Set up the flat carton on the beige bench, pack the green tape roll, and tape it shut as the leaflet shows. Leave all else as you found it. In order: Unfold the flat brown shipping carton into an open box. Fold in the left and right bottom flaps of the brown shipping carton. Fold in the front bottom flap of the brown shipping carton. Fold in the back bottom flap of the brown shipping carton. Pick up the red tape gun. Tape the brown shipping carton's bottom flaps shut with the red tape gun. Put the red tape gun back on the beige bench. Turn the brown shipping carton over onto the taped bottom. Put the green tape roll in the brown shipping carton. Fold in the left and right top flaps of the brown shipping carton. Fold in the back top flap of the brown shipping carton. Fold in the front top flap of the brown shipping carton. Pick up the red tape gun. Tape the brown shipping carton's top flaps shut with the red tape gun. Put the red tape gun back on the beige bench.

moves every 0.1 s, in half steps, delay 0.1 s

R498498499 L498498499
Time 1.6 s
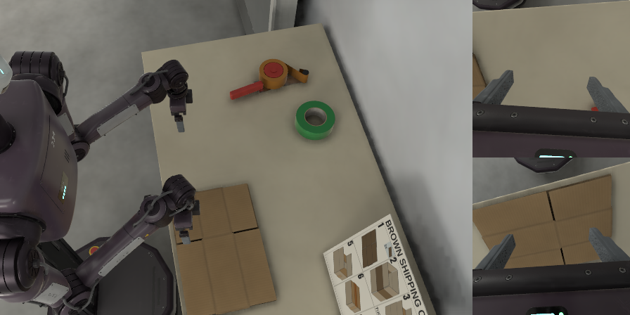C562 R467840380500600500494500600110e401801320 L457846477500600500494500600110e385801423

R499498496
R504500493499498496500
R515500488499494490500
R528498480498490486500
R536496474497484482500
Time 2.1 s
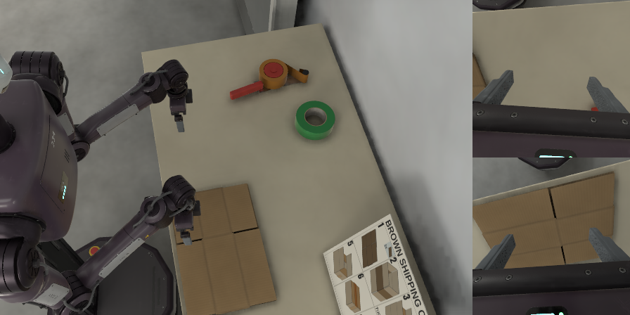C562 R469841379504600499491501600110e402801318 L457846477500600500494500600110e385801423

R545492467496480476500
R554490462492476471500
R559486459492472469500
R562480454491468467500
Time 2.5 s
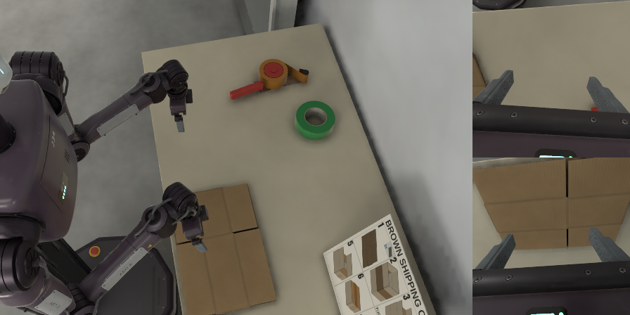C562 R481839371524597497475509596110e409800305 L457846477500600500494500600110e385801423

R563474452489464466500
R563470450484462465500
R561464450482458465500
R557462449481454468500e529456415
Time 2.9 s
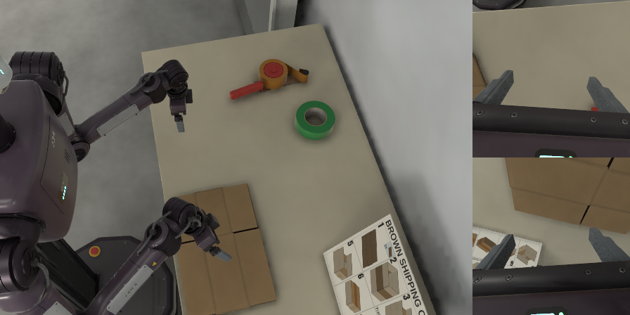C562 R496833361549587498454528584110e417793287 L457846477500600500493500600110e385801423

R546462450479454470500e521450418
R538460448478454471500e521440416
R529460446477454475500e517432419
R521464447474454480500e511428425
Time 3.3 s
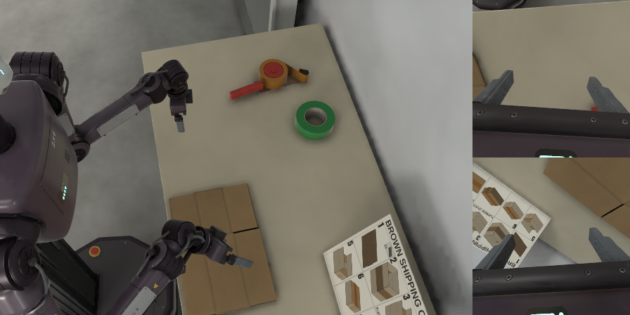C562 R506825350567574506437553557110e422780268 L457846476500600500494500600110e385802423

R511468447474456482500e502424431
R502472448475458486500e495424437
R495474445475460490500e491424444
R490476447475466492500e489426451
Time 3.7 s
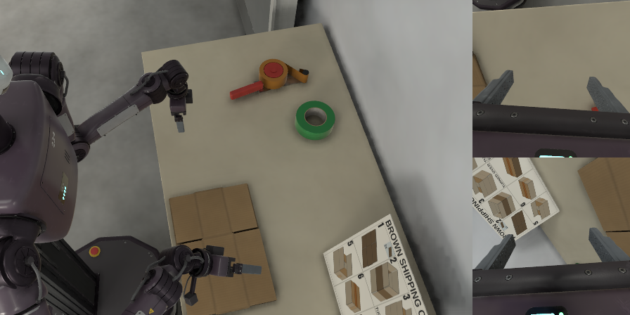C562 R508818338572567515431569522110e421762253 L457845476500600500494500600110e385801423

R484480448478470496500e485430459
R481482451481472497500e479438468
R480484456483476498500e478442473
R481488460485480500500
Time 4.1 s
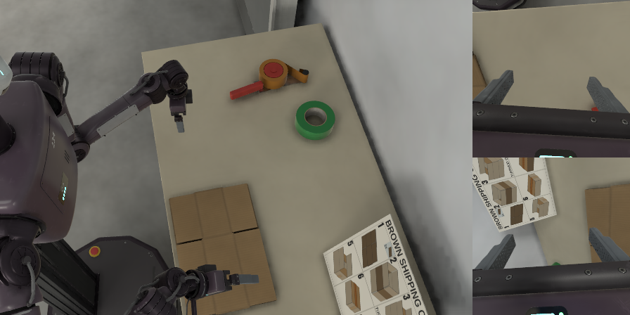C562 R505814327570568521432573494110e416747245 L457845476500600500494500600110e385802423

R480490466488484501500
R482492474490488501500
R486492481492490500500
R490496486494494502500
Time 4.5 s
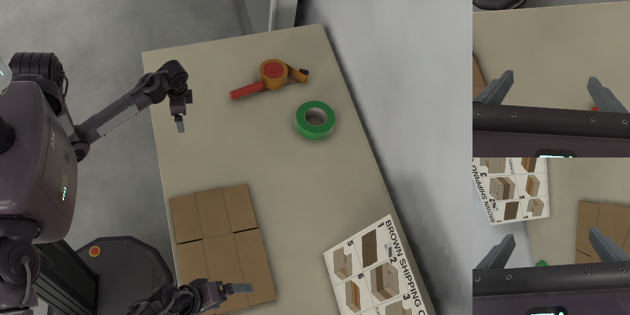C562 R502812320568570522433572481110e412741243 L457845476500600500494500600110e385802423

R494496493
hold
hold
hold
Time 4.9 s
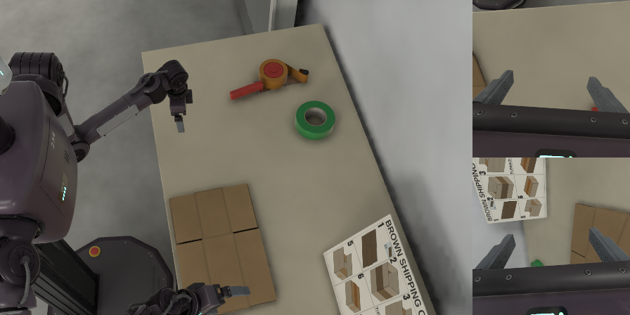C562 R501811318567571522433571478110e411739242 L457845476500600500494500600110e385802423

hold
hold
R494498502
hold
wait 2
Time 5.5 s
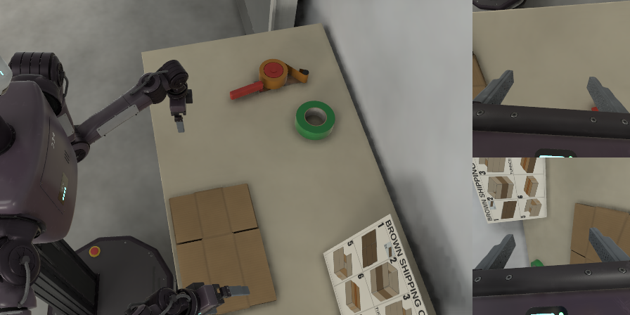C562 R500811318567571522433570478110e411739242 L457845476500600500494500600110e385802423

L500500500
L509498495499502498500
L528496488501506496500
L551494476502512491500
L575490463503516487500
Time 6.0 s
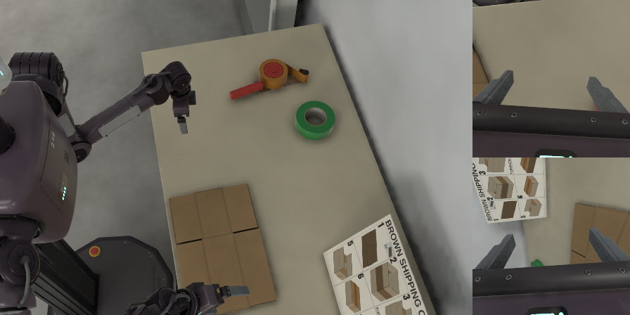C562 R500811318567571522433571478110e411739242 L464845473503600501498500600110e387802423

L596484449502520483500
L613478434502526479500
L630466415503532474500
L640454398504536470500
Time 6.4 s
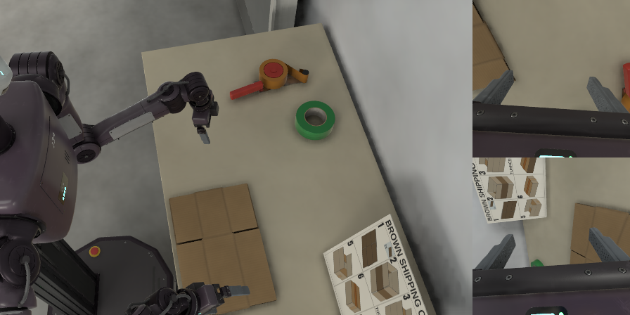C562 R501811318567571522433570478110e411739242 L485841461516599501514497599110e394801424

L647442379504540468500
L648428358505544465500
L639416340506546463500e575478500
L624408323506548461500e575474502
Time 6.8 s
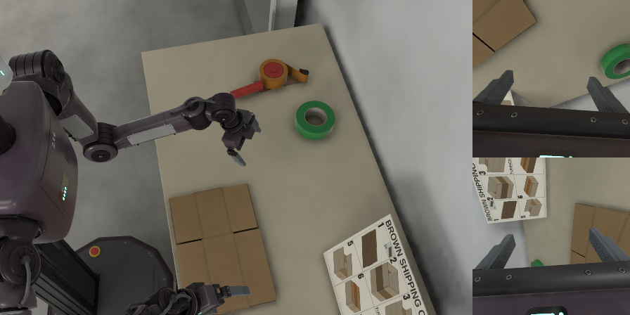C562 R501811318567571522433570478110e411739242 L518828433539592496542486589110e407799424

L606404311506552461500e577468500
L584404305506556463500e578462497
L556410304509558464500e576458498
L531424309512556468500e572454497
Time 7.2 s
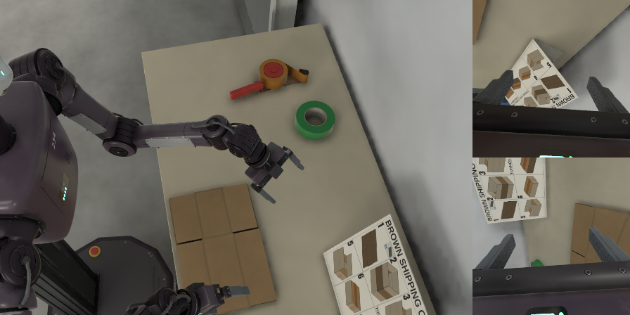C562 R501811318567571522433570478110e411738242 L540808391558579482567465565110e424792424

L509442321513556472500e570450498
L492460341515554477500e566446499
L480480367518552481500e562442500
L473500393521548486500e556440499
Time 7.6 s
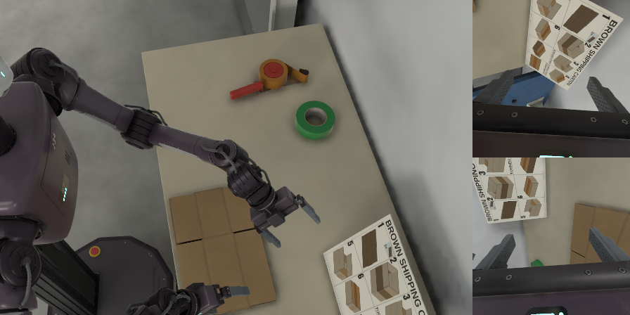C562 R501811318567571522433571478110e411739242 L542797350562570465579443524110e442779424

L471516423523542492500e549440499
L472526450523538494500e545440498
L477534475524532498500e539442500
L483536498525526499500e534444497
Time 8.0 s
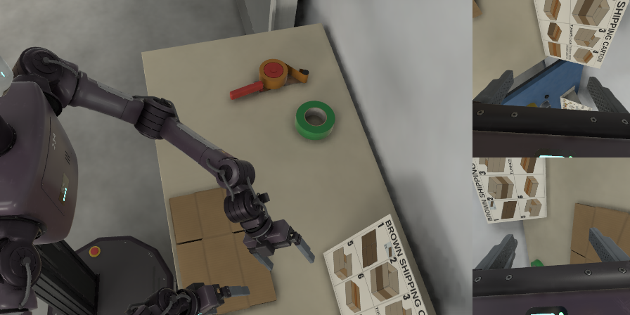C562 R501811318567571522433571478110e411739242 L537802337555574461578438494110e450769425

L492534517525520501500e530446496
L498530530523514502500e524454496
L501526535521510502500e519458495
L504520538519508501500e516462498
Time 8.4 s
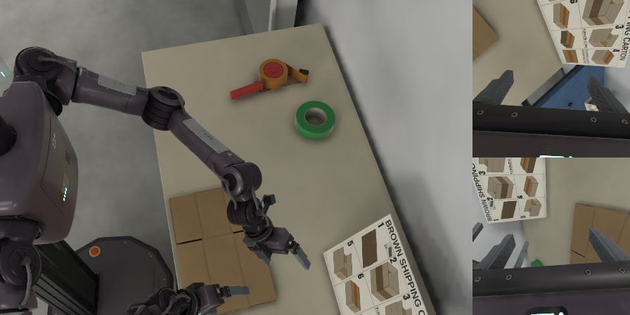C562 R501811318567571522433570478110e411739242 L536810341550581468576442472110e456758426

L504512536515506502500e513470494
L502508531511502503500e509476494
L501504520507500502500e504484493
L499502511504502501500e502492493
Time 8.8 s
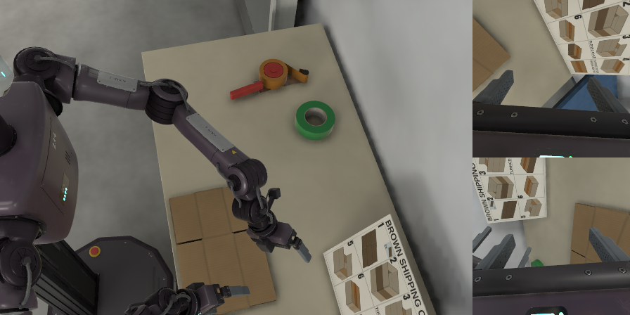C562 R501811318567571522433571478110e411739242 L538813348548585476576447463110e459752426

Le502496491
hold
hold
hold
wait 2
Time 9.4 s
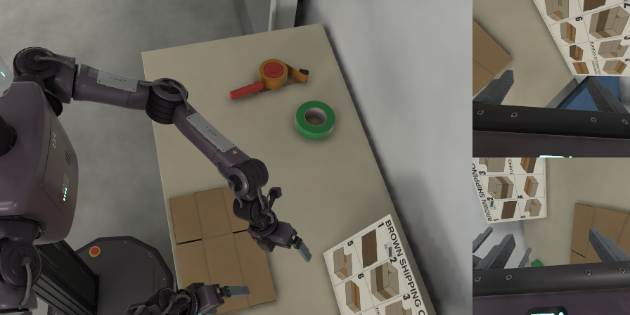C562 R501811318567571522433571478110e411739242 L538813348547585476576447462110e459751426

L495496505
L493496506
hold
hold
hold
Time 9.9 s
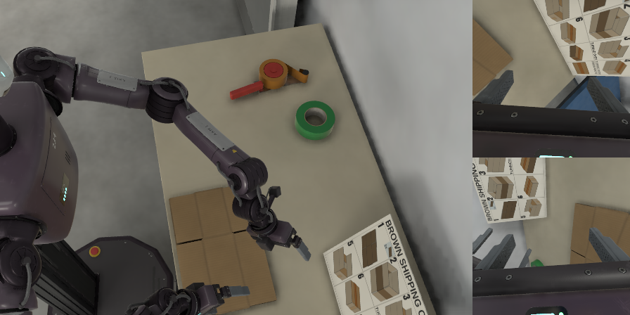C562 R501811318567571522433571478110e411739242 L538813349547585476576447462110e459751427

B497503499
B490509496
B481518493
B472527490
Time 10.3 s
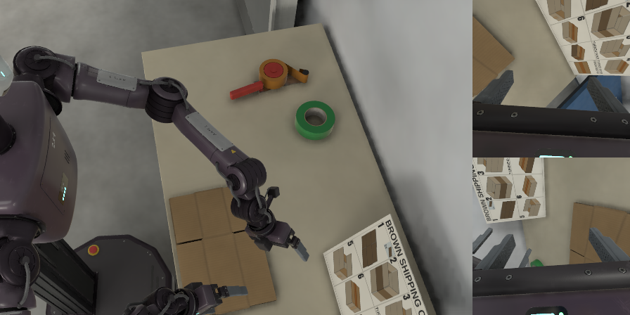C562 R497812319567571522432570479110e405738245 L534814350546585476576448461110e455751430

B464535487
B459540485
B456542484
B456542484
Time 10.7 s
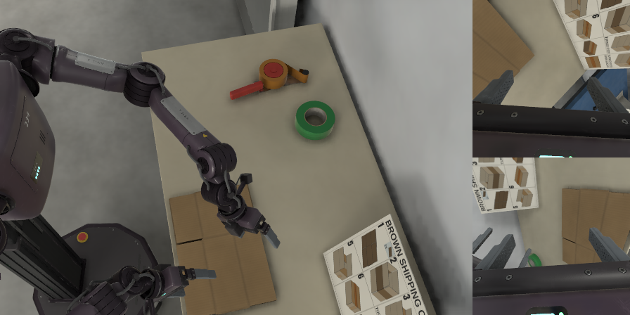C562 R477811330568571519432571481110e388738255 L516812359546585474574447458110e444751439

B459540485
B463536486
B468531488
B475524491
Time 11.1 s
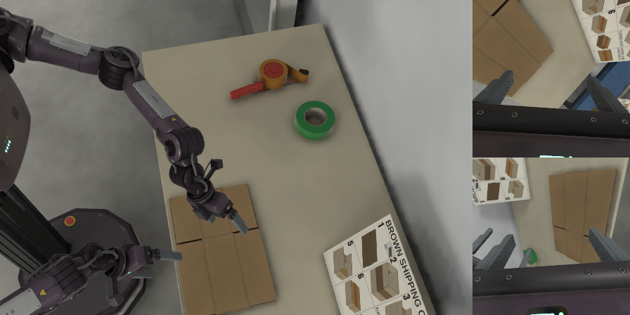C562 R457811341569571516431571484110e363739272 L497813368545585472572447455110e428751451

B484515495
hold
hold
hold
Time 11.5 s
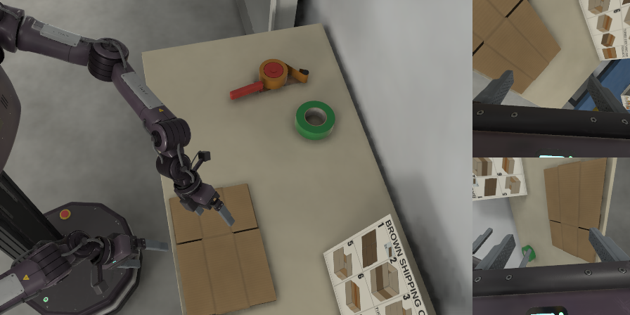C562 R451811345569571515431571485110e354739279 L491813372544585471571447454110e421751456

hold
hold
hold
hold
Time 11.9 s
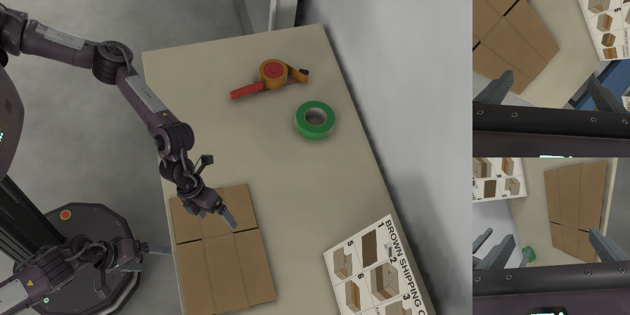C562 R451811345569571515431571485110e354738278 L491813371544585472571447454110e421751457

hold
hold
hold
hold
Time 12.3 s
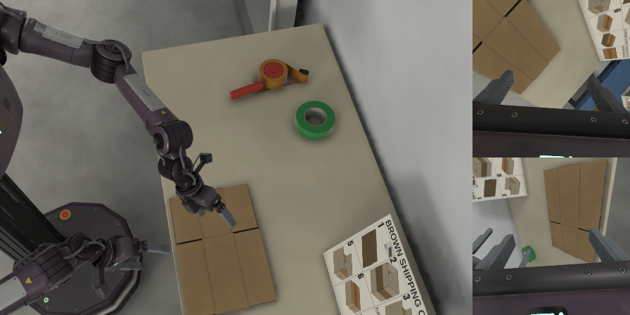C562 R451811345569571515431570485110e354739278 L491813371544585472572447454110e421751457

R495502504 L495502505
R495514504e502520501 L495514505e499516496
R497526503e504536501 L497526505e500530494
R499536502e504544501 L499536502e500538494
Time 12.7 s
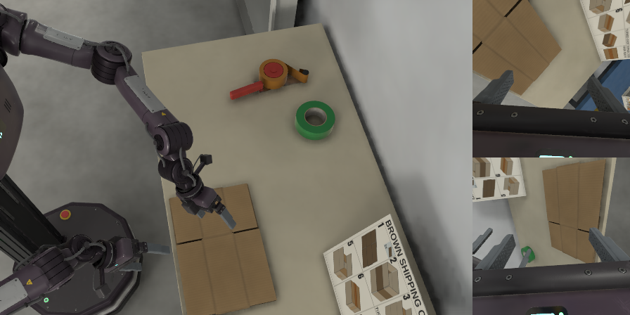C562 R451814345569571515431570485110e353740278 L491816372544585472571447454110e421753457

R501544502e504548501 L500544500e500542492
R499554502e505552503 L498552501e498546492
R496550501e502550501 L497550503e498544494
R496542501e502546501 L495542504e499542496
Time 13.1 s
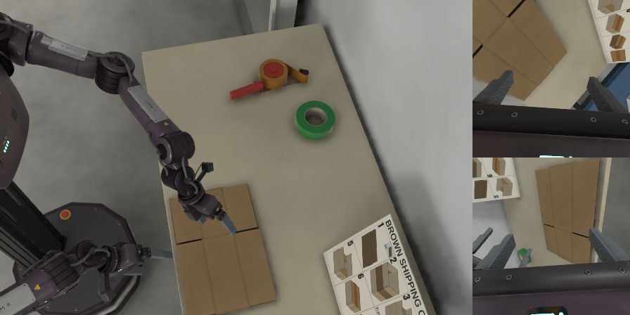C562 R451826345569571515431570485110e354752279 L491828371544585472572447454110e421765457

R497538503e502544501 L495536504e498540494
R497536503e504542501 L497534503e500536494
R498536501e504542501 L499536502e500538494
R498538501e502546501 L499540502e500542494
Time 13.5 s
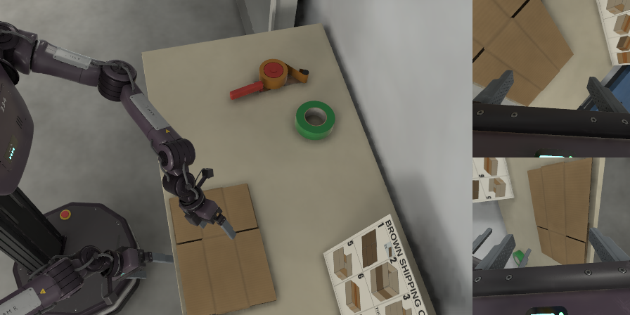C562 R451835345569571515431571485110e354761279 L491836372544585472571447454110e421774457

R499542502e502548501 L497542503e498542494
R499540502e504544501 L497538503e498538494
R499536502e504540501 L497536503e500536494
R496536501e502542501 L497536503e500538494
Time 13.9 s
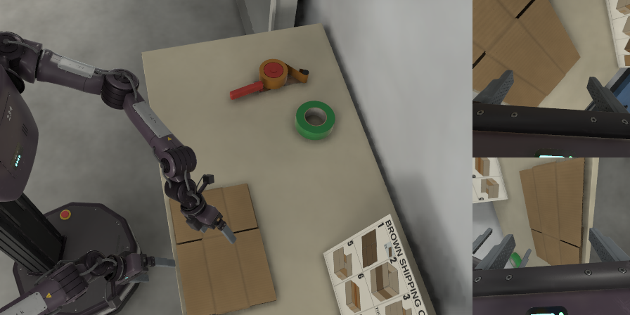C562 R451844345569571515431571485110e354770279 L491846372544585472572447454110e421783457

R496536501e502544501 L499536502e500538494
R499540502e502546501 L499540502e500540494
R499538502e504544501 L496538501e500540494
R499534502e502544501 L496534501e500540494
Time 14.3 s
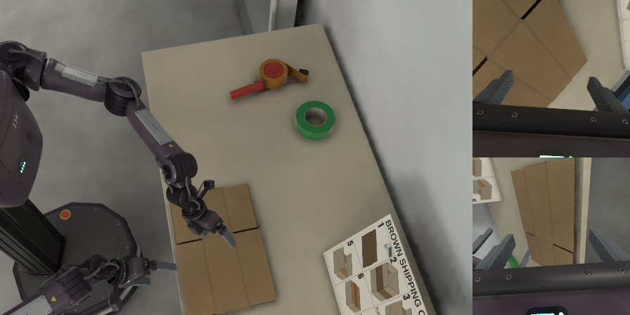C562 R451852345569571515431570485110e354777279 L491854372544585472572447454110e421790457

R499528502e502540499 L499526502e501536496
R497520503e502530499 L499518502e501524496
hold
L497500503
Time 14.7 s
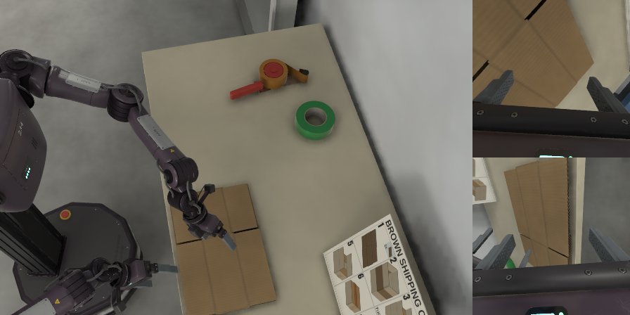C562 R451858345569571515431571485110e353785278 L491859372544585471571447454110e421797457

hold
hold
hold
R501504502500500500460 L499504502500500500460
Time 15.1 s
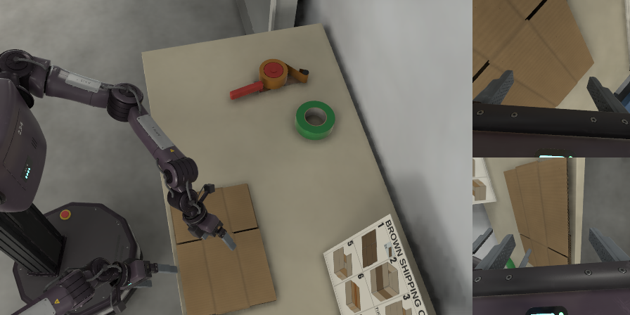C562 R451858345569571515431571485110e354785278 L491859372544585472572447454110e421797457

R505508503500500500460 L499508502500500500460
R508514506500500500460 L499516504500500500460
R512518507500500500460 L502520506
R514522506500500500470 L502524508500498500460
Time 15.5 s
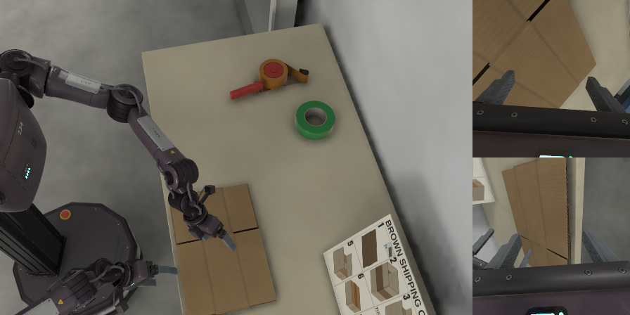C562 R453861346569571515431570485076e356788279 L491863372544585472572448454092e421798457

R514522506 L502526508499498498460
R515524508499498498500 L502526506499500498460
R516524506 L502526506498500501460
R514522506 L501526504498500501460
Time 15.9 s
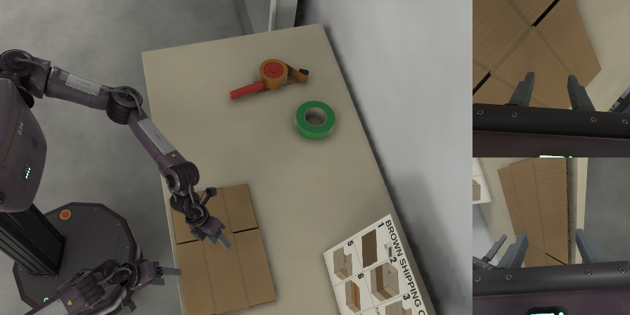C562 R457866347569571516431571485070e358793281 L492869373545585472572447455034e420801456

R517522508 L502528506500500500466
R517524508 L502528506
R517522508 L502528506499498498500
R514520506 L502526506
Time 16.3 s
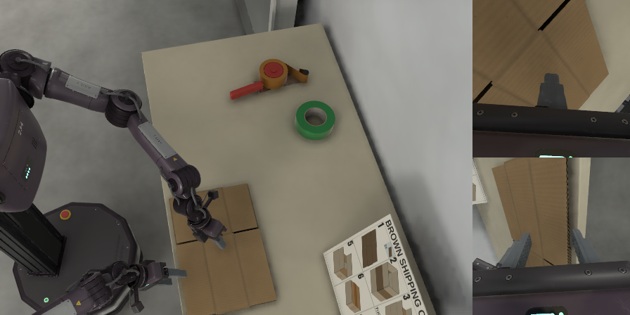C562 R460871348569571516431571484060e361797283 L493875374545585472572447455000e419802455

R510520506 L500526506
R506516507 L499526504
R505512505 L501524502
R505508503500498500500 L501516502
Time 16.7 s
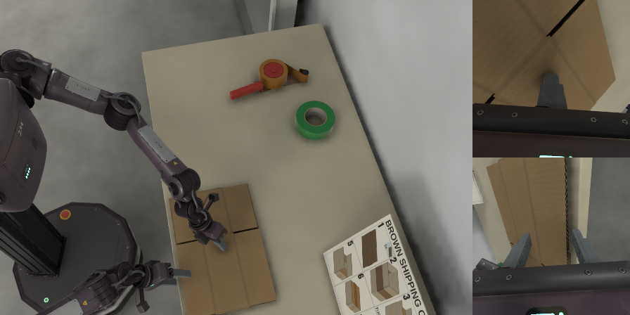C562 R463876349569571516431571485060e363801285 L494881374545585472572447456000e418805454

R502506501 L497516503
hold
hold
hold
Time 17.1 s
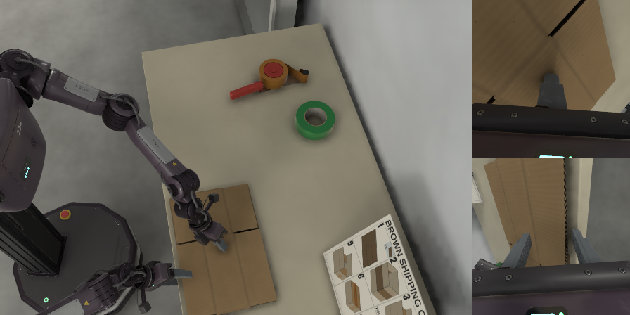C562 R464877349569571517431571484060e364802285 L494881374546584472571446456000e418805453

hold
hold
hold
R501498502
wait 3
R502502501
R505506503
R509508504
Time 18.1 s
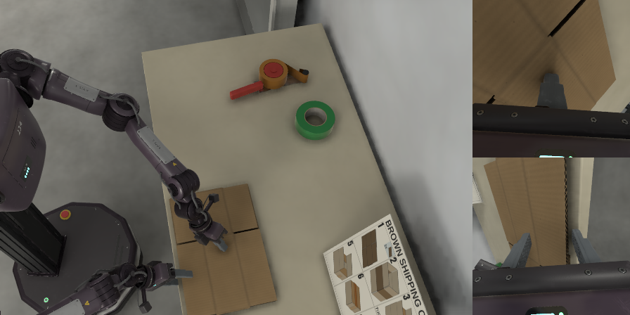C562 R464877349569571517431571484060e364802286 L494881374546584472571446456000e418805453

R514508505
R516506504
R516500506499500498500
R516494506501500496500
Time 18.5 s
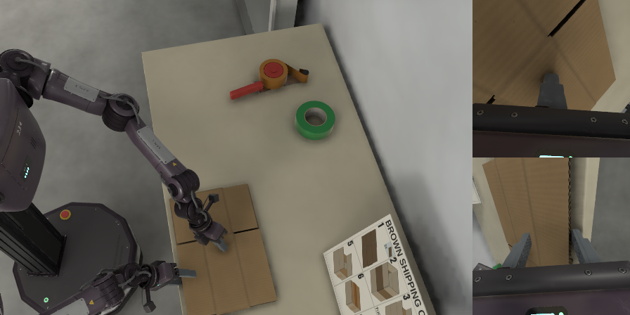C562 R467878350569571516431571484060e366804287 L494881374546584472571446456000e418805453

R512488505502500493500 L497514503
R514478505504500484500
R512470507504500478500
R517468508505500474500
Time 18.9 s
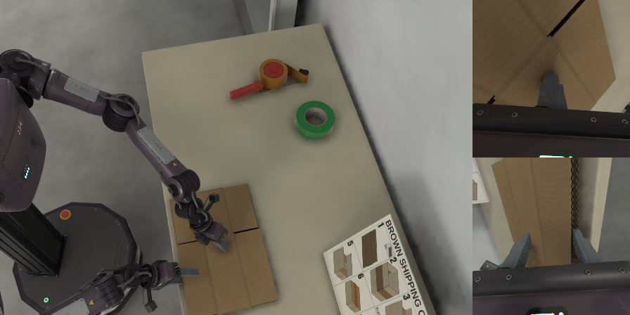C562 R469876350573566517436576485061e366805287 L495881374546584472572446456000e418805453

R523470508507500471500
R530478511506500478500
R536486511505500486500
R538494510
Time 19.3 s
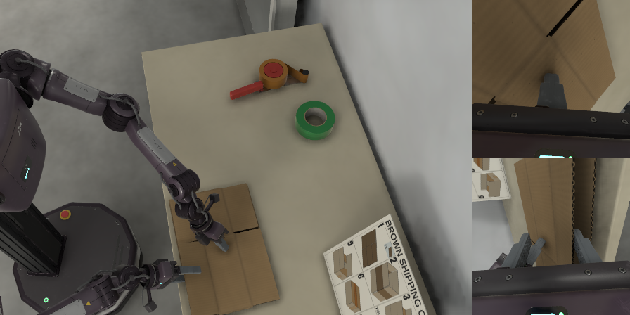C562 R474872352583553520448585488061e365807288 L495881374547584472571445456000e418805453

R534498509499502498460
R523504508498502501460
R510508506501500502460
R499510502501500502460
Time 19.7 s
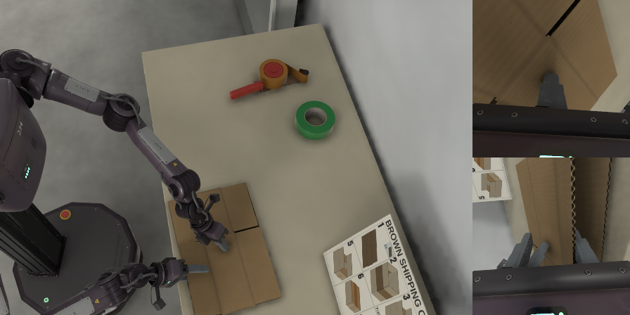C562 R478874353582554519448584487048e367809290 L495881374547584472571445456000e418805453

R494510500500500500460
R492512500
R496510499
R498504501500502500500
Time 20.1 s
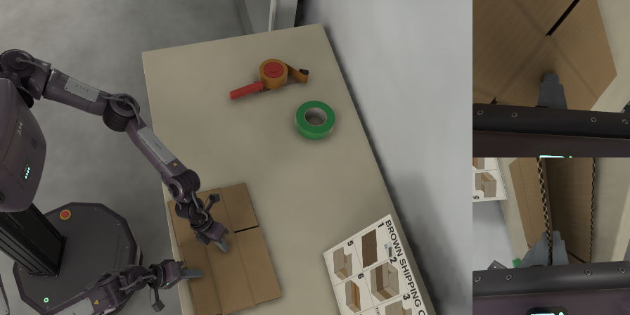C562 R477877352582554519448584487003e367810290 L495881374547584472571445456000e418805453

R496506501501502502500
hold
hold
hold
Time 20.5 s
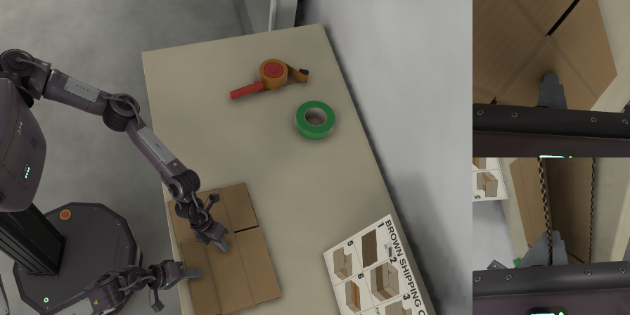C562 R476877352583553520449585487003e366810290 L495881374547584472571445456000e418805453

L484506511
L480496518502500506500
L472480533501498504500
L470460541500494500500
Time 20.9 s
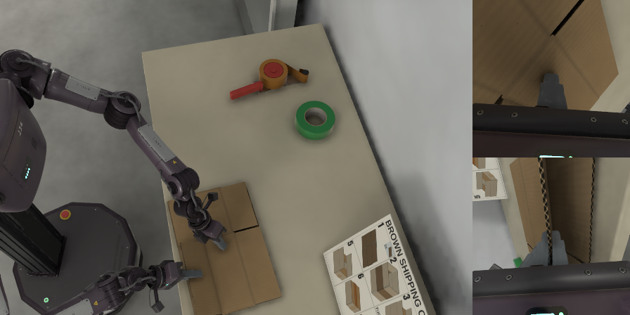C562 R477877352582553520449585488003e366810290 L492879377546584472572446456000e418806459

L463454539499492496500
L454462535496488493500
L441470533494484485500
L431476529492482477500
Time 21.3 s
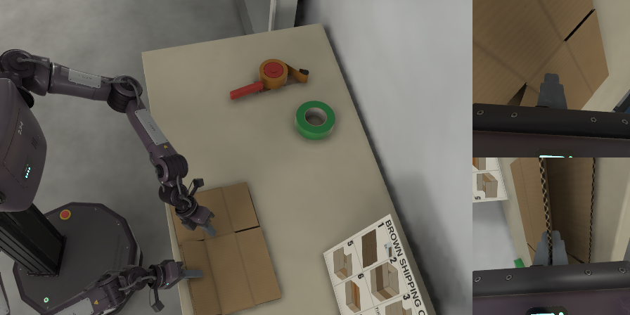C562 R477877352583553520448585488003e366810290 L482871385554580475572440464000e416808475

L424482525489480474500
L423488521489478474500e487502549
L426496510490482478500e500488523
L433506498493486481500
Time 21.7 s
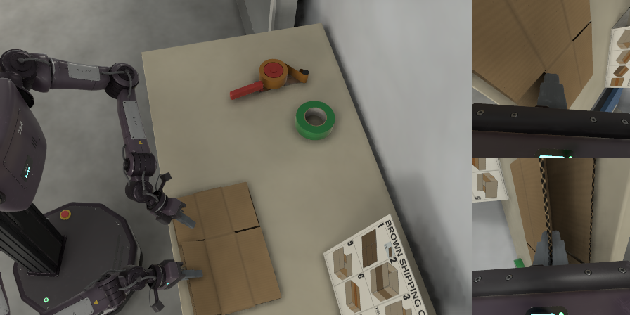C562 R476877352583553519448585488003e366811290 L466868389571567478563425480000e413809486

R498502499497500505500 L449518481494490487500
R498500499496500507500 L466528466498494492500
R500498500495500514500e516488500 L484528457
R502496501494500516500 L497524451500500500500
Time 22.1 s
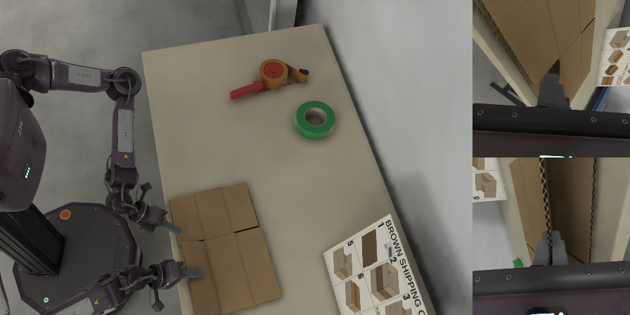C562 R477877352581556519445583487003e367809290 L458874382577561481559421485000e416808477

R502494501493498519500 L507522450
R503494503493498519500 L516520454
R503494503492500517500 L523514465
R502494501495500512500 L526512474
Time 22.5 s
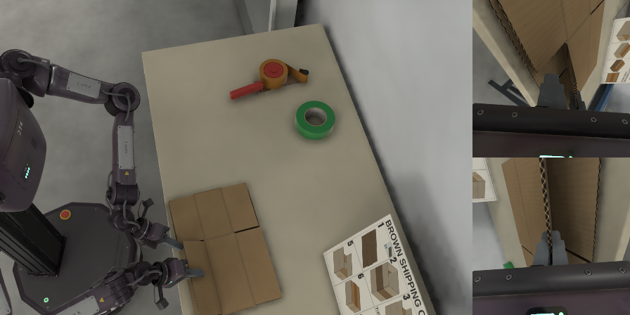C562 R478876352574565517437576483003e371808291 L462878371576561481559421484000e415811466

R501496502498500507500 L527514484
R501500502499500504500 L523514494
R499500502 L514516498
L507516502
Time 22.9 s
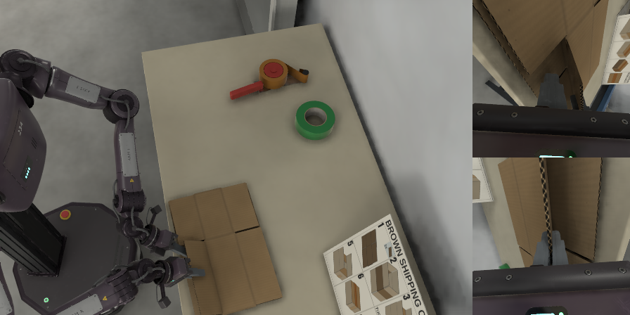C562 R478875352572567517435574482003e372807291 L467882369576561480559421484000e415812462

L501514504
L499512504
hold
hold
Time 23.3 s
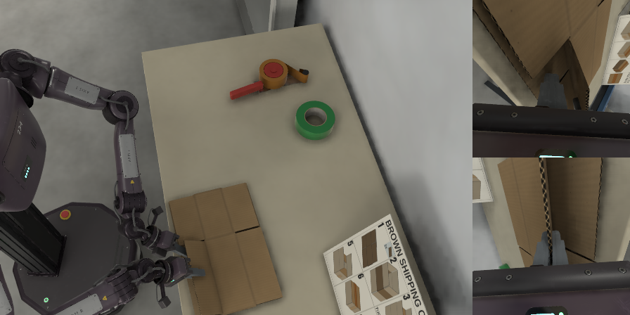C562 R478875352572567516435574482003e372807291 L467883369577561480559421485000e415812462

hold
hold
R497488505
R496476507
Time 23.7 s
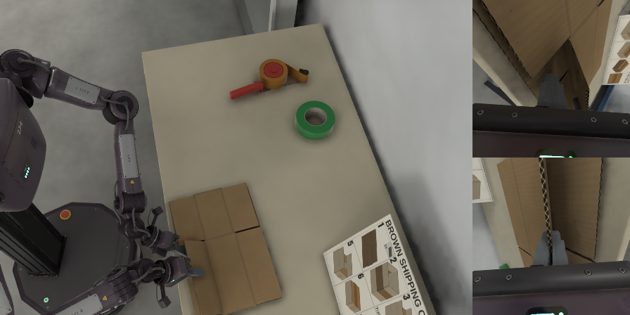C562 R478874352572567516435574482003e372807291 L467883369577561480559421485000e415812462

R495458512
R494444516499500504500
R492434523
R491434529499500504500
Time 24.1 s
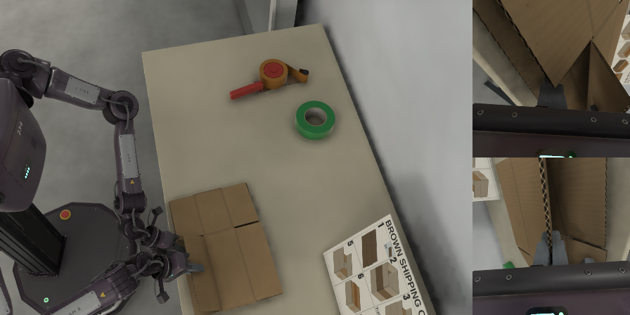C562 R477863355571568516434573482003e373804290 L467883369577561480559421485000e415812462

R491436536499498504500
R491438542498498507500
R488440549
R488446553498498507500
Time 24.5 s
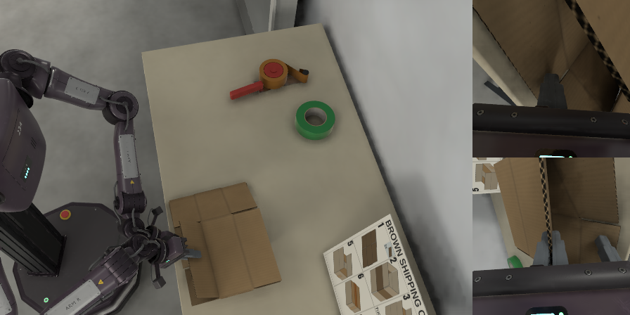C562 R476849362569570515432571481003e378803292 L467883369577561480559420485000e415812462

R486452556498498507500
R485458560498498509500e560498538
R486464564
R485470568498498509500
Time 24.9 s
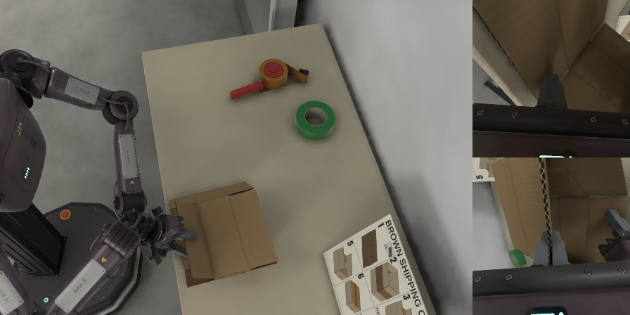C562 R473839374567573514430569481003e390803299 L467883369577561480559420485000e415812462

R485478573498498509500
R483486575498498509500e563480555
R483494575e560458546
R484502571e551456544
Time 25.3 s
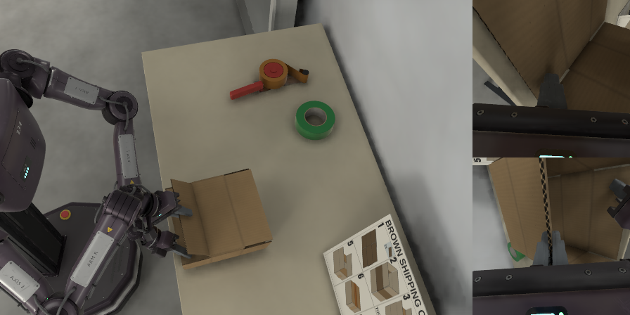C562 R469834389565575514428566480003e403799311 L467883369577561480559420485000e415812461

R485510566500498506500e545458542
R487516559e538458539
R490520548e527468532 L495504505
R493520535e516486522 L488496508
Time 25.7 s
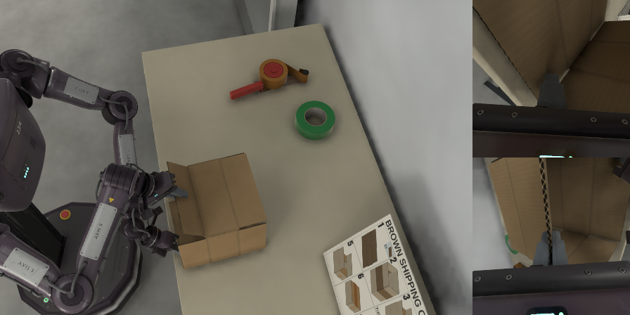C562 R466835401565575513428566481003e411790319 L467883369577561480559420485000e415812462

R496518522 L473486514
R497516511 L462476521
R495512504 L454474529501500502500
L444482536501502502500
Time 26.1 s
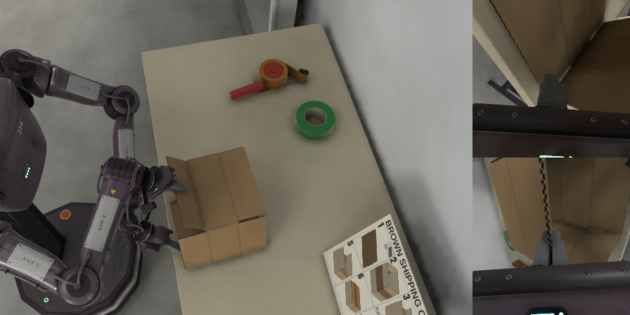C562 R465836404565575514428567480003e412790322 L460879373576562480560421484000e415812468

L437486542501502502500
R496510499 L437488548501502502500
L444490561501502502500
R494512502 L454492573501504502500
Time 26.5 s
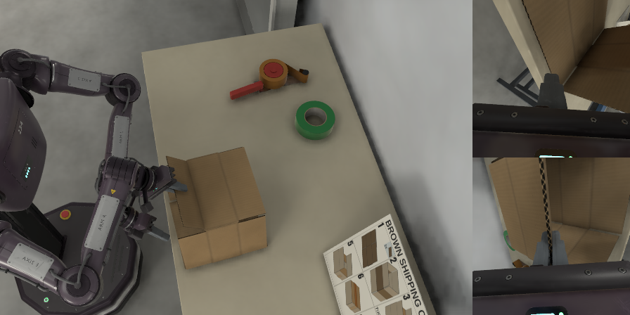C562 R465836404565574514428567480003e412790321 L446876384575563479561422483000e415809480

L465492584501504504500
R495512504 L472492595503506503500
R495512504 L473492599503506503500e502424568
R494512502 L474490596502506506500e497418565
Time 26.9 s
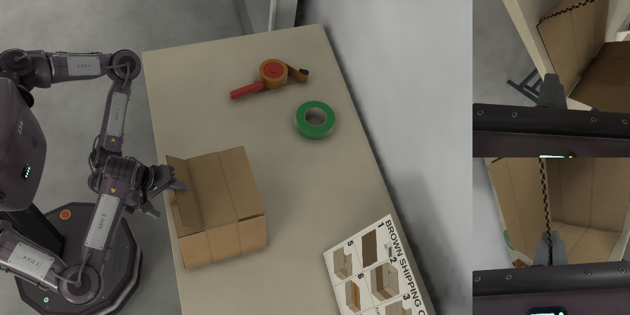C562 R465836406565574514428567480003e413790322 L439874405572565476562424479000e416795495

R494512502500500506500 L477484591503506510500e477432577
R493512504499500504500 L478476587506506513500e453450594
R491514506501500502500 L479472582509506516500e430468602
R490514509502500499500 L482468579509506518500e419474597
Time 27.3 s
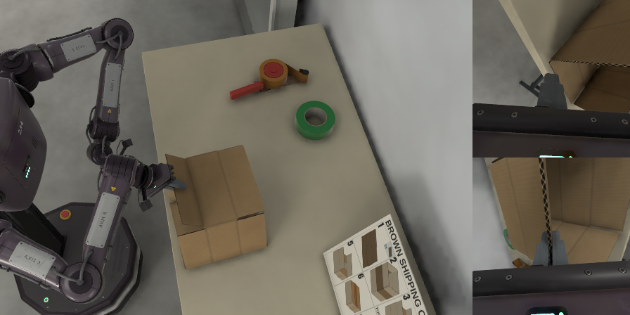C562 R464837407566574515429568480003e413790323 L435870422566571475567430475000e411784508

R488514509501500498500 L485466581508508521500e415464583
R489516511501500498500 L489464582510510520500
R490518515503500495500 L497462580509510518500
R490518517504502491500 L501460579509510516500
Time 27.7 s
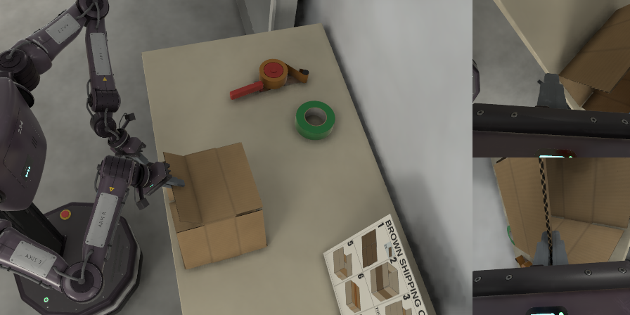C562 R462839411571568516434573481003e412793324 L432861442551582475575443465000e387775531

R488520518503502489500 L505460579509512516500
R489522520503500489500 L511458578508512514500
R487522522505500486500 L517456576507510511500
R486522525506500484500 L521456575506508509500
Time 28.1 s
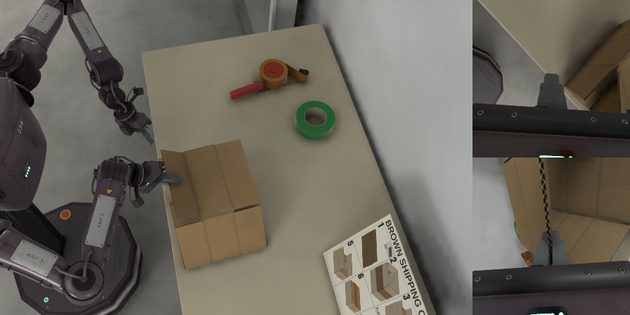C562 R460843416578559518443581484003e412794324 L434852459540588476576453456000e368772538

R485526529505500482500 L524456574506508509500
R485530529505500482500 L527456567506508507500
R484532525504500484500 L526460559503506503500
R487528520505500486500 L526464549502504501500
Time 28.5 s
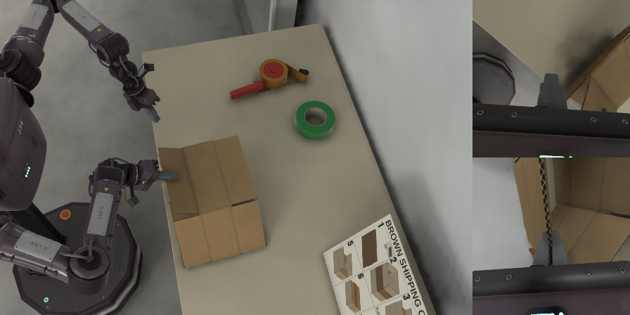C562 R457849422586546520456589488003e417784333 L439843474535591477576458450000e360773539

R491520511502498493500 L517476531502504501500
R493516504502496501500 L510486514
R498502486
R502486468503498510500 L502498499
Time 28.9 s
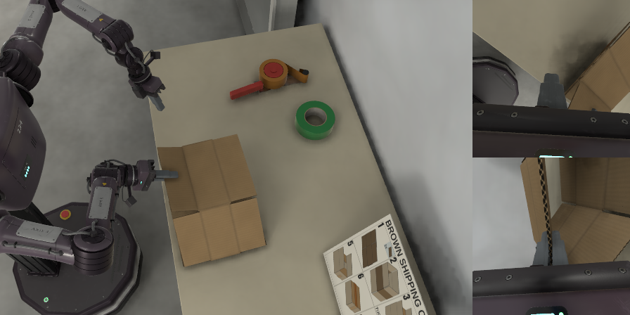C562 R457850423589540521462592488003e419778338 L442839479534591477575459448000e360772539

R511468447
R515458432
R519458424
R522464421e476418457
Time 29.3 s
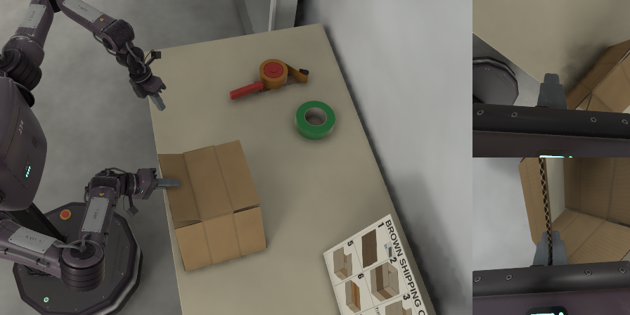C562 R460843411588542521459591488003e417772328 L442839479534591477575459448000e360773539

R522472421e471410469
R521478426e470424475
R515486442e476452482
R510492462e482480480
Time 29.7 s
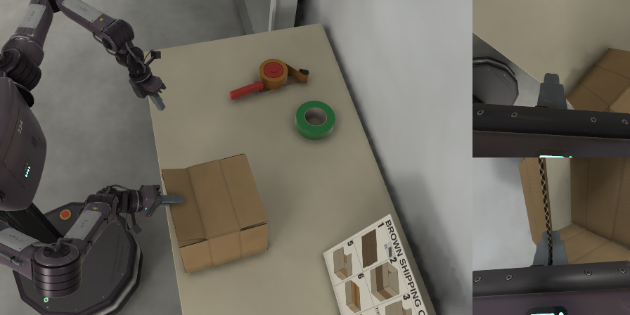C562 R465837394588542521459591489003e409750319 L442839479534591477575459448000e360772539

R503498481e492498488
Re498502494
hold
R498498499
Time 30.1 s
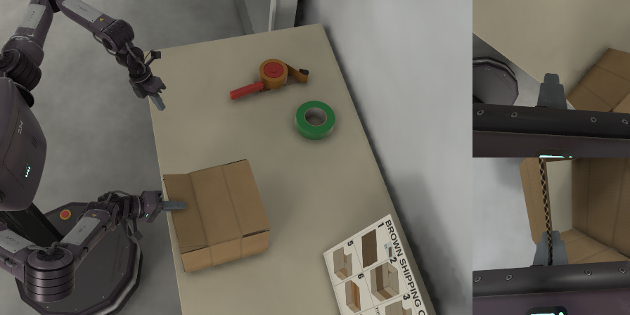C562 R466837392588542521459591489003e408750317 L442839479534591477575459448000e360773539

hold
hold
R495500497 L497498497
R495500495 L498498494
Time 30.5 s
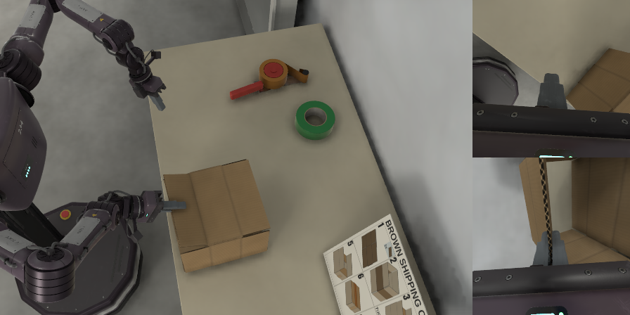C562 R466837392588542521459591489003e408750317 L442839479534591477575459448000e360773539

L498498494
hold
hold
R498484499501500502500e491520475 L499492496497498503536
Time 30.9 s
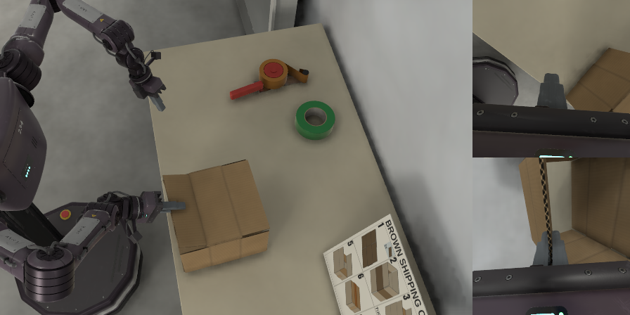C562 R465837391588542521459591489003e408749317 L442839479534591477575459448000e360772539

R498468501499502504500 L500484494491496506500
R498450501498504509500 L503474489489494511500
R498436501499504511500e488524472 L502470485485492514500
R501426498496506518500e499488504 L504468484483492515500
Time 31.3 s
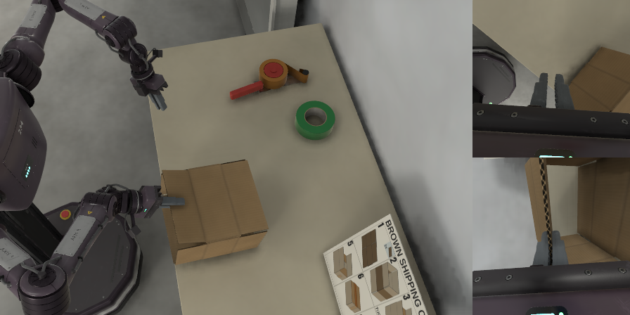C562 R465827392585549519453587488003e404756308 L443835477528591470581461455025e363771539

R501422498494508524500e508460531 L503466487483492515500
R499428496492512533500e506446536 L503466489484492517500
R495436497492512538500 L505466486484490517500
R493448496494512539500e498444540 L506464484484490517500
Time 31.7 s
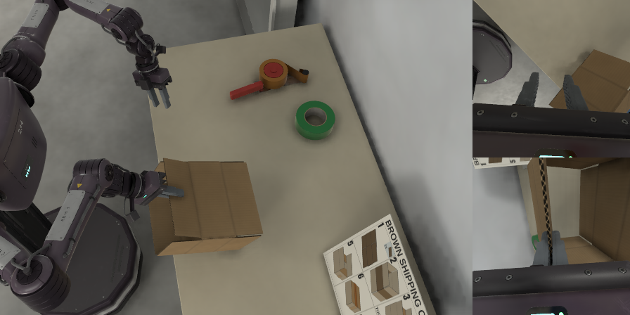C562 R465812391572569509432573488003e404746314 L445828474519590460588466466036e367769538

R493458496494514539500e496438545 L506462484484492519500
R495470497496514538500e493438552 L506464484484492519500
R496480499496512538500e492444554 L508464483484492519500e530478490
R495488497498512538500e494454555 L504464484487492520500
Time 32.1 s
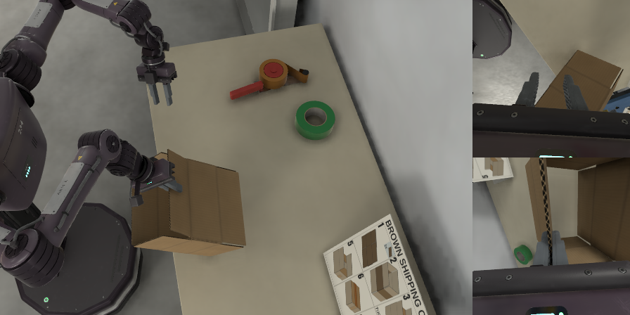C562 R465806391548588500412548494003e403733324 L447820471509586450594476475036e372765536

R493492496500514539500e497462557 L502464485487492520500
R493498496500512539500e500470562 L504466484486492518500
R491502498500512539500e504478567 L504464484487494520500
R492504500502512537500e506486569 L503464487489494520500e529474484
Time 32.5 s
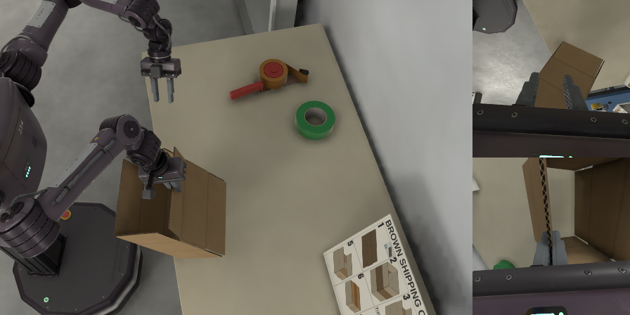C562 R463806391518598497402519503003e402726337 L448812468499581442598489483036e378762534

R491506498501510535500e510496568 L505466486490494517500e523470485
R491504498502506529500e513506556 L503474489492496515500e520476488
R494502500501504520500 L500482492494496510500e516484489
R495500497501504510500 L498488494497498505500e511490493
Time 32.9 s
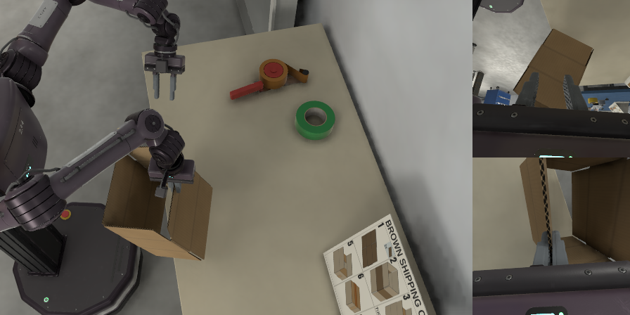C562 R463807391498600497400498509003e403725346 L449807466493577437599499487036e381758532

R495500497
hold
L495498497500500500500
L498498499
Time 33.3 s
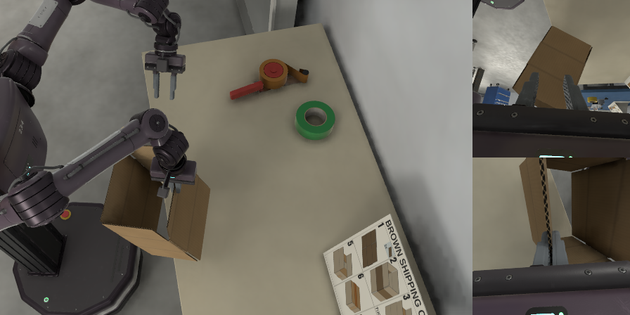C562 R462807391495600497401495510003e404726348 L449806466492577436599500487036e381757531

R498498499501500502500
B501501500
B506503500
B516506499
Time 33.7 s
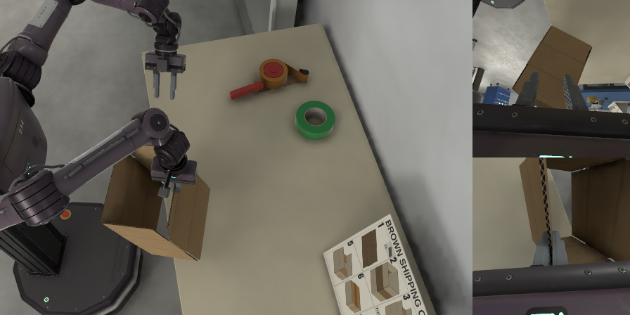C562 R463807391494600497401495510003e404726349 L449806466492577436599500487036e381757531

B526509499
B533512499
B538514499
B542516498
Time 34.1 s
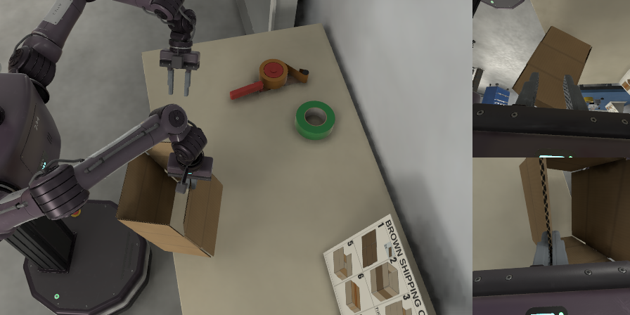C562 R478807395494600497401494510003e419726354 L465806471491577436599500487036e397757536

R491496498 B543516498
B541515499
B537514499
B531512499
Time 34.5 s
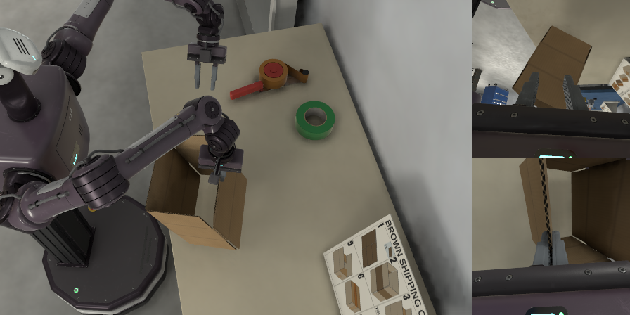C562 R494807400494600497401495511003e433726357 L481806476491576436599500487036e411757540

B523509499
B514505499
hold
hold
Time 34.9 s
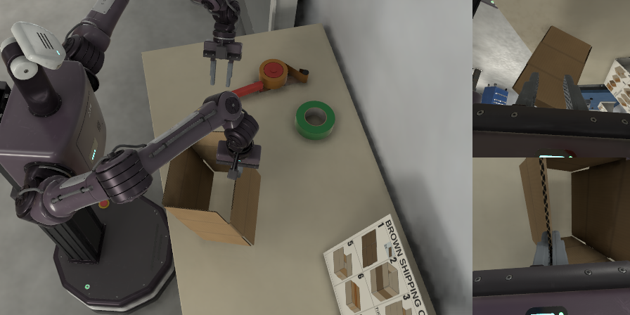C562 R503807403494600497401494511003e444726360 L491806478491576436599500486036e422757544

hold
hold
hold
hold
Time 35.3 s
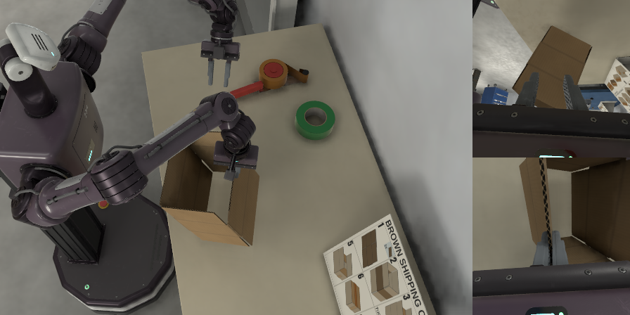C562 R502807403494600497401495511003e444726361 L490806478491577436599500486036e423757544

hold
hold
R491506496 L493500496
R491518498500502500500 L493504496
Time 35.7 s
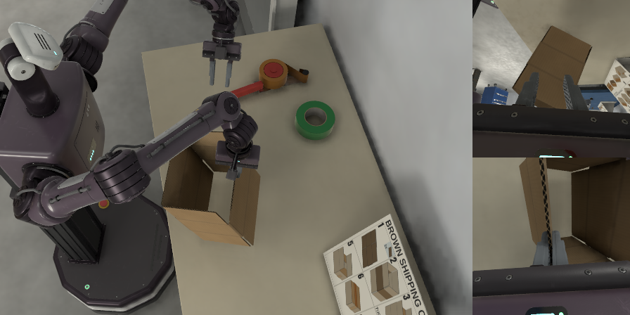C562 R503807403494600497401495511003e444726361 L490806478491577436599500486036e423757544

R491532498501504502500 L493506496e499494498
R492540500502504501500 L493508496e496494501
R501540504 L493506496e500498500
R512534507500502500500 L493502496
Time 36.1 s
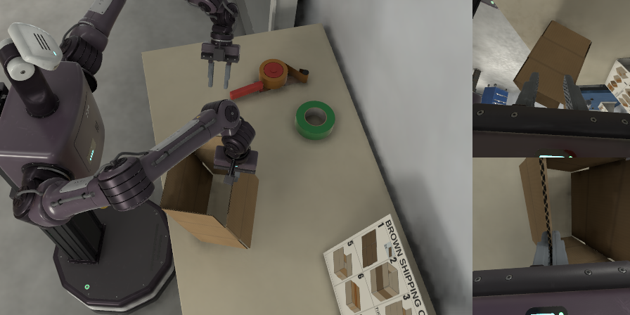C562 R502816403494600498401494513003e447730358 L489808477491577436599500486036e421757544

R522528511501502502500 L493500498
R529522515
R531518516
R531516514
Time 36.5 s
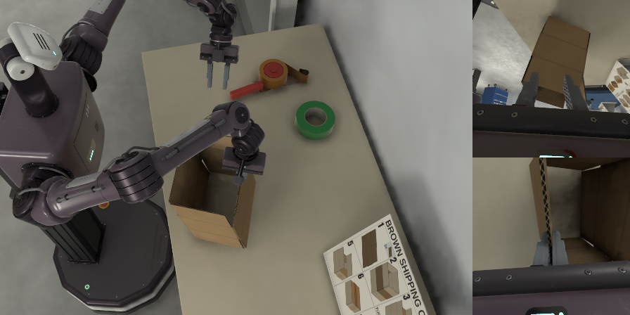C562 R508821407492600497401493514003e450735366 L488808477491577436599500486036e421757545

R528514513502500499500
R525512516
R523512515 L498498499
R519510509
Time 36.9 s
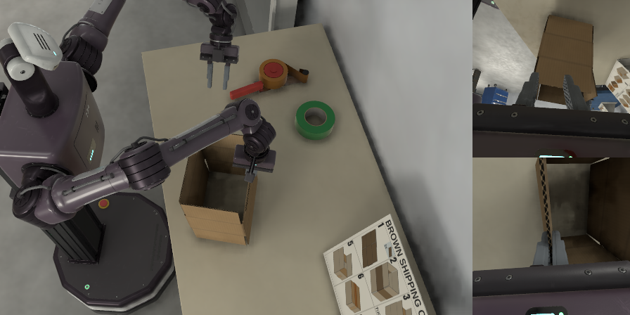C562 R515824410491600497401492514003e452741376 L488808477491577436599500486036e421757545

R512508505
R507504504
R502502499
hold
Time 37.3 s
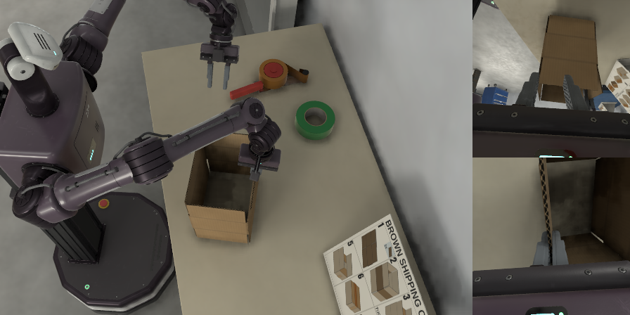C562 R517826411492600497401492514003e453743379 L488808477491577436599500486036e421757545

R498500499
hold
R498500499501500498540
R498498499501500498540
R498498499501500498540
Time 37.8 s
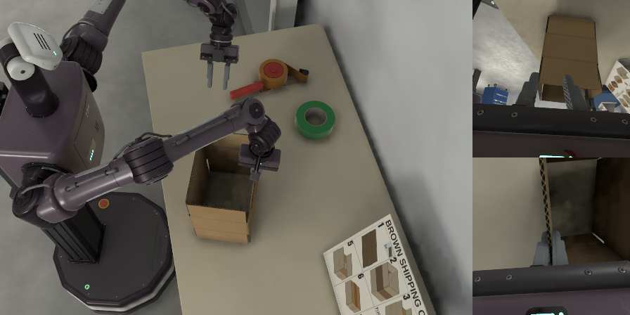C562 R517826411492600497401493514003e453743379 L488808477491577436599500486036e421757545

R498498499502502499540
R498498499502502499540
R496500499501500498538
hold
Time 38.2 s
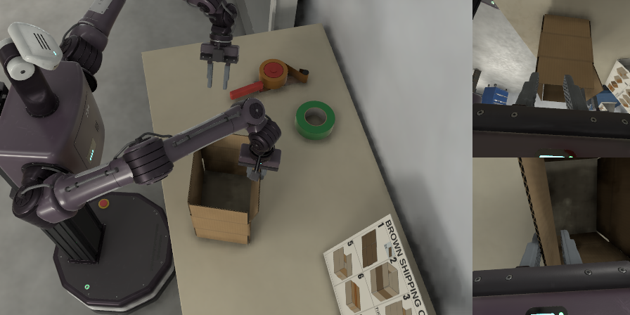C562 R517826411493600498401493514041e453743378 L489808477491577436599500486036e421757545

R496498495
hold
hold
R495498497
R496488499
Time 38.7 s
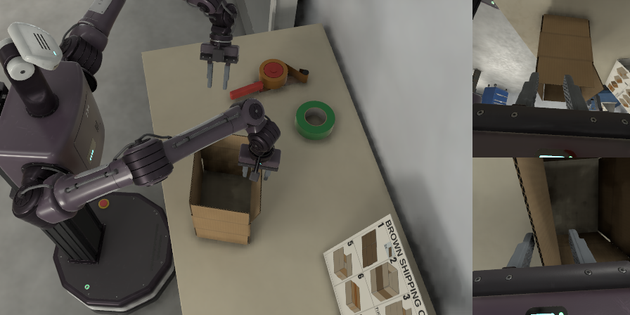C562 R517826411493600498401493514050e453743378 L488808477491577436599500486036e421757545

R496474499499500498500
R495456495500500494500
R492444492502500491500
R482444478506500492500
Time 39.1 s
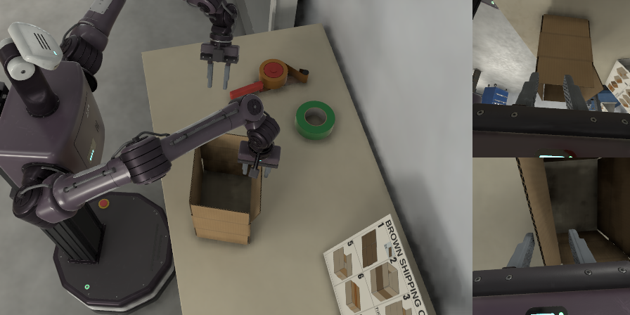C562 R517819411496600498401497514050e451737375 L489808477491577436599500486036e421757545

R470454465511500493486
R457474448517500495500e478470382
R446490438524500496500e469486357
R439494429528500496500
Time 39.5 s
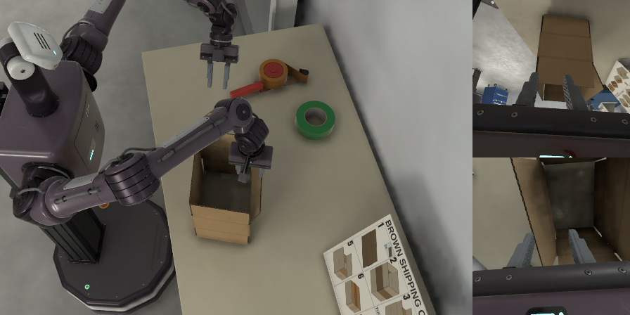C562 R510811403501600508401500514050e445730348 L488808477491576436599500486036e421757545

R436496426528500496500
R436498426528500496500
R437498428528500496500
R437496428529500498500
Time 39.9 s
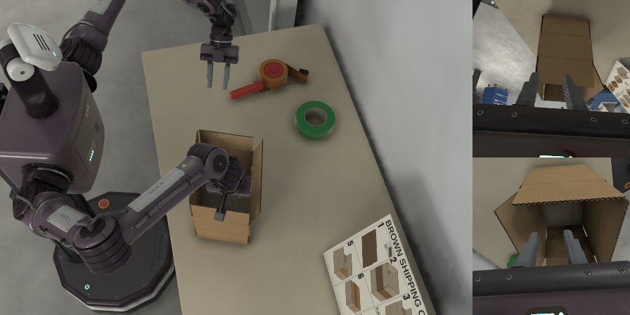C562 R499810389505596526401501514036e435735323 L488808477491577436599500486036e421757545

R437496430529500498500e410550404
R435498431528500496500e403556419
R433496429528500496500
R438494434526500497500
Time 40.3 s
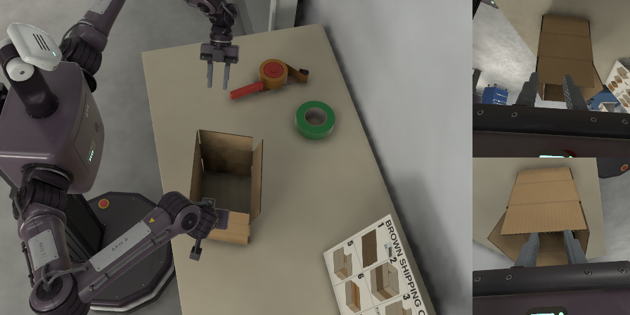C562 R483810371508587549401501514036e408751297 L488808477491577436599500486036e421757545

R446494440524500498500
R461496455518498499500
R473496470510498499500
R486498485504500501500
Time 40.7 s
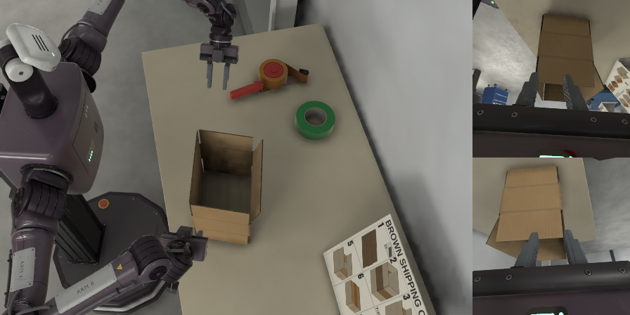C562 R474809360509578562401501514036e395762291 L488808477491577436599500486036e421757544

hold
hold
hold
R496508507504500499500 L491508490496498499500
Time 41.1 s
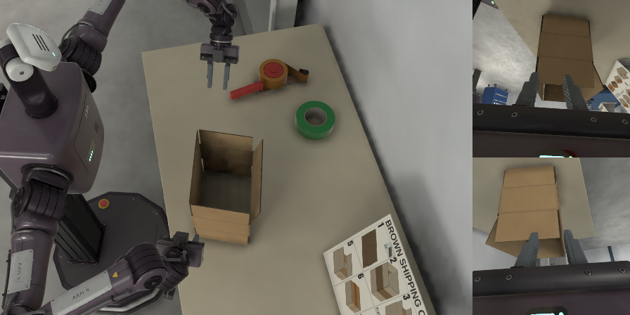C562 R472809359509576564401500514036e393764291 L488808477491577436599500486036e421757544

R494518516510498499500 L482520478490498501500
R491534527518496497500 L472536464482496503500
R490546538524494498500 L464548452476494502500
R489552542528494496500 L458552443471494502500
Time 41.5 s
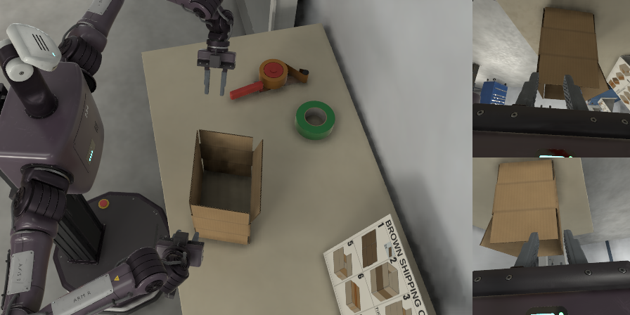C562 R471815363508570571401500512036e391768290 L484815471492570429599500488036e416764548

R491552542530494496500 L456548439469494502500
R493540541530496496500 L461538442469494502500
R495528543528498496500 L471526446471496502500
R499514544524498498500 L481512451476498502500
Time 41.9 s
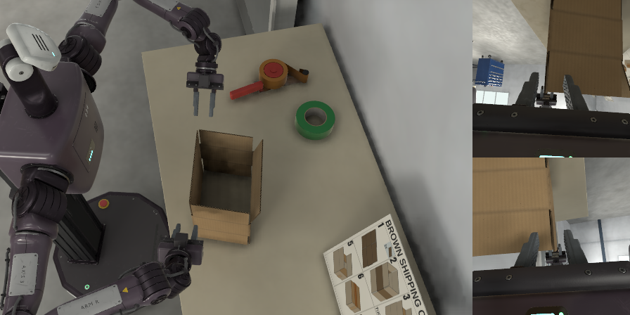C562 R470825373506552585400500507036e391771290 L476824458494552415600500492036e410771550

R501500543518500497500e518506499 L490502455482498501500
R501494543 L492496456
R499494544504500499500 L492494456496500501500
R499494544 L492496456
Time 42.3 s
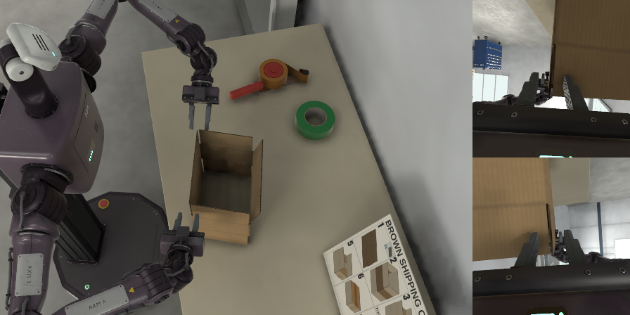C562 R470826381506543590400500507036e394772290 L474825449494543410600500493036e411772550

R499500542 L493504458
R500508539 L495510458e534492487
R500516537 L495514460
R499524534 L496522464499500498500
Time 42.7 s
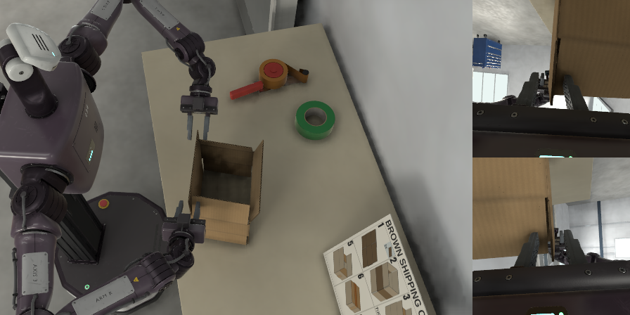C562 R471826390506542590400500507036e399771291 L473826440494543410600501493036e417771548

R497530534 L495530468
R497536528 L495534474
R496536518 L495536483
R497530511 L495530489
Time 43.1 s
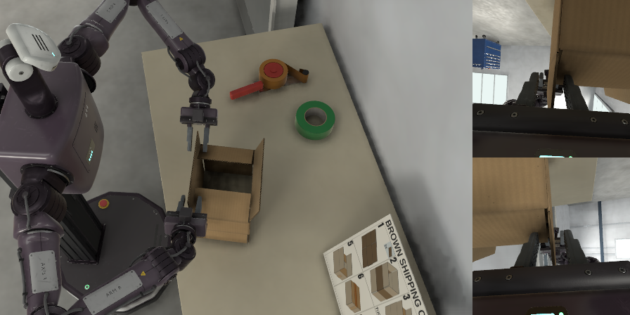C562 R471833397507542591400501507036e407772293 L473832433494542410600500494036e424772545

R496524507 L496522495
L498512499
hold
hold
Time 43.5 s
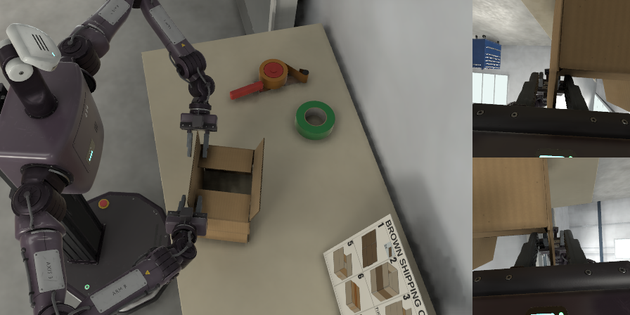C562 R471836398506541591400501507036e408772293 L473836432494542409600499493036e425773544

R498504499499502502464 L496504501502500501464
hold
R498504499498500501500 L499504502
L499502502500500500500
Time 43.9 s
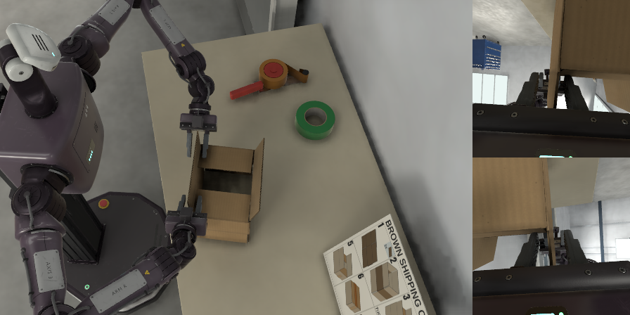C562 R471836398507541591400500507036e408772293 L473836432494542410600500493036e425773544

hold
hold
R499504496
hold
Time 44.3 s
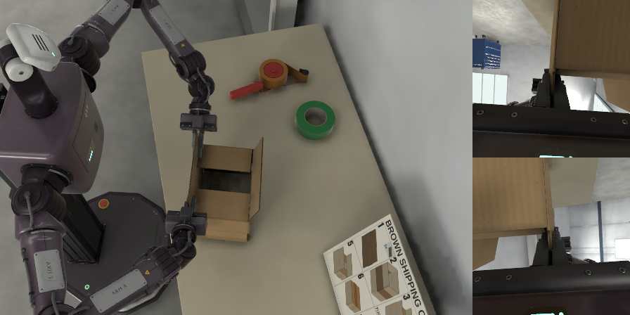C562 R471836398506542591400501507003e408772293 L473836432494542409600499493003e425773545

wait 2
R499504496499502504500 L498504501501500504500
R499504496500502508500 L498504501502500508500
R499504496500502516500 L500504500502500516500
R501504496501502525500 L500504500503500526500
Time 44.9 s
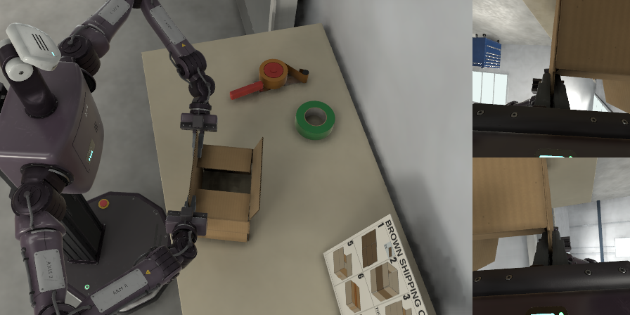C562 R471836398505542591400497507003e410772294 L473836432493542409600503494003e426773544

R501504496500500531500 L502504499505500532500
R501504498501500535500 L500506500503500534500
R501504498502500537500 L500506500504500536500
R501504498502500537500 L498506501504500538500e529500484
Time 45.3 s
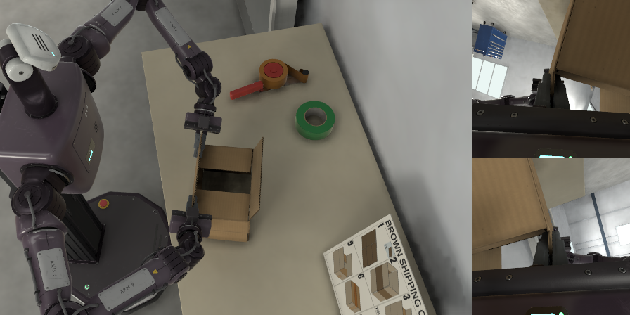C562 R471836398497540591403477506003e413773295 L474836431485541410597523494003e430773542

R499504498502500539500e532498512 L498506501504500538500
R499504498502500539500 L498506501504500538500
R499504498502500539500 L498506501504500538500
R499504498502500537500 L498504501504502538500
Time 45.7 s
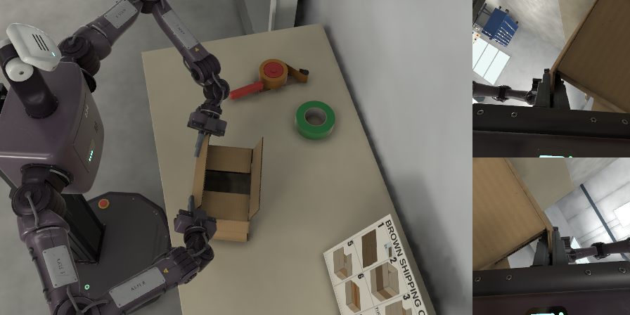C562 R472836398485536592414449506003e419773298 L474836431473536411586551494003e436774538

R499504498502500537500 L498504501504502536500
R499504498501500535500 L498504501503502534500
R498504499502500529500 L496504501504502528500
R498504499501500520500 L496502501503502520500
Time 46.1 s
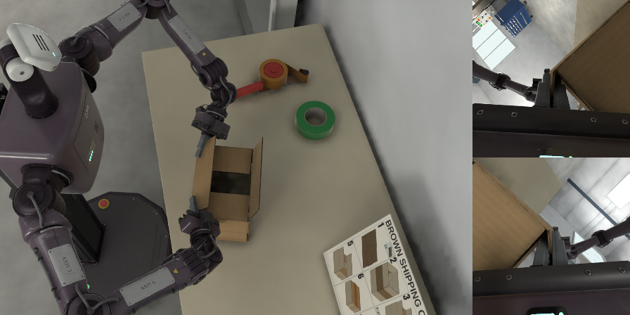C562 R472837398477529593430429505003e423776300 L475836431464529411570571495003e439777536

R498504499499500513500 L496502501502502514500
R498504499500500506500
hold
hold
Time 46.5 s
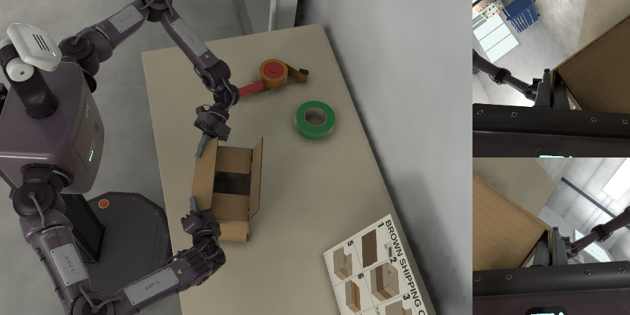C562 R472837398475527593435424504003e424777300 L475837431462527411565576496003e439778535

R498498501500500500500
hold
hold
hold
R498500499500500500515
R498500499501500502511
R498500499499500502500
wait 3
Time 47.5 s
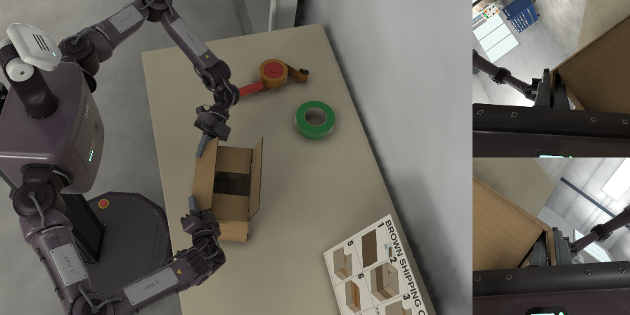C562 R472836398474527593436424504013e424777300 L475837431463527411565576496003e439778535

R499502498
hold
R498500499
hold
R496498495
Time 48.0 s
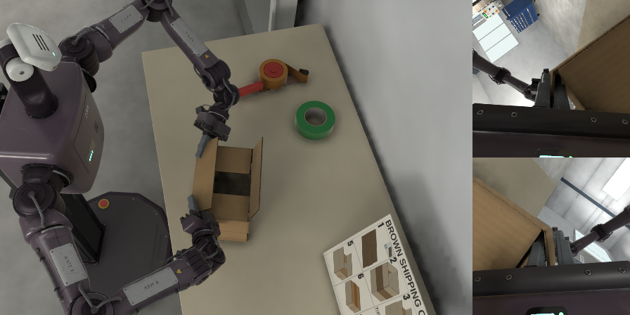C562 R472836398474527593436424504013e423776300 L475837431463527411565576496003e439778535

R498496486
R504492470
R511486449
R516482436
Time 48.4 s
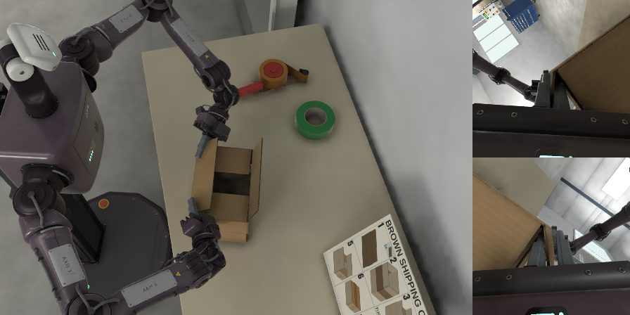C562 R473834393474527593436424504014e421775299 L474837431462527412565576496003e440778535

R522480430496500495500
R530478436492496488486
R545478451485492477500
R558476463480492466500
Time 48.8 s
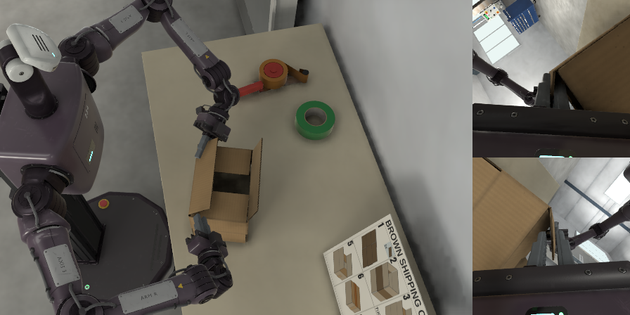C562 R480830378475534591429430507014e422768299 L474837431462527412565576495003e440778535

R571476470476490457500
R576476473473488454500
R574474476470490452500
R574472474470490452500e527458530
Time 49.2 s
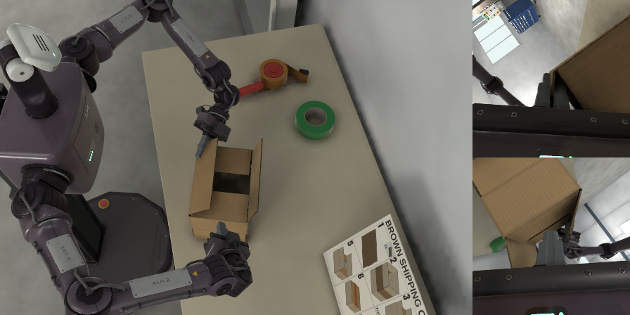C562 R497825372485558580409460511000e428756305 L474837431461527412565576495003e440777535

R575472471472490452500e527470532
R577476477476490457500e527474532
R577484493480492466500
R573494517485494475500
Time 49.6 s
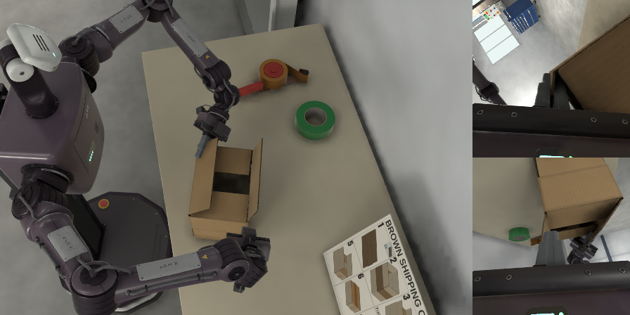C562 R514820367500574567401493508000e434750312 L474837431461527412565576495003e440778535

R562502545492498486500
R548506570496500495500
R531506589
R517504599
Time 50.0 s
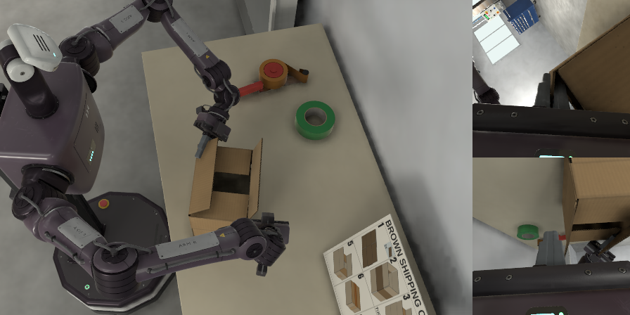C562 R526821382504577564400500507000e443751322 L474837431461527412565576495003e440778535

R507502602
R500500598
R490500586e521504532
R480502570e511500518
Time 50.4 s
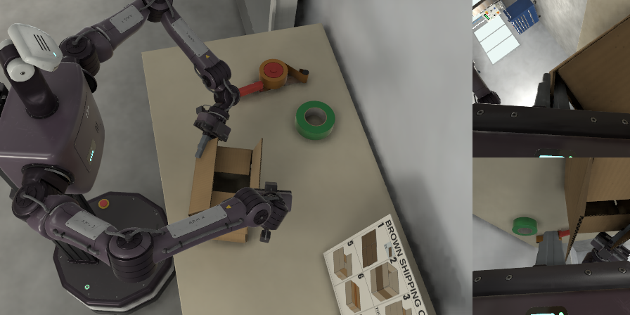C562 R526822403504577564400500507000e449753330 L474837431461527412565576495003e440777535

R463500547
R452502528
R445504517
R440512516
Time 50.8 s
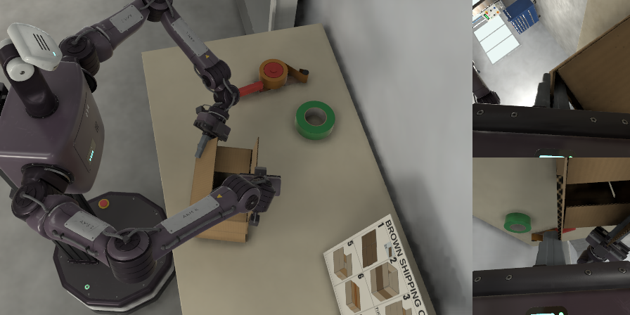C562 R517821410505576564400500507000e446752326 L474837431462527412565576495003e439777535

R442524516
R448536514
R459546509
R470546504
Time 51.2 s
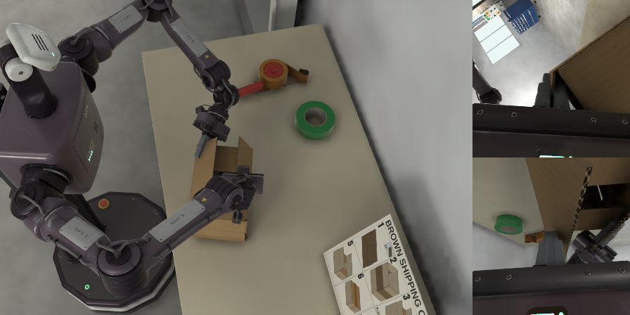C562 R508826412505576564400501507000e444755321 L474837431461527412565576495003e440777535

R475550501
R483550498
R489546497e504512501
R493538496
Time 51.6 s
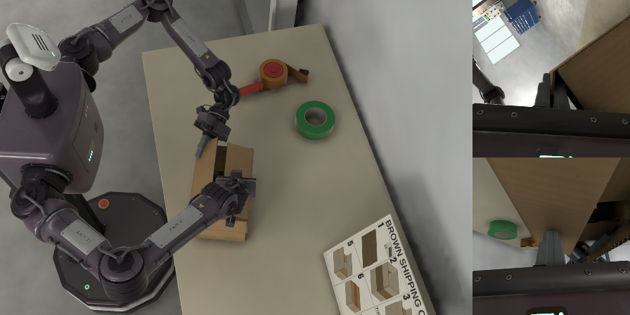C562 R504834413504576565400500507000e444759320 L474837431461527412565576495003e440777535

R495528495 L496500501501498502500
R496520495
hold
hold
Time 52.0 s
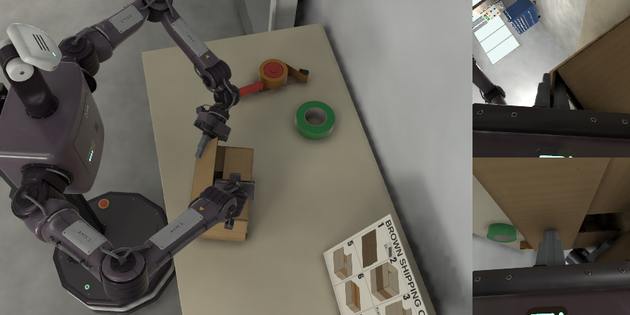C562 R503837413505576565400500507000e444760320 L474837431461527412565576495003e440778535

L496502501501498496500
L496502501499498490500
L496502501500498484500
L496500501499498475500
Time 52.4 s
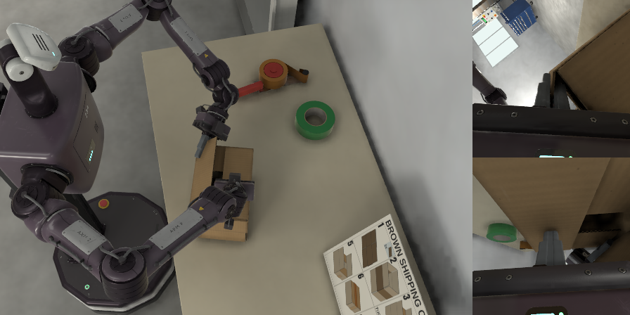C562 R503837413505576565400500507000e444760320 L474836431463529412570572495003e439777535

L496500501498498469500
L496502501499498467500
L497502503499498467500
L497502503498498469500
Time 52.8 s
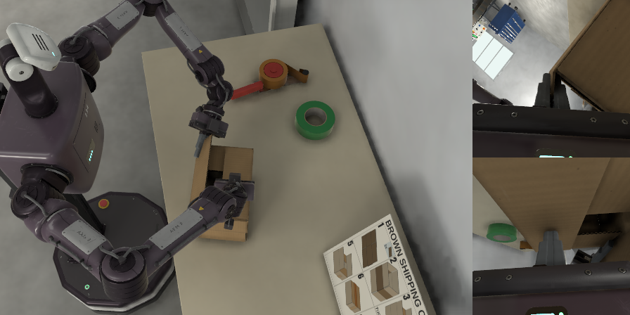C562 R503837413505576565400500507000e444760320 L474836431471536411585553494003e436775538

L499502502500498477500
L499502502500498485525
hold
L501502502501498498500
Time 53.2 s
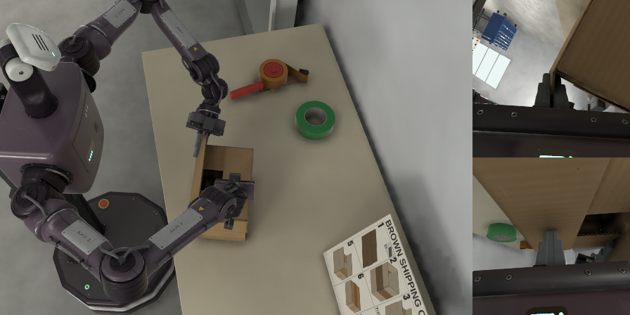C562 R503837413505576565400500507000e444760320 L473836432477539411592539493003e433774540

hold
hold
hold
hold
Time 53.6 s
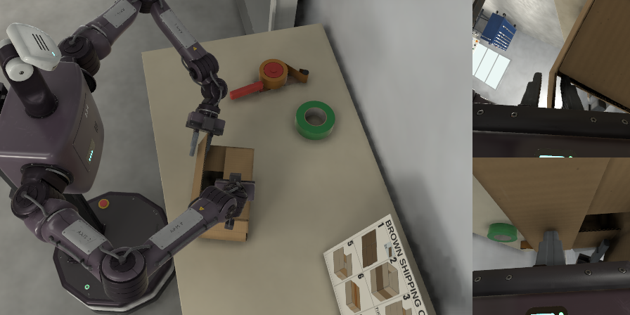C562 R504837413505576565400501507000e444760320 L473836432477539411592539493027e433774540

L504496507
L507490517
L511480532e488484508
R495512495 L516472545
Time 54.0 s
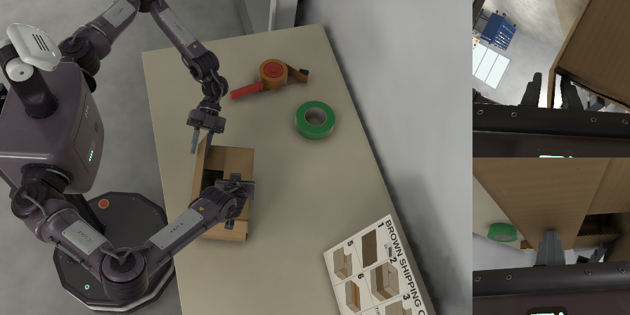C562 R504837413505576565400501507000e444760320 L474835434477539411592539494028e432773541

L520466557
L518468566
L511470563505502495500
L501472556511502489472
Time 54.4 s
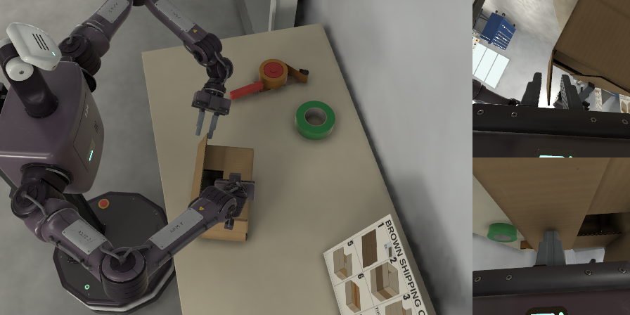C562 R503837413505576565400500507000e444759320 L478827449478541411593537494028e424769545

L488476541521504478500
L476480525530508467500
L468482513537510461500
L466484505539510460500
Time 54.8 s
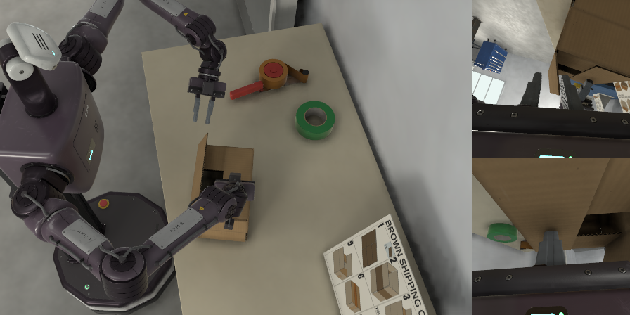C562 R503837413505576565400500507000e444759320 L475823456484558420598521496022e418766547

L472490487533508468500
L480498464523504477500e514478492
L489504439511502489500e538470481
L495506422
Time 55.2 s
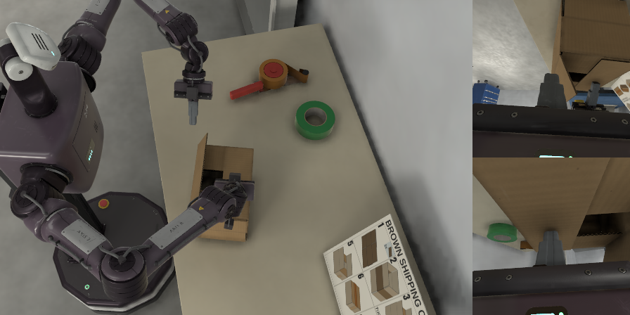C562 R503837413505576565400501507000e444759320 L470822449496576436600500494000e418762547

L503508418
L510508423500500500500
L527510441
L543514461
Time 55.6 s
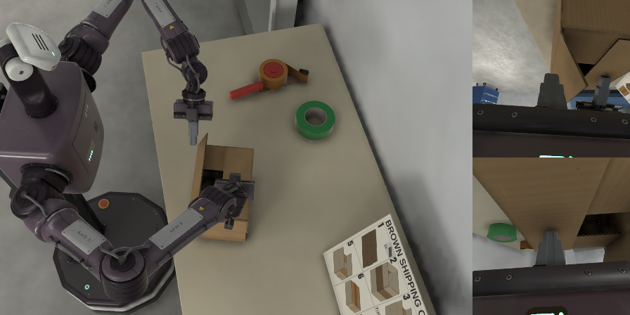C562 R503837413505576565400500507000e444759320 L473824433496577436600500493000e432757539

L546522479e541492468
L542528488
L533534493
L525538493
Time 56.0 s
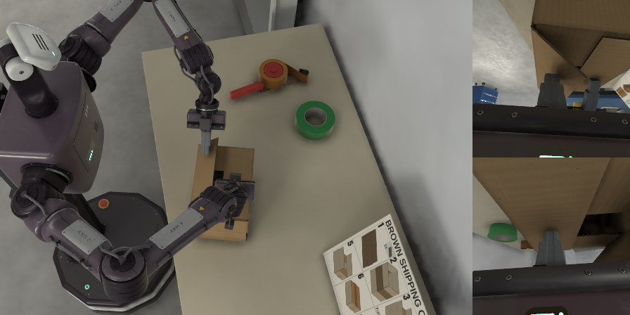C562 R504837413505576565400501507000e444759320 L482830430495577436600500493000e439757533

L515538496
L509534495
L505528496
L501520498
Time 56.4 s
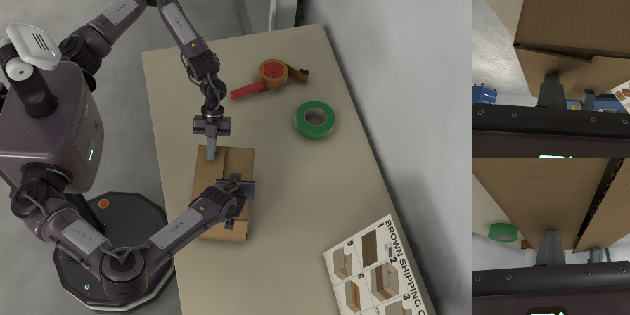C562 R504837413505576565400501507000e444759320 L484836430495577436600500493000e441759532

L499512498
hold
hold
R496504493 L496502499
R502492491 L492492502
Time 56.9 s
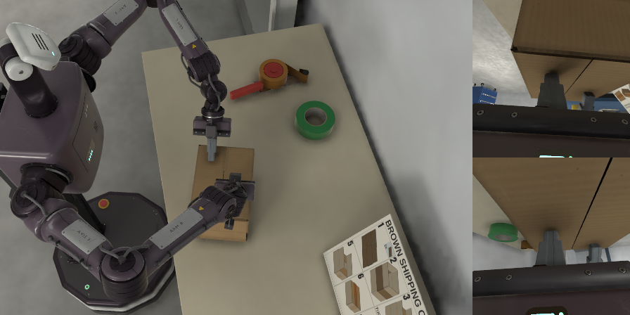C562 R504837413505576565400501507000e444759320 L484837430496576436600500493000e441759532

R508474485 L485474506
R513456478 L479456514
R510440468 L476442525e468478519
R506430461 L479432537
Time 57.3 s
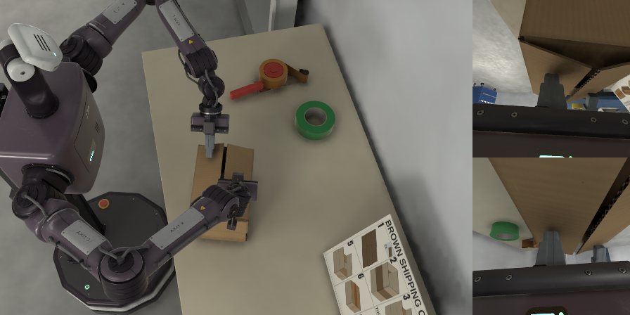C562 R506830409504576564400500507000e442756318 L482830432496577436600500494000e436757536

R504424453499498498500 L482428546
R498428449500494494540 L488430555502496501540
R492442448500484484540e468470482 L502444560508486506540
R486460450499472473540 L515462562511476509540
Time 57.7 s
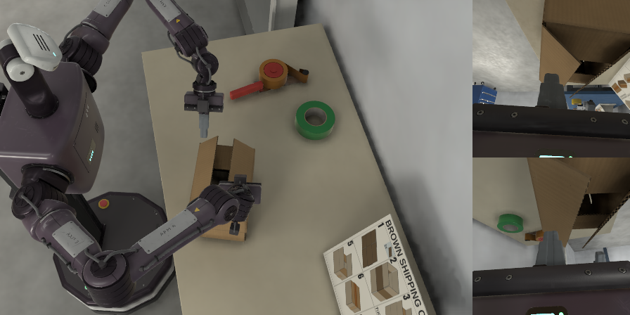C562 R507814399505576565400504504000e434749313 L479815443498577437600500497000e425755542

R485476452498462463540 L527482567514466513540
R483490453498454455540 L536496571518458514540
R482492455496450449540 L538502571518454514530
R478492456496450449540 L535502569518452512500e498490499
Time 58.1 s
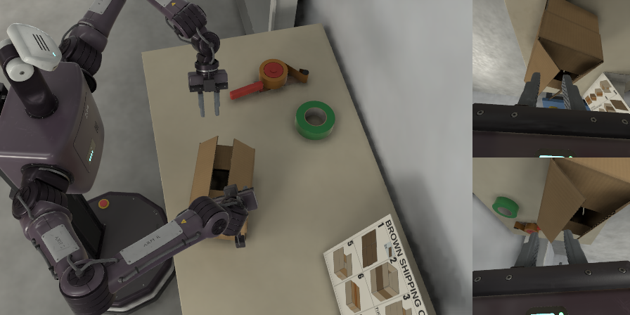C562 R504810389508575566410533473051e425747307 L486811458506584446596509525046e422755544

R476494457496452449540e464506475 L534500570517452510500e497486497
R478494458494452448538e465520472 L534498570515452510500e501488496
R480492456494452448500e468522475 L535500569513450509500e503494497
R480492456492452448500e466522476 L536500571512450505500e501494498
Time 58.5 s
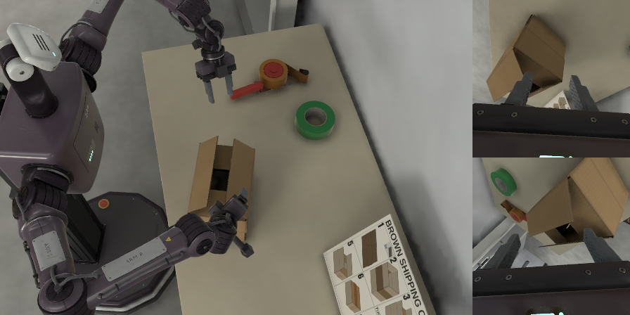C562 R499808379513573567445562444108e416750300 L494811474516590461580512559055e421753544

R480492456492452448500e465520478 L534502572511450503500
R476492457492452448500e464518481 L532500572511450501500
R476492457490452449500e466524480 L534498572510448499500
R480492456490454447500 L536496571508448498500
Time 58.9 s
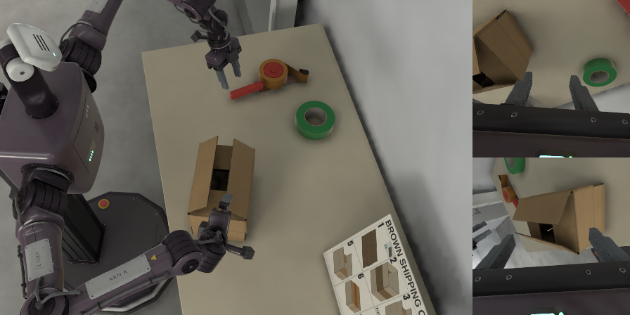C562 R495806369517571569496570429110e407756295 L502812490526593476551508586055e420753544

R480494456490454447500 L535496569507450496500
R480492456490454447500 L536496571507450494500
R478490456488454447500 L536496571504450493500
R478492456485456446500 L536496573504450491500
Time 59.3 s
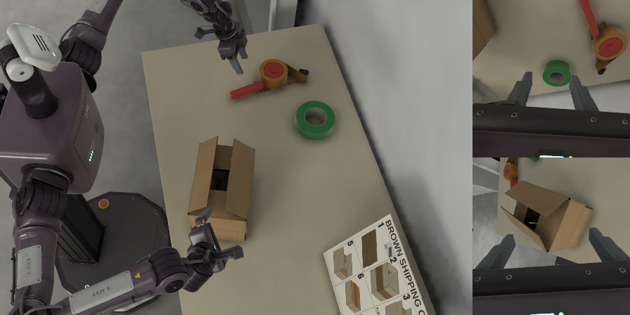C562 R491805359522568570547555432110e398761292 L510811506535593493514503599055e420753544

R478494456485456446500 L535498573503450489500
R478492456486456448500 L534500570503450487500e507496496
R480492458487460452500 L530506564501454489500e512492492
R484494463488464456500 L525516555498460494500
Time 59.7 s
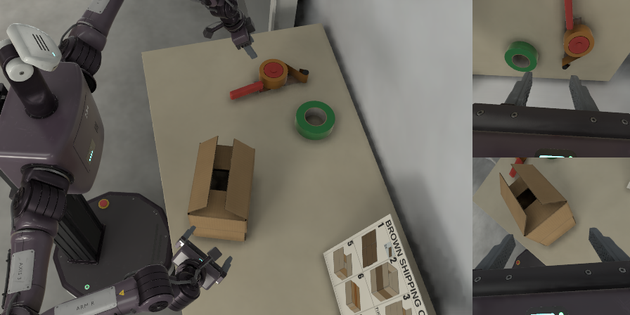C562 R487803351525566571581526447110e392765291 L517811520542591507480501598055e421753544

R487496475492474469500 L516542537496472507500
R492498486495486481500 L505568519493484521500
R496500495495494491500 L496590507489492530500
L488600501487498535500
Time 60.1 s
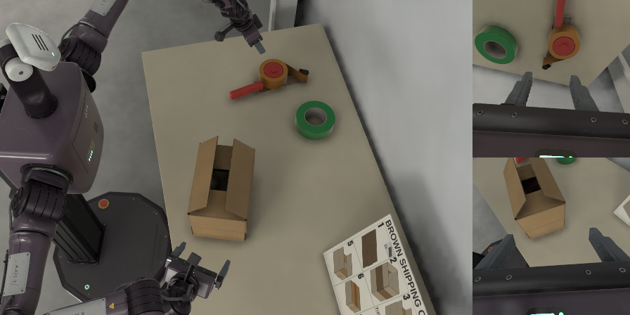C562 R484803344528564571593500463110e388769290 L521823529531594513458502591055e430754539

R496498501500498500500 L487598497485500537500e568516452
R496498501 L488588495486500533500e570518446
L493564496490500524500
L493540498494500516500
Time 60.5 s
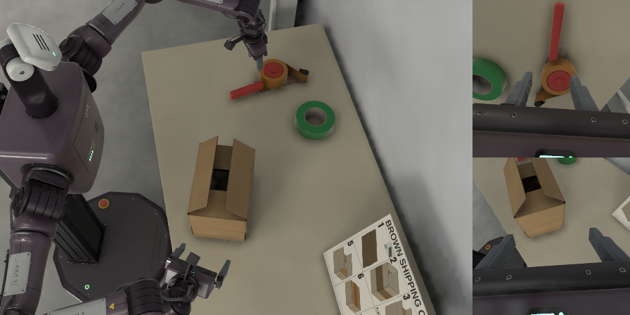C562 R485803345527564571594500465110e389769290 L520842528508600503457500590055e441757531

L494516500
L496502499499500502500
L496498501
hold
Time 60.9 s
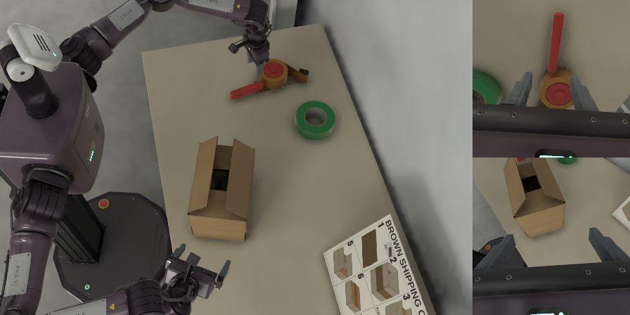C562 R484803344527564571593500465110e389769290 L519847528500600500457500590055e447759527

hold
hold
hold
L497500503
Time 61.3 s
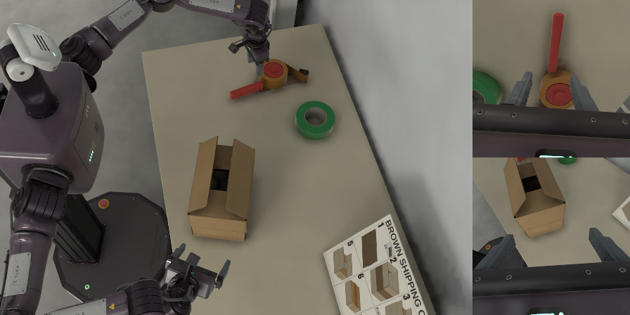C562 R484803344527564571593500465110e389769290 L519848528500600500457500590055e447759527

R499498502
hold
hold
hold
L498512501
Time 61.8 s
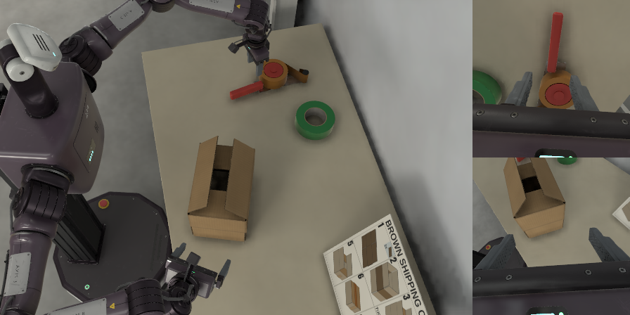C562 R485803345527564571593500464110e389769290 L519848528500600500457500590055e447759527

L497528503500502500500
L499552504
L502572506499504498500
L500584506
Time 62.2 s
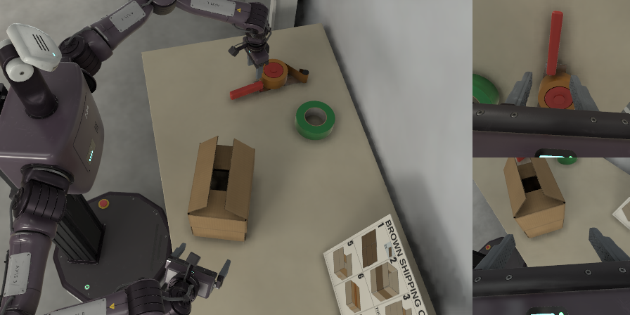C562 R485803345527564571593500464110e389769290 L519857529500600500458500591055e448765526

L499586504500502500500
L499576502500502500500
L499562502
R496498499 L497550503
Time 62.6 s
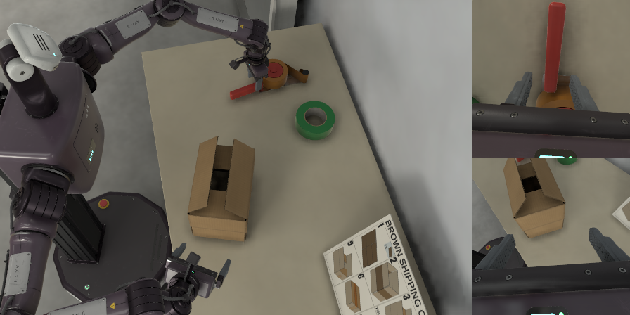C562 R485803345527564571593500464110e389769290 L520875530500600500460500592055e452775523

L498540501
L498526501
L498516499
L498506499
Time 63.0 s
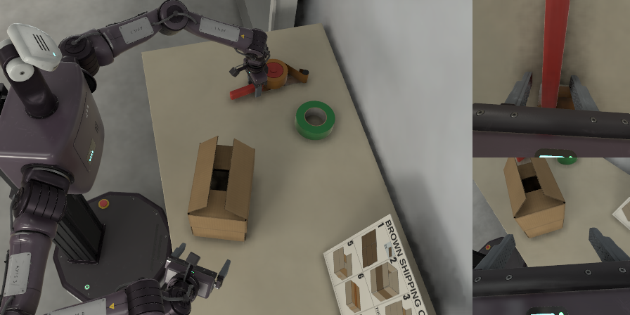C562 R485803345527564571593500464110e389769290 L520883530500600500460500592055e453779521

hold
hold
L498498501500502500460
L498498501500502500460
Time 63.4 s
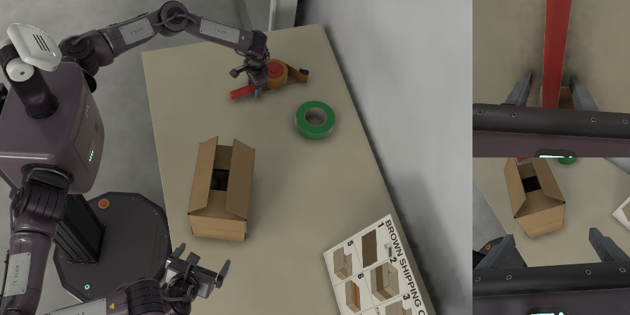C562 R484803345527564571593500464110e389769290 L520883530500600500460500592055e453779520

L496500499500500500460
hold
L496498501500500500460
L498498501499500498472
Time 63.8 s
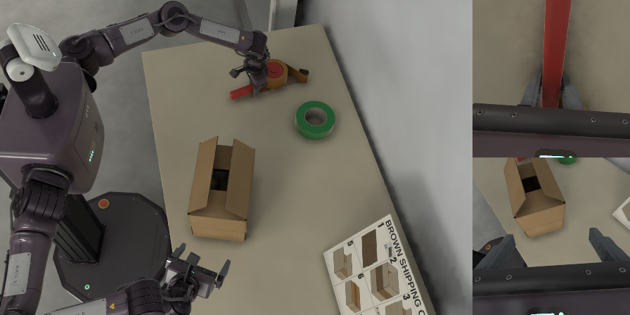C562 R485803345527564571593500464110e389769290 L520883530500600500460500592022e453780520

hold
hold
L498494499
L496486499
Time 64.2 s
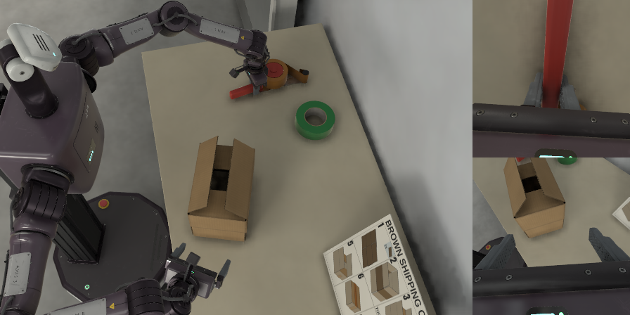C562 R485803345527564571593500464110e389769290 L520883530500600500460500592022e453779521

L498476501
L499466502
L498462501
L498468501
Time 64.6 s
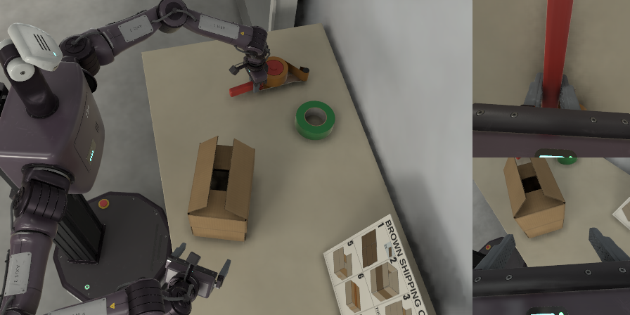C562 R485803345527564571593500465110e389769290 L520878530500600499460501592022e451776523

L498480499
L499490498
hold
L498496501503500497500
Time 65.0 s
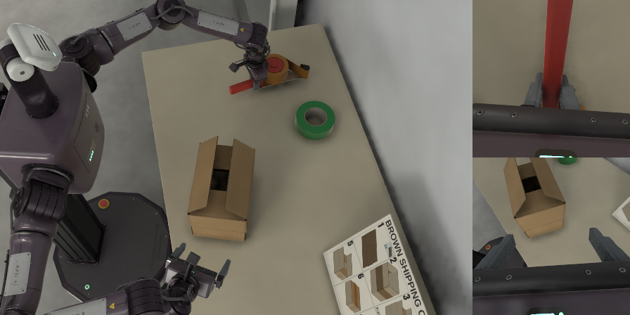C562 R485803345527564571593500464110e389769290 L520876530500600499460501592022e451775523

hold
hold
hold
hold
L498480501
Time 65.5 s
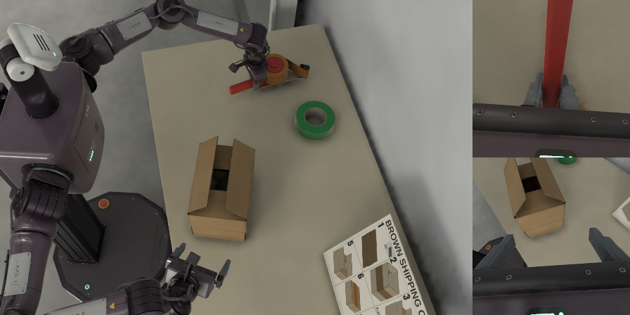C562 R485803345527564571593500464110e389769290 L520876530500600500460500592022e451775524

L498460501
L499434498
L499414496
L498406492499508496500
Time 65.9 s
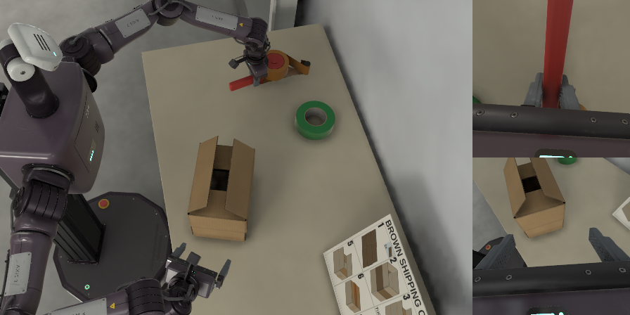C562 R485803345527564571593500465110e389769290 L520866530501600500460500592022e448769526

L494412487496516495500e483454513
L494424477493530489500
L492436465489544482500
L490446457488554478500
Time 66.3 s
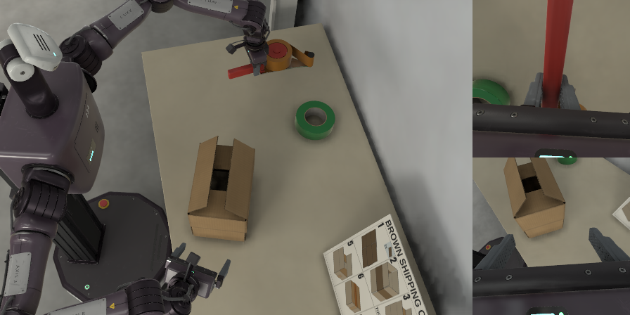C562 R485803345527564571593500465110e389769290 L519850527504600496473505596022e444761530

L491450453485560477500
L490452449487560476500
L490452447488558472500
L490450449490558470500e457496526
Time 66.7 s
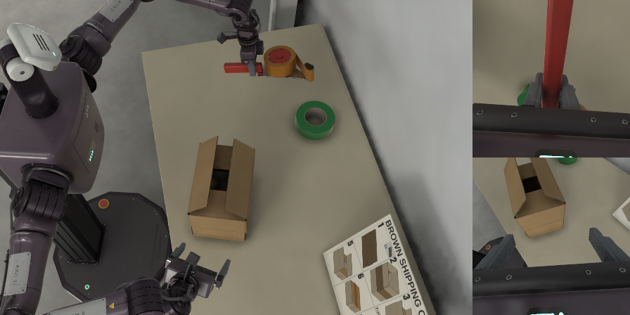C562 R485803345527564571594500465110e389769290 L517838515517596479525516595022e431759540

L489450451491558467500e459498524
L489450451492556465500
L489450451494554462500
L491450451495552460500
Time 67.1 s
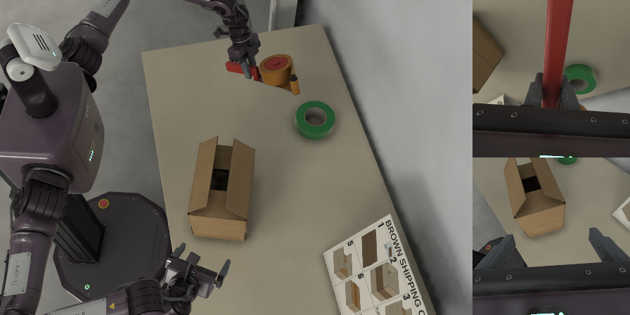C562 R485803345527564571594500465110e389769290 L515828504527589464567509573022e421760545

L491448453497552457500
L489450451498550455500
L486452450498548453500
L486452450499546452500
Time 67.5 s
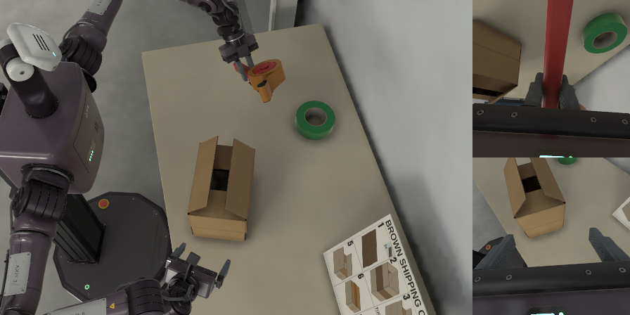C562 R485803345527564571593500465110e389769290 L514818493538578450590483541022e413764549

L488452449501544450500
L488452449502542448500
L487452452504540447500
L487448452506536445500
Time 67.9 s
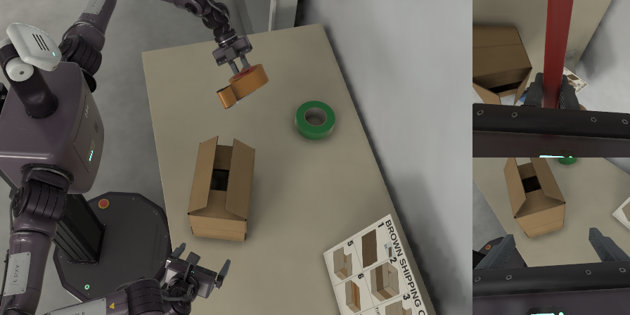C562 R485803345527564571593500465110e389769290 L511808482546563438585448509022e407768551

L487448454506534445500
L487448452508532444500
L487450452507530442500
L487450452506526440500
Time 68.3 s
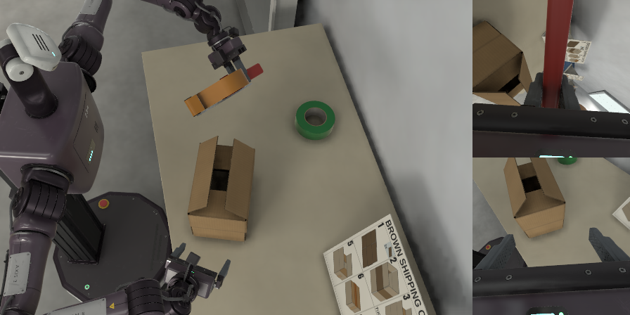C562 R484803345527564571593500465110e389769290 L509798472551549430559420487022e403771552

L485450454508524440500
L484448457510522439500
L484448455510520439500
L485448454510514439500
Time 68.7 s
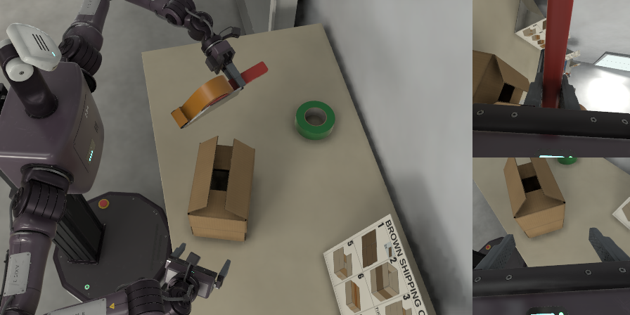C562 R485803345527564571593500464110e389769290 L507786460556528422506405470022e400773552

L485448454510512437500
L484448457510510439500
L483454461508508444500
L486464473505506459500
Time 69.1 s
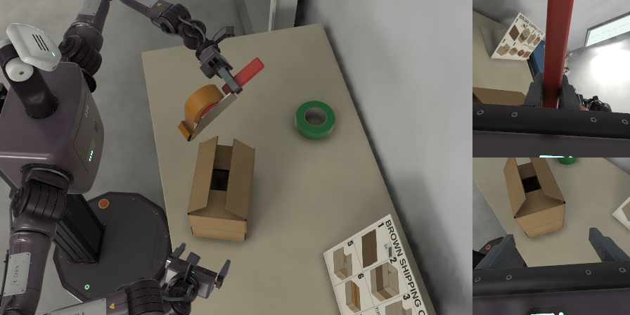C562 R485803345527564571593500464110e389769290 L504775450558508419459417462022e402772552

L489478482503504474500
L494488491501502487500
hold
hold
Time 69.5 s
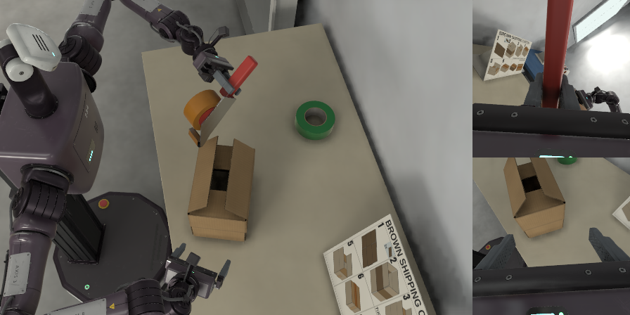C562 R485803345527564571593500464110e389769290 L503772447557500418444427461022e403772552

hold
L496496501497500503500 B500498502
B499492510
B498484520
B497475530
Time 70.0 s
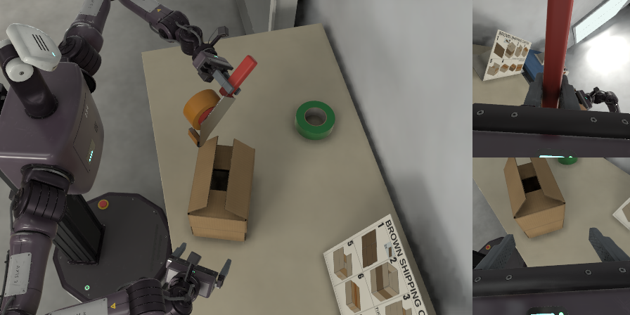C562 R485803345526565572594500466110e390769289 L502772448558500418445426461022e401772551

L496496493499500502500 B497467540
B496460549
B496454557
B496449563
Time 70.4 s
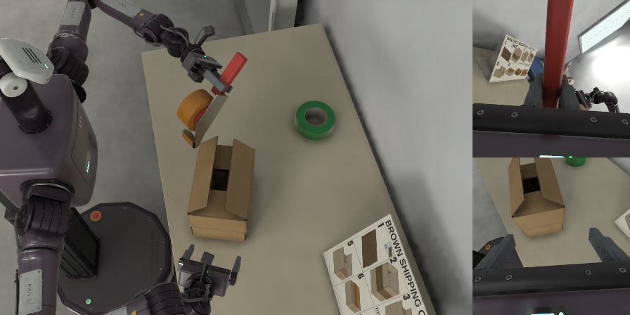C562 R493803345516564575598500479110e410769275 L495772449568500427451426454022e377772535

B496445569
B496441573
B496439576
B496437578
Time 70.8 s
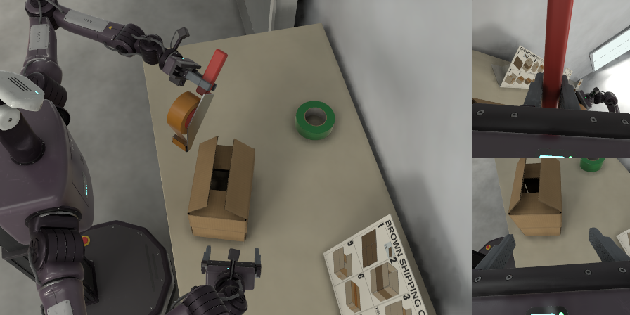C562 R504803348500565576600500501110e440768261 L484772450583500444462426445022e350772508

B496437578
B496439576
B496441573
B496445569
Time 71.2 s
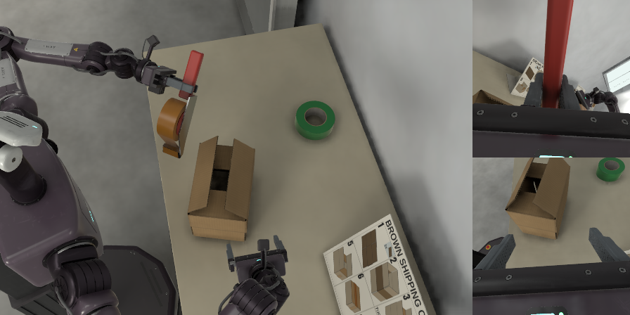C562 R516803354481564574597500525110e473768255 L473772448594500465476426437022e329772473

B496449563
B496455556
B496461548
B497469540
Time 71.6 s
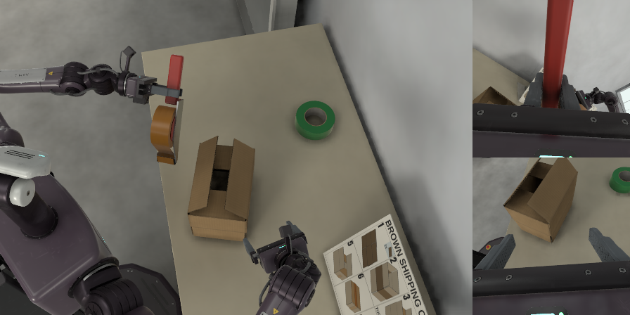C562 R525803361468564569591500542110e499768255 L464772445599500483489426434022e318772444

B497476530
B498484520
B499493509
hold
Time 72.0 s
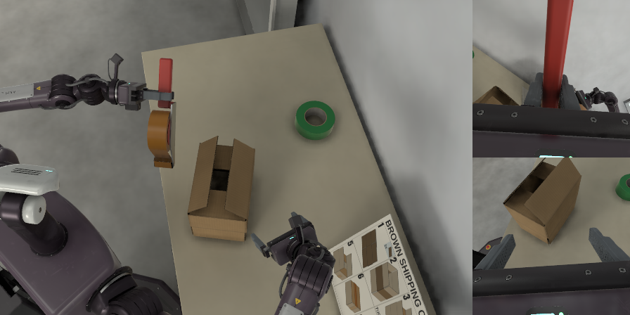C562 R528803364462564567587500549110e508768256 L461772443600500491494426433022e316772434

hold
R493498506 L500496485502500499500
R491498511 L511494466506500498500
R485498523498500499500 L522492442510500499500
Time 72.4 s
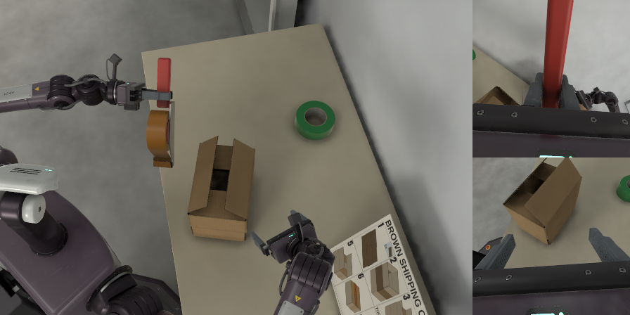C562 R527803366462564566587500550110e509768257 L461772442600500491494427432022e316771434

R480500534 L529492426514500498500
R474500542498500499500 L533490416516500498500
R473498545 L534488412518502499500
R471498547498500499500 L533486410520502499500
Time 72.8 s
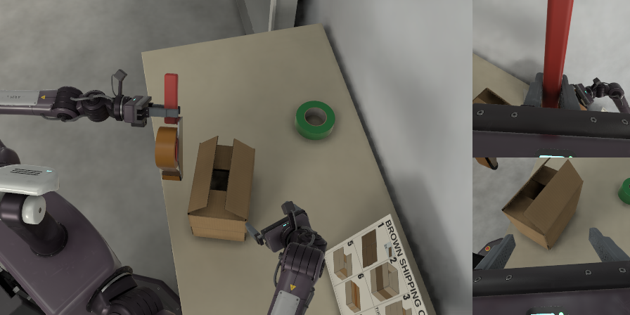C562 R522803374463566565587500550110e511763261 L468770426600500492493437423022e324768440

R473498545 L534488412520500499500e568466535
R475498544499500498500 L532488412518500497500e579456530
R474498542498500499500 L532488411518502497500e586456526
R474498542498500499500 L532488411520502499500e593460522
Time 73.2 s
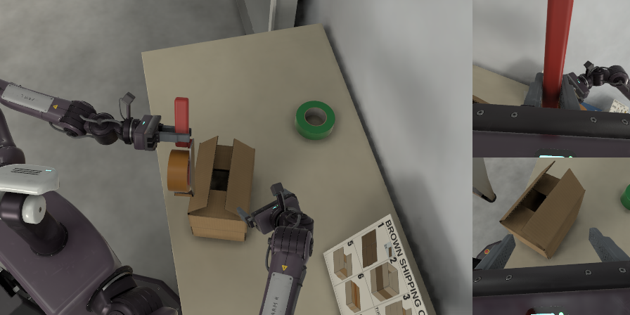C562 R517803385463568564587500550110e514758268 L476768406600500492493450414022e341759447

R475498546499500498500 L530490411520502499500e598462517
R475500546497500497500 L531488409520500499500e608454508
R475498546 L533488410520500499500e614448494
R477498544499500498500 L532488412518500497500e609448483
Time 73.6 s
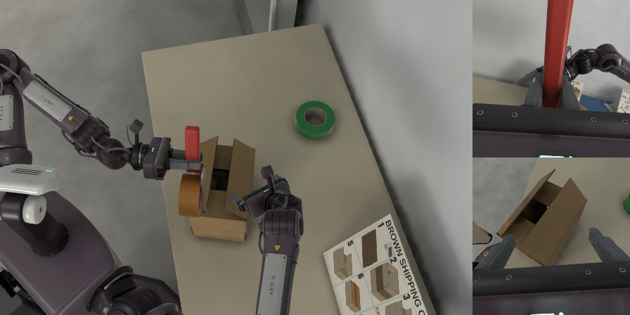C562 R513803394464570562587500550110e516754275 L483766389600500492492464407022e359752449

R479498537499500498500 L528490420516502498500e597458476
R480498526 L519492439512502499500e572470476
R484496519 L508494462508500500500
R490496509 L500494484
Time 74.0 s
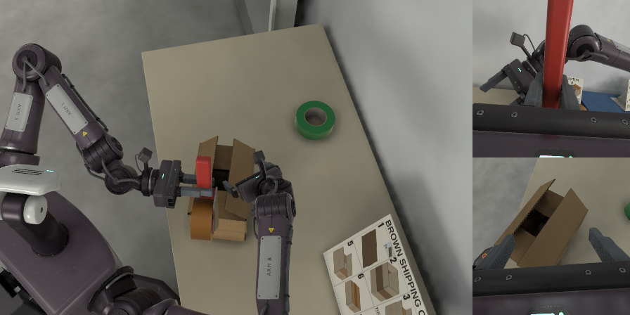C562 R508803402465571561587500550110e518751283 L491765371600500491491478403022e382741443

hold
R496498499498500501500
hold
hold
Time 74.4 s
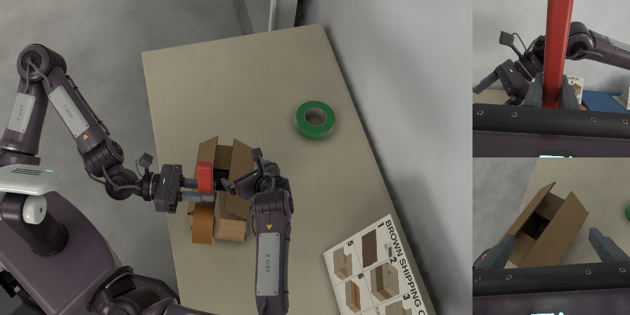C562 R508803403464571561587500550110e518750284 L491764370600500491491479403022e383741443

R491506513 L498504494502500499500
R481514528 L497514490504500499500
R468524548499502498500 L498526486508502498500
R458530567 L500536484510502497500
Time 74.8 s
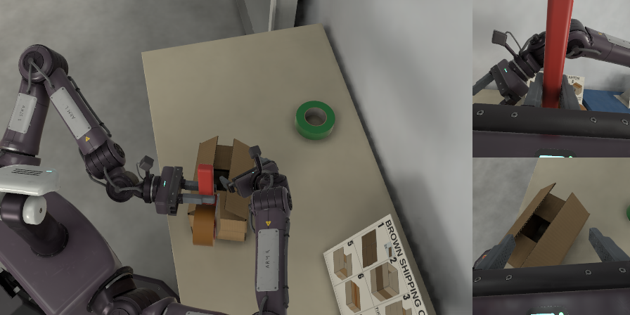C562 R505805407465571561587500550110e519750290 L491767369600500491491481402022e386741442

R455534577502502499500 L499542480510502499500
R457538578 L499548480510502499500
R464540572500502500500 L499552480512502499500
R471542562 L500556484510502497500
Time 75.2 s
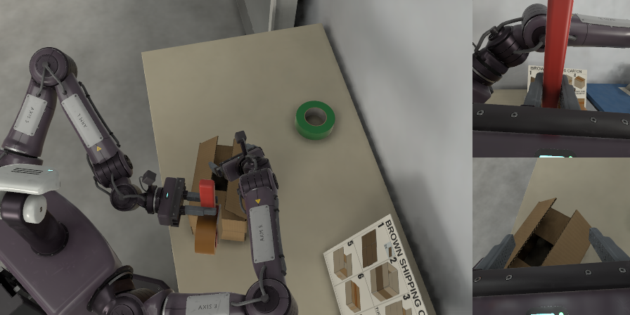C562 R496814424466571561587500549110e520751307 L492778365599500490490490401022e395738437

R481544545 L497558490506502498500
R491544527 L498556499e570470423
R495544514502500499500 L498550507e566484430
R497544505502498499500 L498540515496498499500e552514461
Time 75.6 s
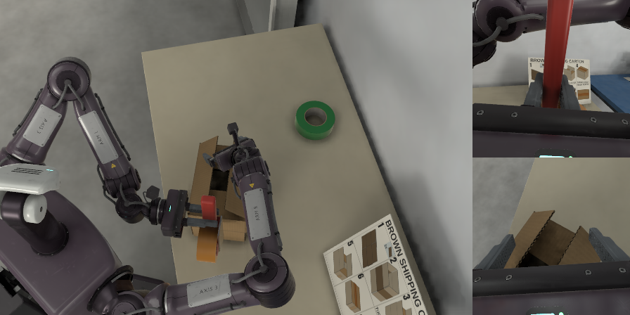C562 R493824433466571561587500549110e520755316 L492791364599500489489495401022e411731420

R496542501 L496530518494498500500e529538500
R494542502500496500472 L495522520494500500500e509546525
R496540501500496500500 L498516521492500500500e497538534
R500536500500496500500 L500510523492500500500e487530535
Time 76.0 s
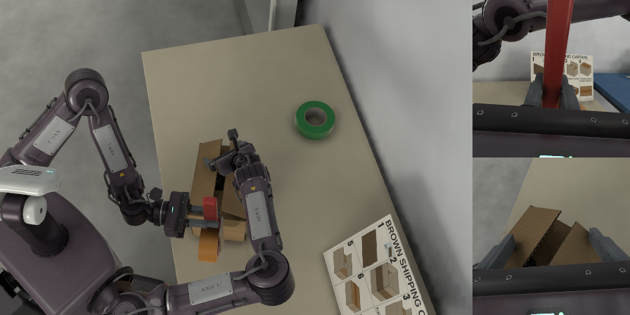C562 R493832434464570561586500551110e520759318 L493798368599500489489492401022e414738423

R501534498500496500500 L499506521492500500500e484524531
R497532497498496501500 L498506517494500500500e485520527
R495526497498496501500 L499502511496500499500e484518525
R497522497 L498500507e485516523
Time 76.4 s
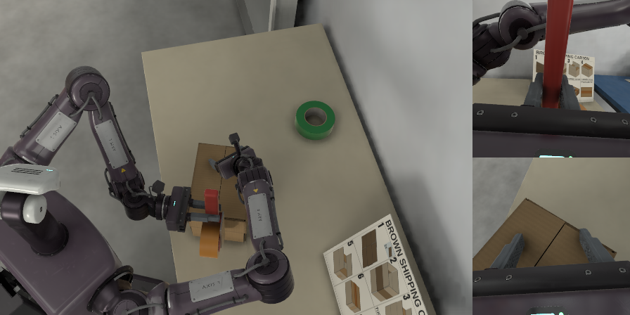C562 R493836435461569562585500553082e521762319 L493800372599500489489487401022e412743429

L498500507
L499500502498500501500
R498522494495500497500 L498498501
hold
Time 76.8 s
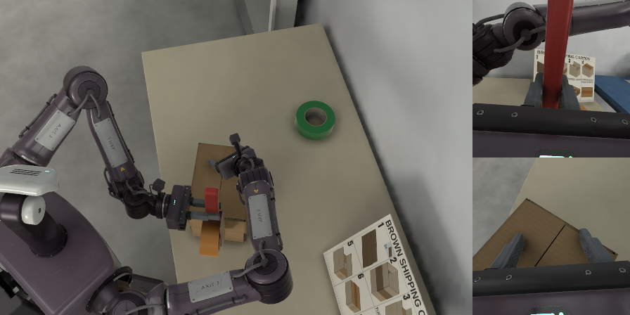C562 R493836435460568562584500554082e521762320 L493800372599500489489486401022e411744430

hold
hold
L499498502
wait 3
L498498507496500499500e491506511
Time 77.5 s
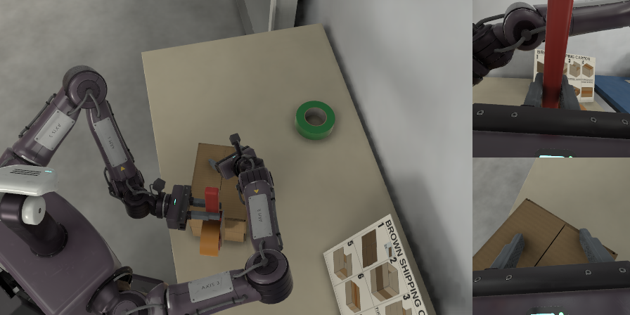C562 R493836435460568562584500554082e521762320 L493800373599500489489486401022e410744430

L499498513e483512521
L499498521494500500500e472518533
L501498527492500500500e462524537
L500502531492500500500e457528541
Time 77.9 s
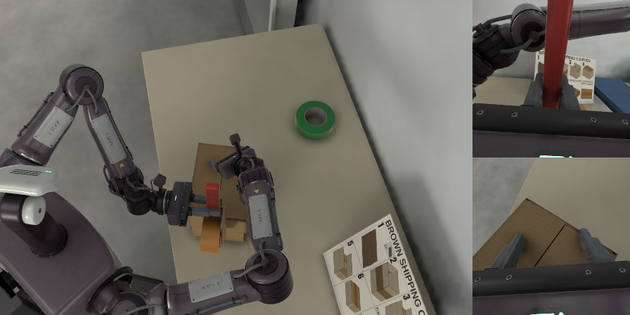C562 R493836435460568562584500554082e521762319 L494800377599500489490482402022e405748436

L500500531494500500500e459526534
L500500529494500502500e460518528
L501500525494500502500e468512519
L499498519e476510513
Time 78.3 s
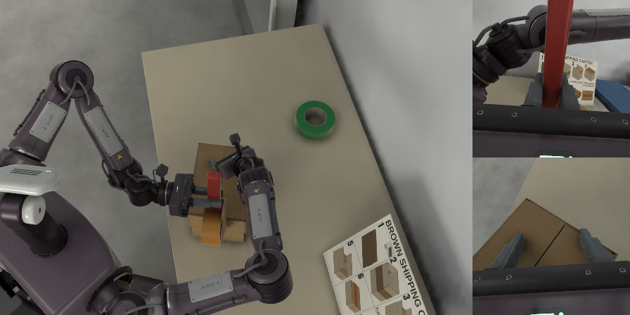C562 R493836435461568562584500554082e521762319 L494801383599500489489477403022e397753443

L499498513e482512511
hold
L500498508
hold
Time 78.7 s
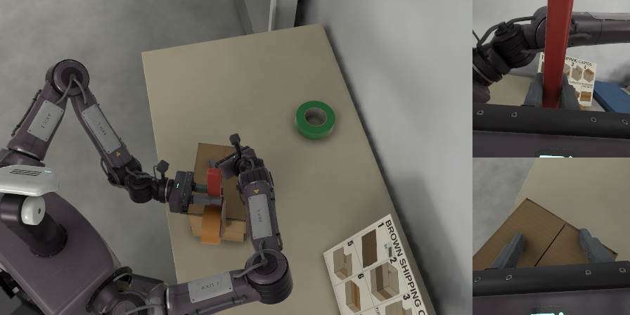C562 R493836435461568562584500554082e521762320 L494801384599500489489475404022e394755444

L500498506
L500498506506498498500
L500496508504498499500e493504504
L500494515500498500500e483508507
L501490520496498499500e478506510
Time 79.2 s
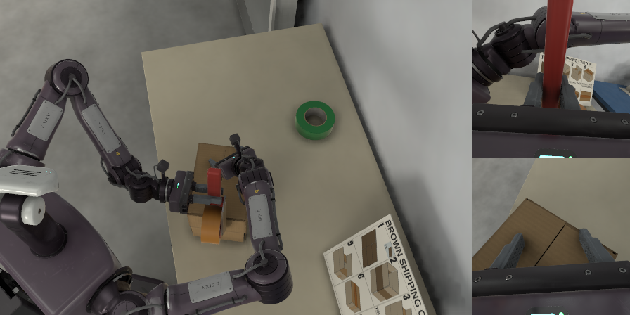C562 R493836435460568562584500554082e521762320 L494801384599500488489474404022e392756445

L501488527494498500500e470508512
L502488531494498500500e463514516
L503488532492498500500e459520515
L503488534490496501500e459522515
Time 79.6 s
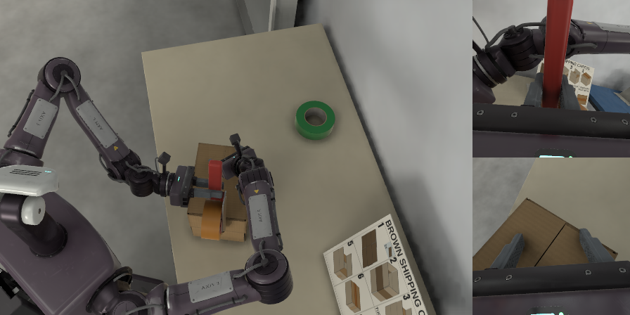C562 R493836435461568562584500554082e521762320 L495799389599500488489465407022e384759449

L501488535490496501500e460522513
L503486534492498500500e461522511
L503484532492498500500e461522511
L503482532492496500500
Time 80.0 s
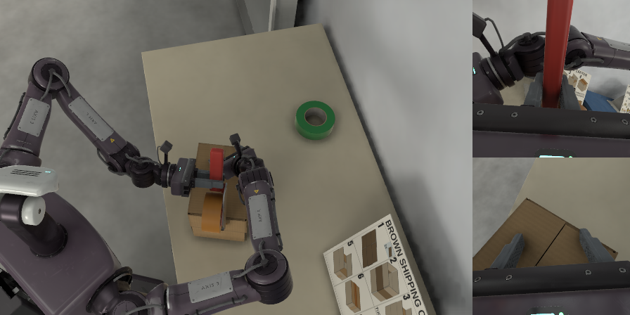C562 R493836435461568562584500554082e521762320 L496797395599500488489454412022e375765451

L504482530492496500500
L503478526494498500500
L502478524496498501500
L501484525500498500500
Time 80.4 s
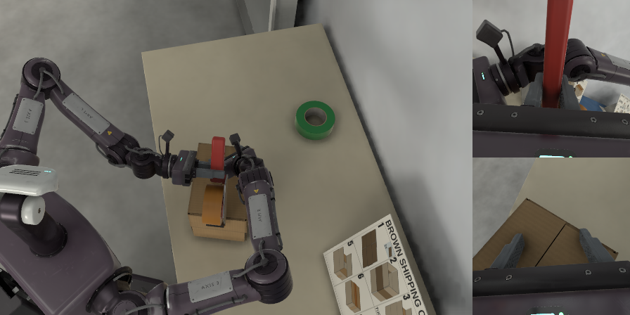C562 R493836435461568562584500554082e521762320 L496793400599500489490445417022e371763452

L500488523502498499500
L501494520
L503494520506498498500
L503498518
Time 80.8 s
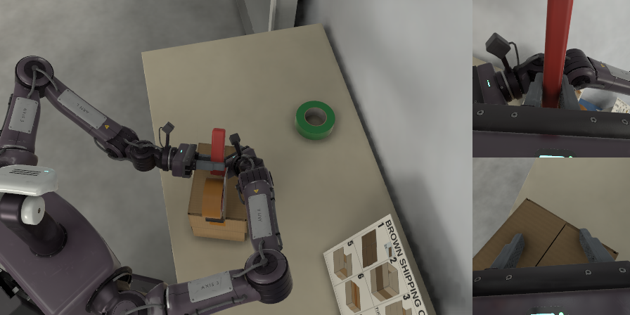C562 R493836435461568562584500554082e521762320 L496791404599500489491443418022e368763452

L501500512510498499500
L500504506
hold
hold
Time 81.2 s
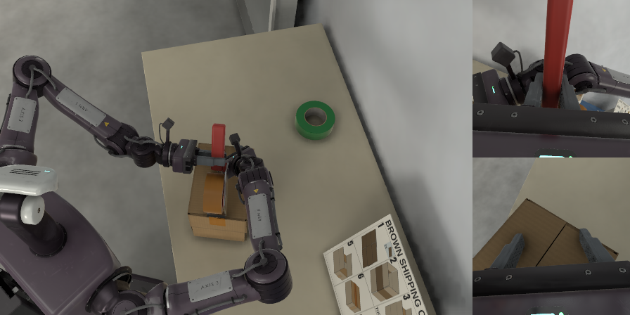C562 R493836435461568562584500554082e521762320 L496790406599499490491445417022e368762452

R500514494495498497500
R502504493495496497500
R509492494498494499500
R516482491500492500460
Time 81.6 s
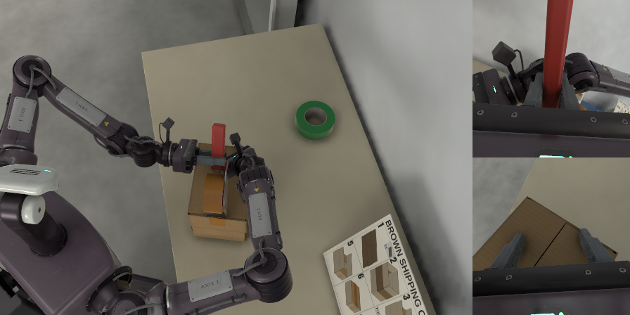C562 R494836434459569560583500556082e520761320 L497790406599499490491444418022e368762452

R528478488502490501460
R535486484502488501460
R541492483505486503500
R541498483505486503460
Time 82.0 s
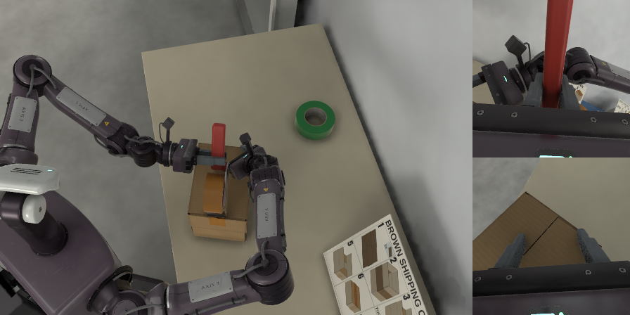C562 R502833432453567557577500564061e521760318 L496790406599499490491445417022e368762452

R538506486503488503460
R530510488503490503469
R518518491 L498508501
R509522495502498499500 L499508504
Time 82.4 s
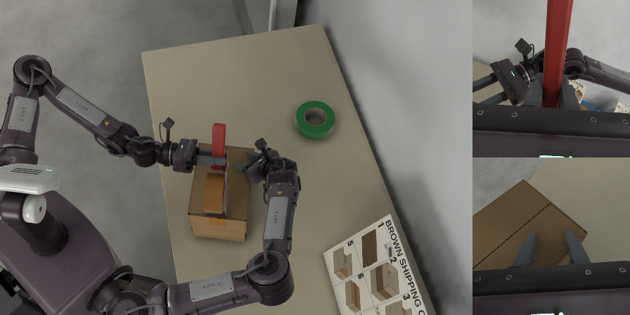C562 R509836429447565555572500569026e521762318 L497790406599499490491444417022e367762452

R503520497 L502510514502500501500
R499522496498500501500 L504512528499500502500
R499522496 L504516546496500501500
L506520561492500502500e486504502
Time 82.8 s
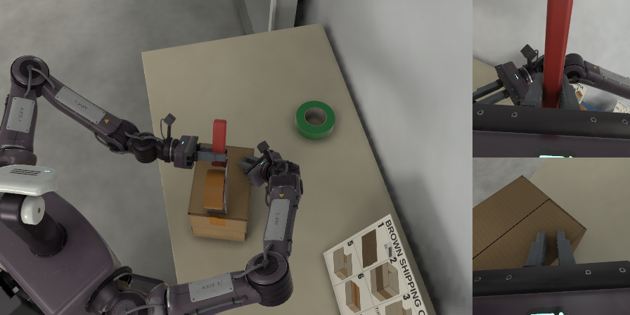C562 R509836429447563556572499570015e521764319 L497791412599499489491441420022e365763452

L507524573490500503500e491506498
R499522496 L509526580488500503500e490510501
L511530584486500504500e494514502
L510530589488498503500e502514501
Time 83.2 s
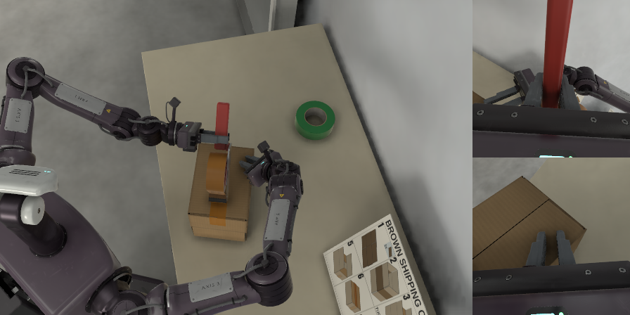C562 R509836429446563556572499570015e521764319 L499795429599499489491429430022e362765452

L509530587488498503500
L509530587488500503500
L509528587488500503500
L509526587490498503500
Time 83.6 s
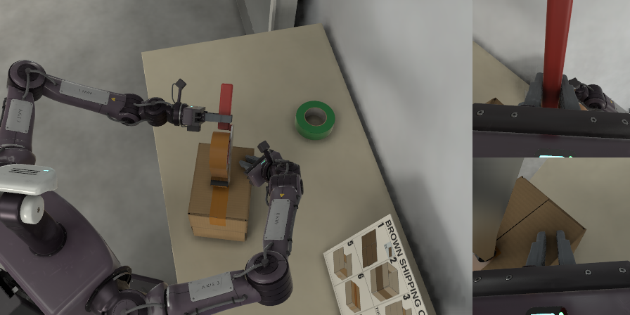C562 R509836429446563556572499570015e521764319 L500799445599499489493420440022e362768452

L511522586494498502500
L514520588496498501500
L513520586496500501500e539516498
L512518584498500501500
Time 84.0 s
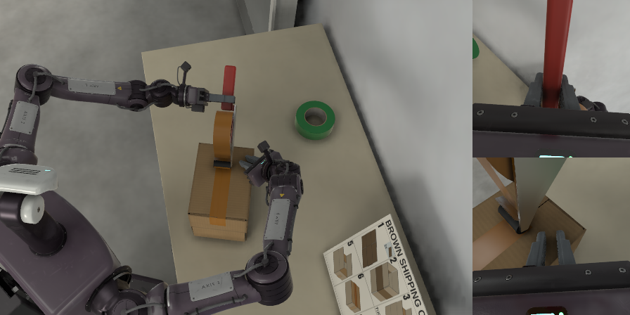C562 R509836429446563556572499570015e521764319 L503804467599499489494414450022e367773452

L512516573500498500500
L509516562500498500500
L504514546501500502500
L504512536502500501500
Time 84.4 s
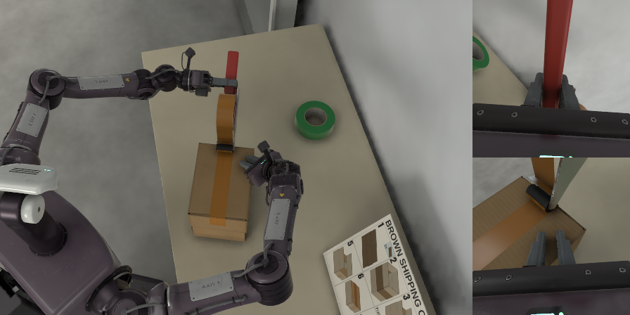C562 R509836430446563556572499570015e521764319 L504806480599499489494411455022e372777452

L505510528504498499500
L506512521504498499500
L507514511500500500500
L504510501
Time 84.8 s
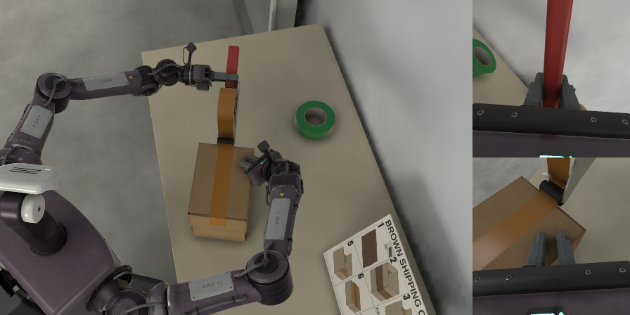C562 R509836430446563556572499570015e521764319 L505809487599500490495411454022e376781451

L501504487
L499504480
L499504475
L500506471
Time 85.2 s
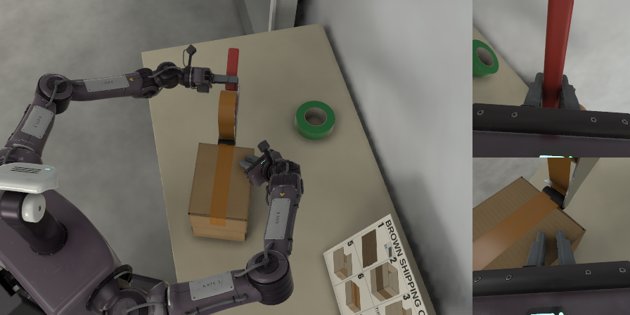C562 R509836430446563556572499570015e521764319 L504811485600500490495412453022e375781451

L500510477
L502516483
L502520485
L502520485
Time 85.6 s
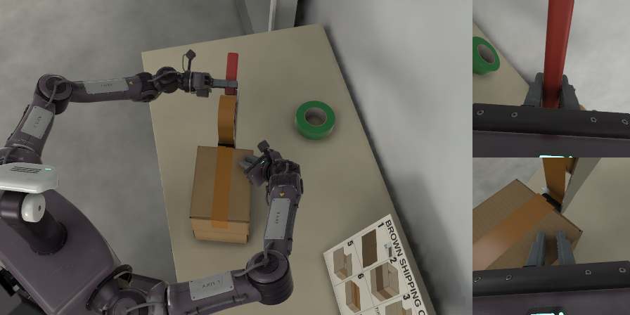C562 R509836430446563556572499570015e521764319 L504814484600500491495412452022e375783451

L502514485
L504508484
hold
hold
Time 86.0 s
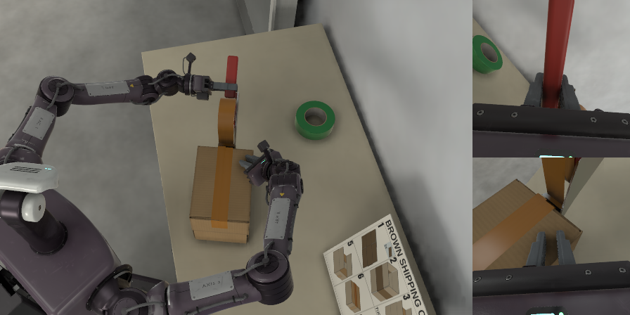C562 R509836430446563556572499570015e521764318 L504817484600500491495413452022e376784451

hold
L504500484
L504502482
L502496479498504501500
L502486470506504500500
L500470463518502497500
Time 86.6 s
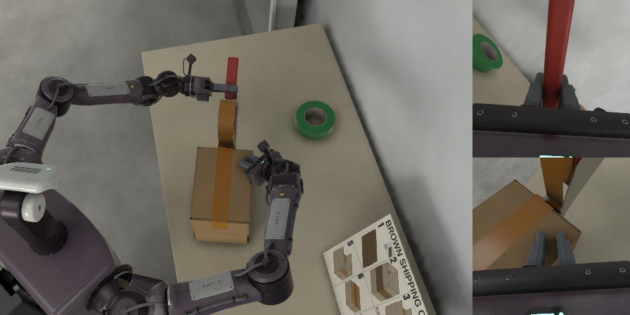C562 R509836430446563556572499570015e521764318 L504817482600500490495414449022e375783451

L498460455528502496500
L496456455530502496500e489460505
L497460466528502496500e495464504
L500470492518500497500
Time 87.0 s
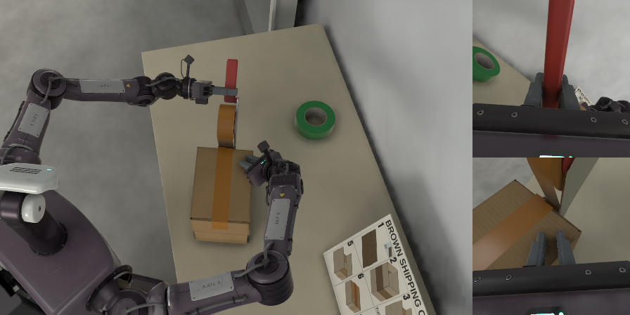C562 R509836429446563556572499570015e521764318 L503809473599500490493428431022e371774452

R500520492 L503474518508500498500
R502508491 L504468530498502501500
R503494487495502497500 L504452530492500500500
R504470478495502495500 L499434519490498501500
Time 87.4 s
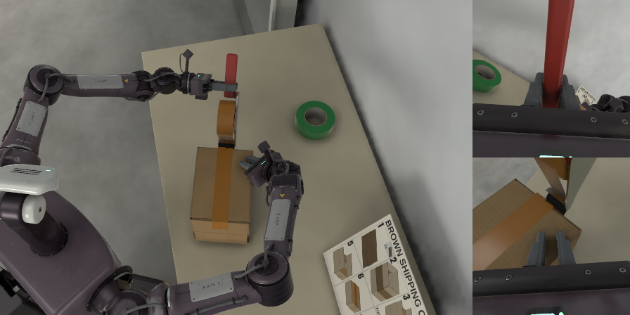C562 R510836429447564556572500569015e521764318 L504804477599500489492433426022e372772452

R506448467496502495540 L488422501490498501500
R509442448497504497540 L470426481492500500500
R512450430498506499540 L455444465494500500500e456466498
R518456421500508500540 L444462453
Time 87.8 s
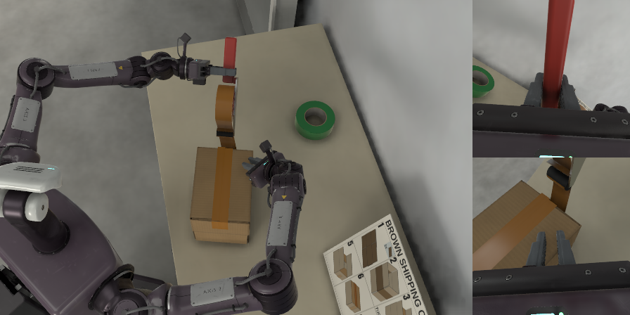C562 R512828422450567555574500568018e521757310 L502790478599500490493428431022e366766452

R520462414501510502540 L438470448496500501500
R521464409501510502540 L436476447
R522462407501510502540 L433474446e423510484
R520460407501510502535e482518412 L431474444496500499500
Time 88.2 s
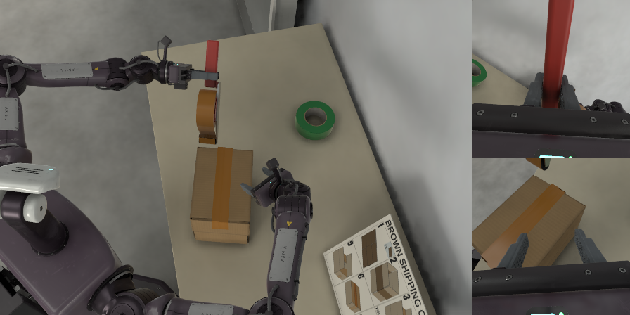C562 R517818401454566559579500561083e519755283 L487782466600500490493427432022e344762448

R518458408500510500500e479530417 L429474445
R520460405500508500500e476532426 L431474444
R522462405501508502500 L433476444
R521464409501510502500 L436478447496500501500
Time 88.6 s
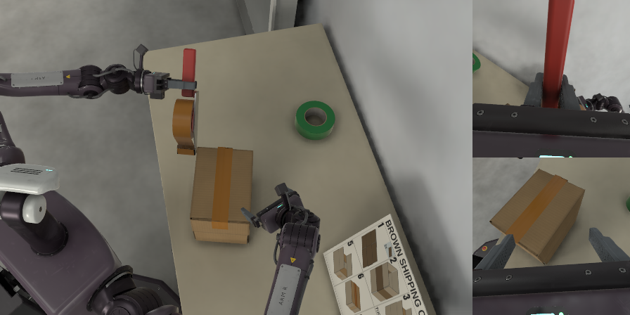C562 R522809381459565563584499555110e513763264 L472776454600500490493427433022e326766441

R519470418500510500500 L440480454
R515478440500506500500 L454484467
R510484462 L469488479498500499500
R506492484 L486494494
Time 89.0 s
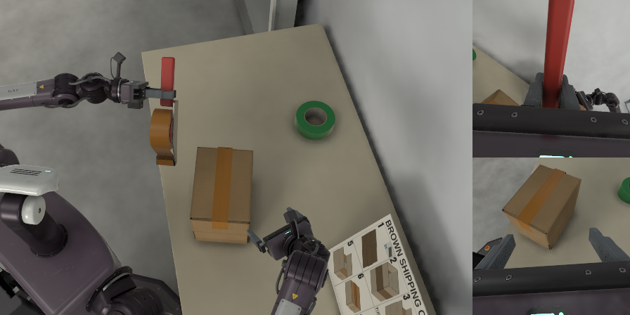C562 R526803365462564567587499550110e508769256 L460772444600500490494426433022e316771433

L496498499
R498498499500500500500
R497498497
hold
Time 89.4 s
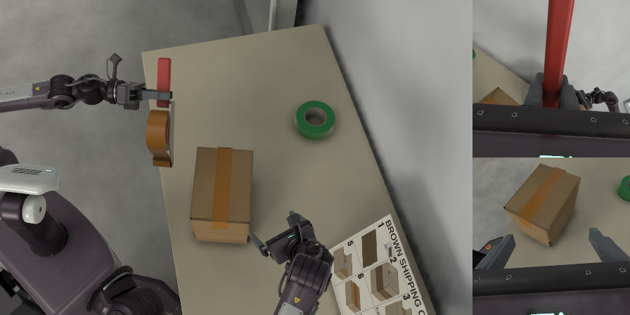C562 R526803364462565566587500550110e508770256 L460773444600500490493426433022e315772433

hold
L497496497
L497496497
hold
hold
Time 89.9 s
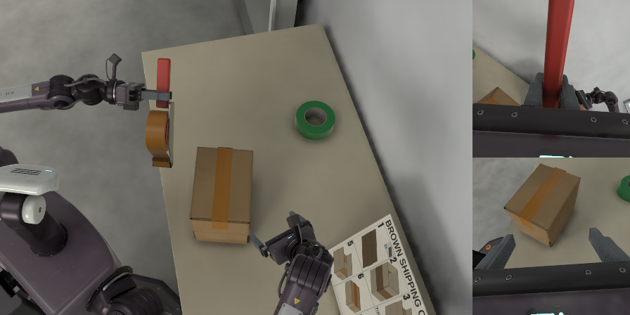C562 R526803364462564567587500550110e508770256 L459772444600500490493426433022e315772433

B501501498
B502505491
B505512480
B508519469
B511526459
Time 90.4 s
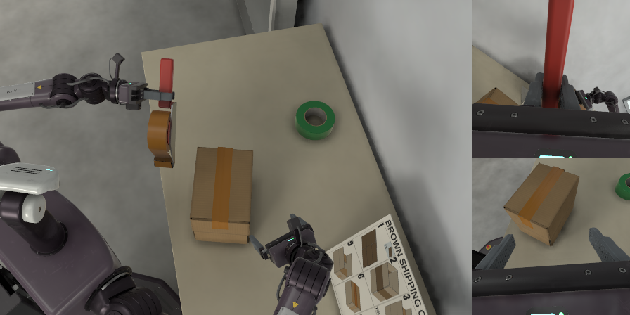C562 R527803361465564568589500546110e502769254 L463772444599500486491426433022e319772442

B513531451
L494498502 B515535443
B517539436
B519542430
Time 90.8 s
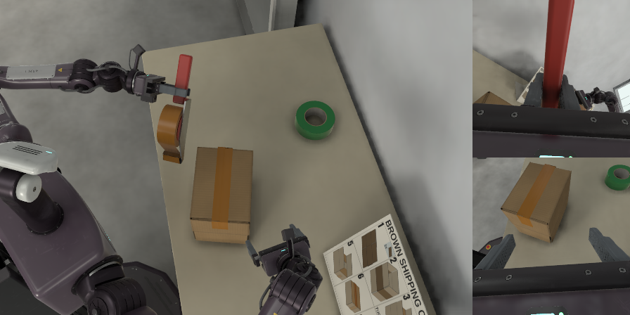C562 R524803355477565573595500531110e482770252 L475772447596500471480426436022e334772469

B520544427
B521546424
B521547423
B521546423
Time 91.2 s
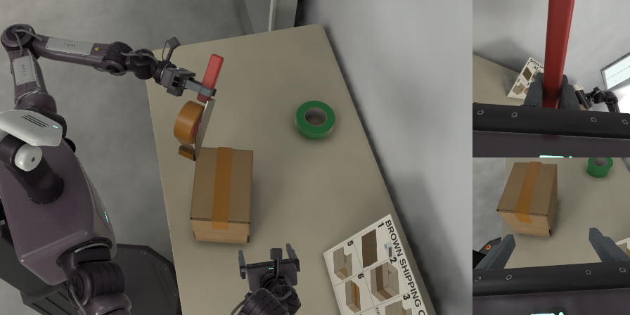C562 R520803345494564576600500508110e454770255 L492772446586500449466426442022e361772500

B521545424
B520543428
B518541433
B516537439
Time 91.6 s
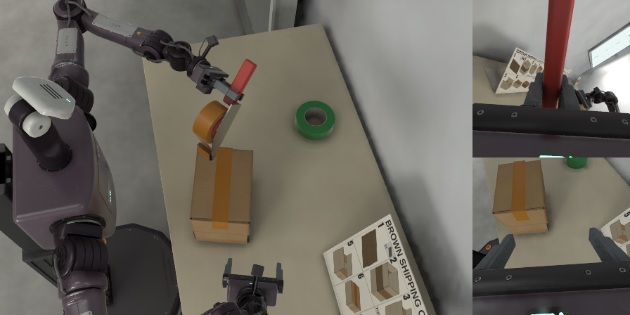C562 R514802338509565576599500488110e435770261 L508772442574500433455426450022e385772519

B514533446
B512528455
B509522464
B506516473
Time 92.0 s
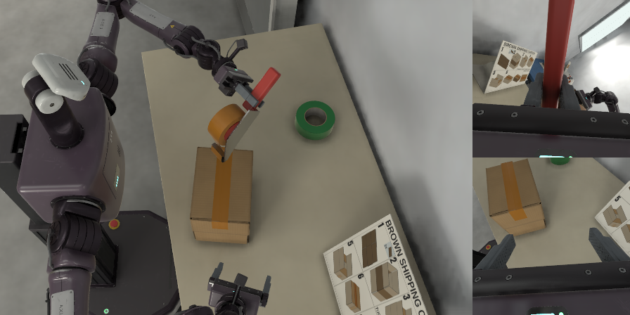C562 R508802333523565573595500470110e415770272 L521772436561500421447426459022e416772534

B504510484
B502504494
hold
hold
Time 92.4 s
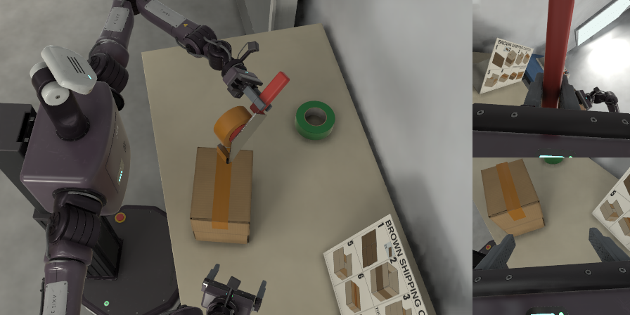C562 R506802331526565572594500466110e412770274 L523772434557500418445426462022e421772536

hold
hold
hold
L496504509497498511500
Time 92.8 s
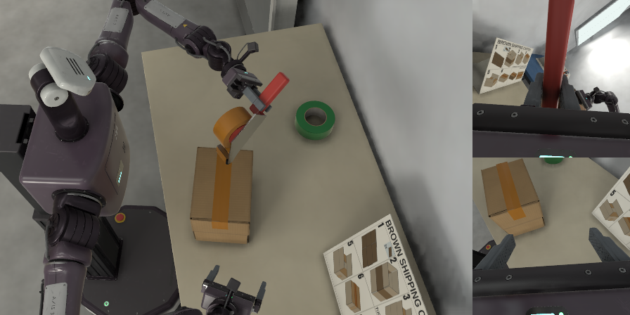C562 R506803331526564572594500466110e412770274 L523772434558500418445426462022e421772536

L496512518494498522500
L498522532491496536500
L499534542488494549500
L499542548487492558500
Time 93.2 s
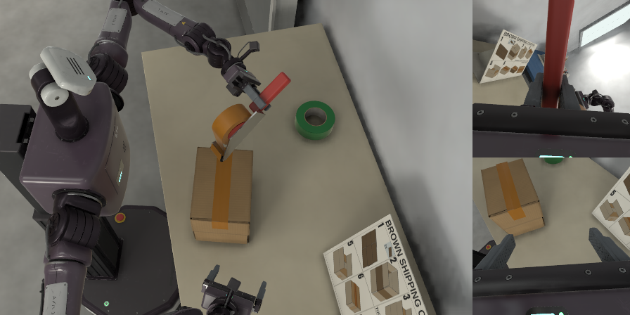C562 R506803331526564572594500466110e412770274 L523777439559508419462415464022e417774536

L499546550487492559500
L499544550487490559500
L497542551486486562500
L498542552488482561500
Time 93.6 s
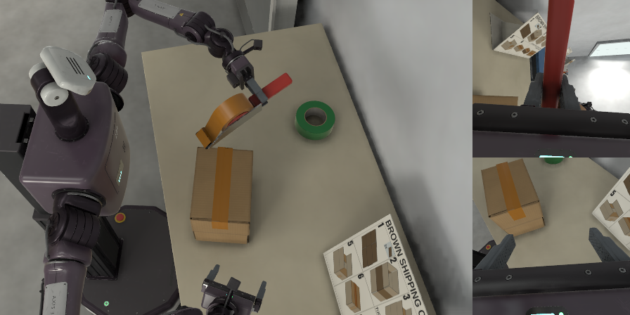C562 R506803331526564572594500466110e412770274 L523787450556526422506404473022e413776537

L496542553489480559500
L495542551489478559500
L495540551489476559500
L497540551489472557500
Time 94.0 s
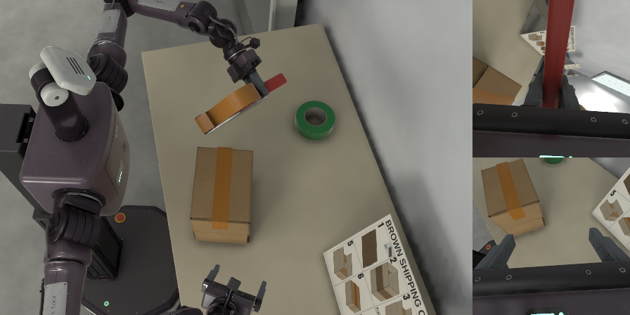C562 R506803331526564572594500466110e412770274 L523797461553544428552416486022e414775537

L498540552490470555500
L498542552491468552500
L497540551493466552500
L497540551493466550500
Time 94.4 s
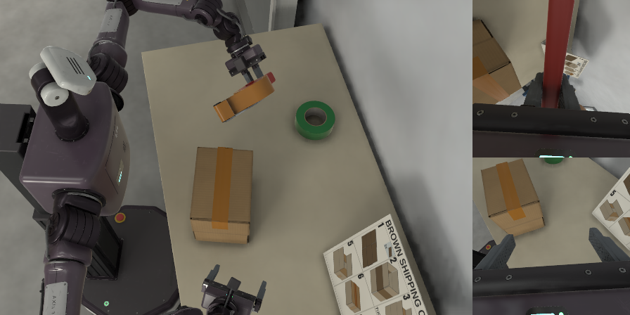C562 R506803331526565572594500466110e412770274 L523807473547561436582444508022e417773536

L497542551493464550500
L495540551494460547500
L494538554498458544500
L494538554499456542500
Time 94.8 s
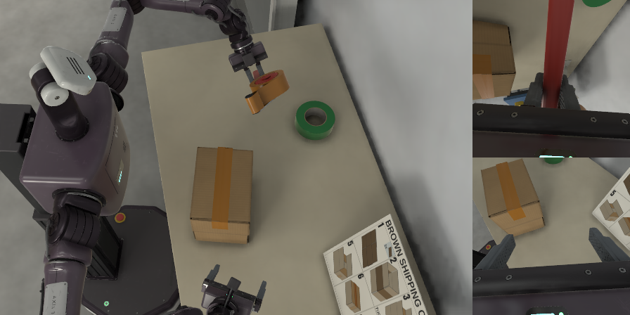C562 R506803331526565572594500466110e412770274 L523817485539575447591478536022e422771536

L494538554498456540500
L494540554500454539500e525482493
L494540554502452537500e526482495
L496534555503450532500e525486493
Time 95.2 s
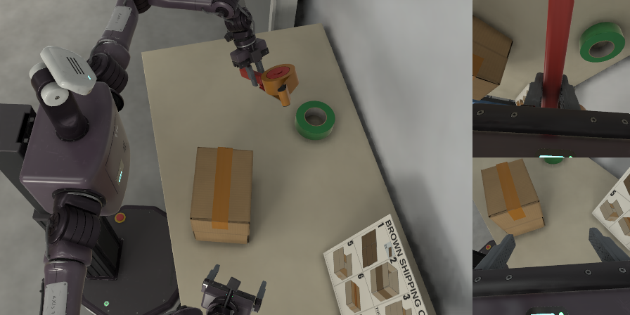C562 R506803331526565572594500466110e412770274 L522826495530585458578503563022e426769535

L494538554505450532500e529488492
L496536553506450529500e529488492
L498538552508448529500e536486488
L498536552509446526500
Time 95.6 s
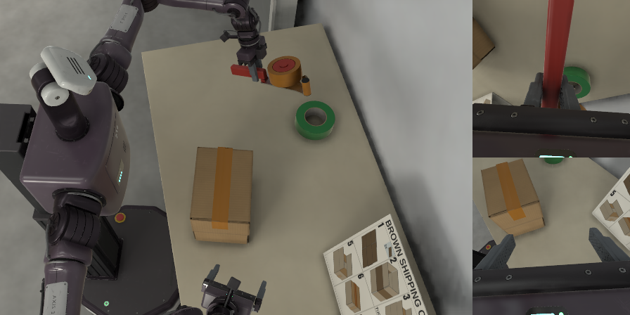C562 R506802331526565572594500466110e412770274 L521836509519594473539518590022e435765532

L498536552513446524500
L496536553514446519500
L496534553515446517500
L497536549517448516500
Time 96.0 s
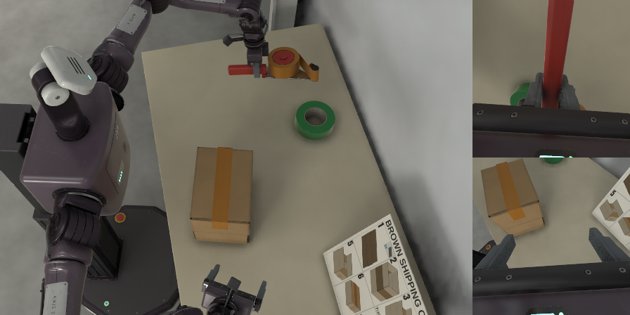C562 R506803331526565572594500466110e412770274 L521845521508599488494513599022e443764529

L498540544514454515500
L498550532511466509500
L499558519507478504500
L498564509506490500500e518516491
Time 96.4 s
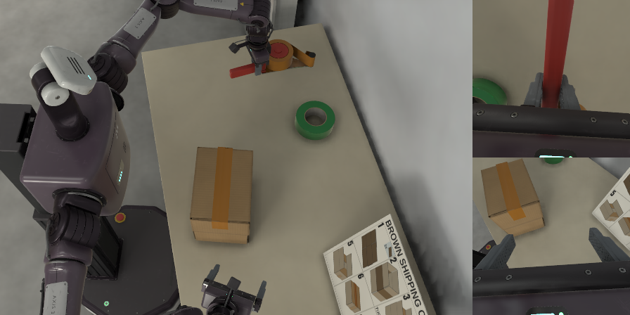C562 R506803331526565572594500466110e412770274 L521856530499600498463502593022e451767525

L497568503e516520491
L498568499e515524494
Re506498500 L498564499e514524492
Re506494500 L499552498e514522490
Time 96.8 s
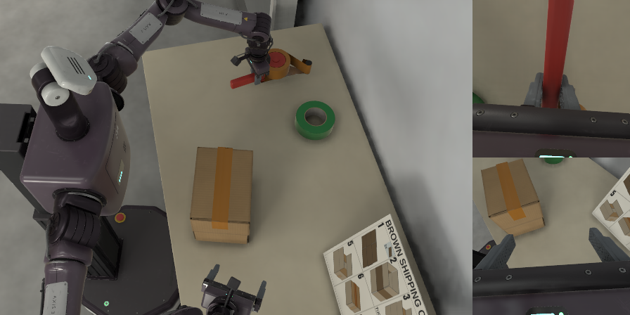C562 R506803331526565572594500466110e412770274 L520872531498600499460500592022e454772523

L498540499e512516491
L498530499
L498520501
L498510501
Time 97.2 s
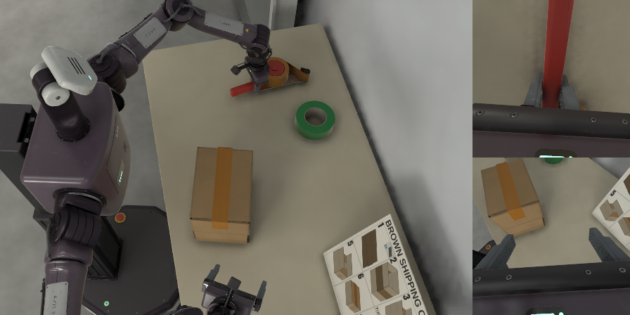C562 R506803331526565572594500466110e412770274 L520882530498600499460500592022e457775522

L498506501501500498533
L496504501501500498500
hold
hold
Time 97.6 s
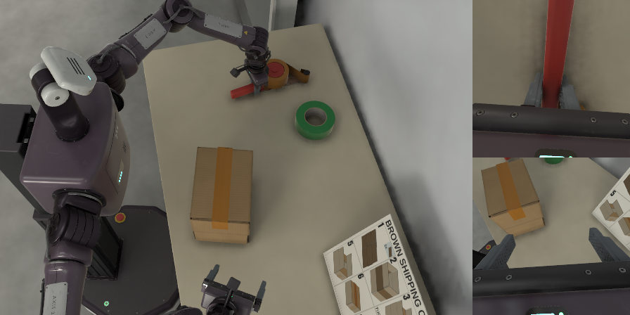C562 R506802331526564572594500466110e412770274 L521883530500600500460500592022e456776522

hold
hold
L498498499
hold
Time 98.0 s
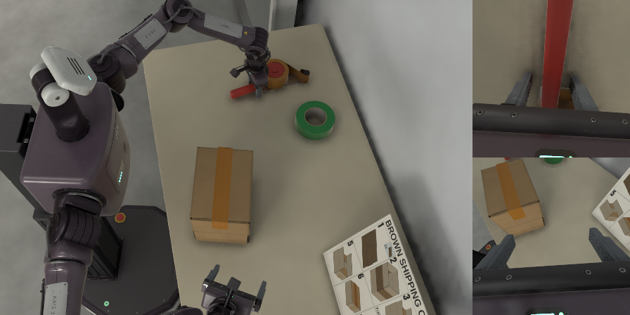C562 R506803331526565572594500466110e412770274 L520884531500600500460500592055e456776522

L498496499
L498488501
L498478501
L498468499
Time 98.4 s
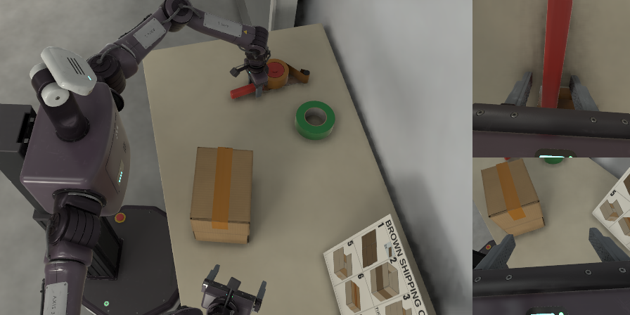C562 R506803331526565572594500466110e412770274 L520881531500600500460500592055e455775523

L498462499
L498466501
L498474499
L498486499
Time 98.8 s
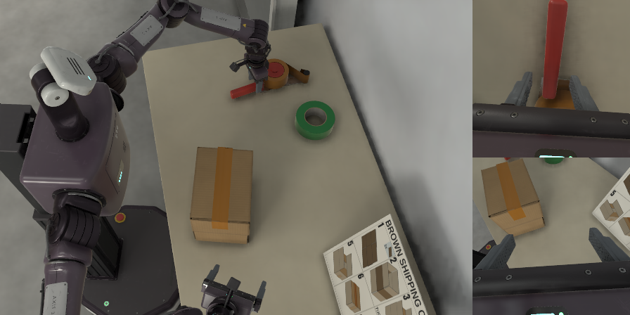C562 R506802331526564572594500466110e412770274 L520875531500600500460500592055e453773524

hold
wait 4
L499498498
hold
hold
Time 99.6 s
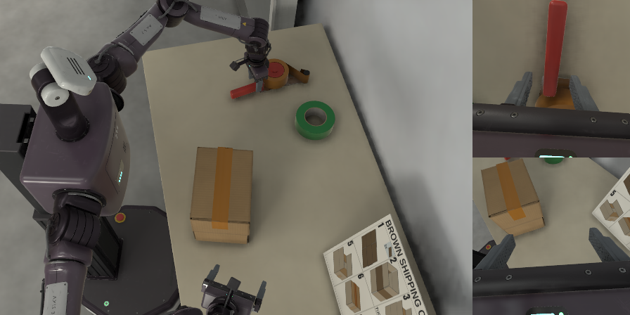C562 R506803331526565572594500466110e412770274 L520874530500600500460500592055e453772524

hold
L498482501
L498462501
L497438497500502500500
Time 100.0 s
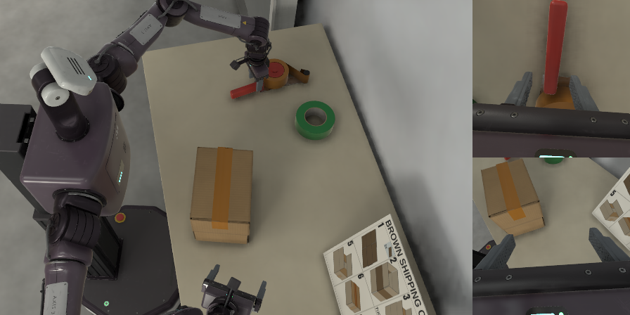C562 R506803331526565572594500466110e412770274 L521870530500600500460500592055e452771525

R496500501501502504460 L498422492498504501515
R499502502506510513500 L500422484494512500500e499472498
R501504504511520524500 L501434473490522501500e499474498
R502508508517530539500 L501450458483534498500e505478495
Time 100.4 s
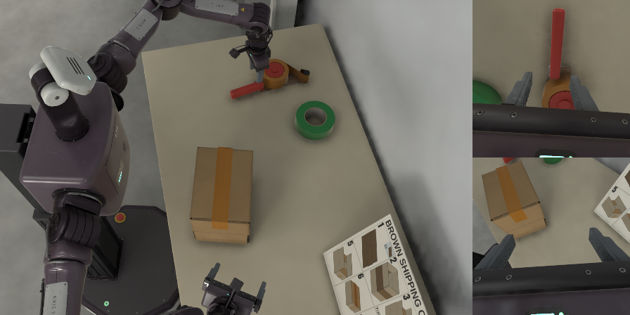C562 R507803332525564573591511459110e413769274 L521854527500600496469504595062e450765526

R501510510519538549500 L502462446477544498500e512484491
R501510512521540552500 L501468442474548497500e514492490
R501510512521542554500 L500470440474550495500
R501512512521542554500 L500470440475550490500
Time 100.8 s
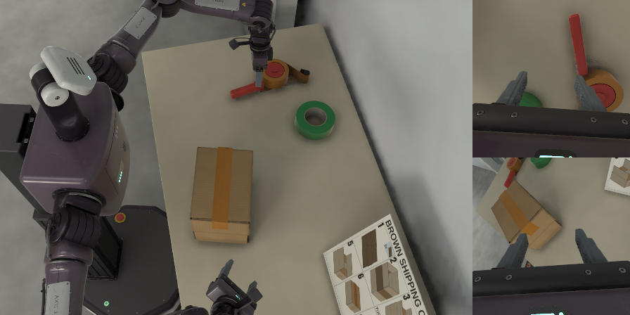C562 R507806334522562575562550440070e414769274 L522847514498597477505523597070e450763525

R501512512522540556500 L500470440474548488500
R501512512520540557500 L498470440474546488500
R501512512520540557500 L500470440473546485500
R501512512520540557500 L500468440472546483500
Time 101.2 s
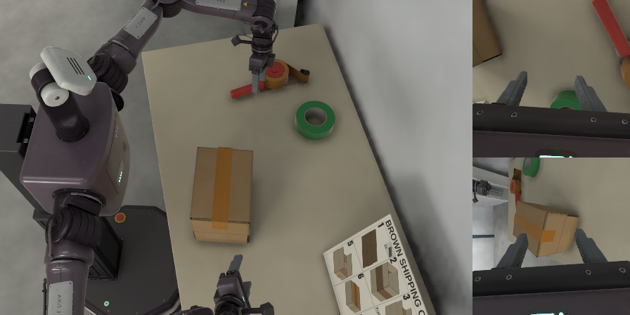C562 R508809337519559578514577438070e416769274 L522840501496591459542538582070e451762524

R501510512518540557500 L497468443472544481500
R501510512518538559500 L499468444471542479500
R500512515518538559500 L501468444471542477500
R502512514516538560500e515492502 L503468441472540472500
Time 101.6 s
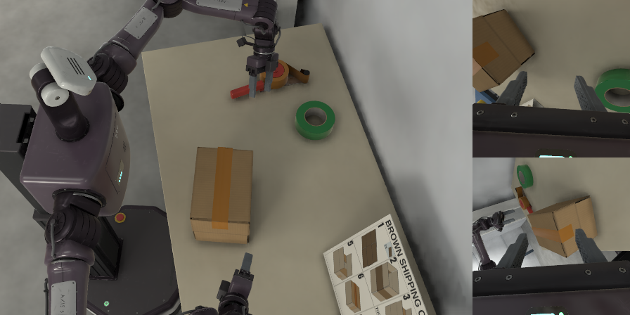C562 R509812340516556581461579453070e418769275 L523834488494581442572544554070e453761523

R501510512516536560500e518492505 L501470442471538471500
R501510510516536560500e516492504 L499470442471538471500
R501512510515536562500e517494502 L501466442471536469500
R501508510515536562500 L502464439470534467500
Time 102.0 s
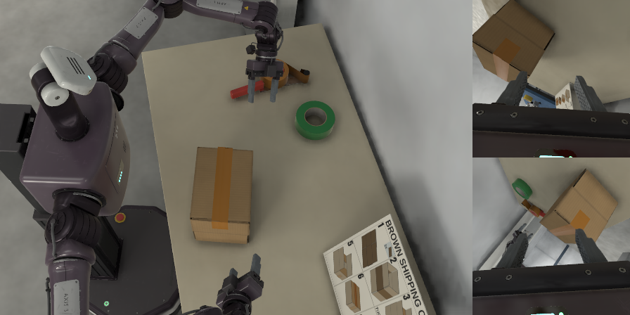C562 R510814343513554583419554478070e421767275 L524827475492569428592532521070e452762524

R501510512514534560500 L503464441470532467500
R501510512512532559500 L500468446472528466500
R501510510511530555500 L499472451475524468500
R498508509509524541500 L498478463479518475500
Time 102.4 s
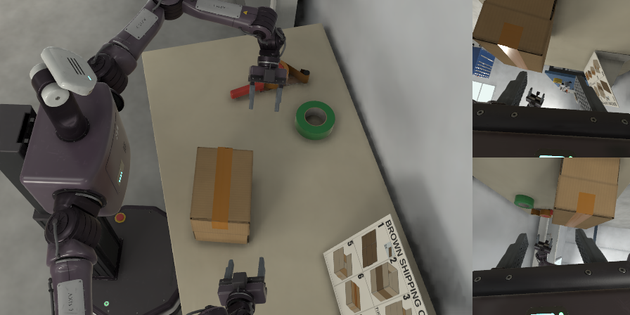C562 R511817345510551585401513504070e423768276 L525820463490555417599509494070e452764524

R498504507505516528500 L498484478485512483500e504502499
R499500502504506514500 L497492488494506491500e503496497
R498498501501502504500
hold
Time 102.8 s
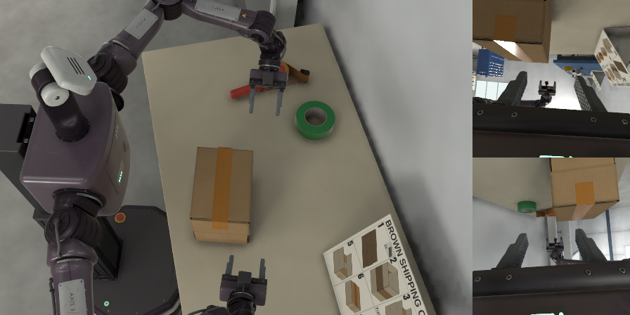C562 R511818346510550586401499512070e424768276 L524818459489550414599500488070e452764524

hold
B499500500
B491503501
B476507502
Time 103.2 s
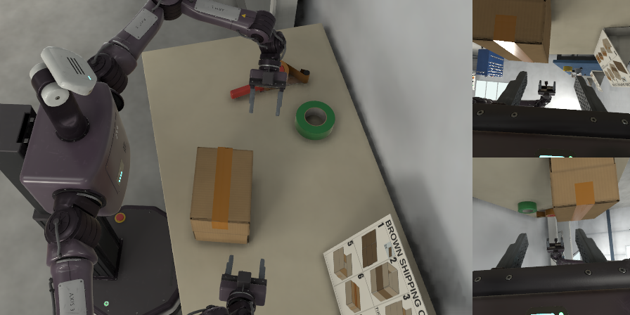C562 R510818346510550586401499512070e423768276 L524818460489550414599501488070e450764525

B462511502
B455513503
L489494505 B455513504
B463511503
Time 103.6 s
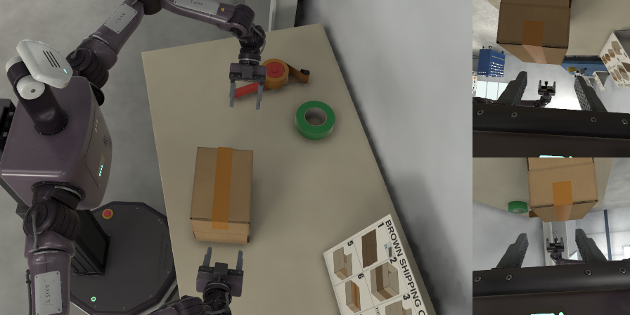C562 R493817353510550586401500511070e409768280 L506817466491550414599500489070e436764530

B477507501
hold
hold
hold
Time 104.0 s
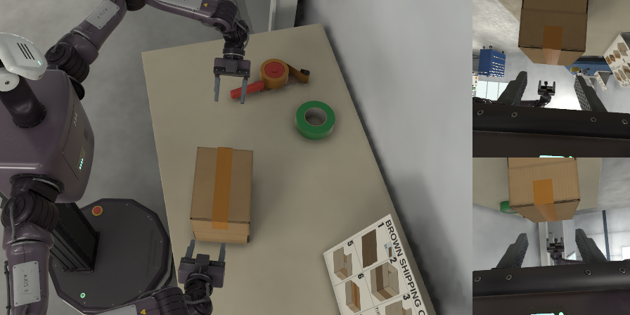C562 R486818356509550586401500511070e401768285 L499818470491550414599500489070e426764533

hold
hold
hold
hold
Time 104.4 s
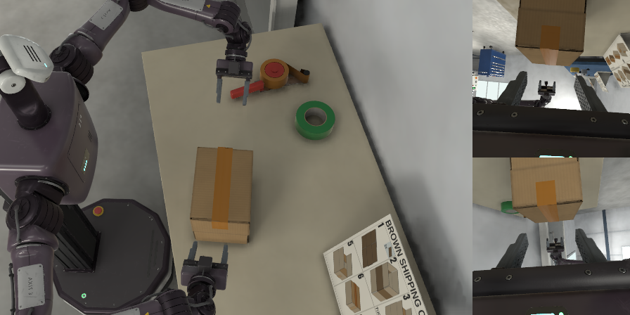C562 R486817356509550586401500511070e400768284 L498818470491550414599500489070e425764533

hold
hold
hold
R495508504 L493510498
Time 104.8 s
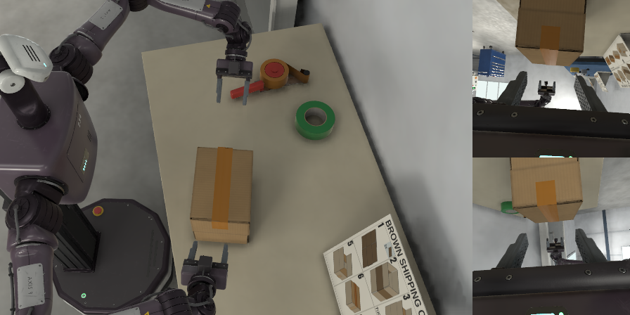C562 R487818356509550586401500511070e400768284 L499818469491550414599500489070e425764533

R496522507502500499500 L493524496498500499500
R499544513506500498500 L495542489494500500500
R504562515506500498500 L497558482494500502500
R503576520508500498500 L497572482494500502500
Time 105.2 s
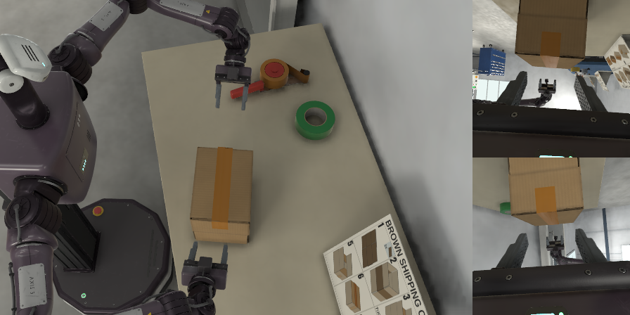C562 R487827358509547588401500510070e403770285 L498827467490547412599500489070e426769533

R502580522508500498500 L495574483492498500500
R499574521508500500500 L491572484492498500500
R497564519508500498500 L492564486494500500500
R497548513 L495548489496500499500
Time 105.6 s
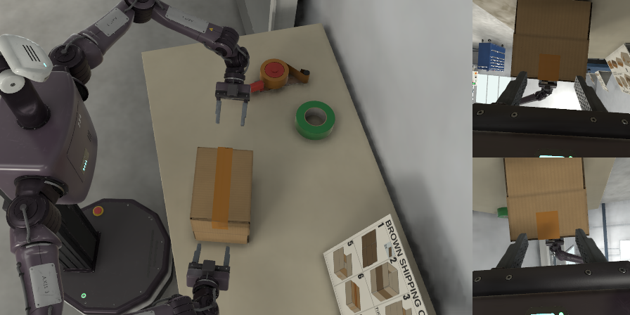C562 R487844363509542590400500510070e409775287 L498843463490542410599500489070e429778531

R500530506502502499500 L496530493
R501512502 L497514497498500501500
R498502501
hold
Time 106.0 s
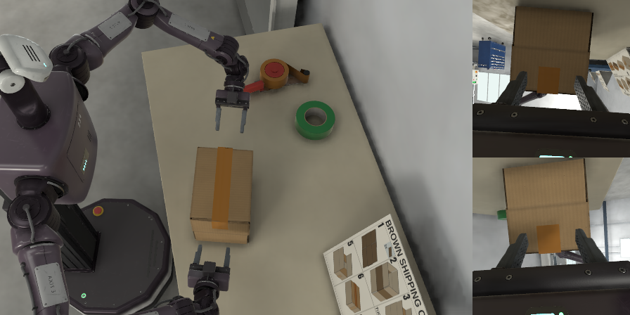C562 R488848364509541591401500510070e411777287 L497848462490541409599500489070e430780530

hold
hold
hold
R502504506502498499500 L495502491498498499500
R504508514506498498500 L494506479496496499500
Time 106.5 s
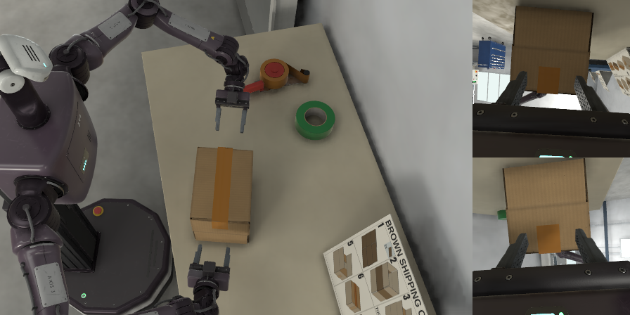C562 R488848364509540591400500510070e411777288 L497848462491540409599500490070e429781531

R506516523508496500500 L490514463492496500500
R508520531510496499500e538518519 L489520451490496501500
R512522536512496499500 L489524443488494501500
R511520539514494498500 L488522441486494502500
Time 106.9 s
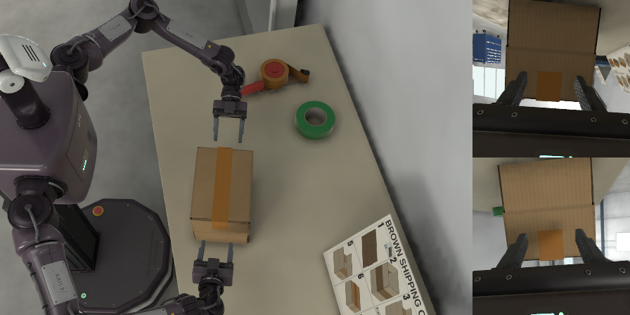C562 R490853371506533594400500507070e418781291 L496852451493533406600500493070e428787530

R508516535512496499500 L490518447488494501500
R506510529510498499500 L492510456490496501500
R502504524 L494504471494498500500
R499500521504500499500 L497500480496500499500
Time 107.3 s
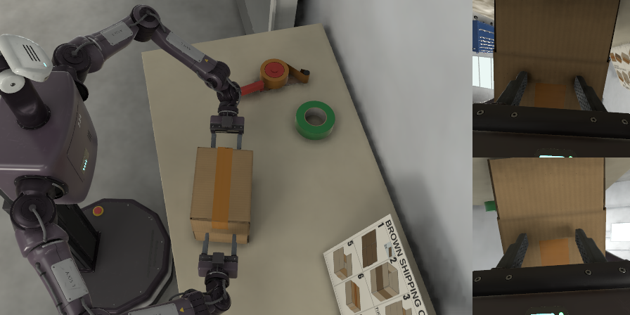C562 R492855377504526596400500504070e423787295 L494855442496526404600500496070e428794529

R498498515504500499500 L496500486
R495498514 L496498486498500499500
R495492514506498500500 L498492486494498500500
R494482514510496499500 L498482486489498499500
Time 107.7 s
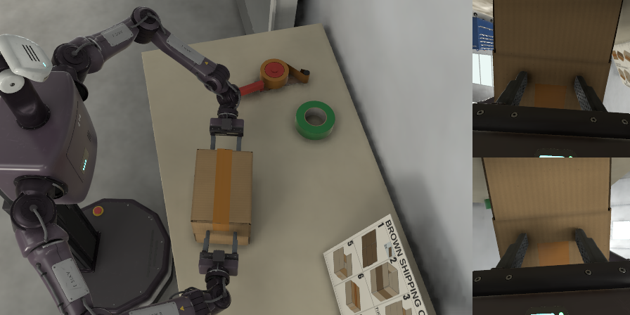C562 R492855378505524597400500505070e423788295 L494855441495524403600500495070e428794528

R494468516517496493500 L499468488482500495500
R492456515524496487500 L499458490476500490500
R491456513524496481500 L497456490477500484500
R493460512520494474500 L497458490479500475500
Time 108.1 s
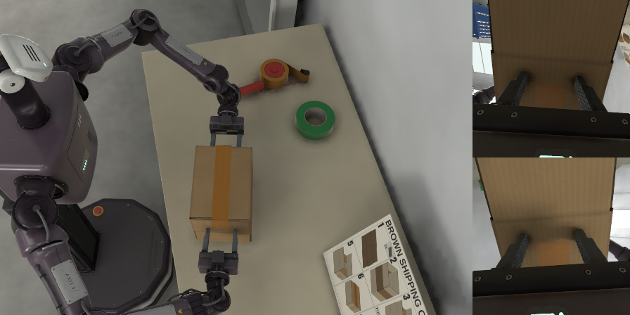C562 R492847379506508599400508505070e420792294 L494848441495509401600493495070e426797529

R495468512513494463500 L499468490482500464500
R497478511509494456500 L500478492486500456500
R494488510503496451500 L498486492491500453500
R494494510498496449500 L497492490496498449500
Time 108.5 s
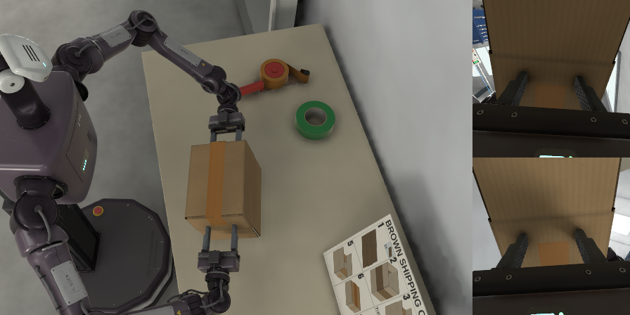C562 R493843379505500600406534505070e419793295 L494843441495500400594467495070e425798529

R494496510498496447500 L497492490495498445500
R492498510498498447500 L498494492495500445500
R494498510496498447500 L498494492496500447500e511494495
R496496507496498447500 L497494490496498447500e513492494
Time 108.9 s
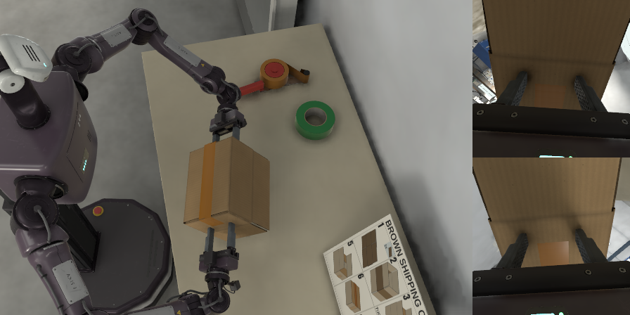C562 R493843379505500600430572504070e421792295 L494843441495501400570429496070e426796529

R494498508496498447500e522492511 L497494490495498445500e509496495
R494500508496498447500 L498494492495500445500
R496500509496498447500 L498494492496500447500
R496500509496498447500 L498494492495500445500
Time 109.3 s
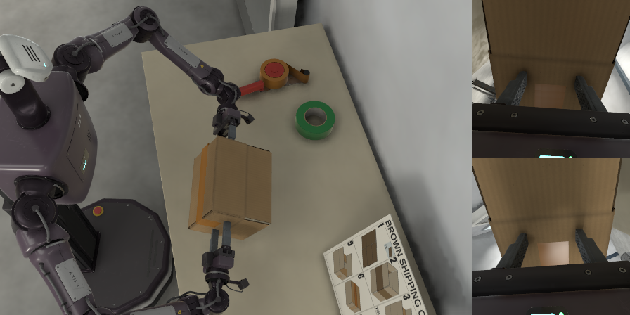C562 R492843379505499600464593502070e423791296 L494843441496501400537407497070e427794529

R496498509496498447500 L498492492494500446500
R496498509494498448500 L497492490494500448500
R496500507494500448500 L497494490496500447500
R496502507495500445500 L497492490495502445500
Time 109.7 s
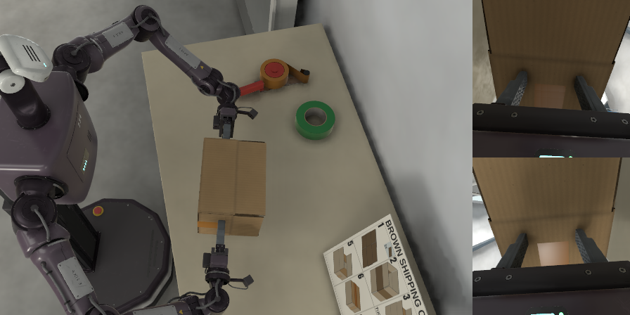C562 R492842379505499600503600501070e425790297 L495843441496501400497400499070e428793529

R496500509495498445500 L495494491495502445500
R496500509494498448500 L495494491494502446500
R496500509494500448500 L495494489494502448500
R498500509496500447500 L495494489496502447500
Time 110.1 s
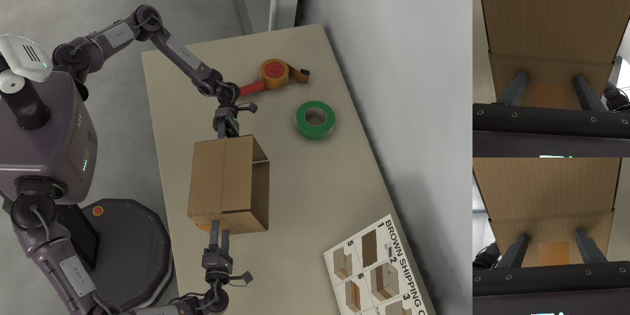C562 R492843379504499600543590499070e427789298 L495843441496501400458409500070e429792528

R498498509496500447500 L493494489495502445500
R498498509494502448500 L493494489494502446500
R500498508494502448500 L495494489496502447500
R500500508496500447500 L493494489496502447500
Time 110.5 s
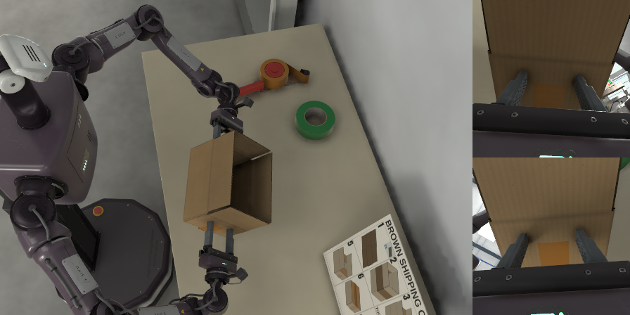C562 R492842379504500600575566497070e429788299 L495843441497501400425433502070e431791528

R500500508496502447500e505500505 L493494489496504447500
R500500508496502447500e502498501 L493496489496504447500
R500502508496502447500e508500506 L492498488496504447500
R500508508495502452500e508502506 L493506489497504451500
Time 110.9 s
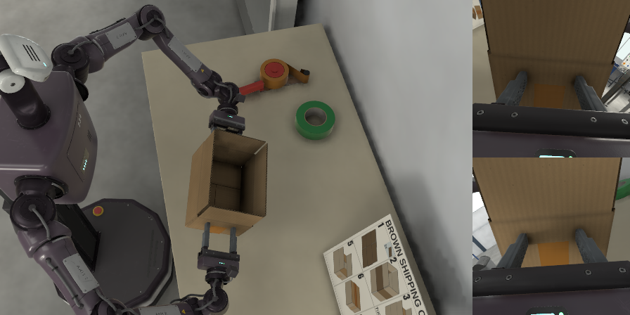C562 R492843379503500600593536497070e429788300 L495843441497501400407463502070e432790527

R500522508493502458500 L493522489501504456500
R500538508491502465500 L493538489505504464500
R502554508489502474500e513520517 L494554491509504473500
R502564508485502481500e513518517 L494564491511504480500
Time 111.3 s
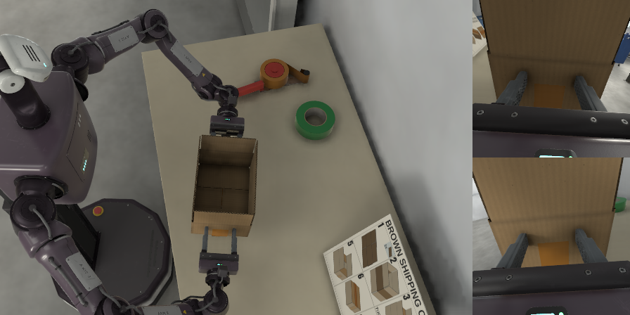C562 R492851379503505600600506497070e431791302 L495851441497505400400494503070e435792523

R502566508483502490500 L493564489515504488500
R500560508484502494500 L493558489515504494500
R501550510487504497500e508514512 L493546489512504497500
R501536512492504500500 L491536490508504500500
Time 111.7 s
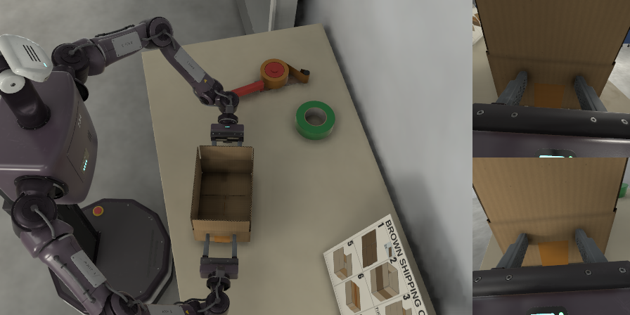C562 R492864379503515599600500497070e433794305 L495863441497515401400500503070e438794520

R503520510 L492522488
R503510510498502499500 L492512488502504499500
R502502506 L494504493
R500500500498504501500 L493498498502504499500
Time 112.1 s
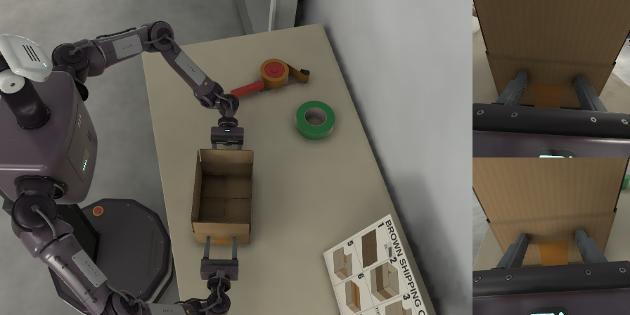C562 R492868379503517598600500497070e433796306 L495868441497517402400500503070e439796518

R500496485496504501500 L494494510
R499494473496502499500 L496492524504502499500
R497492468496502499500 L499492534
R498492469 L499492534504502499500
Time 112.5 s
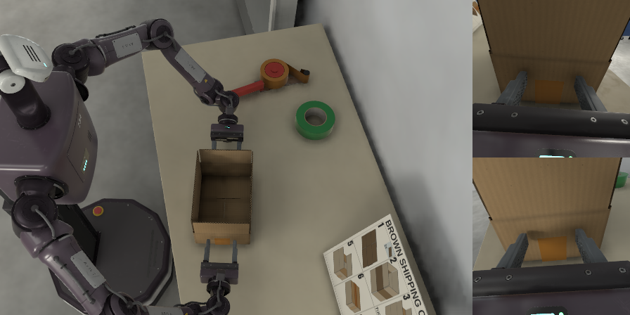C562 R492867375504519598600500496070e433794305 L494867445496519402400500504070e438795519

R498494476498500499500 L499496525
R497496482 L500498516502500499500
R496496493498500501500 L498498509
hold
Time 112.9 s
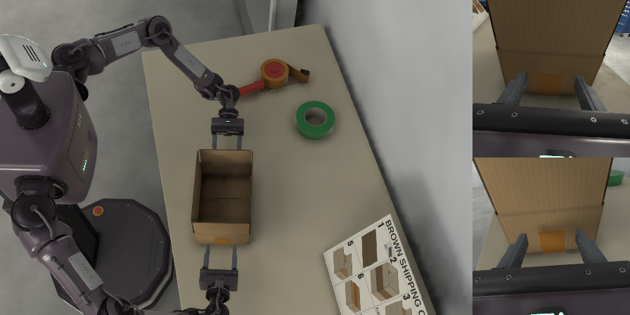C562 R492867370504521598600499496070e431793303 L495867449496521402400500504070e437794521

hold
R498498501 L498498499
R498496499 L498496499501500502500
R498486492498502509500 L497484505503498510500
R496472485496506518500e486472481 L498470515507494517500
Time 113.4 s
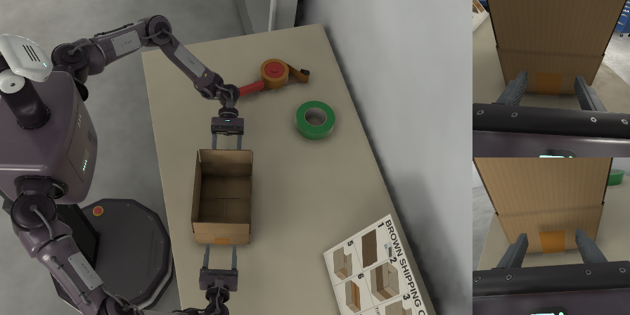C562 R492866370504522598600501495070e431791302 L495866450496521402400498504070e437792522

R498448476493508529500e472448464 L499450527510490528500
R495430466491512542500e457436458 L499432535513488540500e466436542
R494422462488514549500e450438460 L499424544517486547500e454434546
R492424463488516553466e450450468 L495426551520484551490e451440542
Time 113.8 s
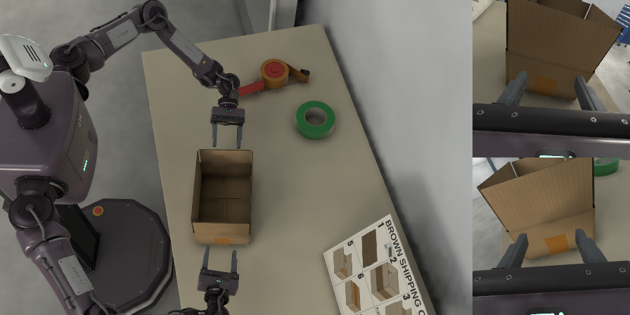C562 R492856365505527596597522488070e424781295 L495856455497527404403478496070e433781528

R490432470489518557500e454466475 L497444563524478549500e455450533
R485446477490522561500e462482481 L500466577530474548500e460462521
R482460486490524563500e470488488 L501486589535470546500e470474512
R481470493490526563500 L502500597539466543500e479482508
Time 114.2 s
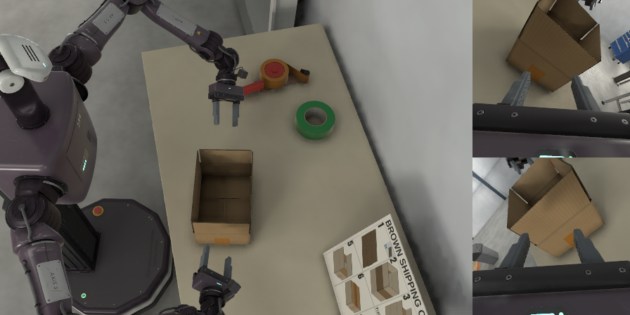C562 R489841357505538592572563470050e411772287 L495844471501546411423444470060e419769537

R481474497490530563500 L501508601538462541500e486488508
R481474497490532561500 L501508603537458538500e488496508
R481474497492532560500 L501504603539456535500e493496504
R481474497491534558500 L501502603538452533500e495496504
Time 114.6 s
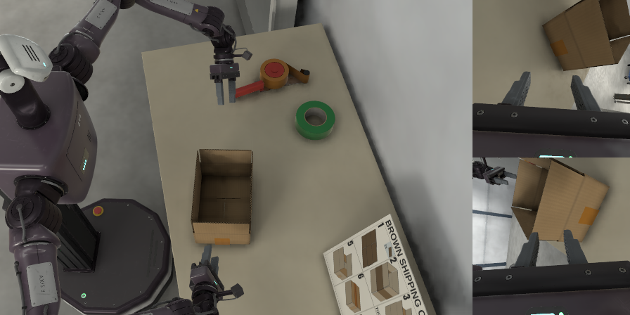C562 R485835357506548588526584452036e405770285 L495845494508570429456438434060e415767539

R481476497491536558500 L501500603537448529500
R481474497491538558500 L498502606535448528500
R478474496491540558500 L497502604533446522500
R480474495491540556500 L499502602534442518500
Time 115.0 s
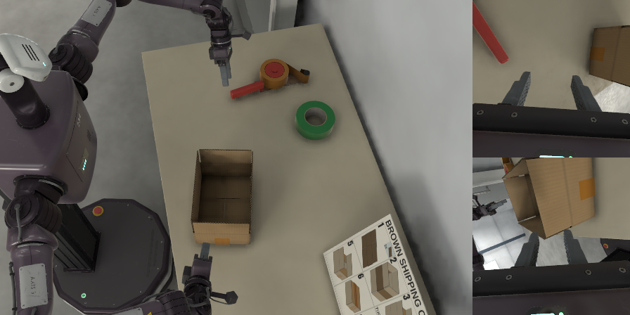C562 R482830356507556583480582446036e401770284 L495845514513586451495451413060e412766540

R479474498492542554500 L499502604535440513500
R478474496492544554500 L502502607534438509500
R478474496491544552500 L502500607533438506500
R480474495491546552500 L500498608532438502500
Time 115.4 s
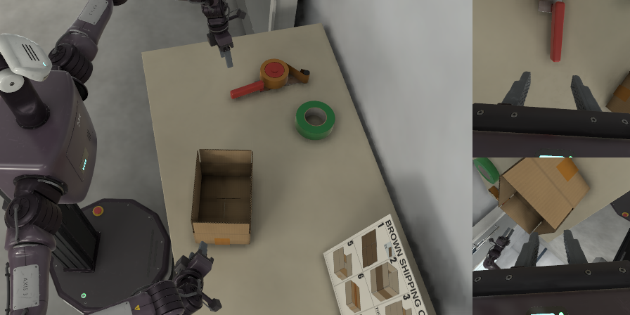C562 R477824355507565576428556459036e396769283 L495845539519597484545477414060e409767541

R480474495493548550500 L500498606530438496500
R481474497492548548500 L499498604531438492500
R481476497494548545500 L498498600528440490500e501496498
R480478495495544541500 L499496594525446487500
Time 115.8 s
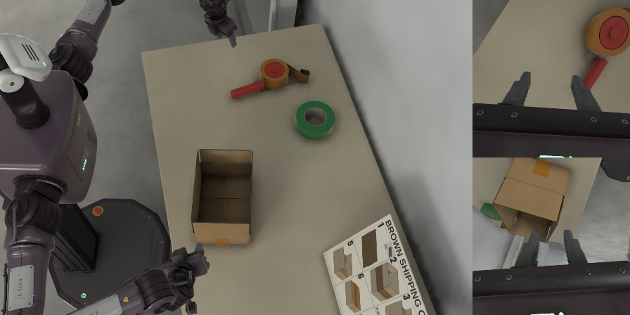C562 R473818354508573568403521489036e394769283 L494845562522597515579491440060e407767542

R484482496494534533500 L501494572522460488500
R489488497496522522500 L501498548514474492500
R493494498 L502498522507486496500
R498498499501502502500 L500498506504496499500
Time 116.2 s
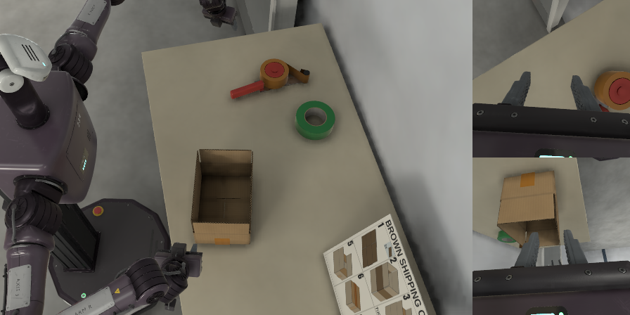C562 R470815354507577564401500511036e394769283 L494845576522592532592492462060e408767542

hold
hold
hold
hold
R498500499 B500502497
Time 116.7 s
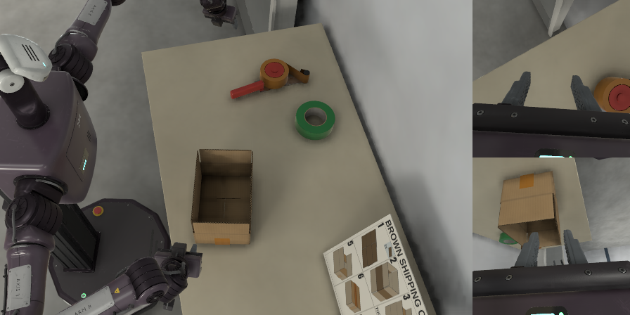C562 R470815354507577564401500511036e394769283 L495845576522592533592492463060e408767542

B502506488
B504513475
B507519462
B509525452
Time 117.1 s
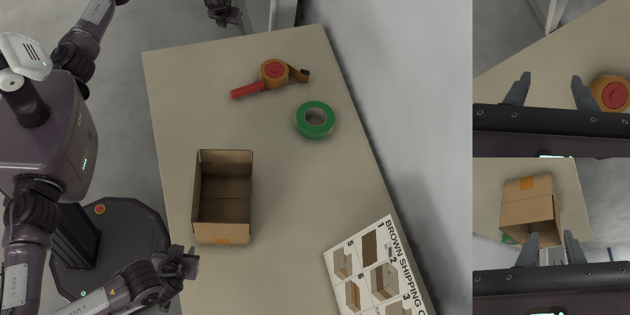C562 R469815352510577564401500515036e390769285 L501844573523592533591492459060e413767543

B511530443
B512534435
L498498501 B514536429
B514537427
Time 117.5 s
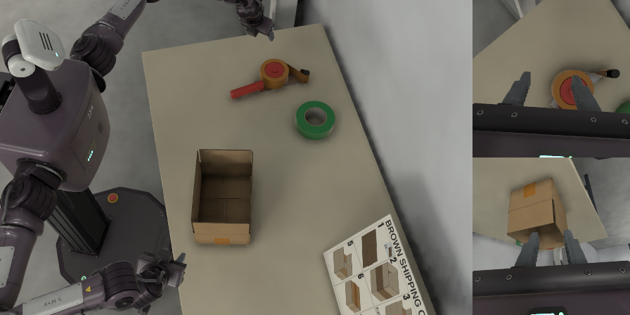C562 R461815348522577560406500535036e368769299 L537845558529592527581492442060e449767545

B514536427
B514535429
B513534433
B511531440
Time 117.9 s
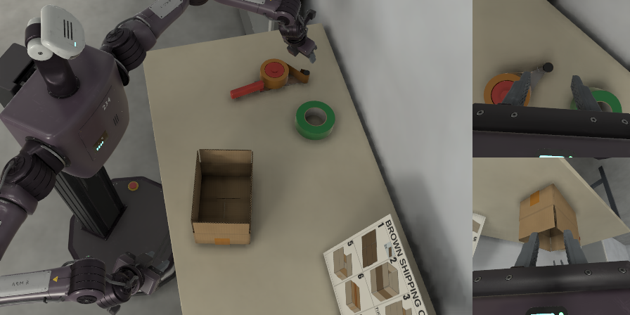C562 R451815344535577554416500555036e350769318 L573845533534592520566492425060e483767539

B509526449
B507520460
B505514471
B503508484
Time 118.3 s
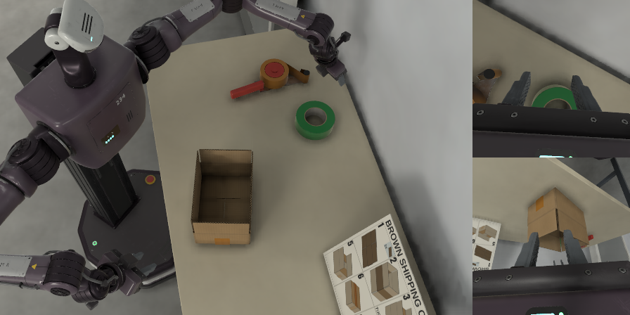C562 R445815344543577548425500566036e341769330 L592845512537592515554492416060e502767533

hold
hold
hold
hold
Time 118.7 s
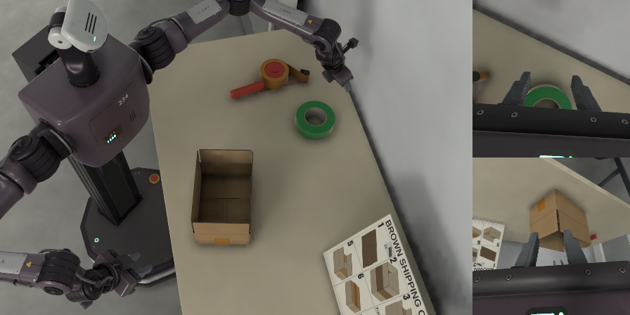C562 R444815343543577547426500567036e340769331 L594844509537592515553492415060e503767532

hold
hold
hold
hold
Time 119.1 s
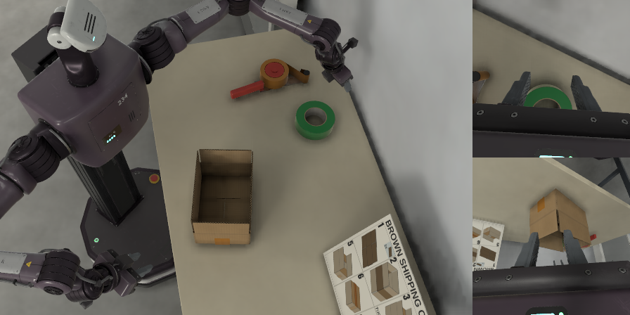C562 R444815343543577547426500567036e341769331 L594845509537592514553492415060e503767532

L481502497499500502500
L463510494500500506500
L442520491499500511500
L423530490498500515500
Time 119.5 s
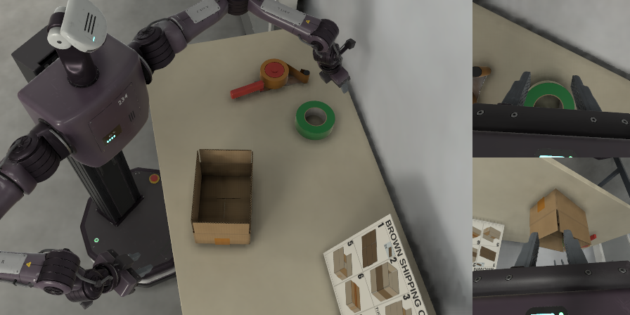C562 R444815343543577547426500567036e340769331 L589846508534593514553493415060e501768535

L414532488496500518500
L418530487496500518500
L435522491498500515500
L457514495499500511500
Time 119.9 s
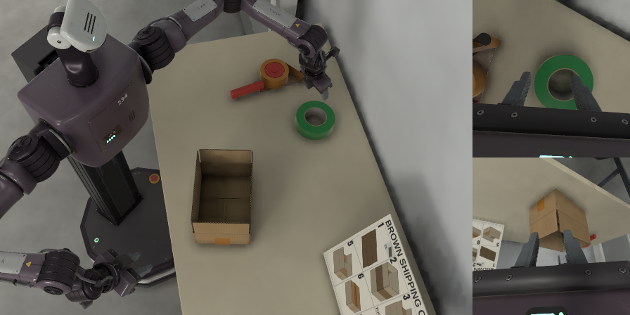C562 R444815343543577547426500567036e341769331 L573853506524596512554498416060e498771539

L479506498
hold
hold
L499512502
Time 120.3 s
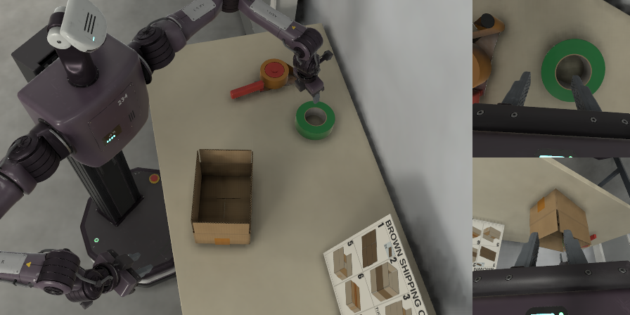C562 R444815343543577547426500567036e341769331 L568855505519597512554500416060e497771540

L501530504
L502554508
L501570510
L500574508
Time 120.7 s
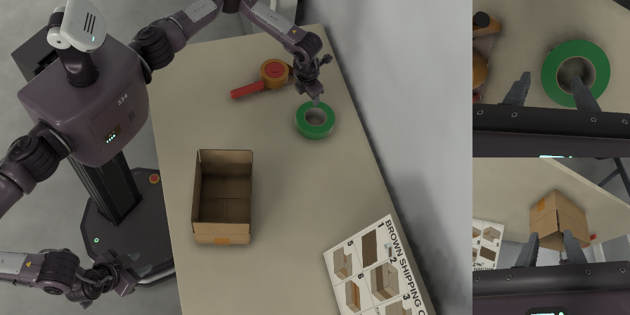C562 R444815343543577547426500567036e341769331 L568862506519598512554500416060e498772539

L499568504
L498556501
L498544499
L498532499
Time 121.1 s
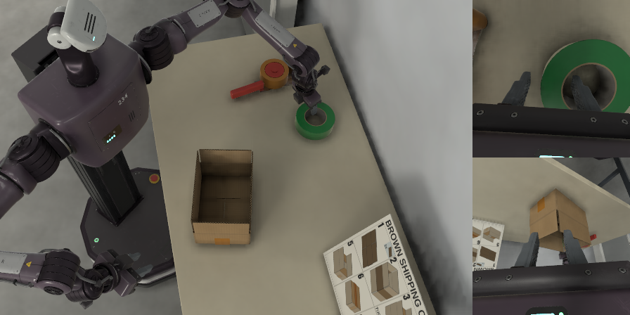C562 R444815343543577547426500567036e341769331 L569879507519598512554500416060e502774534

L498520499
L498508501
hold
L498498501
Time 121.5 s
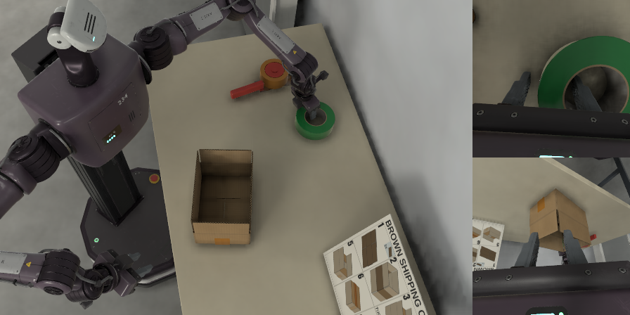C562 R444815343543577547426500567036e341769331 L569883507519597512554500416060e503774533

L498498501500500500460
L498498501500500500460
L498498501500500500460
hold
L498498501500500500460
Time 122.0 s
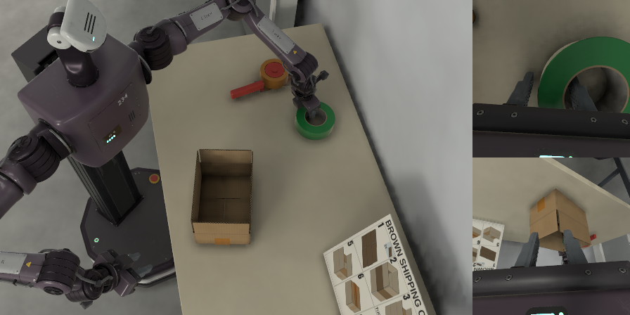C562 R444815343543577547426500567036e341769331 L569883507519598512554500416044e503774533

L496498501502500499463
L499496502
L498492501
L498482501
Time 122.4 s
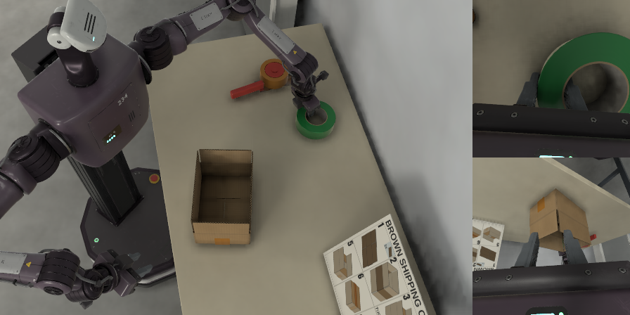C562 R444815343543577547426500567036e341769331 L569883507519598512554500416034e503774533

L499464498499500498500
L499446498
L498426499
L498414501
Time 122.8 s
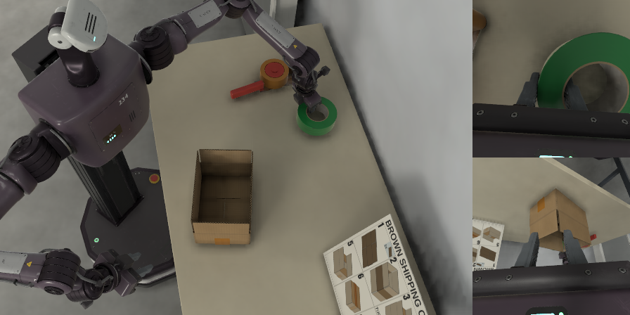C562 R444815343543577547426500567036e340769331 L569872507519597512554500416034e500773536

L498408499
L495404495
L490412480499506498500
L486424462499512496500
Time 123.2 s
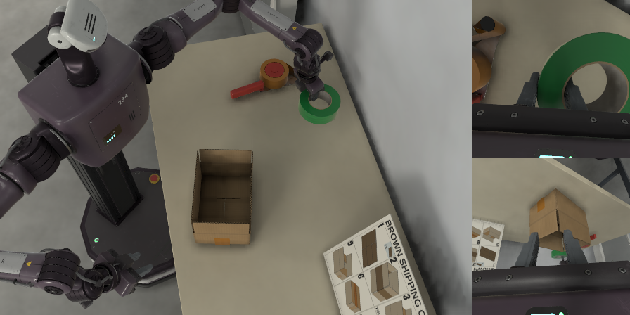C562 R444815343543577547426500567036e340769331 L568855506519597512553500415034e497772540

L479438439501520496500
L475448422500524494500
Re504498501 L471456415500526492500e513482486
L469456417498526494500e514474482
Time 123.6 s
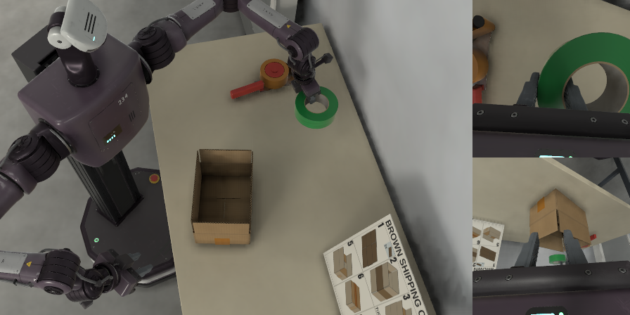C562 R444815343543577547426500567036e341769331 L563842490525596509536499407034e498770538

L471454417498526494500e516466477
L471452417500526494500e519462472
L471452415500526492500e520462468
L470454413498528494500e520464466
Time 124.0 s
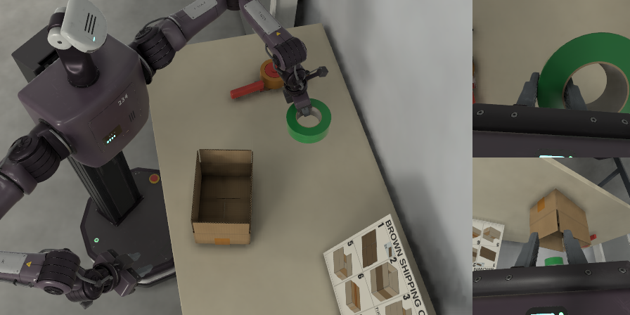C562 R444815343543577547426500567036e340769331 L558834474531595505519499402034e501764534

L469460411498528494500e521464461
L469466409498528494500
L469476409496530495500
L468482407496530495500
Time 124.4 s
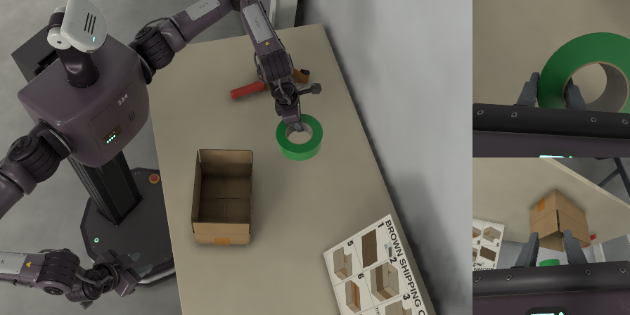C562 R444815343543577547426500567036e340769331 L551826451535593497494499400034e507755523

L466484408496530495500
L466486406496530495500e516472444
L468486407496528495500e513472442
L468484407496528495500e513478441
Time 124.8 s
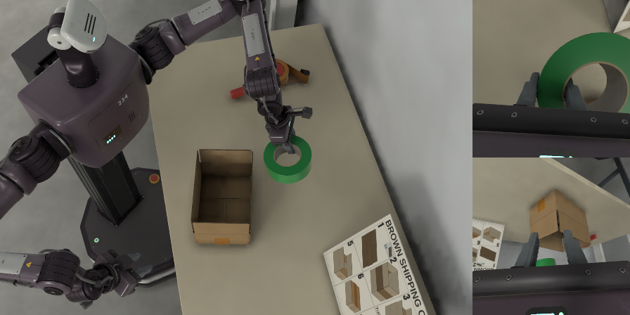C562 R444815343543577547426500567036e340769331 L544824430538592488472499404034e511749510

L466484408495530495500e511482441
L463484409495530497500e508484438
L463484409497530497500e505484434
L465486408496530495500e502486433
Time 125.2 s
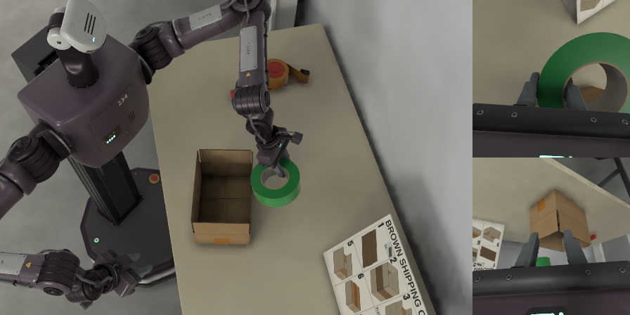C562 R444815343543577547426500567036e340769331 L537821409536591479451499413034e512744496

L468486411496528495500e500490438
L470484421497526497500e497490443
L477486440495520497500
L485490461496512499500
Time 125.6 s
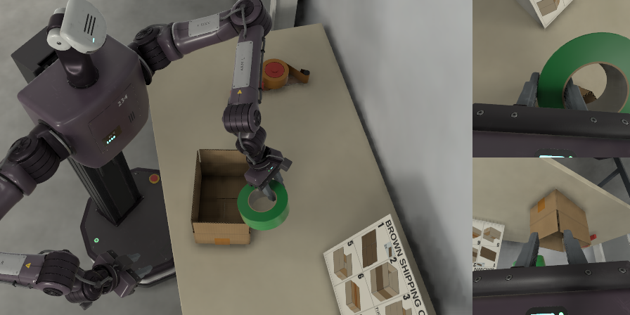C562 R444815343543577547426500567036e340769331 L531819391535589471435501424034e512742484

L492494486498506501500
hold
hold
hold
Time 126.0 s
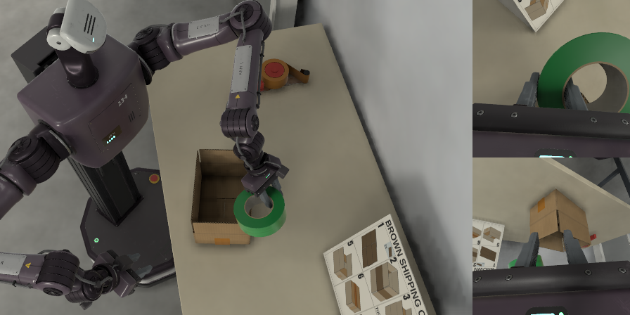C562 R444815343543577547426500567036e340769331 L530819388534589470433501426034e512742482

L499496502
hold
L499496502496500501500
L499496504
hold
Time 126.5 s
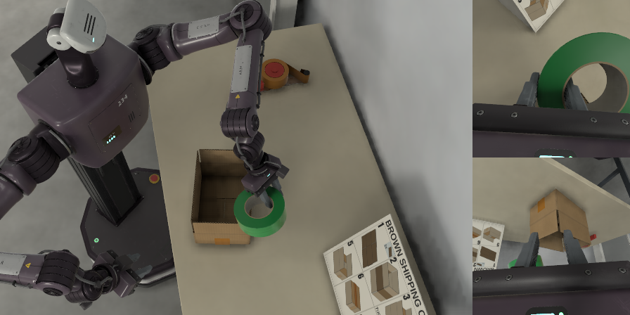C562 R444815343543577547426500567036e340769331 L530819388534589469433500426034e512742482

hold
hold
hold
B499497505
B498491516
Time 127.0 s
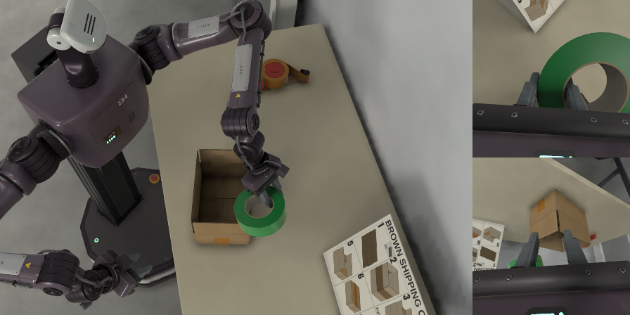C562 R444815343543577548426500567036e341769330 L530819388534589469433500426034e511742483

B497484529
B496478540
B495473549
B495468558
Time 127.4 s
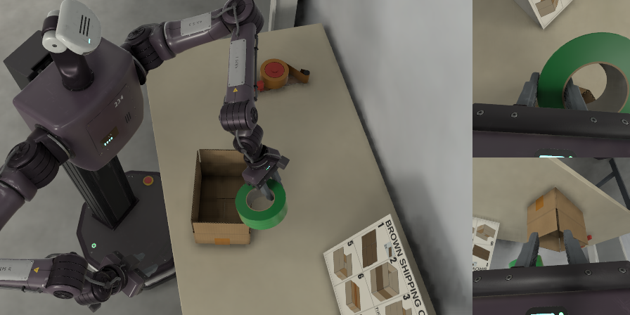C562 R449815343538577551420500560036e348769319 L531819397537589472441500420034e500742490

B495464565
B494462570
B494460574
B494459576
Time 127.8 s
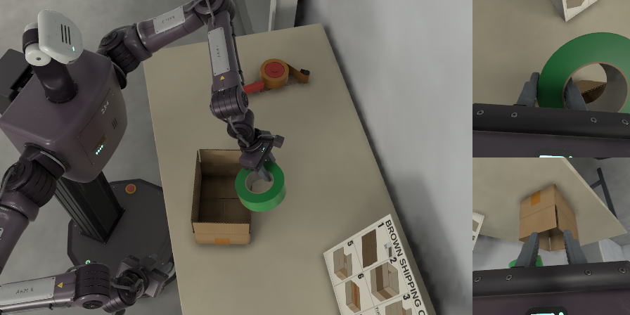C562 R458815344527577558409500542036e366769299 L528819414542589481458500409034e478742499

B494459575
B495461571
B495464567
B495468560
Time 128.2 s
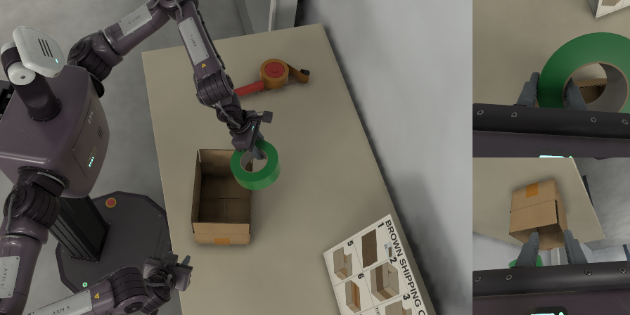C562 R469815348513577563402500520036e389769284 L521819431545589491480500402034e454742503

B495472552
L497496505498500501500 B496477542
B497483531
B498490519
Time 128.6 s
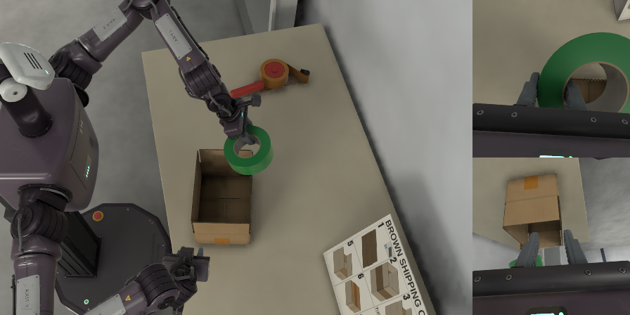C562 R476815352504577564400500506036e404769277 L514819442546589497495500400034e439742503

B499496508
hold
hold
hold
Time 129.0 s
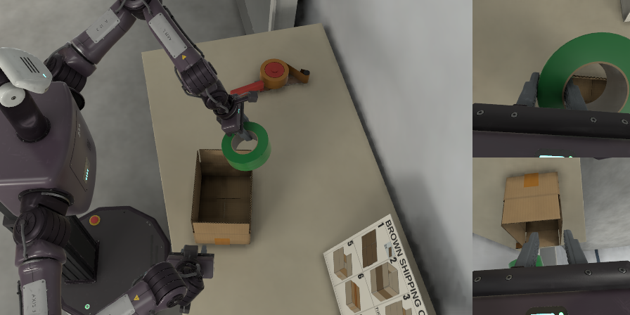C562 R477815353502577564400500503036e406769276 L513819444546589499497500400034e438742503

hold
hold
hold
hold
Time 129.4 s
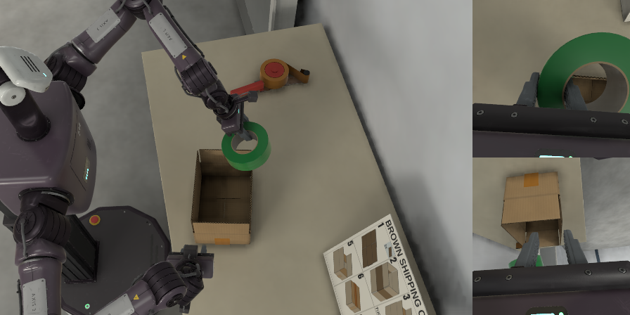C562 R477815352502577564400500503036e406769276 L513819444546589499497500400034e438742503

hold
L490498492
L482500480498500501500
L472504460499500502500
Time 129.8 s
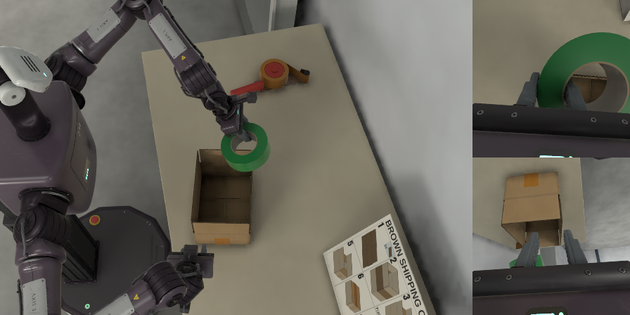C562 R477815353502577564400500503036e406769276 L512819442546589499497500400034e439742502

L464508444499500502500
L455510434499502504500
L450510431499502504500
L453510434497500505500
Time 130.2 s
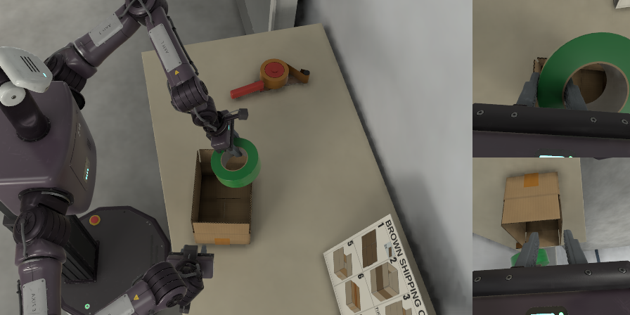C562 R477815352502577564400500503036e406769276 L503822427543590499496500400034e443741493

L459510443
L470506458499502502500
L479502475499502502500e509496471
L489498489
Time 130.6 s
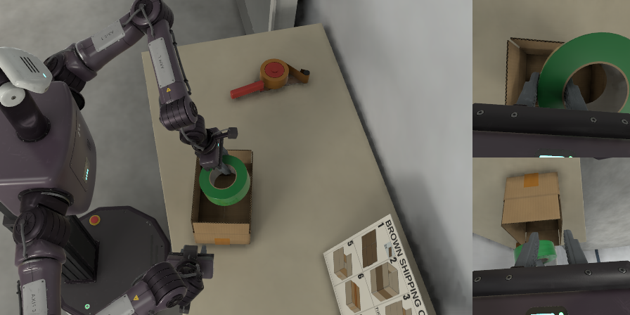C562 R477815352502577564400500503036e406769276 L497824418541591499496501400034e446741487

hold
hold
hold
R496506501 L496500501498500501500
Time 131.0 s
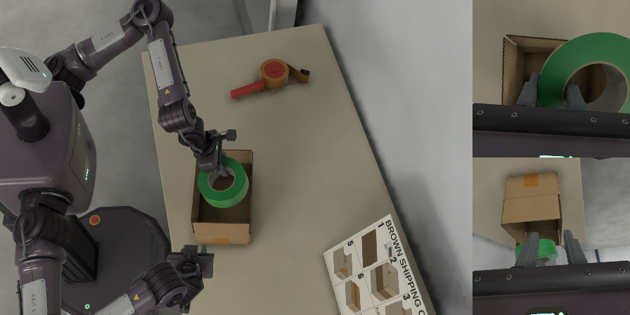C562 R477815353502577564400500503036e406769276 L496825417541591498496500400034e447740486

R495516497 L498506501499500502500
R493530496 L496514501499500504500
R493542496500502500500 L496520499498500507500
R493546496 L496528499498500509500
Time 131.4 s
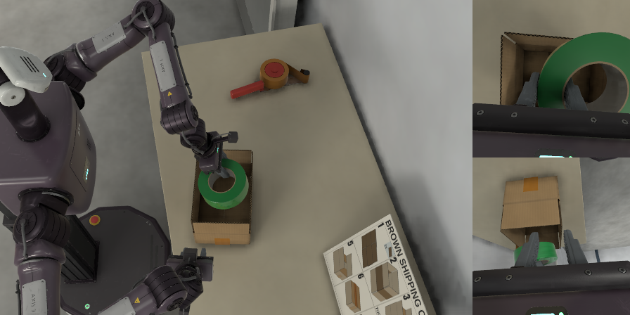C562 R476822352502576564400500504036e404770276 L496828417537593498496500400034e448742485

R492542494 L494534500499500511500
R495530495 L494544500499500513500
R495518497 L494550502497500513500
R496508499 L495558504497500513500
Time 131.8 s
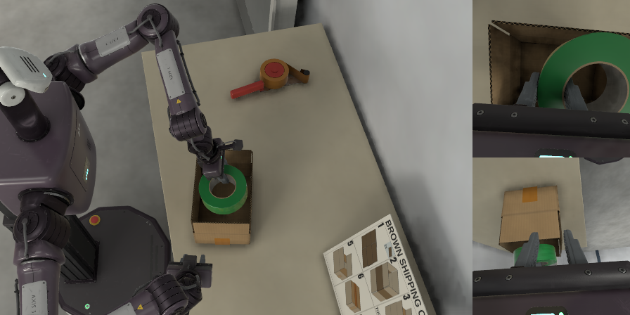C562 R475829350502576564400500504036e403771276 L496837416529596499496500400034e450746483

R496500501500502500500 L495562505499500511500
R497498503 L497566503
L496570501499500502500e514536482
L496570501
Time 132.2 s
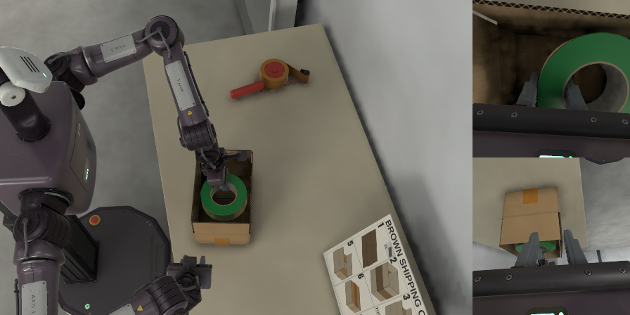C562 R475830350503576565400500505036e403772276 L496855417523597500496501400034e454756480

L497568503
L497568503
L497566503
L498556501
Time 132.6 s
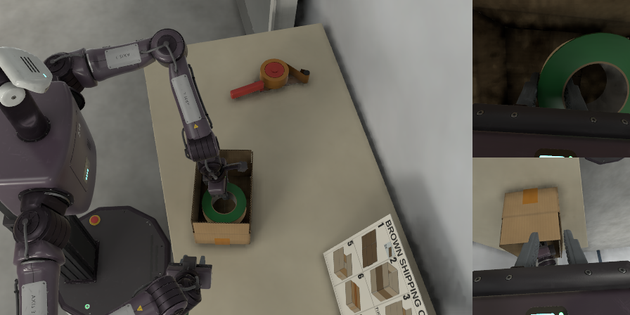C562 R475830350503576565400500505036e403772276 L496871417522597500496501400034e456766477

L498544501
L498532499
L496522499
L496514501
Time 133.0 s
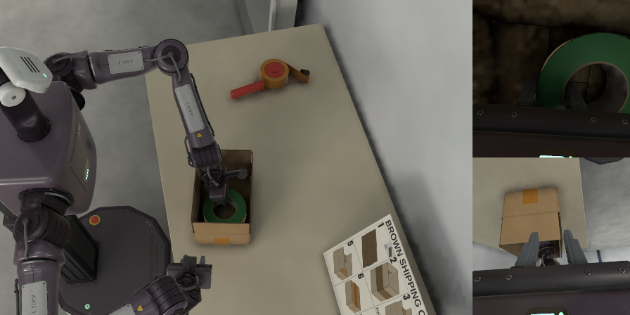C562 R475830350503576565400500505036e403772276 L496879417522597499496500400034e457770476

L498510501500500500516
hold
L498502501
hold
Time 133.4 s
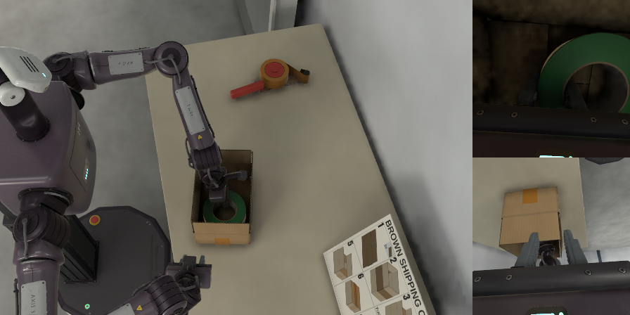C562 R475830350503576565400500505036e403772276 L496881416522598499496500400046e457772475

hold
hold
hold
L497490503
L496478501
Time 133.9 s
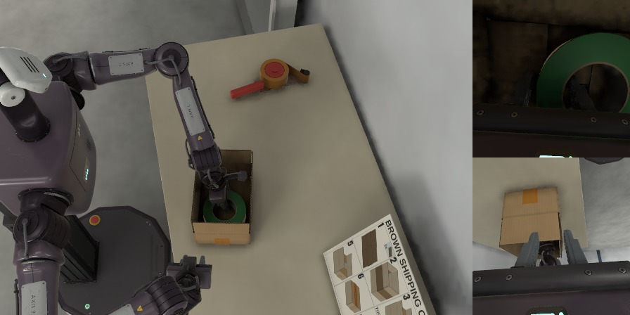C562 R475830350503576565400500505036e403772276 L496881417522597500496501400050e457772475

L498462501
L497446503e497464505
L497432503
L499420502
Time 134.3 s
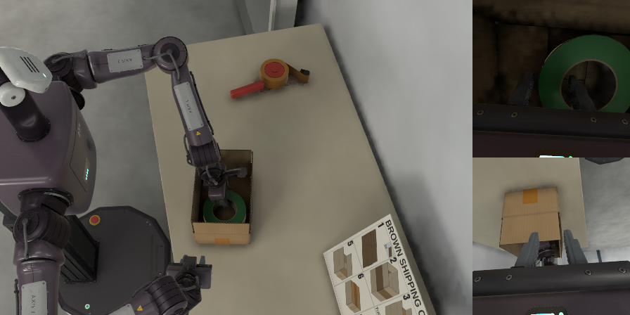C562 R475830350503576565400500505036e403772276 L495874417522597500496501400050e457767476

L497410503
L497402503499500498500
L499398502498500494500
L499398502498500492500e480444512
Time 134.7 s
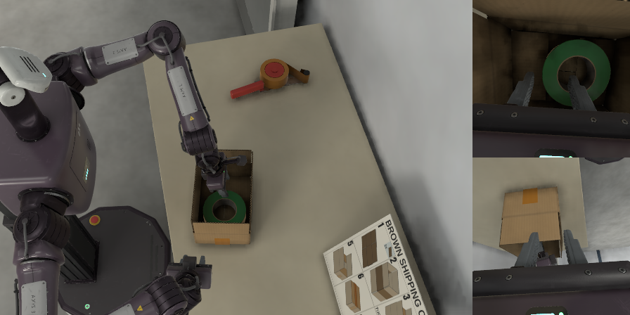C562 R475830350503576565400500505036e403771276 L495854417523597499496500400050e454756480

L498408509495494491500
L497424519489486491486
L492452538479474498500
L487476551471464506500
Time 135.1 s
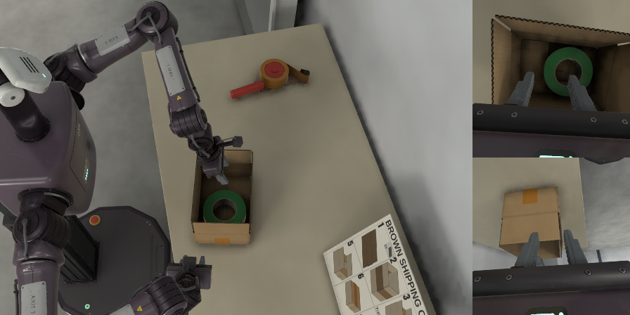C562 R475830350503576565400500505036e403772276 L495833419531595495503493400050e447746492

L485490560464456514500
L482496565462454521500
L481500565463452525500
L478498564464452526500
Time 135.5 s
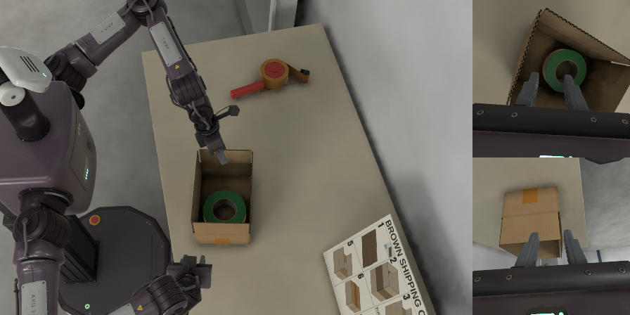C562 R475830350503576565400500505036e403772276 L492831431525595480533473410036e439752508

L478498564464454528500
L481500565467454532500e440528554
L481500567470454535500
L479496568471456537500
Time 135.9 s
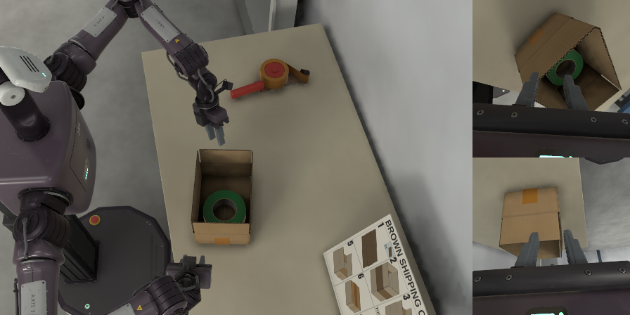C562 R475830350503576565400500505036e403772276 L487831447514591460573464442036e421761526

L479496566471458539500
L480496564474458540500
L481496561476460542500
L484498556479466539500
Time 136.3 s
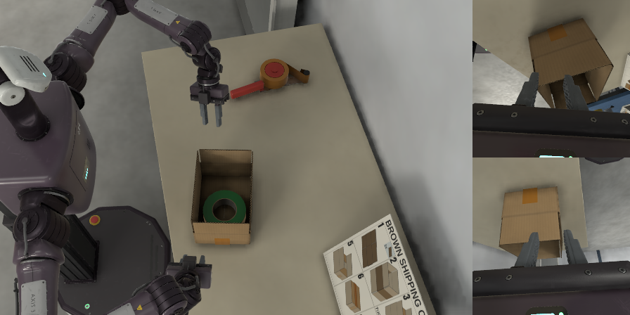C562 R475830350503576565400500505036e403772276 L484830460504584446594478473036e413766531

L487498543485476529500
L489498530491484519500
L494498514496492509500
L497498503499498504500
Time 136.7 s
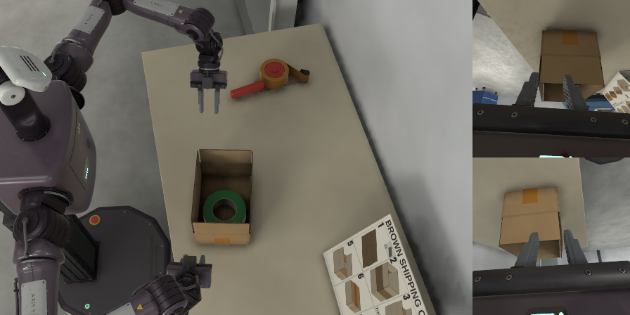C562 R475830350503576564400500505036e403772276 L481830470498577436600499495036e409768532

hold
hold
R494508510504500499500 L493508489496500499500
R492522523512500499500 L486520479489500499500
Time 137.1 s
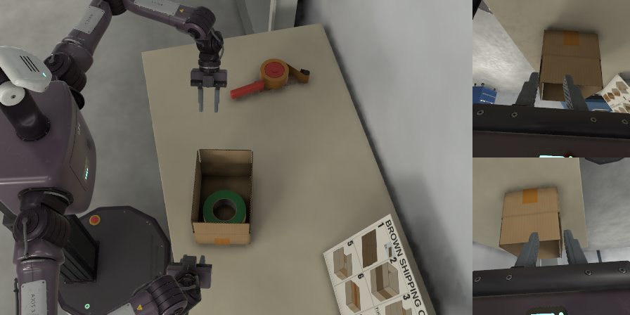C562 R475830351503576565400500505036e402772276 L481830470497576435600500496036e409768532

R486538539520500499500 L479538462481500499500
R483550550527498499500 L475550447473500501500
R482554557531498498500 L473556439468498503500
R485550558532500497500 L477554438467498501500
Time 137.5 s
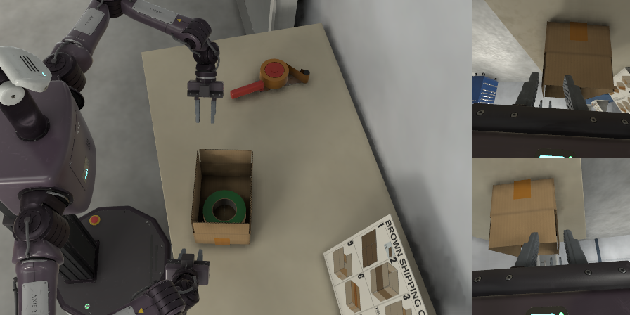C562 R472838358503567574400500504036e402773275 L477838462497567426600500496036e407772533

R490538555531502498500 L480540443469498500500e503522497
R495522549529502498500 L484522448473500499500
R496506545522500498500 L489506453479500499500
R499496542514500498500 L495498458485500500500
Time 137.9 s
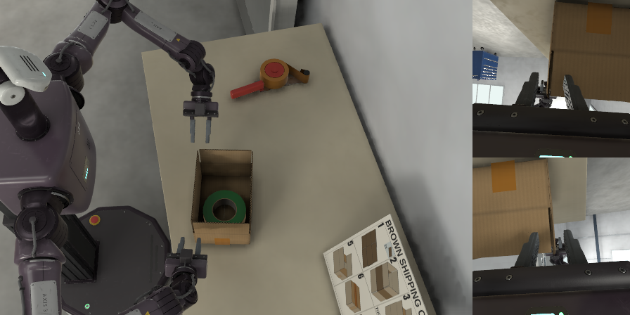C562 R470846371503548588400499504036e406775276 L474847449497548413600500496036e407778533

R501492541 L495492460492500500500
R499494542 L495492460
R499500542e534498509 L495496460
R498504538 L495502460
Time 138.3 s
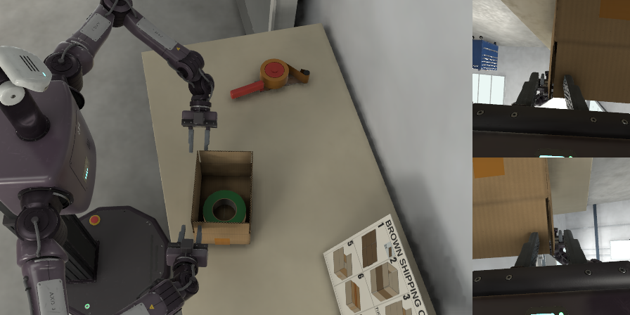C562 R471846381503543590400500504036e413776278 L473846439496542410600500496036e410781532

R499510535 L495510460
R500518537 L495516460
R499526534 L497524466
R497532528 L496530470
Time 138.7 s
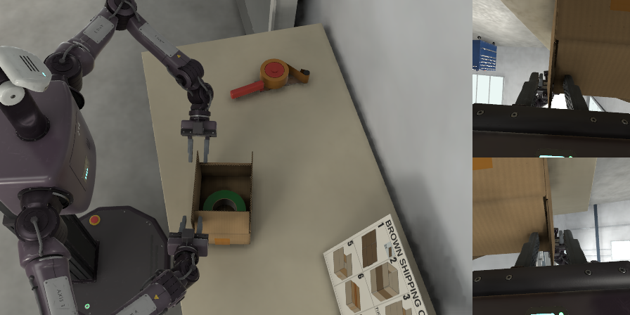C562 R471849389504543590400500504036e420778281 L473849432497543410600500497036e413783530

R499534521 L496534478
R500536515 L498534484
R498528509500500500500 L497530488
R497520505 L496522495
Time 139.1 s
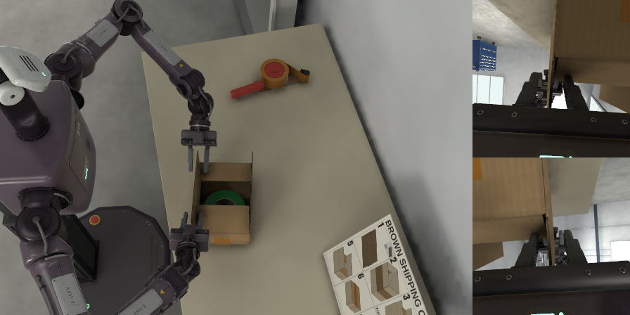C562 R471855393504542591400500504036e424780283 L473854428497542409600500496036e416786528

R498512501 L498514499
hold
hold
R498504499498500501464 L496504501502500501464
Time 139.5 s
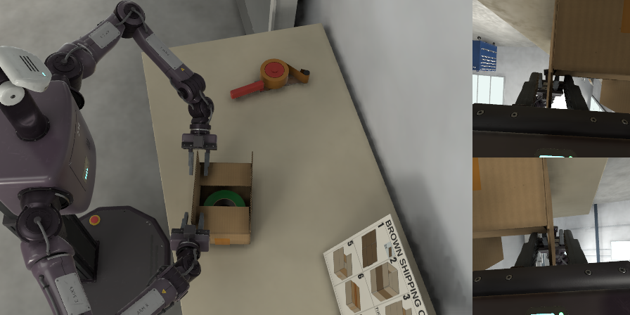C562 R471857393504541591400501504036e425781284 L473857427497542409600499496036e417787527

hold
hold
hold
hold
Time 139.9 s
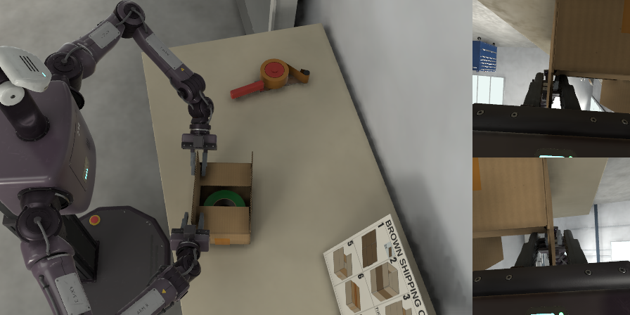C562 R471857393504542591400501504032e425781284 L473857427497542409600500496008e417787527

hold
hold
hold
hold
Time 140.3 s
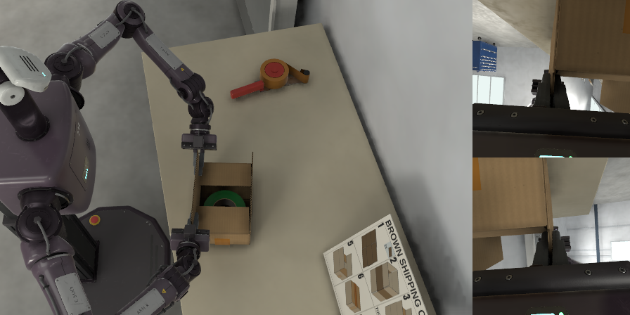C562 R471857393504542591400501504003e425781284 L473857427496542409600500496003e417787527

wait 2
R498504499500500506500 L499502502502500506500
R498504499499500513500 L499502502501500512500
R499504498499500521500 L499502502501500520500
R499506498500500529500 L499502502502498529500
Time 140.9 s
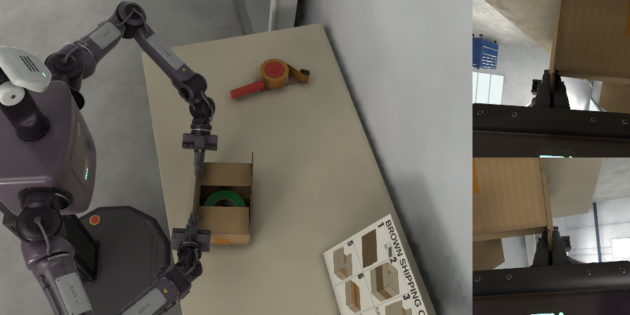C562 R471857393501542591400494504003e426781284 L473857427494542409600506496003e418787527

R499506498501500533500 L499504502503498532500e527500484
R499506498501500535500 L500504500501500535500
R499506498500500537500 L500504500502500537500
R498506499500500537500 L498504501502500539500
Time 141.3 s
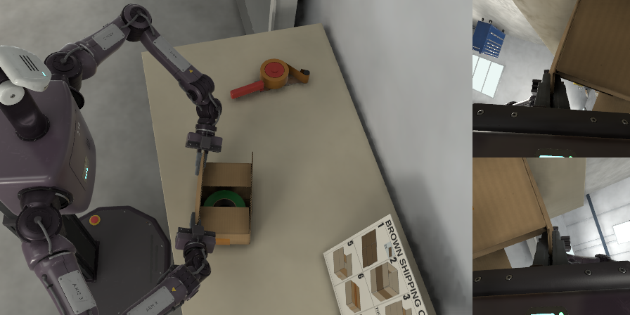C562 R472857393490539591406467504003e430782287 L473857427483540410594533496003e424788523

R498506499500498537500e526506518 L498504501502500539500
R498506499500498537500 L499504502502500539500
R498506499500498537500 L499504502502500539500
R498506499500498537500 L499504502502500537500
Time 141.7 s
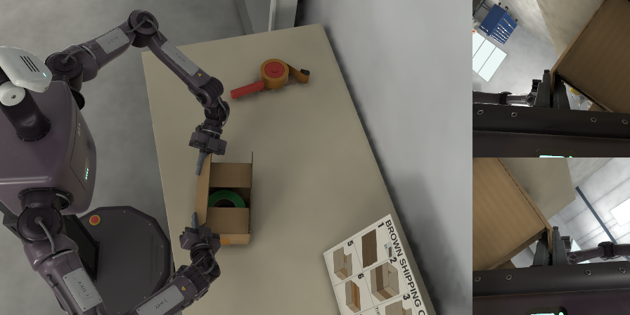C562 R472857393481535592416446503003e433783289 L474857427474536410584554497003e428790520

R498506499501498535500 L498504501501500535500
R498506499501498533500 L498504501503500532500
R496504499501500525500 L498502501501500525500
R496504499500500516500 L498502501500500516500
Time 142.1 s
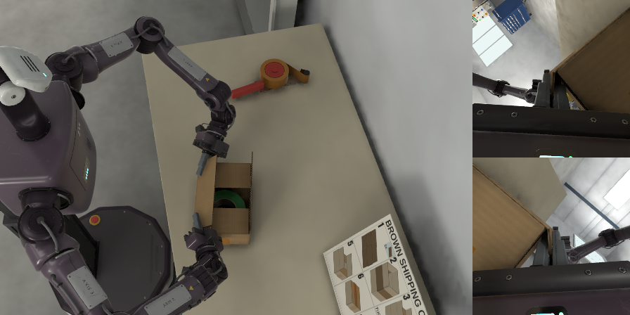C562 R473858393473528592432426503003e436787292 L474858427465529411568574498003e433792515

R496504499501498510500 L496502501501500510500
hold
hold
R498498501500500500500
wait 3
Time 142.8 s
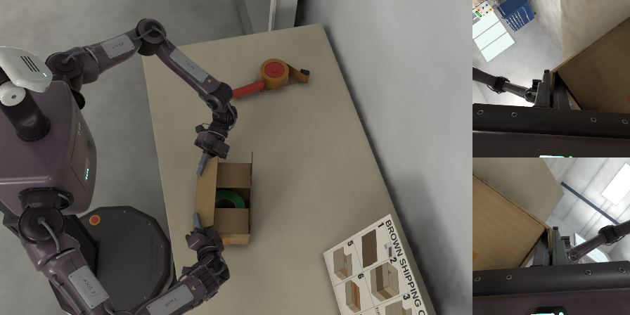C562 R473858393472527592435424502003e437788293 L474858427465528411565576498003e434792514

R498498501500500500514
R496500499500500500511
R494502500
R493502498499500502500
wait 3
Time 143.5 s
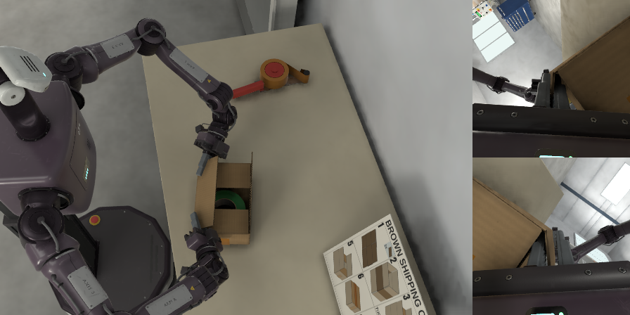C562 R472857393472527592436424502013e436788293 L474858427465528411565576498003e434792514

R499504498500500500500
R499502498
R498500499
hold
R499498490
R502494479
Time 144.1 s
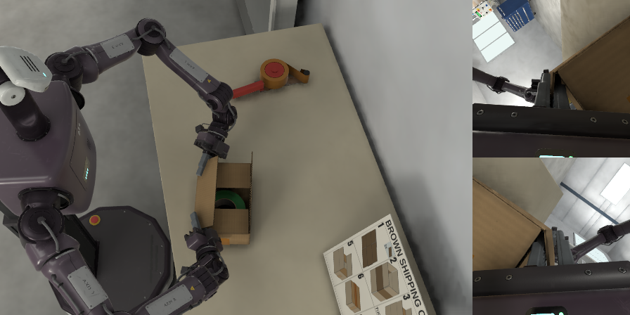C562 R472857393471527592435424502014e436788292 L474858427465528411565576498003e434792514

R509490458
R517486439
R523482432497500497500
R527478432494498491486
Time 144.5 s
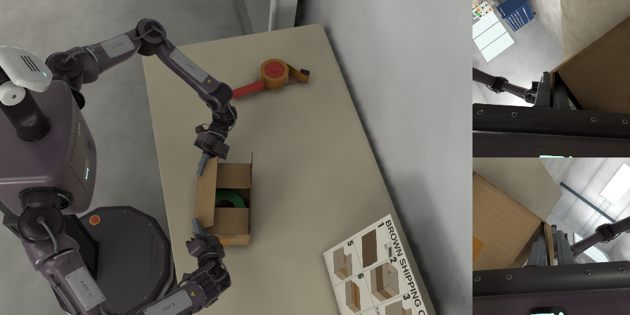C562 R475855384472527592435424503014e433784289 L474858426464528411565576498003e434792514

R535476447488494480500
R549476458483492469500
R556476468479490460500
R561476473475490453500e521440515
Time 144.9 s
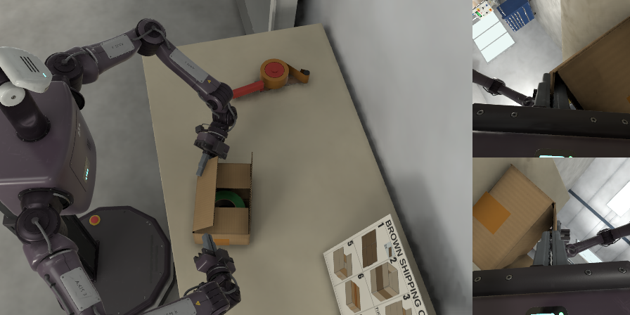C562 R484850372474541588422437506000e435775290 L474858426464528411565576498003e434792514

R563474474472488452500
R567472473472488452500e517458518
R566472476474490451500
R566472482475490453500
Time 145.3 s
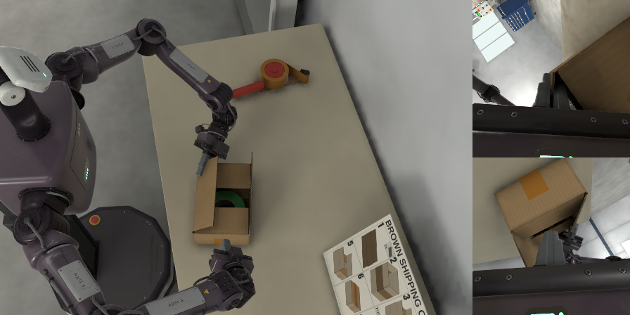C562 R497845367485562577406467508000e437766292 L474858426464528411565576498003e434792514

R569478496479492460500e523482525
R572490513484494471500e540494539
R562500539489496484500
R551504565496498493500
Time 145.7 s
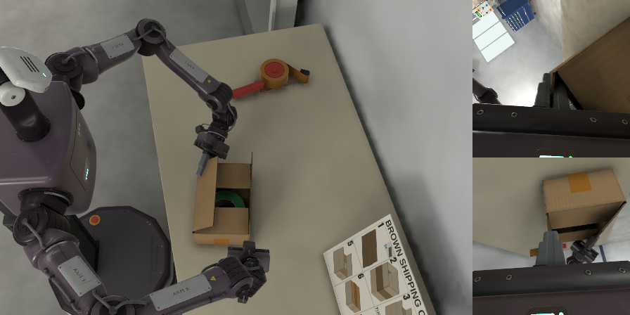C562 R515841367501576565400498504000e444761299 L474858426464528411565576498003e434792514

R531506583
R518502595
R507496602
R499496604
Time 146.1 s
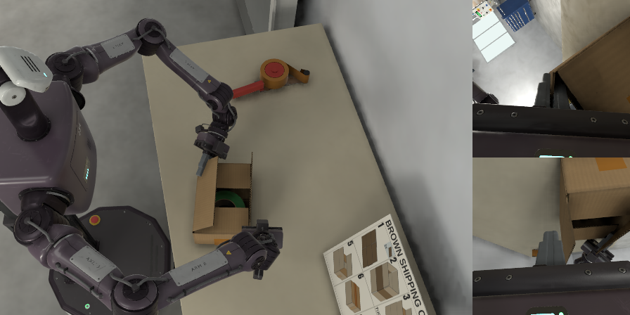C562 R522842385502577564400500503000e453763310 L474858426464528411565576498003e434792514

R490498594
R482500578e520506534
R469502554e509500516
R457506532
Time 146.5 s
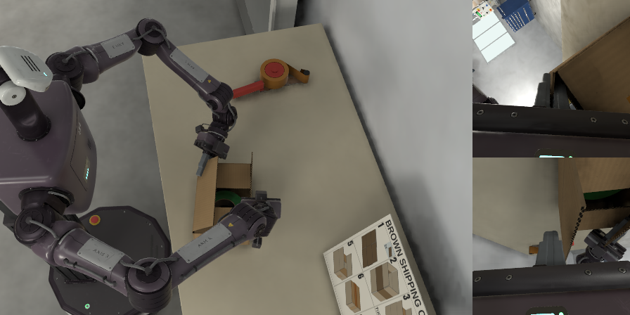C562 R520842403502577564400500504000e456764316 L474858426464528411565576498003e434792514

R451512518
R449520510 L499502502
R450532507
R456542506
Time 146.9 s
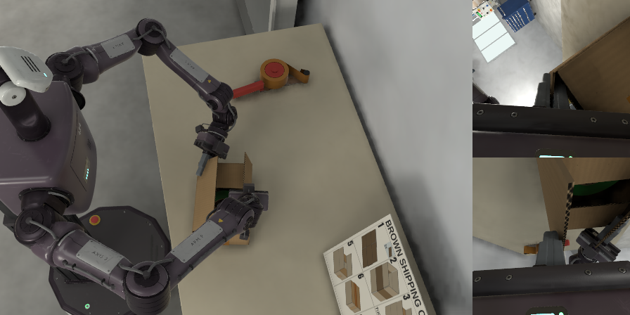C562 R510844408503576565400501504000e454766312 L474858427464527411565576497003e434792514

R468548505
R476552502
R484550500
R490544501
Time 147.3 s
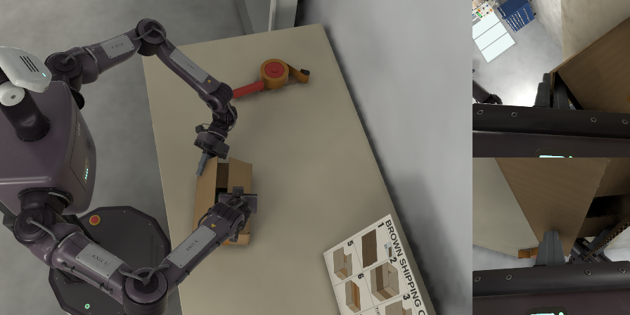C562 R504852409502576565400500504000e454769311 L474858427464527411565576497003e434792514

R496534499
R498526499e506508509
R500516500e505502511
hold
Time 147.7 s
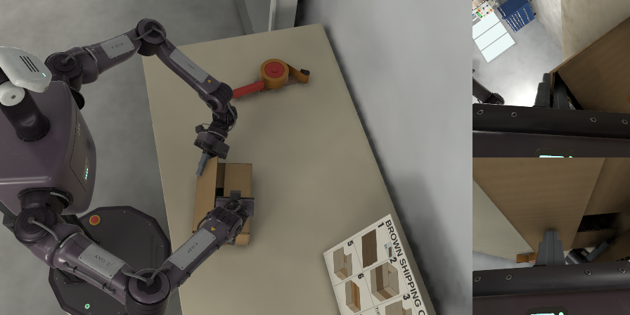C562 R503858409502576565400500504000e455772312 L474858427464528411565576497003e434792514

hold
hold
L499500502499498496500
L499500502499500490500
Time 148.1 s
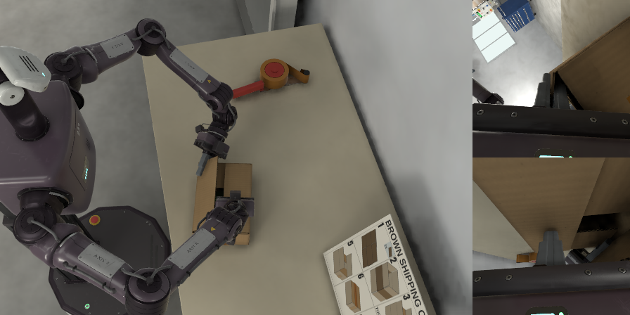C562 R503858409502576565400500504000e455772312 L474858427465528411566575497003e434792514

L499500502499500482500
L499500502499498473500
L498500501499498467500
L496500501499498467500
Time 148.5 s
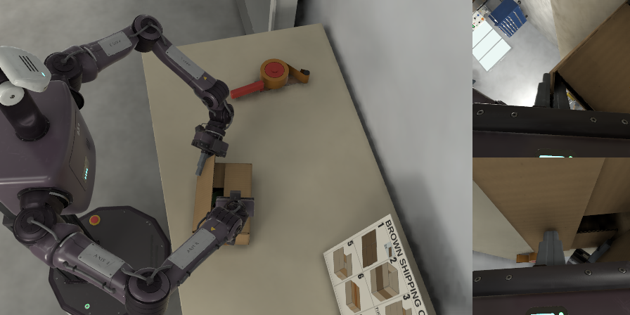C562 R503858409502576565400500504000e455772312 L474858427471534411579561497003e430791518

L498500501499500467500
L498500501498500469500
L499502502500498477500
L501502502500498485525
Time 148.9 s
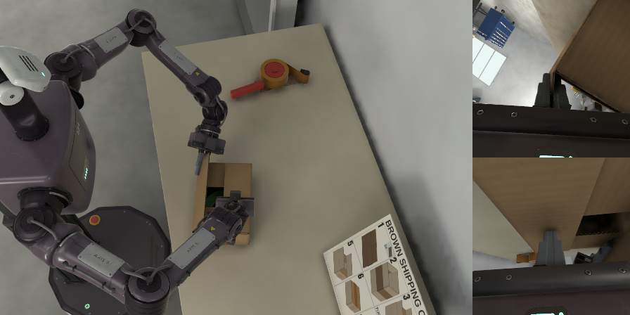C562 R503858409502576565400500504000e455772312 L473857427478538410591542496003e426790521

L501502502500498492500
hold
hold
hold
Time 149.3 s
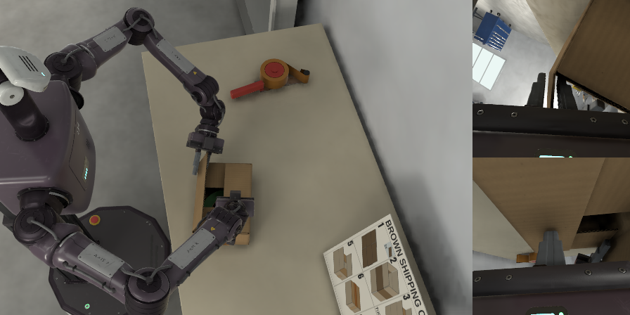C562 R503858409502576565400500504000e455772312 L473857427480539410592539496028e425790522

hold
hold
L505496509
L507490517
R499512498 L511482532
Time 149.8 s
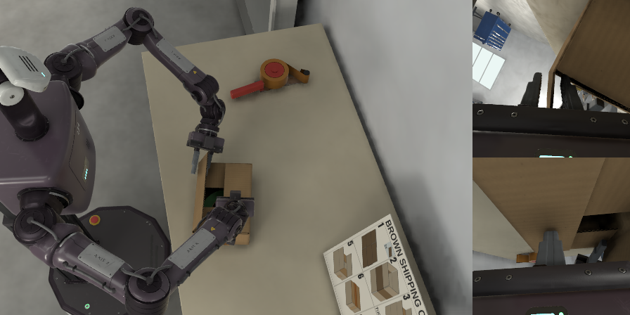C562 R503858409502576565400500504000e455772312 L473856428480538410592539496028e424789523

L515474548
L517468562
L515468569
L511470570505502496500
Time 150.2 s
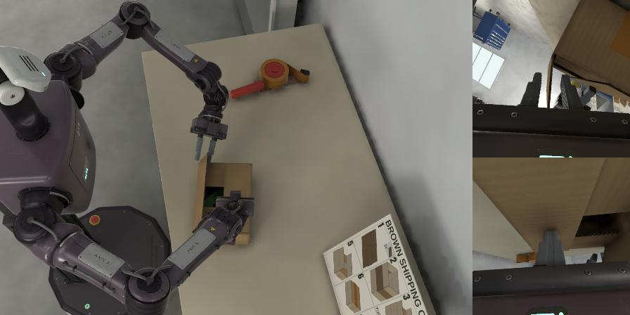C562 R503858409502576565400500504000e455772312 L476851439481539410592539497028e422785525

L502472562511504489472
L489476542523506477500
L476482525531508469500e464458520
L468484511538508463500e456458522
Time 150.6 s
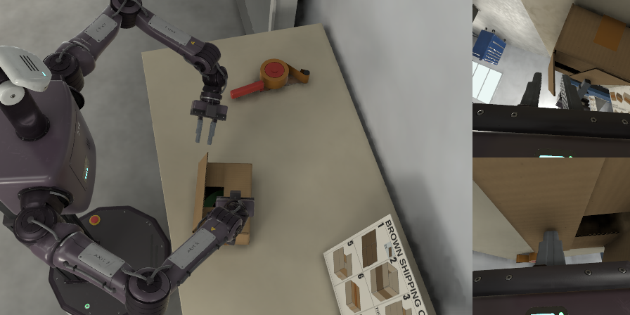C562 R503858409502576565400500504000e455772312 L475845451485555418597524498028e415775530

L467484501539508462500e457472518
L474488486531506471500e474486511
L483496469521504480500e498492501
L489500443511504489500
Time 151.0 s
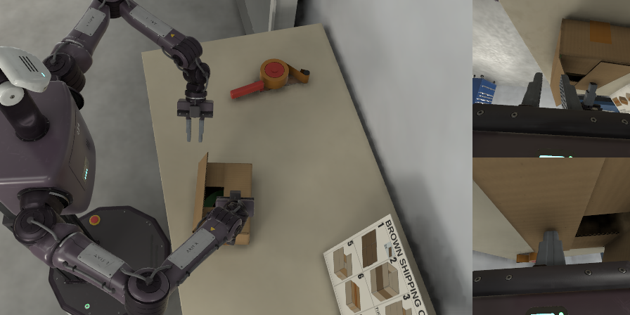C562 R503858409502576565400500504000e455772312 L469843448497575434600502497011e408771533

L493504423
L503508418
L516508423500500500500
L532510444
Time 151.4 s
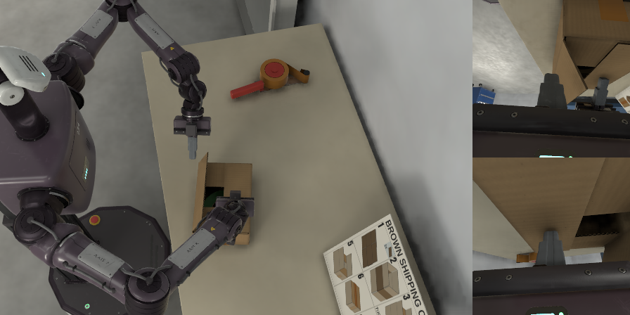C562 R503858409502576565400500504000e455772312 L470844431497577436600500496000e420772528

L542514466
L545522484e542504472
L541530491e534506472
L532534495e527510478
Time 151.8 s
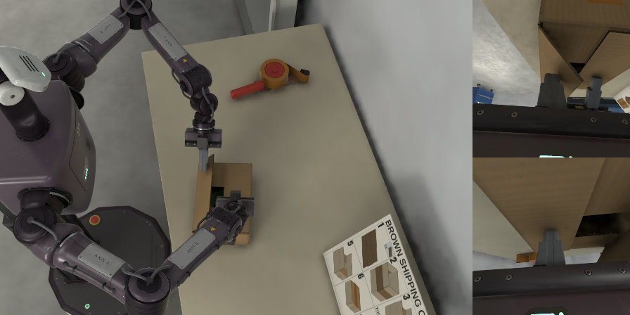C562 R503858409502576565400500504000e455772312 L480849427497577436600500496000e429773521

L524538496e522512482
L515540496
L510536497
L506528498
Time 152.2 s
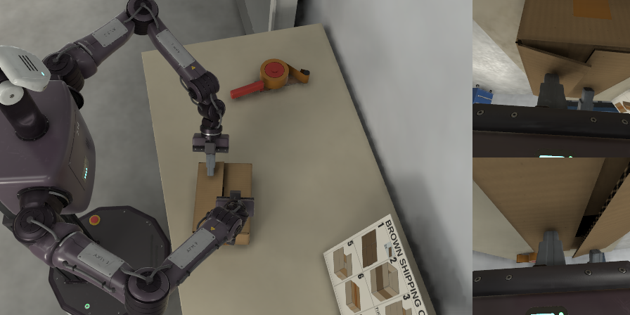C562 R503858409502576565400500504000e455772312 L483856426497577436600500496000e432775519

L504520499
L502512499
L502512499
hold
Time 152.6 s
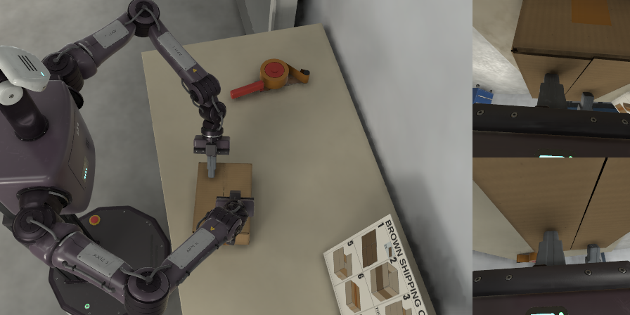C562 R503858409503576565400500504000e455772312 L483858426497576435600500496000e433776518

hold
R503504497 L500504500
R507494494 L496494501
R513474486 L489474505
R515454479 L480456512
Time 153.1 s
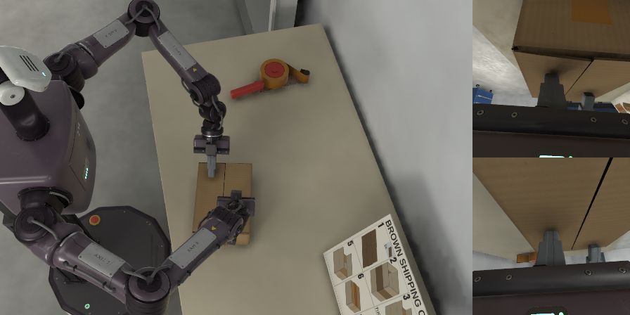C562 R505855408502576565400499504000e454771312 L483855426497576435600500496000e431775520

R510438468 L475444523
R505430459499500498500 L477432535
R504424453499498496500e476460473 L480426547502498499500
R503426449500494494540e475462476 L482430557503496503540
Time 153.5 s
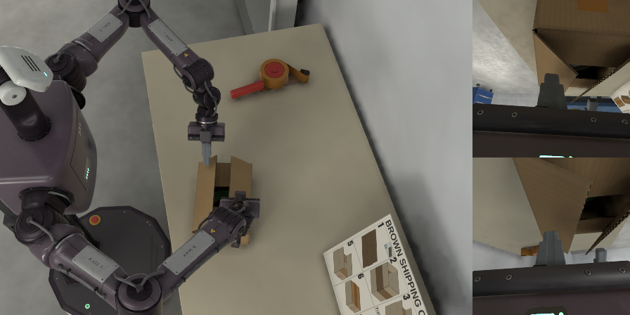C562 R507841400503576564400501503000e450763306 L479841434498577436600500497000e422770526

R498436447500484485540e472470474 L491446565506488509540
R492448448499472475540e469472471 L499464571510478514540
R487464452500460463540 L502482576514470519540
R485472452500452454540 L508494581518464522540
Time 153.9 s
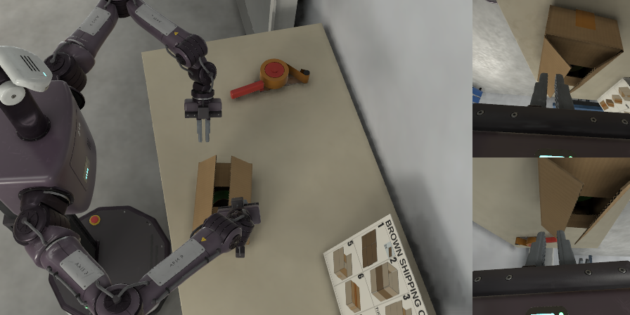C562 R506830390504576565402516488023e444758300 L478833447500580440599507510018e415767530

R483476453499450451540 L509500580518460522530
R482476455499450451540 L509500578518458520500e490490503
R480476458499450451540 L507500579519456518500e492490500
R482476457498450449536 L508502581519456518500e494492502
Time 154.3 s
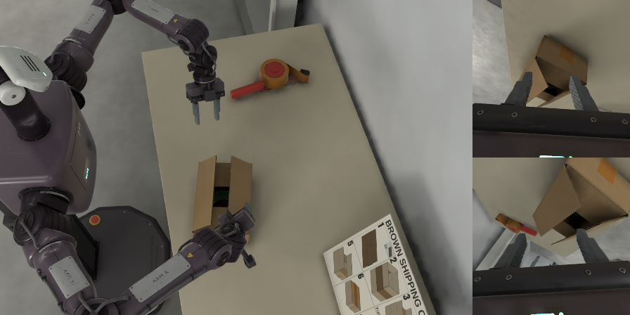C562 R502824379508574567431552451088e432755290 L481833467504589454587520545055e410765532

R484476457496450449500e464506475 L508502583517456516500e496494501
R484476457496450449500e466516476 L508500583516456514500
R484476455496452449500e465516477 L510498582518454512500
R484474455496452447500e463510479 L509498580518454512500e499484498
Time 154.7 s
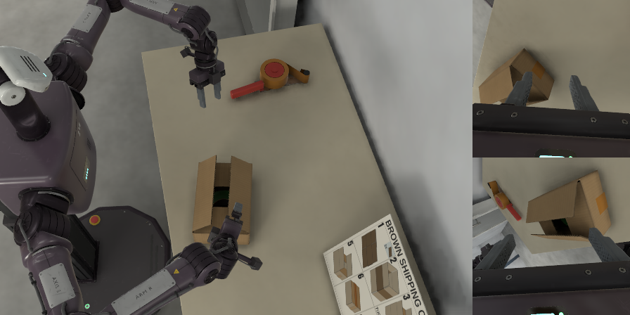C562 R499818369511571569478570432110e423758284 L483833486507594467563521575055e407764533

R484474457494452448500e466514482 L507498579517454510500e501476498
R484476457494452448500e469518484 L507498579517454508500e498482499
R484476457494452448500 L507498579514452505500e499492498
R482474457494454448500 L508498581516452504500e498494501
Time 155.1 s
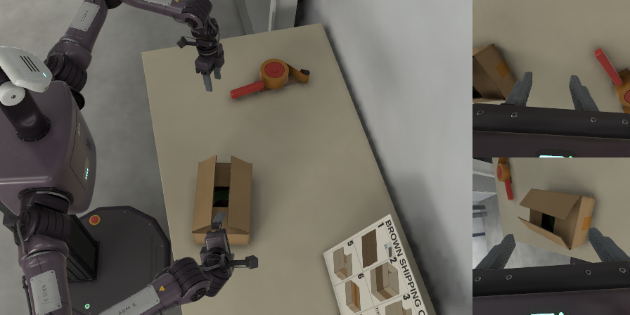C562 R496813359514569571532565431110e414761280 L485833504510598482531514594055e406761533

R480474458492454446500 L506500581515452502500e499488498
R482476455492454446500 L507502579515452500500
R482476455492454446500 L507502579514452498500
R484476455492456446500 L508502581514454498500
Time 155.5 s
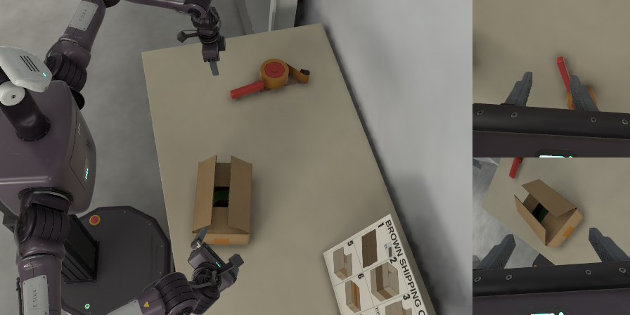C562 R492807349517567572576538447110e406766277 L487833522513599497494504600055e405760533

R485478459490458449500 L507500579514456496500
R484480463491460453500 L507498571511458495500
R486484473494470464500 L504498553509468495500
R491490482496482476500 L503498534505480496500
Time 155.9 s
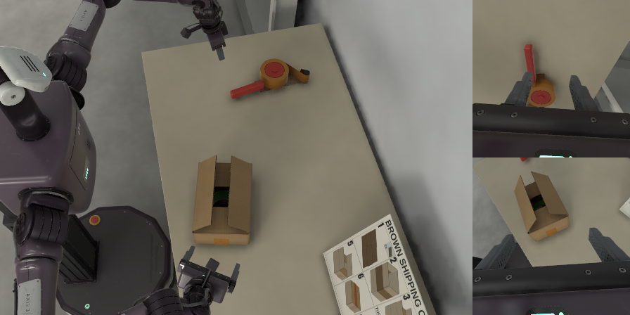C562 R490803342519565574595505470110e401770275 L488833537515598509464497593055e405761533

R493494489497490488500 L500496516504490499500
hold
hold
hold
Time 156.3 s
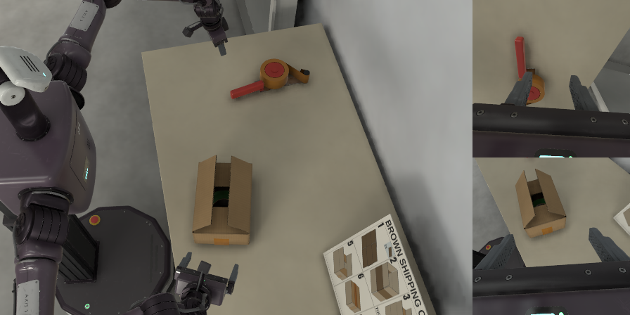C562 R489803340520565574597500475110e400770275 L489833539515598511460495592055e405761533

L498500499
hold
hold
L497500497
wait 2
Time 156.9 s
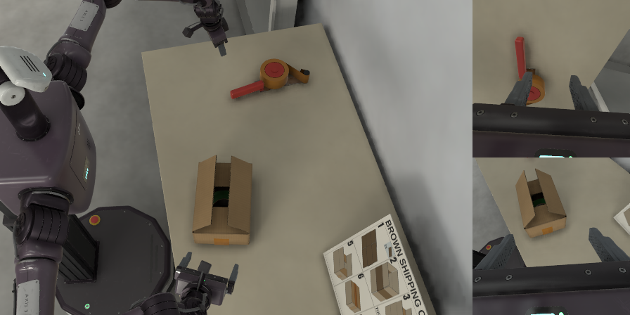C562 R489803340519565574597500475110e400770275 L489833539515598511460495592055e405761533

hold
B503499500
B511497500
B522493500
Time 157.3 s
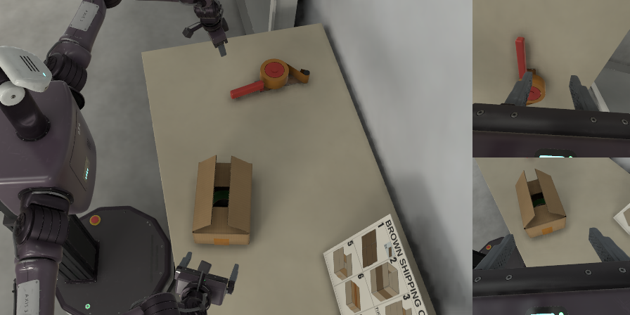C562 R490802340520565574597500475110e402770275 L490833539515598511460496592055e407761532

B533489500
B540487500
L505498496500500500500 B543487500
B542487500
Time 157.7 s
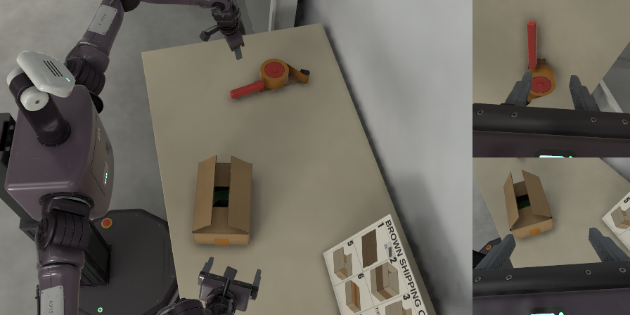C562 R509803335519565574597500474110e420770271 L508834534515598511460495592055e424761528

B537488500
L490496501 B529491500
B518494500
B507498500
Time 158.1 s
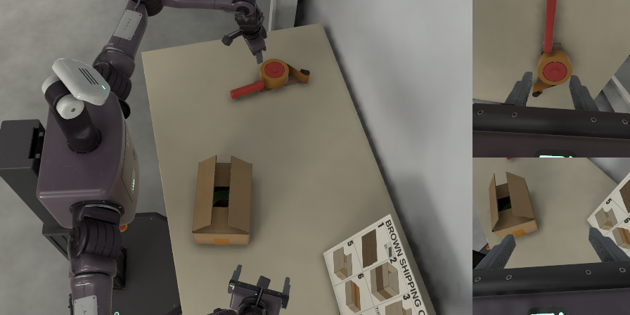C562 R521803332519565574597500475110e431770268 L521833531515598511460495592055e435761525

hold
hold
hold
hold
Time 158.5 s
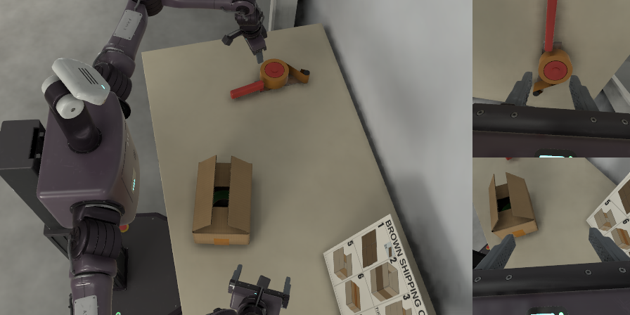C562 R520802332520565574597500475110e432770267 L520833531516598511460496592055e437761525

hold
hold
hold
hold
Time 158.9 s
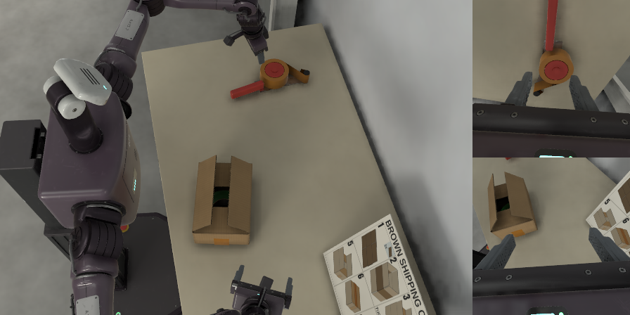C562 R522803332519565574597500475110e433770267 L521833531515598511460496592055e437761525

L496512499497500503500
L497530497494500508500
L497548497490500515500
L495556497488500518500
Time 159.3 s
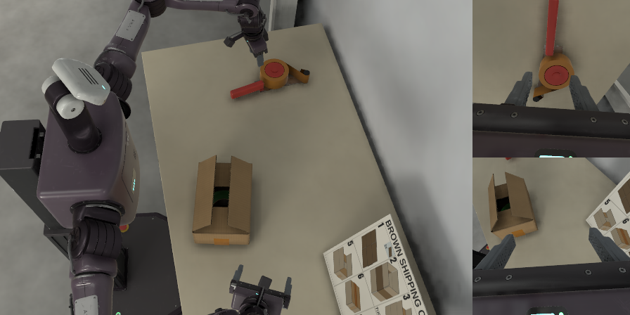C562 R521803332520565574597500475110e433770267 L521840530509599506460498592055e442762523

L495548497490500515500
L493534498492500510500
R496498499 L496516499
L496504499498500501500
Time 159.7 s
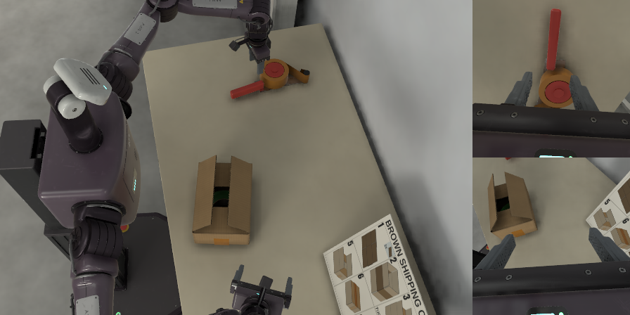C562 R522803332519565574597500475110e433770267 L520848530500600501460500592055e448763521

hold
hold
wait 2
L498496501
hold
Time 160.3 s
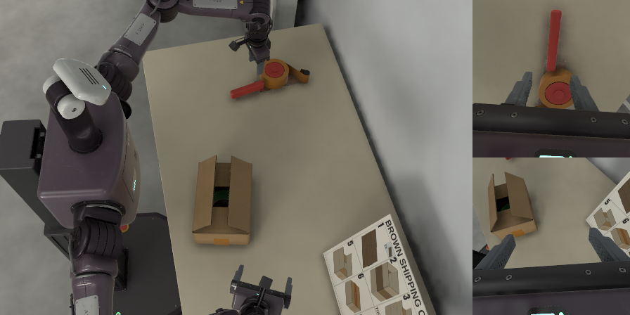C562 R522803332519565574597500475110e433770267 L520848530500600500461500592055e448763521

hold
hold
L499512498
L500530500
L500552500500502500500
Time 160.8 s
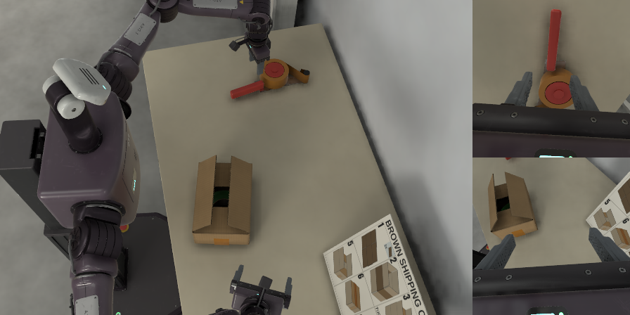C562 R521803332519565574597500475110e433770267 L520849530500600500460500592055e449763521

L500570500
L500584500e524522489
L500586500e527524486
L500576500e524534487
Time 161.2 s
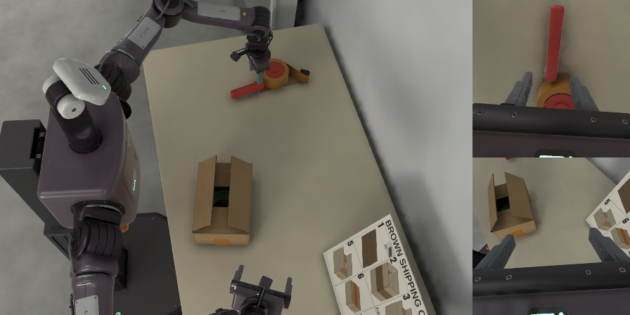C562 R522803332519565574597500475110e433770267 L521866530500600500461500592055e453769519

L500564500500502500500e524534487
Re504496501 L498548501e518524489
L498536499e513518488
L496528499
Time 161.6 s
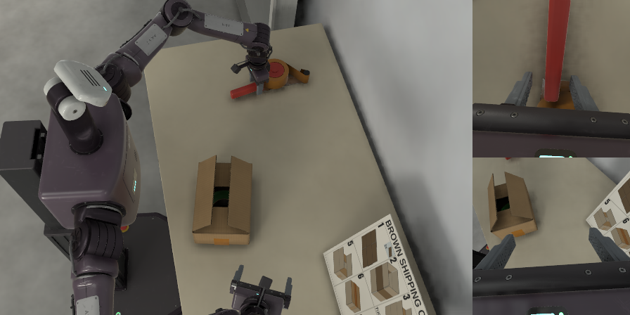C562 R522803332519565574597500474110e433771267 L521879530499600500462500593055e456774517

L496520499
L499508498
hold
L498498499
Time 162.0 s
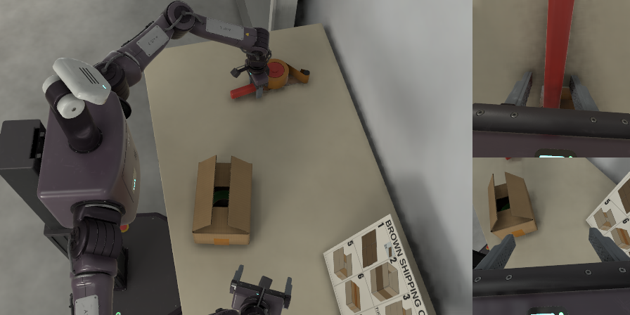C562 R521803332519565574597500475110e433770267 L521884530500600500462500593055e458777516

L496498499502500499460
L498498501500500500460
L498498501499500498460
hold
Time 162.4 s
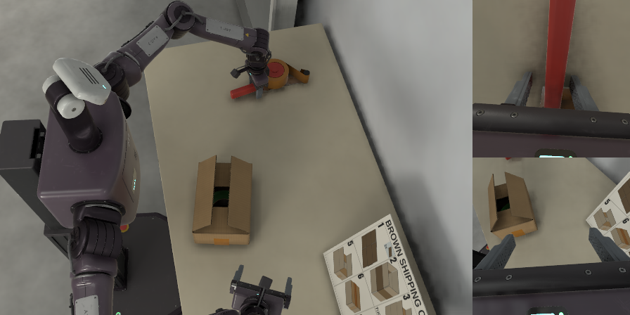C562 R521803332519565574597500475110e433770267 L521884530500600500462500593055e457777516

L498498499500500500460
L498498501500500500462
hold
L498498499500500500500
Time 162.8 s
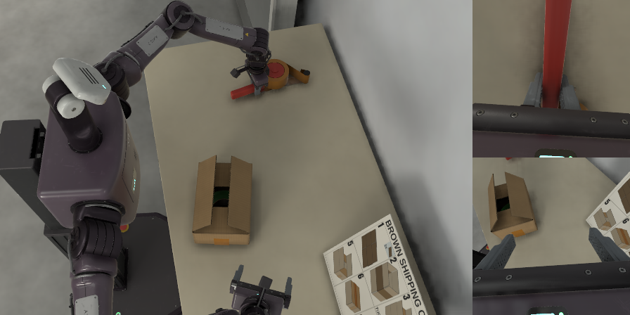C562 R521803332519565574597500475110e433770267 L521884530500600500462500592022e457776516

hold
L498492499
L498484499
L498472501
L498462501
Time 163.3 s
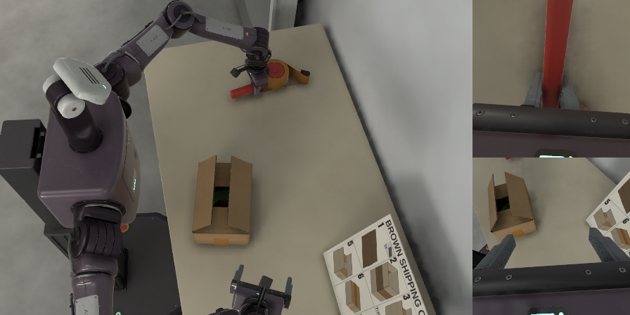C562 R522803332519565574597500475110e433770267 L521882530499600499462500593022e456775517

L498464501
L498474499
L500484500
hold
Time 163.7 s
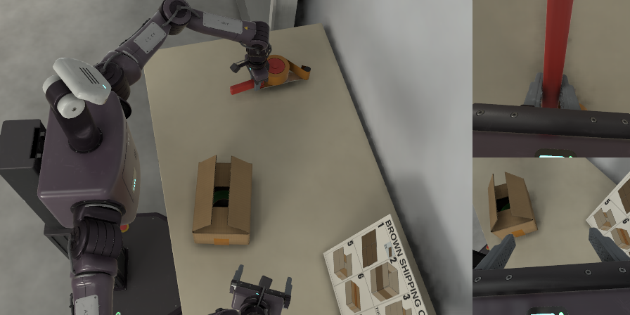C562 R521803332519565574597500475110e432770267 L521877530500600500462500593022e455773518

hold
L499496498503500497500
hold
hold
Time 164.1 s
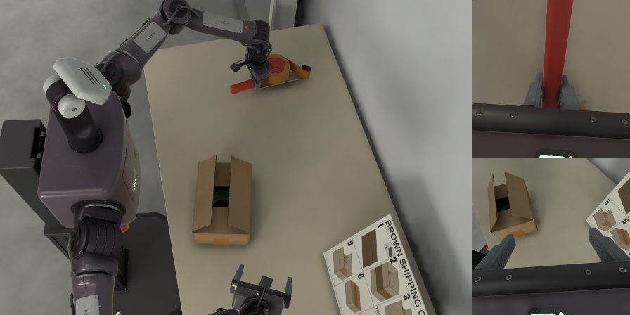C562 R522803332519565574597500475110e433770267 L521876530500600500462500593022e455773518

L498480501
L498462501
L500436500
L498416499e490466503
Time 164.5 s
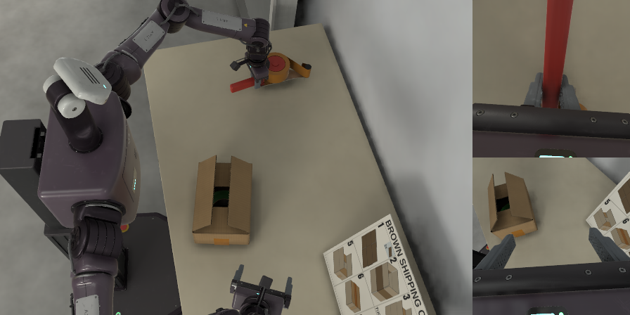C562 R522803332519565574597500475110e433770267 L521873530500600500462500592022e453772519

L500406492499506496500e488460503
L502410485498514492500e483470507
L505422472494528487500
L504436460491542484500
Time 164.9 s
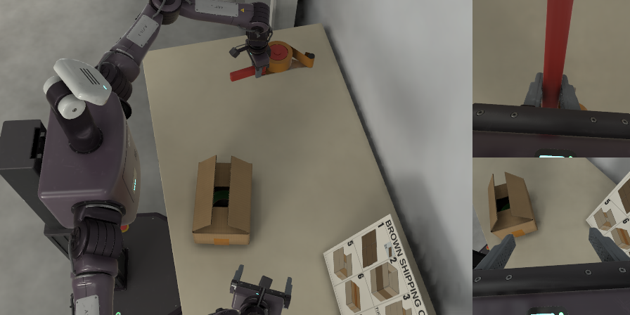C562 R522803332519565574597500475110e433770267 L522852528503600498469503595022e446764522

L503446449488552480500
L503452443487558476500
L503454441488558472500
L505452443490556470500
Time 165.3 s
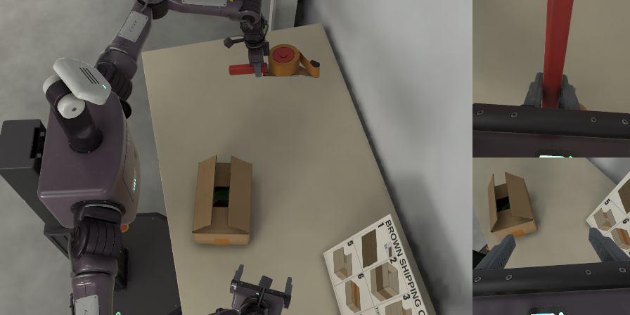C562 R522803332519565574597500475110e433770267 L522841517515598485512513598022e437764525

L505450443494556469500
L505450443495556466500
L505450441494554464500
L505450441496554464500
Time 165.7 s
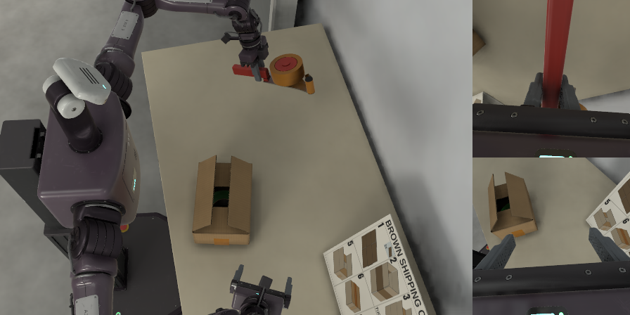C562 R522803332519565574597500475110e433770267 L524831504528591471556509583022e429766528

L507450442500552461500
L507452442499550457500
L505452443501548456500
L503450443502546454500
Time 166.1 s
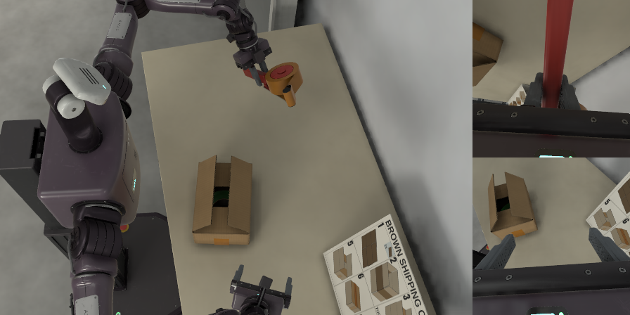C562 R522803332519565574597500475110e433770267 L526822492538583459581491557022e424768528

L503448443504546453500
L501448444505544451500
L503448443507540448500
L502450446509538448500
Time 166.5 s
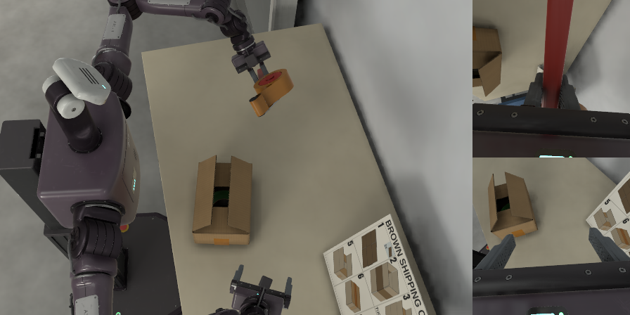C562 R522803332519565574597500475110e433770267 L527811478549567445586454521022e417772529

L502448446509536448500
L504448445509534448500
L503448443512532445500
L501448444511528443500
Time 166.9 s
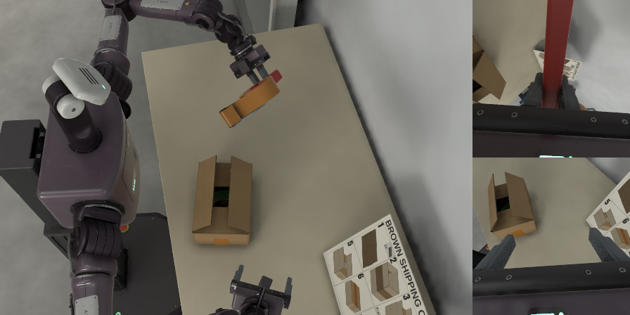C562 R521803332519565574597500475110e433770267 L528801468556553437567426497022e415773529

L499446444511524443500
L499446444513524442500
L499448444515522442500
L499450444515518440500
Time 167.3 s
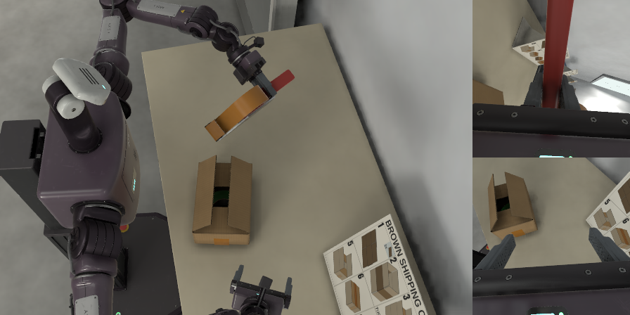C562 R521803332519565574597500475110e433770267 L529789453563532429519405474022e413773529

L499450444515514440500
L500450446515512440500
L498450449515510442500
L498454455513508449500
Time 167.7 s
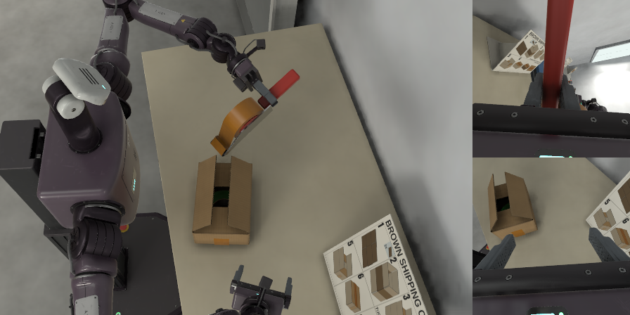C562 R522803332519565574597500475110e433770267 L530779442565515426477410462022e416773529

L497464466508506461500
Re502498501 L496476476505504474500e518488499
hold
L496492499499500498500
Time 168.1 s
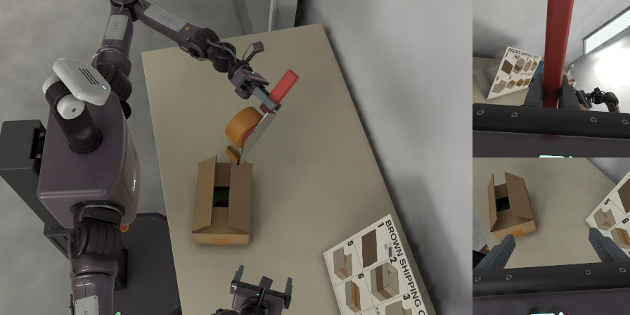C562 R522803332520565574597500474110e433770267 L530772434564501424449426456022e420771529

hold
L496498501
L498498501497500503500
hold
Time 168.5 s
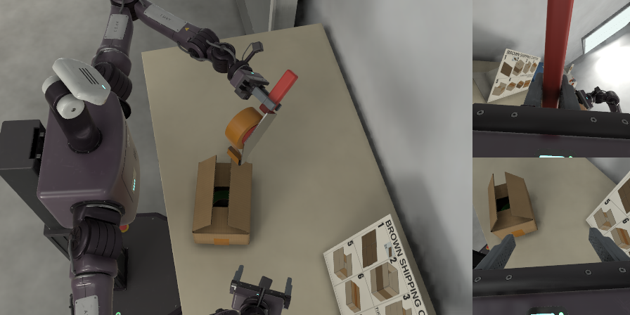C562 R521803332519565574597500475110e433770267 L530772434564500424448427456022e420771529

B499499502
B497494510
B494488521
B491482532
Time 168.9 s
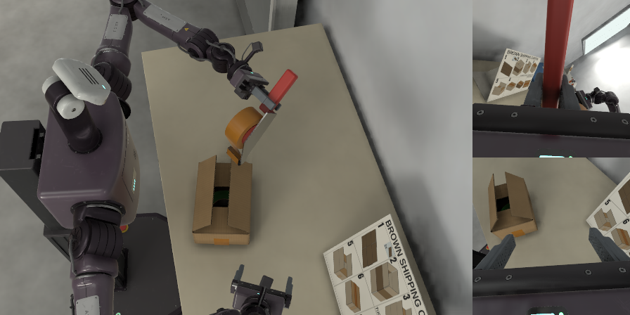C562 R522803333519565574597500476110e434770267 L529772435565500424449426456022e418771528

B488476541
L495496495 B485470550
B483465559
B482462565
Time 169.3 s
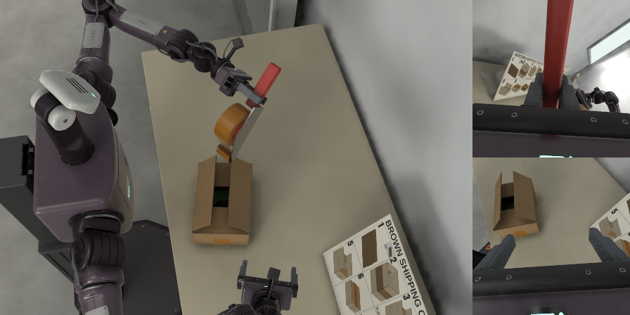C562 R525803339508565576600500490110e450770259 L517772441576500435456426449022e390771514

B481459570
B480457574
L499498498496500501500 B479455577
B479454577
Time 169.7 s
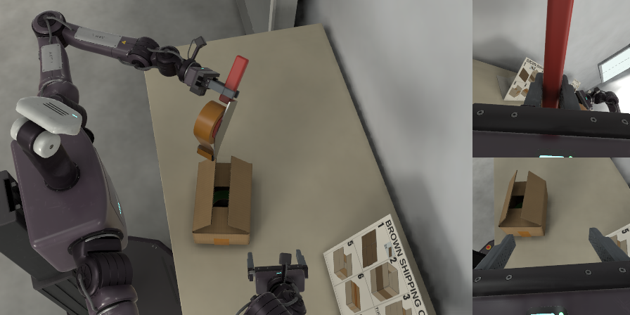C562 R528803348491565576599500512110e473770254 L498772445588500453468426441022e357771489

B480455576
B480457574
B481459570
B482462565
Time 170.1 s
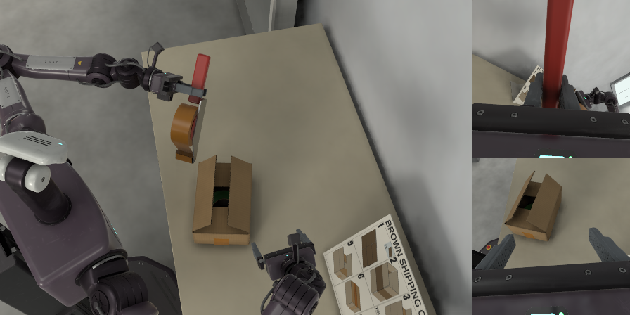C562 R529803356475564572595500532110e491770253 L480772446596500472481426436022e336771464

B484466558
L496496499498500501500 B486471550
B488476541
L496498501 B491482531
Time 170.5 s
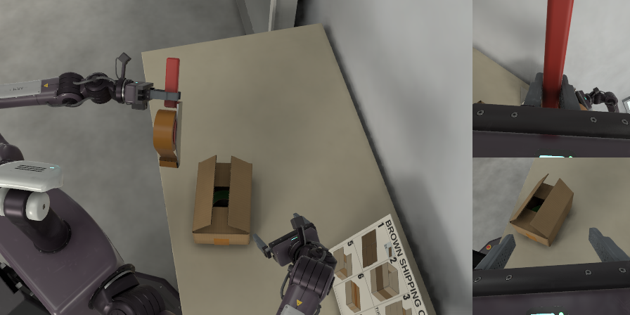C562 R529803365461564566586500550110e513770257 L462772443600500491494426433022e317771430

B494488521
B497495510
hold
hold
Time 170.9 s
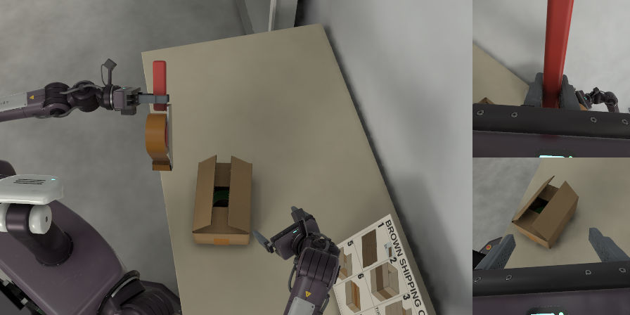C562 R528803367458564564584500555110e517770258 L458772441600500497498426433022e314771424

hold
hold
hold
hold
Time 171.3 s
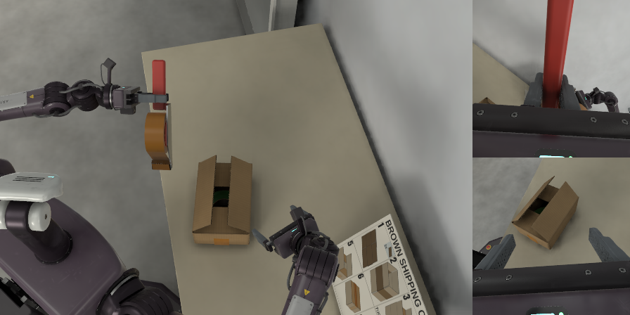C562 R528803368458565564584500555110e517770258 L458772442600500497498426433022e314771424

hold
hold
R495502504 L503500487502500499500
R490506509 L510504468504500499500
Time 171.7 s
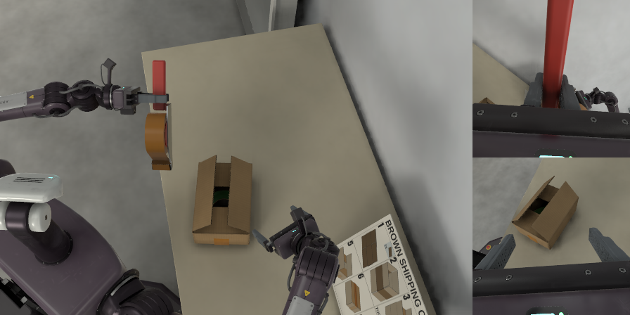C562 R528803368458565564584500555110e517770258 L458772441600500497498426432022e314771424

R484512517498500499500 L519508447508500500500
R482516524 L527510431514500498500
R481520528 L531514417516502498500
R479522531498500499500 L535518409516502500500
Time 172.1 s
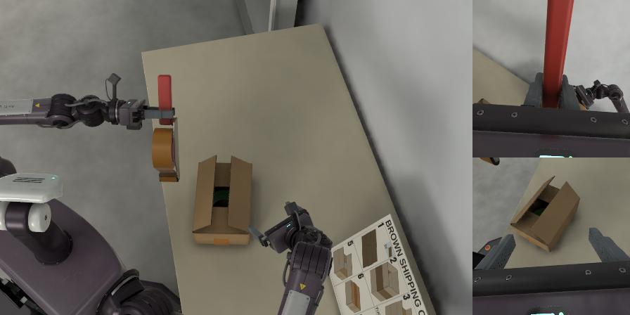C562 R524807373458566563584500555110e518768260 L464775427600499497497434425022e319769428

R480522532 L535518409516500500500
R478522535499502498500 L534518412516500500500e569478541
R478520533499502498500 L536516413518502499500e582474544
R477520531498500499500 L540514412518502499500
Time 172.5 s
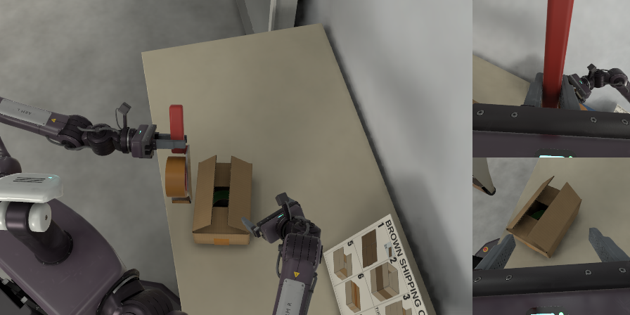C562 R520812381460567562584500554110e520765265 L473779408600500497497447416022e334764437

R478520533498500499500 L538514413516502500500
R476520534 L536514413516502500500
R475520532499500498500 L538514411518502499500e624500520
R475520532497502497500 L537516409518502499500e633504509
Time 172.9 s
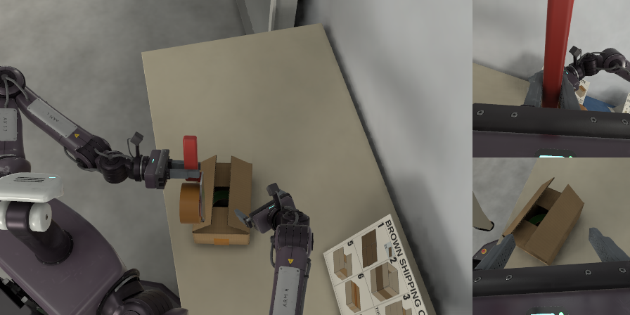C562 R515817389460569561584500555110e523762271 L483783389600500497497460408022e359764444

R476520534 L536516411518500499500e632510499
R476522534499500498500 L535516414518500497500e633516485
R479520531499500498500 L534516418516502498500
R483516528499500498500 L528512428514502498500
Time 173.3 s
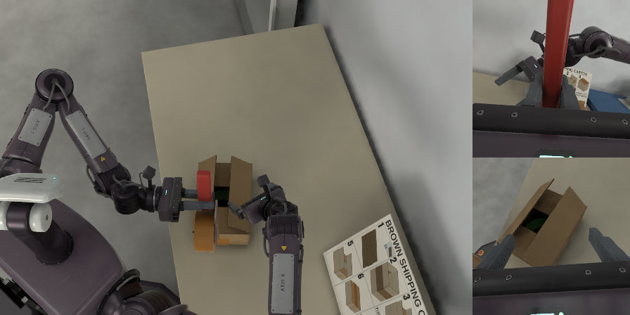C562 R511822395461570560584500554110e525761277 L491787372600500497497472404022e382766443

R485510521499500498500e506488529 L518508445510502499500
R487504514 L508504462506500500500
R492500508 L499500482504500499500
hold
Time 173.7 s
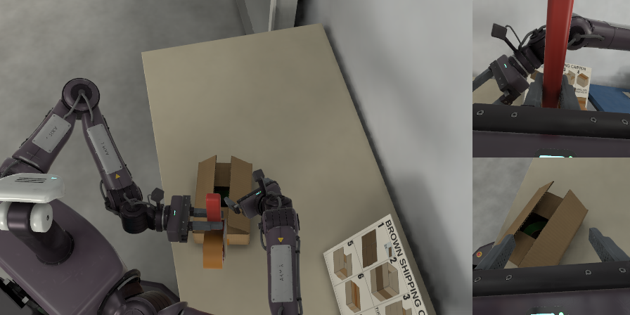C562 R509824399462571560584500554110e526759282 L495789361600500496496480402022e400767437

hold
hold
hold
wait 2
R496496499 L494498500
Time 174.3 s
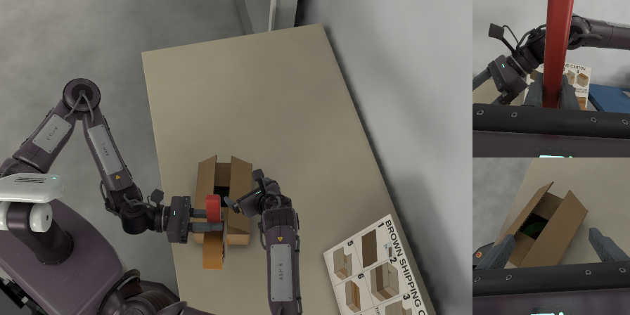C562 R509824400462570560584500554110e526759283 L495789361600500496496481402022e401767437

hold
hold
hold
R489506511 L497504497502500499500
R481514528 L498512494504500499500
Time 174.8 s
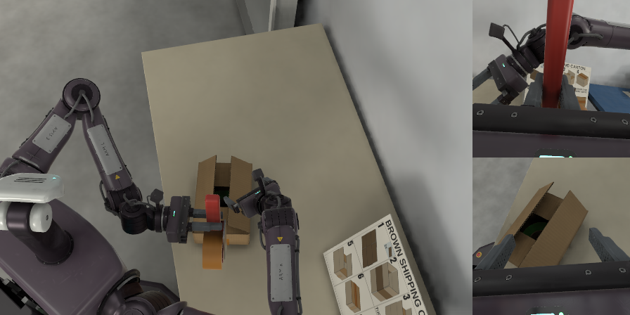C562 R509824400462570560584500554110e526759284 L495789361600500496496481402022e401767437

R469524548 L500520494506500498500
R457532564 L502528493508500498500
R452536573 L502534493508500500500
R453536577499502498500 L500538492510500499500
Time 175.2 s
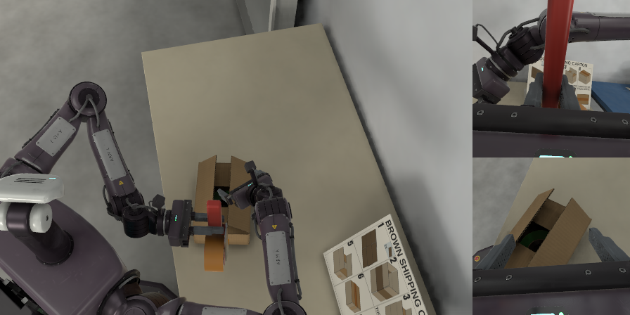C562 R501830412462571559584500554110e528759299 L496795360600500496496487401022e407767433

R461538569e497506586 L499544490510500499500
R470540558 L498552492508500500500e523540485
R482542542 L497554497506500498500e503570497
R491544527 L496554501e481584507
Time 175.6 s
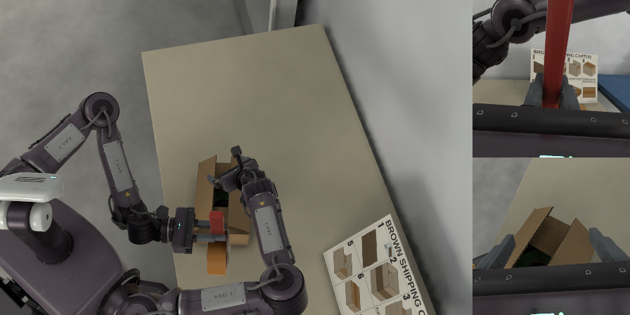C562 R494840426462571559584500554110e527761315 L497805359600500496496494400022e412777429

R494544514500498500500 L495550505e472574510
R495544505500498500472 L495542512496500501500e466556511
R498542501502498499500 L495534514494500502500e462544514
R496540499502496499500 L496526516494500500500e461538515
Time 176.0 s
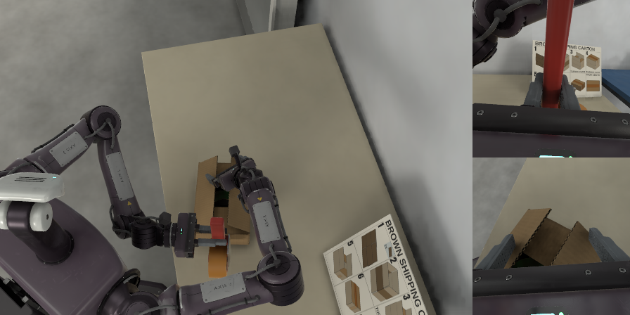C562 R494848429462571559584500554110e526765319 L497815361600500496496494400022e408789431

R498536501500496500500 L497516519494500500500e464524514
R498532499498496501500 L498510521494500500500e467512515
R496532495498494501500 L497506519494502500500e469508515
R499532496500496500500 L496504518494500500500e472508512
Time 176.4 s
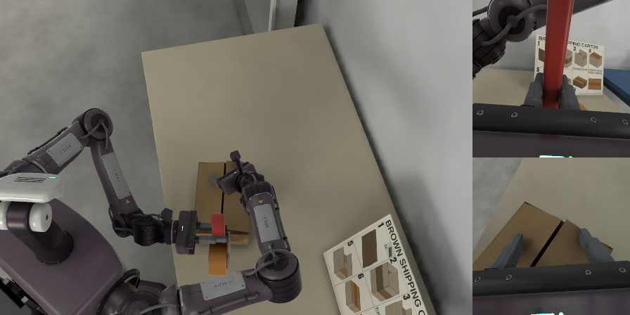C562 R493856430459570559582500557082e526770322 L497820365600500496496489401022e399796434

R499528498 L497502513494500502500
R499522498498498499500 L498502509
L499500504498500499500
hold
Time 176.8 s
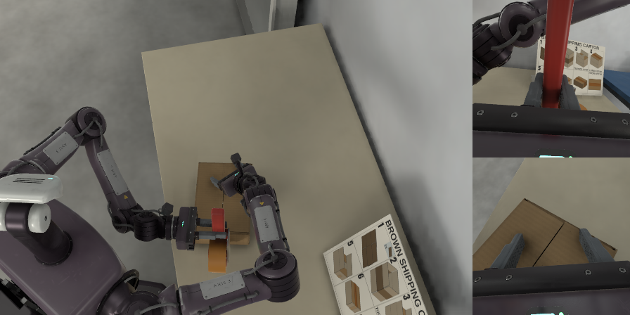C562 R493857430457568559581500559082e526771323 L497821368600500495495486401022e396796435

hold
hold
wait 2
L501496502
hold
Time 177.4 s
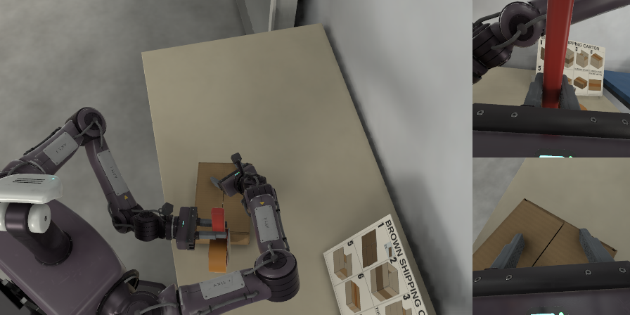C562 R493857431457568559580500560082e526771323 L497821368600500496496486401022e396797435

hold
hold
L498498507
L499498513496500499500
L499498519494500500500
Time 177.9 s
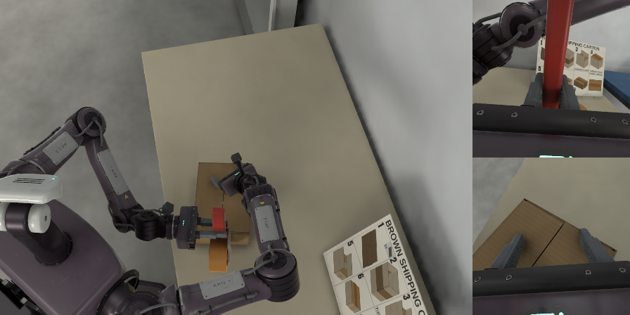C562 R493857431456568559580500559082e526771323 L497821369600500496496486401022e396796435

L501500527492500500500
L502500531492500500500
L500500531494498500500
L500500529494498502500
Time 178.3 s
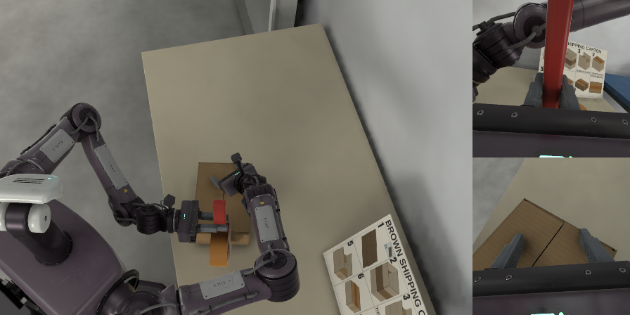C562 R493857431457568559580500559082e526771323 L498822375600500496496480402022e391794438

L501498527
L499496521496500499500
L498498515
hold
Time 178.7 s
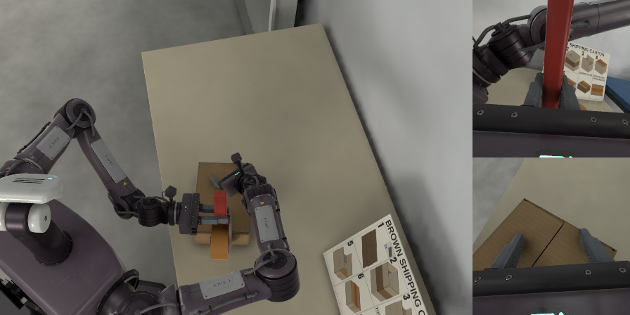C562 R493857431457568559580500559082e526771323 L498822379600500496496476403022e388793439

hold
hold
L500498506502500499500
L499494513500500500500
L499490519496500501500
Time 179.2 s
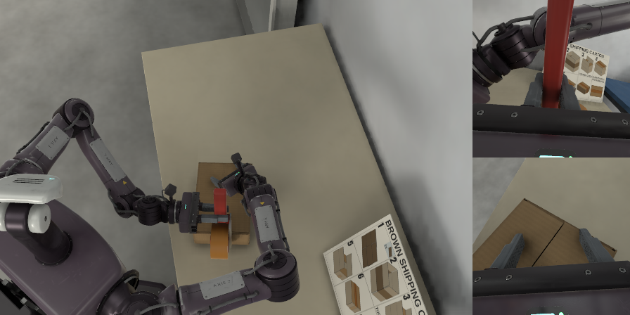C562 R493857431457568559580500559082e526771323 L498822380600500496496474404022e388792440

L501490525494500500500
L500488529492500500500
L500488531492500500500e484480509
L499488534489498499500e486480508
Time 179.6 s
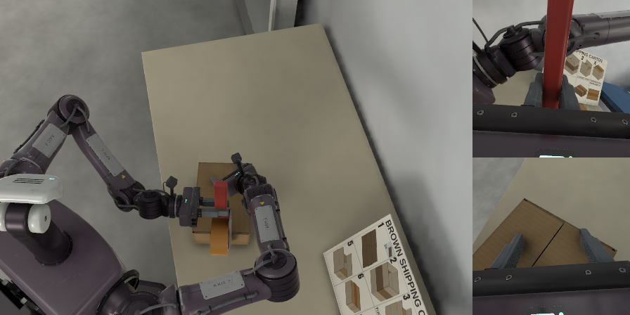C562 R493857431457568559580500559082e526771323 L498820384600500495495467406022e384790441

L499490534490496501500e483486507
L499488534492496500500
L499486534492498500500
L501484533492498500500
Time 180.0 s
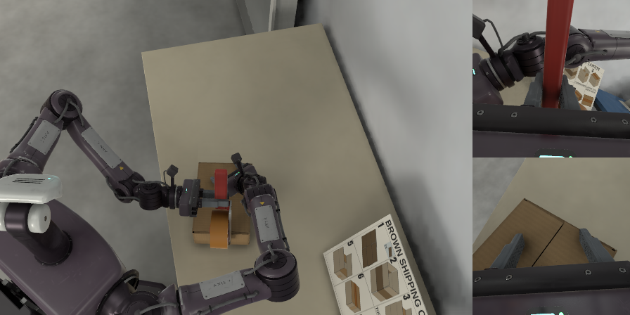C562 R494857430457568559580500559082e526771323 L498817391600500496496454411022e379787443

L502480531494498500500
L501480527496500499500
L501482527496500499500
L501486525
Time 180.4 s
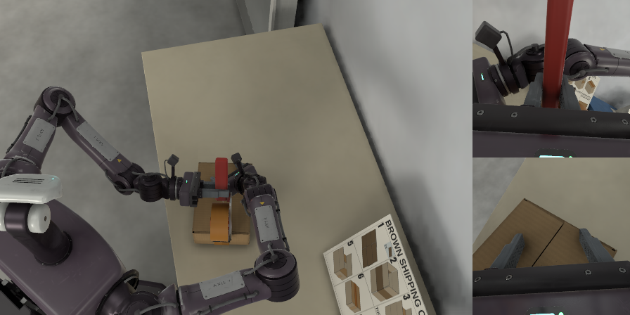C562 R493857430457568559580500559082e526771323 L499814396600500495496445416022e375784444

L499490521502500499500
L499494521
L499496521506498500500
L500500515
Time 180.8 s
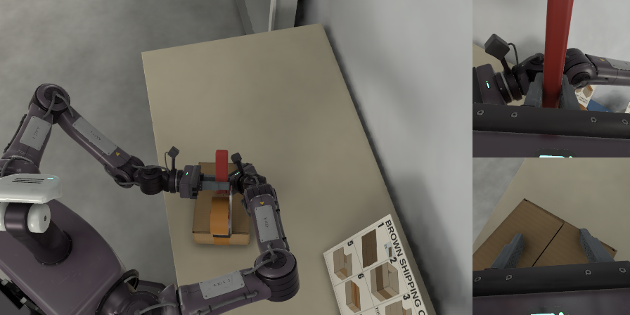C562 R493857431457568559580500559082e526771323 L499812399600499495496443418022e374782444

L500502508506500500500
L499504504
hold
hold
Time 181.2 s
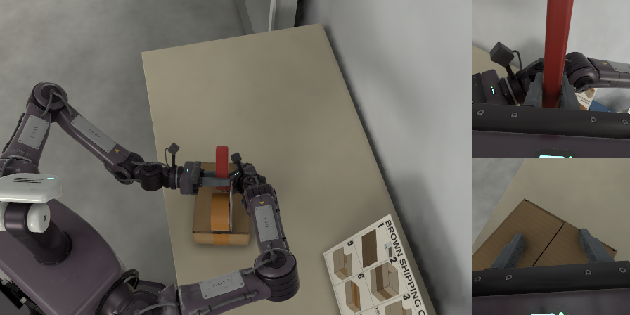C562 R493857431457568559580500559082e526771323 L499811401600499496496445417022e373781444

R500514492
R502504491495498497500
R508494492498494499500
R516482491500490500460
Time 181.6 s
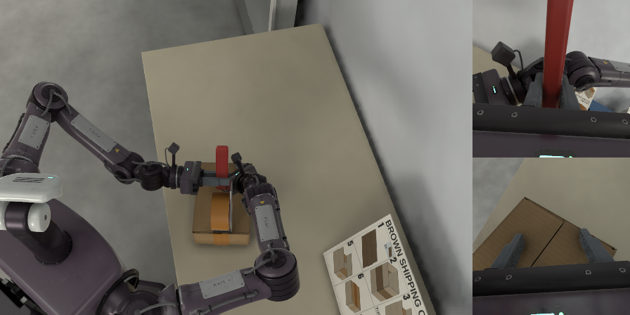C562 R494857430456569557579500561082e526770322 L499811402600500496496445417022e372781444

R528478490502488501460
R536484488502488501460
R540494487503488503460
R542498488505488503460
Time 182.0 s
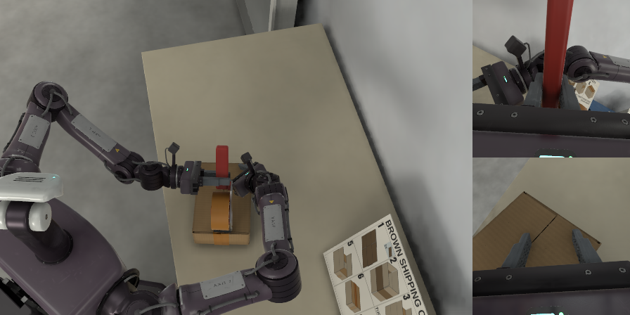C562 R502854428450567554573500568046e526769321 L499811402600499496496445416022e372781444

R539504489505488503469
R531508492503490503500
R519516493501494502500 L498504501
R509522495500496500500 L497506505
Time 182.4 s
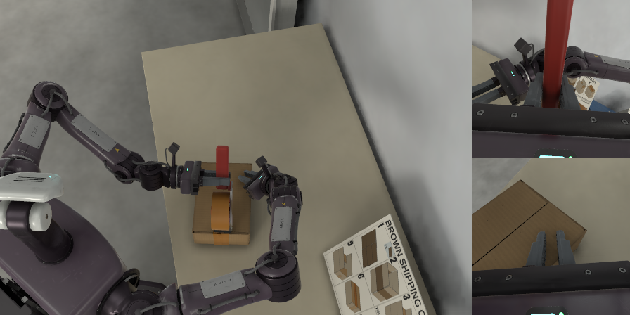C562 R509856426444565552568500573015e526771322 L499811402600500496496445417022e372781445

R503522497 L498508515500500500500
R499520496500500500500 L498512530498500501500
R497522497 L500514546494500502500e486496502
R499522496 L502518560490500503500e486494502
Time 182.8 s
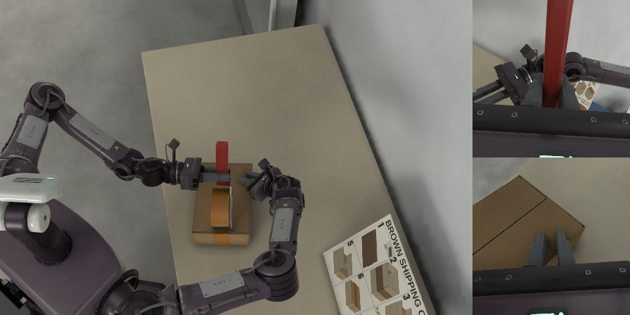C562 R510857426443563552567499574015e526773323 L499812406600499496496442419022e371781445

L503520572490498501500e482498501
R498522494 L501524579488498501500e485504500
L502528582486500502500e485506500
L502530584484500502500e494506500
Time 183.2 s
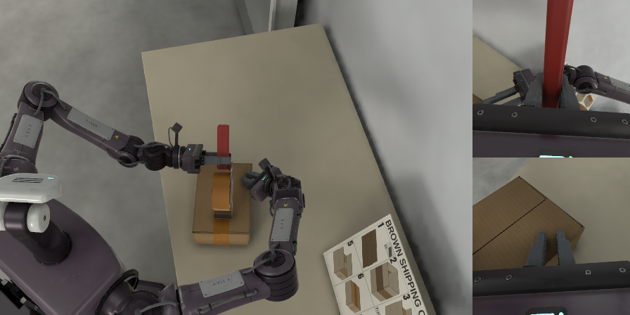C562 R510857426443563553567499574015e526774323 L499816424600499496496430429022e366781445

L501532587486500502500
L501530587486500502500
L502528591488498503500
L504524592490498503500
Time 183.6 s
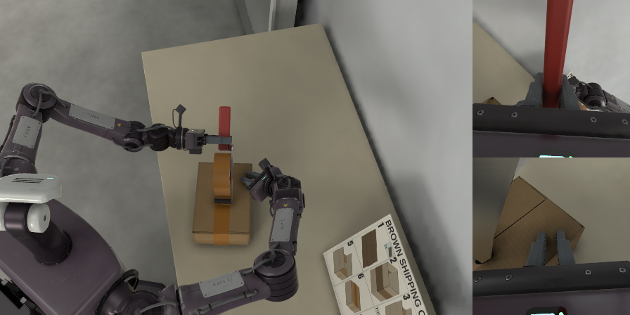C562 R510857426443563553567499574015e526774323 L500821443600499496497420441022e365783444

L506522590492500502500
L507520585494500500500
L506518583496498501500
L506518581498498501500
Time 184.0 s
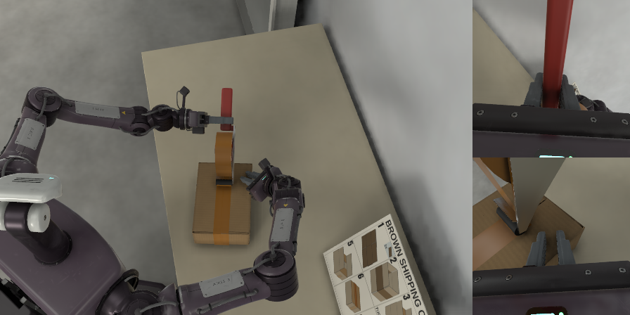C562 R510857426443563553567499574015e526774323 L501825462600500496497414449022e369787444

L504516574498498501500
L501514566500498500500
L502512551502500499500
L502510539502500501500
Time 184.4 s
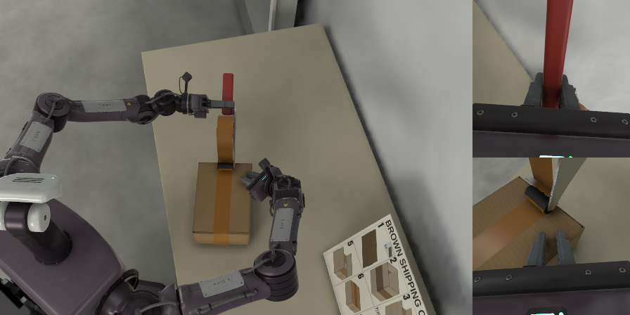C562 R510857426443563553567499574015e526774323 L502827477600499496497411454022e374792442

L502512531502498501500
L502512524502498499500
L501514512500500500500
L502510501
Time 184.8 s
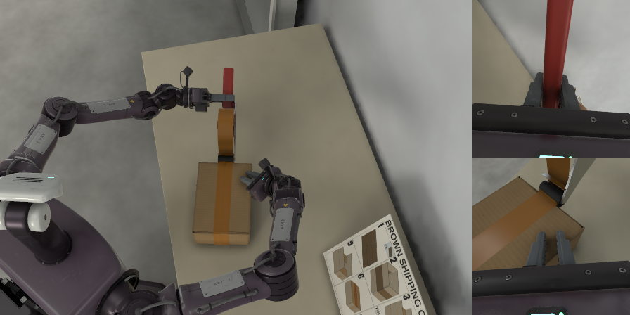C562 R510857427443563553567499574015e526774323 L502830483600500496498411454022e378795441

L499504490
L497502482
L500504477e504498499
L503506472
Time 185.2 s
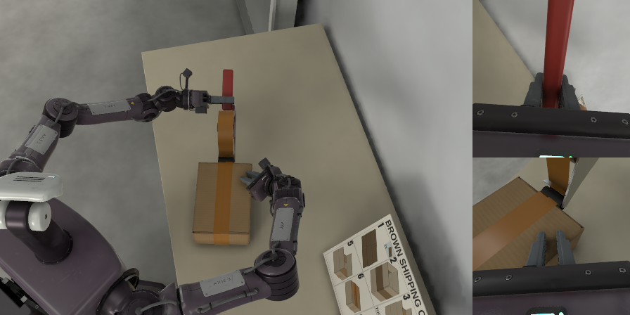C562 R510857427443563553567499574015e526773323 L501832482600500497499412452022e377795441

L503510474
L504516476
L504518478
L504516482
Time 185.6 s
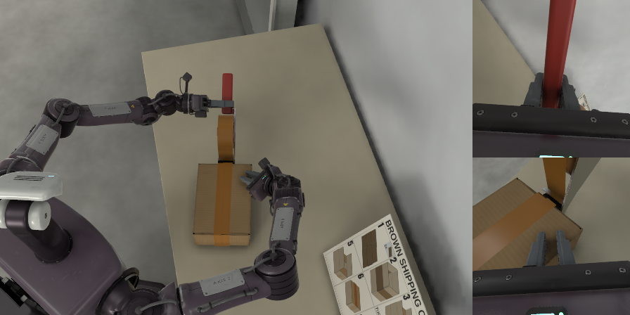C562 R510857427443563553567499574015e526773323 L501835480600500497498413451022e377796441

L502514485
L505510486
hold
hold
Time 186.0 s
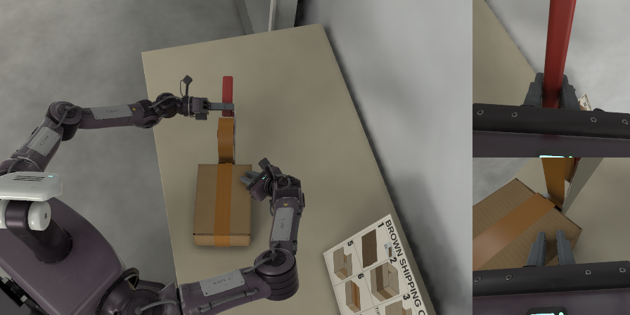C562 R510857427443563553567499574015e526773323 L501838480600500497499413451022e379798440

L502498485
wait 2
L504500484
L504500482492504500500
L503494474500504500500
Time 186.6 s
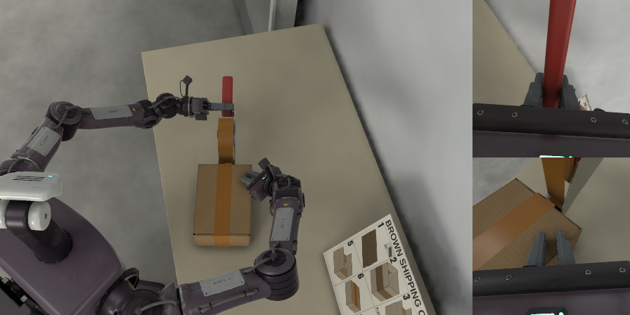C562 R510857427443563553567499574015e526773323 L501837480600500497499413451022e379798440

L503484466508502500500
L502470454518502499500
L500460448527504499500
L500458454527504499500
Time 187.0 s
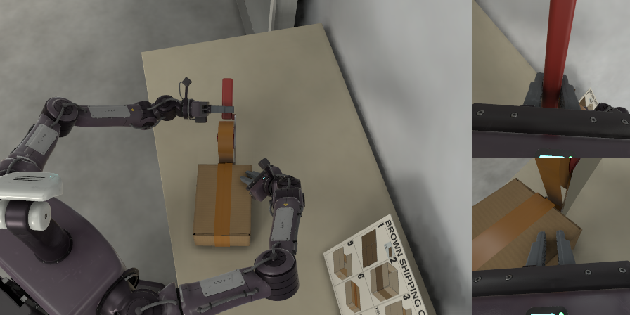C562 R510857427443563553567499574015e526773323 L501835475600500498499421439022e376794442

L500462471522502498500
R499520490 L500470500512502499500
R499516490 L501472525
R501500487493502496500 L503458534496500499500
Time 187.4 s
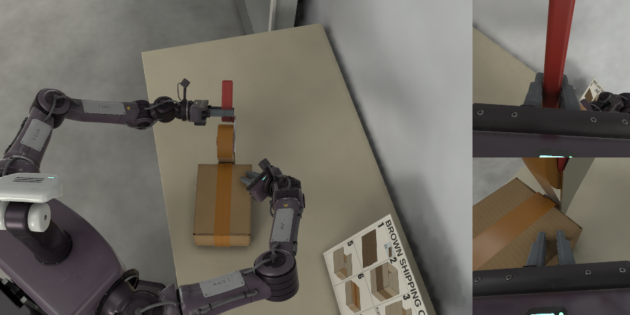C562 R510857426443563553567499574015e526773323 L501827470600500496497433425022e373787444

R504480482 L502440529489498499500
R508454475497502497500 L489424513489500499500e483462507
R509432464497502497540 L476412496492500500500e471446508
R512428447499506496540 L460418476494500500500e450452505
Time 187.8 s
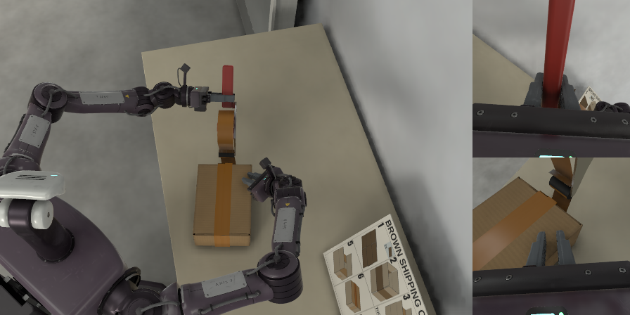C562 R512853423445566551568500573015e527768319 L501816476600500496497430429022e370782445

R515432434499508498540e509476425 L446432463494500500500e437462498
R519436426501508502540 L440442456
R523436423501508502540e501494411 L439446452
R524436421501510502540 L439446450498500499500
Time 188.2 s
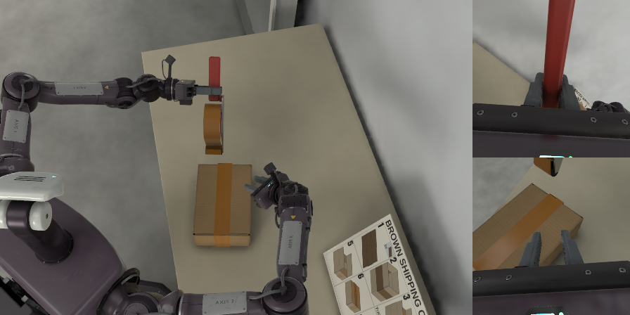C562 R515838410448566554572500569036e528762301 L491801469600500496497427431022e355771444

R523436419501510502540 L437444451496500499500
R522436419500508500540 L435442453
R520436422500508500530 L434442454
R520436422501510502500 L434444454
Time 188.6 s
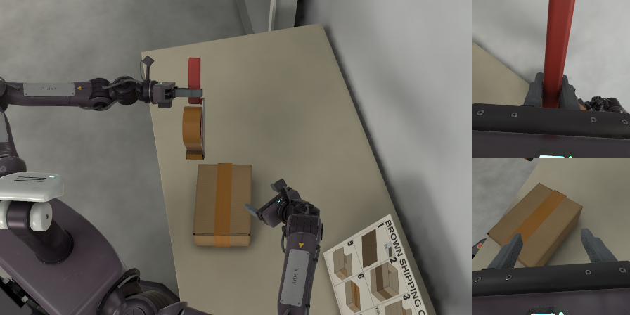C562 R521822390453566559578499563101e524762274 L475787457600500496497427432022e332767437

R520436422501510502500 L435446453496498499500
R521438426501508502500 L440448454
R521442434501508502500 L443452458
R515456450 L456466468
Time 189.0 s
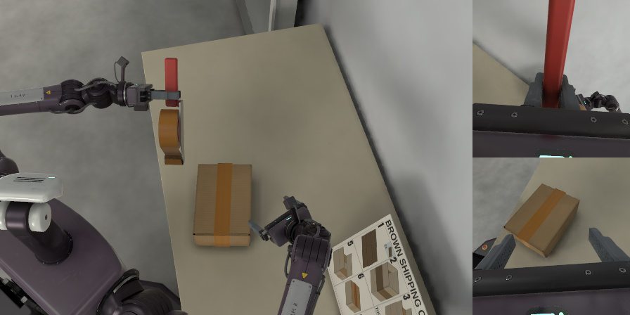C562 R526808374457564563582499557110e518768261 L461776447600500497498426433022e317770426

R508472469498504501500 L472478481
R505486486 L486490494
R501496496500500500500
hold
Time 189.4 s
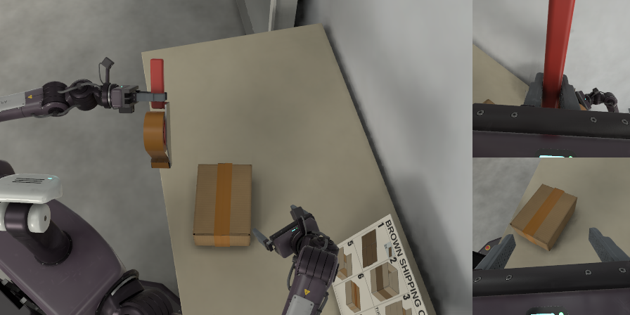C562 R528803368459565564584500554110e517769259 L456772443600500497498426433022e313771423

hold
hold
hold
hold
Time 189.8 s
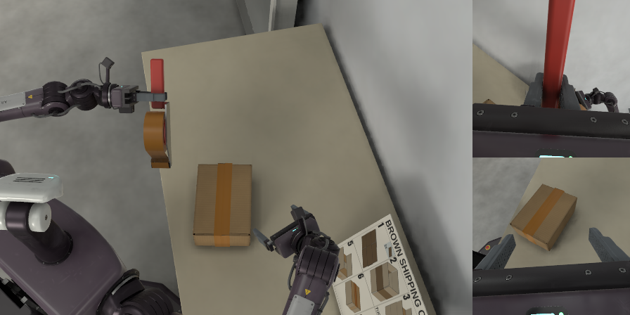C562 R528803368458564564584500555110e517770259 L456772443600500497498426433022e313771423

L497498497
hold
hold
L496496499
hold
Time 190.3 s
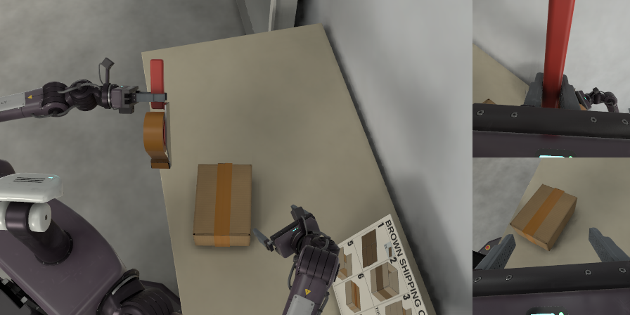C562 R528803368458564564584500555110e517769259 L456772443600500497498426433022e313772423

B501502497
B506508489
R498498501 B512517477
B519526464
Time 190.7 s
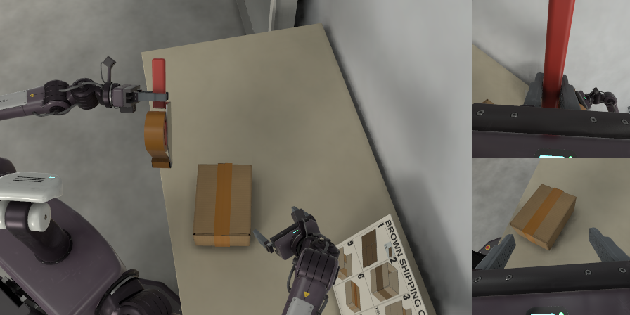C562 R529803367461564566586500552110e514769259 L459771444600500494496426433022e315772430

B525533453
B530539444
B534544437
B537548432
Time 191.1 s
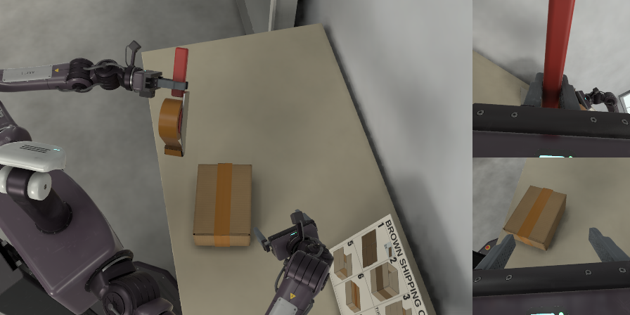C562 R530803367470565570592500539110e502769260 L472772453598500480486426434022e325772453

B539551427
R498498499 B540551425
B540550427
B539549430
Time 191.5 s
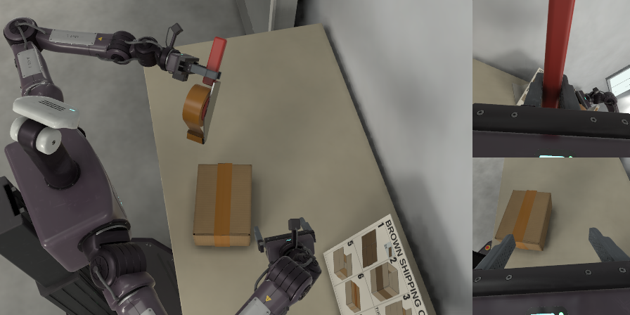C562 R531803364489565576599500515110e476769269 L497772462590499456470426440022e359771503

B536546434
B532541440
B527535449
B521529459
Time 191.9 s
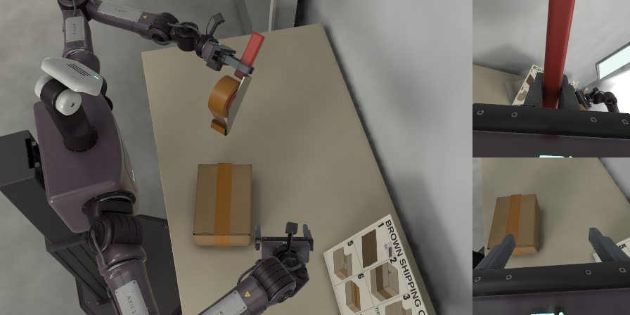C562 R533803362503565576600500496110e460770279 L517772465580499440459426447022e388772531

B515521471
B509512483
hold
hold
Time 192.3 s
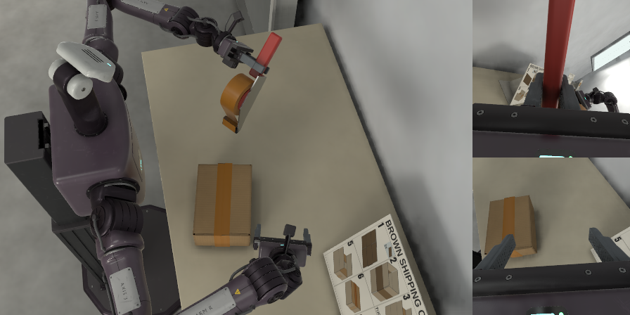C562 R533803361508565576600500490110e455770282 L524772465576499435456426449022e399772538

hold
hold
hold
L501506510494498510500
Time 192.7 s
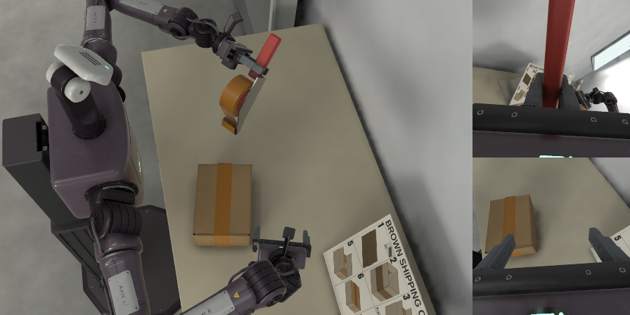C562 R533803361508564576600500490110e456769282 L523772464576500435456426449022e399772538

L497514513489498520500
L495524520482496534500
L497534528477494546500
L499540534475492552500
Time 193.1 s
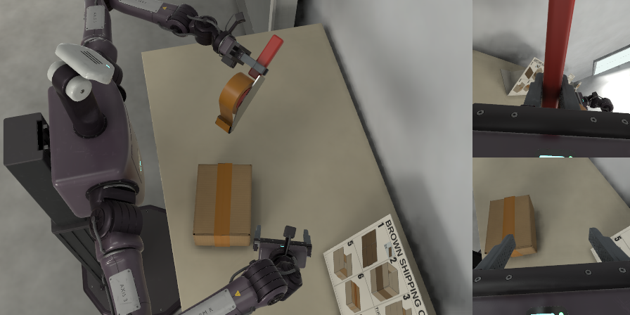C562 R533803361507564576600500490110e455769282 L523778469577510437477412458022e397772538

L499544535474492555500
L500544537474488555500
L500546537474484557500
L500546537474482557500
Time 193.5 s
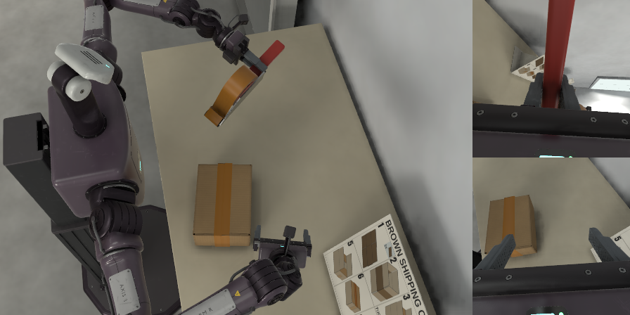C562 R533803361507565576600500490110e456769282 L524787476575528439514405474022e397772538

L498546538475480554500
L497546536475478554500
L495544536475474554500
L495542536479472551500
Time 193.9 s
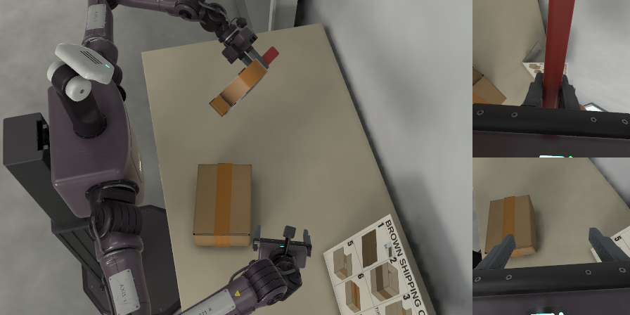C562 R533803361508565576600500490110e455769282 L524798484568547444555416497022e400770538

L497542536480470549500
L498542538480468549500e533482499
L496544538480464549500e531478500
L496542538482462546500
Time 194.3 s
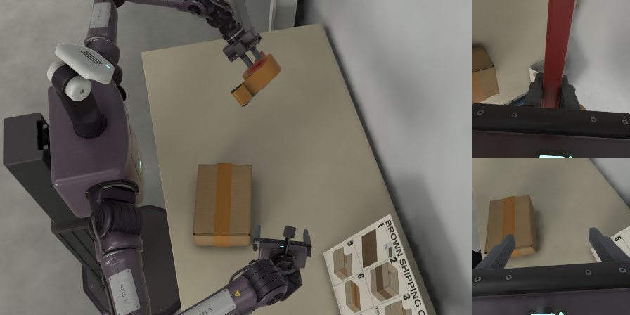C562 R533803361508565576600500490110e455769282 L524808493560564452579445525022e406768538

L494544537485462545500
L494542537487460543500
L496542538488456541500
L495544536490454540500
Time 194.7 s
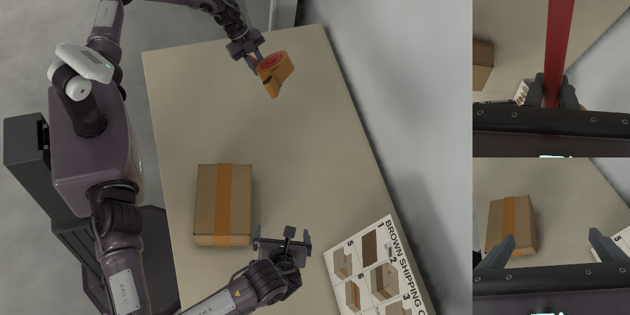C562 R533803361508565576600500490110e455769282 L523820503547580462579482559022e415764538

L495542536492454539500
L495540536494452537500
L496540538494452533500e542488488
L496540538498450532500
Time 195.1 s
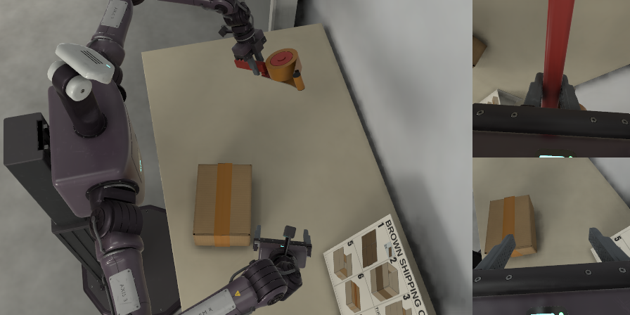C562 R533803361508565576600500490110e455769282 L523829510534590472557504582022e423762536

L496538538500448531500
L496540538502448529500
L496540540505448528500
L496540540509446525500
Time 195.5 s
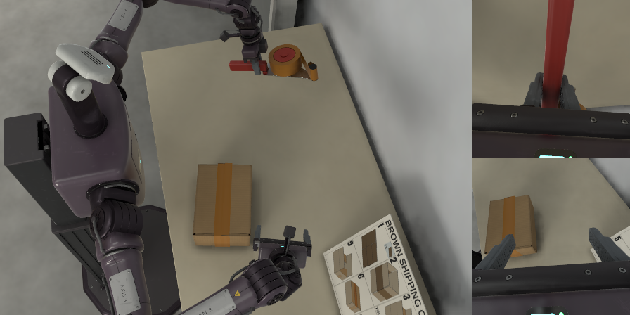C562 R533803361508565576600500490110e455770282 L522839519519597483517513598022e433761533

L498538538510446522500
L495540536512448520500e551506474
L496544530511454518500
L494552522508466512500
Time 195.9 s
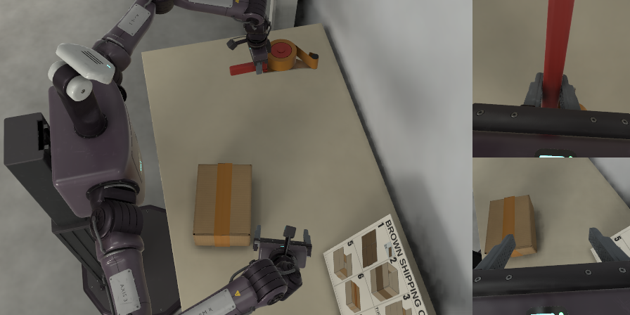C562 R533803361508565576600500490110e455770282 L522851528503600496470504595022e448763526

L494560516506478507500
L496568509
L499572502
L498570501501500498500
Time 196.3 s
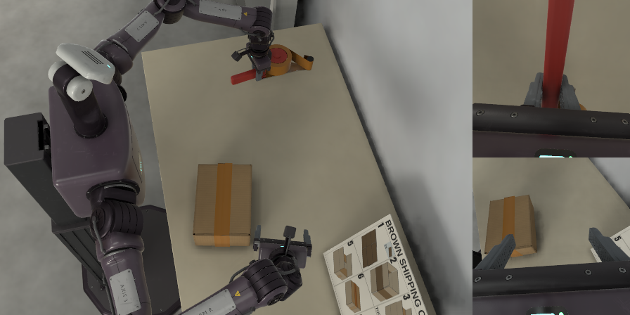C562 R533803361508565576600500490110e455770282 L521864530499600498461501592022e452768524

L498564501
L498552501e513524488
L498540501
L498526501
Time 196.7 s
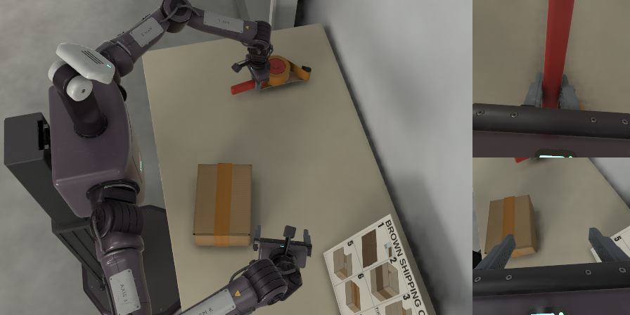C562 R533803361508565576600500490110e455770282 L521880530499600498461501592022e455777521

L496518501
L499512502
L498508501503500497533
L496504499
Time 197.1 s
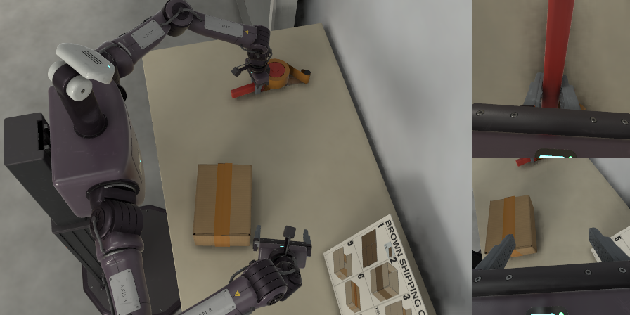C562 R533803361508564576600500490110e455770282 L521883531500600499461501592022e455779521

L496500499
hold
hold
hold
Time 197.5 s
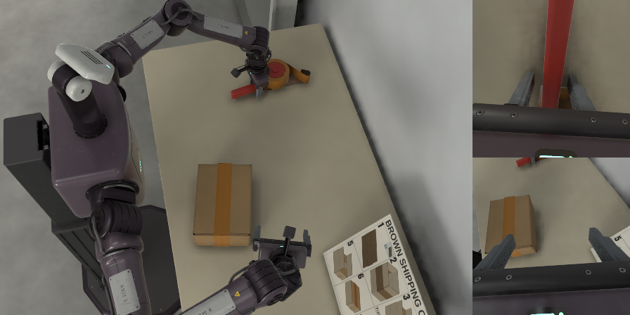C562 R533803361508564576600500490110e455770282 L521883530500600500461500592055e455779521

hold
L496490501
L498478501
L498466501
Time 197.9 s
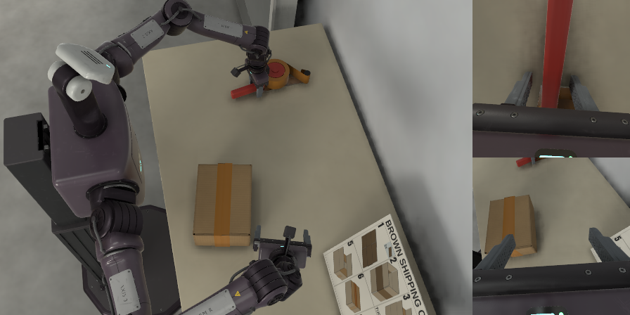C562 R533803361507564576600500490110e455770282 L521881531500600500461500592055e455778522

L498460499
L498464499
L496474499
hold
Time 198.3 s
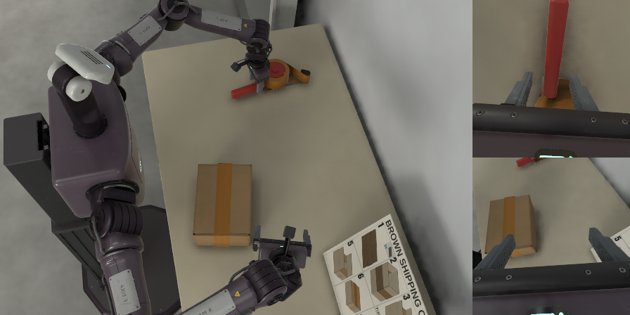C562 R533803361508564576600500490110e455770282 L521874530500600500461500592055e453774523

L498496501
hold
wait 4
L499498498
hold
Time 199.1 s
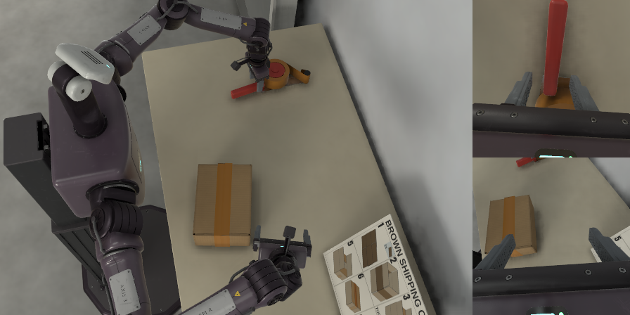C562 R533803361508564576600500490110e455770282 L521874530500600500461500592055e453774523

hold
hold
L498486499
L498472499
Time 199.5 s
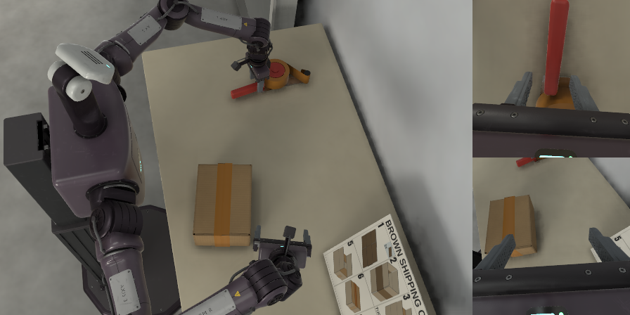C562 R533803361507564576600500490110e455770282 L521873530500600500461500592055e453774523

L498450501
L498432499e495464504
L492420494
L482416486500500500525
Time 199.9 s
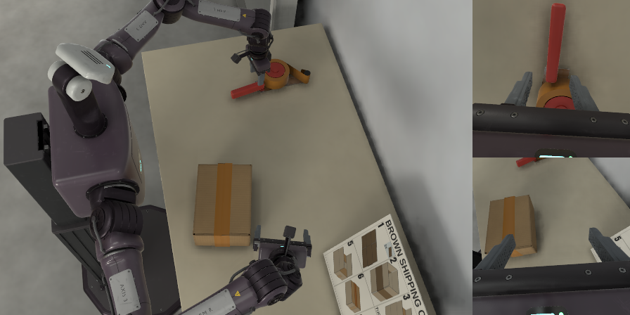C562 R533803361507564576600500490110e455769282 L521859529500600500461500592055e450766525

L471418479e475450509
L465424472e473448507
L464434468e471460508
L465446470e476466504
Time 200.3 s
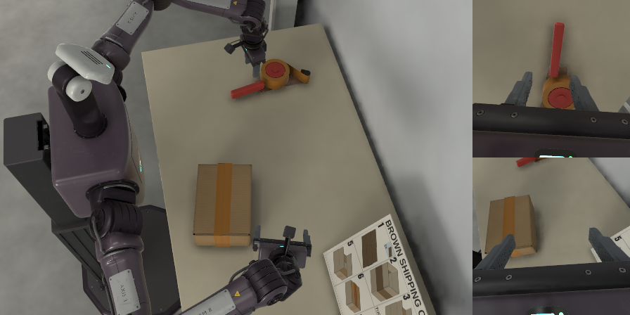C562 R533803361508564576600500490110e455770282 L515842524501600500461500592067e442756528

L473460476e485472500
L481474482e493476496
L489486491
hold
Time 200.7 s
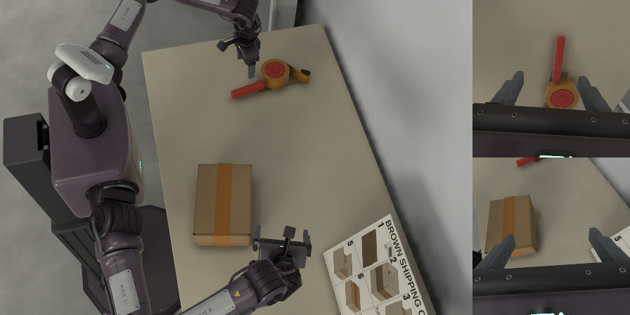C562 R533803361507564576600500490110e455770282 L511836520501600500461500592080e439752529

hold
hold
hold
hold
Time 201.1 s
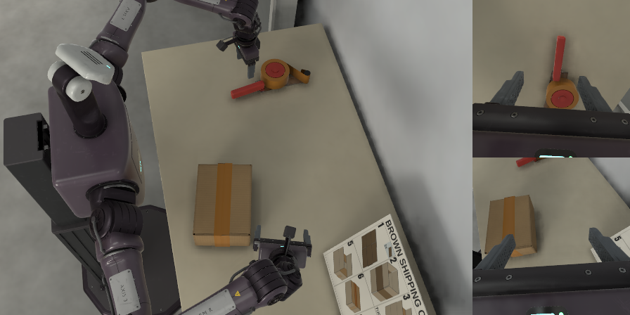C562 R533803361507564576600500490110e455770282 L511836520500600500461500592080e438751529

hold
hold
hold
hold
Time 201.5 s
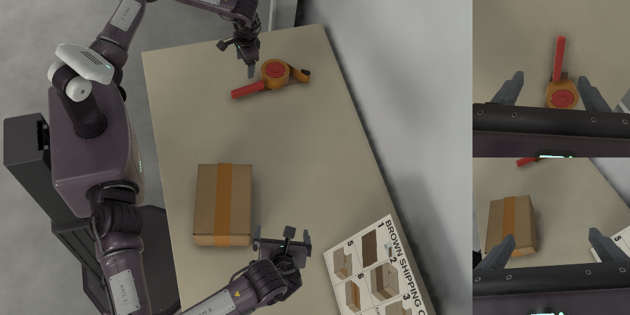C562 R533803361508564576600500490110e455770282 L511836520500600500461500592080e438751529

done
